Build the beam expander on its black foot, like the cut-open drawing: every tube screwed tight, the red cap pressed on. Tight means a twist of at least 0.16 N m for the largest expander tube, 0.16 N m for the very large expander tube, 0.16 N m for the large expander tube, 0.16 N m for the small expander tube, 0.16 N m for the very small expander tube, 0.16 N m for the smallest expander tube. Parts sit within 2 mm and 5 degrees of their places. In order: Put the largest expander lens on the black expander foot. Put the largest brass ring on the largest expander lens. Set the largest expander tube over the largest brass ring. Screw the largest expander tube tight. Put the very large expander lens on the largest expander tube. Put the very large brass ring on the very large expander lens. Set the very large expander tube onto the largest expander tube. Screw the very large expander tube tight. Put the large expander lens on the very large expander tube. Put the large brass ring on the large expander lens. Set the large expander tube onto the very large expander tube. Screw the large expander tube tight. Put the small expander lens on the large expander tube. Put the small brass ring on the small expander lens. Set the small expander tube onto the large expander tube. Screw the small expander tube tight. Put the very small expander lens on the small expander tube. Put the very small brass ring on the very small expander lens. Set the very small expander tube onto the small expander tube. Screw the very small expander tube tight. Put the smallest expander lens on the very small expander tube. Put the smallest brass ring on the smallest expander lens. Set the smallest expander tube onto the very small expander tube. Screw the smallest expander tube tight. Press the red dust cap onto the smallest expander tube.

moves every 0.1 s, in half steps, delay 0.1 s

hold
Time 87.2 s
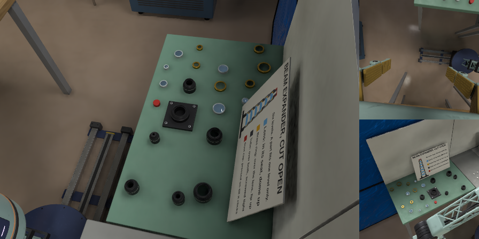C560 R383667500500600499477499403176e349531397

R500500498 B500501500
R500500494 B500503501
R501500490 B500504501
B500504501
hold
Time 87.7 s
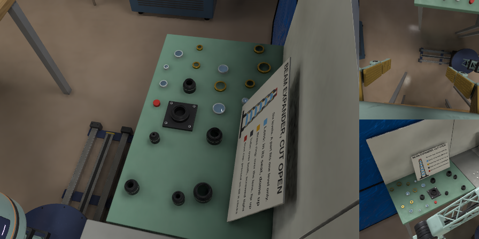C560 R383667500500600500477500403176e349531397

hold
hold
hold
hold
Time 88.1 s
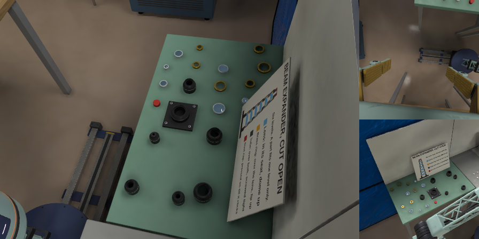C560 R383666500500600499477499403176e349530398

R509496493
R521492481500500500460
R545496463500500500460
R566506447500500500460
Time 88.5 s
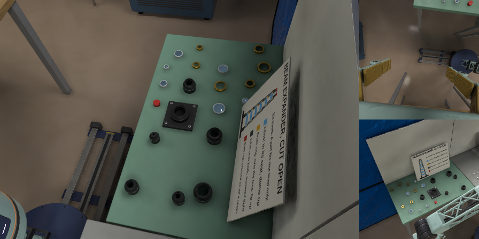C560 R388666496500600499477499403167e351529395

R564510448500500500460
R534506470500500500460
R507502492498500500460
R498502500498500498460
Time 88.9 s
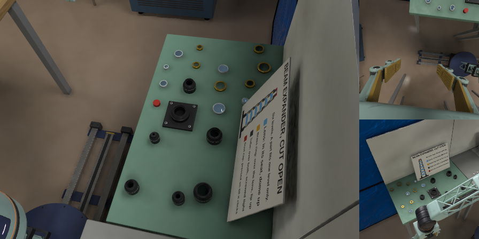C560 R396667489499600500477500403117e356527391

R500502500498500498460
R498500500500500500469
R500500502500500500500
hold
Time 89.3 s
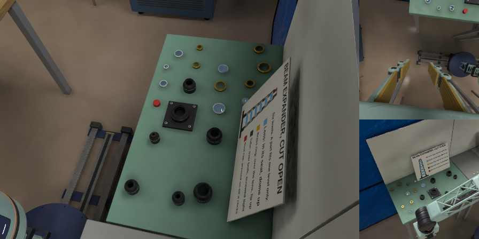C560 R396667489500600500477500403065e356527391

hold
hold
R516506499
R536512499
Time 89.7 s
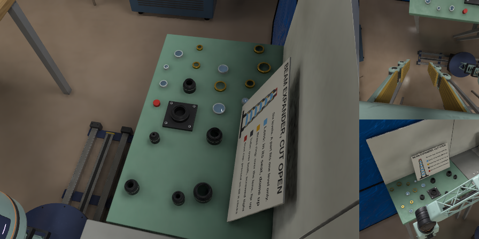C560 R396667489500600500477500403065e356527391

R561520494
R577524487500498500500
R592526480
R598532475
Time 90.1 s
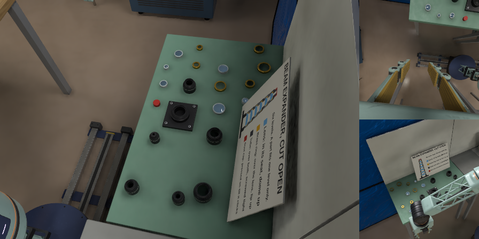C560 R410672487500600499478499402065e362531393

R596532473
R592530470500498498500
R595528467
R599528461
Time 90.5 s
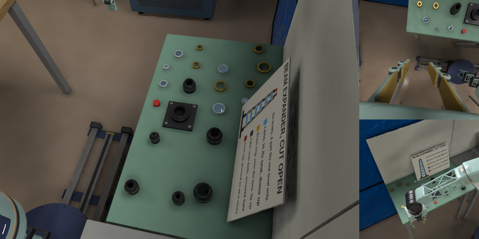C560 R431678481499600499479498402065e375537392

R595530457
R589532454
R586532450
R586532446
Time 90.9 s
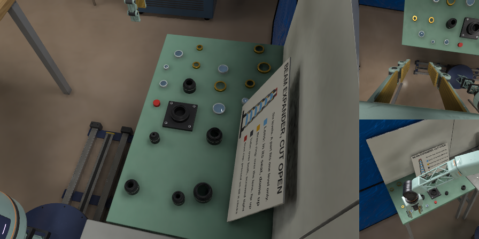C560 R453686470499600499479499402065e391544389

R586532440
R583532438
R577536437
R573536437
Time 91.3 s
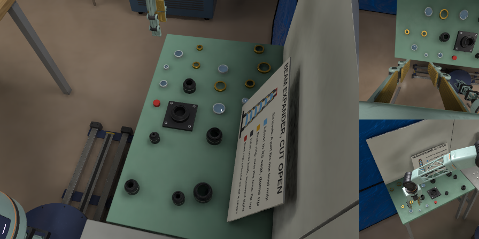C560 R472693457499600499479499402065e402548384

R571534433
R571534431
R569538429
R567538425
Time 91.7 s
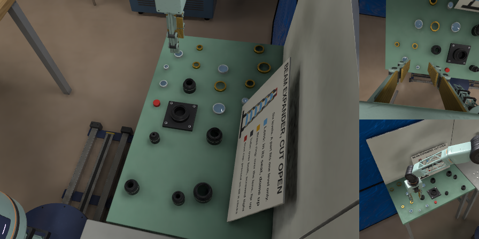C560 R487701443499600499479499402065e413552377

R566536420
R566536420
R562534422
R556532422
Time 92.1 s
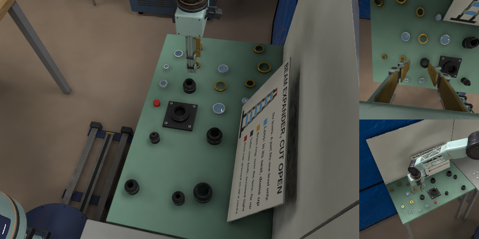C560 R499708428499600499479499402065e420556371

R554534418
R556540414
R552538417
R541530427
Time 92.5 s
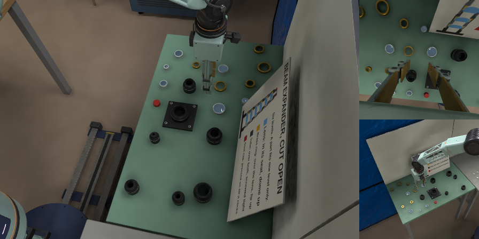C560 R513717408499600500479499402065e432561360

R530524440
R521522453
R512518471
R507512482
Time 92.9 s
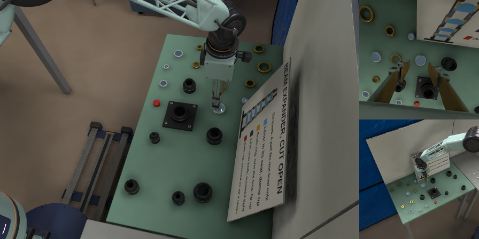C560 R518721398499600500479500402065e436563355

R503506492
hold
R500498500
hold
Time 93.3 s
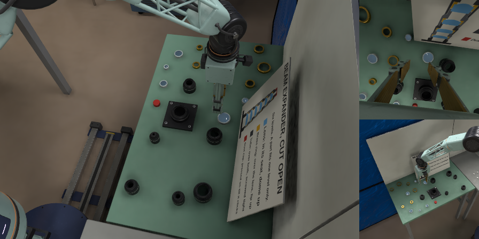C560 R518722396500600499479499402065e437563354

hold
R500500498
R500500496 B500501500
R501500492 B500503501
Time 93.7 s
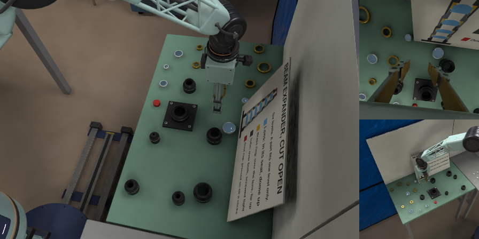C560 R518722396500600499479499402065e437563354

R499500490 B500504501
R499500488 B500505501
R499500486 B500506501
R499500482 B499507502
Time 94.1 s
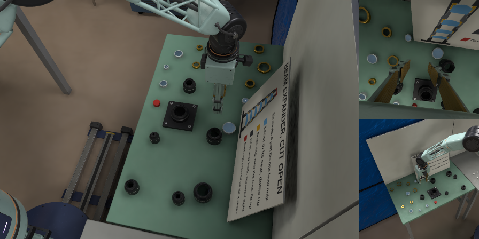C560 R518722396500600499479499402065e437563355

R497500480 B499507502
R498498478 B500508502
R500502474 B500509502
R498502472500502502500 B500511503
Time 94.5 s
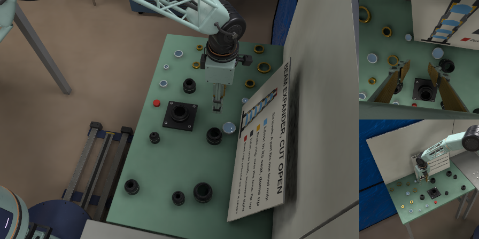C560 R518722396500600499480499402065e437561356

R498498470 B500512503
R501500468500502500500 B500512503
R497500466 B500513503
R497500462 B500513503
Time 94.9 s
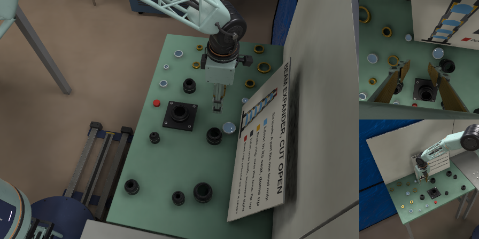C560 R518722396500600500479500402065e439559358

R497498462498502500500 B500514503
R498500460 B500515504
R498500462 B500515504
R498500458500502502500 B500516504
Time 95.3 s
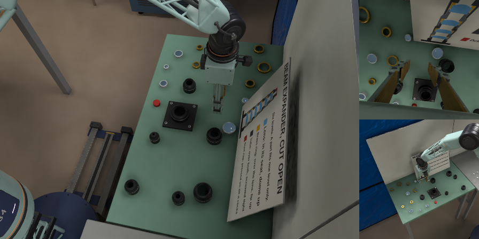C560 R518722396500600499480499402065e440556361

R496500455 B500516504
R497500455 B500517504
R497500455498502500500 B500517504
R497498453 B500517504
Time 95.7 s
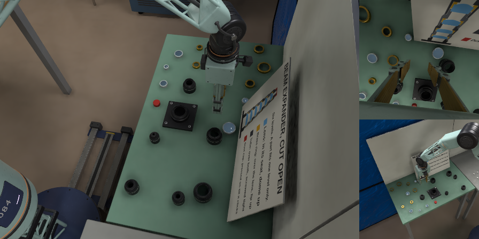C560 R518722396500600500480500402065e441555363

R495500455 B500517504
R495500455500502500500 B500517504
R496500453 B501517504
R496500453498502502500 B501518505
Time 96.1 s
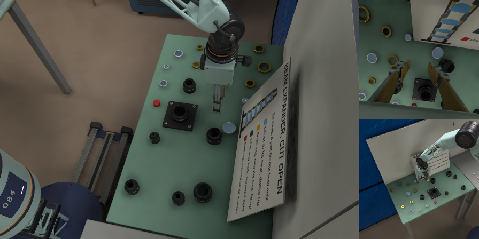C560 R518722396501600500479500402065e442552366

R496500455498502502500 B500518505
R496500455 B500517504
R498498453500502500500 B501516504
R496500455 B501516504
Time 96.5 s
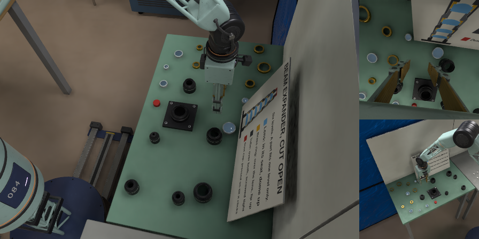C560 R518722396500600499480499402065e443550370

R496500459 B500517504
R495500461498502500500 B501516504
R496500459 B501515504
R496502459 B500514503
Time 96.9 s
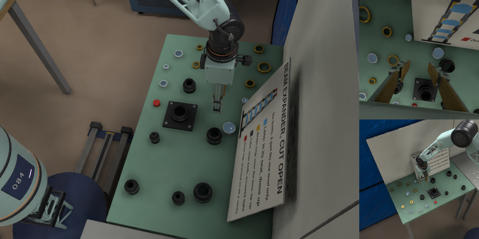C560 R518722396501600499480500402065e445548373

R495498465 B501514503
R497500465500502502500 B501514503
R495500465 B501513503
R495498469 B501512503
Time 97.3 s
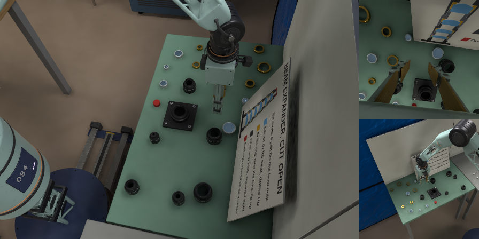C560 R518722396500600500480500402065e446547375

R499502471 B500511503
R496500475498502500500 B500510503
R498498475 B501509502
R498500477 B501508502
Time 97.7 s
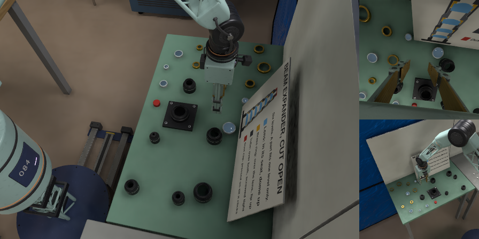C560 R518722396500600499480499402065e446546377

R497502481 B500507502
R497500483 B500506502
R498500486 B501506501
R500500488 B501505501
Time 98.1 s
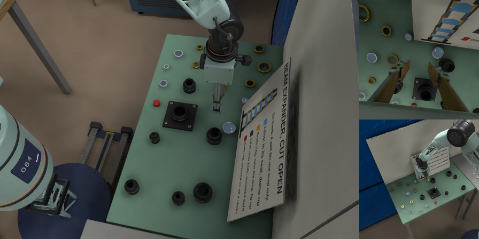C560 R518722396500600499480499402065e447545378

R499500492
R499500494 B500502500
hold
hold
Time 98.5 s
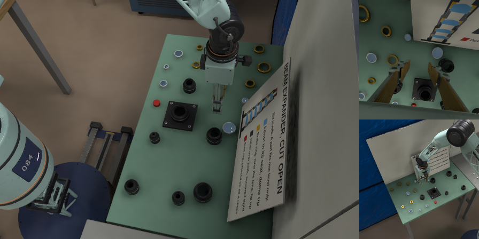C560 R518722396500600499480499402065e447545379

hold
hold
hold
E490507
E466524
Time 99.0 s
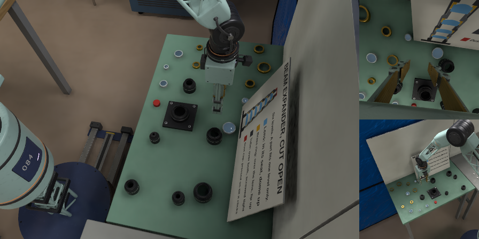C560 R518722396500600499480499402065e448545379

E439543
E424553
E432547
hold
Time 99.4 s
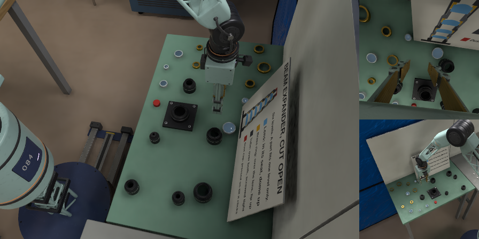C560 R518722396500600499480499402065e448545379

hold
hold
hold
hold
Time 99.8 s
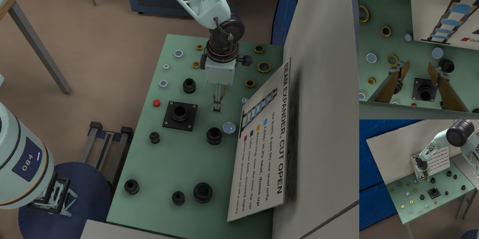C560 R518722396500600499480499402065e448545379

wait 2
R503492493500496500500
R507484484500492500500
R514482463500486500500
R519486446500480500500
R523490435502476500500
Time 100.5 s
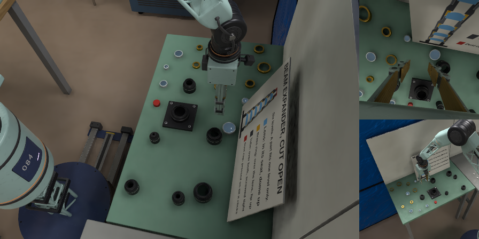C560 R519720392500600499486499401065e447544376

R525492437502476500500
R523504449500478500500
R518514464498482500500
R509520482498490500500
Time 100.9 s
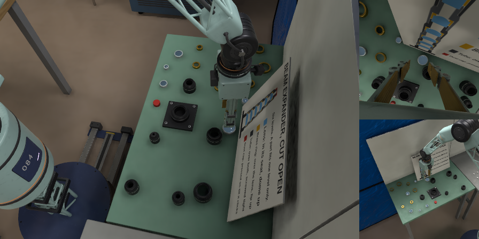C560 R524719379500600500504500400065e449545367

R503518493
R500510500
hold
hold
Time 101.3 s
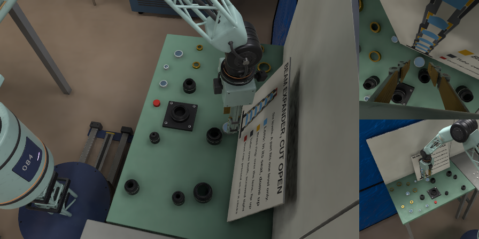C560 R525722376500600500508500400065e451547366

hold
R502512500
R502522500
R502534498
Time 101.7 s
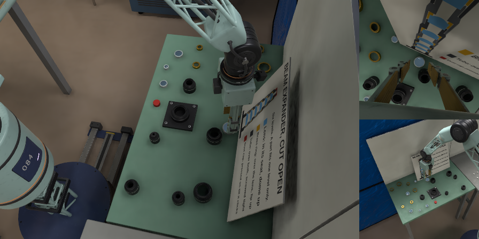C560 R525723376500600500508500400065e452548366

R500538498
R500536498
R500530500
R498518500
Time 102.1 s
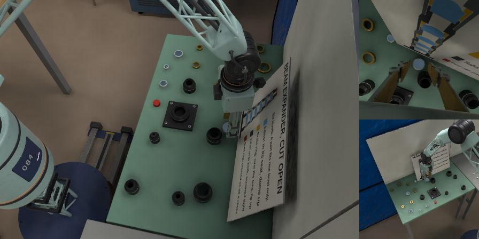C560 R526731376500600500508500400065e456553367

R498512500
hold
hold
hold
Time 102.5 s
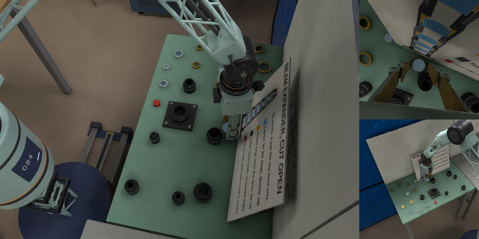C560 R525733376500600500508500400065e457554367

R500500500500500500473
hold
hold
hold
hold
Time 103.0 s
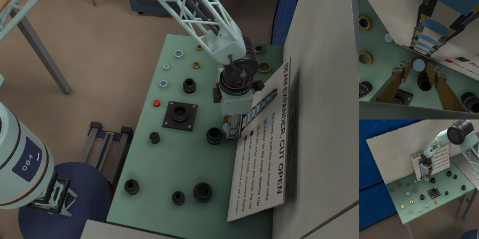C560 R525733376500600500508500400045e457554367

hold
hold
R500500502500500500492
hold
R500500500
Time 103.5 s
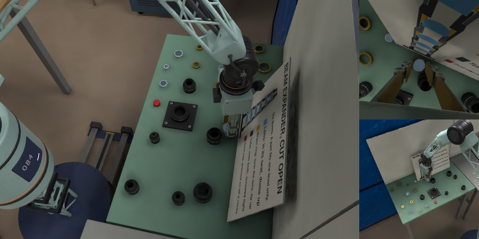C560 R525733376500600499508499400044e457554367

hold
hold
hold
R500490500
R498476500
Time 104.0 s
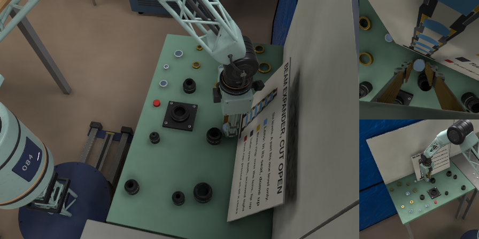C560 R525733376500600500508500400044e457554367

R492452501500502500500
R483436505500506500500
R460434513500510500500
R435448524500512502500
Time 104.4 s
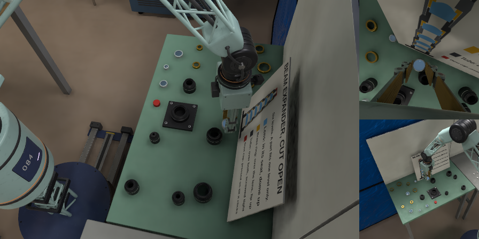C560 R524724377501600500506500400044e451547367

R412466532498514502500
R401478536499516504500
R397492537501516504500
R401500536501516504500
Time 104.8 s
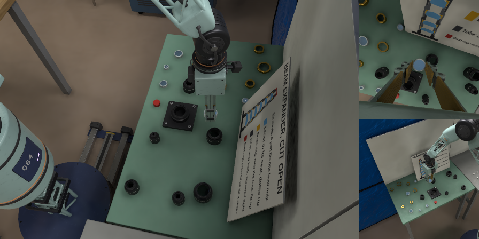C560 R506716383502600499495499400044e439534371

R412504530501514506500
R427506523501514506500
R450514515501512506500
R468520512501510504500
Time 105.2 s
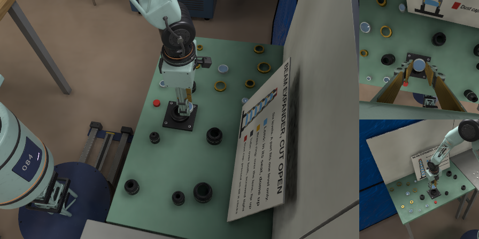C560 R486716390502600499483499402044e431528377

R485522507
R494520503
R500510500
hold
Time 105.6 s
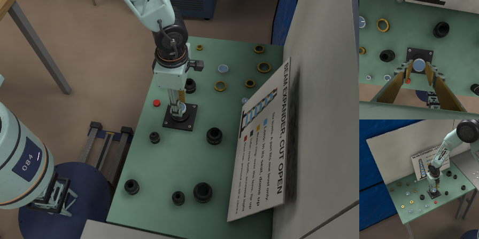C560 R483721391500600499480499402044e433530378

hold
R498504500
R498506502
R498506502
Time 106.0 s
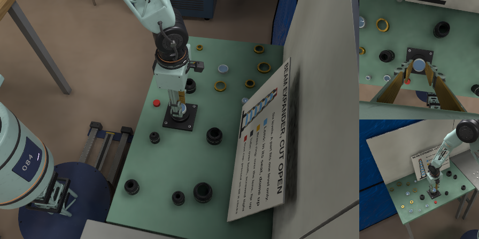C560 R483721391500600499480499402044e434531378

R498504500
hold
R498500500
hold
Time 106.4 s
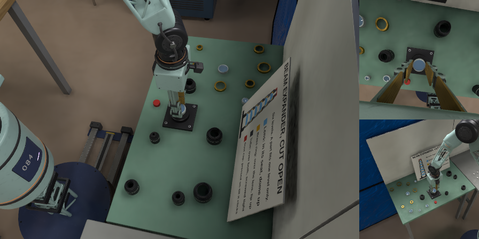C560 R483722391500600499480499402044e434531378

hold
R502502500
R502506500
R502506500
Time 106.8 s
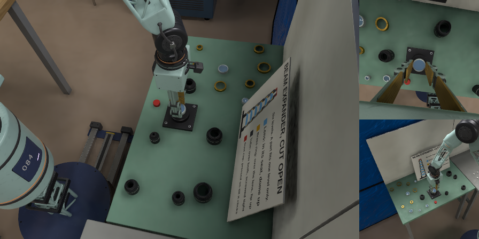C560 R483722391500600499480499402044e434531378

R502506500
R502504498
R500504498
R500502500
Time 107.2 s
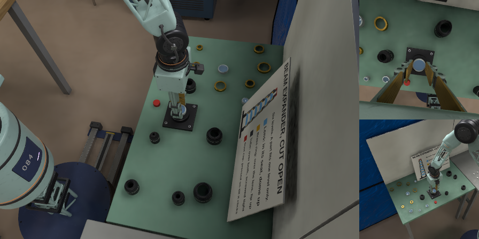C560 R483724391500600499480499402044e435532378

hold
hold
R500500500500500500514
hold
hold
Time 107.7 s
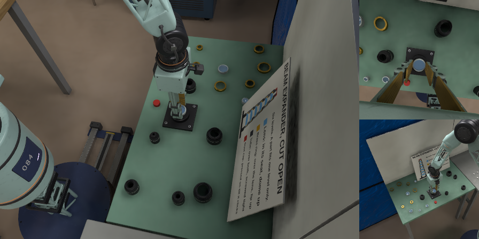C560 R483724391500600499480499402044e436532378

hold
hold
hold
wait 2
R500486500
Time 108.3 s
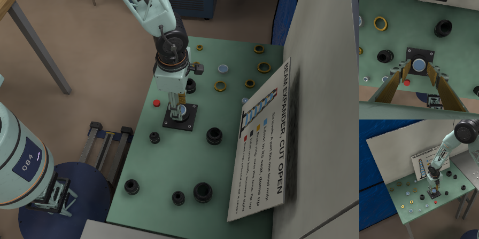C560 R483724391500600499480499402059e435532378

R500470500
R502452500
R509448503500500500512
R530460519
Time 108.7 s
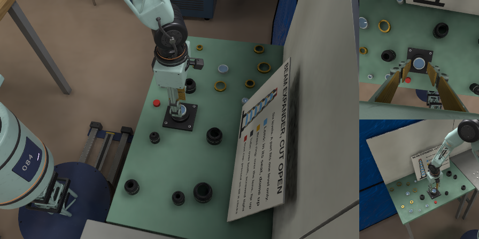C560 R484716391501600499480499402059e431529377

R558480538500498500500
R587498554500496498500
R600506561499494496500
R610508568499494494500
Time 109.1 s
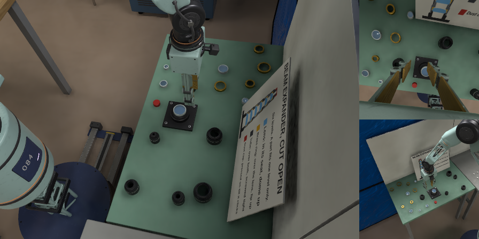C560 R500712402501600499482499402059e434532382

R614510569501492494500
R614510569501492492500
R616512567500494490500
R614516569502494489500
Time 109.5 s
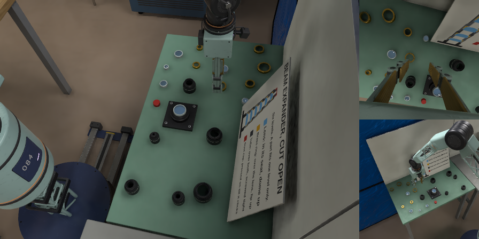C560 R524714416503600497487498401071e444545391

R612518567502492489500
R610518570502492489500
R606514572502492487500
R599512568502494487500
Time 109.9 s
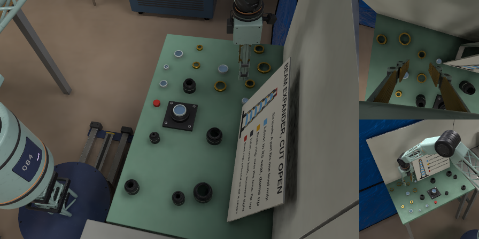C560 R547717431506600498493498400071e454561399

R592514559502494489500
R578516549502494489500
R562518540
R535518526503498491500
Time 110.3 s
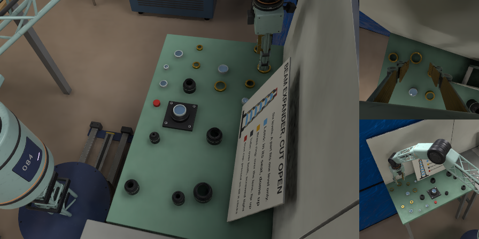C560 R562720441509600497496498400071e460573404

R516520511
R504512501
hold
hold
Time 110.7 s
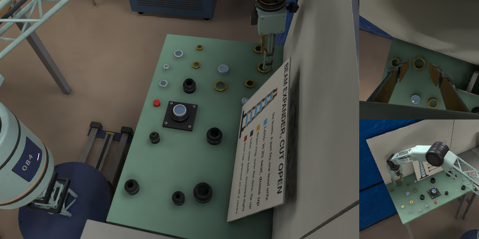C560 R565723443512599498497499400071e462578406

hold
R500510500
R500520498
R502532498
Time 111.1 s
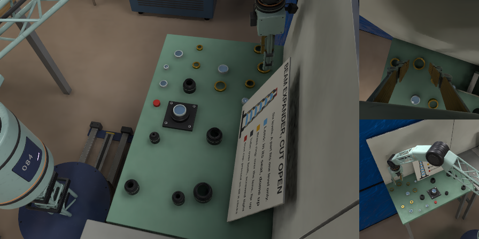C560 R565725443512599499497499400071e463579406

R502536498
R500536500
R498530500
R498518500
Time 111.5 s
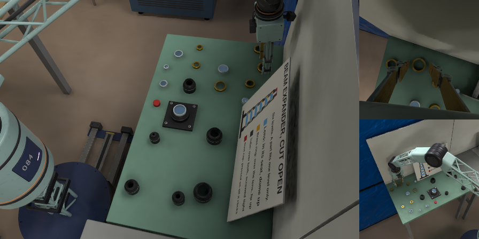C560 R565732443512599499497499400071e464583407

R500512500
hold
hold
R500500500502500500474
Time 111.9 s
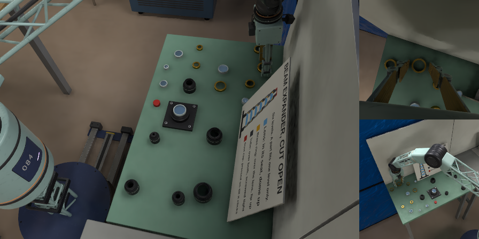C560 R565734443512599499497499400071e465584407

hold
R500500500500500500500
hold
hold
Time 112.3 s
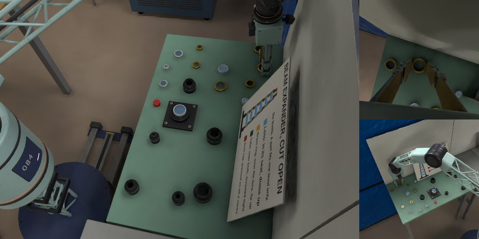C560 R565734443512599499497499400051e465583406

hold
R500500500500500500492
hold
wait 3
R500488500
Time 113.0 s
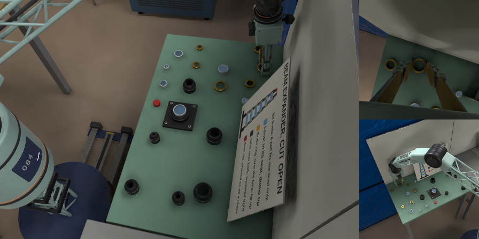C560 R565734443512599499497499400050e465584407

R495476497
R475472484500494500500
R452476470500486500500
R429480454500474502500
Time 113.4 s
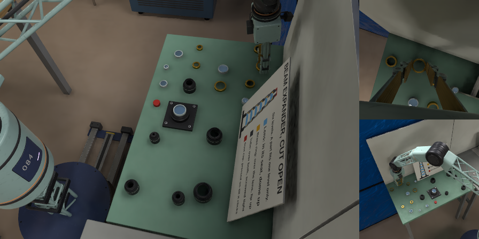C560 R562730441513599499500499400050e463579405

R412480441501464504500
R401482436499456504500
R393480436499452504500
R393476436497452507500
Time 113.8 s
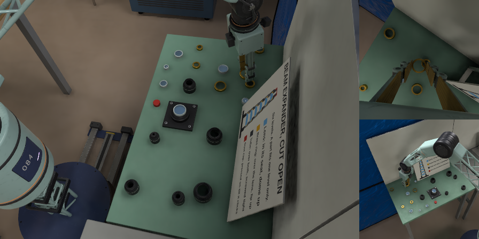C560 R539725426515599504533499405050e452555395

R397476435497450509500
R399480435497450509500
R399482435497450507500
R398482439497450507500
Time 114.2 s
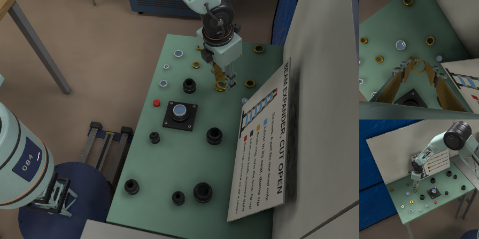C560 R520721413513599508561498421050e445544388

R396482441497450507500
R398484441499450506500
R401484436499450506500
R412490441499452506500
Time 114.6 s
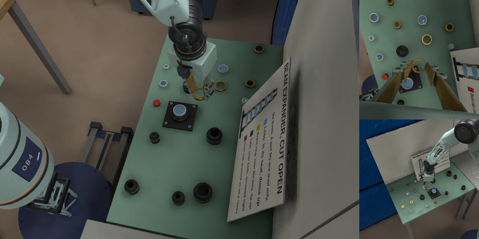C560 R497717399510599511586497449050e435532378

R426498450497456507500
R443510465497464507500
R460518479499476504500
R482522491499488504500
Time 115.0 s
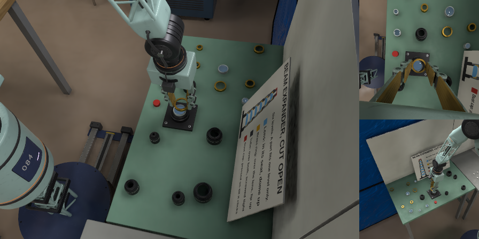C560 R482718388505599512597498477050e431527371

R495518497
R502512500
hold
R500498502500500498500
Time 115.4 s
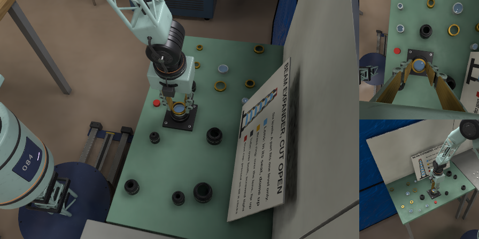C560 R482720388502599512598500479050e433529371

hold
R500500500
hold
R500504500
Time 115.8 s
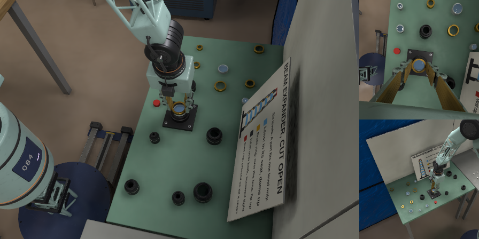C560 R482720388503599512598499479050e433529371

R500506500
R502508502
R500508502
R500508500
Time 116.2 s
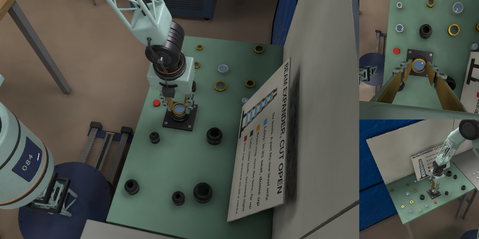C560 R482722388503599512598499479050e434530371

R500508500
R500508498
R502506498
hold
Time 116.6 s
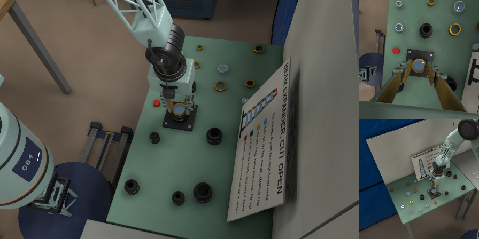C560 R482723388503599512598499479050e435531371

R500502500
hold
hold
R500502500500500500515
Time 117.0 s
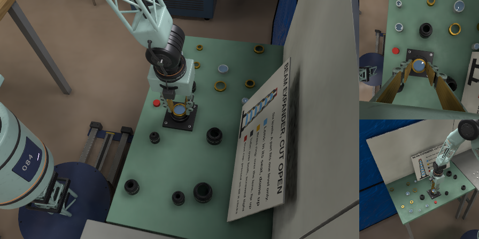C560 R482723388503599512598499479050e435531371

R500502500500500500514
hold
hold
hold
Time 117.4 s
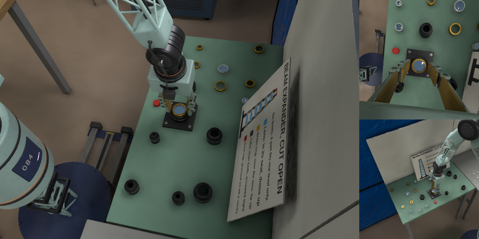C560 R482724388503599512598499479064e436531371

hold
R502490498
R503480491500498500514
R509478468500488500500
R516484440498476500500
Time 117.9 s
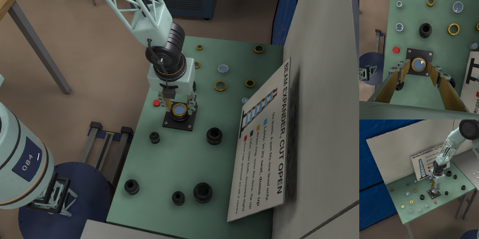C560 R482721387503599512598499481070e434530370

R523486411496462501500
R524484394494452501500
R522488386494448499500
R520492385492446499500
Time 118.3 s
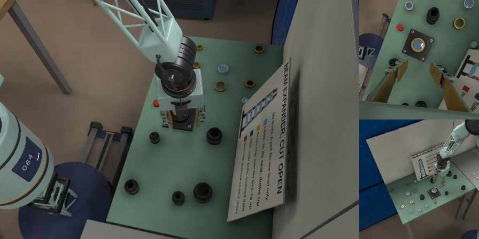C560 R487717366500599510599499511078e434529359

R524492384491446497500
R528494385491446497500
R530496385491446497500
R529498387489446496500
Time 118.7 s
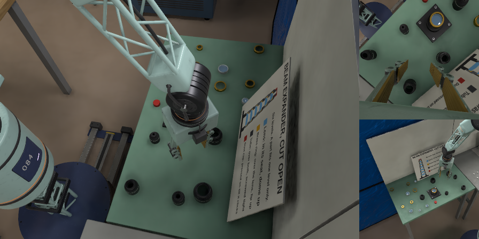C560 R494716341498600507586498550078e436530345

R526500396491446496500
R524500408491450496500
R522506427491460496500
R517510448493472495500
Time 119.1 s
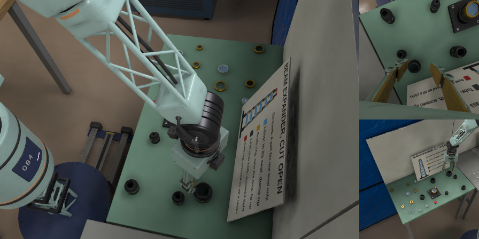C560 R501716318499600503559498581078e437533331

R511514472495484497500
R505514491
R500510500
hold
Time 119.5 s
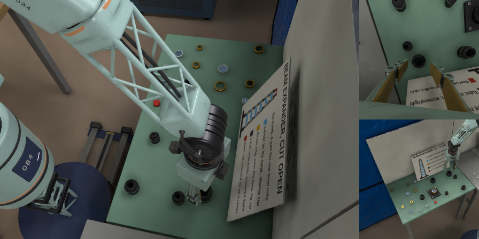C560 R502718315500600502552499585078e439535329

hold
hold
R500508500
R500520500
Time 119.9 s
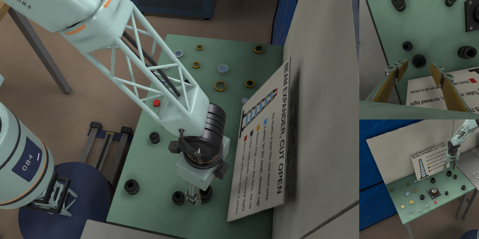C560 R502719314500600501553499585078e439536329

R498532500
R498538502
R498542502
R500542500
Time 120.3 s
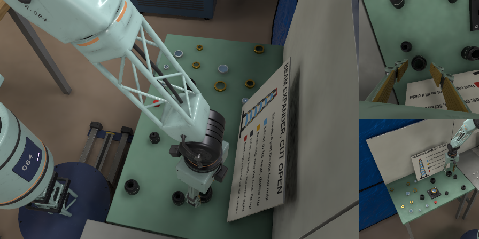C560 R502727315500600501553499585078e444541329

R500532498
R500524500
R500516500
R498508500
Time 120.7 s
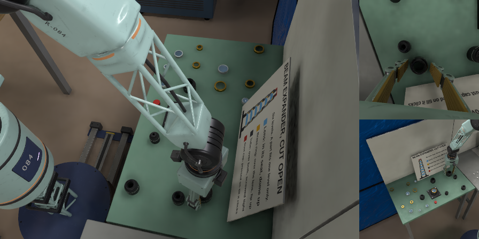C560 R502732315500600501553499585078e447544328

hold
R500502500
hold
R500500500500500500471
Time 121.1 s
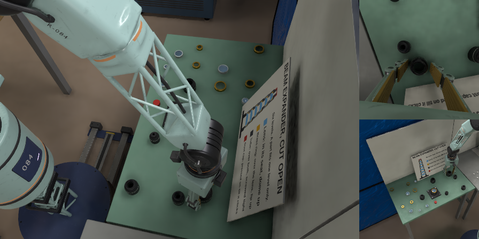C560 R502733315500600501553499585078e447545328

hold
hold
hold
hold
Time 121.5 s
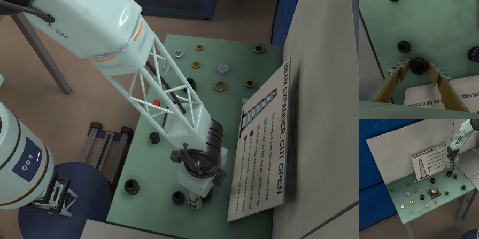C560 R502733315500600501553499585060e447545328

hold
hold
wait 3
R500490502
R501478506
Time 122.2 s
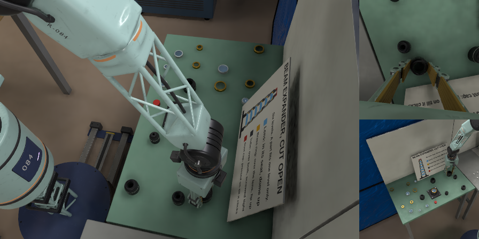C560 R502733315500600501553499585059e447545328

R495472527500496500500
R487472555500492500500
R483474586498486500500
R479470607498480502500
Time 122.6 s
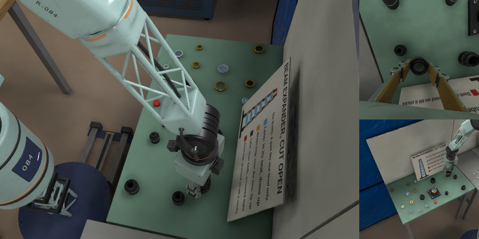C560 R500727323501600501549499587059e444540332

R474470616500476502500
R470470619503476504500
R472472619504476501500
R475476620505476503500
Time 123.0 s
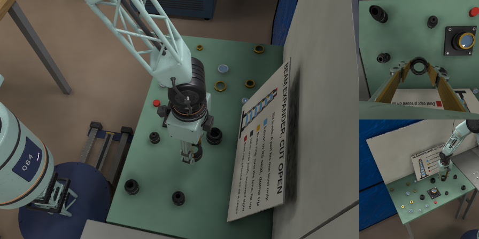C560 R495721348501600499533501594059e439533350

R476474618505476503500
R476476614505476503500
R476478604504476501500
R478484591504476501500
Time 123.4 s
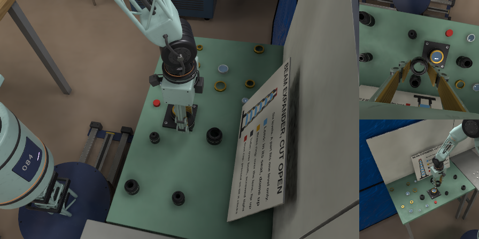C560 R489715376501600499513501599059e431527370

R480500571504482501500
R487514551505488503500
R491522528504492501500
R496520509
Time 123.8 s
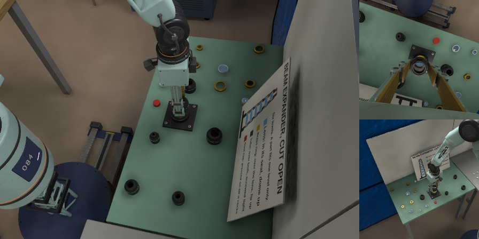C560 R486716387500600500503500600059e430527377

hold
R500502498
hold
hold
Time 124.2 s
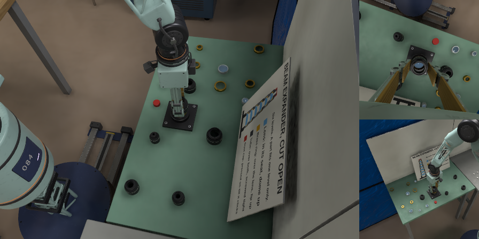C560 R486718388500600501503499600059e432529377

hold
R500504500
R502510498
R500512498
R498510500
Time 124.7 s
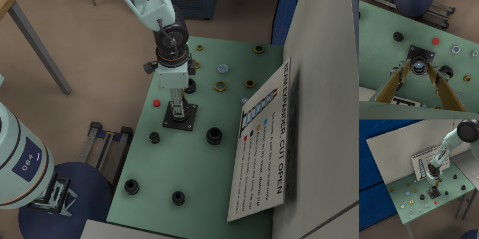C560 R486719387500600501503499600059e433530377

R498510502
R502512500
R502512500
R500510500
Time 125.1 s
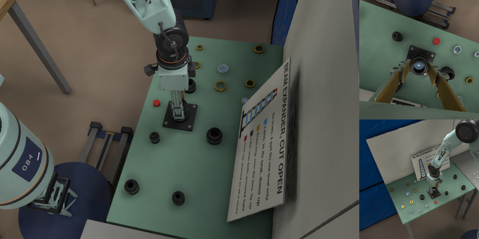C560 R486722387500600501503499600059e435532378

R498508500
R498510498
R498512498
hold
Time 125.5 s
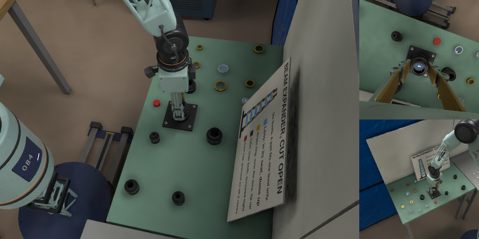C560 R485724387500600501503499600059e436533378

R500500500500500500500
hold
hold
hold
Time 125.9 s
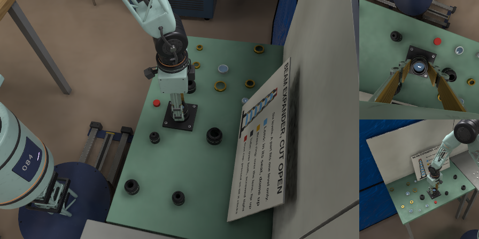C560 R485725387501600501503499600059e436533378

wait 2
R502500498500506500500
R502500500500534500500
R502500500500564500500
R502500500500580500500
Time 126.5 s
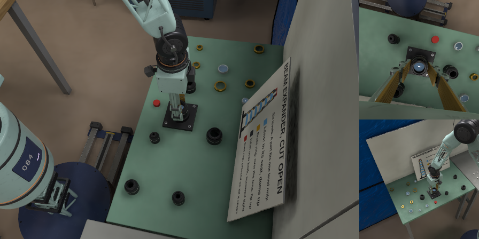C560 R485725387501600501527499596059e436533378

R502500500500582500500
R502500500500582500500
R502500500500582500500
R502500500500582500500
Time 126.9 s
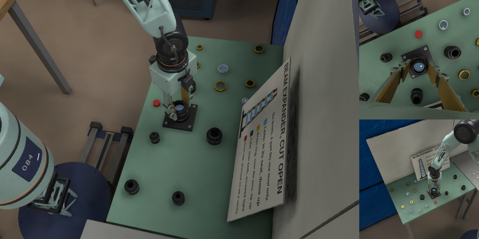C560 R483725387501600500573499569059e436533378

R502500500500582500500
R502500500500582500500
R502500500500582500500
R502502500502582500500
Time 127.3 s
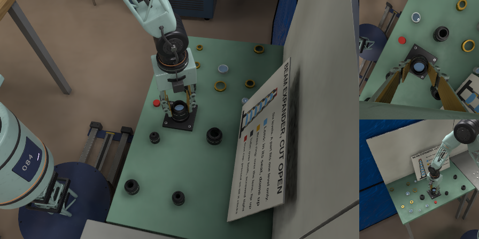C560 R482725388501600500599499514059e436533379

R502502500502582500500
R502502500500582500500
R500502500498582500500
R500502500500582500500
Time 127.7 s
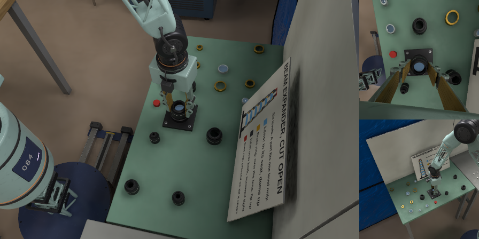C560 R482725389500600499585499448059e436533379

R500502500502580500500
R502500500500582500500
R502500500500582502500
R502500500502580500500
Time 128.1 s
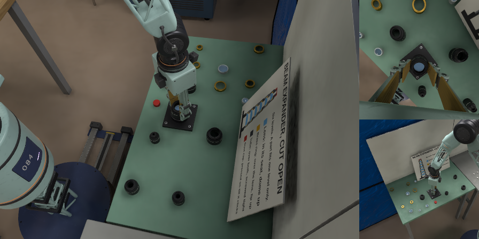C560 R482725391500600499546499411059e436533379

R502500500502580498500
R502500500500582500500
R502500500500582500500
R502500500500580498500
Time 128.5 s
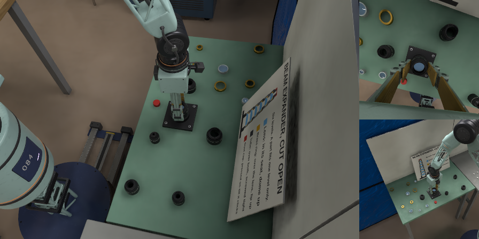C560 R483725391499600499487499401059e436533379

R502500500500580498500
R502500500500582500500
R502500500502582500500
R502500500500582500500
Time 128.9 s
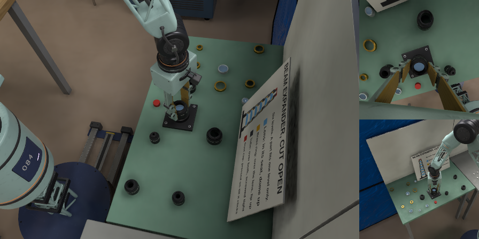C560 R484725392499600500432499427059e436533378

R502500500500580498500
R502500500500580498500
R502500500500582500500
R502500500500582500500
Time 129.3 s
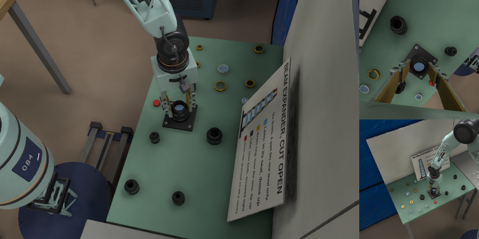C560 R486725391499600500402499479059e436533379

R502500500500580500500
R502500500500582500500
R502500500500582500500
R502500500500582500500
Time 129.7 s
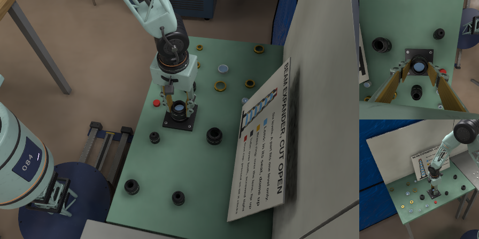C560 R486725390499600500408499539059e436533378

R502500500500580500500
R502500498500580500500
R502500498500562500514
R500500500500530500510
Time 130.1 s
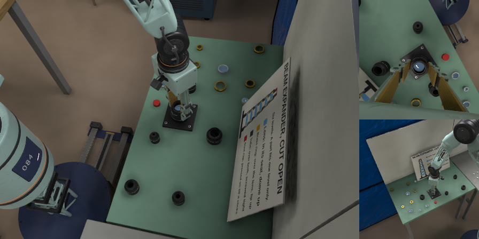C560 R486725389499600501446499584059e436533378

hold
R500500500500500500500
hold
hold
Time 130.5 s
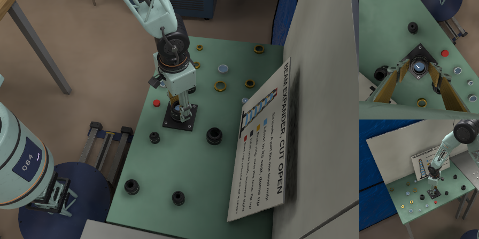C560 R486725388499600501453499588069e436533378

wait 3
R500500500500466500500
R500500500500432500500
R500500500500420500500
R500500500500418500500
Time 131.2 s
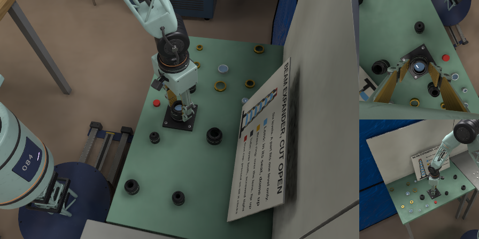C560 R486725389499600500432499573069e436533378

R500502500500418500500
R500500500500420500500
R498500500500420500500
R498500500500420500500
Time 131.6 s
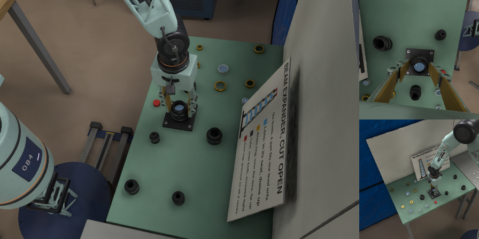C560 R486725390499600500401499513069e436533379

R500502500500420500500
R502500500500420500500
R500500500500418500500
R500500500500420500500
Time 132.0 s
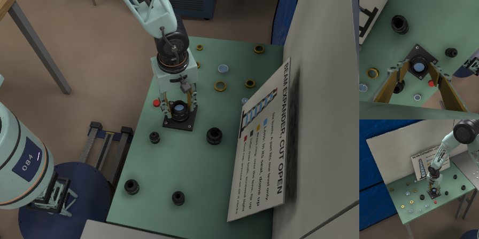C560 R485725391499600499411499454069e436533379

R500500500500420500500
R502500500500418500500
R502498500500418500500
R500500500500420500500
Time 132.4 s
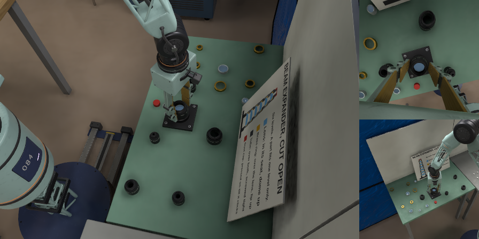C560 R484725392500600499455499411069e436533379

R500500500500420500500
R500500498500420500500
R500500498500420500500
R500500500500420500500
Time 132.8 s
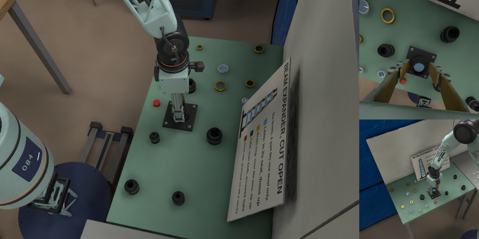C560 R483725391500600499507499400069e436533378

R500500502500420500500
R500500500500420500500
R500500500500420500500
R500500500500420500500
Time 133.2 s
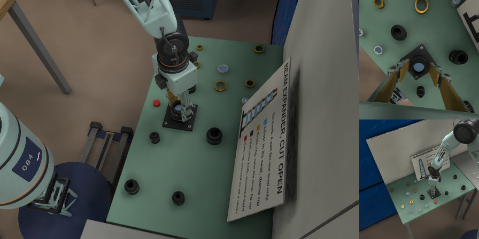C560 R482725390501600500569499427069e436533378

R500500500500420500500
R500500500500420500500
R500500500500420500500
R498500500500420500500
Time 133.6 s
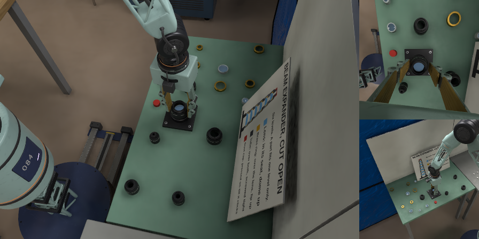C560 R482725388501600500598499480069e437533378

R498500500500418500500
R500500500500420500500
R500500500500420500500
R500500500500420500500
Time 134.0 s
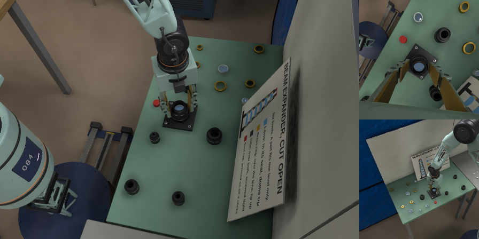C560 R483725388500600500594500533069e436533378

R500500500500420500500
R502500500500420500500
R500500500500420500500
R500500500500420500500
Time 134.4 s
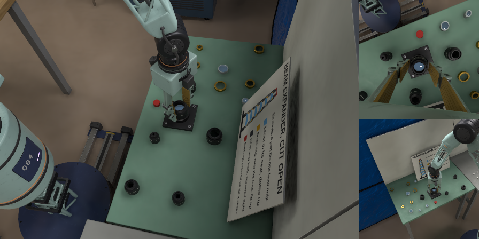C560 R484725387500600501552500586069e437533378

R500500500500420500500
R500500500500438500500
R500500500500470500500
hold
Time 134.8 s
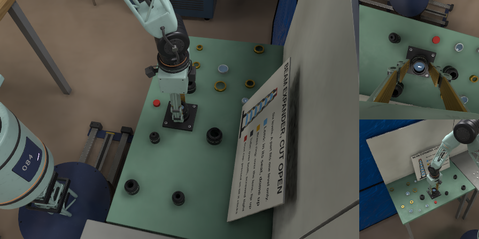C560 R485725387500600500506500600069e436533379

hold
R500500500500502500480
hold
hold
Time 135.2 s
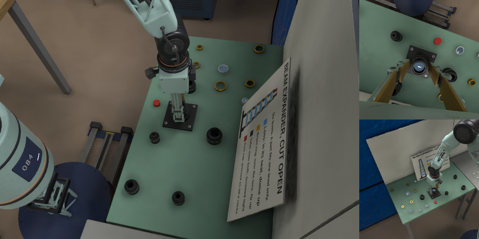C560 R485725387500600500503500600068e436533379

hold
hold
hold
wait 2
R500500500500534500500
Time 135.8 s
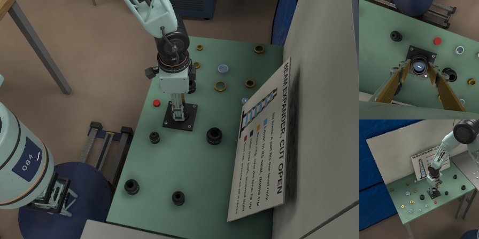C560 R485725387500600500503500600059e436533379

R500500500500568500500
R500500500500580500500
R500502500500580500500
R500502500500580500500
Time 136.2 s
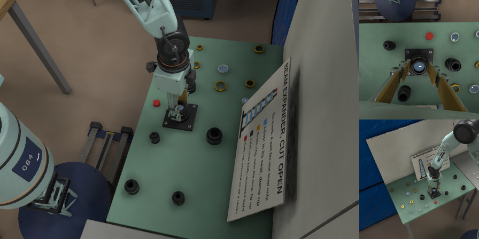C560 R484725387500600501549500587059e437533378

R500502500500580500500
R500502500500582500500
R500502500500582500500
R500500500500580500500
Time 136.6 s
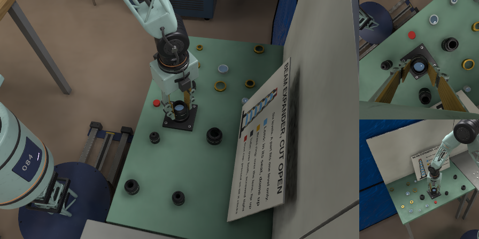C560 R483725387500600500587500550059e437533378

R500500502500580500500
R500500502500580500500
R500500502500580500500
R500500502500580500500
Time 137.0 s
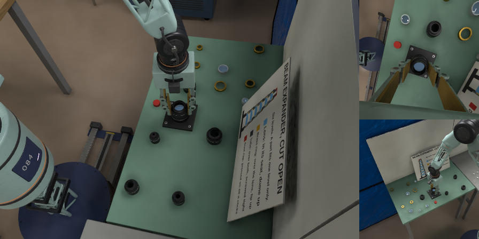C560 R482725388500600500600500491059e436533378

R500502502500582500500
R500502502500582500500
R500502502500580500500
R500502500500580500500
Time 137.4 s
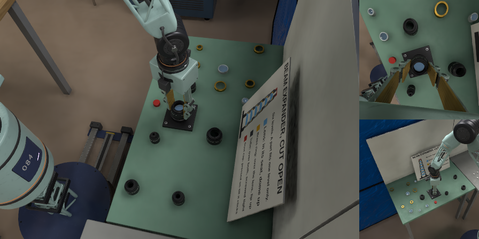C560 R482725390500600499576499435059e436533379

R502502500500580498500
R502502502500580498500
R502502502500580500500
R502502502500582500500
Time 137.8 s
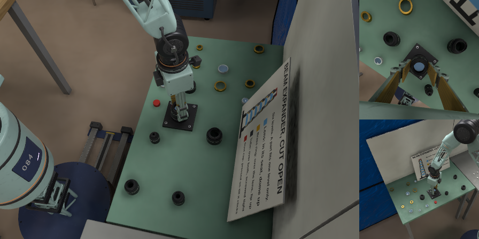C560 R482725391500600499518499402059e437533378

R502502502500582498500
R502500502500580498500
R502500500500580500500
R502500500500580502500
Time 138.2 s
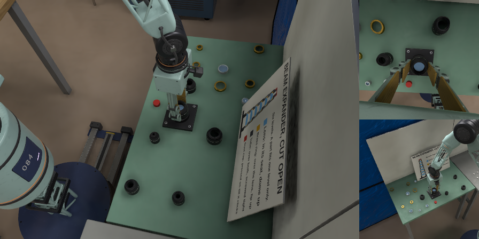C560 R483725392500600499464499407059e436533379

R502500500500580500500
R502500500500580498500
R502500500500580498500
R502500500500582500500
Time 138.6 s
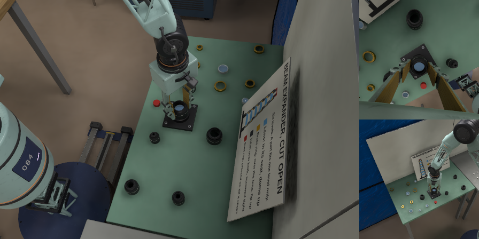C560 R485725392500600499417499444059e436533379

R500500500500582500500
R500500498500582500500
R502500498500580500500
R500500498500580500500
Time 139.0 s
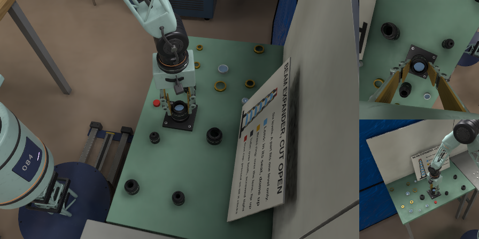C560 R486725391499600500400499502059e436533379

R500500498500582500500
R500500498500582500500
R500500498500580500500
R500500498500582500500
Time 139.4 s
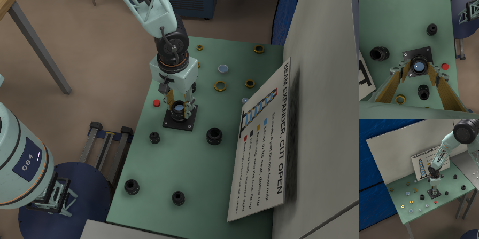C560 R486725389499600500419499559059e437533379

R500500498500564500515
R500500498500530500510
hold
hold
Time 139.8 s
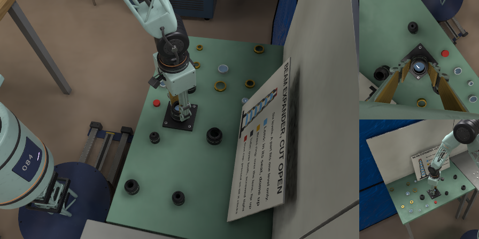C560 R486725388500600500453499588067e437534378

hold
hold
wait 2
R500500500500466500500
R500500500500432500500
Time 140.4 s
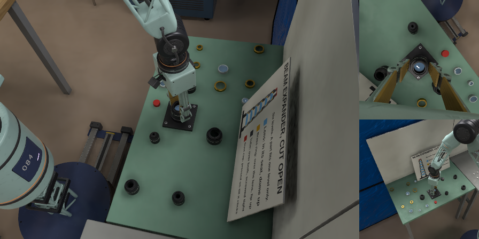C560 R486725388500600500452499588069e437533378

R500500500500418500500
R500500500500418500500
R500500500500420500500
R500500500500420500500
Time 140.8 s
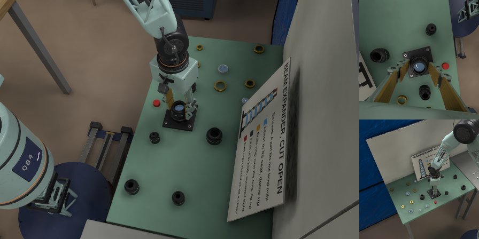C560 R486725389499600500413499549069e437533378

R500500500500418500500
R500500500500418500500
R500500500500420500500
R500500500500420500500
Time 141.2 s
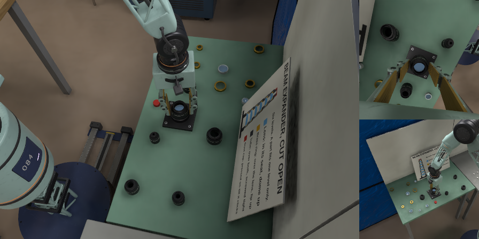C560 R486725391500600500402499482069e437533378

R500500500500420500500
R500500500500420500500
R500500500500420500500
R500500500500420500500
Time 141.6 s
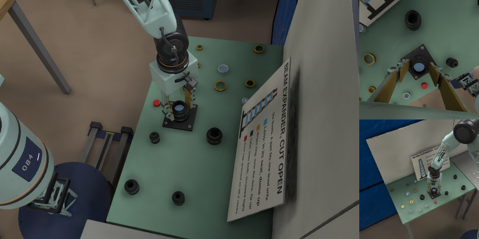C560 R485725392500600500430500429069e436533378

R500500500500420500500
R500500500500418500500
R502500500500418500500
R502500500500420500500
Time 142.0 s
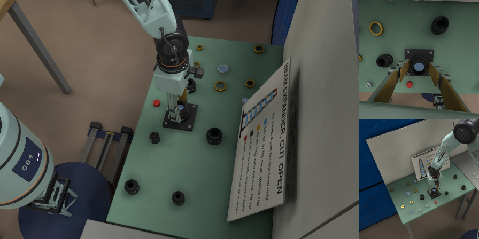C560 R483725391500600500484500401069e437533378

R500500500500420500500
R500500500500420500500
R500500500500420500500
R500502500500420500500
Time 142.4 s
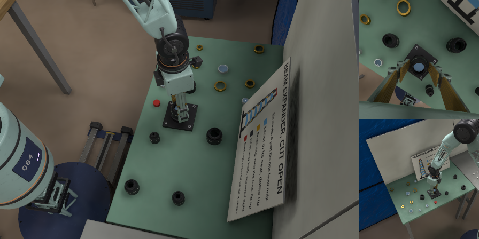C560 R482725391500600500543500410069e437534378

R498502500500420500500
R500500500500420500500
R500498500500420500500
R500500500500420498500
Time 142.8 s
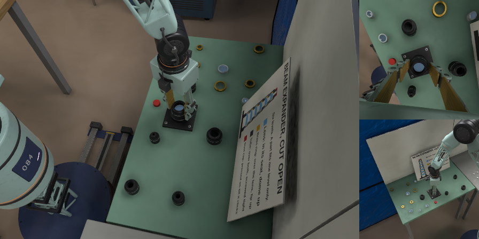C560 R482725389500600500587500451069e437534378

R500500500500418498500
R500500500500418500500
R500500500500420500500
R500502500500420500500
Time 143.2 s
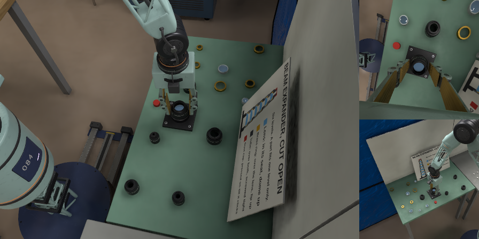C560 R483725388501600500599499511069e437534378

R498500500500420500500
R500500500500420500500
R500500500500420500500
R500500498500420500500
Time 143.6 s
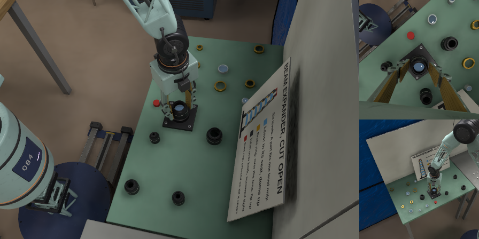C560 R483725387500600501580499560069e437534378

R500500498500420500500
R500500500500420500500
R500500500500420500500
R500500500500436500500
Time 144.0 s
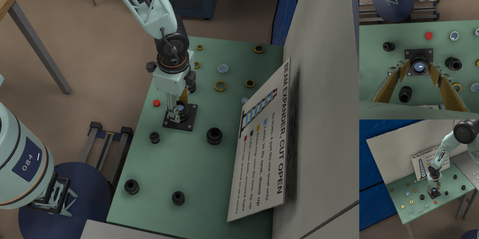C560 R485726387500600501524499597069e437534378

R500498500500470500500
hold
R500500500
R500500500500500500480
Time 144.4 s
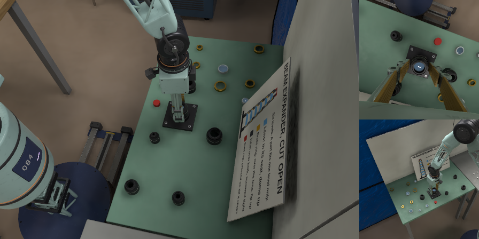C560 R485725387500600501502499600069e437534378

hold
hold
hold
hold
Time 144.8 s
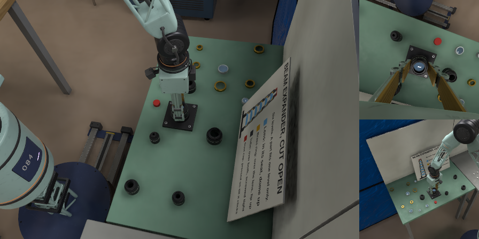C560 R485725387500600501502499600058e437533378

hold
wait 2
R500502500500536500500
R500502500500570500500
R500502500500582500500
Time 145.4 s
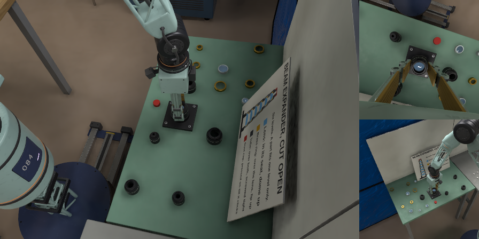C560 R485725387500600501512499599058e437534378

R500500500500580500500
R500500500500580500500
R500500500500582500500
R500500500500582500500
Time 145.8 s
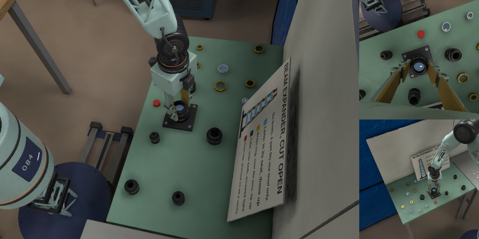C560 R484725387500600501567499574058e437533378

R500500500500580500500
R500500500500580500500
R502500500500580500500
R502500500500580500500
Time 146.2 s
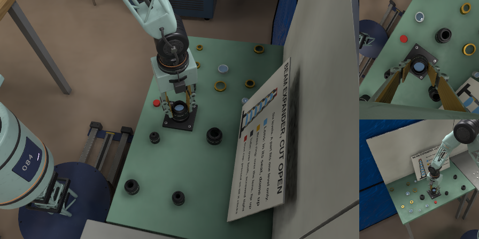C560 R482725388501600500598499521058e437533378

R502500502500582500500
R502502502500580500500
R502502502500580500500
R502502502500582500500
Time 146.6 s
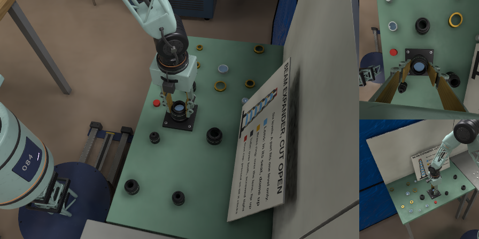C560 R482725389501600500592499461058e437533378

R502502500500582500500
R502502500500580500500
R502502500500580500500
R502502500500580500500
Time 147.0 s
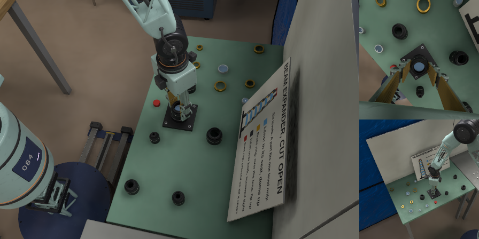C560 R482725390501600500546499411058e436533378

R502502500500580500500
R502502500500582500500
R502502500500582500500
R502502500500580500500
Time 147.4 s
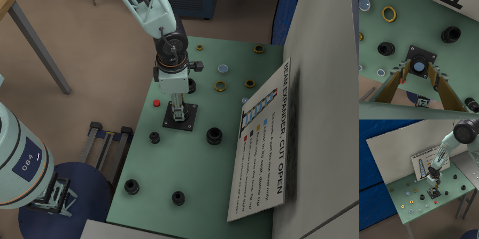C560 R483725391500600499486499401058e436533379

R502502500500580500500
R502502500500580500500
R502502500500580500500
R502500498500580500500
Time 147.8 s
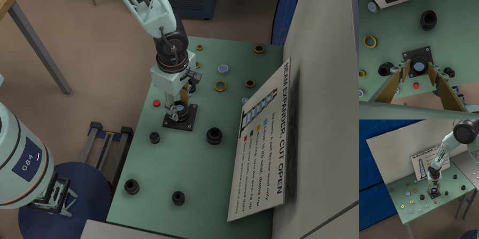C560 R484725392500600499438499422058e436533379

R502500498500582500500
R502500498500582500500
R502500500500580500500
R502500498500580500500
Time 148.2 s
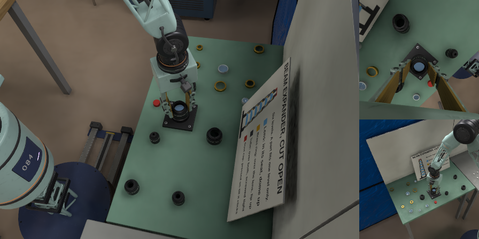C560 R485725391499600500404499472058e437534379

R502500498500580500500
R500500498500580500500
R500500498500582500500
R500500498500582500500
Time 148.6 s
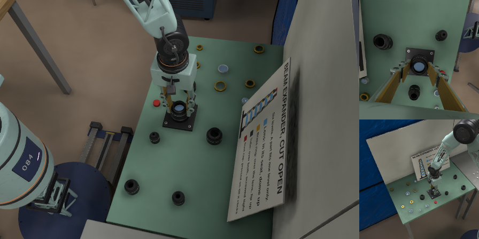C560 R486725390499600500405499532058e437534379

R500500498500580500500
R500500498500580500500
R500500498500562500514
R500500498500530500511
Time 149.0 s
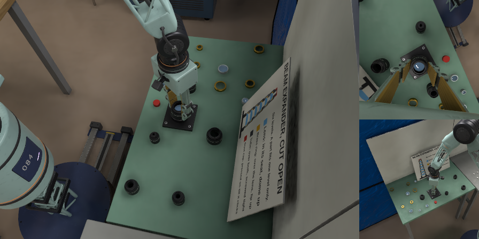C560 R486725389499600500446499584058e437534379

hold
hold
hold
hold
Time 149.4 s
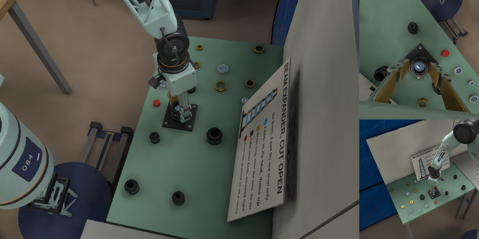C560 R486725388499600500453499588069e437534378

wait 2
R500500500500466500500
R500500500500430500500
R500500500500418500500
R500500500500418500500
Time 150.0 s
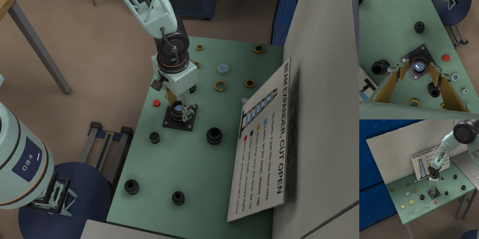C560 R486725389499600500432499573069e437534379

R500502500500418500500
R500502500500418500500
R500500500500418500500
R500500500500418500500
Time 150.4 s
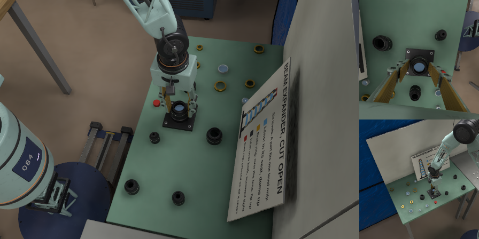C560 R486726390499600500401499512069e437534379

R500500500500418500500
R500500500500418500500
R500498500500420500500
R500500500500420500500
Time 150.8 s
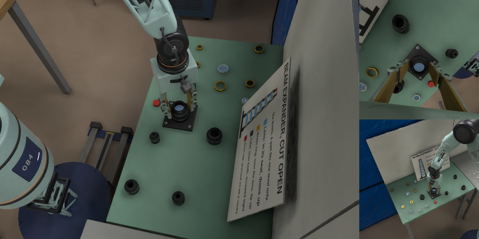C560 R485726391500600500409499458069e437534379

R500500500500418500500
R500500500500418500500
R500500500500420500500
R500500500500420500500
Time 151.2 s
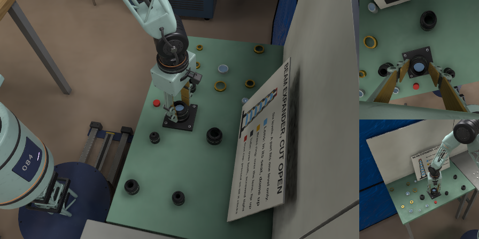C560 R484726392500600499450500413069e437534378

R500500500500418500500
R500500500500436500500
R500500500500470500500
hold
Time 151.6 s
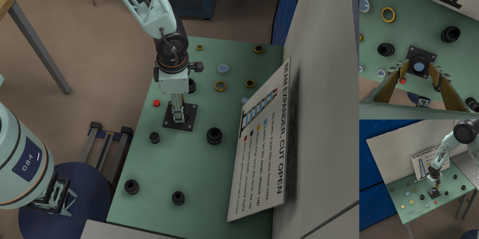C560 R483726391500600500505500400069e437534378

hold
R500500500500502500480
hold
hold
hold
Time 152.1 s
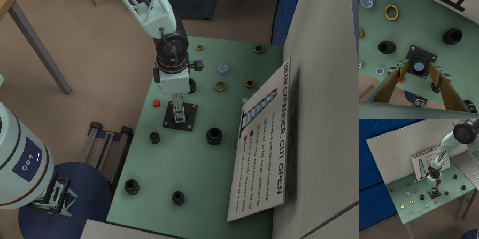C560 R483725391500600500507500400069e437533378

hold
hold
hold
hold
R500500500500534500500
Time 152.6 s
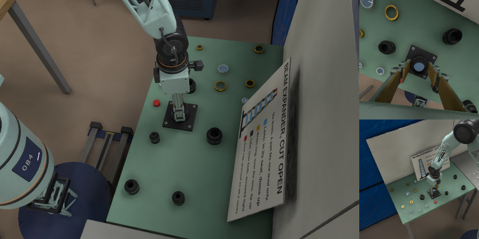C560 R483725391500600500507500400058e437533378

R500502500500568500500
R500500500500580500500
R502500500500582500500
R502500500500582500500
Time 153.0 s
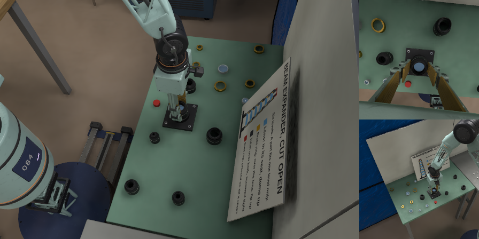C560 R483725392500600500467500405058e437533378

R502500500500580500500
R502500500500580500500
R500500500500580500500
R500500500500580500500
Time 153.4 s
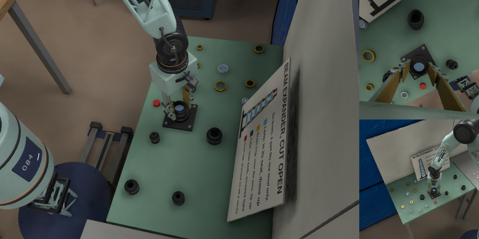C560 R485726392500600500419500442058e437533379

R500500500500570500500
R500500500500558500500
R500500500500544500500
R500500500500536500500
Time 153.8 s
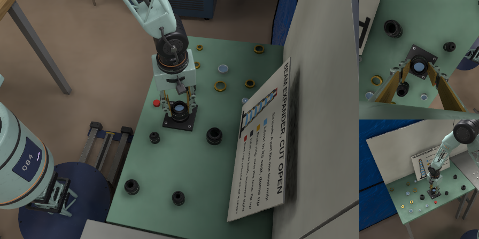C560 R486726391500600500400500490058e437533379

R500500500500524500500
R500500500500514500500
hold
hold
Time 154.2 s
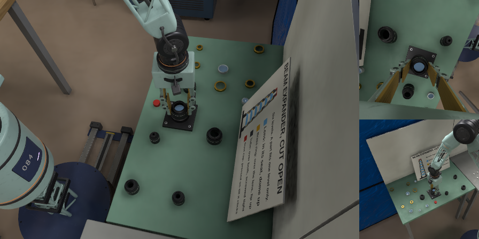C560 R486726391499600500400499505059e437534379

R500500500500506500514
R500500500500506500513
hold
hold
hold
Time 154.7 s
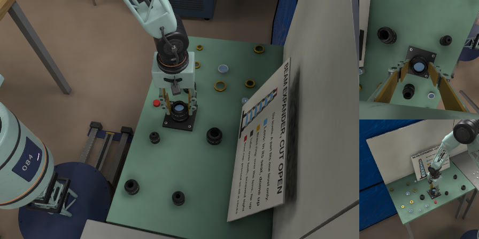C560 R486726391499600500400499507072e437534379

hold
hold
hold
R500486500
R498470500
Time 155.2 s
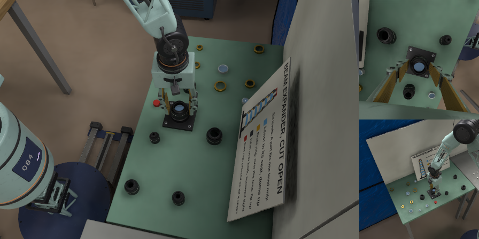C560 R486726391499600500400499508072e437534379

R500454500
R507450505500498500487
R525462526500490502500
R542480551500482502500
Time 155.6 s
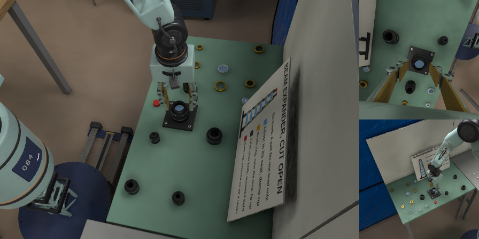C560 R486717391500600500400500507072e431528378

R565494578500472502500
R575496592500466500500
R583498599500462500500
R585504601502462498500
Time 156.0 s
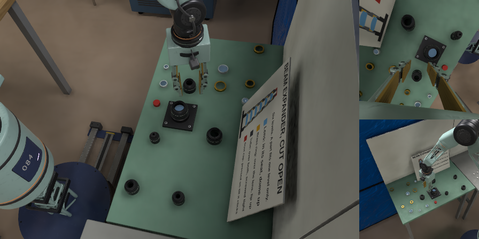C560 R498714406499600499401498488059e433532386

R585506599504462497500
R580506595504462497500
R576510586503462495500
R571516577503462495500
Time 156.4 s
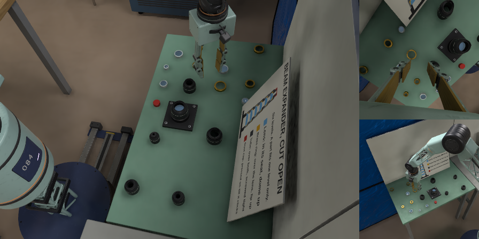C560 R515714427497600498408497460059e441543398

R556526563503468495500
R541536548503476495500
R521534527
R508526509505496495500
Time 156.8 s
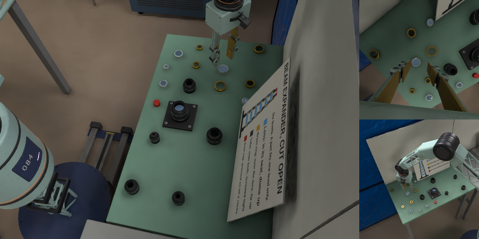C560 R527720443498600498421497439059e448557407

R500512500
hold
hold
R500500500
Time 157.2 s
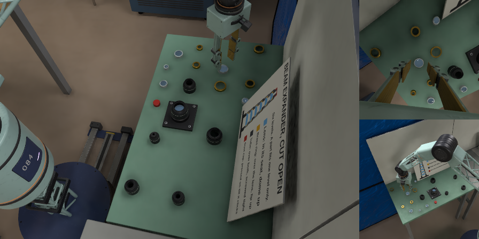C560 R528722443499600500421499438059e448557406

R500504500500500500500
R498512500
R498522502
R498530502
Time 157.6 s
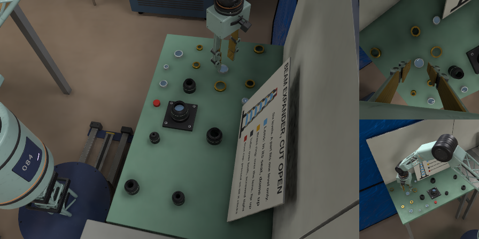C560 R528723443500600500421500438059e449557407

R500534502
R500534502
R500528502
R498520502
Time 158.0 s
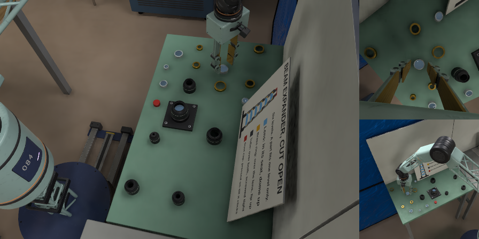C560 R528731444499600500421499438059e452563408

R500512500
hold
hold
R500500500500500500474
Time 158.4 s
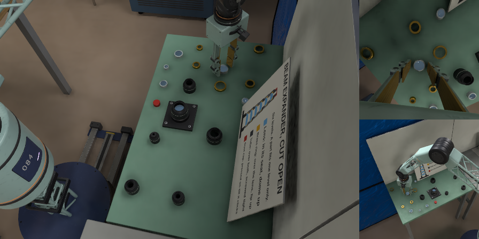C560 R528733444499600500421499438059e452563408

hold
hold
hold
hold
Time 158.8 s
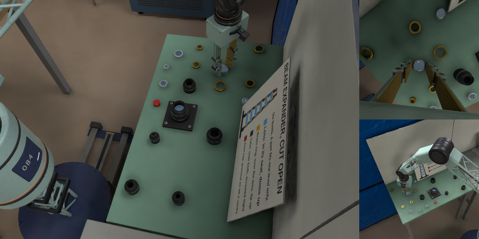C560 R528733444499600500421499438042e452564409

hold
hold
R500500500500500500493
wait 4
R500488500
R498476498
R485468482500496500500
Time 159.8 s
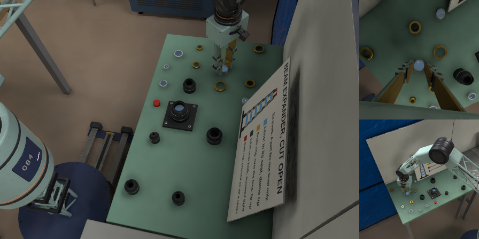C560 R528732444500600500421499438039e451562408

R469470463500488500500
R453468441500480500500
R440464425498474502500
R432462415499470504500
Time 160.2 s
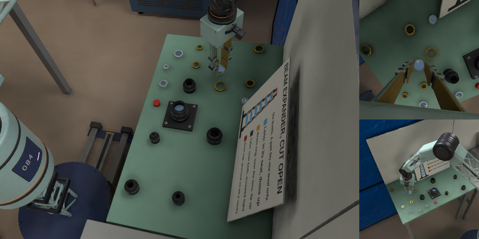C560 R520725434501600500429501430039e445550401

R427458411499470504500
R425458412497470505500
R424458414497468505500
R428458413497468505500
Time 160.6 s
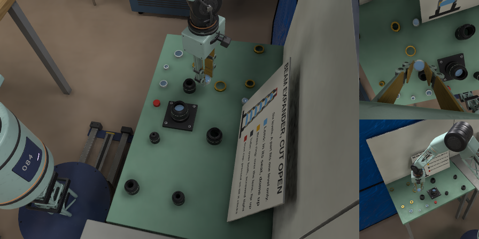C560 R506717418502600501444502417039e438538391

R429460411497468505500
R435472418495468505500
R443486431495470505500
R459504450495476505500
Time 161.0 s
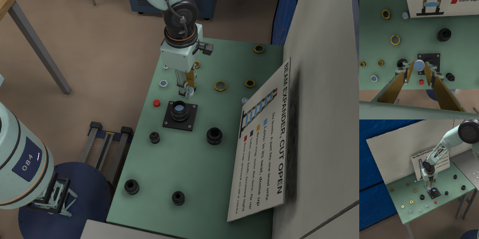C560 R488709397502600501469502405039e426524378

R472518468497482505500
R487524486
R495520497498496502500
hold
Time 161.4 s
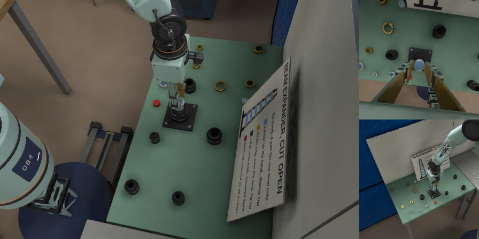C560 R483712392500600500479500402039e427525376

hold
hold
hold
R502504500
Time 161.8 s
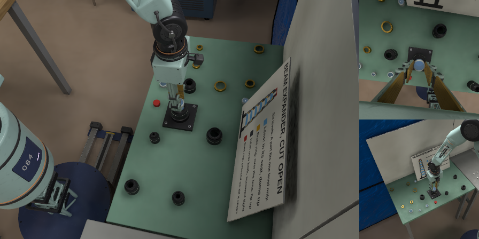C560 R483713392500600500480500402039e428526377

R502506500
R502508500
R502508500
R502508502
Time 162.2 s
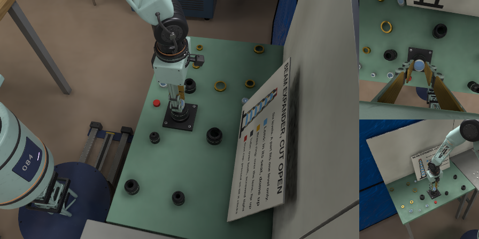C560 R483714392500600500480500402039e429526377

R500508500
R500508500
R500506498
hold
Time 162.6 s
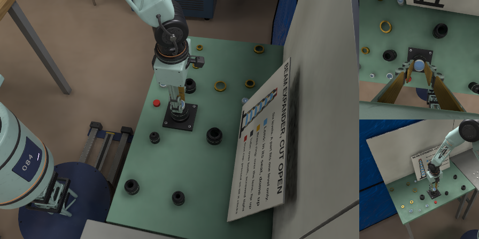C560 R483716392500600500480500402039e430528377

hold
hold
R500502500500500500515
R500500500500500500514
hold
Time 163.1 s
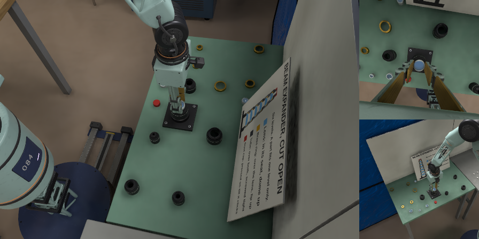C560 R483716391500600500480500402041e430528377

hold
hold
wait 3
R500486500
R502472500
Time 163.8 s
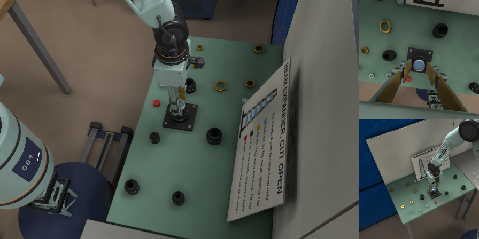C560 R483716391500600500480500402053e430527377

R500454500
R502448502500498500512
R519460515500488500500
R542484533498476500500
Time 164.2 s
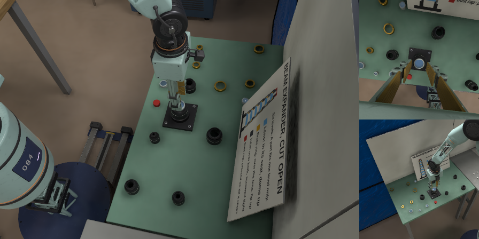C560 R484706392501600500481500402053e424522376

R568510553498462502500
R583524568500450502500
R593536575500446500500
R593542577502444498500
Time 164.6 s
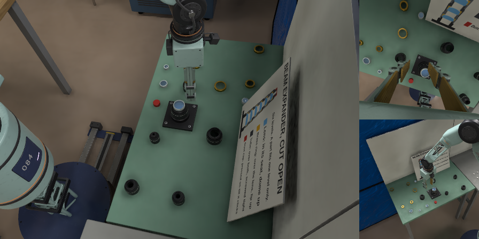C560 R496707401499600499507499400065e430528381

R588542572503444495500
R581542565503446495500
R566536553503454495500
R550530542503462495500
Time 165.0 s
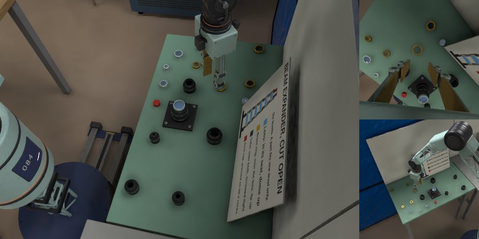C560 R516717417498600498550500413065e445547393

R529526525503478495500
R511522514503492495500
R499514504
R498504500501500496500
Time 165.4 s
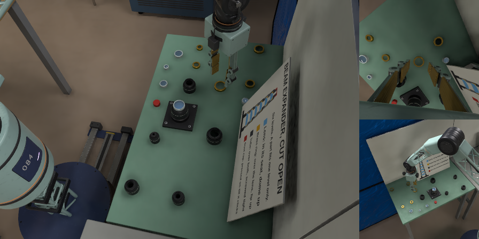C560 R521722422499600499562500421065e448551395

hold
hold
R500512498
R500524498
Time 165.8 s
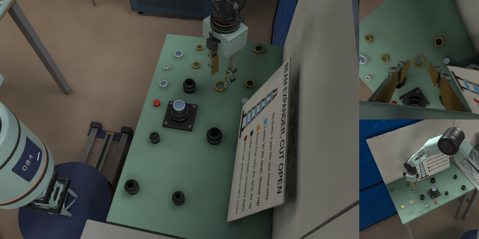C560 R521722422500600499562499421065e448551395

R500534498
R500536500
R500536500
R500532500
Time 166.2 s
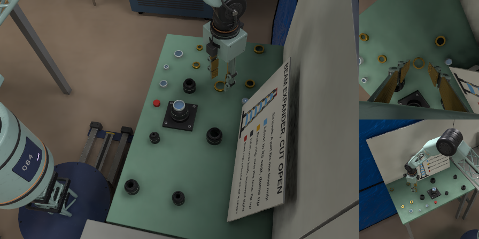C560 R521730422500600499562499421065e451556396

R500520500
R498510500
hold
hold
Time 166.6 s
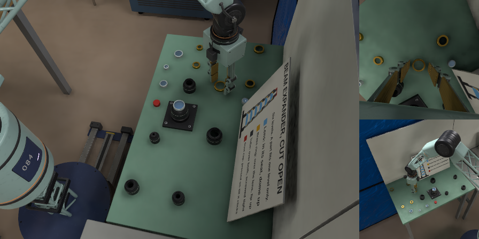C560 R520734422500600499562499421065e452557397

hold
R500500500500500500474
hold
hold
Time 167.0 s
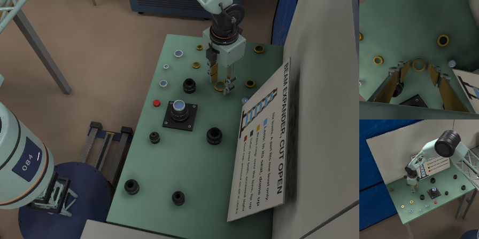C560 R520733422500600499562499421063e452557397

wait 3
R500502500500500500492
hold
hold
R500490500
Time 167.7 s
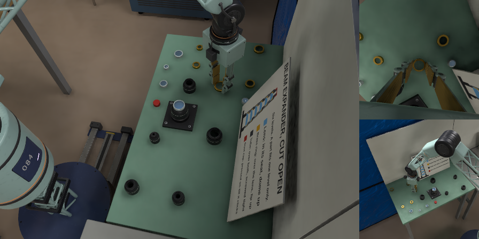C560 R520733422500600499562499421045e452557397

R498478498
R483468487500494500500
R465466474500486500500
R446460457500476500500
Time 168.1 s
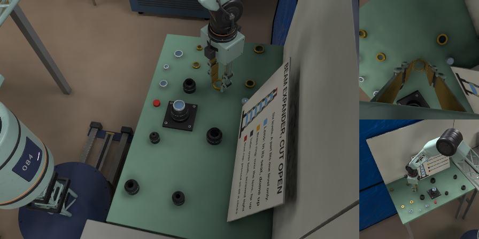C560 R517728419501600500566499424045e448551395

R431452443500468502500
R421446433499464504500
R419444431499462504500
R419444435497462505500
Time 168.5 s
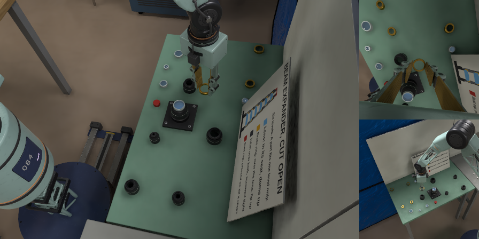C560 R503718407503600501581498441045e440539388

R424448440497464505500
R432460447497464507500
R443474453497464507500
R459494465497470505500
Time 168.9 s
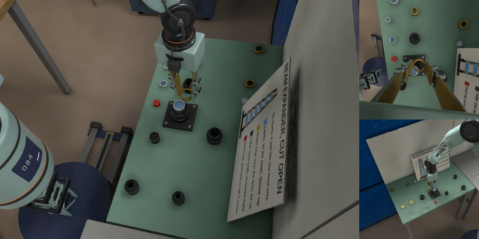C560 R486708393502600501595498469045e425524377

R473512476497478505500
R488520488497486505500
R495518497
R498510500500500500500
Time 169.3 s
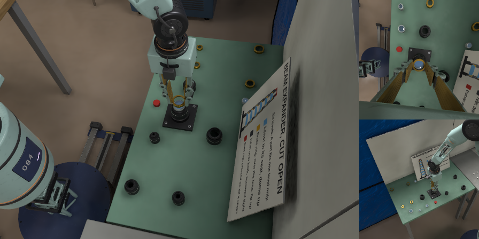C560 R482711389500600500598500480045e427525376

R500504500
hold
hold
R500502500
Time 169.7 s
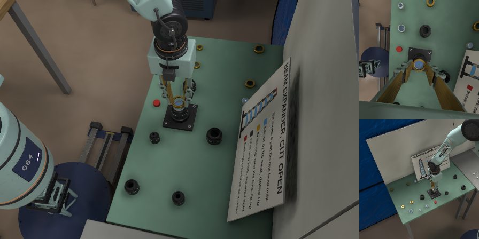C560 R482711389501600500598499479045e427525376

R500506500
R502510498
R502512498
R500510498
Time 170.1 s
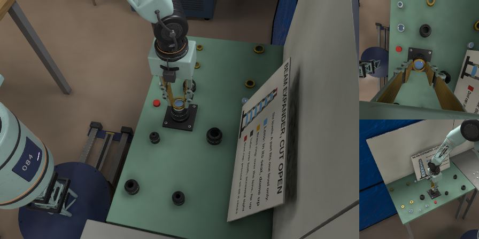C560 R482713389500600500598500479045e428525377

R500508498
R500508498
hold
R500504500
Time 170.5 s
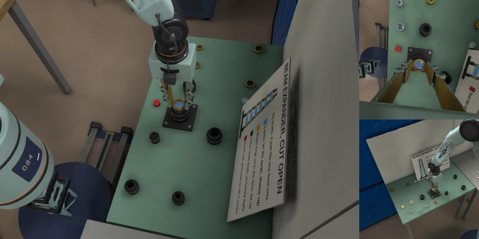C560 R482715388501600500598499479045e429527377

hold
hold
hold
R500500500500500500514
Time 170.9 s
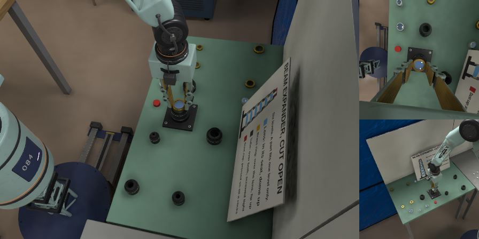C560 R482715388501600500598499479045e430527377

hold
hold
hold
hold
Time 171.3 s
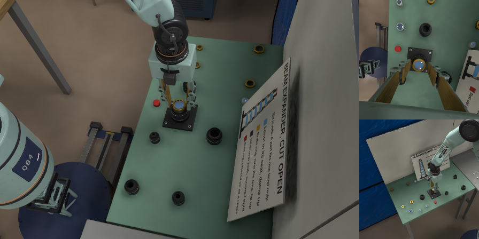C560 R482715388501600500598499479060e430527377

hold
R502488498500498500500
R507478495500494500514
R529480479500476500500
R556488460500458500500
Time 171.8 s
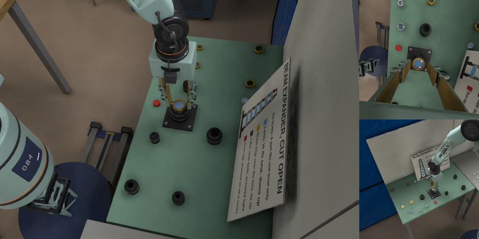C560 R483712387501600500599499483062e428526376

R577496440500446500500
R587498432500438500500
R587506432500436498500
R581514439498438498500
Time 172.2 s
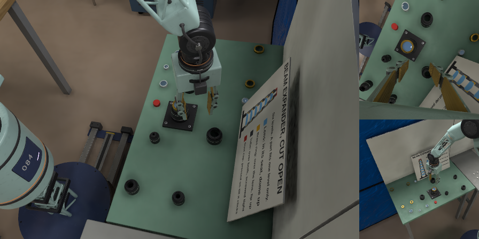C560 R501711374500600501597500526073e434529368

R558520451497444496500
R542526464497454496500
R521526480499472496500
R507522495
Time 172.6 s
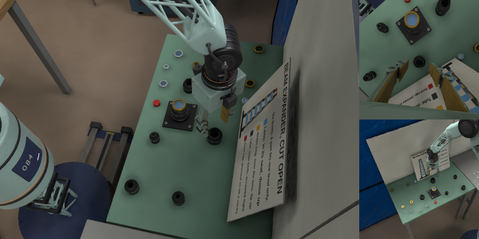C560 R513716364499600501579500561074e444538361

hold
R498504502497500496500
hold
R500500500
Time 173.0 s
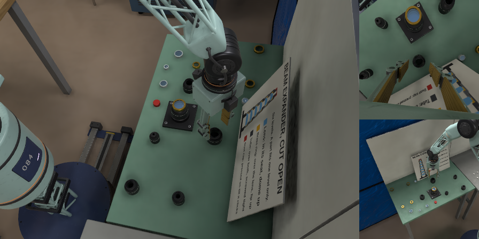C560 R513718364500600500579499562073e444539361

R500502500
R498510500
R498520500
R498532500
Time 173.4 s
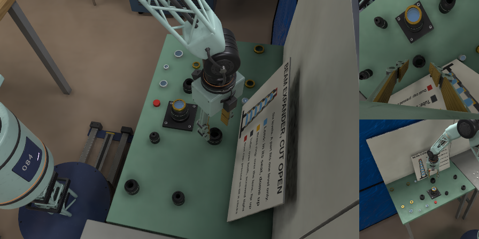C560 R513720364500600500579499562073e445540361

R498540500
R500542498
R501540496
R502530498
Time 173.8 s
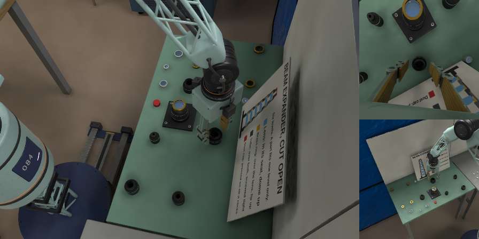C560 R513728363500600500579500562074e449544362

R500524502
R498518502
R498512502
hold
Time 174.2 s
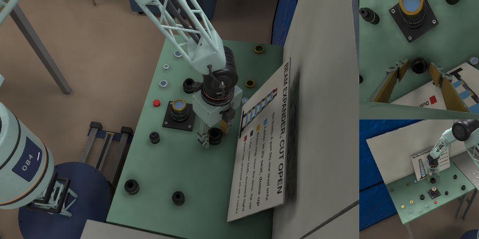C560 R513733364500600500579500562074e452548362

hold
hold
R500500500500500500471
hold
hold
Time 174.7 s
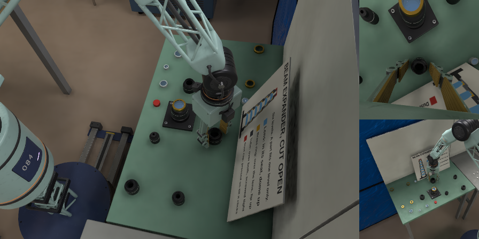C560 R513733364500600500579499562071e452548362

hold
hold
hold
hold
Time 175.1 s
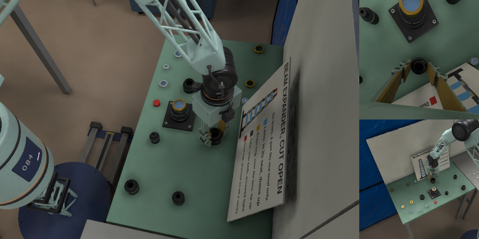C560 R513733364500600500579500562053e452548362

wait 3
R500486500
R496470503500498500500
R491446508500488500500
R482430515500476500500
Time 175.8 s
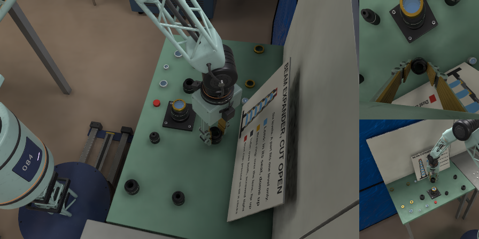C560 R513730364501600500578499562053e450546362

R458426536500462502500
R433432555500450502500
R418442565498444502500
R414452566499444504500
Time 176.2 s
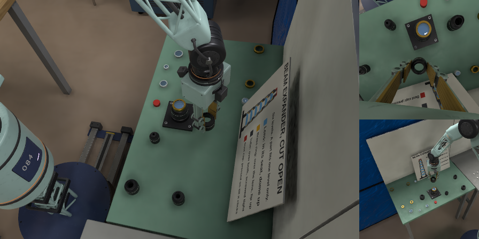C560 R503714373502600500554498584053e434529368

R421466561501444506500
R434480550501448506500
R452496537503454506500
R468512526503462506500
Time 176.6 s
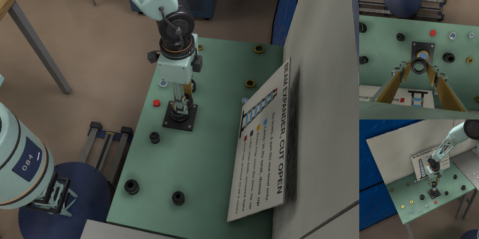C560 R488707385502600500517500599053e424522375

R486520511503478504500
R498522502500492502500
hold
R502506500
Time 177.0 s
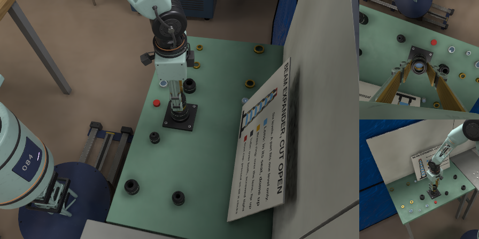C560 R485711387500600500503500600053e427524376

hold
hold
hold
R500504500
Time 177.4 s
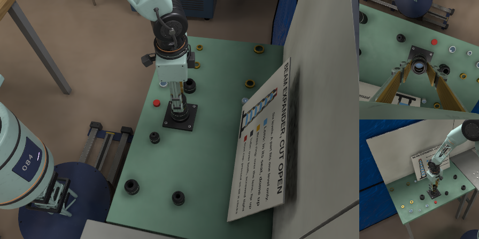C560 R485711387500600500503500600053e427524376

R500508500
R500510502
R498510502
R500510502
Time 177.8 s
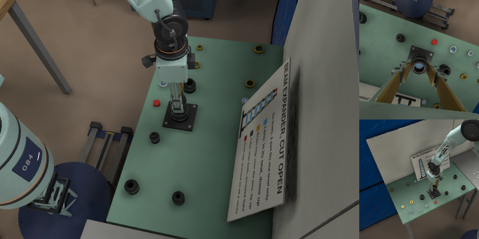C560 R485713387500600500503500600053e428525377

R502512500
R502512498
R500512500
R498510500
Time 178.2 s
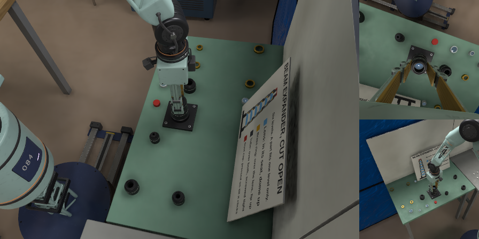C560 R486715387500600500503500600053e430527377

R500512500
R500508500
R500500500
hold
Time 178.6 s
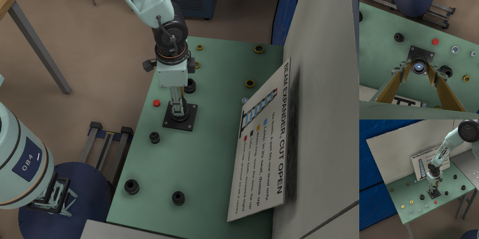C560 R485717388500600500503500600053e431528377

hold
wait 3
R502500500500506500500
R502500500500534500500
R502500500500564500500
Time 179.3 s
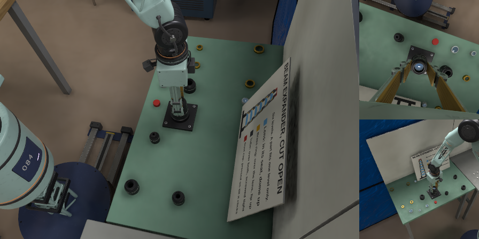C560 R485717387500600500504500600053e431528377

R502500500500580500500
R502500500502582500500
R502498500502582500500
R502498500500582500500
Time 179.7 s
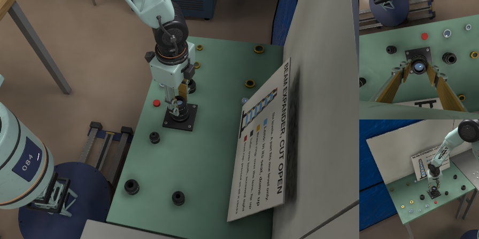C560 R484717387500600500555500583053e431528377

R502498502500582500500
R502498502502582500500
R502498502502582500500
R502498500500582500500
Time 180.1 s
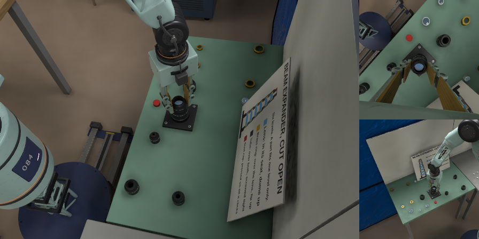C560 R483717387500600500593500536053e431528377

R502498500500582498500
R504498499500580498500
R504498499500580500500
R504498501500582498500
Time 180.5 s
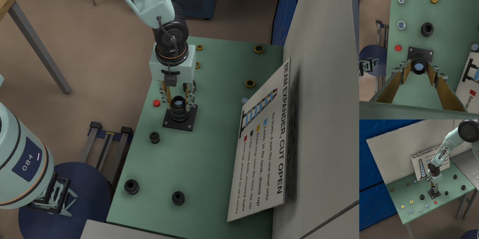C560 R482717389500600500597500476053e431528377

R504498501500582498500
R504498501500582500500
R504498501500582498500
R504498501500582498500
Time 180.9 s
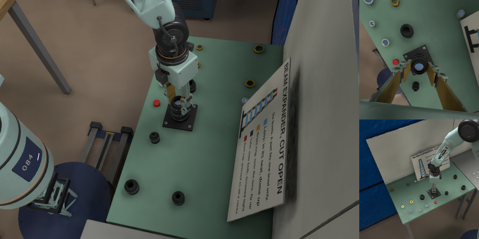C560 R482717390500600499559500419053e431528377

R504498501500580498500
R504498499500580498500
R504498499500582498500
R502498502500582498500
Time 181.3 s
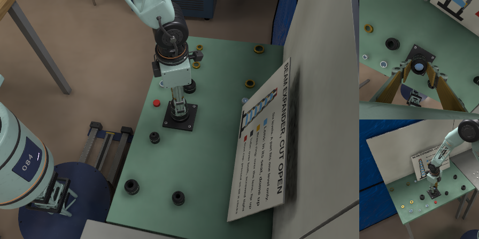C560 R482717391500600500510500401053e431528377

R502498502500582500500
R502498500500582500500
R502498500500582498500
R502498500500580500500
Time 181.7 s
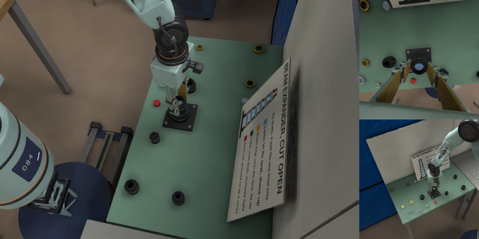C560 R484717392499600500451500413053e431528377

R502498500500580500500
R502498500500582500500
R502498500498580500500
R502498500498580500500
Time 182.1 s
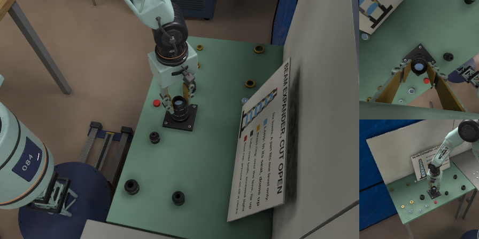C560 R485717391499600500406499465053e431528377

R502498500500580500500
R502498500500582500500
R502498500500582500500
R502498500500580500500
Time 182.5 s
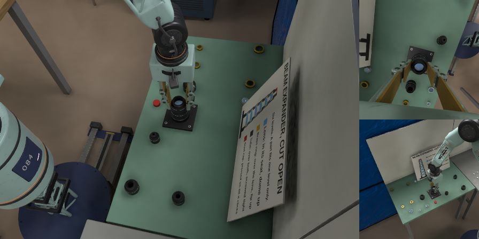C560 R486717390499600500402499518053e431528377

R502498500500580500500
R502498500500580500500
R502498500500580500500
R500498502500562500515
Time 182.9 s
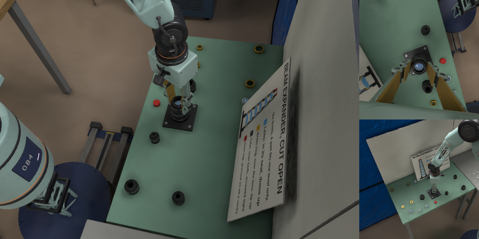C560 R486717389500600501430499571053e431528377

R500498502500530500511
hold
R500500500
hold
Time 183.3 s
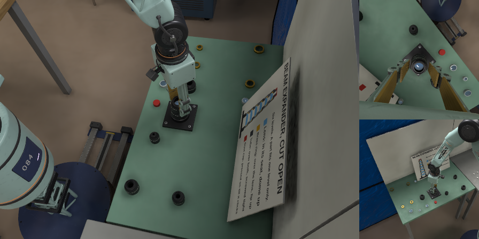C560 R486717389500600500453500588064e431528377

R500500500500500500500
hold
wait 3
R500500500500466500500
R500500500500432500500
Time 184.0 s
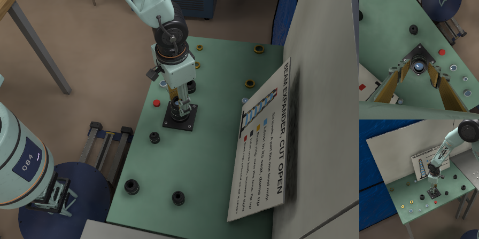C560 R486717389500600500450500587064e431528377

R500500500500418500500
R500502500500418500500
R500502500500420500500
R500500500500420500500
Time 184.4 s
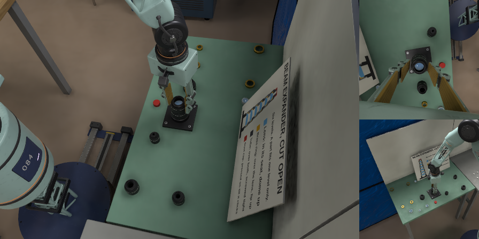C560 R487717390500600500409500542064e431528377

R498500498500420500500
R498500498500420500500
R500500500500418500500
R502500500500418500500
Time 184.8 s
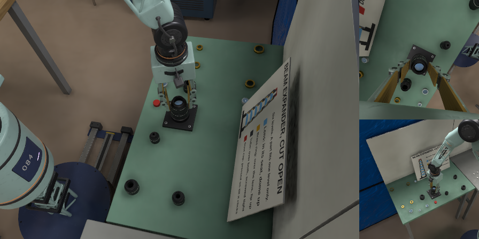C560 R486717391500600500402500482064e431528377

R502500498498420500500
R500502498498420500500
R500500500500420500500
R502500500500420500500
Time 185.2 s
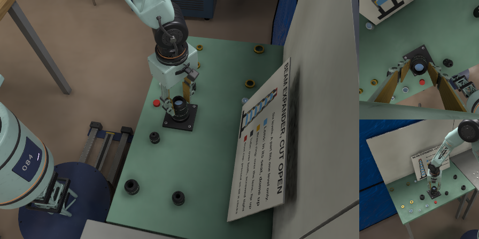C560 R484717392500600499436499423064e431528377

R500498500500420500500
R500498502500420500500
R500500500500420500500
R500500500500420500500
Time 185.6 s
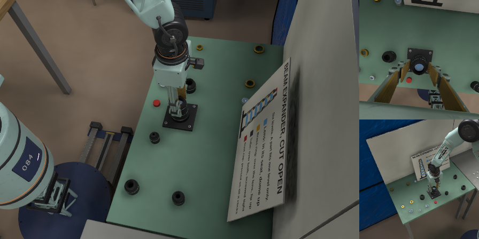C560 R483717392500600499484500401064e431528377

R500500500500420500500
R500498500500420500500
R500500500500420500500
R498500500500420500500
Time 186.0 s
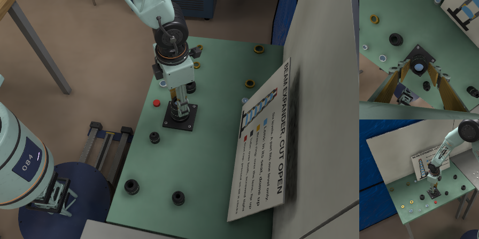C560 R482717391500600500543500410064e431528377

R498500500500420500500
R500500500500418500500
R500500498500418500500
R500500498500420500500
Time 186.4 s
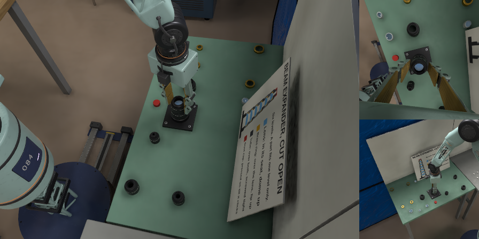C560 R482717389501600500588500452064e431528377

R500500500500420500500
R500500500500420500500
R500500500500420500500
R500500498500420498500
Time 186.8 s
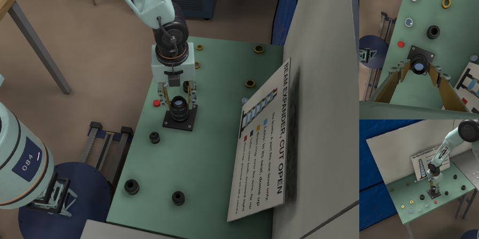C560 R482717388500600500599500511064e431528377

R500500500500420498500
R500500500500420500500
R500500500500420500500
R500502500500418500500
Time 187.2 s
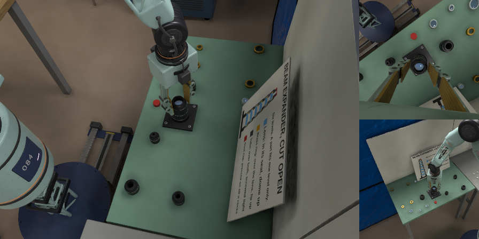C560 R484717387500600501575499566064e431528377

R498500500500420500500
R500500500500420500500
R500500500500420500500
R500500500500438500500
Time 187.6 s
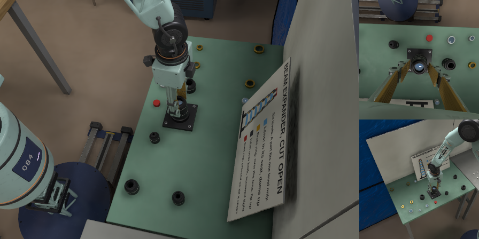C560 R485717387500600501523499597064e431528377

R500500500500470500500
R500500500
hold
R500500500500502500480
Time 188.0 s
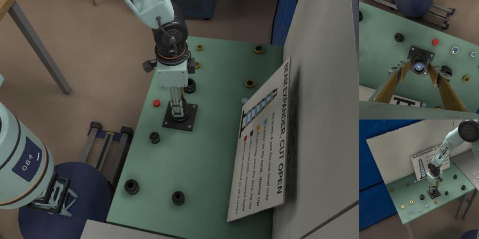C560 R485717387500600501502499600064e431528377

hold
R500500500
hold
hold
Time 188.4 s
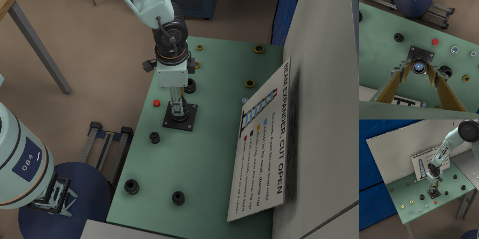C560 R485717387500600501503499600054e431528377

hold
hold
hold
R500502500500534500500
R500500500500568500500
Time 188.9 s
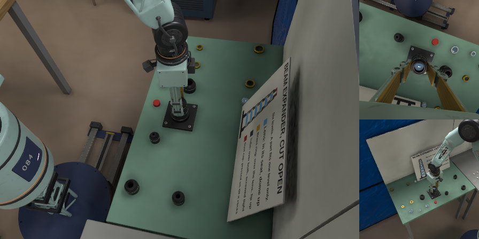C560 R485717387500600501512499599054e431528377

R502500500500580500500
R502500500500582500500
R502500500500582500500
R502500500500580500500
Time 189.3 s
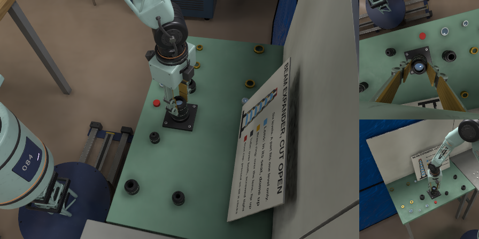C560 R484717387500600501562499579054e431528377

R502502500500580500500
R500502500500582500500
R500502500500582500500
R500502500500580500500
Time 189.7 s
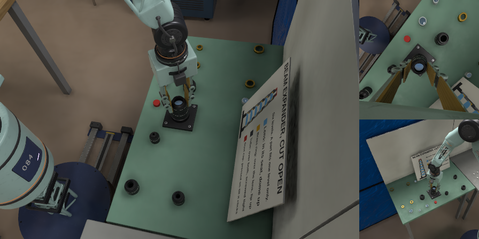C560 R482717388501600500598499521054e431528377

R500502500500580500500
R502502500500580500500
R502502502500580500500
R502502502500582500500
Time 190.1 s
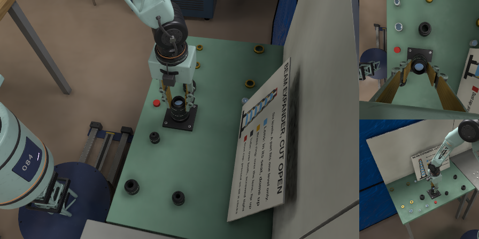C560 R482717389501600500592499461054e431528377

R502500502500582500500
R500500500500580500500
R500500500500580500500
R500500500502580500500
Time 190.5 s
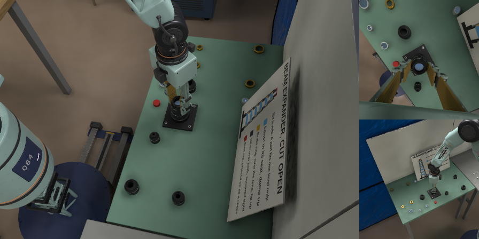C560 R482717390500600499560499420054e431528377

R500502500500582500500
R500502500500582500500
R502502500500580500500
R502502500500580500500
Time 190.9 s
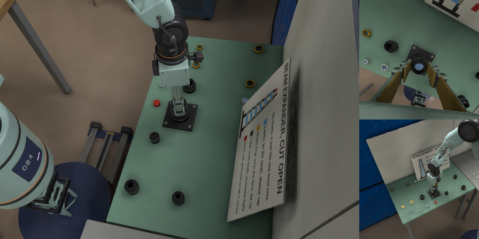C560 R483717391500600499494499400054e431528377

R502502502500580500500
R502502502500582500500
R502502502500582500500
R502502500500580500500
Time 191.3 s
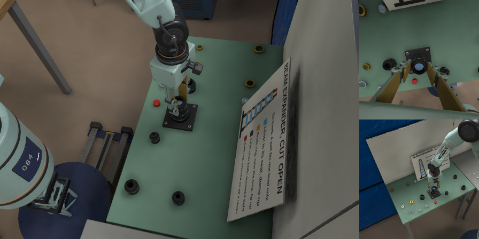C560 R484717392499600499444499417054e431528377

R502502500500580500500
R502502500500582498500
R500502500500582498500
R500502500500580500500
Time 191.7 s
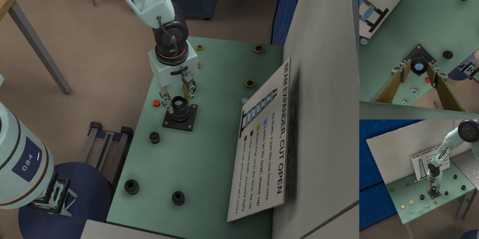C560 R485717391499600499406499465054e431528377

R502502500502580500500
R500502500500582500500
R500502500500582500500
R500500500500580500500
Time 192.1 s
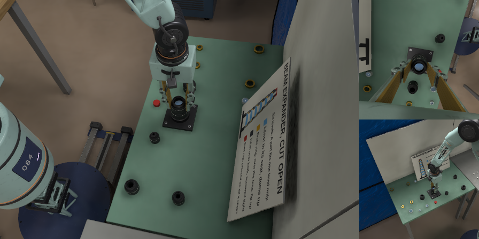C560 R486717390499600500403499525054e431528377

R500500500500580500500
R500500500500580500500
R500502500500580500500
R500502500500562500515
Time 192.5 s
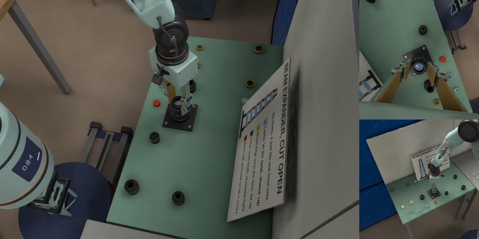C560 R486717389499600501441499581054e431528377

R500502500500530500510
hold
hold
hold
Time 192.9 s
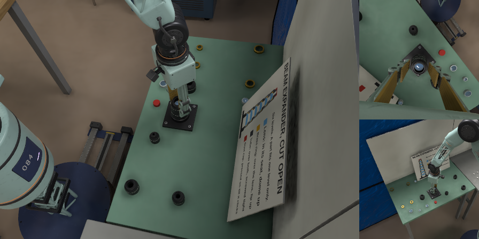C560 R486718388499600501453499588064e431528377

hold
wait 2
R500500500500466500500
R500500500500432498500
R498500502500420500500
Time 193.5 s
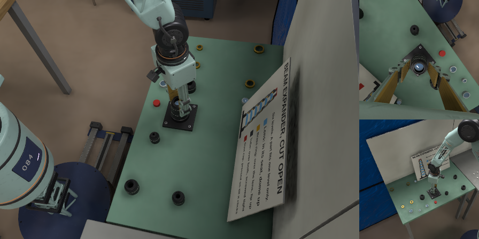C560 R486717389499600501444499583064e431528377

R498500500500420500500
R500500500500418500500
R500500500500418500500
R502500500500420500500
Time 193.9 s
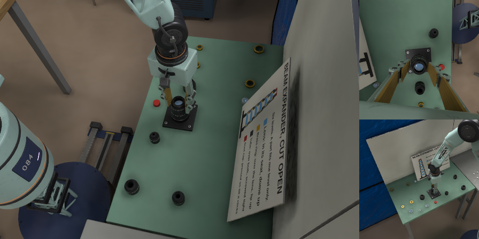C560 R486717390499600500406499535064e431528377

R502500500500420500500
R500500500500420500500
R500500500500420500500
R500500500500420500500
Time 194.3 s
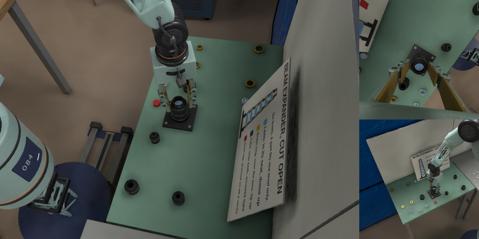C560 R486717391499600500403499475064e431528377

R500498500500420500500
R500498500500420500500
R500500500500418500500
R498502500500418500500
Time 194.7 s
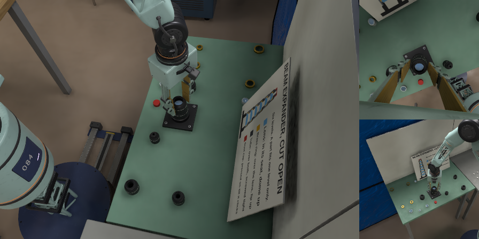C560 R484717392500600500435500424064e431528377

R498500500500420500500
R500500500500420500500
R500500500500420500500
R500500498500420500500
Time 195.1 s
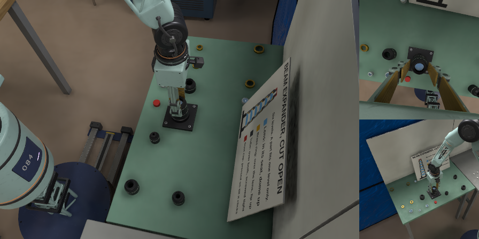C560 R483717392500600500491500400064e431528377

R500500498500420500500
R500500498500420500500
R502502500500420500500
R502500500500420500500
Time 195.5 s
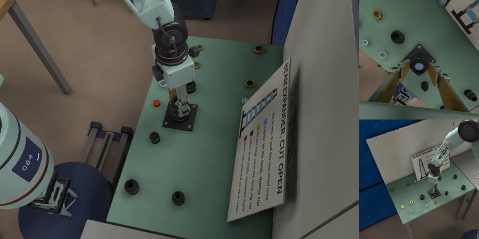C560 R482717390500600500550500414064e431528377

R500500500500420500500
R500500500500418498500
R500500500500418498500
R498500500500420500500
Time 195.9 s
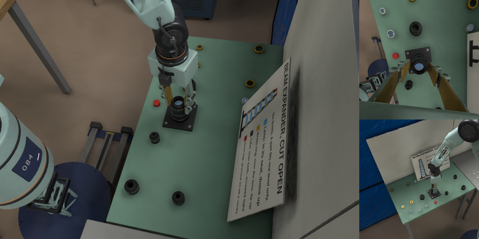C560 R482717389501600500591499458064e431528377

R498500500500420500500
R500500500500420500500
R500498500500420500500
R500498500500420500500
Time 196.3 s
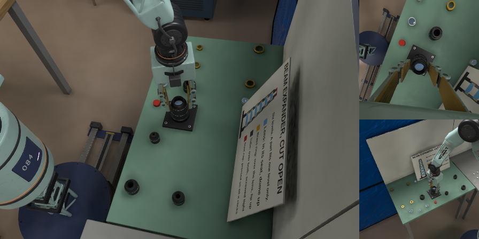C560 R482717388501600501597499526064e431528377

R500500500500420500500
R502500500500420500500
R502500500500420500500
R500500500500418500500
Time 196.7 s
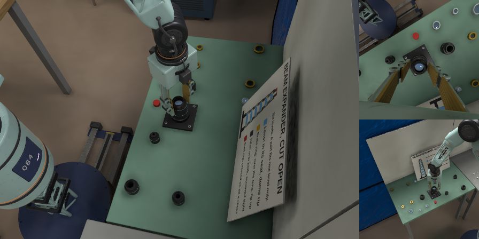C560 R484717387500600501564499577064e431528377

R500500502500418500500
R500500502500420500500
R500500500500440500500
R500500500500470500500
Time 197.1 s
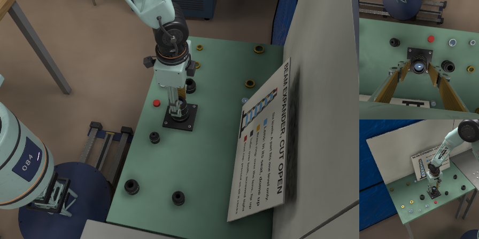C560 R485717388500600501516499599064e431528377

hold
hold
R500500500500502500480
hold
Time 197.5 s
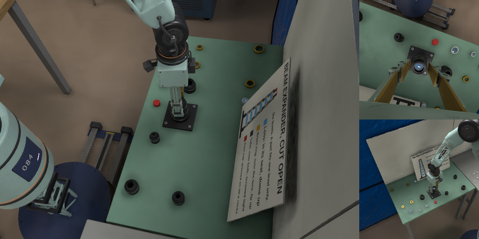C560 R485717388500600501502499600064e431528377

hold
hold
hold
hold
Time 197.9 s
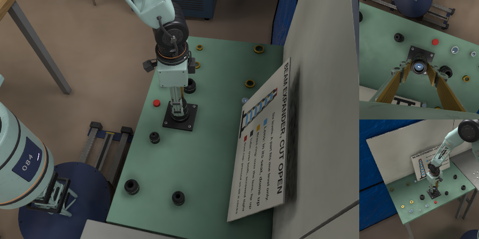C560 R485717388500600501503499600054e431528377

hold
hold
R500500500500534500500
R500502500500568500500
R500502500500580500500
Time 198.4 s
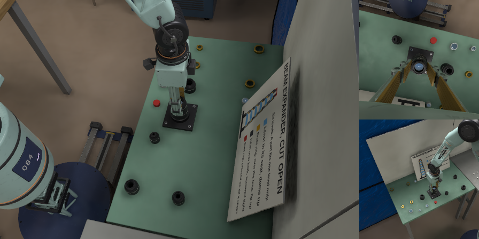C560 R485717387500600501520499598054e431528377

R500502502500582500500
R500502502500582500500
R500502500500580500500
R500502500500580500500
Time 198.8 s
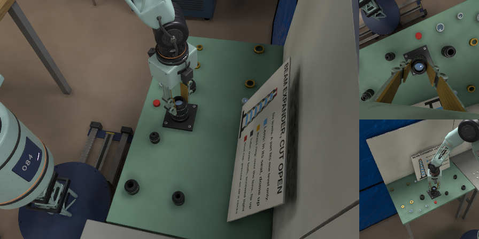C560 R484717387500600501573500569054e431528377

R500502500500582500500
R500502500500580500500
R500502500500580500500
R500502500500582500500
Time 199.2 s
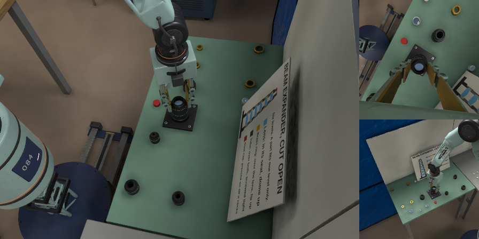C560 R482717388501600500599499514054e431528377

R500502500500580500500
R500502500500580500500
R500502500500580500500
R500502500500582500500
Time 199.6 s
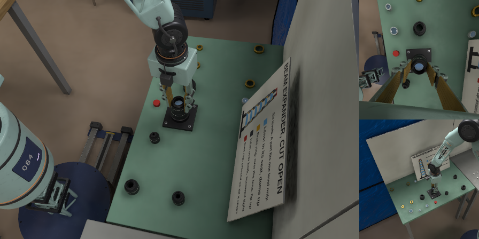C560 R482717389501600500585499448054e431528377

R500502500500582500500
R502502500500580500500
R502502500500580500500
R500502500500580500500
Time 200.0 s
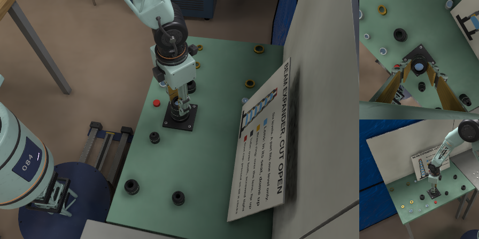C560 R482717390500600500546499411054e431528377

R500502500500580500500
R500502500500582500500
R500502498500582500500
R500502498500580500500
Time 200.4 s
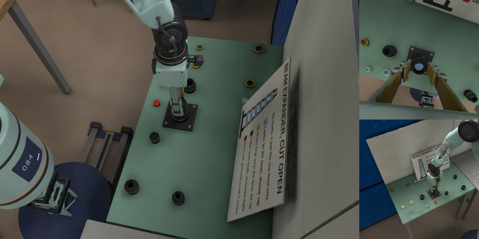C560 R483717391500600499479499402054e431528377

R500502498500580500500
R500502498500580500500
R500502500500582500500
R500502500500582500500
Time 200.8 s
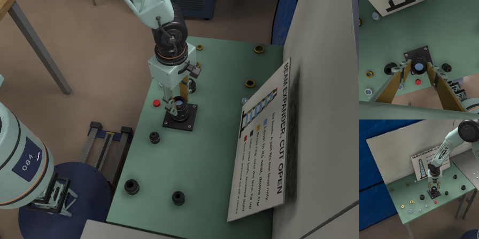C560 R484717392500600499432500427054e431528377

R500502500500580500500
R500500500500580500500
R500500500500580500500
R500500500500580500500
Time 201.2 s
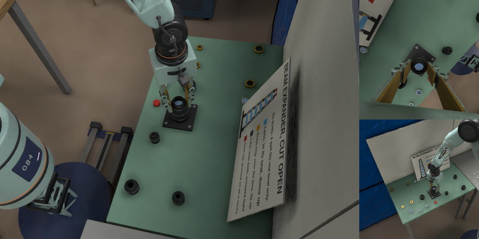C560 R486717391499600500401499487054e431528377

R500502500500580500500
R500502500502582500500
R500502500502582500500
R498502500500580500500
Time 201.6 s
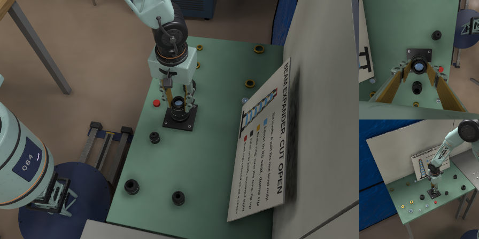C560 R486717390500600501412499547054e431528377

R498502500500580500500
R500502500500580500500
R500502500500562500515
R500502500500530500510
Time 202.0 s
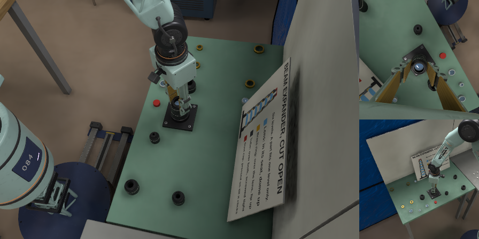C560 R486717389500600501446499584054e431528377

hold
hold
hold
hold
hold
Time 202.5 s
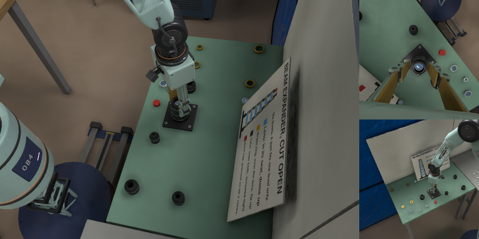C560 R486718388500600501452499588064e431528377

hold
R500500500500466500500
R500500500500432500500
R500500500500418500500
R500500500500418500500
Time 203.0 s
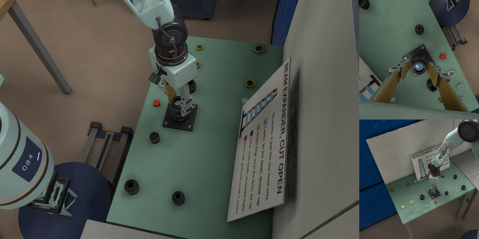C560 R486718389500600501432499573064e431528377

R500500498500418500500
R500500498500418500500
R500500500500418500500
R500500500498418500500
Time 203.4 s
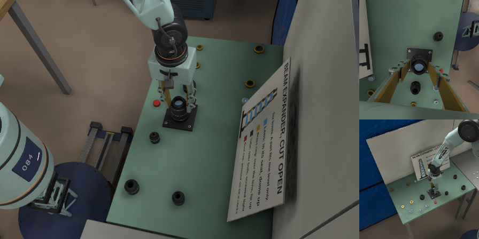C560 R486718390500600500402499520064e431528377

R500500500498418500500
R500500500500420500500
R500500500500420500500
R500500500500418500500
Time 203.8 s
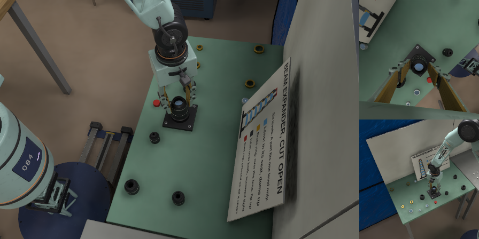C560 R485718391500600500409499459064e431528377

R500500500500418500500
R500500500500418500500
R500500500500418500500
R500500500500420500500
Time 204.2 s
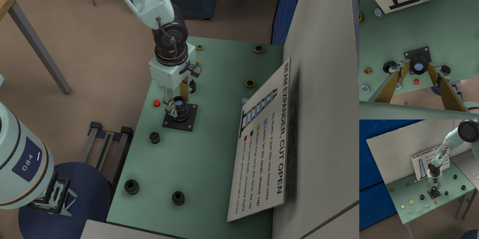C560 R484718391500600499457499410064e431528377

R500500500500420500500
R500500500500438500500
R500500500500470500500
hold
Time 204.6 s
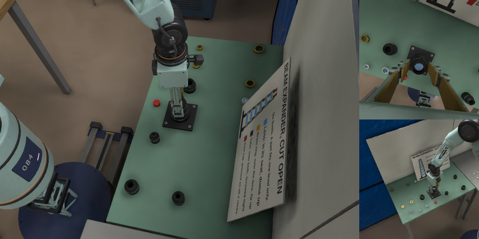C560 R483718391500600500507500400064e431528377

hold
R500500500500500500480
hold
hold
hold
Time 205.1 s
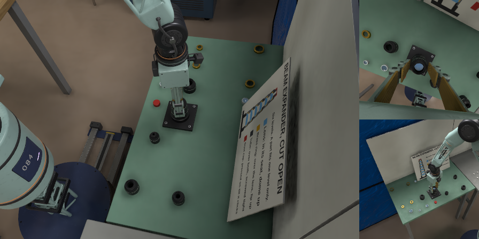C560 R483718391500600500508500400060e431528377

hold
hold
hold
hold
R500500500498534500500
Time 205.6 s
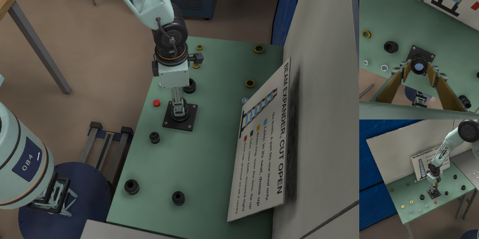C560 R483718391500600500508500400054e431528377

R500500500498570500500
R500500500500582500500
R500500500500580500500
R500500500500580500500
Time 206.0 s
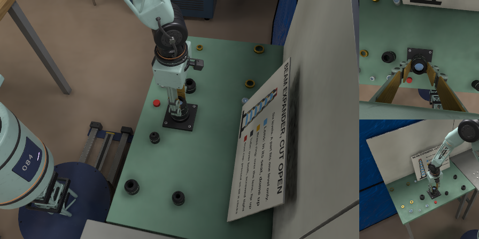C560 R484718392500600500460500408054e431528377

R500500500500582500500
R500500500500582500500
R500500500500582500500
R500500500500580500500
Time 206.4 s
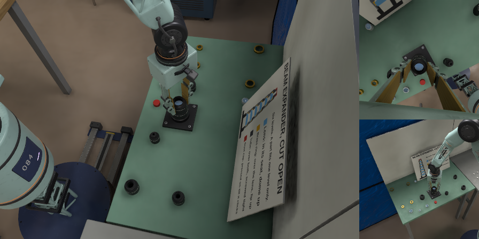C560 R485718392500600500419500442054e431528377

R500500500500570500500
R500500500500556502500
R500498500500544502500
R498498498500536500500
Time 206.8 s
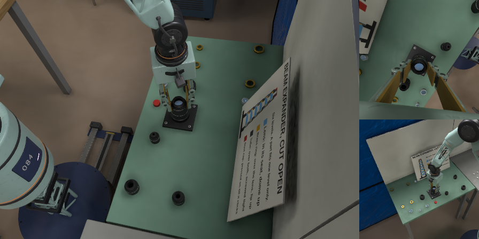C560 R486718391499600500401499490054e431528377

R498498498500524500500
hold
hold
R498498500500504500515
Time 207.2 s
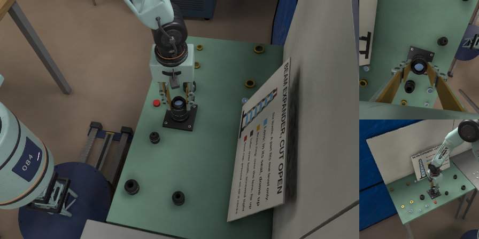C560 R486718390500600500400500506053e431528377

R498498500500504502514
hold
hold
hold
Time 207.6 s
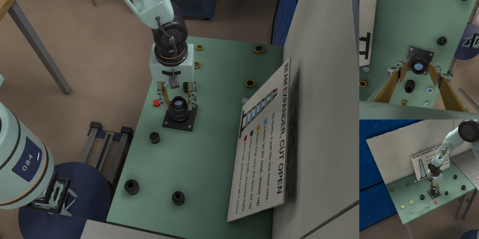C560 R486717390499600500400499507067e431528377

hold
R500488500
R500474500
R498458500
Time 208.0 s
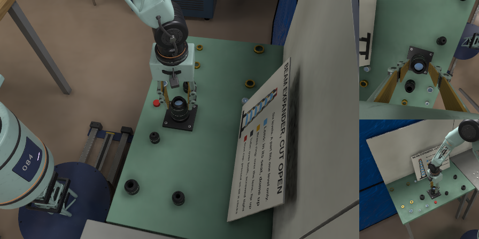C560 R486716390499600500400499508067e430528377

R497452507500498500487
R497464531500494500500
R498486557500488500500
R499506587498478500500
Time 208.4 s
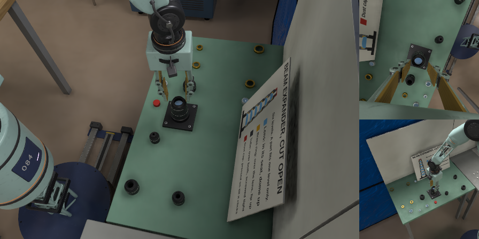C560 R485707395500600500400500505055e424522377

R498514604500470500500
R499518618500468500500
R499522620502468502500
R498520624502466502500
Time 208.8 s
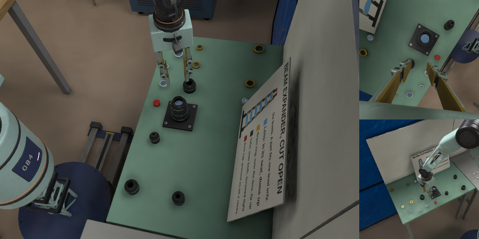C560 R484711421499600498402499480054e424527395

R502520624504466499500
R504522623504466499500
R503524617504466499500
R501524608504466499500
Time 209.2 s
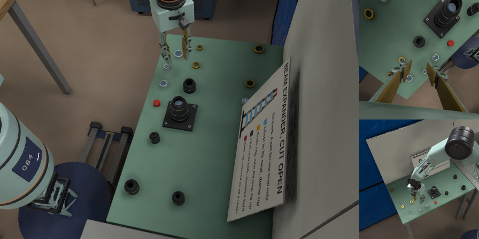C560 R484715448499600497410498456054e425535412

R499522596506468499500
R500520579506474499500
R499520561504482499500
R500518535
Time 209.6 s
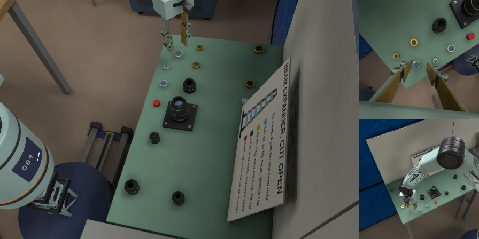C560 R484720465499600497421498439054e425541423

R500516512504498499500
R502510500
R502502498504500499500
hold
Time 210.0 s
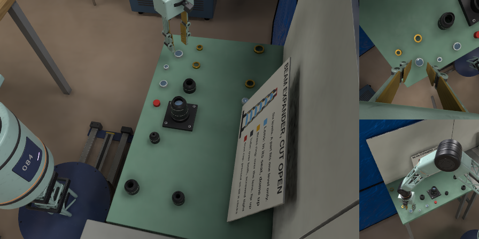C560 R483722467499600498421499439054e426543425

hold
R500512498
R498524498
R498534498
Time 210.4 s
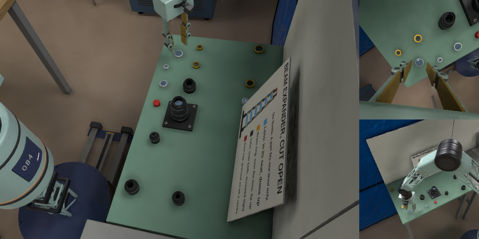C560 R484723467500600499421499438054e426543424

R496536499
R497534496
R500530498
R500520498
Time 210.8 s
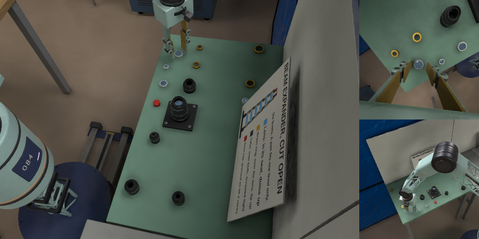C560 R483732466499600499421499438054e430549427

R500512500
hold
hold
R500500500500500500474
hold
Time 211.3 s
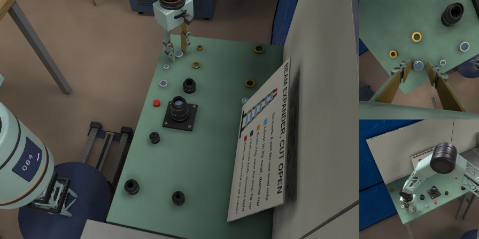C560 R483733466500600499421499438054e430549427

hold
hold
hold
hold
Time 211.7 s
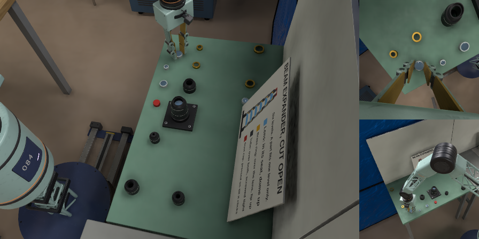C560 R483733466500600499421499438035e430549427

hold
R500500500500500500492
hold
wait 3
R502486500
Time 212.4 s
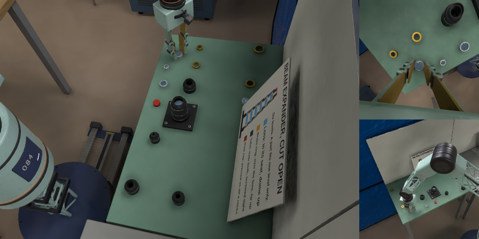C560 R483733466500600499421499438034e430549427

R501472494500498500500
R499464470500494500500
R500464441500490500500
R502460408500480502500
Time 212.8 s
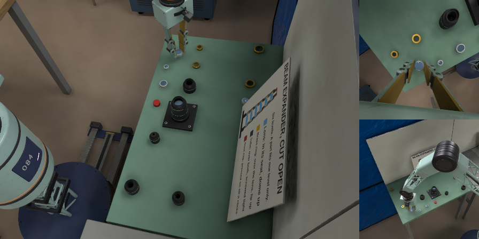C560 R483729464500600499422500437034e428546424

R504454387500474502500
R503452382498472502500
R504452384496470503500
R503452382494468503500
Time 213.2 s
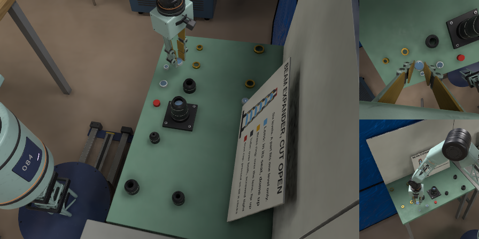C560 R483718438501600502437502422034e426532403

R503450380494468501500
R505448381496470501500
R504452384496470501500
R501462392494468503500
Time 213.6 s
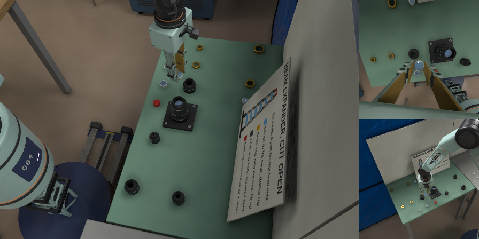C560 R484708416501600502455502411034e423525390

R497472405494470501500
R499488425494476501500
R498504443496482501500
R501516471496490501500
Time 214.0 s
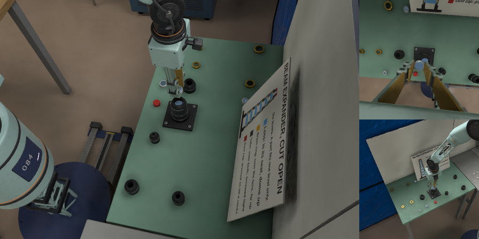C560 R483702394500600501476501403034e420519375

R501518492496496501500
R502514502
R500506500
hold
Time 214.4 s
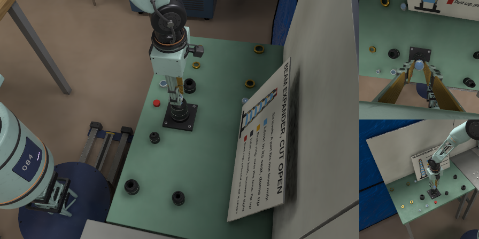C560 R483705392500600499480499402034e423521376

hold
R502504500
R504508499
R504510499
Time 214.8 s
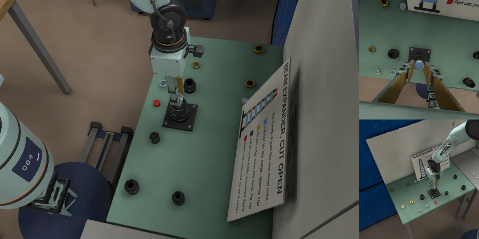C560 R483706391500600499479499402034e423521375

R502508502
R500506502
R500506500
R500506498
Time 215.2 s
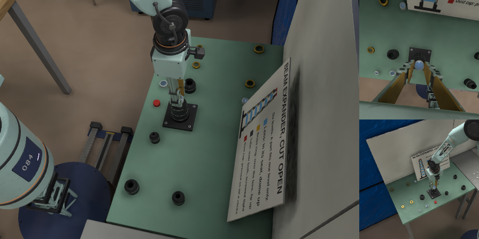C560 R483707392500600499479499402034e424523376

R502504500
R502502500
hold
hold
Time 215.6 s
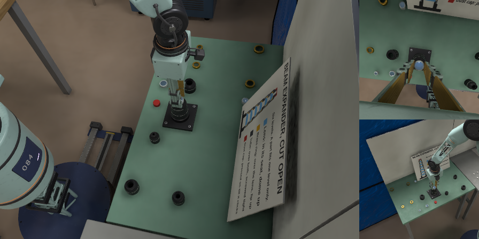C560 R484708391500600499479499402034e425523376

R500500500500500500514
hold
hold
hold
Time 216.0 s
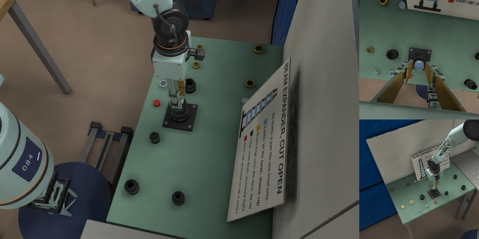C560 R484708391500600499479499402048e425523376

hold
hold
R500488502
R501474504
R500456502
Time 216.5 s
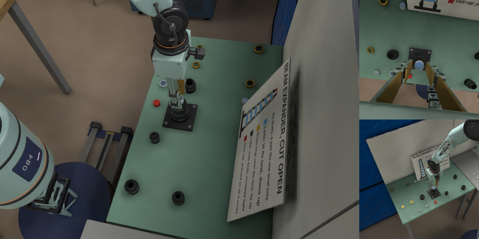C560 R484707392500600499479499402048e424523376

R505450503500500500512
R519462517500498500500
R535482536500494500500
R559500557500490500500
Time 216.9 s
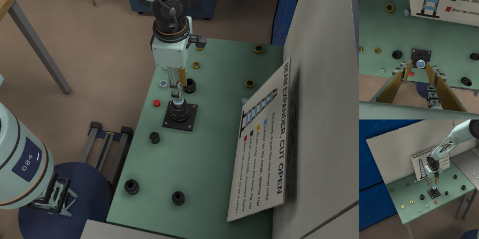C560 R486698394501600500480500402056e419518375

R573510570500486500500
R585516578500482498500
R588520582499478496500
R590522581501476496500
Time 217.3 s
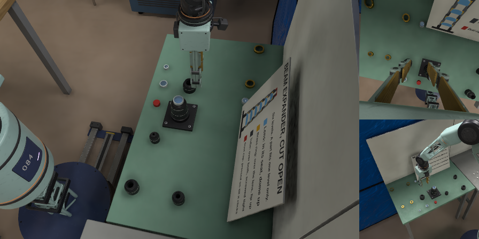C560 R502700409500600498492498400060e426526383

R589524580503478493500
R587528578503478493500
R583530579503476493500
R587536578503476493500
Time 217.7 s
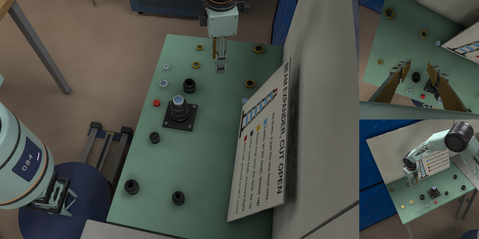C560 R520705426501600498509498400060e438539394

R587538580505478493500
R590534581504478491500
R592532581504476491500
R588532582505476493500
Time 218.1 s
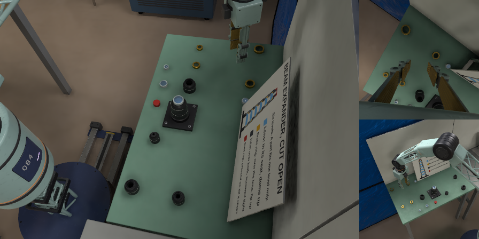C560 R539712443502600499526499403060e449556404

R583534581505478493500
R581532577505480491500
R576526572504482491500
R561522556505486493500
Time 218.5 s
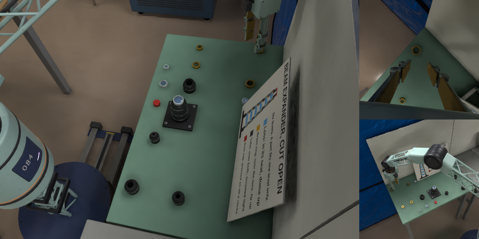C560 R556718460504600501541499409060e459577413

R546522541503490493500
R526520520503494493500
R509518506
R502510498
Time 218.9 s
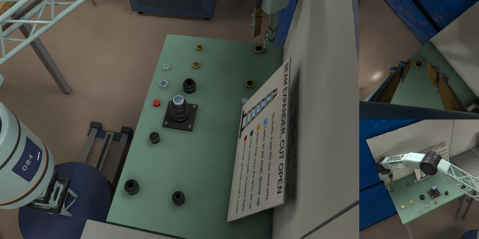C560 R564723467505600501547499412060e464592418

hold
hold
hold
R500512498
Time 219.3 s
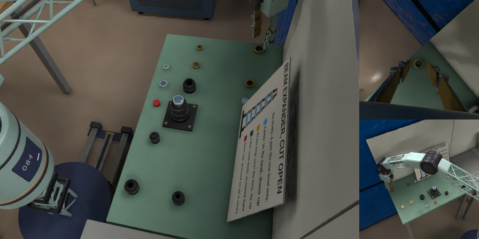C560 R564723467506600502547499412060e463590418

R498524498
R496536499
R496538499
R496534499
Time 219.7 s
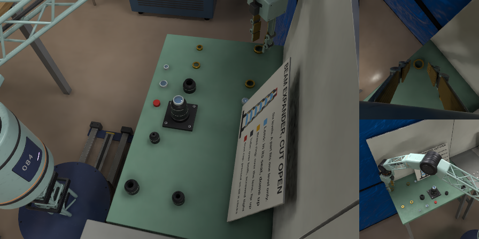C560 R563728467506600502547499412060e464592418

R498530500
R498518500
R500510500
R500502500
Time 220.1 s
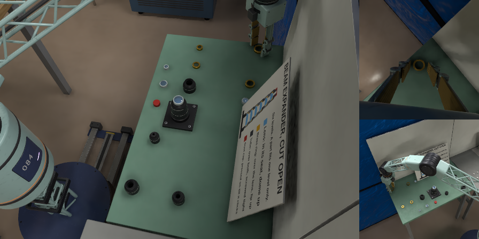C560 R563734467506600502547499412060e465595418

R500502500500500500474
hold
hold
hold
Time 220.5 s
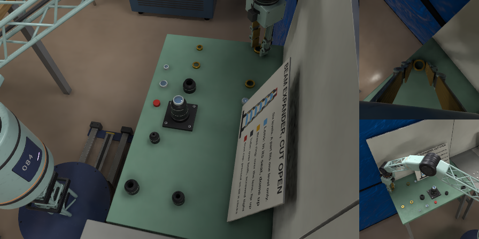C560 R563734467506600502547499412041e465595418

hold
hold
R500498500500500500492
hold
hold
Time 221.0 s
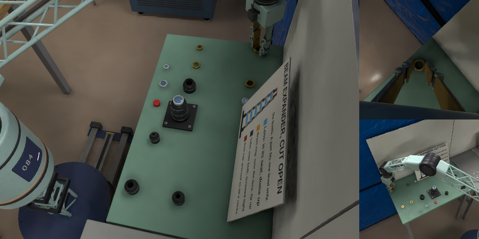C560 R563734467506600502547499412040e465595418

hold
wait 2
R500488502
R498476500
R481474483500496500500
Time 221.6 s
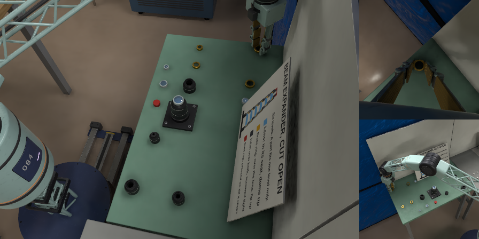C560 R563732467507600502547499412040e465595418

R459480463500492500500
R437478442502488500500
R420472429500482502500
R415466422499476504500
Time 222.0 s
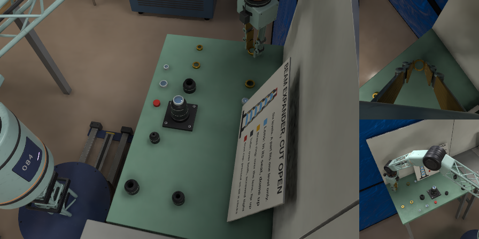C560 R553728457509600504553499415040e460580414

R417462419497474507500
R416458416497472507500
R414460416497472507500
R414462416495472507500
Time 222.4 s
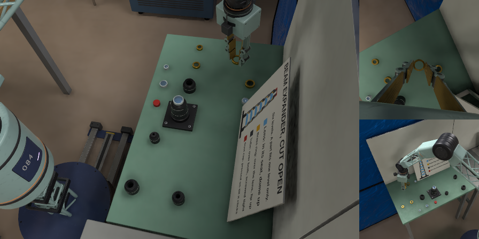C560 R534720439509599506569498428040e450558403

R416466417495472507500
R414464418497472507500
R410460419497472507500
R410460419497470507500
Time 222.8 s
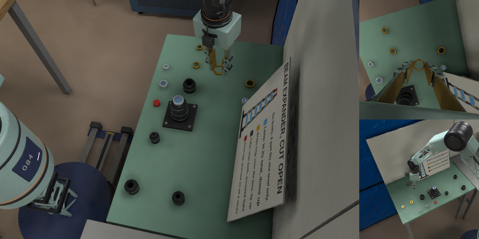C560 R515712421507599507583498444040e440541392

R413466420495470507500
R415468420497472507500
R417470421497472507500
R423476424497474507500
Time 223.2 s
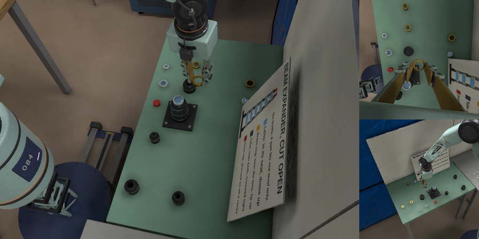C560 R497704403506600508593498462040e428526380

R431484433497476507500
R446496451497482505500
R464508468497488505500
R483518487
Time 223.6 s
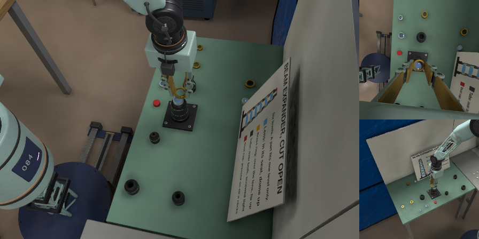C560 R483702389504600508597498477040e420519372

R495520495
R502510500498498500500
R502502500
hold
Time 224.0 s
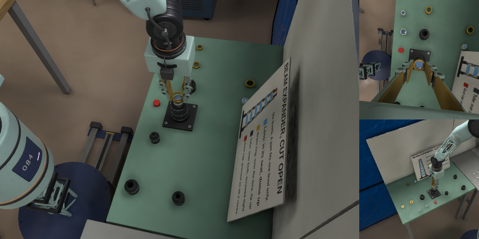C560 R482704388502600507598499480040e422520372

hold
R500502500
R500506500
R500510500
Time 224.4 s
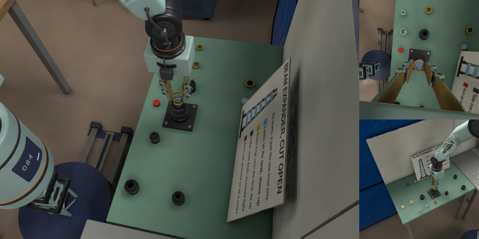C560 R482705388502600507598499479040e422520372

R500512498
R500510498
R500510498
hold
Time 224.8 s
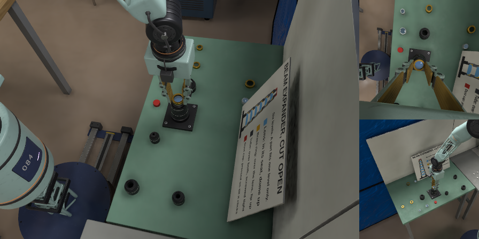C560 R482707388502600507598499479040e423521372

R500506498
hold
hold
hold
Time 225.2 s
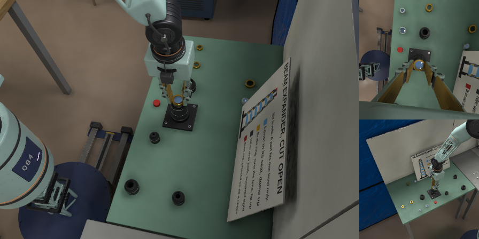C560 R482708388502600507598499479040e424522372

hold
R500500500500500500515
R500500500500500500514
hold
hold
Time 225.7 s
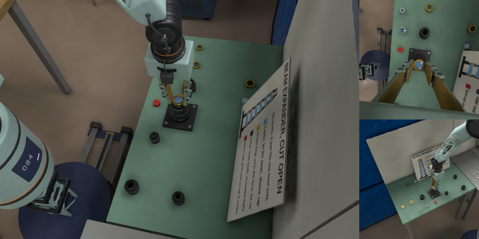C560 R482708388502600507598499479041e424522372

hold
hold
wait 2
R500488502
R501478506500496500514
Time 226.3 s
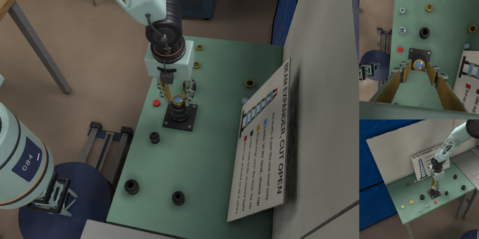C560 R482708388502600507598499479054e424522372

R507484527498478500500
R515502552496460501500
R522524579494446501500
R527534593494438501500
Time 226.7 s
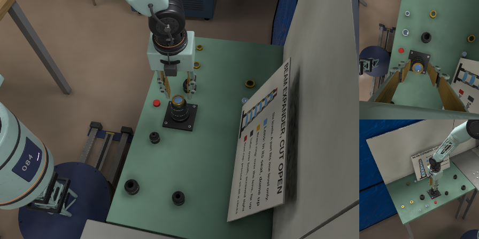C560 R483706393501600506600499495067e423522375

R527540595496434499500
R526540587497436496500
R518534568499442496500
R515532552499452496500
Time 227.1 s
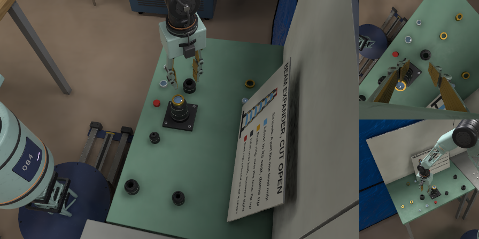C560 R490713412499600501591501541068e430531391

R509526529501470496500
R504518509
R502508500
hold
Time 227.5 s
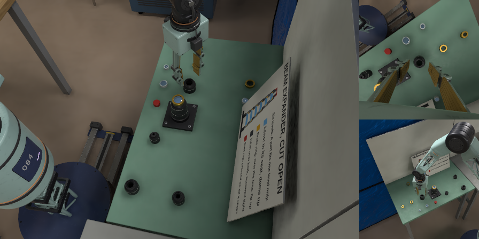C560 R492719419500600499578500562068e433536397

hold
hold
R500506500
R498514500
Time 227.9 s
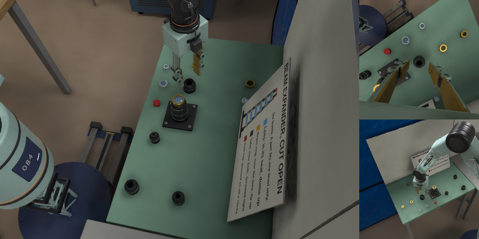C560 R492719419501600500579499562068e433536397

R498526502
R501534504
R503540504
R504540501
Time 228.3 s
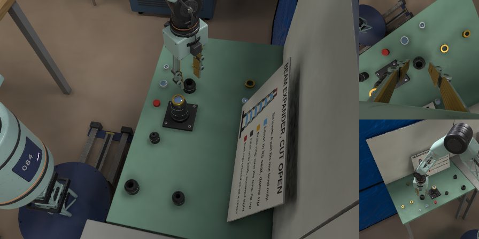C560 R492725419500600500579499562068e437541399

R502532500
R500524498
R500516498
R500508500
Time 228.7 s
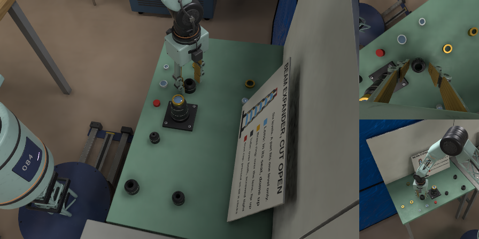C560 R493731419500600500579500562068e440544400

hold
R500500500
R500500500500500500471
hold
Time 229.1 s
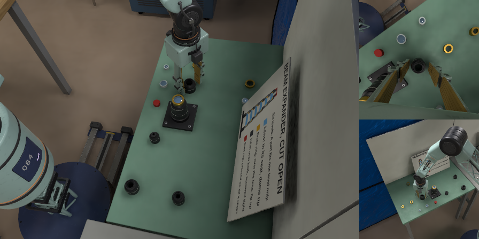C560 R493733419501600501579499562068e441545400

hold
hold
hold
hold
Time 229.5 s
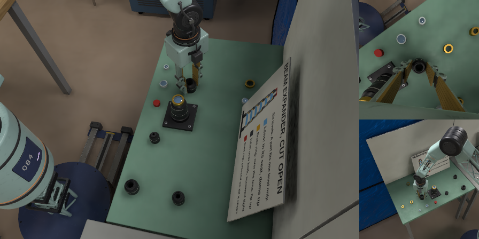C560 R493733419501600501579499562049e441545400

hold
hold
R500486500
R500468498500498500500
R499438492500488500500
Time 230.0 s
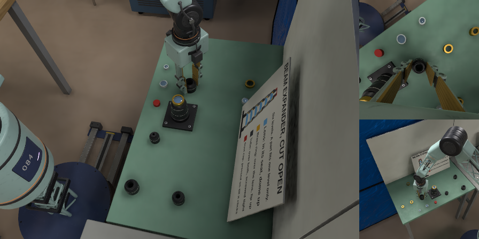C560 R493731419501600501579499562048e439542399

R497418482500474500500
R489404459498460502500
R482404436498450502500
R477416417498446502500
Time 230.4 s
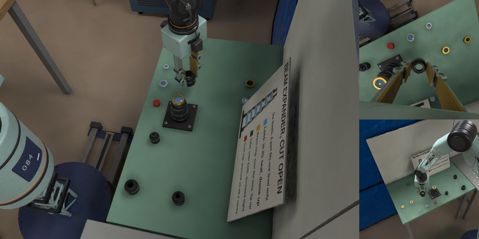C560 R492713413502600501562498578048e428528390

R472434410499446504500
R472454414499446504500
R476470423496446503500
R484490442496454503500
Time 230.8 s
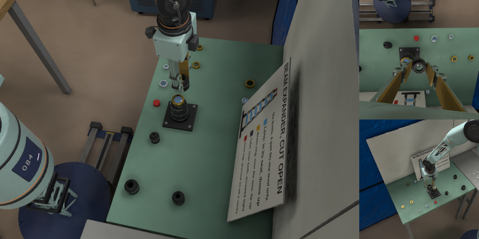C560 R487700395501600502526497597048e419519377

R489508459496462501500
R495520481496478503500
R497518494
R500510500498498500500
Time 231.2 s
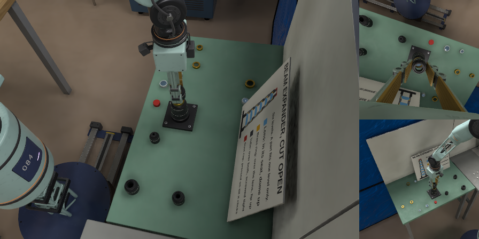C560 R485701388500600502503498600048e420519374

hold
R498500500
hold
hold
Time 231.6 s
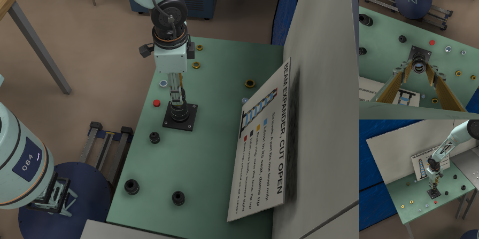C560 R485702388500600501502499600048e420520375

R500504500
R502508500
R502510500
R500510500
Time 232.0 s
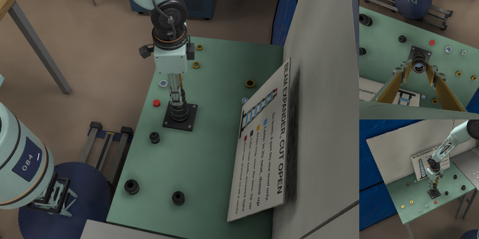C560 R485703388500600501502499600048e421520375

R498510500
R500512498
R500512498
R500510500
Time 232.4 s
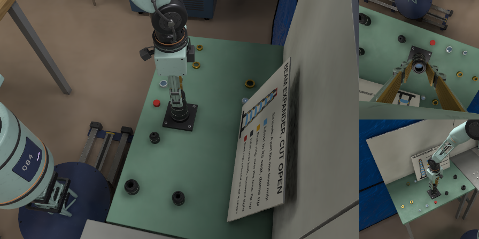C560 R485705388500600501502499600048e423521375

R500510502
R500510500
R500510500
hold
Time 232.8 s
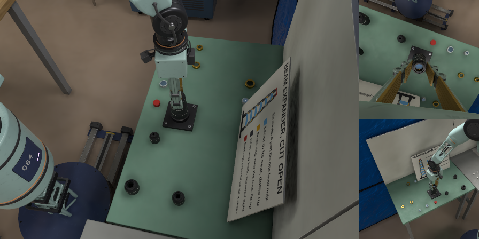C560 R485708388500600501502499600048e424523376

hold
hold
R500500500500534500500
R500500500500568500500
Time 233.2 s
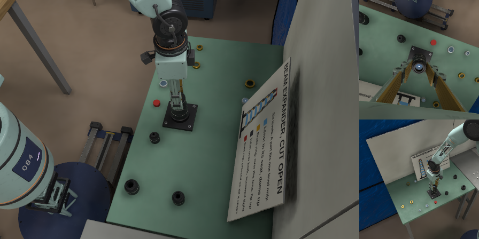C560 R485709387500600501505499600048e425523376

R500500500500582500500
R500500500500582500500
R500500500500580500500
R500500500500580500500
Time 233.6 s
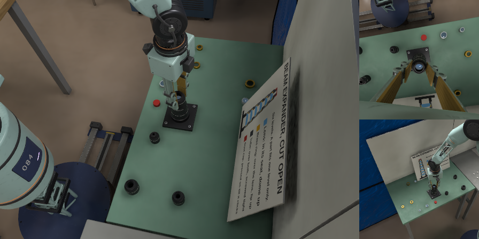C560 R484709387500600501562499579048e425523376

R500498500500580500500
R502498500500580500500
R502498500500580500500
R502498500500580500500
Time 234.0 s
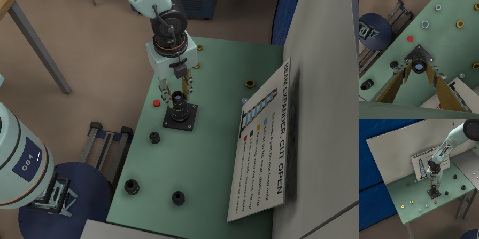C560 R483709388501600501596499529048e425523376

R502498500500580500500
R502498500500582500500
R502498500500580500500
R500498498500580500500
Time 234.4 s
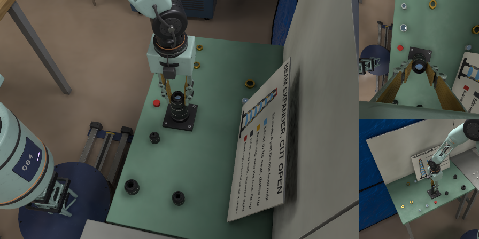C560 R482709389501600500597499476048e425523376

R500498498500580500500
R500498498500582500500
R500498498500582502500
R498498498500580500500
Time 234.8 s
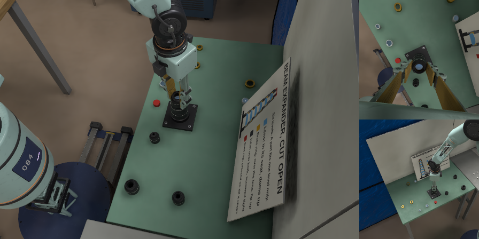C560 R482709390501600500566499425048e425523376

R498498498500580500500
R498498500500580502500
R498498498500580502500
R498498500500582500500
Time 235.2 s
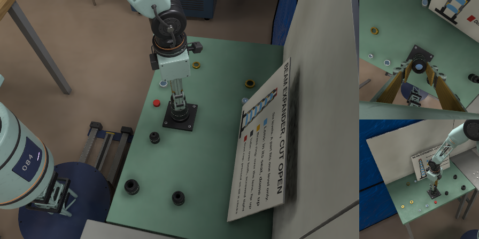C560 R483709391500600499511499401048e425523376

R498498498500582500500
R498498500500580502500
R498498500500580502500
R498498500500580500500
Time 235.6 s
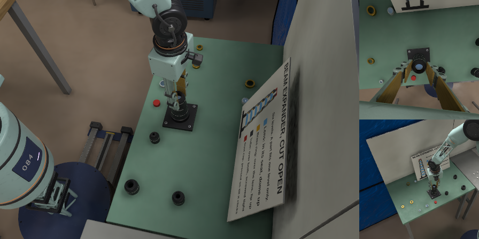C560 R484709392500600499451499413048e425523376

R498498500500582500500
R498498500500582500500
R498498500500580500500
R498498500500580500500
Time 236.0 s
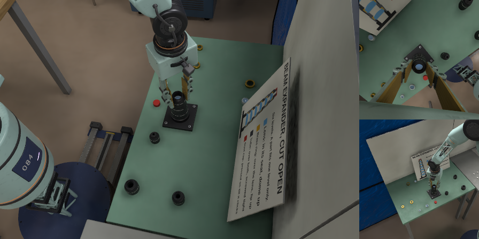C560 R485709391499600499410499457048e425523376

R498498500502580500500
R498498500502580500500
R500498500500582500500
R500498500500582500500
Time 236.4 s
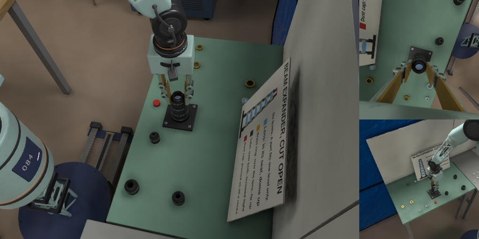C560 R486709390499600500401499516048e425523376

R500498500500582500500
R500498500500580500500
R500498500500580500500
R500500500500564500515
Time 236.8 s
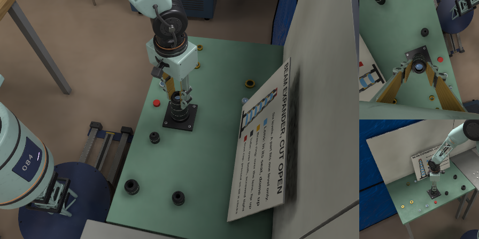C560 R486709389499600500429499571048e425523376

R500500500500530500511
R500500500500506500500
hold
hold
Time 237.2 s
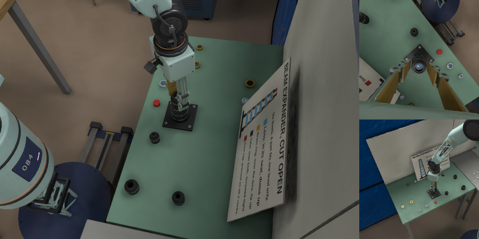C560 R486709388499600501453499588060e425523376

hold
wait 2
R500498500500466500500
R500498500500432500500
R500500500500418500500
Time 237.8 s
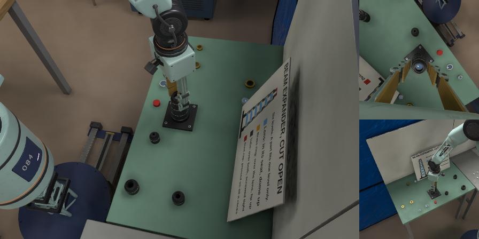C560 R486709389499600500438499578060e425523376

R500500500500420500500
R500500500500420500500
R500500500500418500500
R500500500500418500500
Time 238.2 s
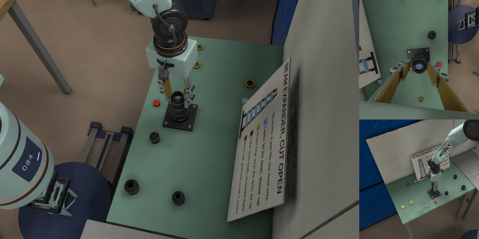C560 R486709390499600500407499536060e425523376

R500500498500420500500
R500500498500420500500
R500500500500420500500
R500500502500420500500
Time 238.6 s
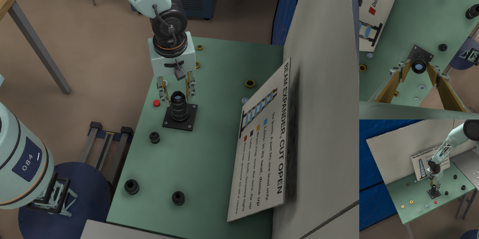C560 R485709391500600500405499468060e425523376

R500498502500420500500
R502500500500420500500
R500500500500418500500
R498500500500418500500
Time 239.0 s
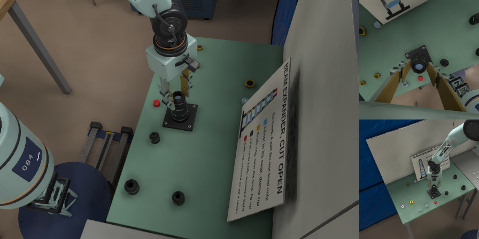C560 R484709392500600499435499424060e425523376

R498500500500420500500
R500500500500420500500
R500502500500420500500
R500500500500420500500
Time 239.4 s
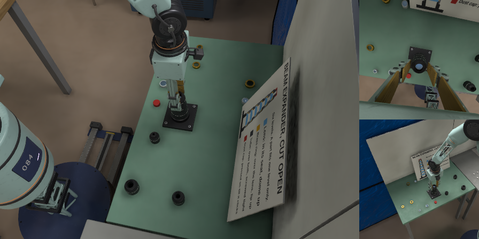C560 R483709391500600500499500400060e425523376

R500500500500420500500
R500500500500420500500
R500500498500420500500
R500500498500420500500
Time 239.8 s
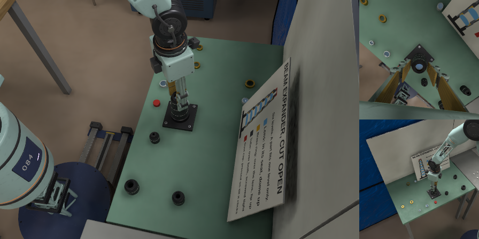C560 R482709390500600500557500418060e425523376

R500500498500418500500
R502500500500418500500
R502500500500420500500
R500500500500420500500
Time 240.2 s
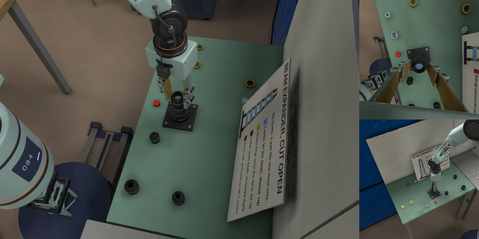C560 R482709389500600500594500466060e425523376

R500500500500420498500
R500500500500420498500
R498500500500420500500
R498500500500420500500
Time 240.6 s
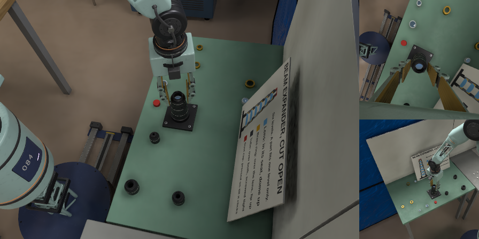C560 R482709387501600500597499526060e425523376

R500500500500420500500
R500498500500418500500
R500500500500420500500
R500500500500420500500
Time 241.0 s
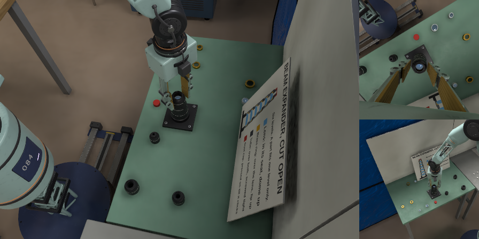C560 R483709387500600501570499572060e425523376

R500500500500420500500
R500500502500420500500
R500500502500438500500
R500500500500470500500
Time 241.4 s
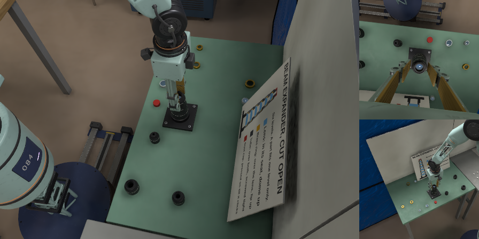C560 R485709387500600501516499599060e425523376

hold
hold
R500500500500500500480
R500500500500500500500
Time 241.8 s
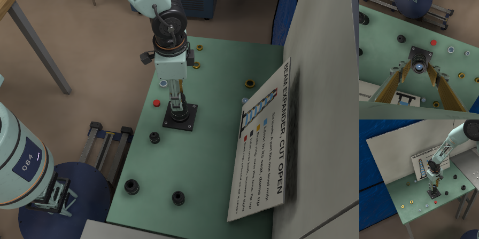C560 R485709387500600501503499600060e425523376

hold
hold
hold
hold
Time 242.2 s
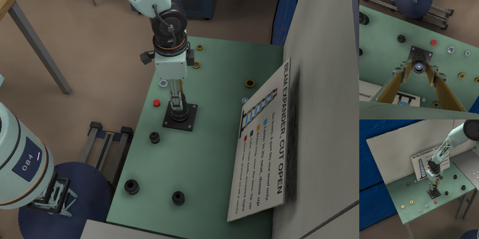C560 R485709387500600501502499600049e425523376

hold
hold
R500500500500534500500
R500500500500568500500
R500500500500582500500
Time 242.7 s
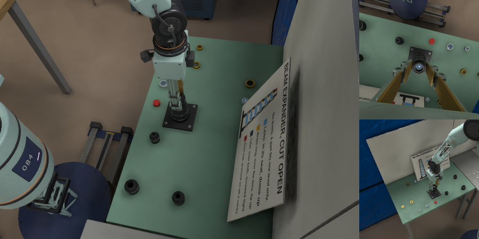C560 R485709387500600501520499598049e425523376

R500500498500582500500
R500500498500580500500
R500500498500580500500
R500500498500580500500
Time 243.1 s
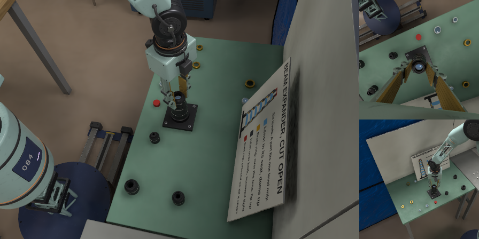C560 R483709387500600501573499569049e425523376

R500500498500580500500
R500500498500582500500
R500500498500582500500
R500500498500580500500
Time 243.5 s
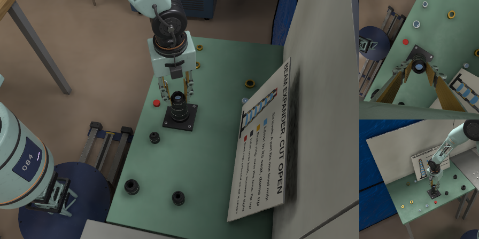C560 R482709388501600501599499513049e425523376

R500500498500580500500
R500500498500580500500
R500500498498580500500
R499500496498582500500
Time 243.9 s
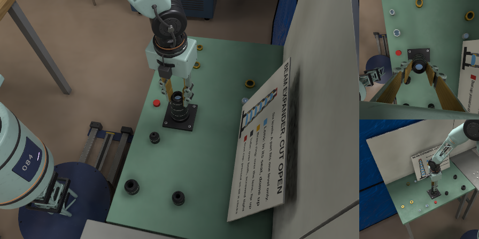C560 R482709389501600500589499454049e425523376

R499500496500580500500
R499500496500580500500
R497500496500582500500
R498500498500580502500
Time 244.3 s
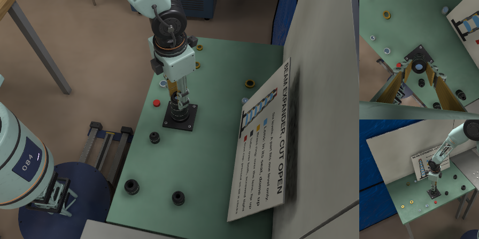C560 R482709391501600500546499411049e425523376

R498500498500580502500
R498500498500580502500
R498500498500582500500
R498500498500580502500
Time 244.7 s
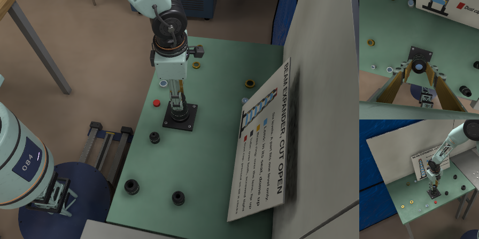C560 R483709391500600499479499402049e425523376

R498500500500580502500
R498500500500580500500
R498502500500582500500
R498502500500582500500
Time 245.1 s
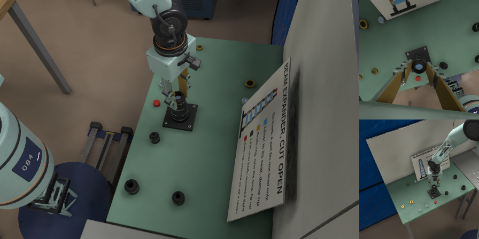C560 R484709391500600499432500427049e425523376

R498502500500580502500
R498500500500580500500
R498500500502580500500
R498500502500580500500
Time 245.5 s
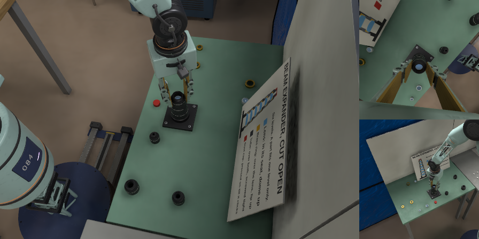C560 R486709391500600500402500479048e425523376

R500500502500582500500
R500500502500582500500
R500500502502580500500
R500500502502580500500
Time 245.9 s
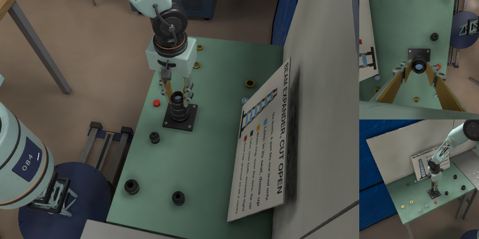C560 R486709390499600500408499540048e425523376

R500500502500580500500
R502500502500580500500
R502500502500562500515
R502500502502530500511
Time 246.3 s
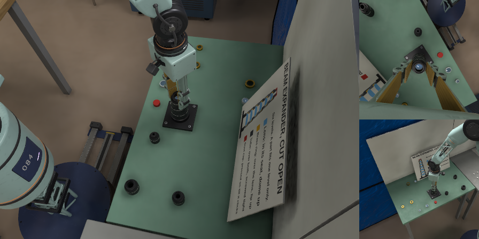C560 R486709388499600500446500584048e425523376

hold
hold
hold
hold
hold
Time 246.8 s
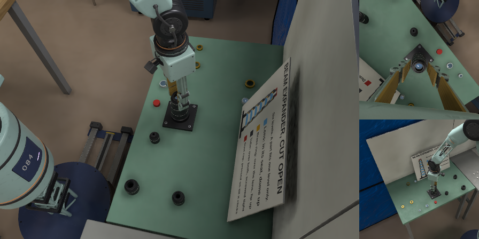C560 R486709389499600501453499588060e425523376

hold
R500500500500466500500
R500500498500432500500
R500500498500418500500
R500500498500418500500
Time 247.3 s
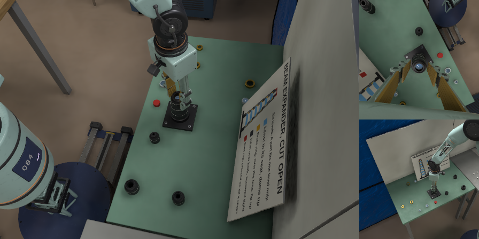C560 R486709389499600501432499574060e425523376

R500498500500420498500
R500500500500420500500
R498500500500418500500
R500502500500420500500
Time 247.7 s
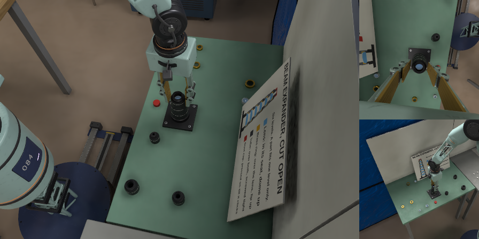C560 R486709390499600500401499513060e425523376

R500500500500420500500
R500500502500420500500
R500500500500420500500
R500500498500420500500
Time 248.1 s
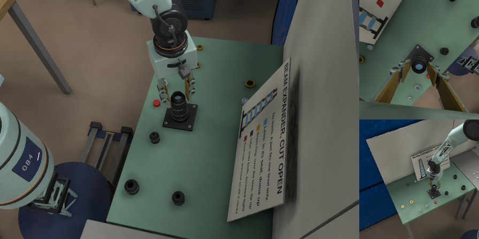C560 R485709391499600500411499454060e425523376

R500502498500418500500
R500502500500418500500
R500500500500420500500
R500498500500420500500
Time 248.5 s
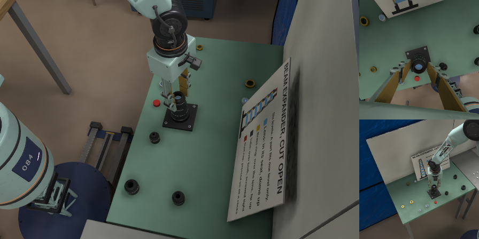C560 R484709391500600500448500415060e425523376

R500498500500420500500
R500500500500420500500
R502502502500420500500
R502502502500420500500
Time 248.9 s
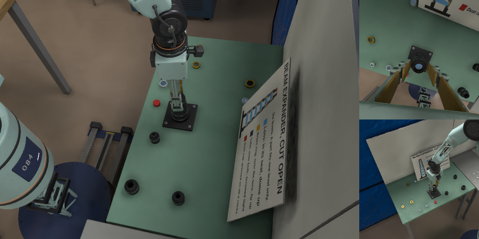C560 R483709391500600500507500400060e425523376

R500500500500420500500
R500500500500420500500
R500500500500420500500
R500500500500420500500
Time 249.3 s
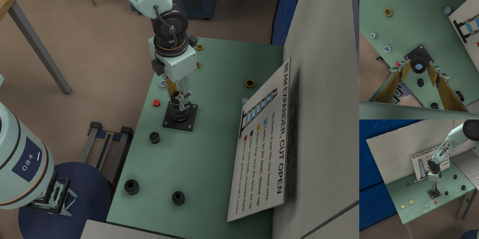C560 R482709390500600500563500422060e425523376

R500500500500420500500
R498500500500418500500
R498500500500418500500
R500498500500420498500
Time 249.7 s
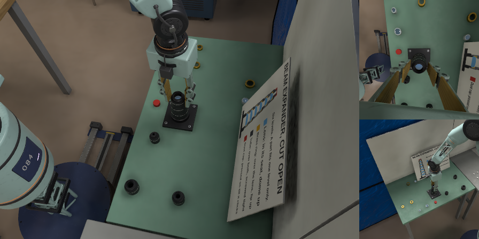C560 R482709389500600500596500473060e425523376

R502498500500420500500
R500500500500420500500
R500502500500420500500
R498500500500420500500
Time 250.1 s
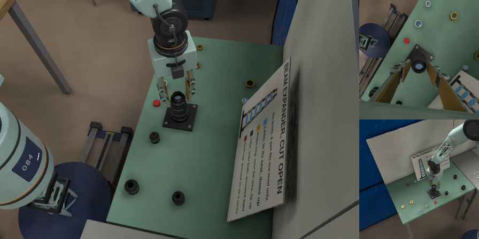C560 R483709388500600500594500533060e425523376

R500500500500420500500
R500500500500420500500
R500500500500420500500
R500500500500418500500
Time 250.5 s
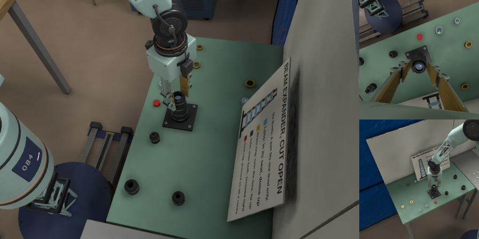C560 R484709387500600500558499581060e425523376

R500502500500418500500
R500502500500438500500
R500500500500472500500
hold
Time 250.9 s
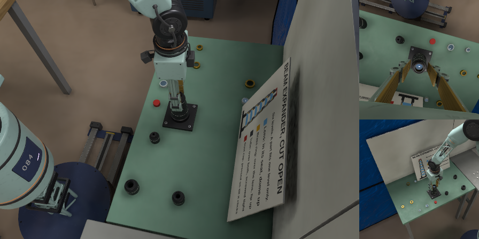C560 R485709387500600500505500600060e425523376

hold
R500500500500500500479
hold
hold
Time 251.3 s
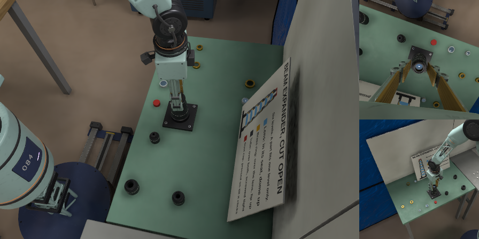C560 R485709388500600500502500600050e425523376

hold
hold
hold
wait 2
R500500500500534500500
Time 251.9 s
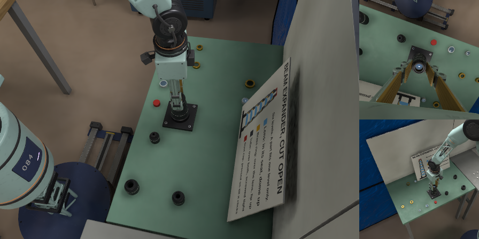C560 R485709388500600500502500600049e425523376

R500500500500570500500
R500500500500582500500
R500500500500580500500
R500500500500580500500
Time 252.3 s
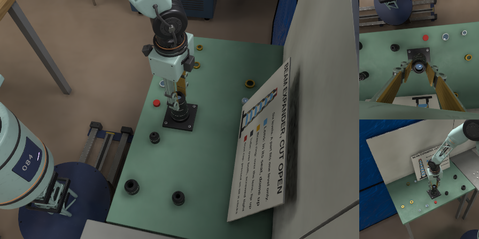C560 R484709387500600500555500583049e425523376

R500500500500580500500
R500500500500580500500
R500500500500582500500
R500500500500582500500
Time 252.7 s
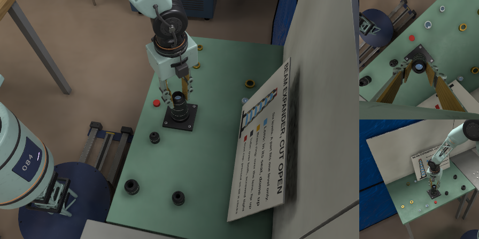C560 R483709387500600500590500543049e425523376

R500500500500580500500
R500500500500580500500
R500500500500580500500
R500500500500580500500
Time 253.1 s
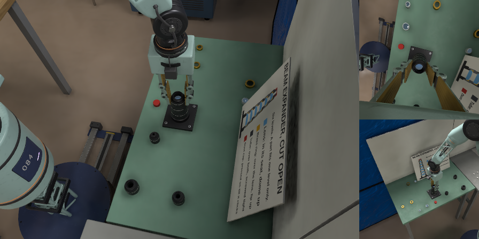C560 R482709389500600500597500476049e425523376

R500500500500582500500
R500500500500582500500
R500500500500580500500
R500500500500580500500
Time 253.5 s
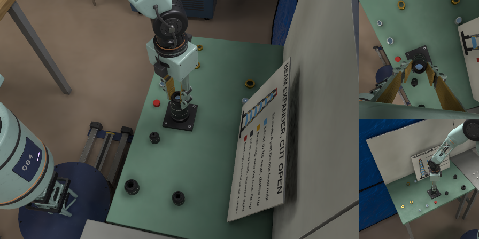C560 R482709390500600500571500429049e425523376

R500500500500580500500
R500500500500580500500
R500500498500580500500
R502500498500582500500
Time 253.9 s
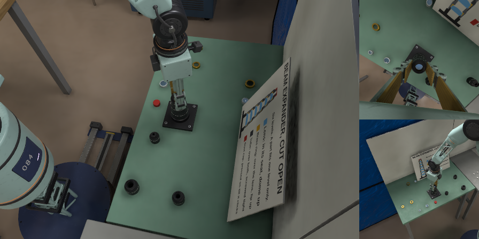C560 R482709391500600500518500402049e425523376

R502502500500582500500
R502500500500580500500
R502500500500580500500
R502500500500580500500
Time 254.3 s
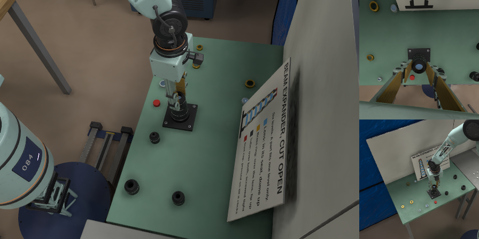C560 R484709392500600500457500410049e425523376

R500500500500580500500
R500500498500580500500
R500500498500580500500
R502500500498580500500
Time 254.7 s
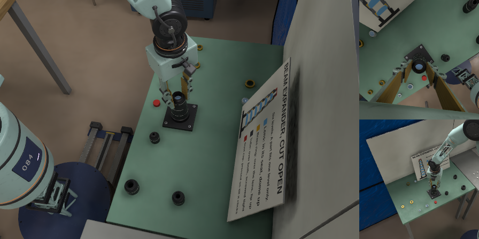C560 R485709391500600500413500451049e425523376

R502500500500580500500
R502500500500582500500
R502500500500582500500
R502500500500580500500
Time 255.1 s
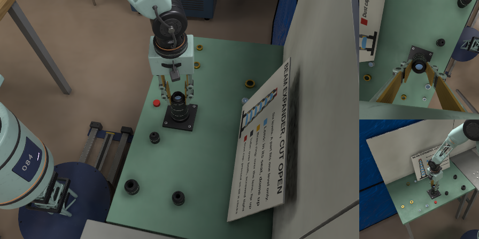C560 R486709390499600500402499518049e425523376

R502500500500580500500
R502500500500580500500
R500500500500580500500
R500500500500580500500
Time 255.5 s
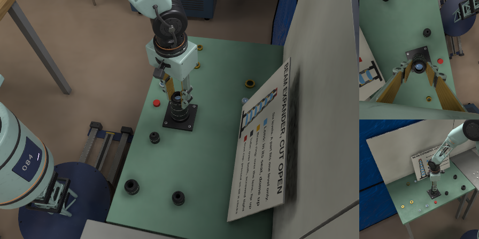C560 R486709389500600500424499565049e425523376

R500500500500562500514
R500500500500530500510
hold
hold
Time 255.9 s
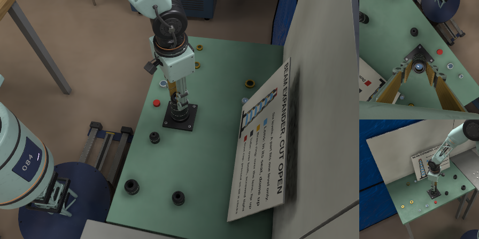C560 R486709388500600500453500588053e425523376

hold
hold
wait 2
R500500500500466500500
R500500500500432500500
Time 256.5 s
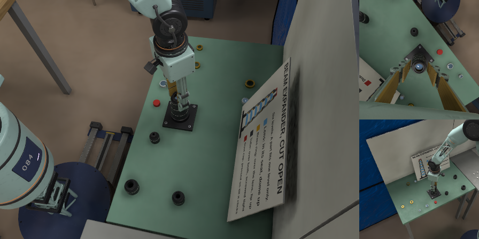C560 R486709388500600500450499586059e425523376

R500500498500418500500
R500500498500418500500
R500500500500418500500
R500500500500418500500
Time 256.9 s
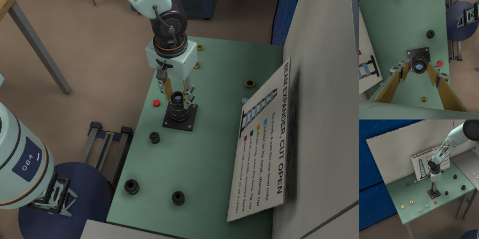C560 R486709390500600500406500535059e425523376

R498502500500418500500
R498500500500418500500
R500500500500418500500
R500500500500418500500
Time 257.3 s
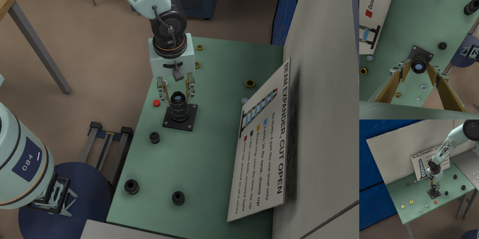C560 R485709391500600500404500473059e425523376

R500500500500420500500
R500500500500420500500
R500500500500418500500
R500500500500418500500
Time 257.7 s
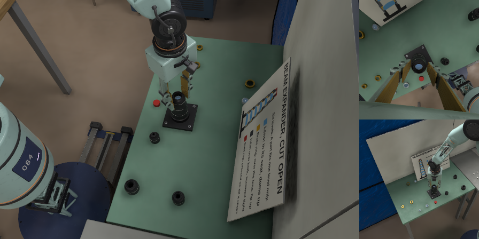C560 R484709392500600500431500428059e425523376

R500500500500418500500
R500500500500418500500
R500500500500418500500
R500500500500438500500
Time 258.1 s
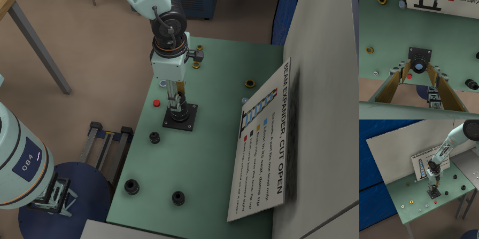C560 R483709391500600500487500401059e425523376

R500500500500470500500
hold
hold
R500500500500502500480
hold
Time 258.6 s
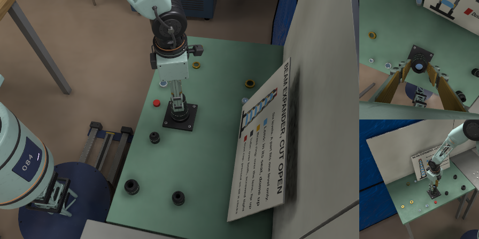C560 R482709391500600500508500400059e425523376

hold
hold
hold
hold
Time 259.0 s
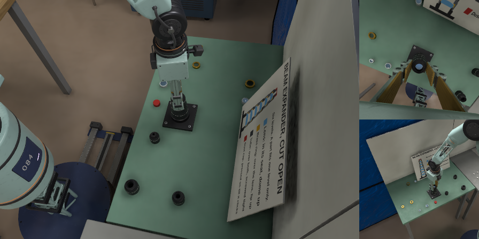C560 R482709391500600500507500400049e425523376

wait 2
R500500500500534500500
R500500500500568500500
R502500500498580500500
R502500500498582500500
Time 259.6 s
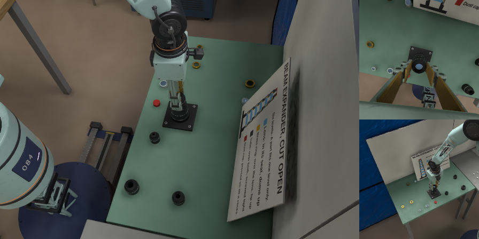C560 R483709391500600500482500402049e425523376

R502500500500582500500
R502500500500582500500
R502500500498580500500
R502500500500580500500
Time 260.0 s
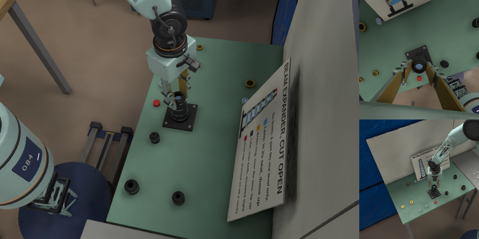C560 R484709392500600500428500430049e425523376

R502500500500580500500
R502500500500570500500
R502500498500556500500
R502500498500546500500
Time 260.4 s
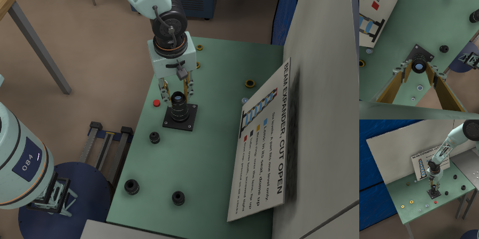C560 R486709391500600500402500480049e425523376

R502498498500538500500
R500498498498522500500
R500498500500508500500
R500498500500502500500
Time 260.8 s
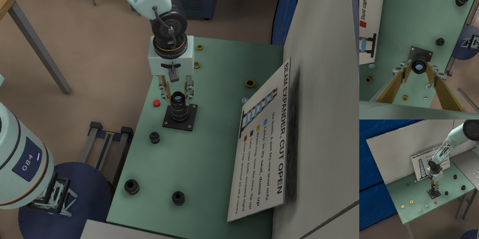C560 R486709390500600500400500507048e425523376

hold
hold
R500498500500516500500
R500498500500530500500
R500498500500528500500
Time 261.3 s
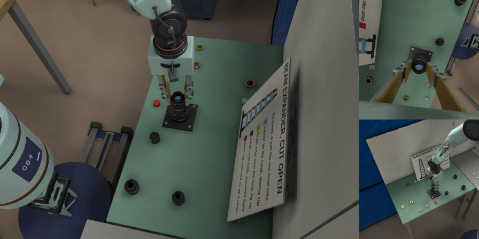C560 R486709390500600500401500512049e425523376

hold
R500498500500508500500
hold
R500498500500506500514
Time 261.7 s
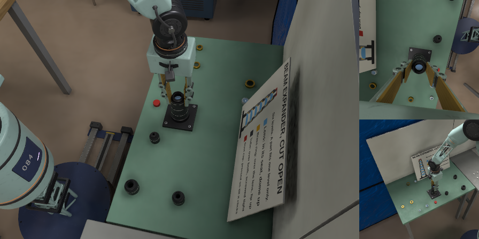C560 R486709390499600500402499520049e425523376

hold
hold
hold
R500502500
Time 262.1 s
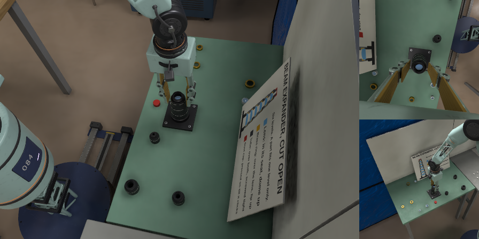C560 R486709390499600500402499522063e425523376

hold
hold
hold
R500486500
R500472500
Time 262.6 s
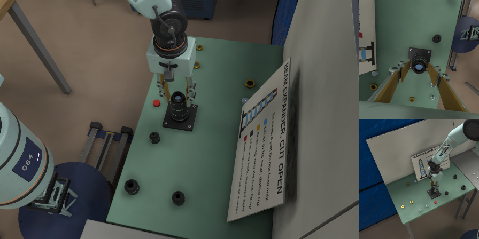C560 R486709390499600500403499522063e425523376

R500452502
R501444508500498500486
R494456521500486502500
R485480539500476502500
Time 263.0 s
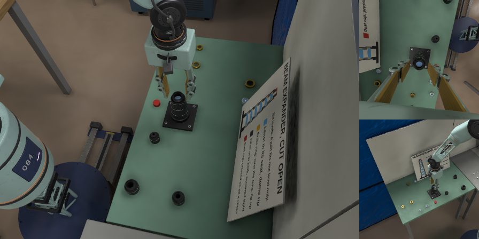C560 R486700391500600500402500522063e419518375

R473514566500466500500
R463534586500458500500
R460550596500456500500
R461560598500456502500
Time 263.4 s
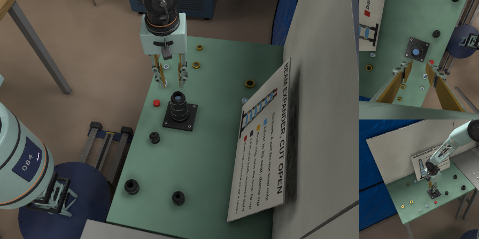C560 R479702407500600499400500494049e417520387

R464560592502456502500
R469554579502458500500
R474548558504464499500
R480544538504470501500
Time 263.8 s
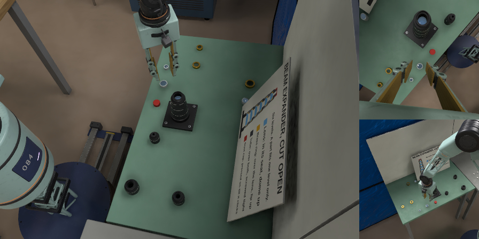C560 R472713424500600498406499466049e420525399

R490534514504482501500
R496524503
R498510498
hold
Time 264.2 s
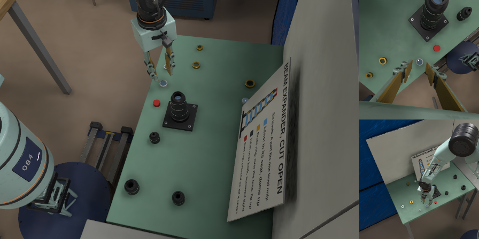C560 R469721429499600499412499453049e423530404

hold
R500512498
R497524496
R497534496
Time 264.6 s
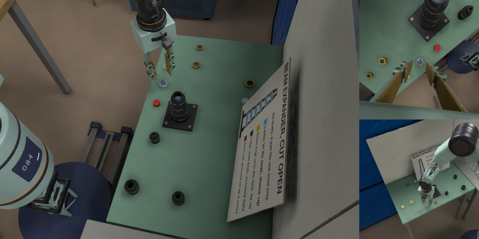C560 R469722429500600500412499453049e424531404

R498538498
R500536498
R500532498
R500520498
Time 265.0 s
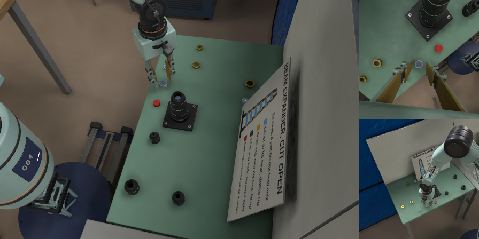C560 R469730428499600500412499453049e429536406

R500512500
hold
hold
hold
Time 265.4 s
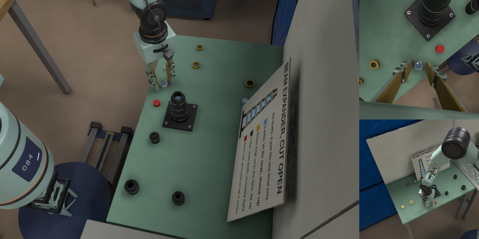C560 R469733428499600500412499453049e431538407

R500500500500500500474
hold
hold
hold
hold
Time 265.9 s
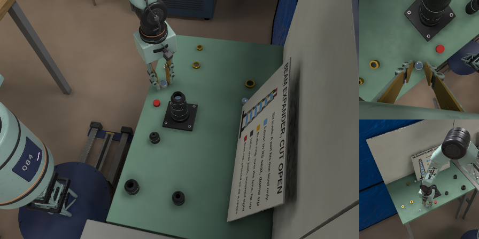C560 R469733428499600500412499453033e431538407

hold
hold
R500502500500500500492
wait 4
R498488500
R498472498500498500500
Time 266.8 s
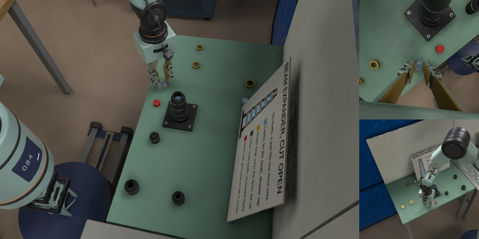C560 R469733428499600500412499453029e431538407

R501446496500492500500
R506424491500484500500
R511408472498470502500
R520406452498460502500
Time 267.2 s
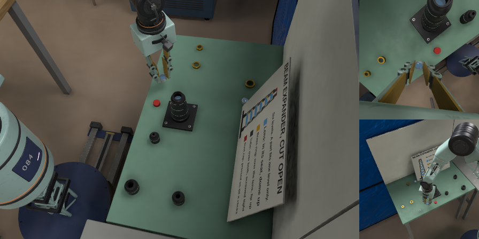C560 R469720427500600500416500445029e424530403

R534414429500454502500
R544424415498454502500
R545434409498454500500
R541444411496454501500
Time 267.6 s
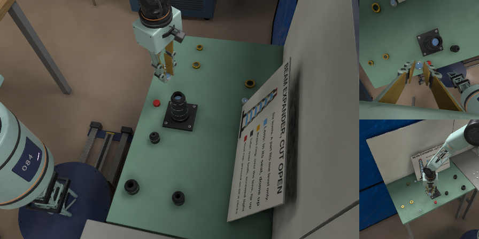C560 R476701411500600501440501420029e416519388

R534458419496454499500
R532472429496456499500
R523494447496462499500
R516510465496472499500
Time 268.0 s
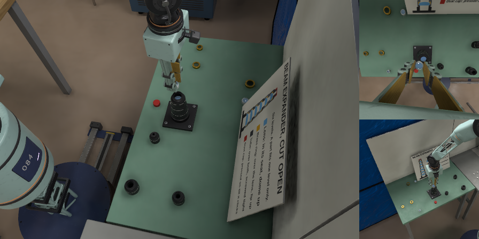C560 R482693394500600501472501404029e414515374

R509520482496484499500
R501518494
R500510498
R498502500500500500500
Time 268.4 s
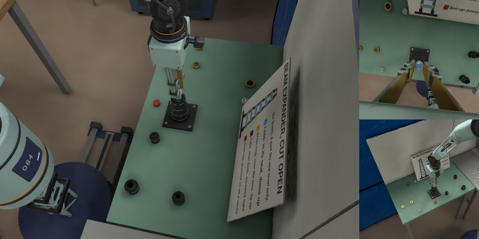C560 R483697391500600499479499402029e417517374

hold
hold
R502504500
R504508499
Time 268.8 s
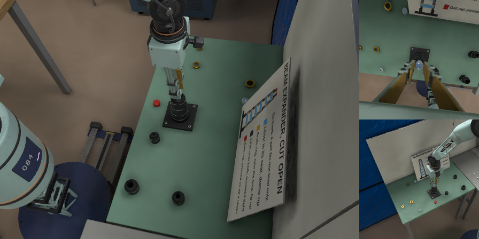C560 R483697391500600499479499402029e417517374

R504510499
R502508500
R500508500
R500510500
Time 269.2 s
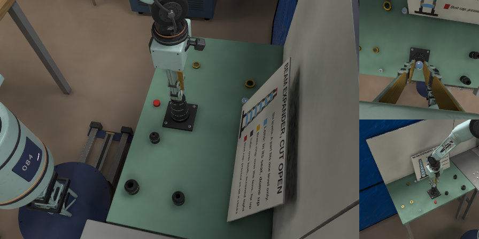C560 R484699391500600500479499402029e419518374

R500508500
R498506500
hold
hold
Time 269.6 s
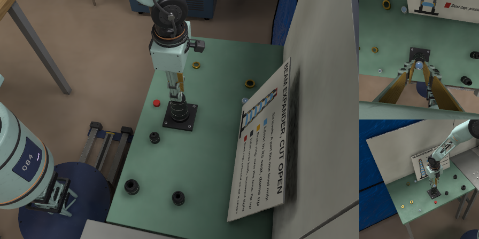C560 R484700391500600500479499402029e419519374

hold
R500500500500500500515
R500500500500500500514
hold
hold
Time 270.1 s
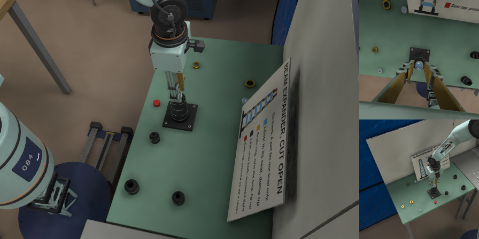C560 R484700391500600500479500402042e419519374

hold
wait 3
R500486500
R500470498
R502454498
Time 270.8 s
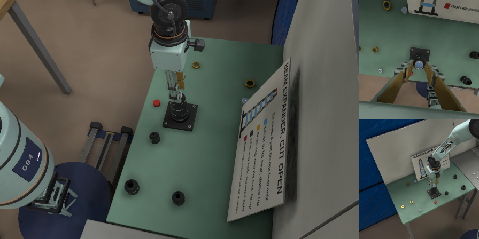C560 R484698391500600500479500402044e419518374

R508450499500498500512
R530466509500494500500
R554492521500488502500
R580522537498480502500
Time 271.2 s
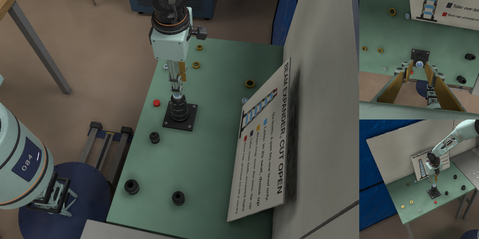C560 R487690392501600500482500402047e413514373

R594538546498474500500
R601548551500470498500
R603556551502468498500
R603558553501468496500
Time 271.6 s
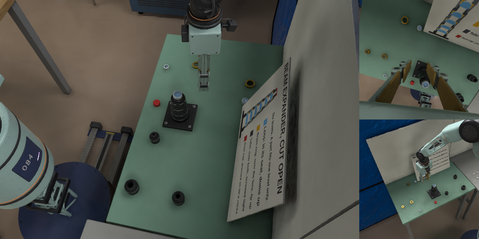C560 R507698402498600499502499400056e428526379

R603558555503468495500
R601558555503468495500
R603558553503468493500
R599554551503468493500
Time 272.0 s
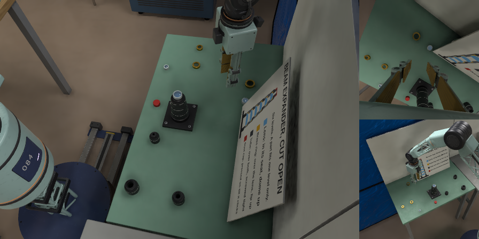C560 R528709413497600499526500403056e445544387

R590548547503470493500
R576540539503476493500
R556532531501482494500
R534526518
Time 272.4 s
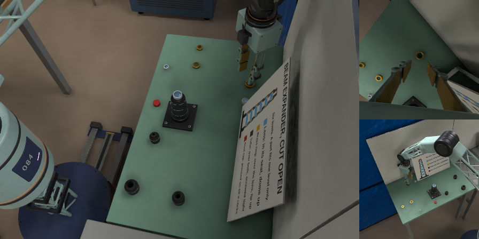C560 R547719422498600499546500411056e459566394

R514522510503496493500
R505516503
hold
R500500500
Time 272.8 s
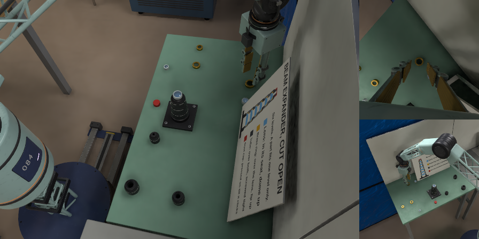C560 R549722423500600499547500412056e460568394

hold
R500502500
R500512500
R500524500
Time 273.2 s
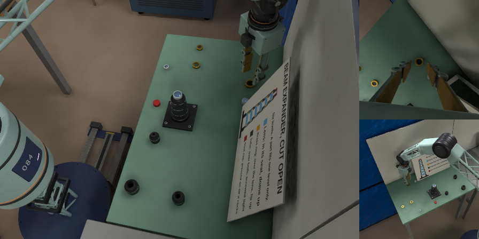C560 R548723423500600500547500412056e460568394

R500534498
R502538498
R502536498
R500532500
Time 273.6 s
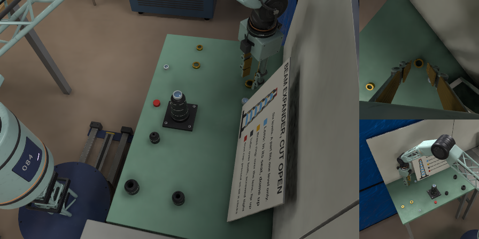C560 R549730423500600500547500412056e462571395

R500520500
R500510502
hold
hold
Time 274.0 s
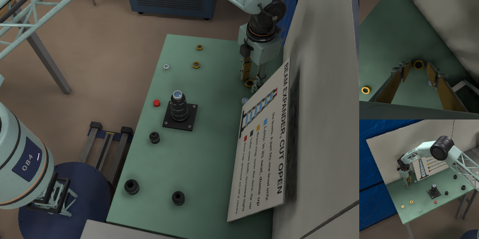C560 R549734423500600500547500412056e464574395

hold
R500500500500500500474
hold
hold
hold
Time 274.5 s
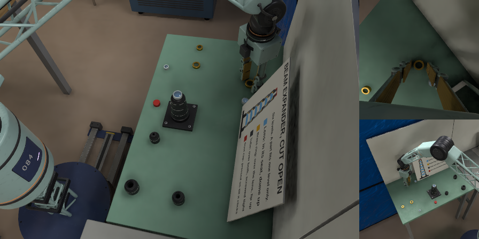C560 R549734423500600500547500412044e464574395

hold
hold
hold
R500500500500500500492
hold
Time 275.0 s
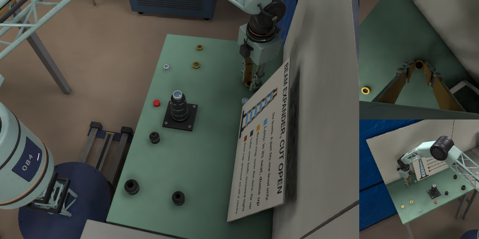C560 R549734423501600500547500412035e464574395

hold
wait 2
R498488498
R493476497
R478468492500496500500
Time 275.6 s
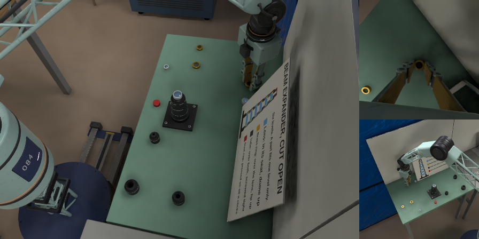C560 R549733423501600500547500412035e463573395

R458466483500490500500
R433458467498482502500
R417446454498474502500
R410442449499468504500
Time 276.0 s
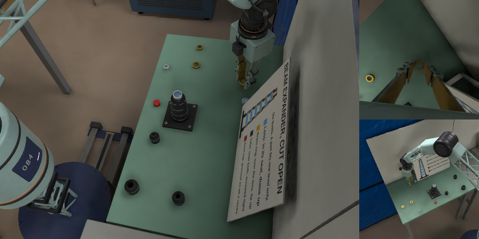C560 R538724418502600500556499417035e454556391

R406440450499464506500
R404438452497464507500
R402436452497466507500
R406436454497466507500
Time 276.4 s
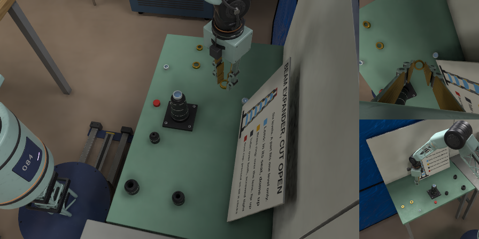C560 R517711406503600500576498435035e439537384

R412438453497464507500
R410438453497464507500
R408442453497466507500
R413454459499466506500
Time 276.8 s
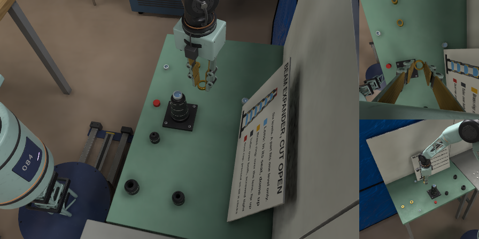C560 R500699397503600500589498454035e426525378

R425472467499468506500
R445492475497474507500
R463508484497482505500
R482518493
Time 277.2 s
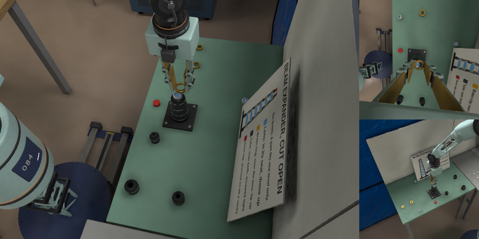C560 R483693389502600501597498477035e414515373

R496520499
R500512500
hold
hold
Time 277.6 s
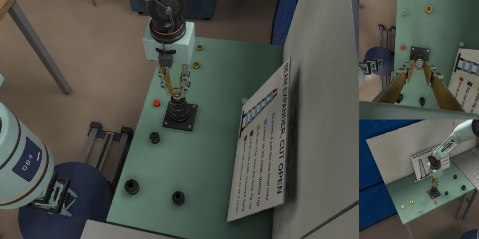C560 R481696388500600500598500479035e416516374

R502500500
R502502500500498500500
R500500500
R500500500
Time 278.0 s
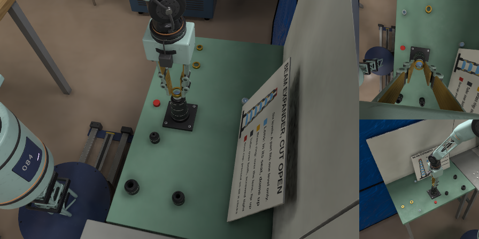C560 R482696388500600500598500480035e416516374

R500504502
R502508502
R502510502
R500510500
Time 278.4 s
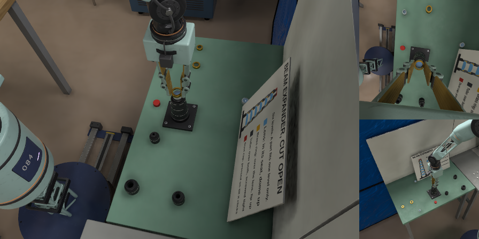C560 R482697388500600500598499480035e417517374

R500510500
R500508500
R500506502
R500504502
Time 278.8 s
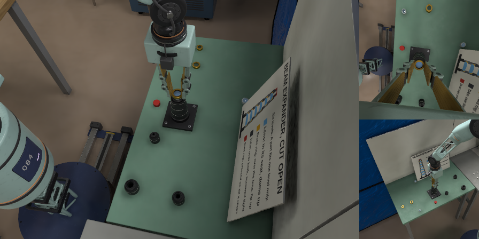C560 R482699388501600500598499480035e418518374

hold
hold
R500500500500500500515
R500500500500500500514
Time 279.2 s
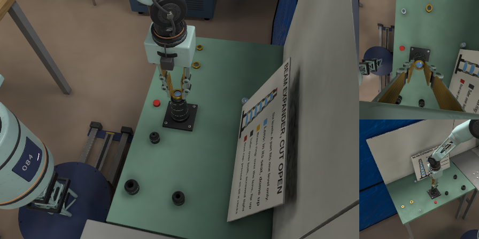C560 R482700388501600500598499480035e419518374

hold
hold
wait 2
R497490496
R494482491500498500514
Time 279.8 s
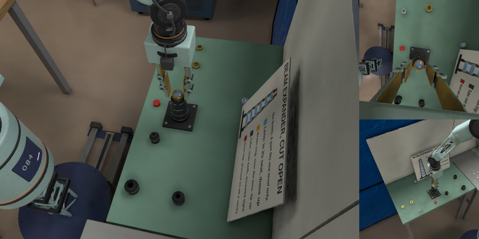C560 R482699388501600500598499480050e419518374

R482486469500492500500
R470500444500484500500
R455514421500474500500
R443522407500466500500
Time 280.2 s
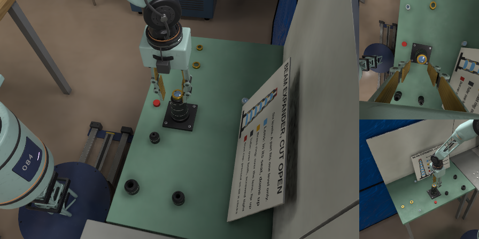C560 R478697382501600500599499486064e415515370

R438528401500462500500
R435528398498462502500
R435530400496462503500
R437532397496462501500
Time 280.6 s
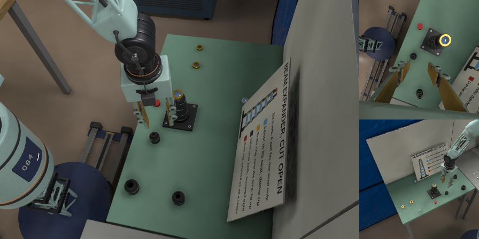C560 R466703360501600502599498513064e414513358

R441532397496462501500
R445532396496462503500
R451530405496462503500
R454528415496464503500
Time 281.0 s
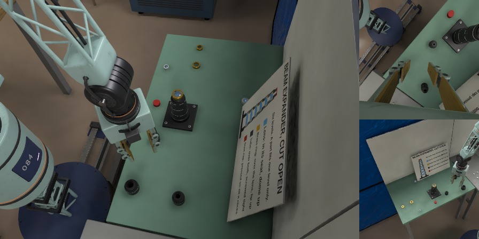C560 R453711335501600503589498545064e415515339

R460524434494470501500
R468524449494480501500
R481522473494490503500
R494520489496496503500
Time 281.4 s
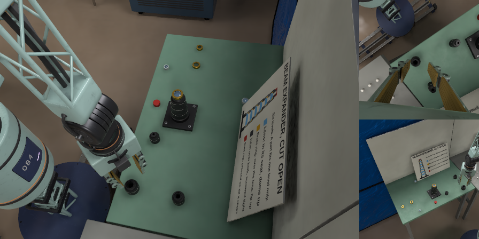C560 R445716321501600502579498561064e417518329

R500514498
hold
hold
hold
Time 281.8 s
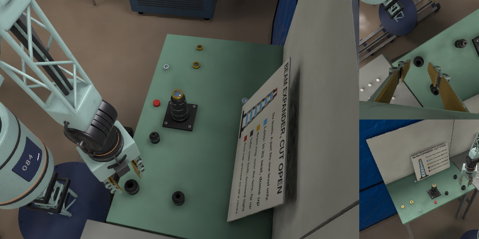C560 R445718321500600501578499562064e419519329

R500508500
R498520500
R498532498
R496540499
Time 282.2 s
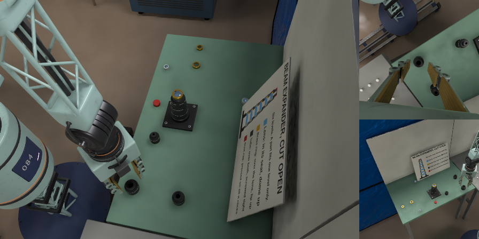C560 R445720321500600501579499562064e421521329

R496542499
R496540499
R498532498
R498526500
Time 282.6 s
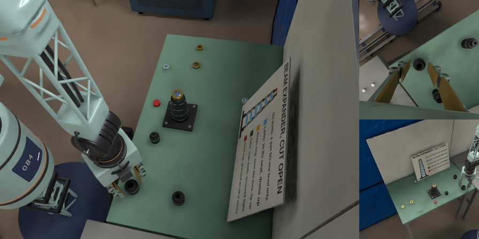C560 R444729320500600501579500562064e430528326

R500516502
R501508504
hold
hold
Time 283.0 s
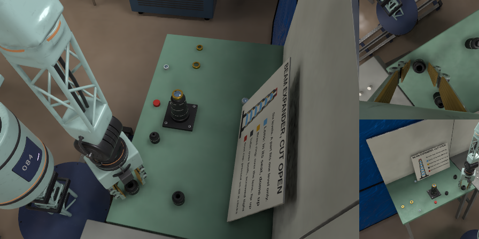C560 R444733321500600501579500562064e433531326

hold
R500500500500500500471
hold
hold
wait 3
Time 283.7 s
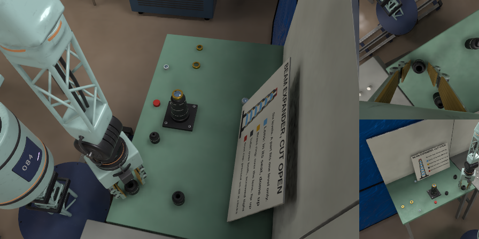C560 R444733321500600501579499562056e434531326

hold
hold
hold
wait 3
R500488500
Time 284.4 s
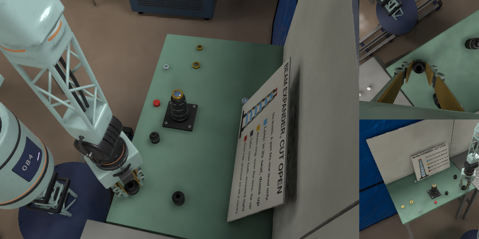C560 R444733321500600501579500562043e434531326

R502476502
R511466518500496500500
R527464540500490500500
R542456564500480500500
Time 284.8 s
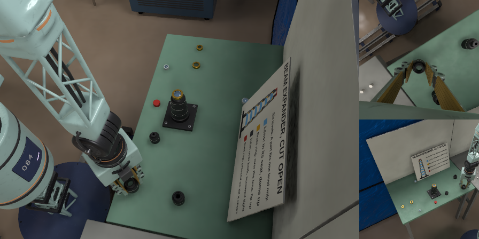C560 R446728323501600501577499563043e429526331

R551448580500472500500
R555444590502466500500
R557444593502464500500
R557442593504466499500
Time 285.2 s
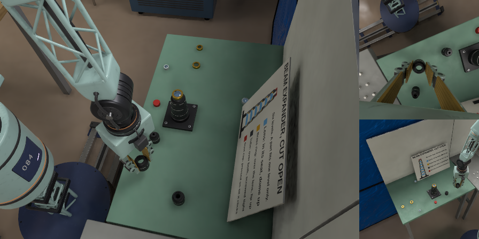C560 R455718338500600499564501576043e423520345

R558440597506466499500
R556438596506464499500
R554436596506464501500
R551440594504464501500
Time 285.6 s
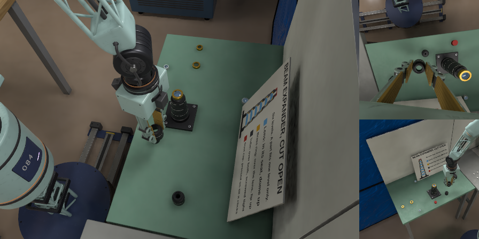C560 R470703361500600499539501592043e414514362

R551448590504464499500
R549460581506466499500
R545472571506468499500
R536492556506474499500
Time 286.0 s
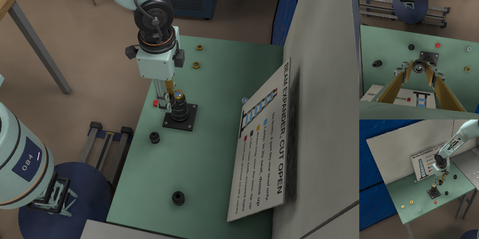C560 R481693379500600499514501599043e412513370

R524508542504482499500
R510518523
R503518508
R500512500
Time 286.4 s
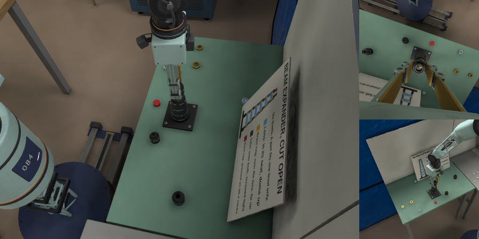C560 R485694387499600500503500600043e415516374

hold
R500500500500498500500
hold
R500500500500500500500
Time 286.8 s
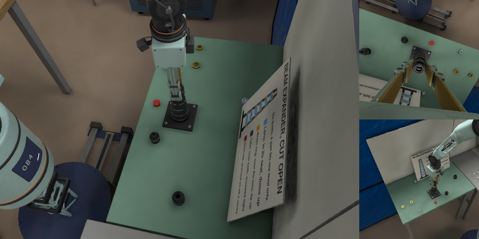C560 R485695387500600501503499600043e416516373

R498504502
R498508502
R498510502
R496510503
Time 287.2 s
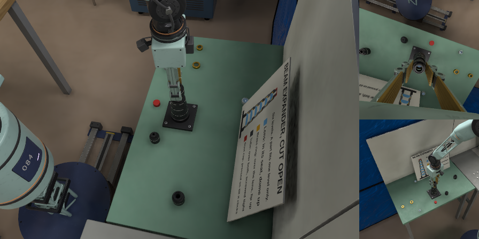C560 R485696387500600501503499600043e416517374

R498510502
R500510500
R500510500
R500510500
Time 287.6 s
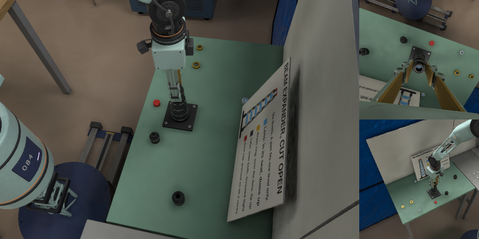C560 R485698387500600501503499600043e418517374

R500512498
R500512498
R500508498
R500504498
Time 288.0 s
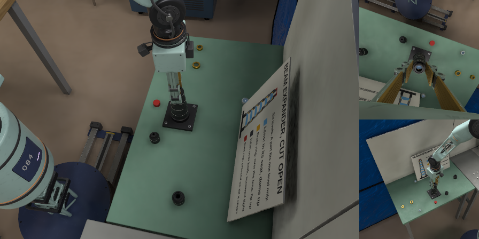C560 R485701387500600501503499600043e419519374

hold
hold
R500500498500534500500
R500500498500568500500
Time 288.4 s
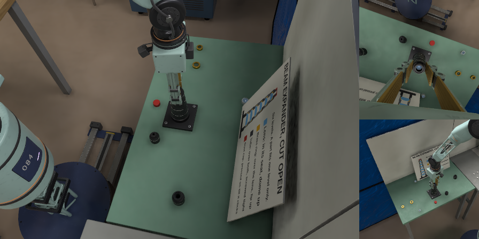C560 R485701387500600501505499600043e420519374

R500500498500582500500
R500500498500582500500
R500500498500582500500
R500502498500582500500
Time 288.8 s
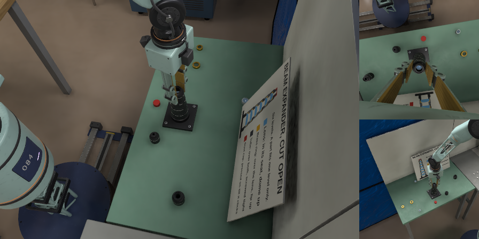C560 R484701387500600501555499584043e420519375

R500502498500582500500
R500502498500582500500
R500502498500582500500
R498502498500582500500
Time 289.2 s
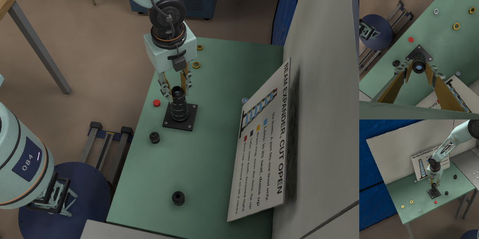C560 R482701388501600501593499537043e420519375

R498502498500582500500
R497502496500582500500
R497502496500582500500
R497502496500582500500
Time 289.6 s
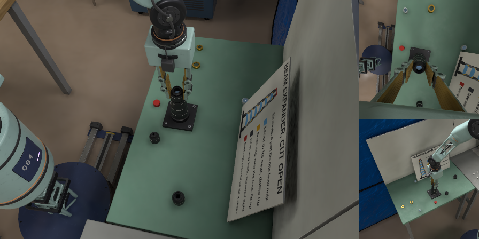C560 R482702389501600500595499469043e420519375

R495504497500582502500
R495504497500582502500
R493504497500582502500
R493504497500582502500
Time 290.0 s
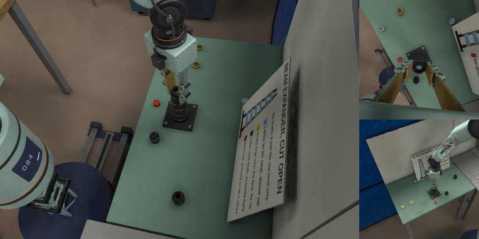C560 R482702390501600500560499420043e420519375

R493504497500582502500
R493502497500582502500
R494502499500582502500
R494502499500582502500
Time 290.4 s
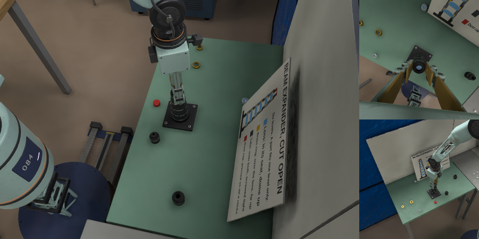C560 R483702391501600500510499401043e420519375

R494502499500582502500
R494502499500582502500
R494502501500582502500
R494502501500582502500
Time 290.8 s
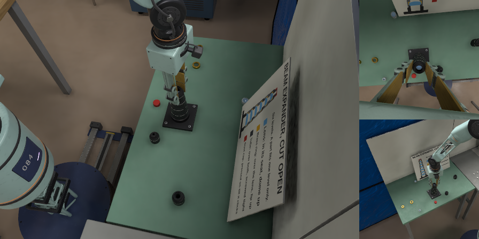C560 R484702391501600499451500413043e420519375

R494502503502582502500
R494502503502582502500
R496502503502582502500
R496500503502582500500
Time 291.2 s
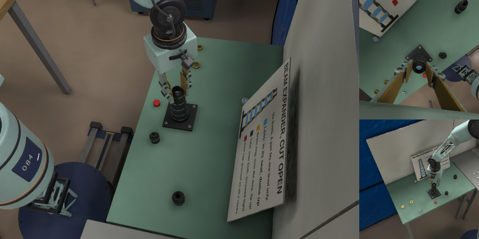C560 R485702391500600499407499464043e420519375

R497502505502582500500
R497502505502582500500
R497502505502582500500
R499502504502582500500
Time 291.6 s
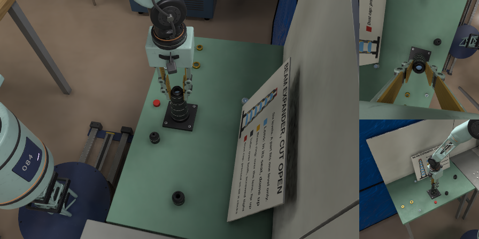C560 R486702390500600499401500517043e420519375

R498502502502582500500
R498502502502582500500
R498502502502582500500
R500502502500564500514
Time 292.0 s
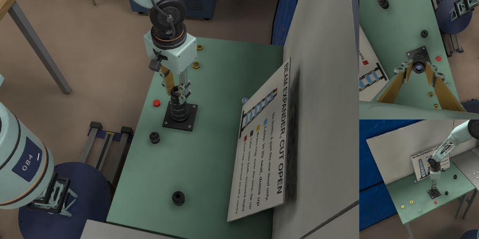C560 R486702389500600500429500571043e420519375

R500502502500532500511
hold
hold
hold
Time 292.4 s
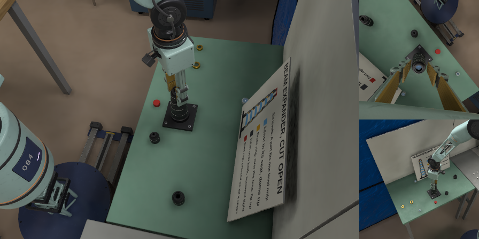C560 R486702388499600500453500588055e420519375

hold
hold
hold
R500500502500466500500
R500500502500432500500
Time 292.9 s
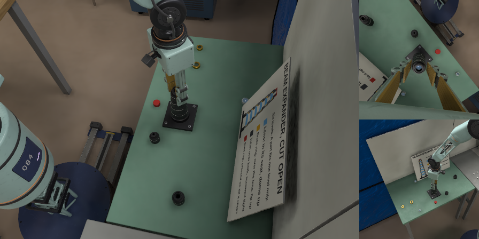C560 R486702388500600500450499587055e420519375

R500500500500418500500
R502500500500418500500
R502500500500420500500
R500500500500420500500
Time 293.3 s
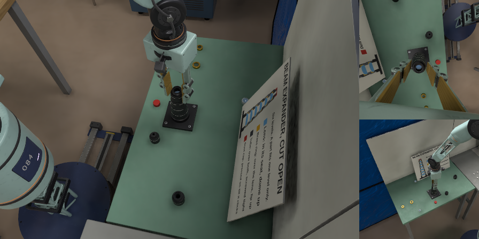C560 R486702390500600500409500542055e420519375

R500500500500418500500
R500500500500418500500
R500500500500420500500
R498500500500420500500
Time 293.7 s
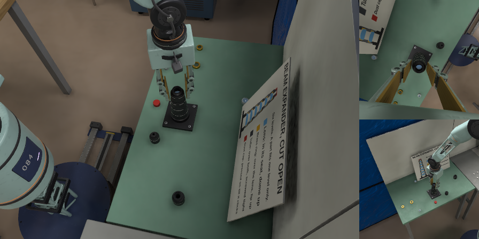C560 R486702391500600500402500482055e420519375

R498500500500420500500
R500500500500420500500
R500500500500420500500
R500500498500420500500
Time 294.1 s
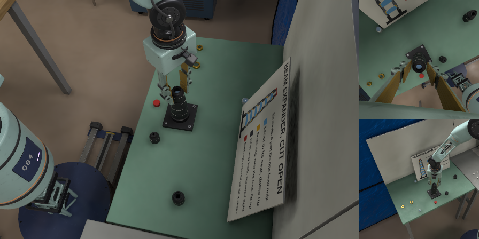C560 R484702392500600500429500429055e420519375

R500500498500418500500
R502500500500418500500
R500500500500420500500
R500502500500420500500
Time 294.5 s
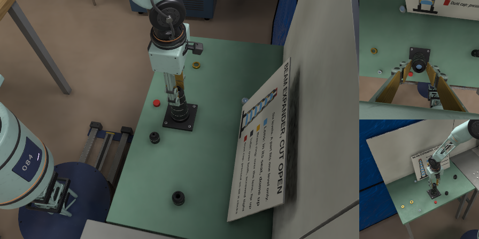C560 R483702391500600500484500401055e420519375

R500500500500420500500
R502500500500420500500
R500500500500418500500
R500502500500420500500
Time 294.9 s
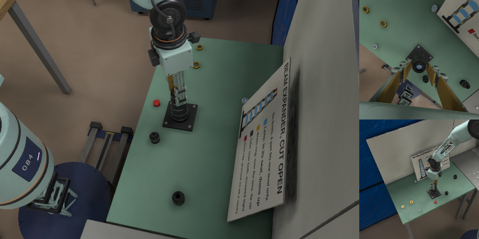C560 R482702390500600500550500414055e420519375

R500500500500420500500
R502500500500420500500
R502500500500420500500
R500502500500420498500
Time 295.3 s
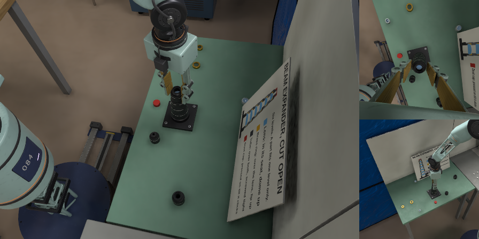C560 R482702389500600500587500451055e420519375

R500500498500420498500
R500498498500418500500
R500500500500420500500
R500500502500420500500
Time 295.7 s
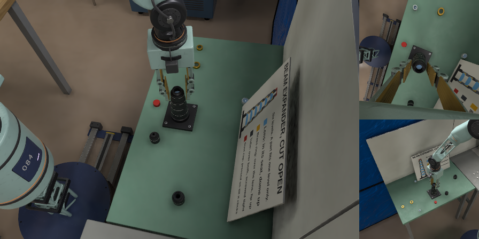C560 R482702388501600501599499511055e420519374

R498500500500420500500
R500500498500420500500
R500500498500420500500
R500498500500418500500
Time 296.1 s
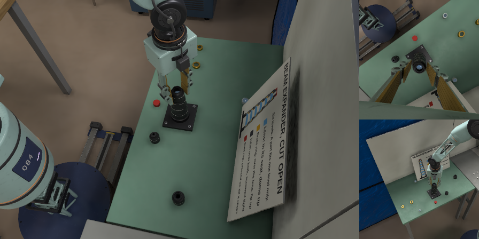C560 R483702387500600501575499566055e420519375

R500500502500418500500
R500500500500420500500
R500500500500420500500
R500500500500438500500
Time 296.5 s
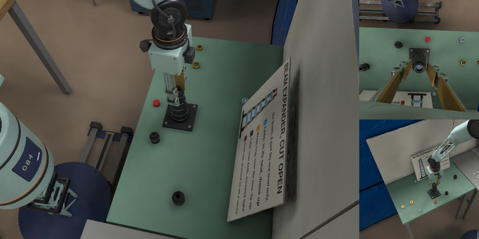C560 R485702387500600501523499597055e420519375

R500500500500470500500
hold
hold
R500500500500502500480
hold
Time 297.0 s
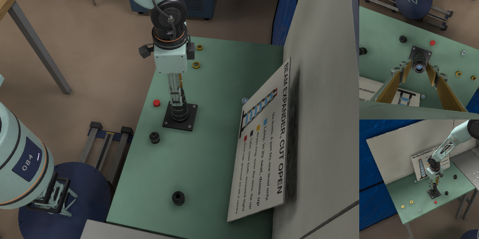C560 R485702387500600501502499600055e420519375

hold
hold
hold
hold
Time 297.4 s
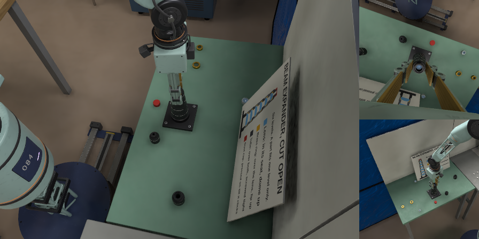C560 R485702387500600501503499600044e420519375

hold
hold
R500500498500534500500
R500500498500568500500
R500500498500582500500
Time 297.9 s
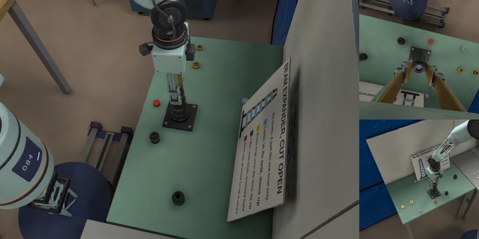C560 R485702387500600501527499596044e420519375

R500500500500582500500
R500500500500582500500
R500500500500582500500
R500500500500582500500
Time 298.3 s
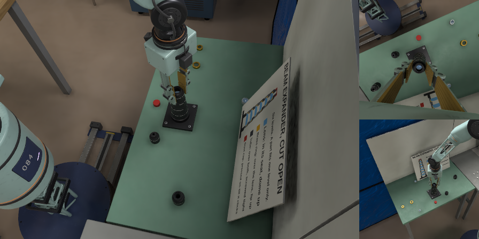C560 R483702387500600501578499563044e420519375

R500502500500580500500
R500500500500580500500
R500500500500580500500
R500500500500580500500
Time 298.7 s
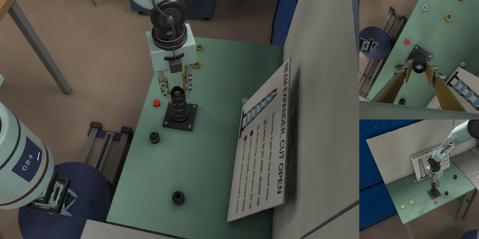C560 R482702388501600501599499514044e420519375

R500502500500582500500
R500502500500582500500
R500502500500580500500
R500500500500580500500
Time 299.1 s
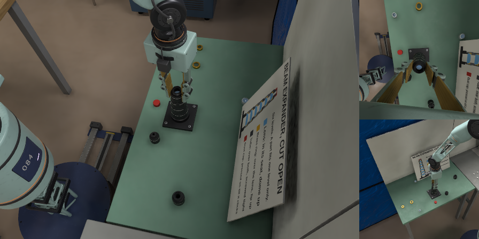C560 R482702389501600500589499454044e420519375

R500500500500580500500
R500500500500580500500
R502500500500580500500
R502500500500582500500
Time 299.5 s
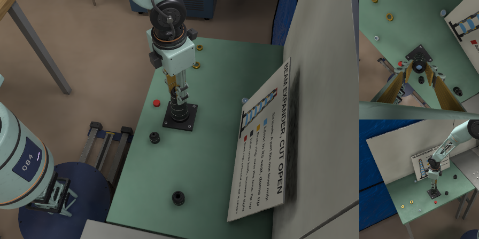C560 R482702390501600500547499412044e420519375

R500500500500582500500
R500500500500580500500
R500500500500580500500
R500500500500580502500
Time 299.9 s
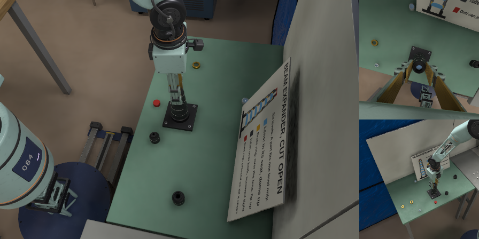C560 R483702391500600499487500401044e420519375

R500500500500582500500
R500500500500582500500
R498500500500580500500
R498500500500580500500
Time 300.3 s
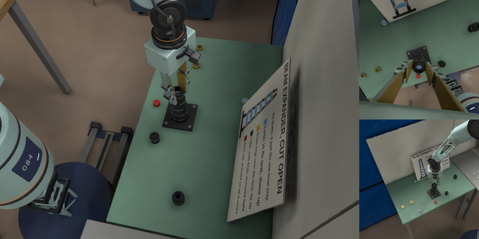C560 R484702392500600499432499427044e420519375

R498500500500580500500
R500500500500580502500
R500500500500580502500
R500500500500582500500
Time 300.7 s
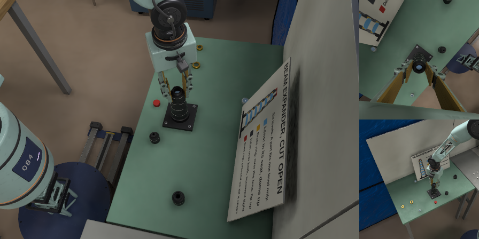C560 R486702391499600500402499479044e420519375

R498500500500582500500
R500500500500580500500
R500500500500580500500
R500500500500582500500
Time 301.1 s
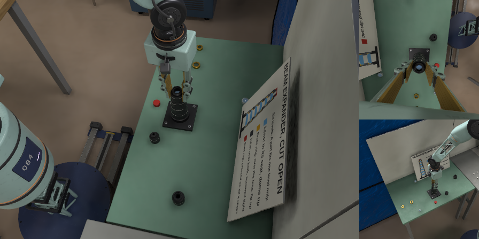C560 R486702390500600500408500539044e420519375

R500500500500580500500
R500500500500580500500
R498500500500562500515
R498500500500530500510
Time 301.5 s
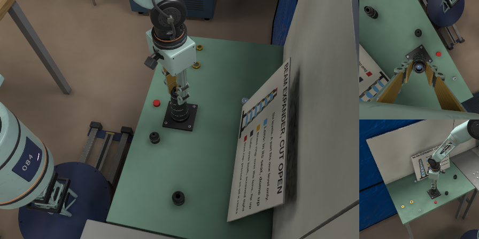C560 R486702388500600500446499584044e420519375

hold
hold
hold
hold
hold
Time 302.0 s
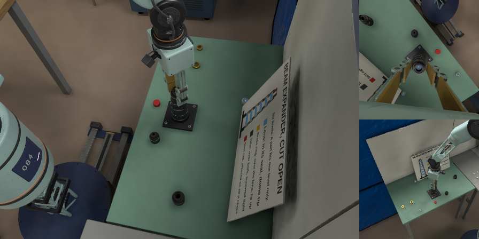C560 R486702388500600500452500588054e420519375

hold
R502500500500466500500
R502500500500432500500
R500500500500420500500
R500500500500420500500
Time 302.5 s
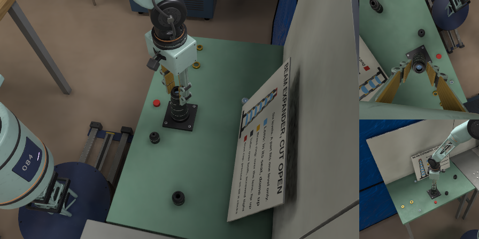C560 R486702389500600500427499568054e420519375

R500500500500418500500
R500498500500418500500
R498498500500420500500
R500500498500420500500
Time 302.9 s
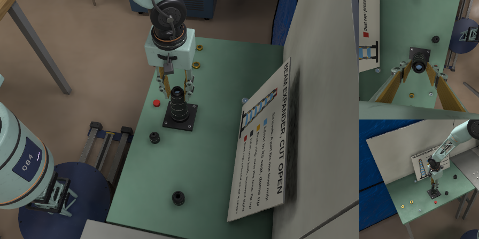C560 R486702391500600500400500505054e420519375

R502502500500420500500
R502500500500420500500
R500500500500420500500
R500500500500418500500
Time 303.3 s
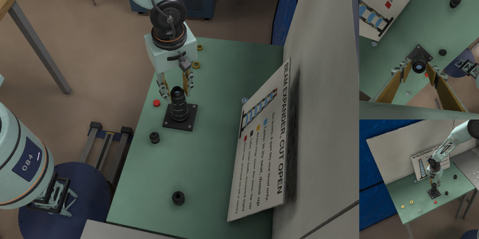C560 R485702391500600500411500454054e420519375

R500502500500418500500
R500500500500420500500
R502500500500420500500
R502500502500420500500
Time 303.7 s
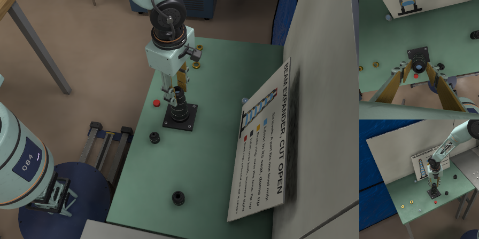C560 R484702392500600500454500411054e420519375

R500500502500420500500
R500500500500420500500
R500500500500418500500
R500500500500420500500
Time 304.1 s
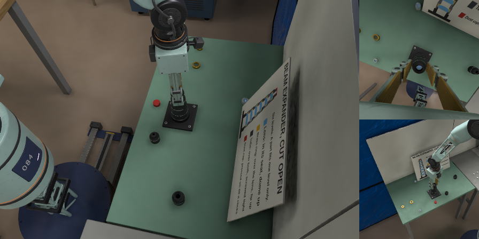C560 R483702391500600500522500402054e421520375

R500500500500420500500
R500498498500420500500
R500500498500418500500
R500500498500418500500
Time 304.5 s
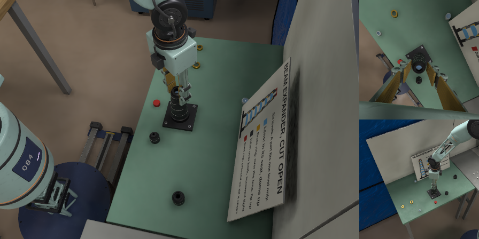C560 R482702390500600500568500427054e421520375

R500500500500420500500
R500500500500420498500
R500500500500420498500
R500500500500420500500
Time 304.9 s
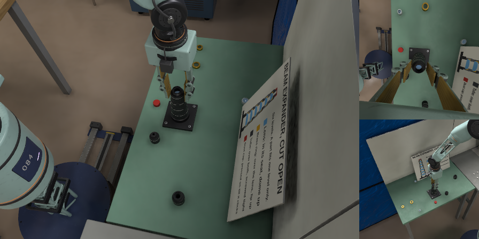C560 R482702388501600500599499488054e420519375

R500500500500420500500
R500500500500420500500
R498500500500420500500
R500500502500418500500
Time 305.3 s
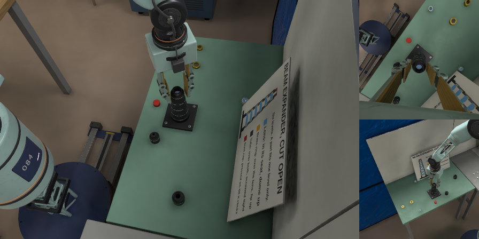C560 R483702387500600501588499547054e420519375

R500500500500420500500
R500500500500420500500
R500500500500420500500
R500500500500418500500
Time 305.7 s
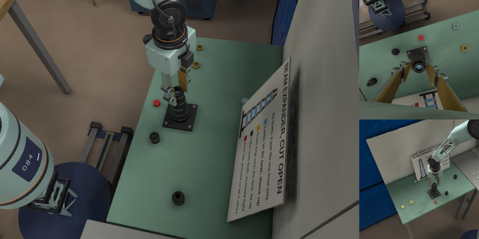C560 R484702387500600501552499586054e421520375

R500500500500420500500
R500500500500438500500
R500500500500470500500
hold
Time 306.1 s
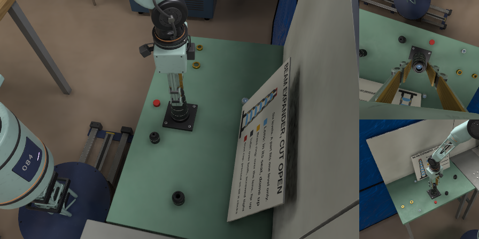C560 R485702388500600501502499600054e421520375

hold
R500500500500502500480
hold
hold
hold
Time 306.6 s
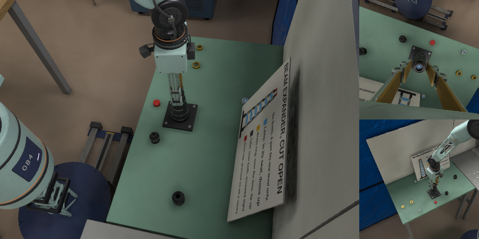C560 R485702387500600501503499600048e421520375

hold
hold
hold
hold
R500500500500534500500
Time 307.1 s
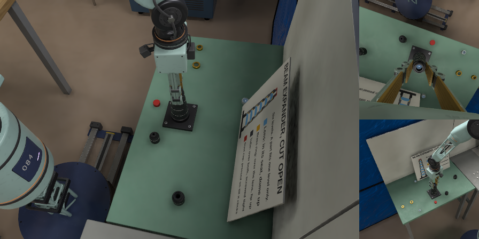C560 R485702387500600501503499600043e421520375

R500500500500568500500
R500500500500580500500
R500500500500580500500
R500500500500582500500
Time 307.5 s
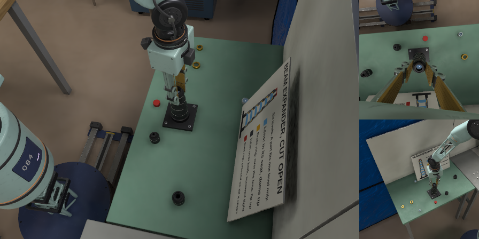C560 R484702387500600500549500587043e421520375

R500500500500582500500
R500500500500580500500
R500500500500580500500
R500500500500580500500
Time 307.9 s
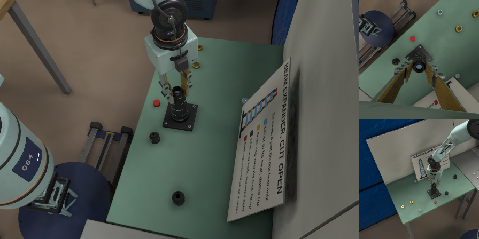C560 R483702387500600500590500543043e421520375

R500500500500582500500
R500500500500582500500
R500500500500580500500
R500500500500580500500
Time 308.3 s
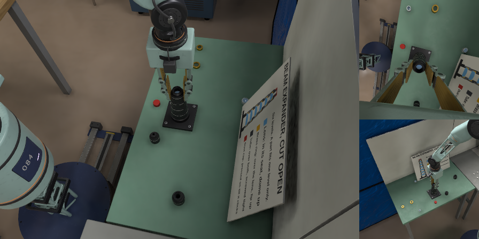C560 R482702388500600500599500483043e421520375

R500500500500582500500
R500500502500580500500
R500500502500580500500
R500500500500580500500
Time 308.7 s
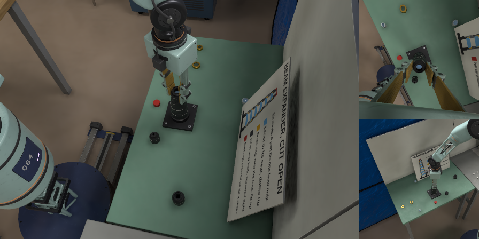C560 R482702390500600500571500430043e420519375

R502500500500582500500
R502500500500580500500
R502500502500580500500
R502500502500582500500
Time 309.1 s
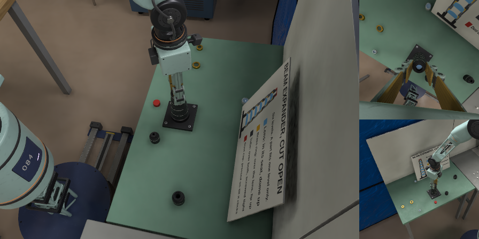C560 R482702391500600500510500400043e420519375

R502500500500582500500
R502500500500580500500
R502500500500580500500
R502500500500580500500
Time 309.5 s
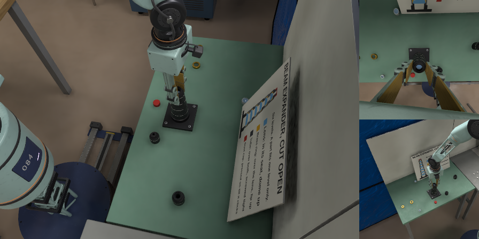C560 R484702392500600500457500410043e420519375

R502500500500580500500
R504500499500582500500
R502500500500582500500
R502500498500580500500
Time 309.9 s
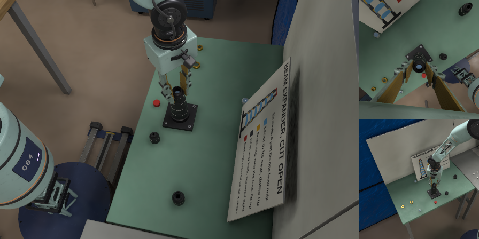C560 R485702392499600500413499451043e420520375

R502500498500580500500
R502500498500580500500
R502500498500580500500
R502500498500580500500
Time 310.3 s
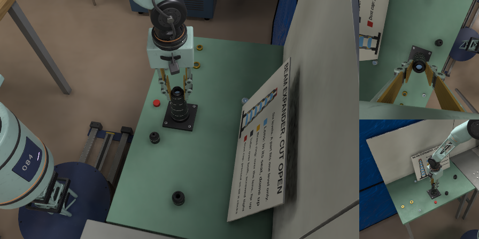C560 R486702391499600500400499509043e420520375

R502500498500582500500
R500500498500582500500
R500500498500580500500
R500500498500580500500
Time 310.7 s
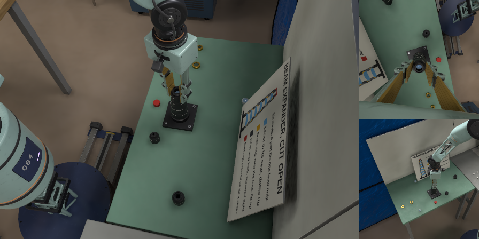C560 R486702389500600501430499571043e420520375

R500500498500562500514
R500500498500530500511
hold
hold
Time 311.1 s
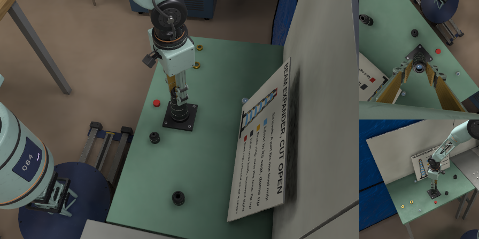C560 R486702388500600501453499588055e421520375

hold
hold
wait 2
R500500502500466500500
R500500502500432500500
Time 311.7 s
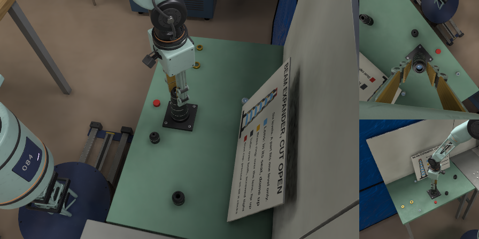C560 R486702388500600501444499583055e421520375

R500500500500418500500
R500500500500416500500
R500500500500418500500
R500500500500418500500
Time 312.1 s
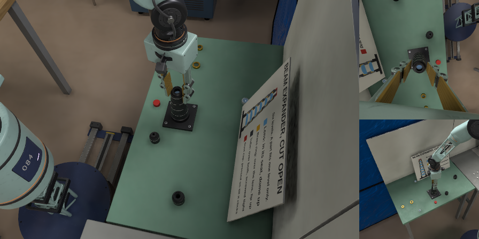C560 R486702390499600500406499535055e421520375

R500500500500418500500
R500500500500418500500
R500500500500420500500
R500500498500420500500
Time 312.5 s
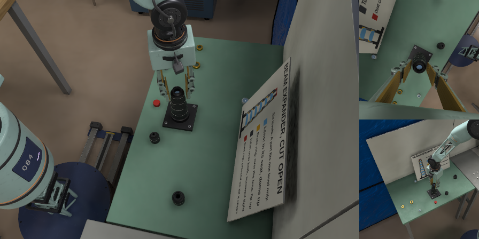C560 R486702391499600500404499473055e421520375

R500500500500418500500
R500500500500418500500
R500500500500418500500
R500500500500418500500
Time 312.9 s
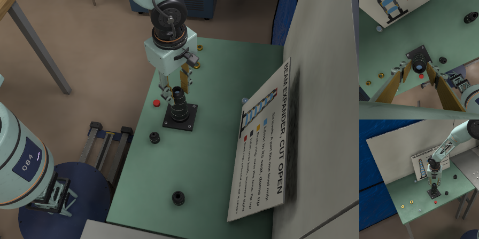C560 R485702392500600500431499427055e421520375

R500500500500418500500
R498500500500420500500
R498500500500420500500
R500500500500436500500
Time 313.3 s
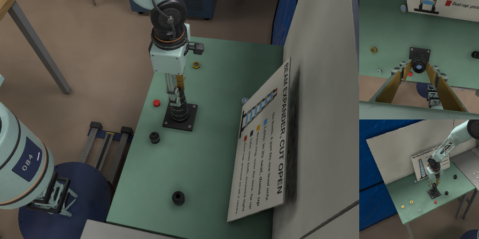C560 R483702391500600500494500400055e420520375

R500500500500470500500
hold
hold
R502500500500502500480
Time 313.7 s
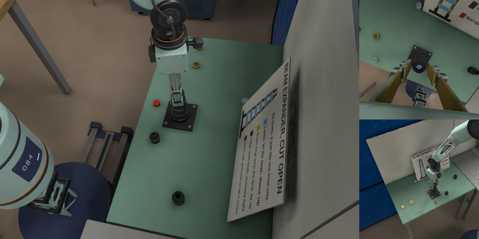C560 R482702391500600500508500400055e420519375

hold
hold
hold
hold
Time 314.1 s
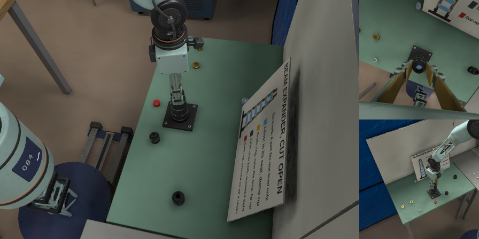C560 R483702391500600500507500400044e421520375

hold
hold
hold
R500500500500534500500
R500500500500568500500
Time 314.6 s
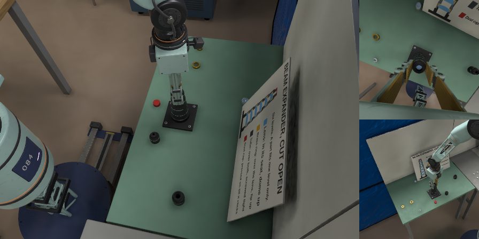C560 R483702391500600500504500400043e421520375

R500500500500580500500
R500500500500580500500
R500500500500582500500
R500500500500582500500
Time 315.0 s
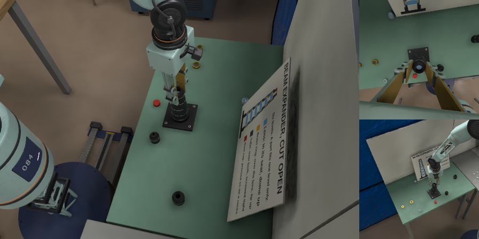C560 R484702392500600500447500415043e421520375

R500500500500582500500
R500502500500580500500
R500502500500580500500
R500502500500570500500
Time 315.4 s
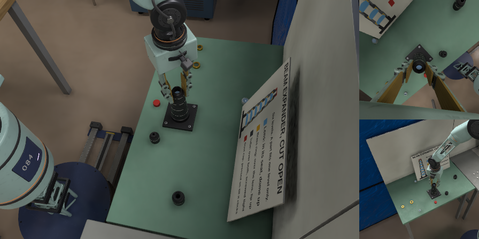C560 R485702391500600500405500469043e421520375

R500500500500556500500
R500500502500544500500
R500500502500536500500
R500500502500522500500
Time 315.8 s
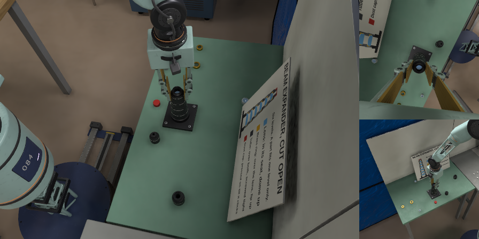C560 R486702391499600500400499502044e421520375

R500500500500512500500
hold
hold
R500500498500506500514
hold
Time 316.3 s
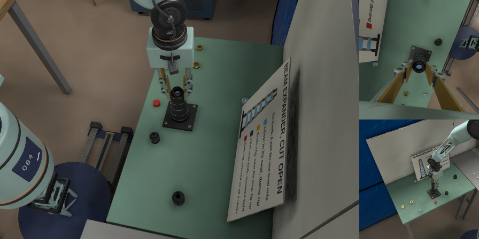C560 R486702391499600500400499505044e421520375

R500500500500504500500
hold
hold
hold
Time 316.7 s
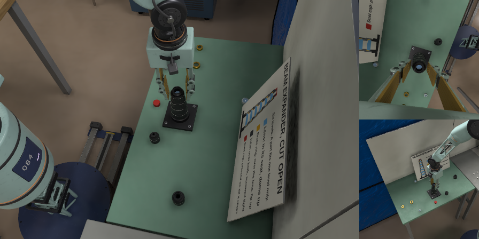C560 R486702391499600500400499507058e421520375

hold
hold
R502488500
R502474500
R498458498
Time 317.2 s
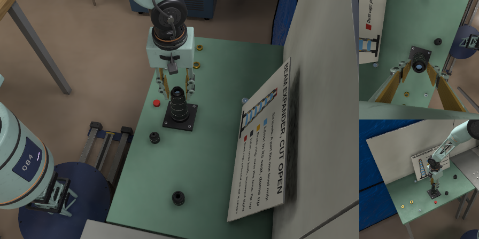C560 R486701391499600500400499507058e419518374

R500452498500500500486
R517454503498498500500
R538466509496496501500
R569494522492494503500
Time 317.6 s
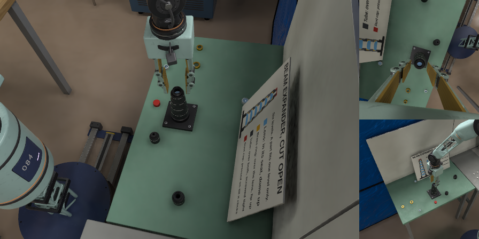C560 R487692391500600500400500507054e414515373

R591518531490492502500
R608538536490490500500
R610544533489490498500
R613546531489490498500
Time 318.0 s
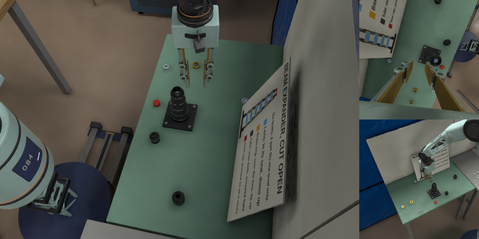C560 R505694397498600494400498501044e425524380

R613548529489490496500
R609552521489490494500
R604558516489488494500
R589564509491488494500
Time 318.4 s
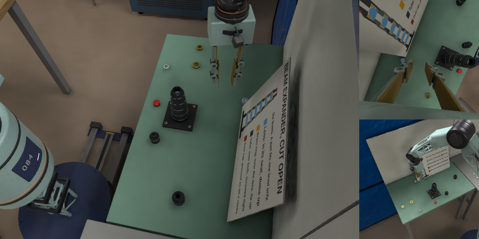C560 R528703403497599486400497495044e443542388

R570568504490490492500
R548562497492492491500
R530554499495492493500
R516538497
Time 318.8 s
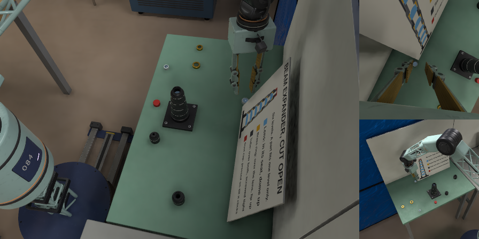C560 R543717404499598479401496488044e455559393

R506524499499498494500
R502512500
hold
hold
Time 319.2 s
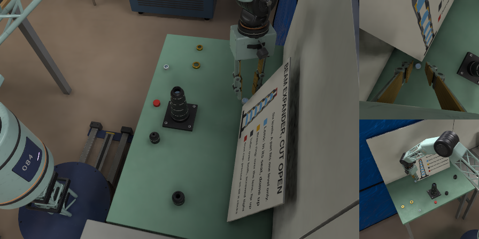C560 R545722403501598478401498486044e457562394

hold
R498512500
R498524502
R501534504
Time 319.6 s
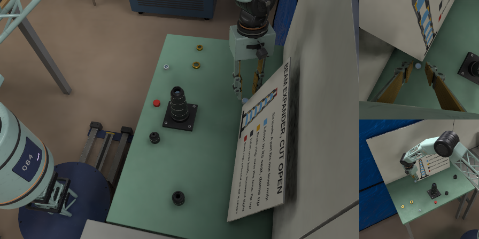C560 R545723404502598478401499486044e457562394

R503538504
R502536502
R500530500
R498518500
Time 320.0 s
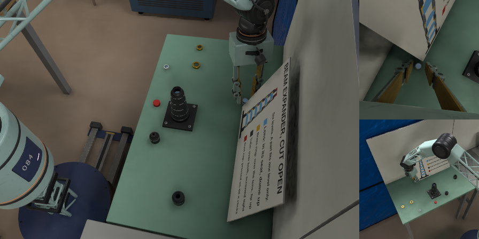C560 R546732404502597478401499486044e460568396

R498510500
hold
hold
hold
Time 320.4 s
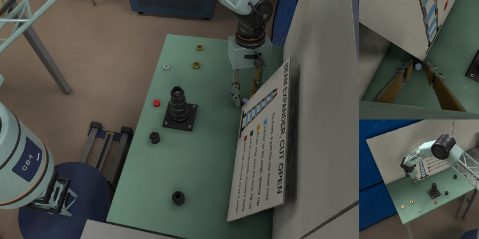C560 R545734404502598478401499486044e461569396

R502500500500500500474
hold
R500500500
hold
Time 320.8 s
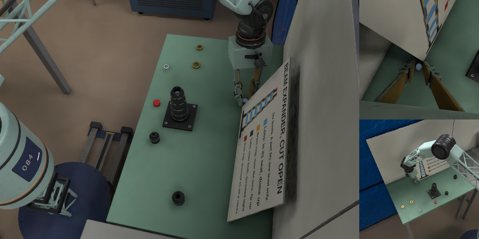C560 R545734404502598478401499486025e461569396

hold
hold
R500500500500500500492
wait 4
R500486500
R498468500500498500500
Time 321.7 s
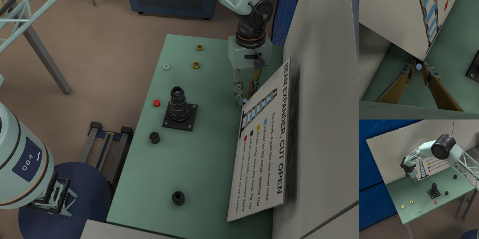C560 R545734404502598478401499486024e461569396

R482442503500490500500
R462424505500482500500
R439412501498468500500
R424410495498456502500
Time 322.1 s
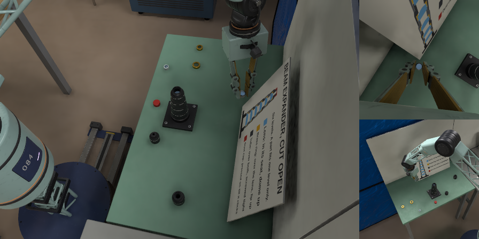C560 R540720405506597479403501476024e454559395

R411420490499450504500
R403428483499446506500
R402434475499446506500
R401436469499446506500
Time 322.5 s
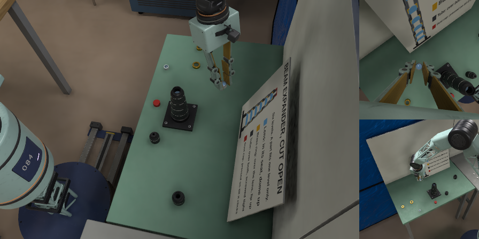C560 R520703403515597482420501440024e435535391

R399438467499446506500
R399440469499446504500
R405448470497448505500
R417462470497448507500
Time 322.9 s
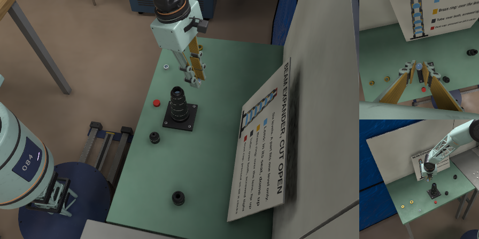C560 R495689395523597490455501411024e408512380

R439484476499456506500
R454504482499468506500
R476518492499484504500
R494522499499494504500
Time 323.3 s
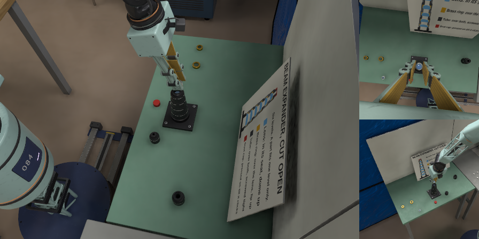C560 R484688392523597495479500402024e402508375

R500516500
hold
hold
hold
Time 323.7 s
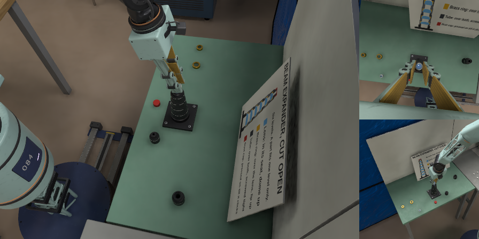C560 R484690392522597495479499402024e404509376

R498502500
R496502499
R496504499
R496506501
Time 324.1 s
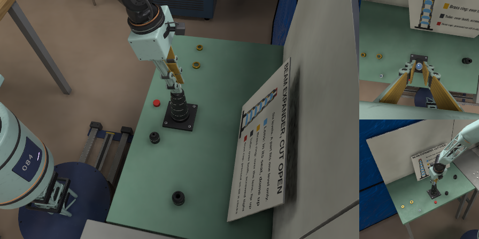C560 R483690391522597495479499402024e404509376

R498508500
R500508500
R502508500
R500508500
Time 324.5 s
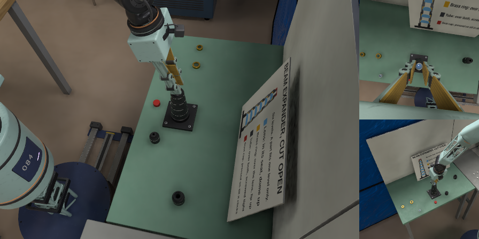C560 R483692391522597495479499402024e404510376

R500508500
R500506502
hold
hold
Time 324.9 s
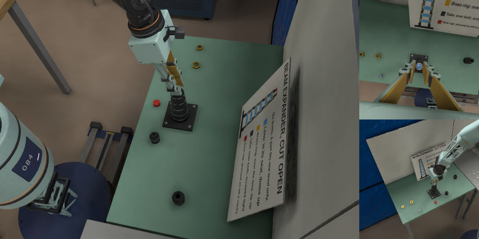C560 R483693392522597494479499402024e406510376

R500502500500500500515
R500502500500500500513
hold
R500500500
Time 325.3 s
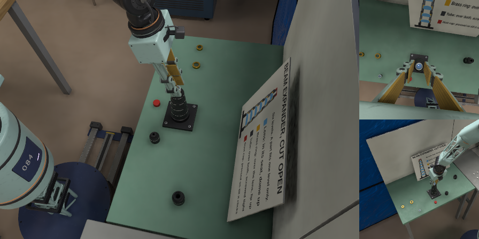C560 R483694392522597494479499402038e406511376

hold
hold
hold
R500488500
R500472500
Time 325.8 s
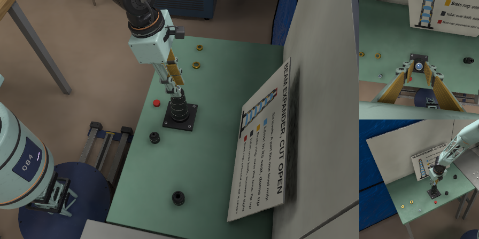C560 R483693392522597494479499402038e405510376

R502456500
R504450501500500500513
R507466519500494502500
R509492541501488504500
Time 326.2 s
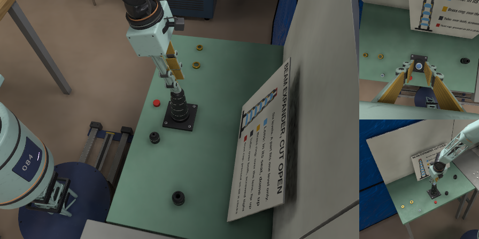C560 R483685392522597495479499402038e399507375

R521522569501476506500
R524540587501466508500
R527556597502462510500
R526568601502460510500
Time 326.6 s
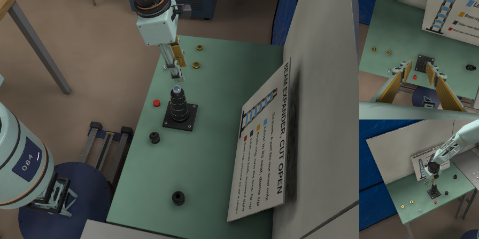C560 R486687405518598498496499400051e404510381

R524574599502460510500
R525574595502458510500
R528572590502458510500
R532568588501460508500
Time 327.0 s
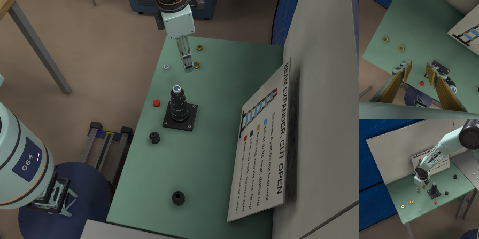C560 R491702425510600500525498403051e420524395

R530564586501460506500
R527558581499462506500
R520548568501468506500
R515538550501476504500
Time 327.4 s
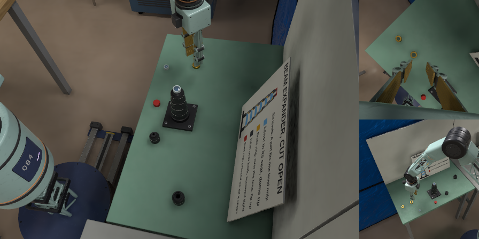C560 R498717445501600499555498417051e434542411

R507526527
R502520510504496497500
R500512498
hold
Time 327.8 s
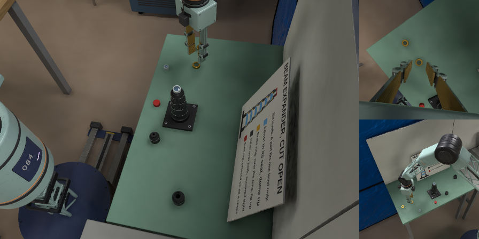C560 R499722450500600499562499422051e436547414

hold
R498510500
R498524498
R498536498
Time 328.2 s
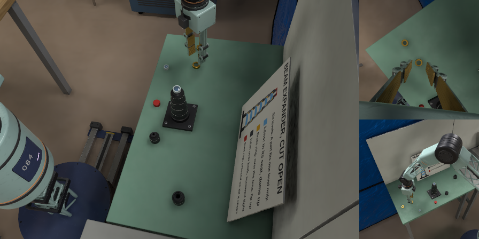C560 R499723450500600500562500422051e436547413

R498538500
R498536500
R500530500
R502518498
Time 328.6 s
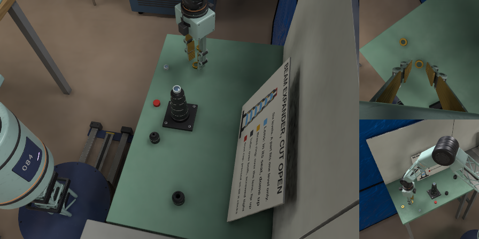C560 R498731450500600500562500421051e440551415

R500508500
R500504500
hold
R500500500500500500474
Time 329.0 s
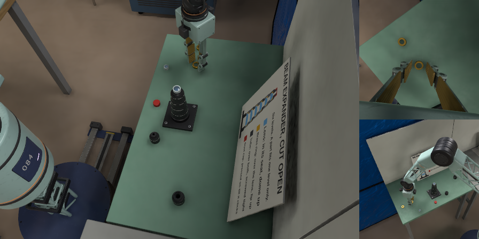C560 R498734449500600500562500421051e441553416

hold
hold
hold
hold
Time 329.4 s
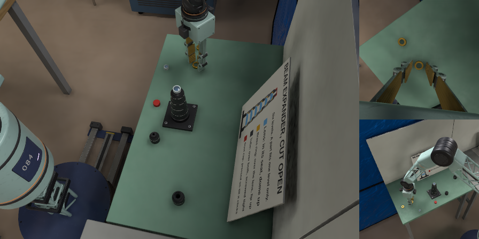C560 R498734449500600500562500421042e441553416

hold
hold
R500500498500500500492
hold
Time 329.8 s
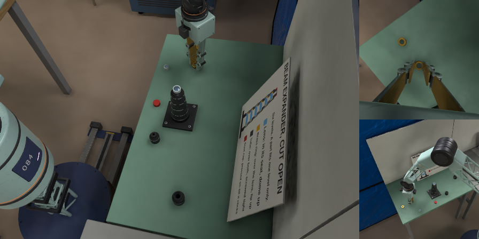C560 R498734449500600500562500421030e441553416

R500500500
hold
R500498500
R500488500
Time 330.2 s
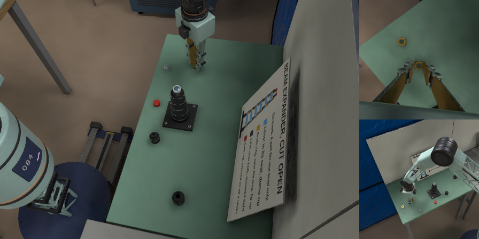C560 R498734449500600500562500421030e441553416

R499476496
R493464475500496500500
R487456450500488500500
R480440424500480500500
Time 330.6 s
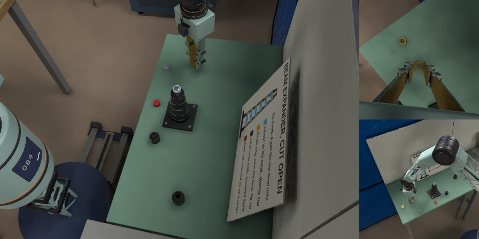C560 R498729447501600500563499422030e439549414

R476428413498474502500
R475420405498470502500
R475418405497470505500
R473414407497468505500
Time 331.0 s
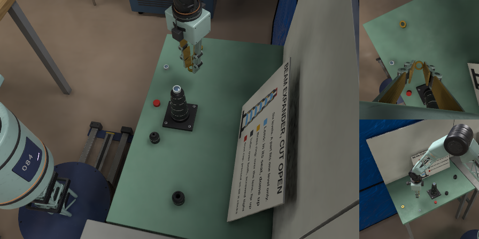C560 R492713426502600502578499437030e428531395

R474414409494468503500
R474416409494468503500
R476422411496468503500
R477436417497470505500
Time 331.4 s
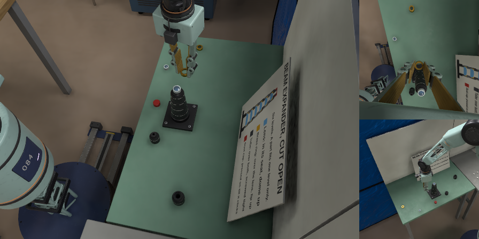C560 R487694406502600501591498458030e415517381

R478452425497470505500
R483478440494476503500
R490500455496482501500
R496514476496490503500
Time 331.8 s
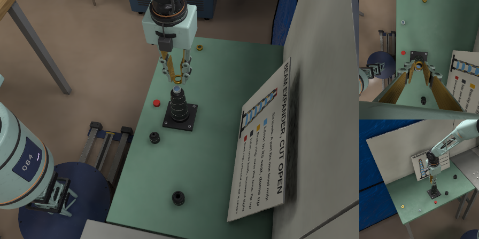C560 R483686391501600502597499476030e410512372

R497518492
R498512500
hold
hold
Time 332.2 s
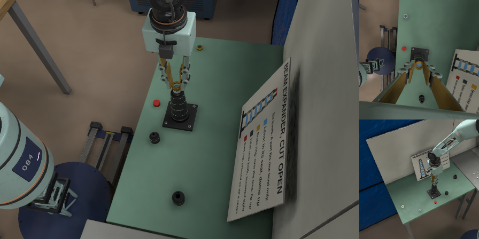C560 R482689389500600500598500479030e412513373

hold
R500504502
R500508502
R500510502500500498500
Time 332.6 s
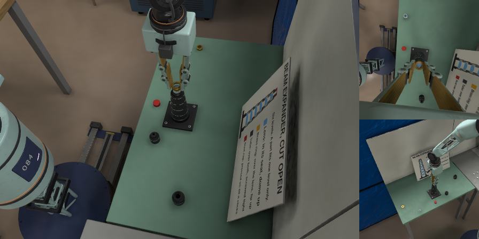C560 R482689389500600500598500479030e412513373

R498510502
R498508502
R500508502
R502510502
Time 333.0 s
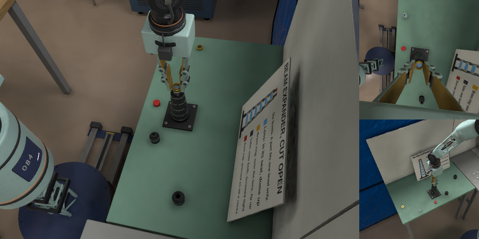C560 R482691389501600500598499479030e412514373

R502508500
hold
hold
R500502502500500500514
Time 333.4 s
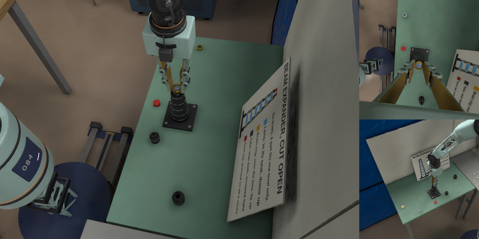C560 R482692389501600500598499479030e413515374

hold
hold
hold
hold
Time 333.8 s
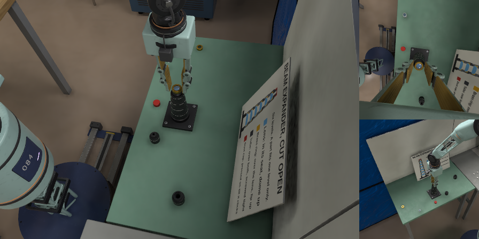C560 R482692389501600500598499479045e414515374

hold
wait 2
R499490496
R498482488500498500514
R498486464500490500500
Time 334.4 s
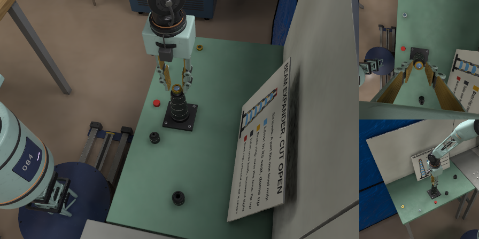C560 R482691389501600500598499479045e413514373

R499500435500482500500
R497520403500474500500
R496532385500466500500
R499540378500464500500
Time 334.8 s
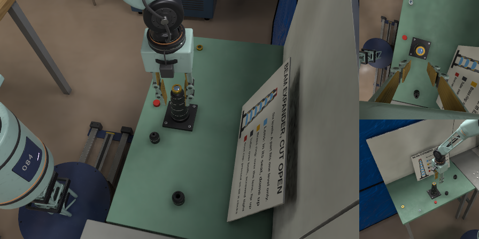C560 R481693373501600501600499495059e413513366

R501542378498462500500
R503544378496462499500
R506546377496462499500
R505546381496462499500
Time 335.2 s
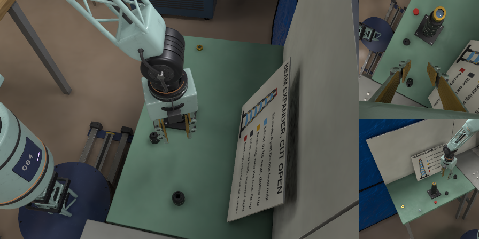C560 R483703343501600503596499527059e422519347

R500544386496462499500
R497542395494462499500
R497542403494464499500
R496536419494470499500
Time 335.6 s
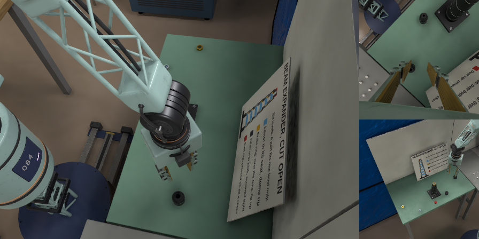C560 R483711322500600503586498550059e426523335

R495528438496478499500
R496522466496488499500
R498520488
R498512498
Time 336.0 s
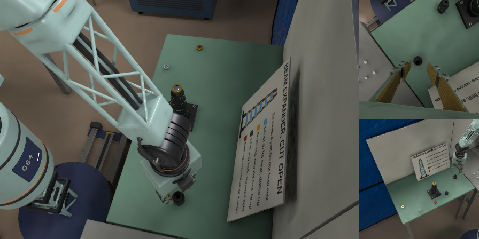C560 R483717311500600502579498562059e430528326

hold
hold
hold
R498510500
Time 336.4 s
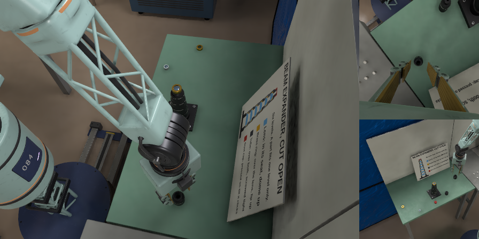C560 R483718311501600501579499562059e431529326

R496520501
R496534501
R496540499
R498544498
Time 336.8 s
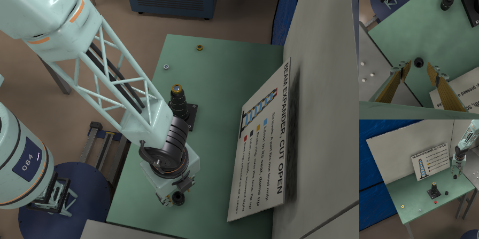C560 R482725311500600501579499562059e435533325

R498540498
R500534498
R500526498
R500516500
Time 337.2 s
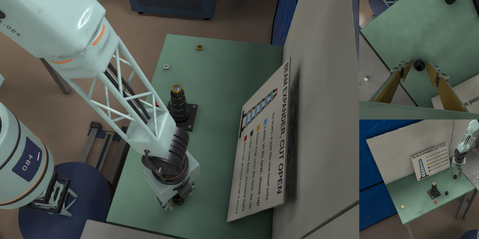C560 R482732310500600501579499562059e439537324

R500510502
hold
hold
hold
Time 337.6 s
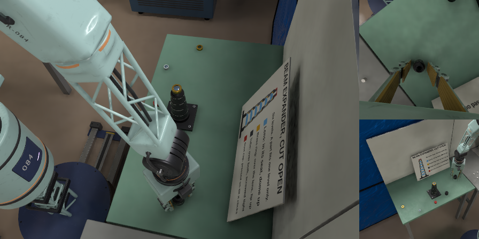C560 R482733311500600501579499562059e441539323

R500500500500500500471
hold
hold
hold
hold
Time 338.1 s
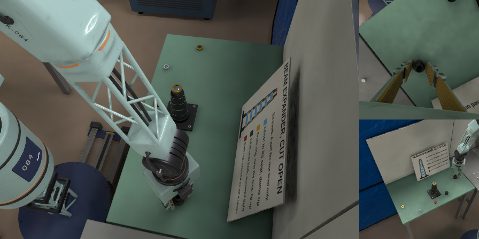C560 R482733311500600501579499562041e441539323

hold
hold
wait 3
R500486498
R500474502
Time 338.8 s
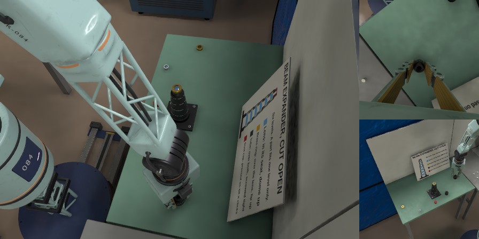C560 R482733311500600501579499562039e441539323

R501466526500494500500
R504464556500488500500
R503450583498480500500
R500436600500472502500
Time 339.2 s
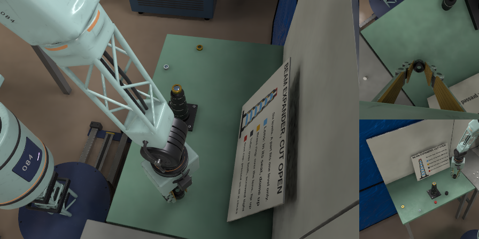C560 R482727316501600501576499565039e437534328

R501430606502468502500
R503428605502466502500
R501428606504464501500
R501426608505464503500
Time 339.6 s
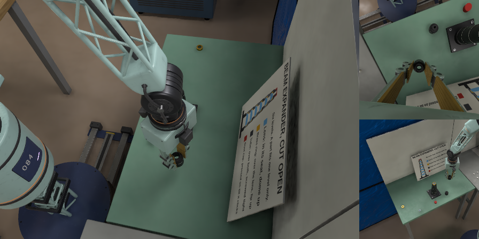C560 R483710341501600499557500582039e425521350

R500426604505466503500
R501428599505466503500
R501434597504464501500
R506440601504464501500
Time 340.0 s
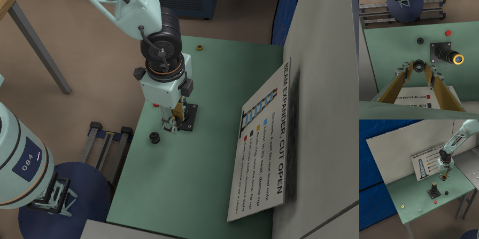C560 R483694363501600499533501594039e413513362

R507452596504466501500
R507464586505468503500
R506482566504474501500
R504500548504482501500
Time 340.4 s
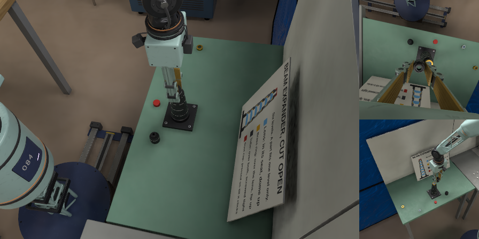C560 R485685382500600499509501600039e408511371

R503512526504490501500
R502518510
R500512500
hold
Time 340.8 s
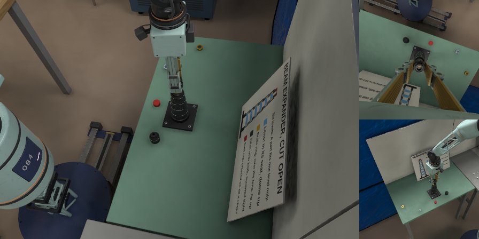C560 R485687387499600500502500600039e411513372

hold
hold
hold
R500504502
R500508502
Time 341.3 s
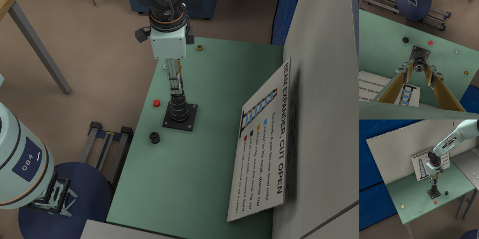C560 R485687387500600501503499600039e410513372

R500510502
R498510502
R498510502
R500510500
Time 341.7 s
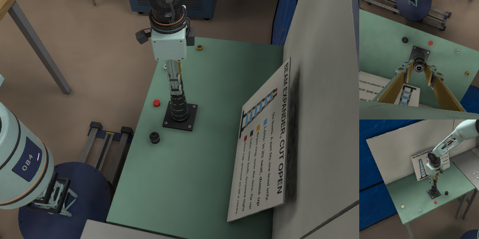C560 R485690388500600501503499600039e412514373

R500510500
R500512500
R500512500
R502512500
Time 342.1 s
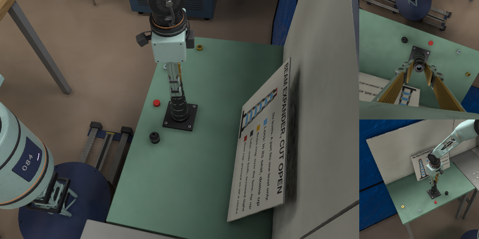C560 R485692388500600501503499600039e414515373

R502510500
hold
hold
R500500500
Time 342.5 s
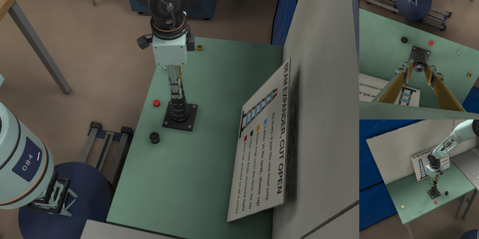C560 R485694388500600501503499600039e415516374

hold
hold
hold
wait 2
R502500500500534498500
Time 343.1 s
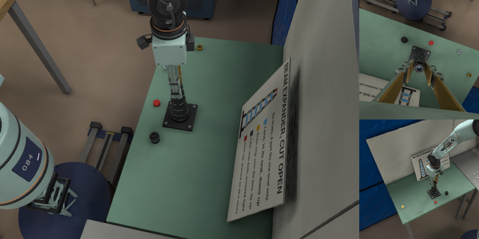C560 R485694388500600501503499600039e415516374

R500500500500568498500
R500502500500582500500
R500502500500582500500
R500502500500580500500
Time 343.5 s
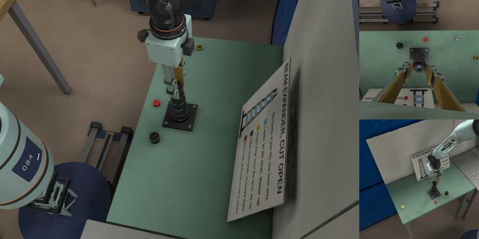C560 R484694387500600501542499591039e415515374

R500502500500580500500
R500502500500580500500
R500502500500582500500
R500502500500582500500
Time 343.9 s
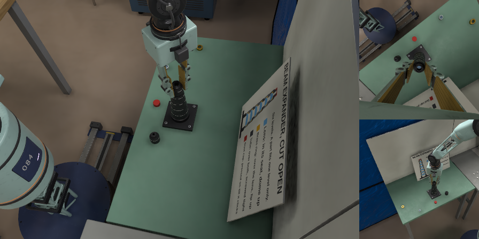C560 R483694387501600500590499543039e415515374

R500502500500580500500
R500502500500580500500
R500502500500580500500
R500502500500582500500
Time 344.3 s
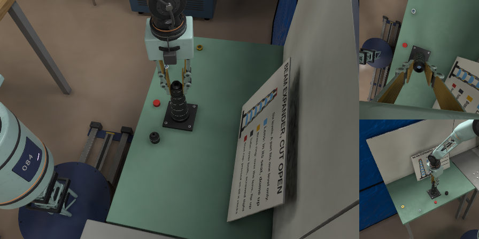C560 R482694388501600500600499491039e415515374

R500502500500582500500
R500502500500580500500
R500502500500580500500
R500502500500582500500
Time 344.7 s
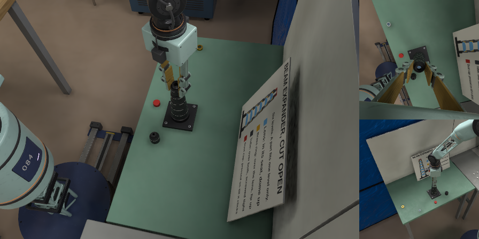C560 R482694390500600499571499430039e415516374

R498502500500582500500
R500502500500580500500
R500502500500580500500
R500502500500582500500
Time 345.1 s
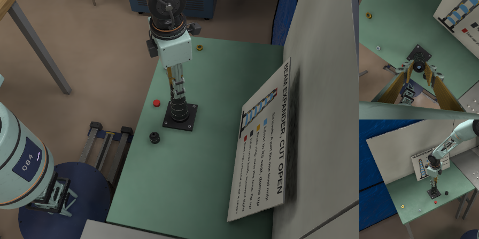C560 R482694391500600499525499403039e415515374

R498502500500582500500
R500502500500580500500
R500502500500580500500
R500502500500580500500
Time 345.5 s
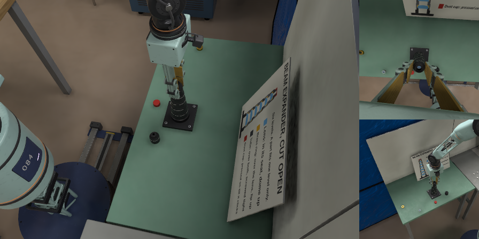C560 R484694392500600499457499410039e415515374

R500502500500580500500
R500502500500580500500
R500502500500580500500
R500502500500582500500
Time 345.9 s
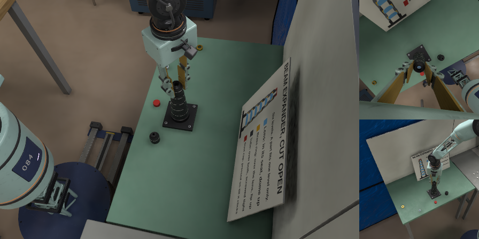C560 R485694392499600500417499444039e415515374

R500502500500582500500
R500502500500580500500
R500502500500580500500
R500502500500582500500
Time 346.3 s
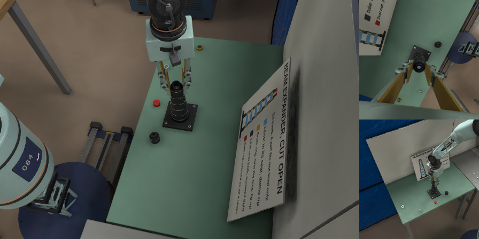C560 R486694390499600500400499509039e415515374

R500502500500582500500
R500502500500582500500
R500502500500580500500
R500502500500580500500
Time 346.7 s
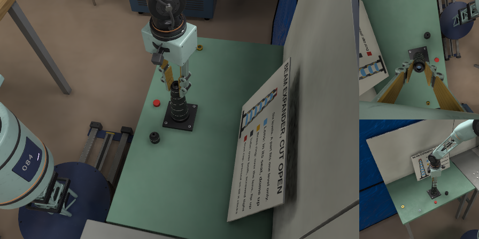C560 R486694389500600501424499566039e415515373

R500502500500562500514
R500502500500530500510
hold
hold
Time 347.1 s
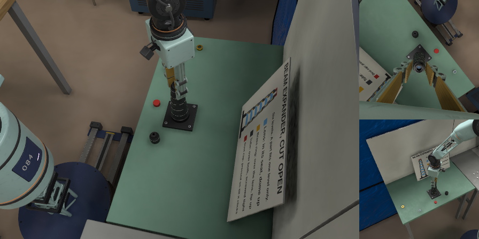C560 R486695388500600501453499588051e415516374

hold
hold
R498500500500466500500
R498500500500432500500
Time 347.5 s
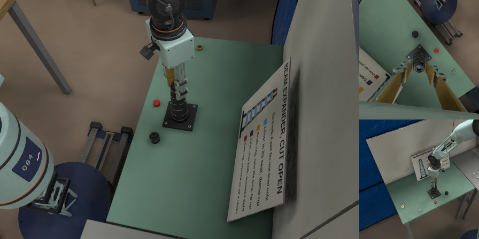C560 R486695389500600501445499583049e415516374

R500500500500418500500
R500500500500418500500
R500500500500418500500
R500500500500418500500
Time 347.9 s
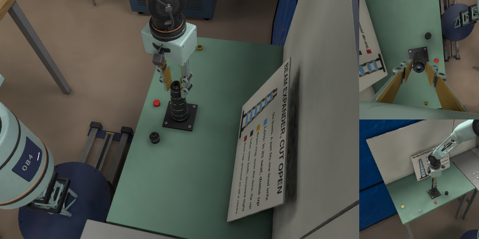C560 R486695390500600500410499543049e415516374

R500500500500420500500
R500500500500420500500
R500500500500420500500
R500500500500418500500
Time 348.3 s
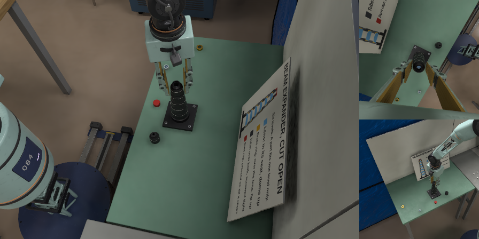C560 R485694391500600500403500475049e415515374

R500500500500418500500
R500500500500420500500
R500500500500420500500
R500500500500420500500
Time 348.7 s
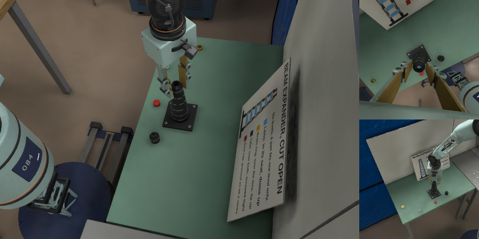C560 R484694392500600500435500424049e415516374

R500500500500420500500
R500500500500420500500
R500500500500420500500
R500500500500418500500
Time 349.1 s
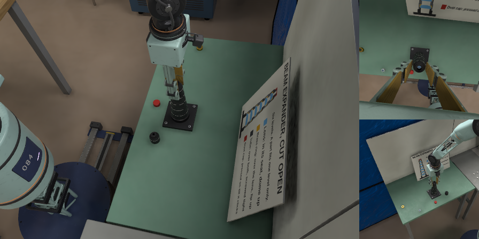C560 R483694392500600500491500400049e415516374

R500500500500418500500
R502500500500420500500
R502500498500420498500
R500500498500420498500
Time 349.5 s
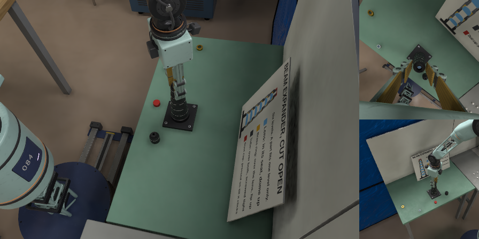C560 R482695390501600500551499414049e415516373

R498500500500420500500
R500500500500420500500
R502500500500420500500
R500500500500420500500
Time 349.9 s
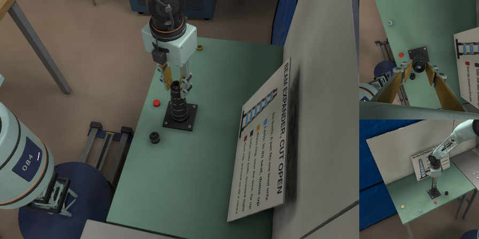C560 R482695389501600500587499451049e415515373

R500500500498420500500
R500500500498418500500
R500500500500418500500
R500500500500420500500
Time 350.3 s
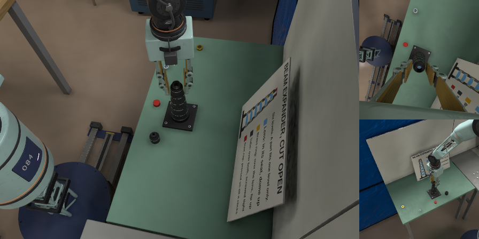C560 R482694388501600500599499511049e415516374

R500500500500420500500
R500500502500418500500
R500500500500420500500
R500500500500420500500
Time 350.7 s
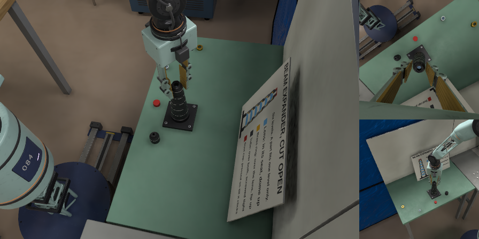C560 R483695387500600500575500566049e415516374

R500500500500420500500
R500502502500420500500
R500502500500418500500
R498500500500438500500
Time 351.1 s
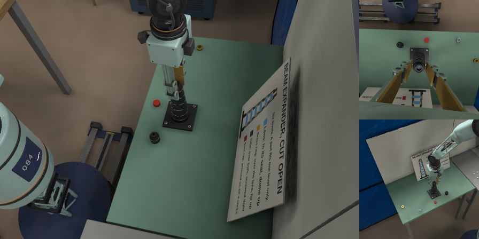C560 R485695387500600500523500597049e415516374

R500500500500472500500
R500500500500494500500
hold
R500500500500500500480
hold
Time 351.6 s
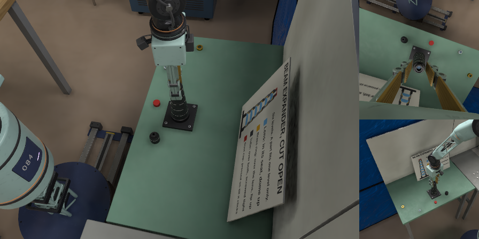C560 R485695388500600500503500600049e415516374

hold
hold
hold
hold
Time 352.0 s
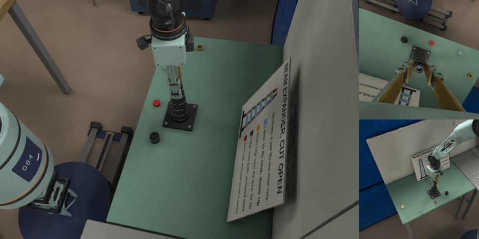C560 R485695388500600500502500600038e415516374

hold
hold
R500500500500534500500
R500500500500570500500
R500500500500582500500
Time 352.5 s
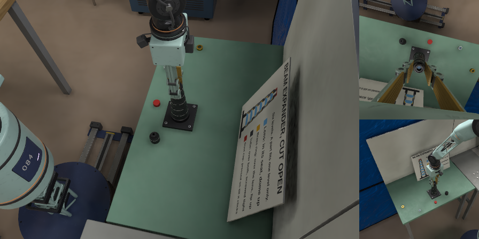C560 R485695387500600500528500596038e415516374

R500500500500580500500
R500500500500580500500
R500500500500580500500
R500500498500580500500
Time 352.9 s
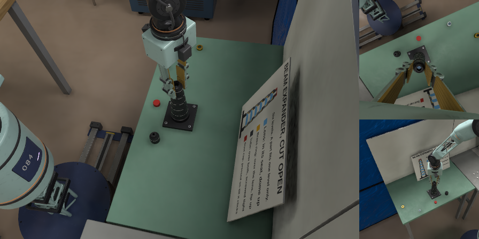C560 R483695387501600500578499563038e415516374

R500500498500582500500
R500500500500582500500
R500500500500580500500
R500500500500580500500
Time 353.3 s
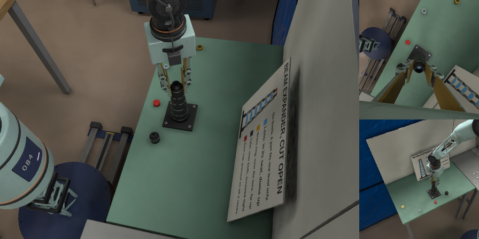C560 R482695388501600500599499514038e415516374

R500500500500580500500
R500500500500580500500
R500500500500582500500
R500500498500582500500
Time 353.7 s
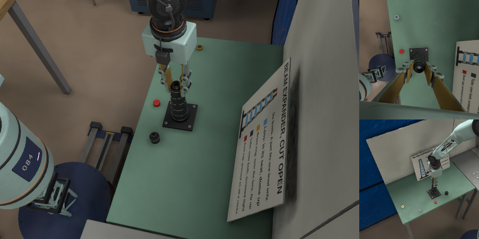C560 R482695389501600500589499455038e415516374

R500500500500580500500
R500500500500580500500
R500500500500582500500
R500500498500582500500
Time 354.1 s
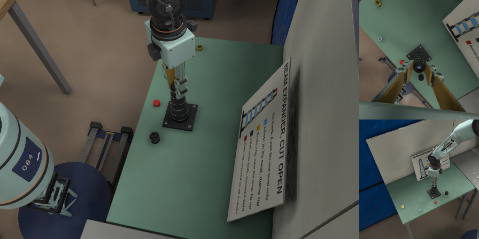C560 R482695391500600499539499408038e415516374

R500500498500580500500
R498500500500580500500
R498500500500580500500
R498500500500580500500
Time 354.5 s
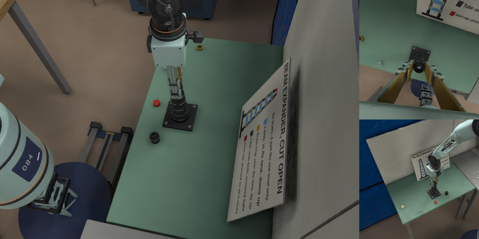C560 R483695391500600499479499402038e415516374

R498500500500582500500
R498500500500582500500
R498500500500580500500
R498500500500580500500
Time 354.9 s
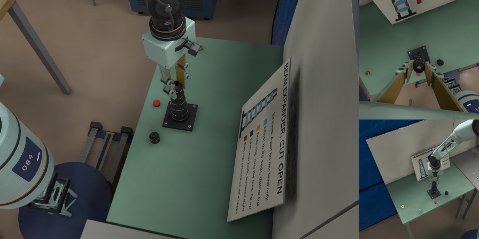C560 R484695392500600499427500432038e415516374

R498500500500582500500
R500500500500582500500
R500500500500580500500
R498500500500580500500
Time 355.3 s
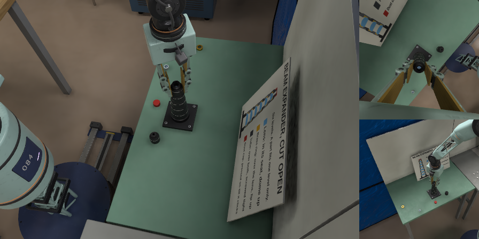C560 R486695391500600500402500479038e415516374

R498500500500580500500
R498500500500580500500
R500500500500582500500
R498500500500582500500
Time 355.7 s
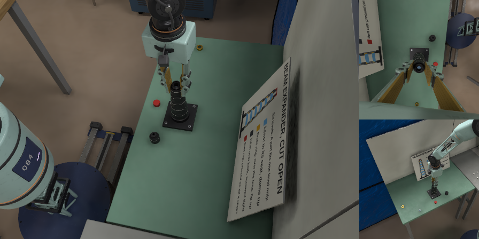C560 R486695390500600500408500539038e415516374

R500500500500580500500
R500500498500580500500
R500500498500562500515
R500500498500530500511
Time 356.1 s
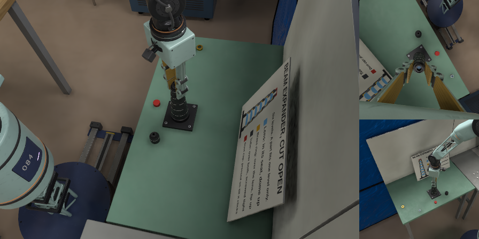C560 R486695388500600501450499586038e415516374

hold
R500500500500500500500
hold
hold
hold
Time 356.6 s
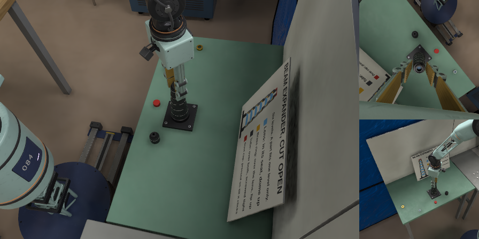C560 R486695388500600501453499588050e415516373

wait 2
R500500500500466500500
R500500502500432500500
R500500502500418500500
R500500500500418500500
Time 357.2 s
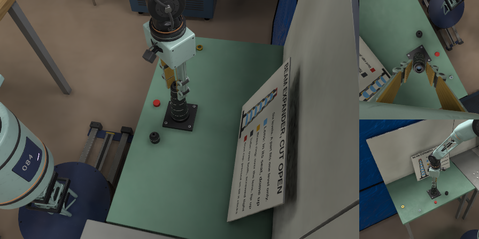C560 R486695389500600501432499574049e415516374

R500500500500418500500
R500500500500420500500
R500500500500420500500
R500500500500420500500
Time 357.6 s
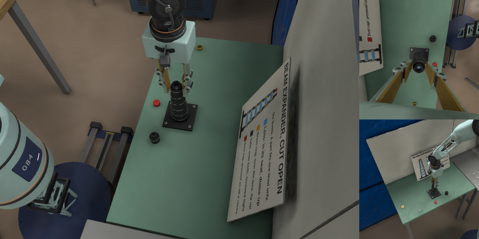C560 R486695390499600500402499521049e415516374

R500502500500418500500
R500502500500420500500
R500500500500420500500
R500498500500420500500
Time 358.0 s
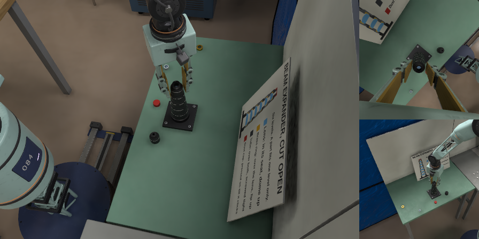C560 R485695391499600500408499460049e415516374

R500500500500418500500
R500500500500420500500
R500498500500420500500
R500498500500420500500
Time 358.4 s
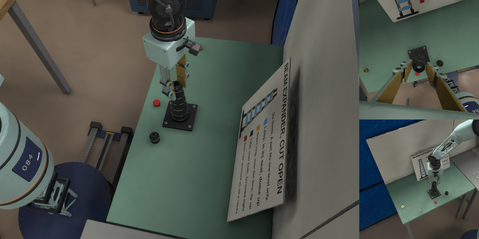C560 R484695392500600500448500415049e415516374

R500500500500418500500
R500502500500420500500
R500500500500420500500
R500500500500420498500
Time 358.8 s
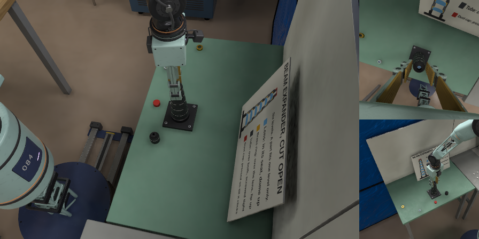C560 R482695391500600500507500400049e415516374

R500500500500418498500
R500500500500420500500
R500500500500420500500
R500500500500420500500
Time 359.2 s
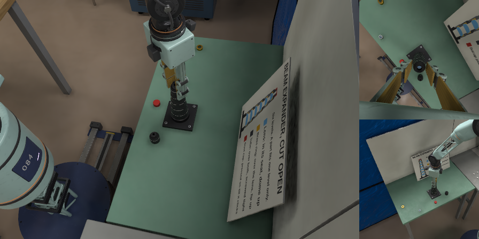C560 R482695390501600500563499422049e415516374

R500498500500420500500
R502500500498420500500
R500500500498418500500
R498500500500420500500
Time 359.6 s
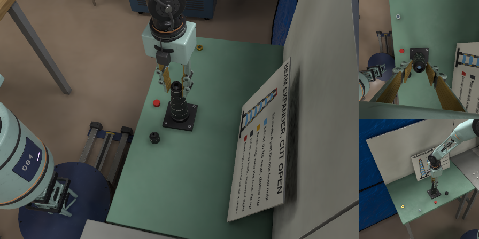C560 R482695389501600500596499472049e415516374

R500500500500420500500
R500500500500420500500
R500500500500420500500
R500500498500420500500
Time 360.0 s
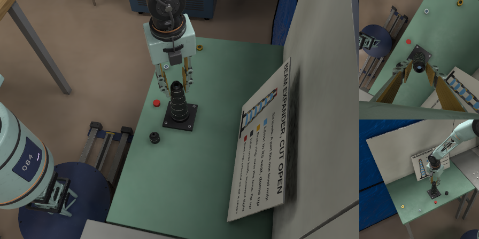C560 R482695388501600500594499533049e415516374

R500498498500420500500
R500500500500420500500
R500500500500418500500
R502500502500418500500
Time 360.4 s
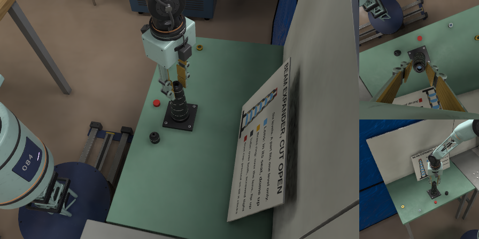C560 R484695387500600500558499581049e415516374

R502500502500420500500
R500500500500438500500
R500502500500470500500
R500500500
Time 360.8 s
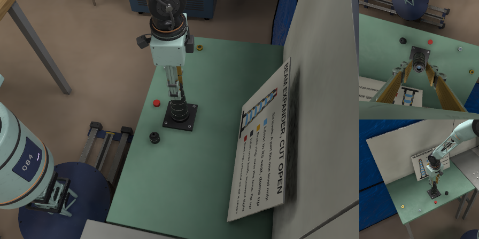C560 R485695387500600500505500600049e415516374

hold
R500500500500502500480
hold
R500500500
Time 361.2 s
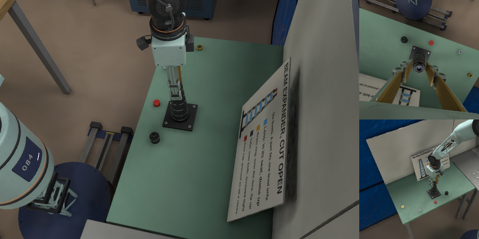C560 R485695388500600501503499600050e415516374

hold
hold
hold
hold
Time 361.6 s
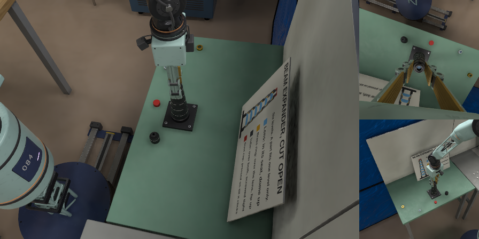C560 R485695388500600501503499600039e415516374

hold
R500500500500534500500
R500500500500568500500
R500500500500580500500
R500500500500580500500
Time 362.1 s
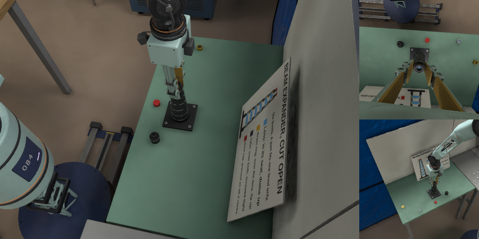C560 R484695387500600501535499594039e415516374

R500500500500582500500
R500500500500582500500
R500500500500580500500
R500500500500580500500
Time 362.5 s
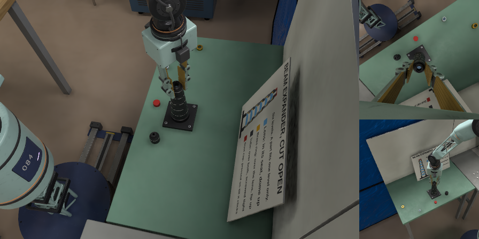C560 R483695387500600500583499556039e415516374

R500500500500580500500
R498498500500580500500
R498498500500582500500
R500500500500582500500
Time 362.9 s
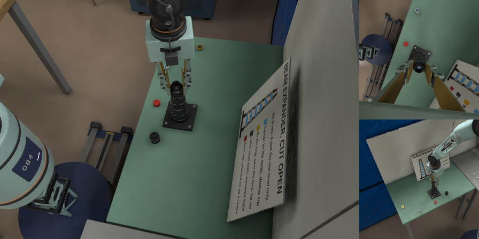C560 R482695388501600500600499499039e415516374

R500500500500580500500
R500500500500580500500
R500500500500580500500
R500500500500580500500
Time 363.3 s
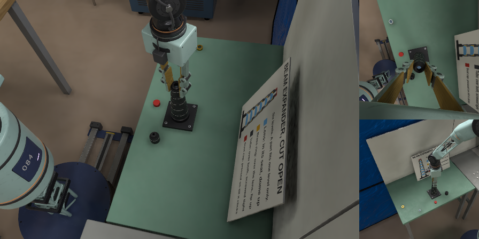C560 R482695390501600500576499435039e415516374

R500500500500580500500
R498500500500582500500
R498500500500582500500
R498500500500582500500
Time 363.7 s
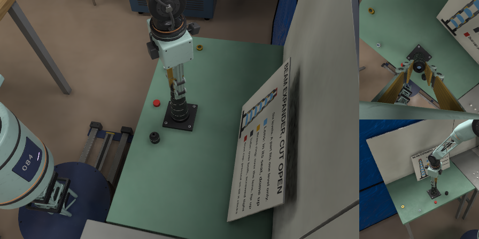C560 R482695391501600499525499403039e415516374

R498500500500580500500
R500500500500580500500
R500500500500580500500
R498500500500582500500
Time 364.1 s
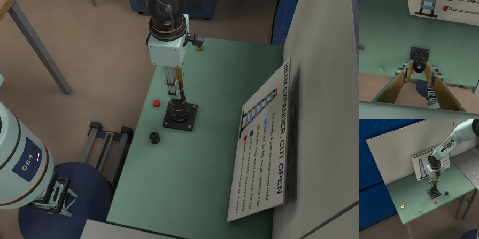C560 R483695392500600499465499406039e415516374

R498498500500582500500
R498500500500580500500
R500500500500580502500
R500500500500582500500
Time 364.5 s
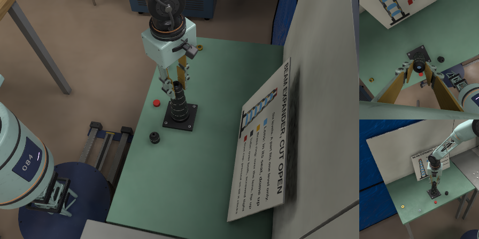C560 R485695392500600499422500438039e415516374

R500500500500582500500
R498500500500580500500
R500500498500580500500
R498500498500580500500
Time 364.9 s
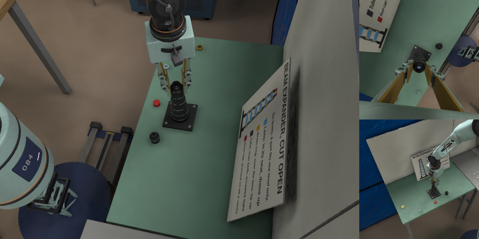C560 R486695391500600500400500494039e415516374

R498500498500582500500
R500500500500582500500
R500500500500580500500
R500498500500580500500
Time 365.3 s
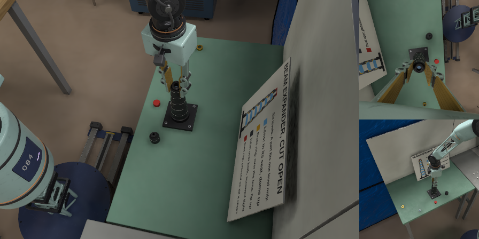C560 R486695389500600500415500553039e415516374

R498498500500580500500
R498500500500562500515
R498498498500530500510
hold
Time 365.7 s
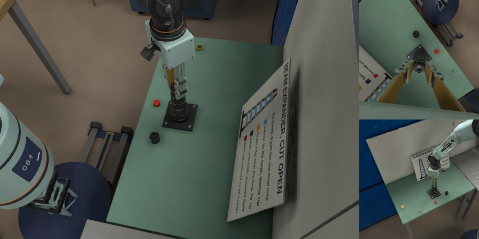C560 R486695388500600500452500588039e415516374

hold
R500500500
hold
hold
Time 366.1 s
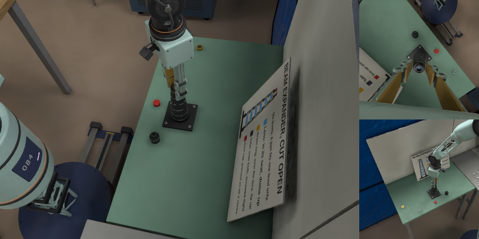C560 R486695388500600500452500588049e415516374

hold
R502500500500466500500
R502500500500432500500
R500502500500418500500
R500502500500416500500
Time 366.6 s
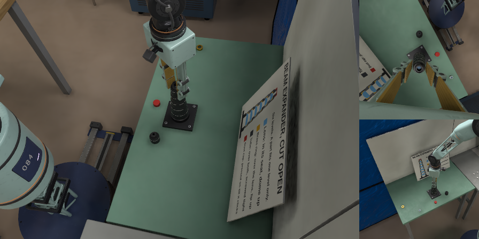C560 R486695389500600500432500574049e415516374

R500500500500418500500
R500500500500418500500
R500500502500418500500
R502500502500418500500
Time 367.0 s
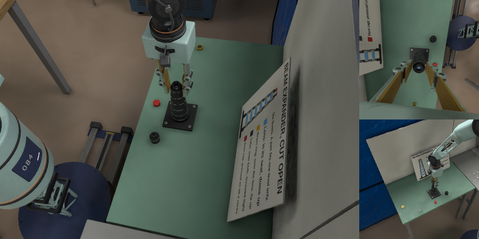C560 R486695390500600500402500519049e415516374

R502500500500420500500
R500500500500420500500
R500500500500418500500
R498500500500418500500
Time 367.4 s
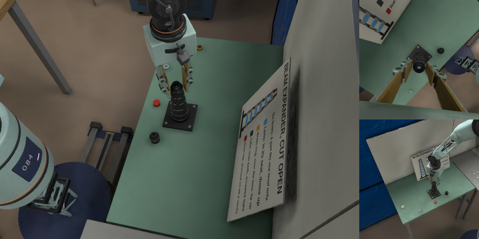C560 R485695391500600500409500459049e415516374

R498500500500418500500
R500500500500418500500
R500500500500418500500
R500500500500418500500
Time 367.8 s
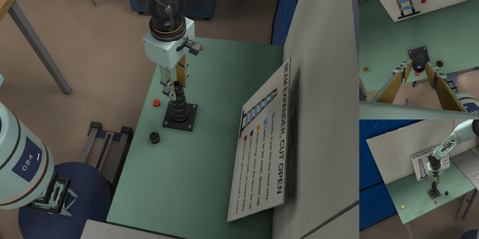C560 R484695392500600500457500410049e415516374

R500500500500420500500
R502498500500438500500
R502500500500470500500
R500500500
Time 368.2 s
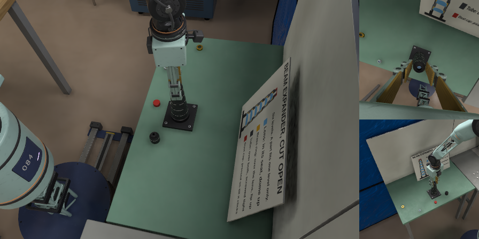C560 R483695391500600500504500400049e415516373

hold
R500500500500502500480
R500500500
hold
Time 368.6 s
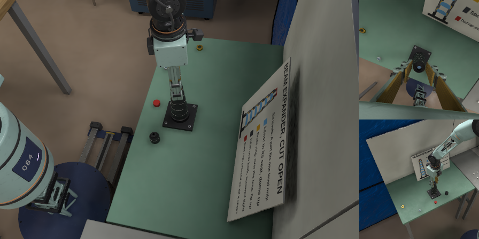C560 R483695391500600500507500400048e415516373

hold
hold
hold
hold
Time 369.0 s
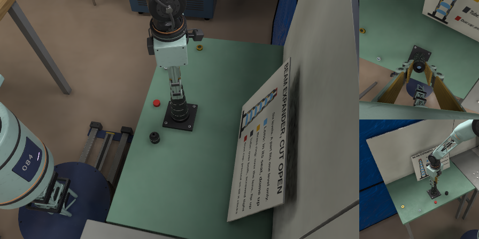C560 R483695391500600500507500400039e415516373

hold
R500500500500534500500
R500500500500568500500
R498500500500580500500
R498500500500580500500
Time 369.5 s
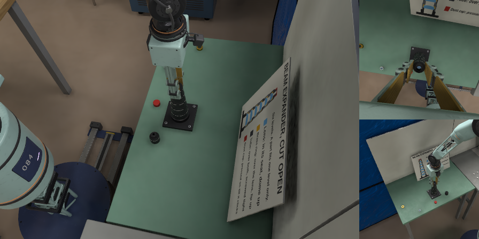C560 R483695392500600500467500405039e415516373

R498500500500582500500
R500500500500582500500
R500500500500582500500
R500500500500582502500
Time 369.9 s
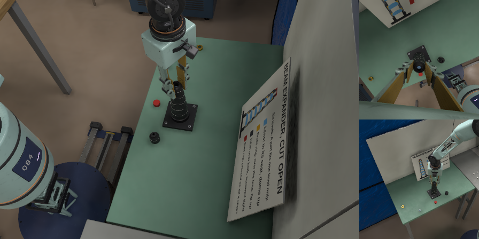C560 R485695392500600500423500436039e415516374

R498500500500580502500
R498500500500568500500
R498500500500556500500
R498500500500544502500
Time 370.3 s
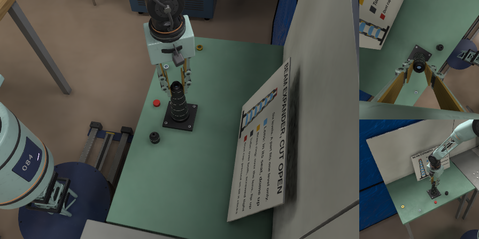C560 R486695391500600500401500485039e415516374

R498500500500536502500
R498500498500524500500
hold
hold
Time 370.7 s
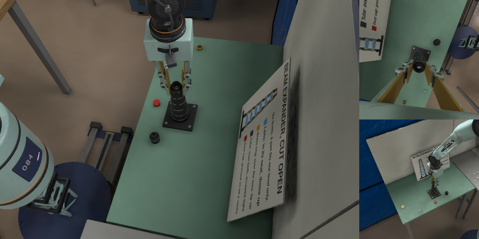C560 R486695391500600500400500507039e415516374

R498500500500502502515
R498500500500502502513
hold
hold
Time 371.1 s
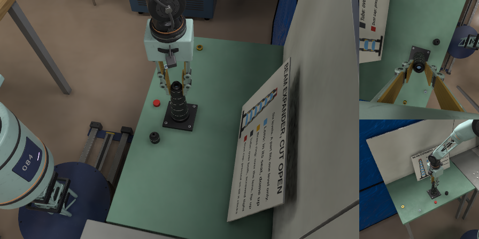C560 R485695391499600500400499508052e415516373

hold
hold
R500484498
R498468498
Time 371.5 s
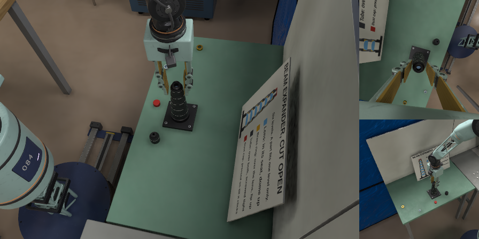C560 R486695390499600500400499508052e415516374

R498452500
R499452508500498500487
R493474532498490500500
R484504558498482500500
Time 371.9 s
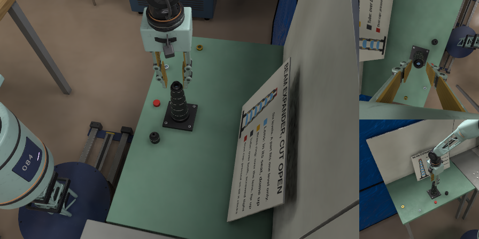C560 R485685392500600501400500507052e409512372

R479538585500472500500
R469560599500466502500
R472572605500462500500
R474572604502462500500
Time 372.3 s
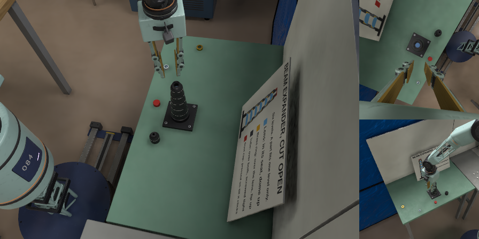C560 R480694410499600499401499485039e411515383

R474574604504462499500
R476574606504462501500
R477568600504460501500
R480560591504462499500
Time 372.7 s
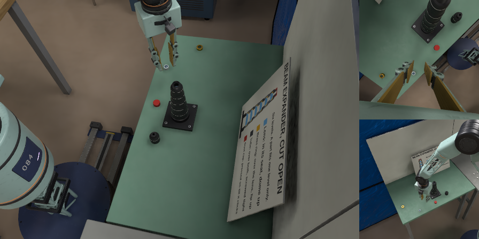C560 R474710433499600498409498458039e417524401

R483546576506468499500
R489536561506476499500
R496528533504486499500
R499524514
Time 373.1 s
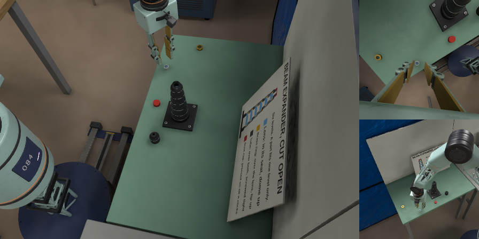C560 R470720448500600498421499439039e420532414

R500514502
hold
hold
hold
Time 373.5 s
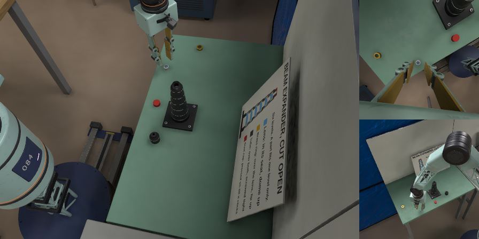C560 R470722449500600499421499438039e421534416

R500510502
R503522504
R503534504
R500538502
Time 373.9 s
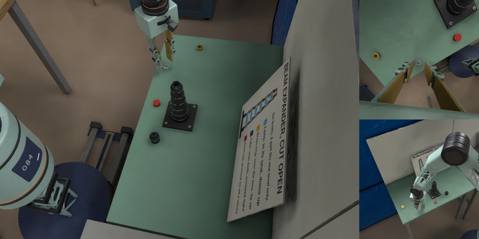C560 R470726449500600499421499438039e424537417

R498536502
R500530502
R500518502
R500510500
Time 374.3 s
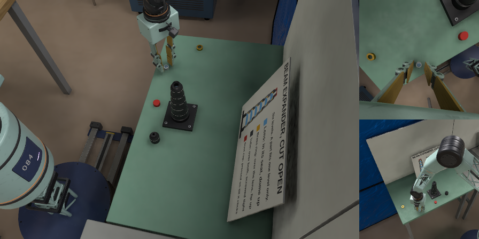C560 R470732450500600499421499438039e427541420

R500506500
hold
hold
R500498500500500500474
hold
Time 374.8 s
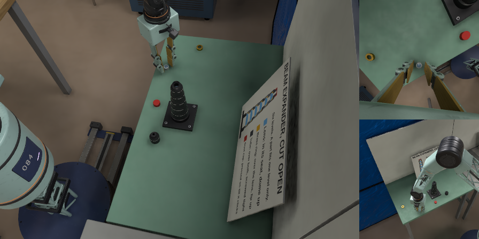C560 R470733450500600499421499438039e428542420

R500500500
hold
hold
hold
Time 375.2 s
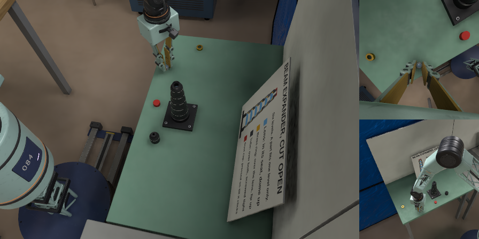C560 R470733450500600499421499438020e428542420

R500502500500500500492
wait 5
R500488498
R501474494
R505458473500494500500
R514450451500488500500
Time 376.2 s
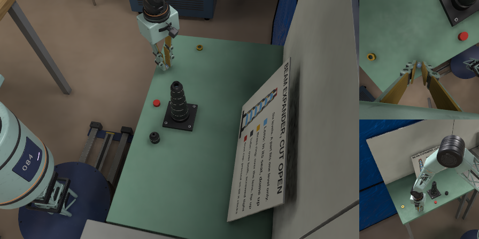C560 R470730449500600499422500438019e425538417

R517434424500480502500
R518422407500474502500
R518410407498472502500
R521406413496470503500
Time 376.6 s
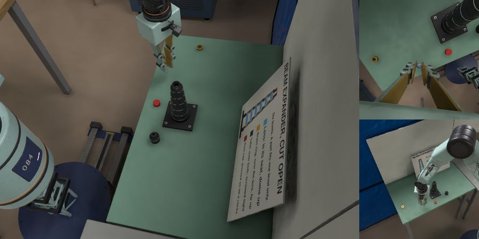C560 R473717435501600501431501428019e422529404

R523406415494468501500
R529410410494468501500
R526410404496470501500
R523414402496470501500
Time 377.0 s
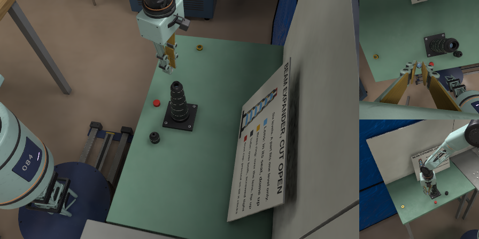C560 R478697416501600501450501413019e413517387

R521424411496470501500
R522444427496470501500
R518472442494476501500
R510496455494482501500
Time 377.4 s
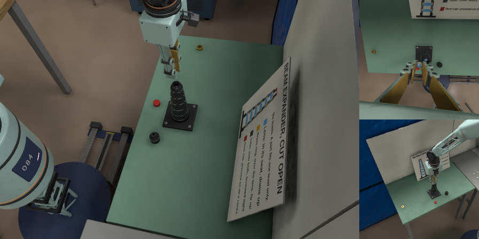C560 R483680395500600501473502404019e405509372

R506514479496490501500
R501518496
R500514502
hold
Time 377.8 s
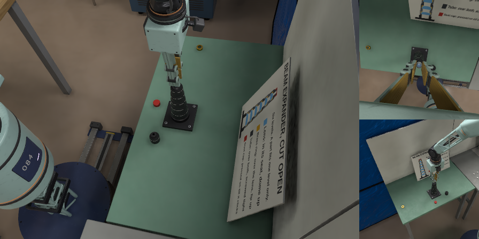C560 R483682391500600500479500402019e407510371

hold
hold
R498502500
R498506500
R498508502
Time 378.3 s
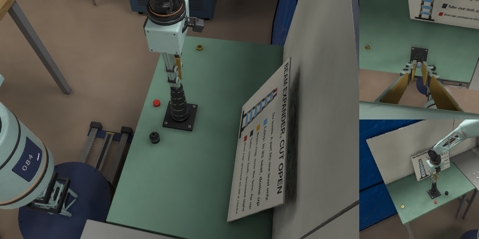C560 R483682391500600499479499402019e407510371

R498508502
R498508502
R500508500
R502506500
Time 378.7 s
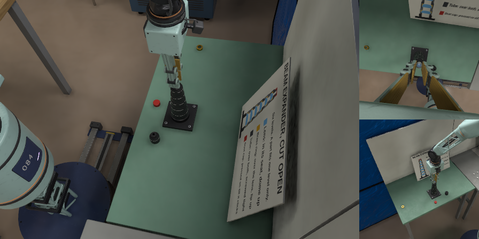C560 R483684391500600499479499402019e408511372

R500506500
R500504500
hold
hold
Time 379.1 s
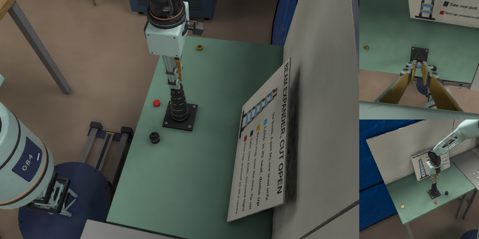C560 R483685391500600499479499402019e409511372

R500502500500500500514
hold
hold
hold
hold
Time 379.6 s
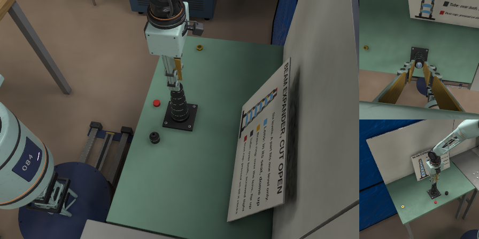C560 R483685391500600499479499402034e409512372

hold
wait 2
R500486500
R500470498
R500452500
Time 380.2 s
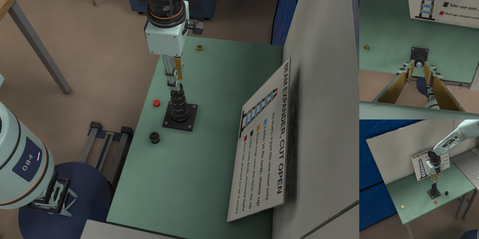C560 R483682391500600499479499402034e407510372

R503448508500498500512
R508470533500494500500
R515500562500490500500
R518532592498484502500
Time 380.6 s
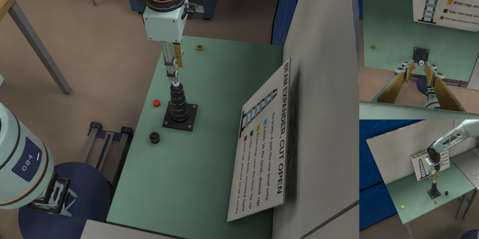C560 R484675396501600500482500402046e403508372

R522548612500478502500
R525558615502474500500
R528564611502472498500
R527568607504472497500
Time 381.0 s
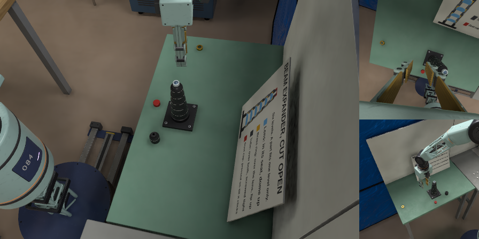C560 R489687421499600498501498400046e415519390

R527572607504472497500
R527574605504472497500
R526576609506472497500
R527574607506472497500
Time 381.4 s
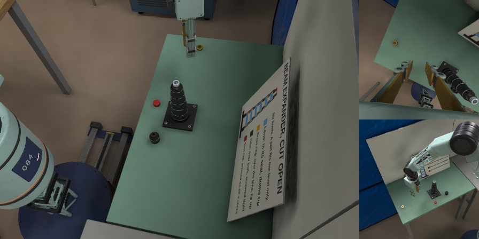C560 R494701441499600497519497402046e423529402

R528570603506472497500
R528566599504474497500
R529560592504474497500
R526546579506480497500
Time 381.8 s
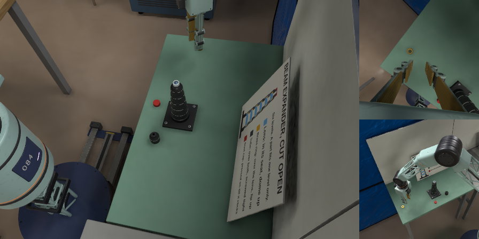C560 R499716463499600497539498408046e432545418

R523532559506486497500
R512522534506492497500
R505518515
hold
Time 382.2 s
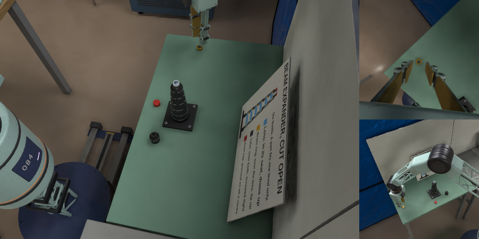C560 R503723474499600498547499412046e436555427

R500502500
hold
hold
R500510500
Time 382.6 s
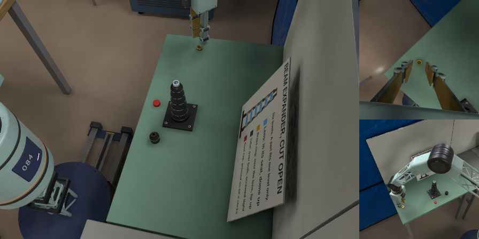C560 R503723474500600499547499412046e436555426

R500522500
R500534500
R502538500
R502534500
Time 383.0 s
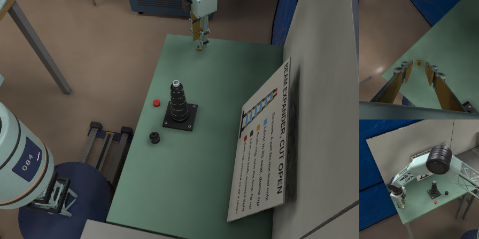C560 R503728474500600499547500412046e437557427

R500530500
R498518500
R500510500
R500504498
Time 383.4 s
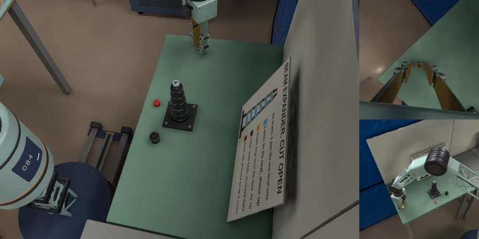C560 R503734474500600499547500412046e440561429

hold
R500500500500500498473
hold
R500500500500500500500
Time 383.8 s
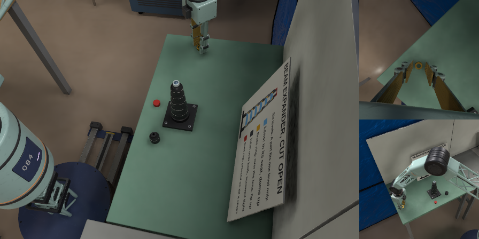C560 R503734473501600499547499412038e440561429

hold
R500500500
hold
R500500500500500500492
hold
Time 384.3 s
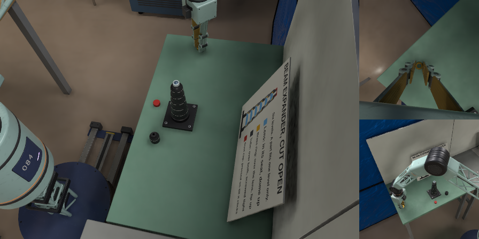C560 R503734473501600500547499412025e439561429

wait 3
R498488500
R498474498
R492462477500496500500
R485460450500490500500
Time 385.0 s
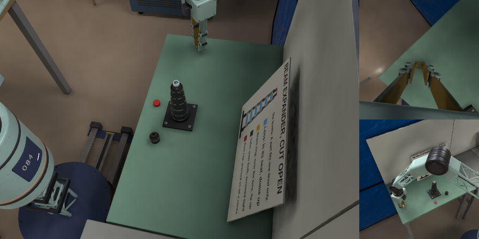C560 R502730473501600500547499412025e438559428

R476456425500484502500
R474448411498478502500
R474438401496474503500
R472430397496470503500
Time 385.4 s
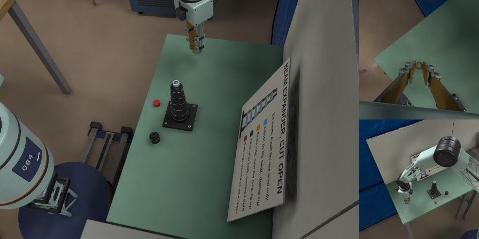C560 R497718453502600501561499421025e432543414

R473426397497468505500
R478426400497468505500
R479426404495468505500
R477428407494470503500
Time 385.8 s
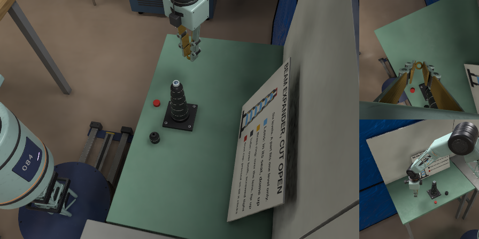C560 R492704434502600502576500435025e426531401

R477430405494470503500
R477432403496468503500
R477434403496468503500
R477440403496470503500
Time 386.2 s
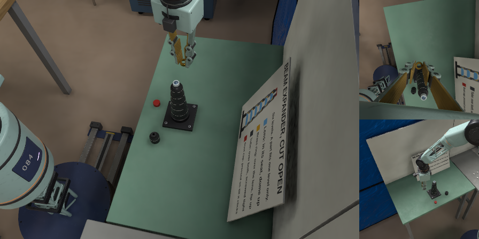C560 R487690413502600502589499455025e415518387

R480450410494470503500
R481462418494472503500
R485482438494480503500
R490498455496486503500
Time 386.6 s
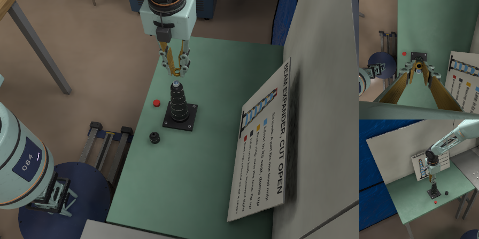C560 R483680394502600502597499475025e406510374

R496510476496492503500
R499512492
R502510502
hold
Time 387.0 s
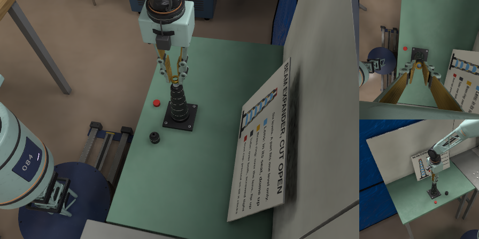C560 R482681389500600500598500479025e406510372

hold
hold
R500502498
R500506498
R500508498
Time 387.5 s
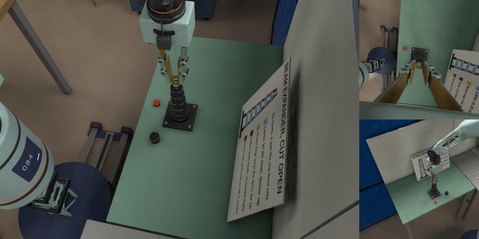C560 R482682389501600500598499479025e407510372

R500508500
R500508500
R500508498
R500510498
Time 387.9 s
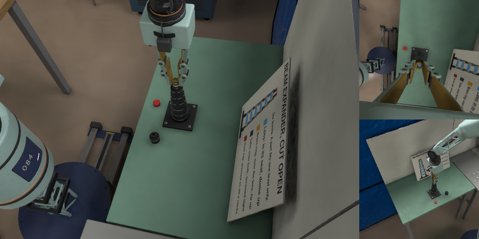C560 R482683389500600500598500479025e408511372

R498506500
R498504500
hold
hold
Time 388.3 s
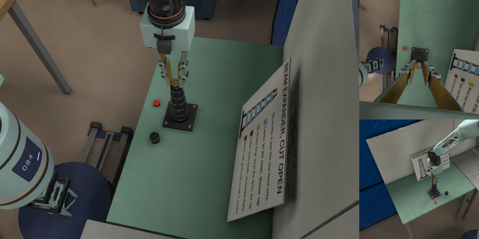C560 R482685389501600500598499479025e408511372

R500500500500500500515
R500500500500500500514
hold
hold
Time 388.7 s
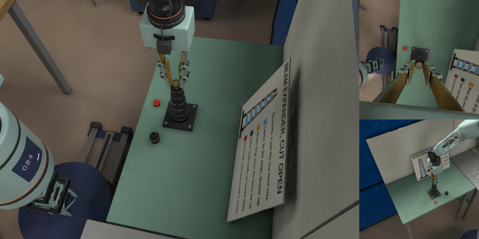C560 R482685389501600500598499479037e408511372

hold
hold
R500488500
R498478498500498500514
R482476481500490500500
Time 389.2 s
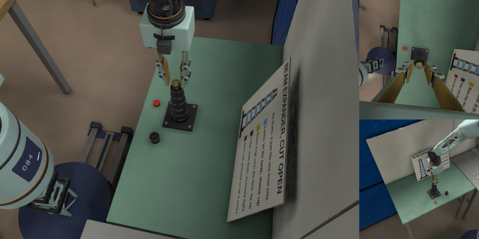C560 R482683389501600500598499479040e407510372

R467484461500480500500
R447496440500468500500
R433510431500458500500
R432534429500454500500
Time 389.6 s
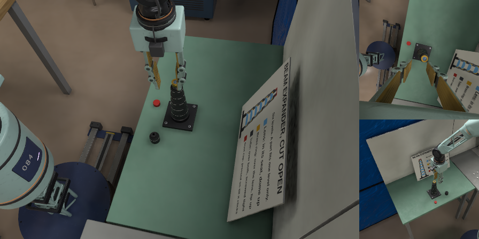C560 R473681379501600501600499498054e399505365

R440556436498454500500
R457582455496456503500
R473600472496456503500
R485604484496454503500
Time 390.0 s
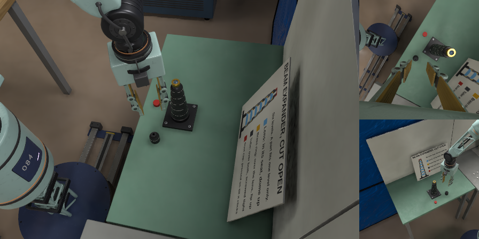C560 R462695367501600502595498532054e407510361

R490592488498456500500
R493574495498464498500
R500560498498474498500
R500540502500486500500
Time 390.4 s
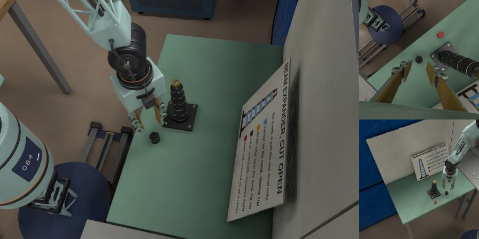C560 R461714364500600501581499559054e423520362

R500524500500496500500
hold
R500502500
hold
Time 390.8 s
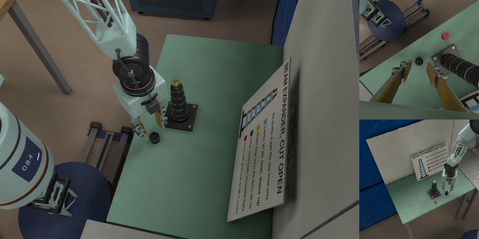C560 R461718364500600501579500562054e426522363

hold
R498510500
R496520501
R496534503
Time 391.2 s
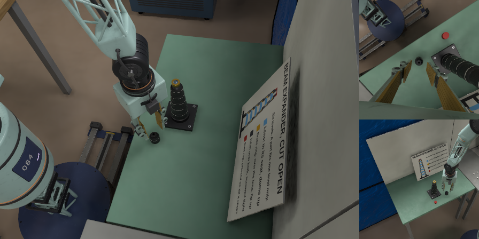C560 R461719364500600501579499562054e426522363

R498540502
R500542502
R502540500
R500532500
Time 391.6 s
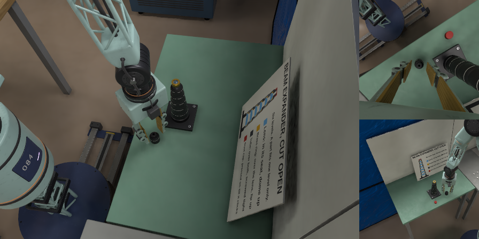C560 R461728365500600501579500562054e435530364

R500524500500500498500
R498514500
R500508498
R502504498
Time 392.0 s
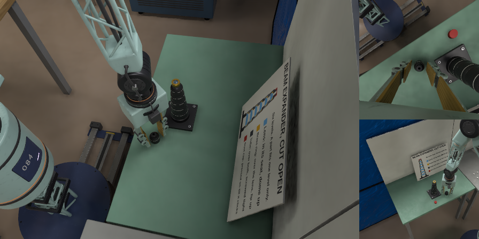C560 R461733365500600500579499562054e438533364

hold
hold
R500500500500500500471
hold
hold
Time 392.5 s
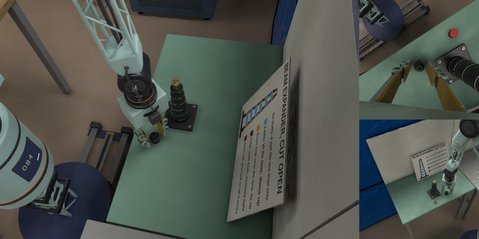C560 R461733364501600500579499562054e438533364

hold
hold
hold
hold
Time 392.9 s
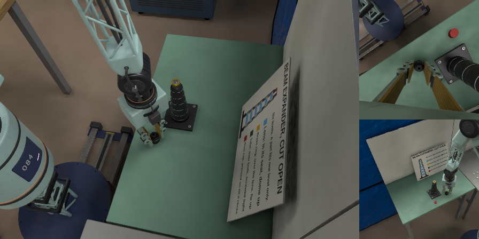C560 R461733364501600500579499562034e438533364

hold
R500488500
R500474500
R502448500
R504426499500498500500
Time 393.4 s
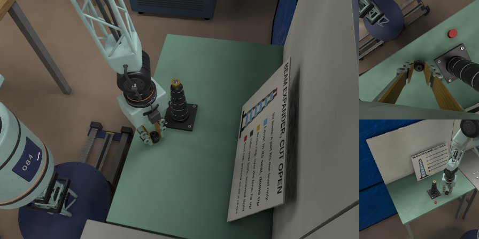C560 R461729364501600500579499562034e433528364

R507402503500490502500
R510388508500480502500
R516386520500468502500
R523392528500458502500
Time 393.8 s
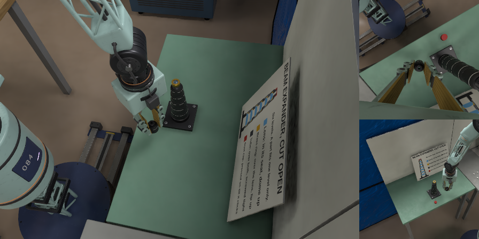C560 R463711365501600501574499567034e419517363

R536402540498454502500
R543410547500454502500
R548422554500454502500
R555436557502454502500
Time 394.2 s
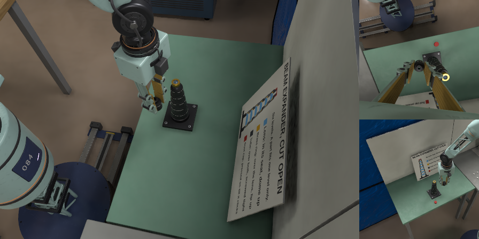C560 R470689373501600500548500588034e403507365

R555452555502452500500
R545466547502454500500
R535488534502462500500
R527508524502474500500
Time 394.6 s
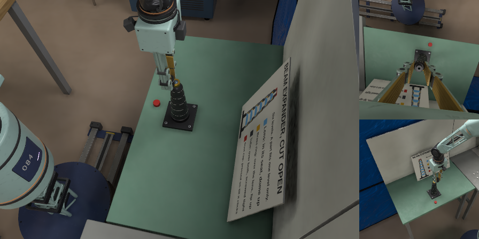C560 R481677384500600500516500599034e401507370

R517518513502486498500
R507514505502494498500
hold
hold
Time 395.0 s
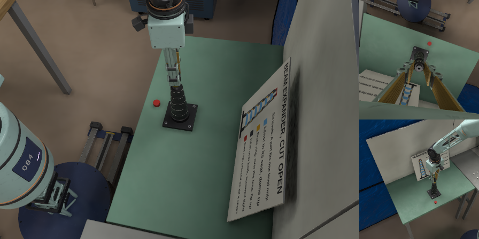C560 R485679388500600500503500600034e405509372

R500500500
hold
hold
hold
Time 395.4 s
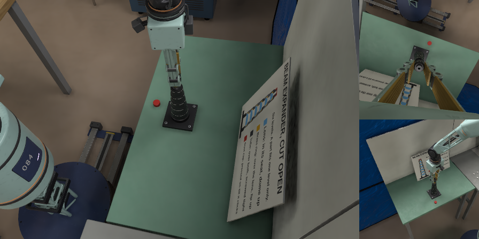C560 R485680388500600501503499600034e405509371

R500502500
R500506500
R500508500
R500512500
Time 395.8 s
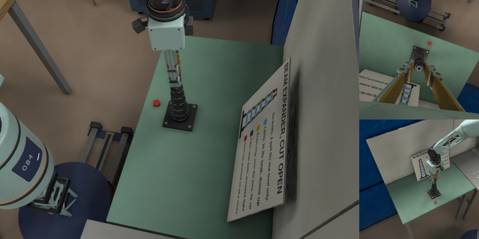C560 R485681388500600501503499600034e406510372

R498512500
R500512500
R500510500
R502512500
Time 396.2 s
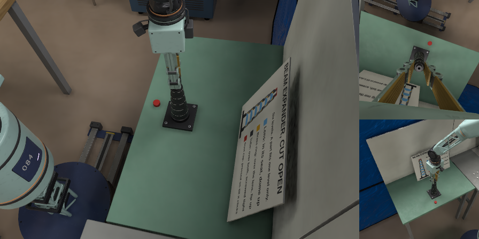C560 R485683388500600500503500600034e407511372

R500510500
R498510500
R498510500
R500508500
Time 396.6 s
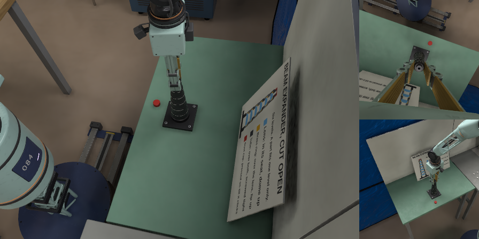C560 R485686388500600500503499600034e409512372

hold
hold
R500502500500534500500
R500502500500568500500
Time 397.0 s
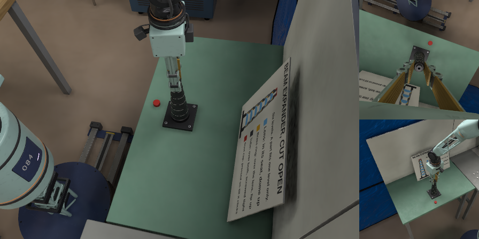C560 R485686387500600500512499599034e409512372

R500502500500582500500
R500502500500582500500
R500500500500582500500
R500500500500582500500
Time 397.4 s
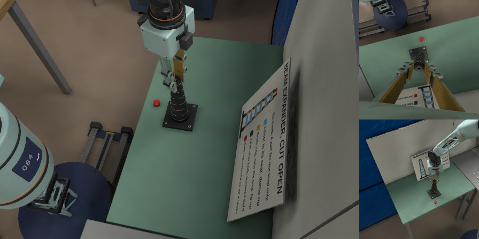C560 R484686387500600500561499579034e409512372

R498500500500580500500
R500500500500580500500
R500500500500580500500
R500500500500580500500
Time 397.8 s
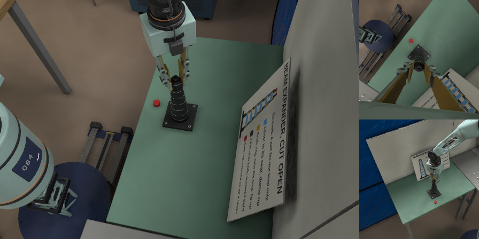C560 R483686388501600500596499529034e409512372

R500500500500580500500
R500500500500580500500
R500500500500580500500
R500500500500582500500
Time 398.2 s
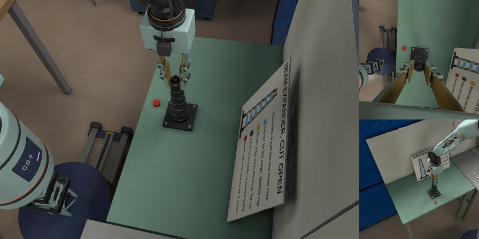C560 R482686389501600500595499469034e409512372

R500500502500582500500
R500500502500580500500
R500500500500580500500
R500500500502580500500
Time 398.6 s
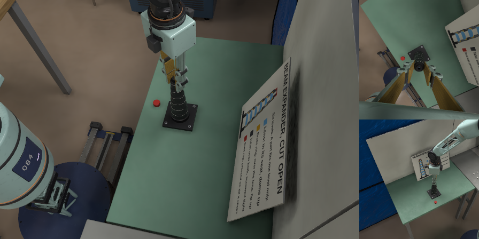C560 R482686390500600499560499420034e409512372

R500500500502582500500
R500500500500580500500
R500500500500580500500
R500500500500580500500
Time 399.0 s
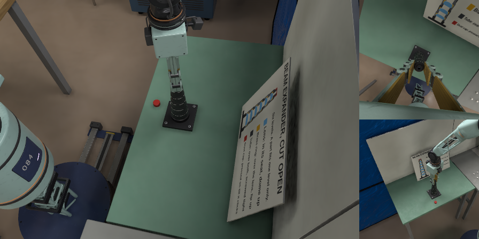C560 R483686391500600499503499400034e409512372

R500500500502582500500
R500500500500582500500
R500500500500580500500
R502500500500580500500
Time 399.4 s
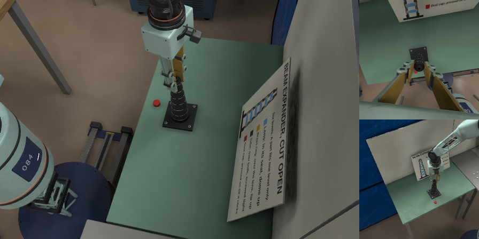C560 R484686392500600499438499421034e409512372

R502500500500580500500
R502500500500582500500
R500500500500582500500
R500500500500580498500
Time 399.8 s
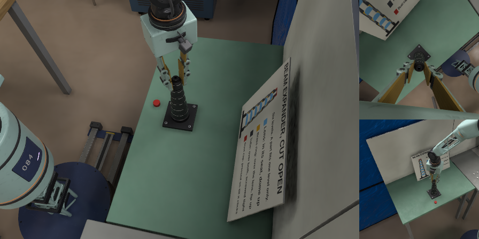C560 R485686391499600500404499471034e410512372

R500500500500580498500
R500500500500580500500
R500502500500580500500
R500500500500580500500
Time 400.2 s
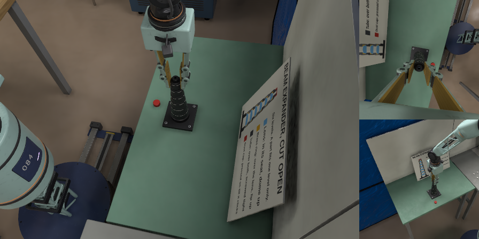C560 R486686390499600500405499531034e410512372

R500500500500582500500
R500500500500582500500
R500500500500580500500
R500500500500564500514
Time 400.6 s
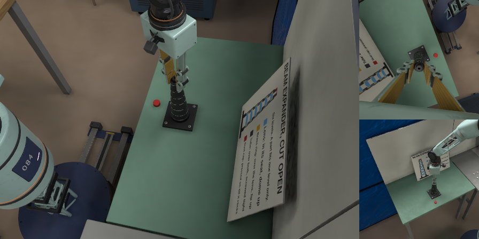C560 R486686389499600501441499580034e410512372

R500500500500532500510
hold
hold
hold
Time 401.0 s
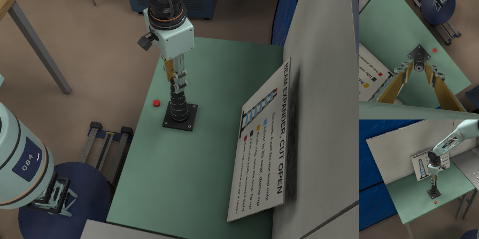C560 R486686388500600501453499588044e410512372

hold
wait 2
R500500500500466500500
R500500500500432500500
R500500500500418500500
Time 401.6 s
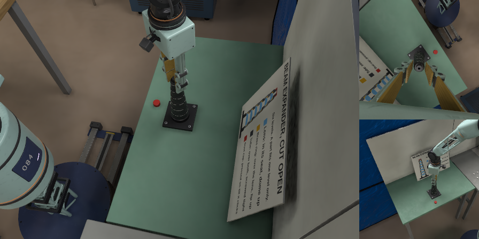C560 R486686389499600500432499574044e410512372

R500500500500418500500
R500500500500420500500
R500500500500420500500
R500500500500418500500
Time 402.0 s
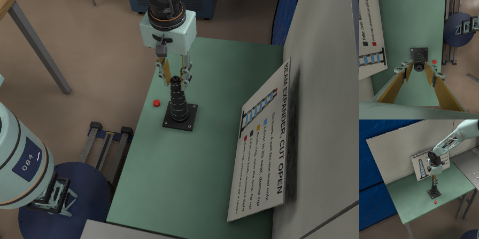C560 R486686390499600500402499521044e410512372

R500500500500418500500
R500500500500420500500
R500500500500420500500
R500500500500420500500
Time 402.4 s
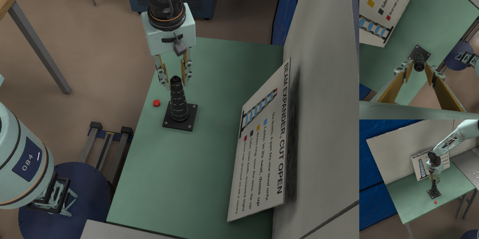C560 R485686391500600500408499460044e409512372

R500502500500420500500
R500502500500420500500
R500502500500420500500
R500500500500420500500
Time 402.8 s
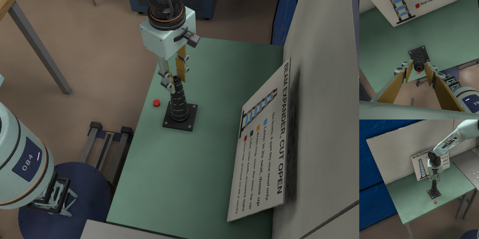C560 R484687392500600499441499419044e410512372

R500500500500418500500
R500498500500418500500
R500498500500420500500
R500500500500420500500
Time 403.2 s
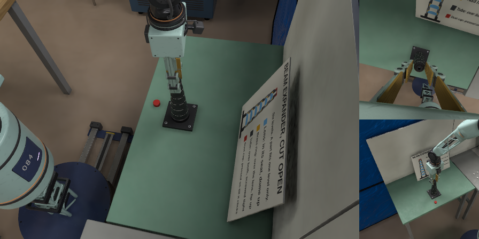C560 R483686391500600500499500400044e410512372

R500500500500420500500
R500500500500420500500
R500500500500420500500
R500500500500420500500
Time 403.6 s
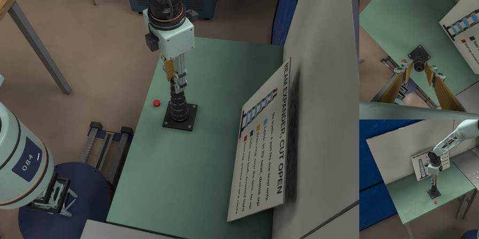C560 R482686390500600500563500422044e410512372

R500500500500418500500
R500498498500418498500
R500500500500420498500
R498500500500420500500
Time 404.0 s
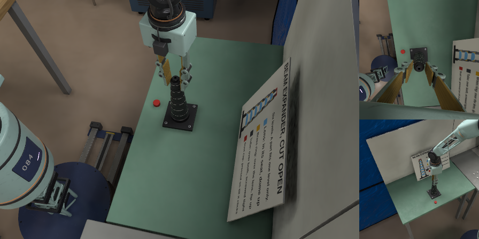C560 R482686389501600500594499466044e409512372

R500500500500420500500
R500500500500420500500
R500500500500420500500
R502500500500420500500
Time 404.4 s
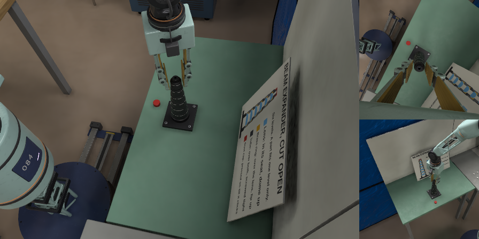C560 R482686388501600501597499526044e409512372

R500502498500420500500
R500502498500418500500
R500500500500418498500
R500498500500420498500
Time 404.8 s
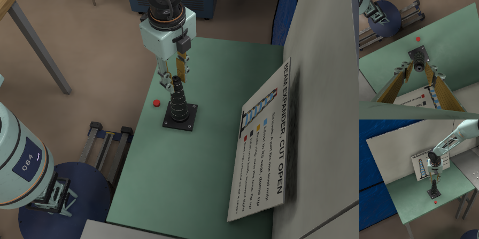C560 R484687387500600501564499577044e410512372

R500498500500420500500
R502500502498420500500
R500500502500438500500
R498500500500470500500
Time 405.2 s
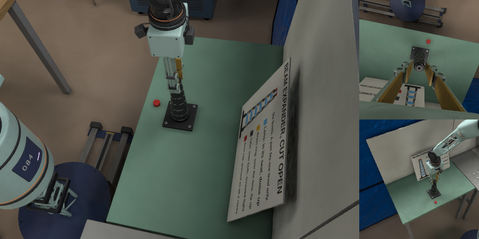C560 R485686388500600501506499600044e409512372

hold
hold
R500500500500502500480
R500500500
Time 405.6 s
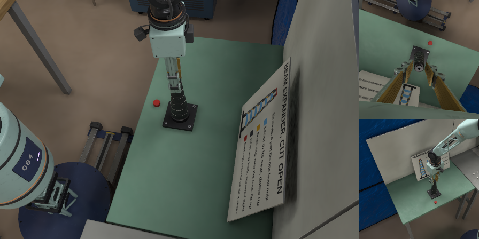C560 R485686387500600501503499600044e409512372

hold
hold
hold
hold
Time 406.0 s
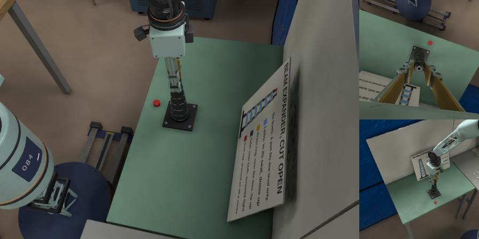C560 R485686387500600501503499600034e409512372

hold
hold
R500500500500534500500
R500500500500568500500
R500500500500580500500
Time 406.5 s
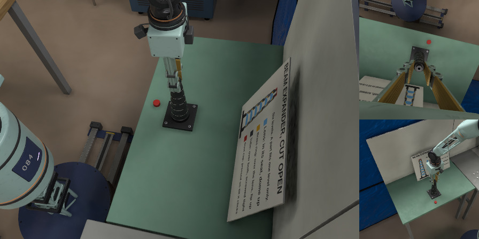C560 R485686387500600501520499598034e409512372

R502500500500580500500
R502498500500580500500
R502500500500582500500
R500500500500582500500
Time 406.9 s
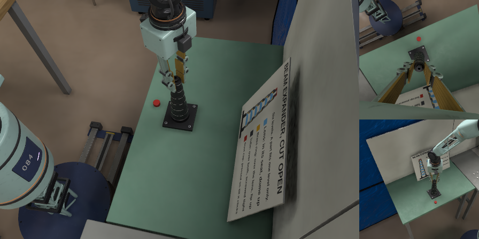C560 R484686387500600501573500569034e410512372

R500500500500580498500
R500500500500580498500
R500500500500580500500
R500500500500580500500
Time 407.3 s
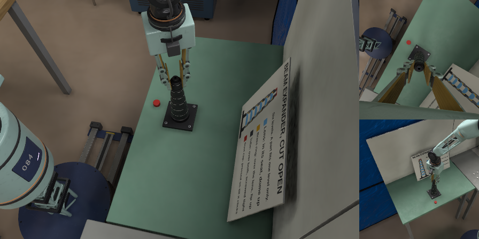C560 R482686388501600500600499506034e410512372

R500500500500582500500
R500500500500582500500
R500500500500580500500
R500500500500580500500
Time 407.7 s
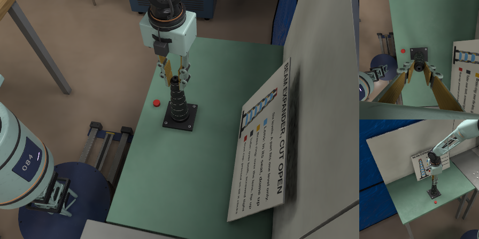C560 R482686389500600500589500454034e410512372

R500500500500580500500
R500500500500582500500
R500500500500582500500
R500500500500580500500
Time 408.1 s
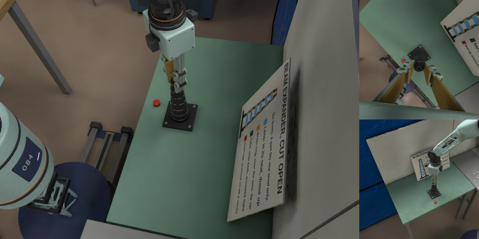C560 R482687391500600499539499408034e410512372

R500502500500580500500
R500502500500582500500
R500502500500582500500
R500502498500580500500
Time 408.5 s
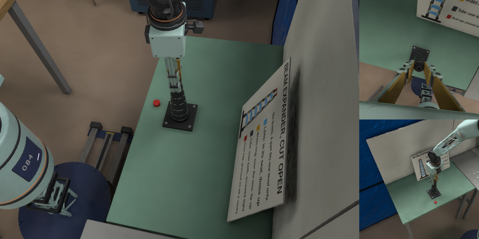C560 R483687391500600499486499401034e410512372

R500502500500580500500
R500502500500580500500
R500502500500580500500
R500502500500582500500
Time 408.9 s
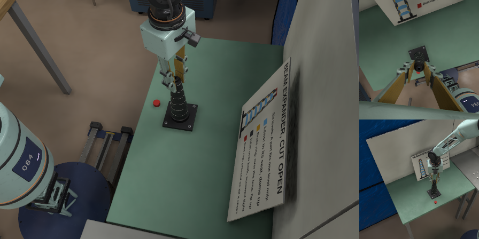C560 R484687392500600500432499426034e410512372

R500502500500582500500
R500500500500580500500
R500500500500580500500
R500500500500580500500
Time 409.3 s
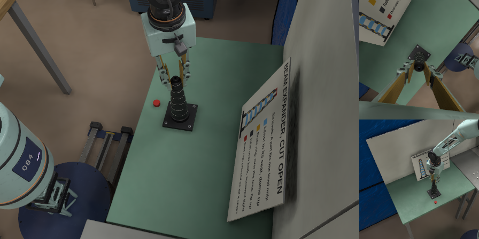C560 R486687391500600500402500479033e410512372

R500500500500582500500
R500500500500582500500
R500500500500580500500
R500500500500580500500
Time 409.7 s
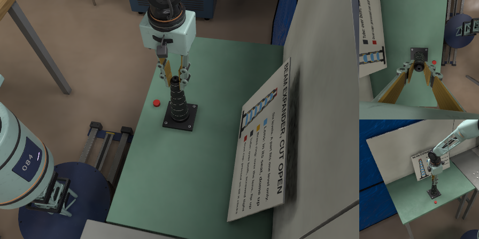C560 R486687390500600500411499546033e410512372

R500500500500580500500
R500500500500582500500
R500500500500562500515
R500500500500530500510
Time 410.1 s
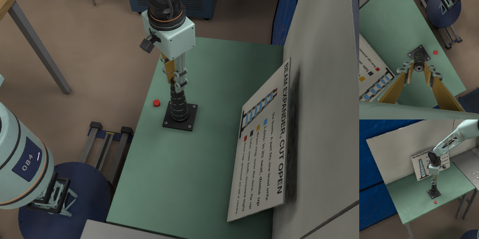C560 R486687388500600501450499586034e410512372

hold
hold
hold
hold
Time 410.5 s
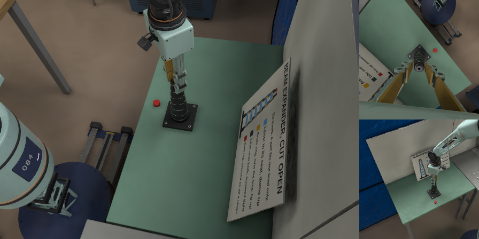C560 R486687388500600501453499588044e410512372

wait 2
R500500500500466500500
R500500500500432500500
R500500500500418500500
R500500500500418500500
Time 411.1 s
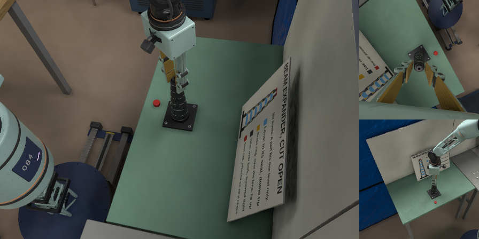C560 R486687389500600500432499574044e410512372

R500500500500420500500
R500500500500420500500
R500500500500418500500
R500500500500418500500
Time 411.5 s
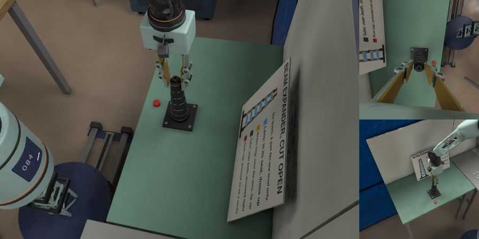C560 R486687390500600500402500521044e410512372

R500500498500420500500
R500500498500420500500
R500500500500420500500
R500500502500420500500
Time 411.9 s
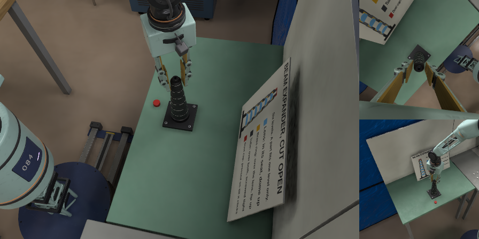C560 R485687391500600500408500460044e410512372

R500500502500418500500
R500500500500418500500
R498500500500420500500
R498500500500420500500
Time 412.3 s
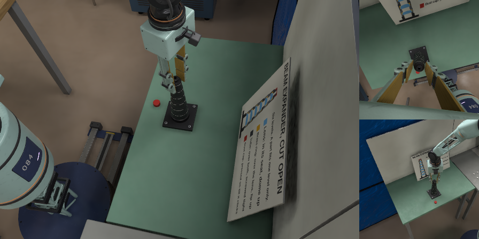C560 R484687392500600500455500411044e410512372

R500500500500420500500
R502500500500420500500
R500502500500420500500
R500502500500418498500
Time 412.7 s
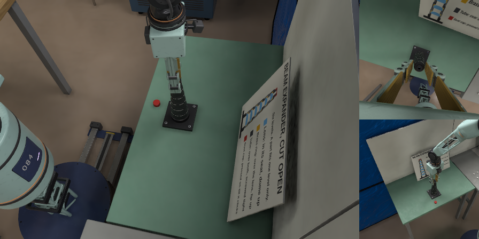C560 R483687391500600500506500400044e410512372

R500500500500418498500
R500500500500420500500
R500500500498420500500
R500500500498420500500
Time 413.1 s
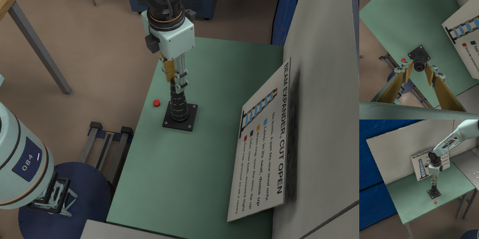C560 R482687390501600500563500422044e410512372

R498498502500420500500
R500500500500420500500
R502500500500420500500
R502500500500418500500
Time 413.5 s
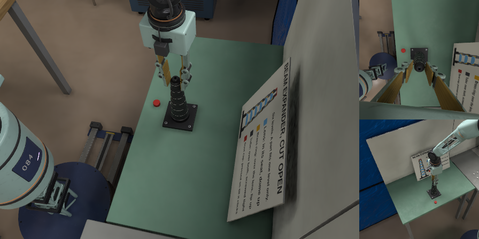C560 R482687389501600500596499472044e410512373

R502500498500418500500
R500500498500420500500
R500500500500420500500
R500500500500420500500
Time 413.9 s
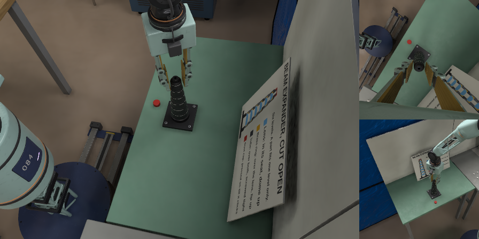C560 R483687388501600500594499533044e410512372

R500500498500420500500
R500498498500420500500
R498498500500418500500
R498500500500418500500
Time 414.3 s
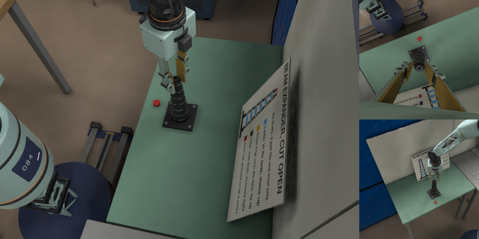C560 R484687387500600501558499581044e410512372

R500502500500420500500
R500500500500438500500
R500500500500472500500
R500500500500494500500
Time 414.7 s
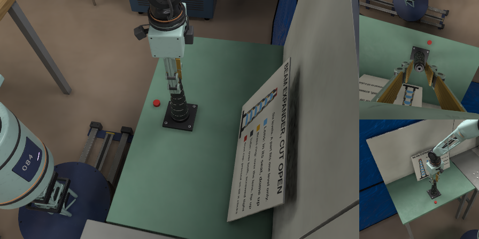C560 R485687387500600501505499600044e410512372

hold
R500500500500500500480
hold
hold
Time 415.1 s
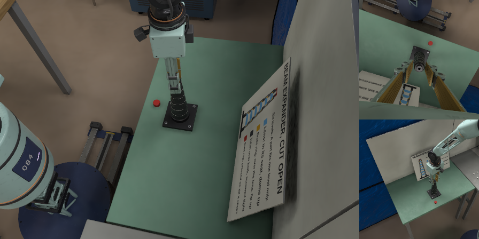C560 R485687387500600501502499600044e410512372

hold
hold
hold
hold
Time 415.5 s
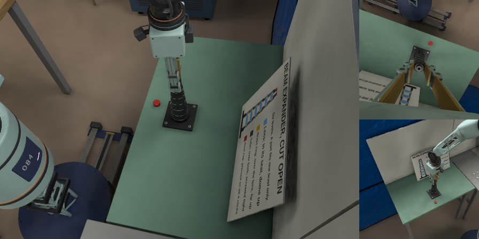C560 R485687387500600501502499600034e410512372

hold
R500500500500536500500
R500500500500570500500
R502500500500580500500
R502502498500580500500
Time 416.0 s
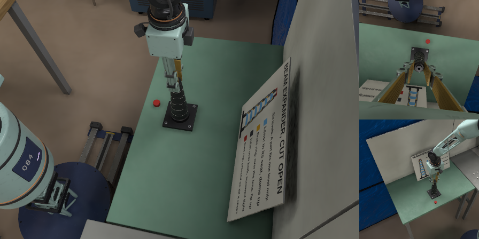C560 R484687387500600501535499594034e410512372

R502502498500580500500
R500502498500580498500
R500502498500582498500
R500502498500582500500
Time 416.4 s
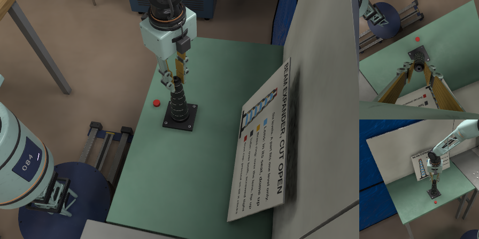C560 R483687387501600501582499557034e410512372

R500502498500580500500
R500502498500580500500
R500502498500580500500
R500502498500582500500
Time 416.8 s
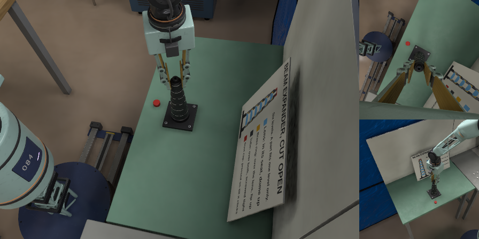C560 R482687388501600500600499506034e410512372

R500502498500582500500
R500502498500580500500
R500502498500580500500
R500502498498580500500
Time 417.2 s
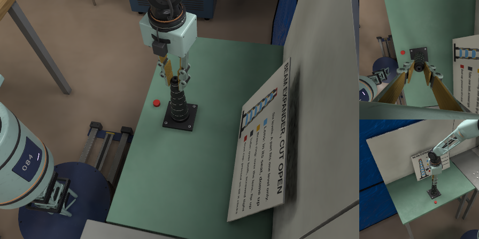C560 R482687389500600500581500441034e410512372

R498502498498580500500
R498502498500580500500
R498502498500582500500
R500502500500580500500
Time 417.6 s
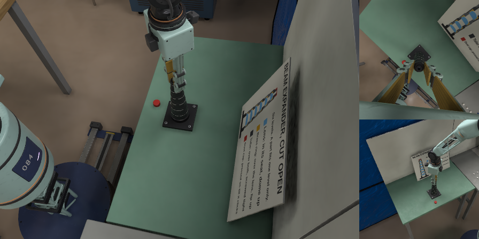C560 R482687391501600500539500408034e410512372

R500500500498580500500
R500500498500580500500
R500500498500580500500
R498500498500582500500
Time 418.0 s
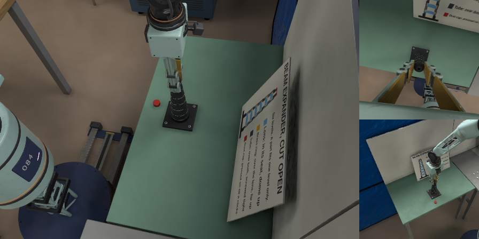C560 R483687391500600500479500402034e410512372

R498500500498582500500
R498500500500580500500
R500500502500580502500
R500500500500580502500
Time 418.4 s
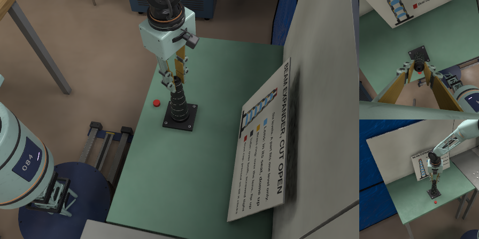C560 R485687391500600500422500438034e410512372

R500500500500582500500
R498500500500582500500
R498500500500580500500
R500500500500580502500
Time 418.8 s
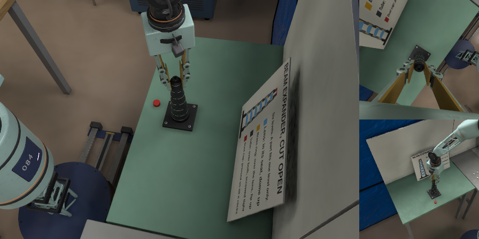C560 R486687391500600500400500495034e409512372

R500500500500580500500
R500500500500582500500
R500500500500582500500
R500500500502580500500
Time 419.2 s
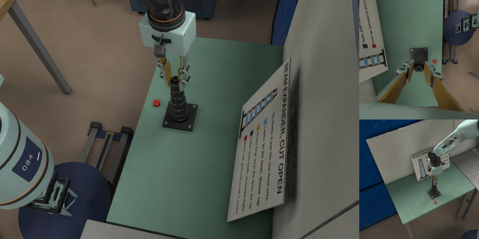C560 R486687389500600500415500553034e410512372

R500500500502580500500
R500500500500562500515
R500500500500530500510
hold
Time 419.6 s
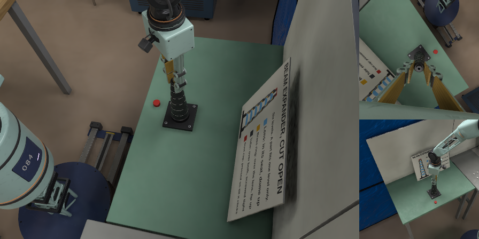C560 R486687388500600500450500586034e410512372

hold
hold
hold
hold
hold
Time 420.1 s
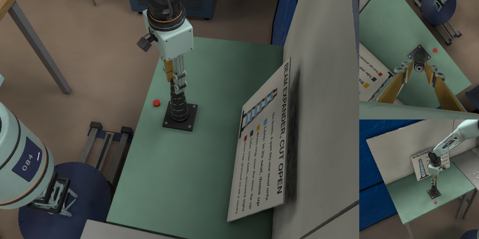C560 R486687388500600501452500588044e410512372

R500500500500466500500
R500500502500430500500
R500500502500418500500
R500500500500418500500
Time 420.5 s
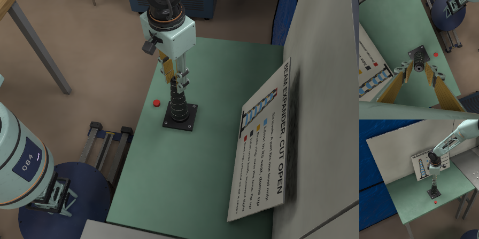C560 R486687389500600501426500568044e410512372

R500500500500418500500
R500500500500418500500
R500500500500418500500
R500500500500418500500
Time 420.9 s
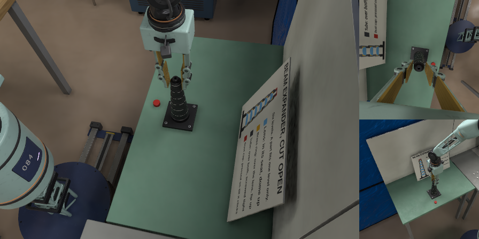C560 R486687391500600500400500504044e410512372

R500500500500418500500
R500500500500418500500
R500500498500418500500
R500500500498418500500
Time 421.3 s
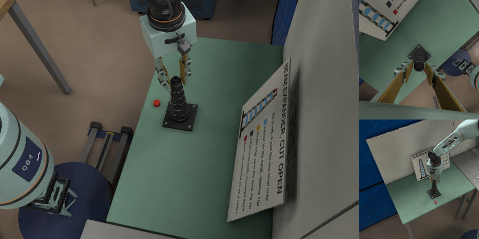C560 R485687391500600500412500452044e410512372

R500500500498420500500
R500500502500420500500
R502500500500418500500
R500500500500418500500
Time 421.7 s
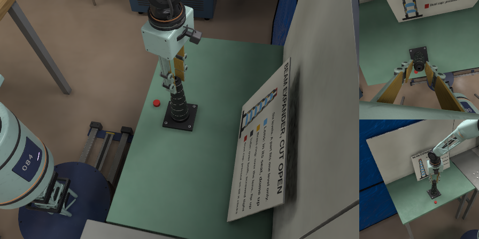C560 R484687392500600499456499410044e410512372

R498502500500418500500
R498500498500438500500
R500500500500470500500
hold
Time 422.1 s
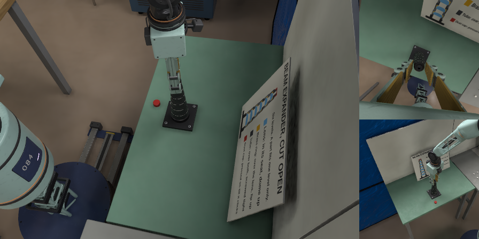C560 R482687391500600499507499400044e410512372

hold
R500500500500502500480
hold
hold
hold
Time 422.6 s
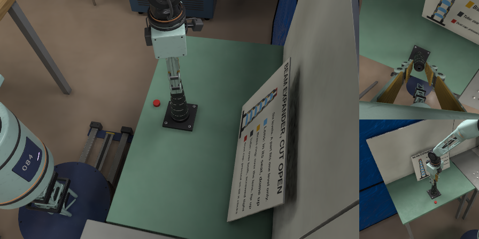C560 R482687391500600499507499400035e410512372

hold
hold
hold
hold
R500500500500534500500
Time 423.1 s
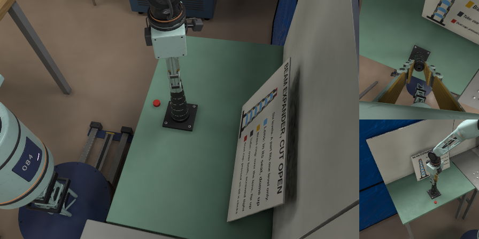C560 R482687391500600499507499400034e410512372

R500500500500568500500
R500500500500580500500
R502498498500582500500
R502498500500582500500
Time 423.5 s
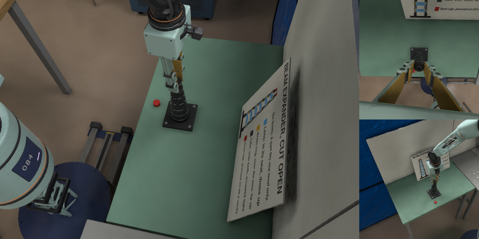C560 R484687392500600500453499412034e410512372

R502498500500580500500
R500498500500580500500
R500500500500582500500
R500500498500580500500
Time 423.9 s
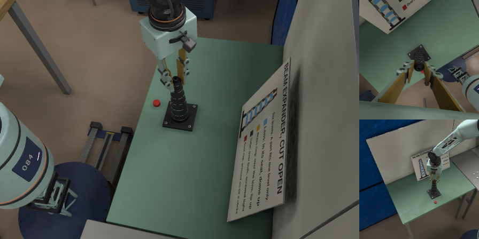C560 R485687391499600500411499455034e410512372

R500498498500568500500
R500498498500556500500
R500498498500544500500
R500498498500536500500
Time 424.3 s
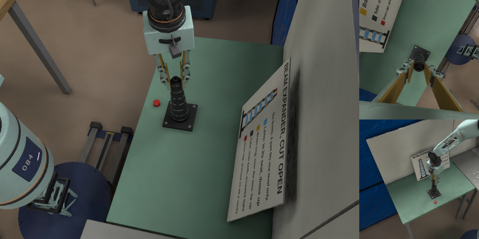C560 R486687391499600500400500494034e410512372

R500498498500524500500
hold
hold
R500498500498502500514
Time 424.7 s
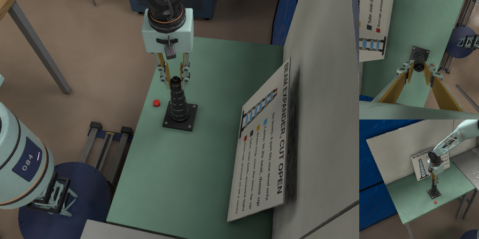C560 R486687390499600501400499507033e410512372

hold
hold
hold
hold
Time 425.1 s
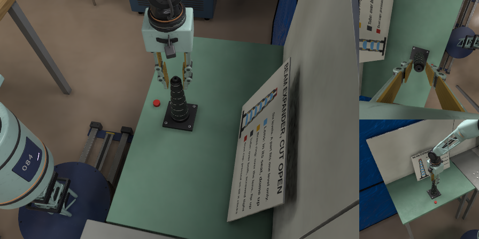C560 R486687390499600500400499508048e410512372

hold
R500488500
R500472500
R496450501500498500500
R492438503500496500503
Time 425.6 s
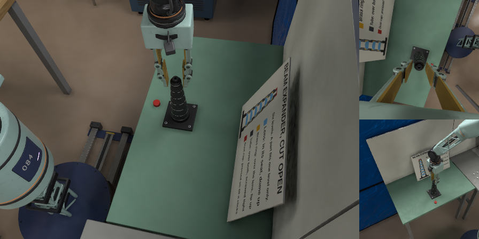C560 R486683390499600500400499508048e408511372

R472446515500490500503
R449468532500480500503
R432502543500470502495
R429534547500466502500
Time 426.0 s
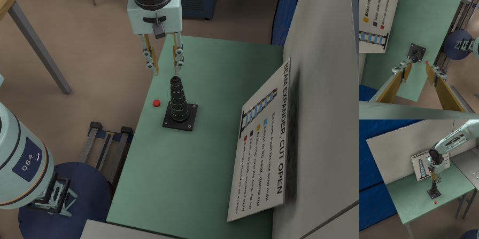C560 R476674396501600500400500493051e395504373

R441572545500464502500
R454598539500462502500
R474616525500462502500
R486622515502462502500
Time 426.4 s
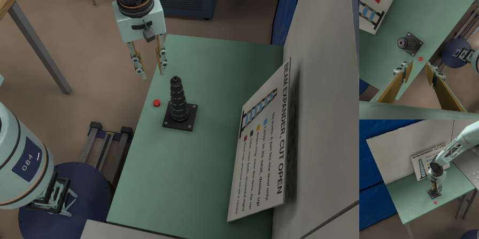C560 R466693405500600498406500466045e403510382

R491616508502462502500
R495606505502464502500
R496588503502470500500
R498568498502478498500
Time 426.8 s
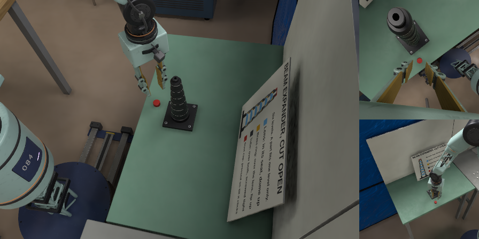C560 R464714406499600499417498445045e417520387

R496544499502488498500
R496526499
R498512500
hold
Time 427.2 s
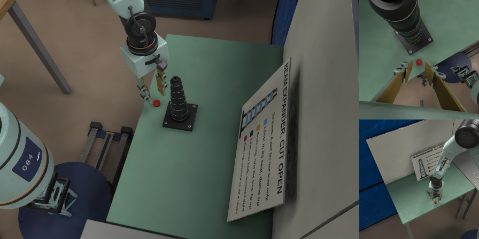C560 R463723406500600499421499438045e425527390

hold
hold
R500510500
R498522500
R498532500
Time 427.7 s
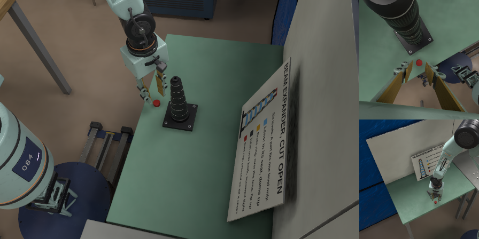C560 R463724406500600499421499438045e426527391

R496536501
R498534500
R500530500
R500518498
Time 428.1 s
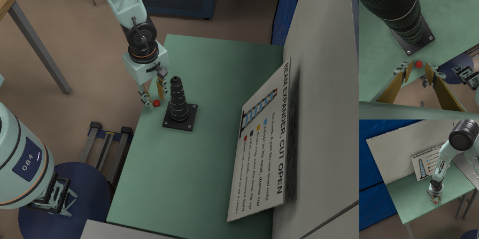C560 R462732406500600499421499438045e433534393

R500510498
R500504500
hold
hold
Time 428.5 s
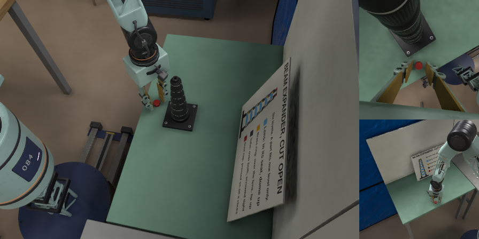C560 R462734406500600499421499438045e434535394

R500500500500500500471
hold
hold
hold
hold
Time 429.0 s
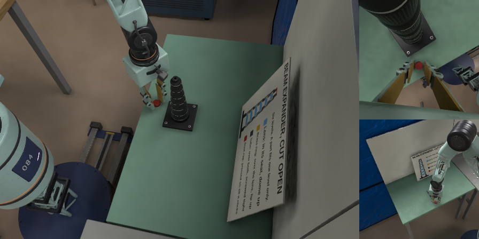C560 R462734406500600499421499438028e434535394

hold
hold
hold
R500488500
R498472500
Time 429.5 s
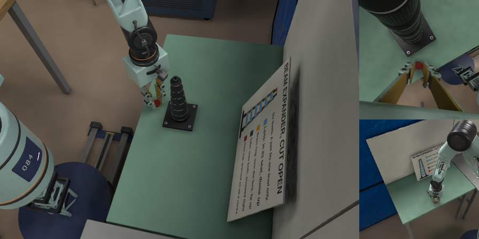C560 R462734406500600499421499438026e434535394

R496446503
R499424504500498500500
R502402502500490502500
R510392498500484502500
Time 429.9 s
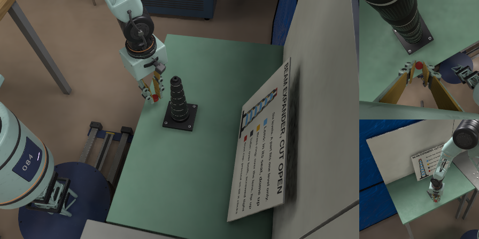C560 R462723407501600500421500438026e425527391

R515386491499474504500
R521384482498468502500
R536388473498464502500
R549398467500464502500
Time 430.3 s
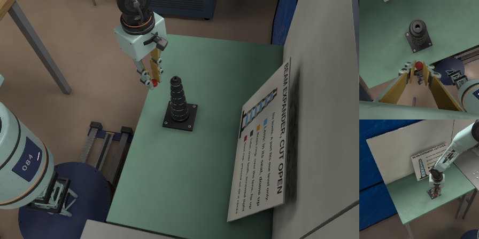C560 R464699405501600500434500425026e407512382

R558408463498464502500
R560418463498464500500
R557436465498464500500
R551458468498464500500
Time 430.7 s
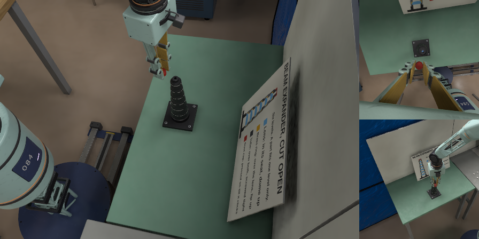C560 R476676397500600501460500408026e399506372

R540484475498470498500
R527506481498478498500
R512518490
R503518495500496498500
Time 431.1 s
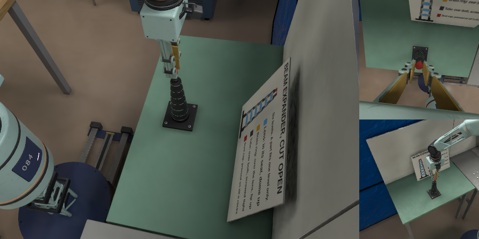C560 R483673392499600500478500402026e401507370

hold
R500502500500500498500
hold
hold
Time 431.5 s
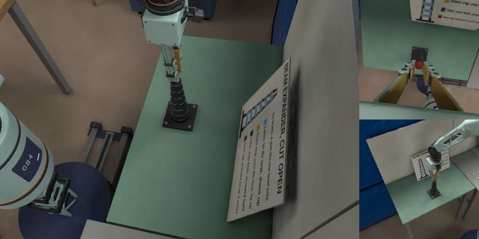C560 R483675391500600500480500402026e402508370

R502504500
R502508500
R500510500
R498510500
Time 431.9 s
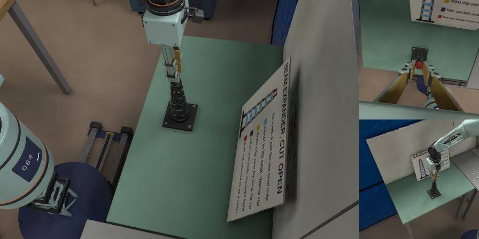C560 R483676392500600500479500402026e403508371

R498510498
R500510498
R500508500
R500508500
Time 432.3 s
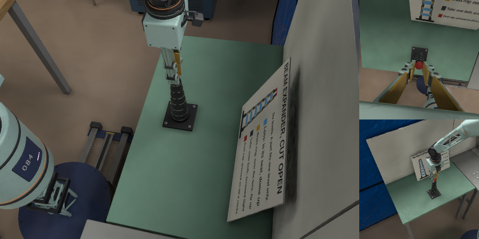C560 R483678391500600500480500402026e404509371

R502508500
R502508500
R500512500
R500514498
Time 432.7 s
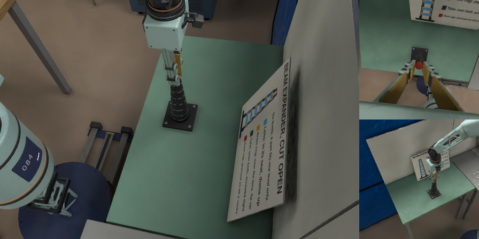C560 R483679391500600500479500402026e405509371

hold
hold
R500508500
R500504500
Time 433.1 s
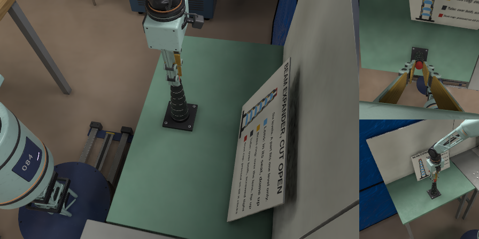C560 R483680391500600500479500402026e405509371

R500500500
R500498500
hold
hold
R500498500500500500515
R500498500500500500513
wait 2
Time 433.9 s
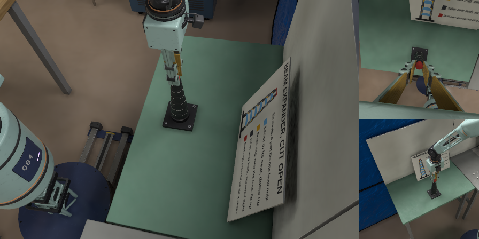C560 R483679391500600500479500402032e405509371

hold
hold
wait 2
R500488500
R498476500500500500540
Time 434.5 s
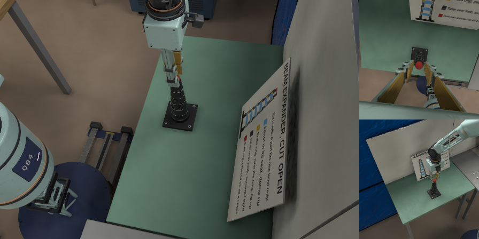C560 R483678391500600500479500402039e404509371

R498456502500500500540
R501440504500500500540
R501428504500500500540
R498426502500500502540
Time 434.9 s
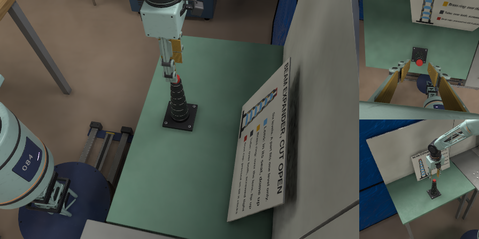C560 R483666392501600500479500402078e396504369

R500432500500500502533
R499442496
R500460498
R502478500
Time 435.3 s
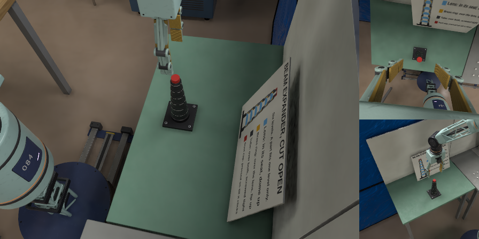C560 R483654392501600500479500402111e390502368

hold
R500498500
hold
hold
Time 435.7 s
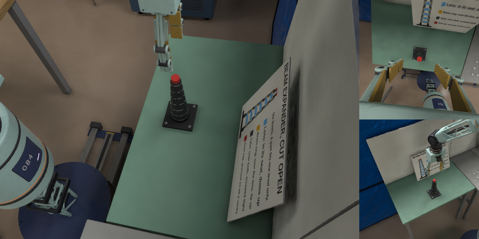C560 R483653392500600500479500402111e389501368

hold
hold
hold
hold
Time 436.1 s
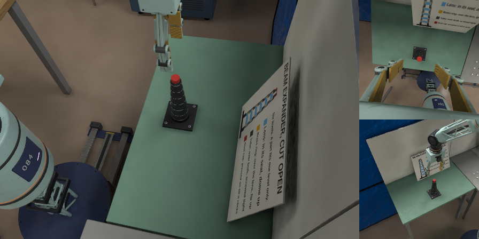C560 R483653392500600500479500402111e389501368

hold
hold
hold
hold
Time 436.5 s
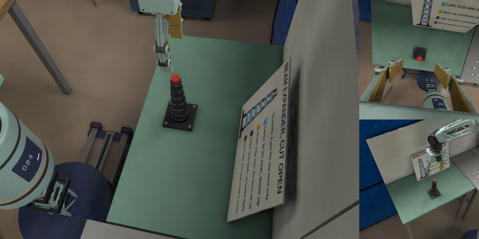C560 R483653392500600500479500402111e389501368

done
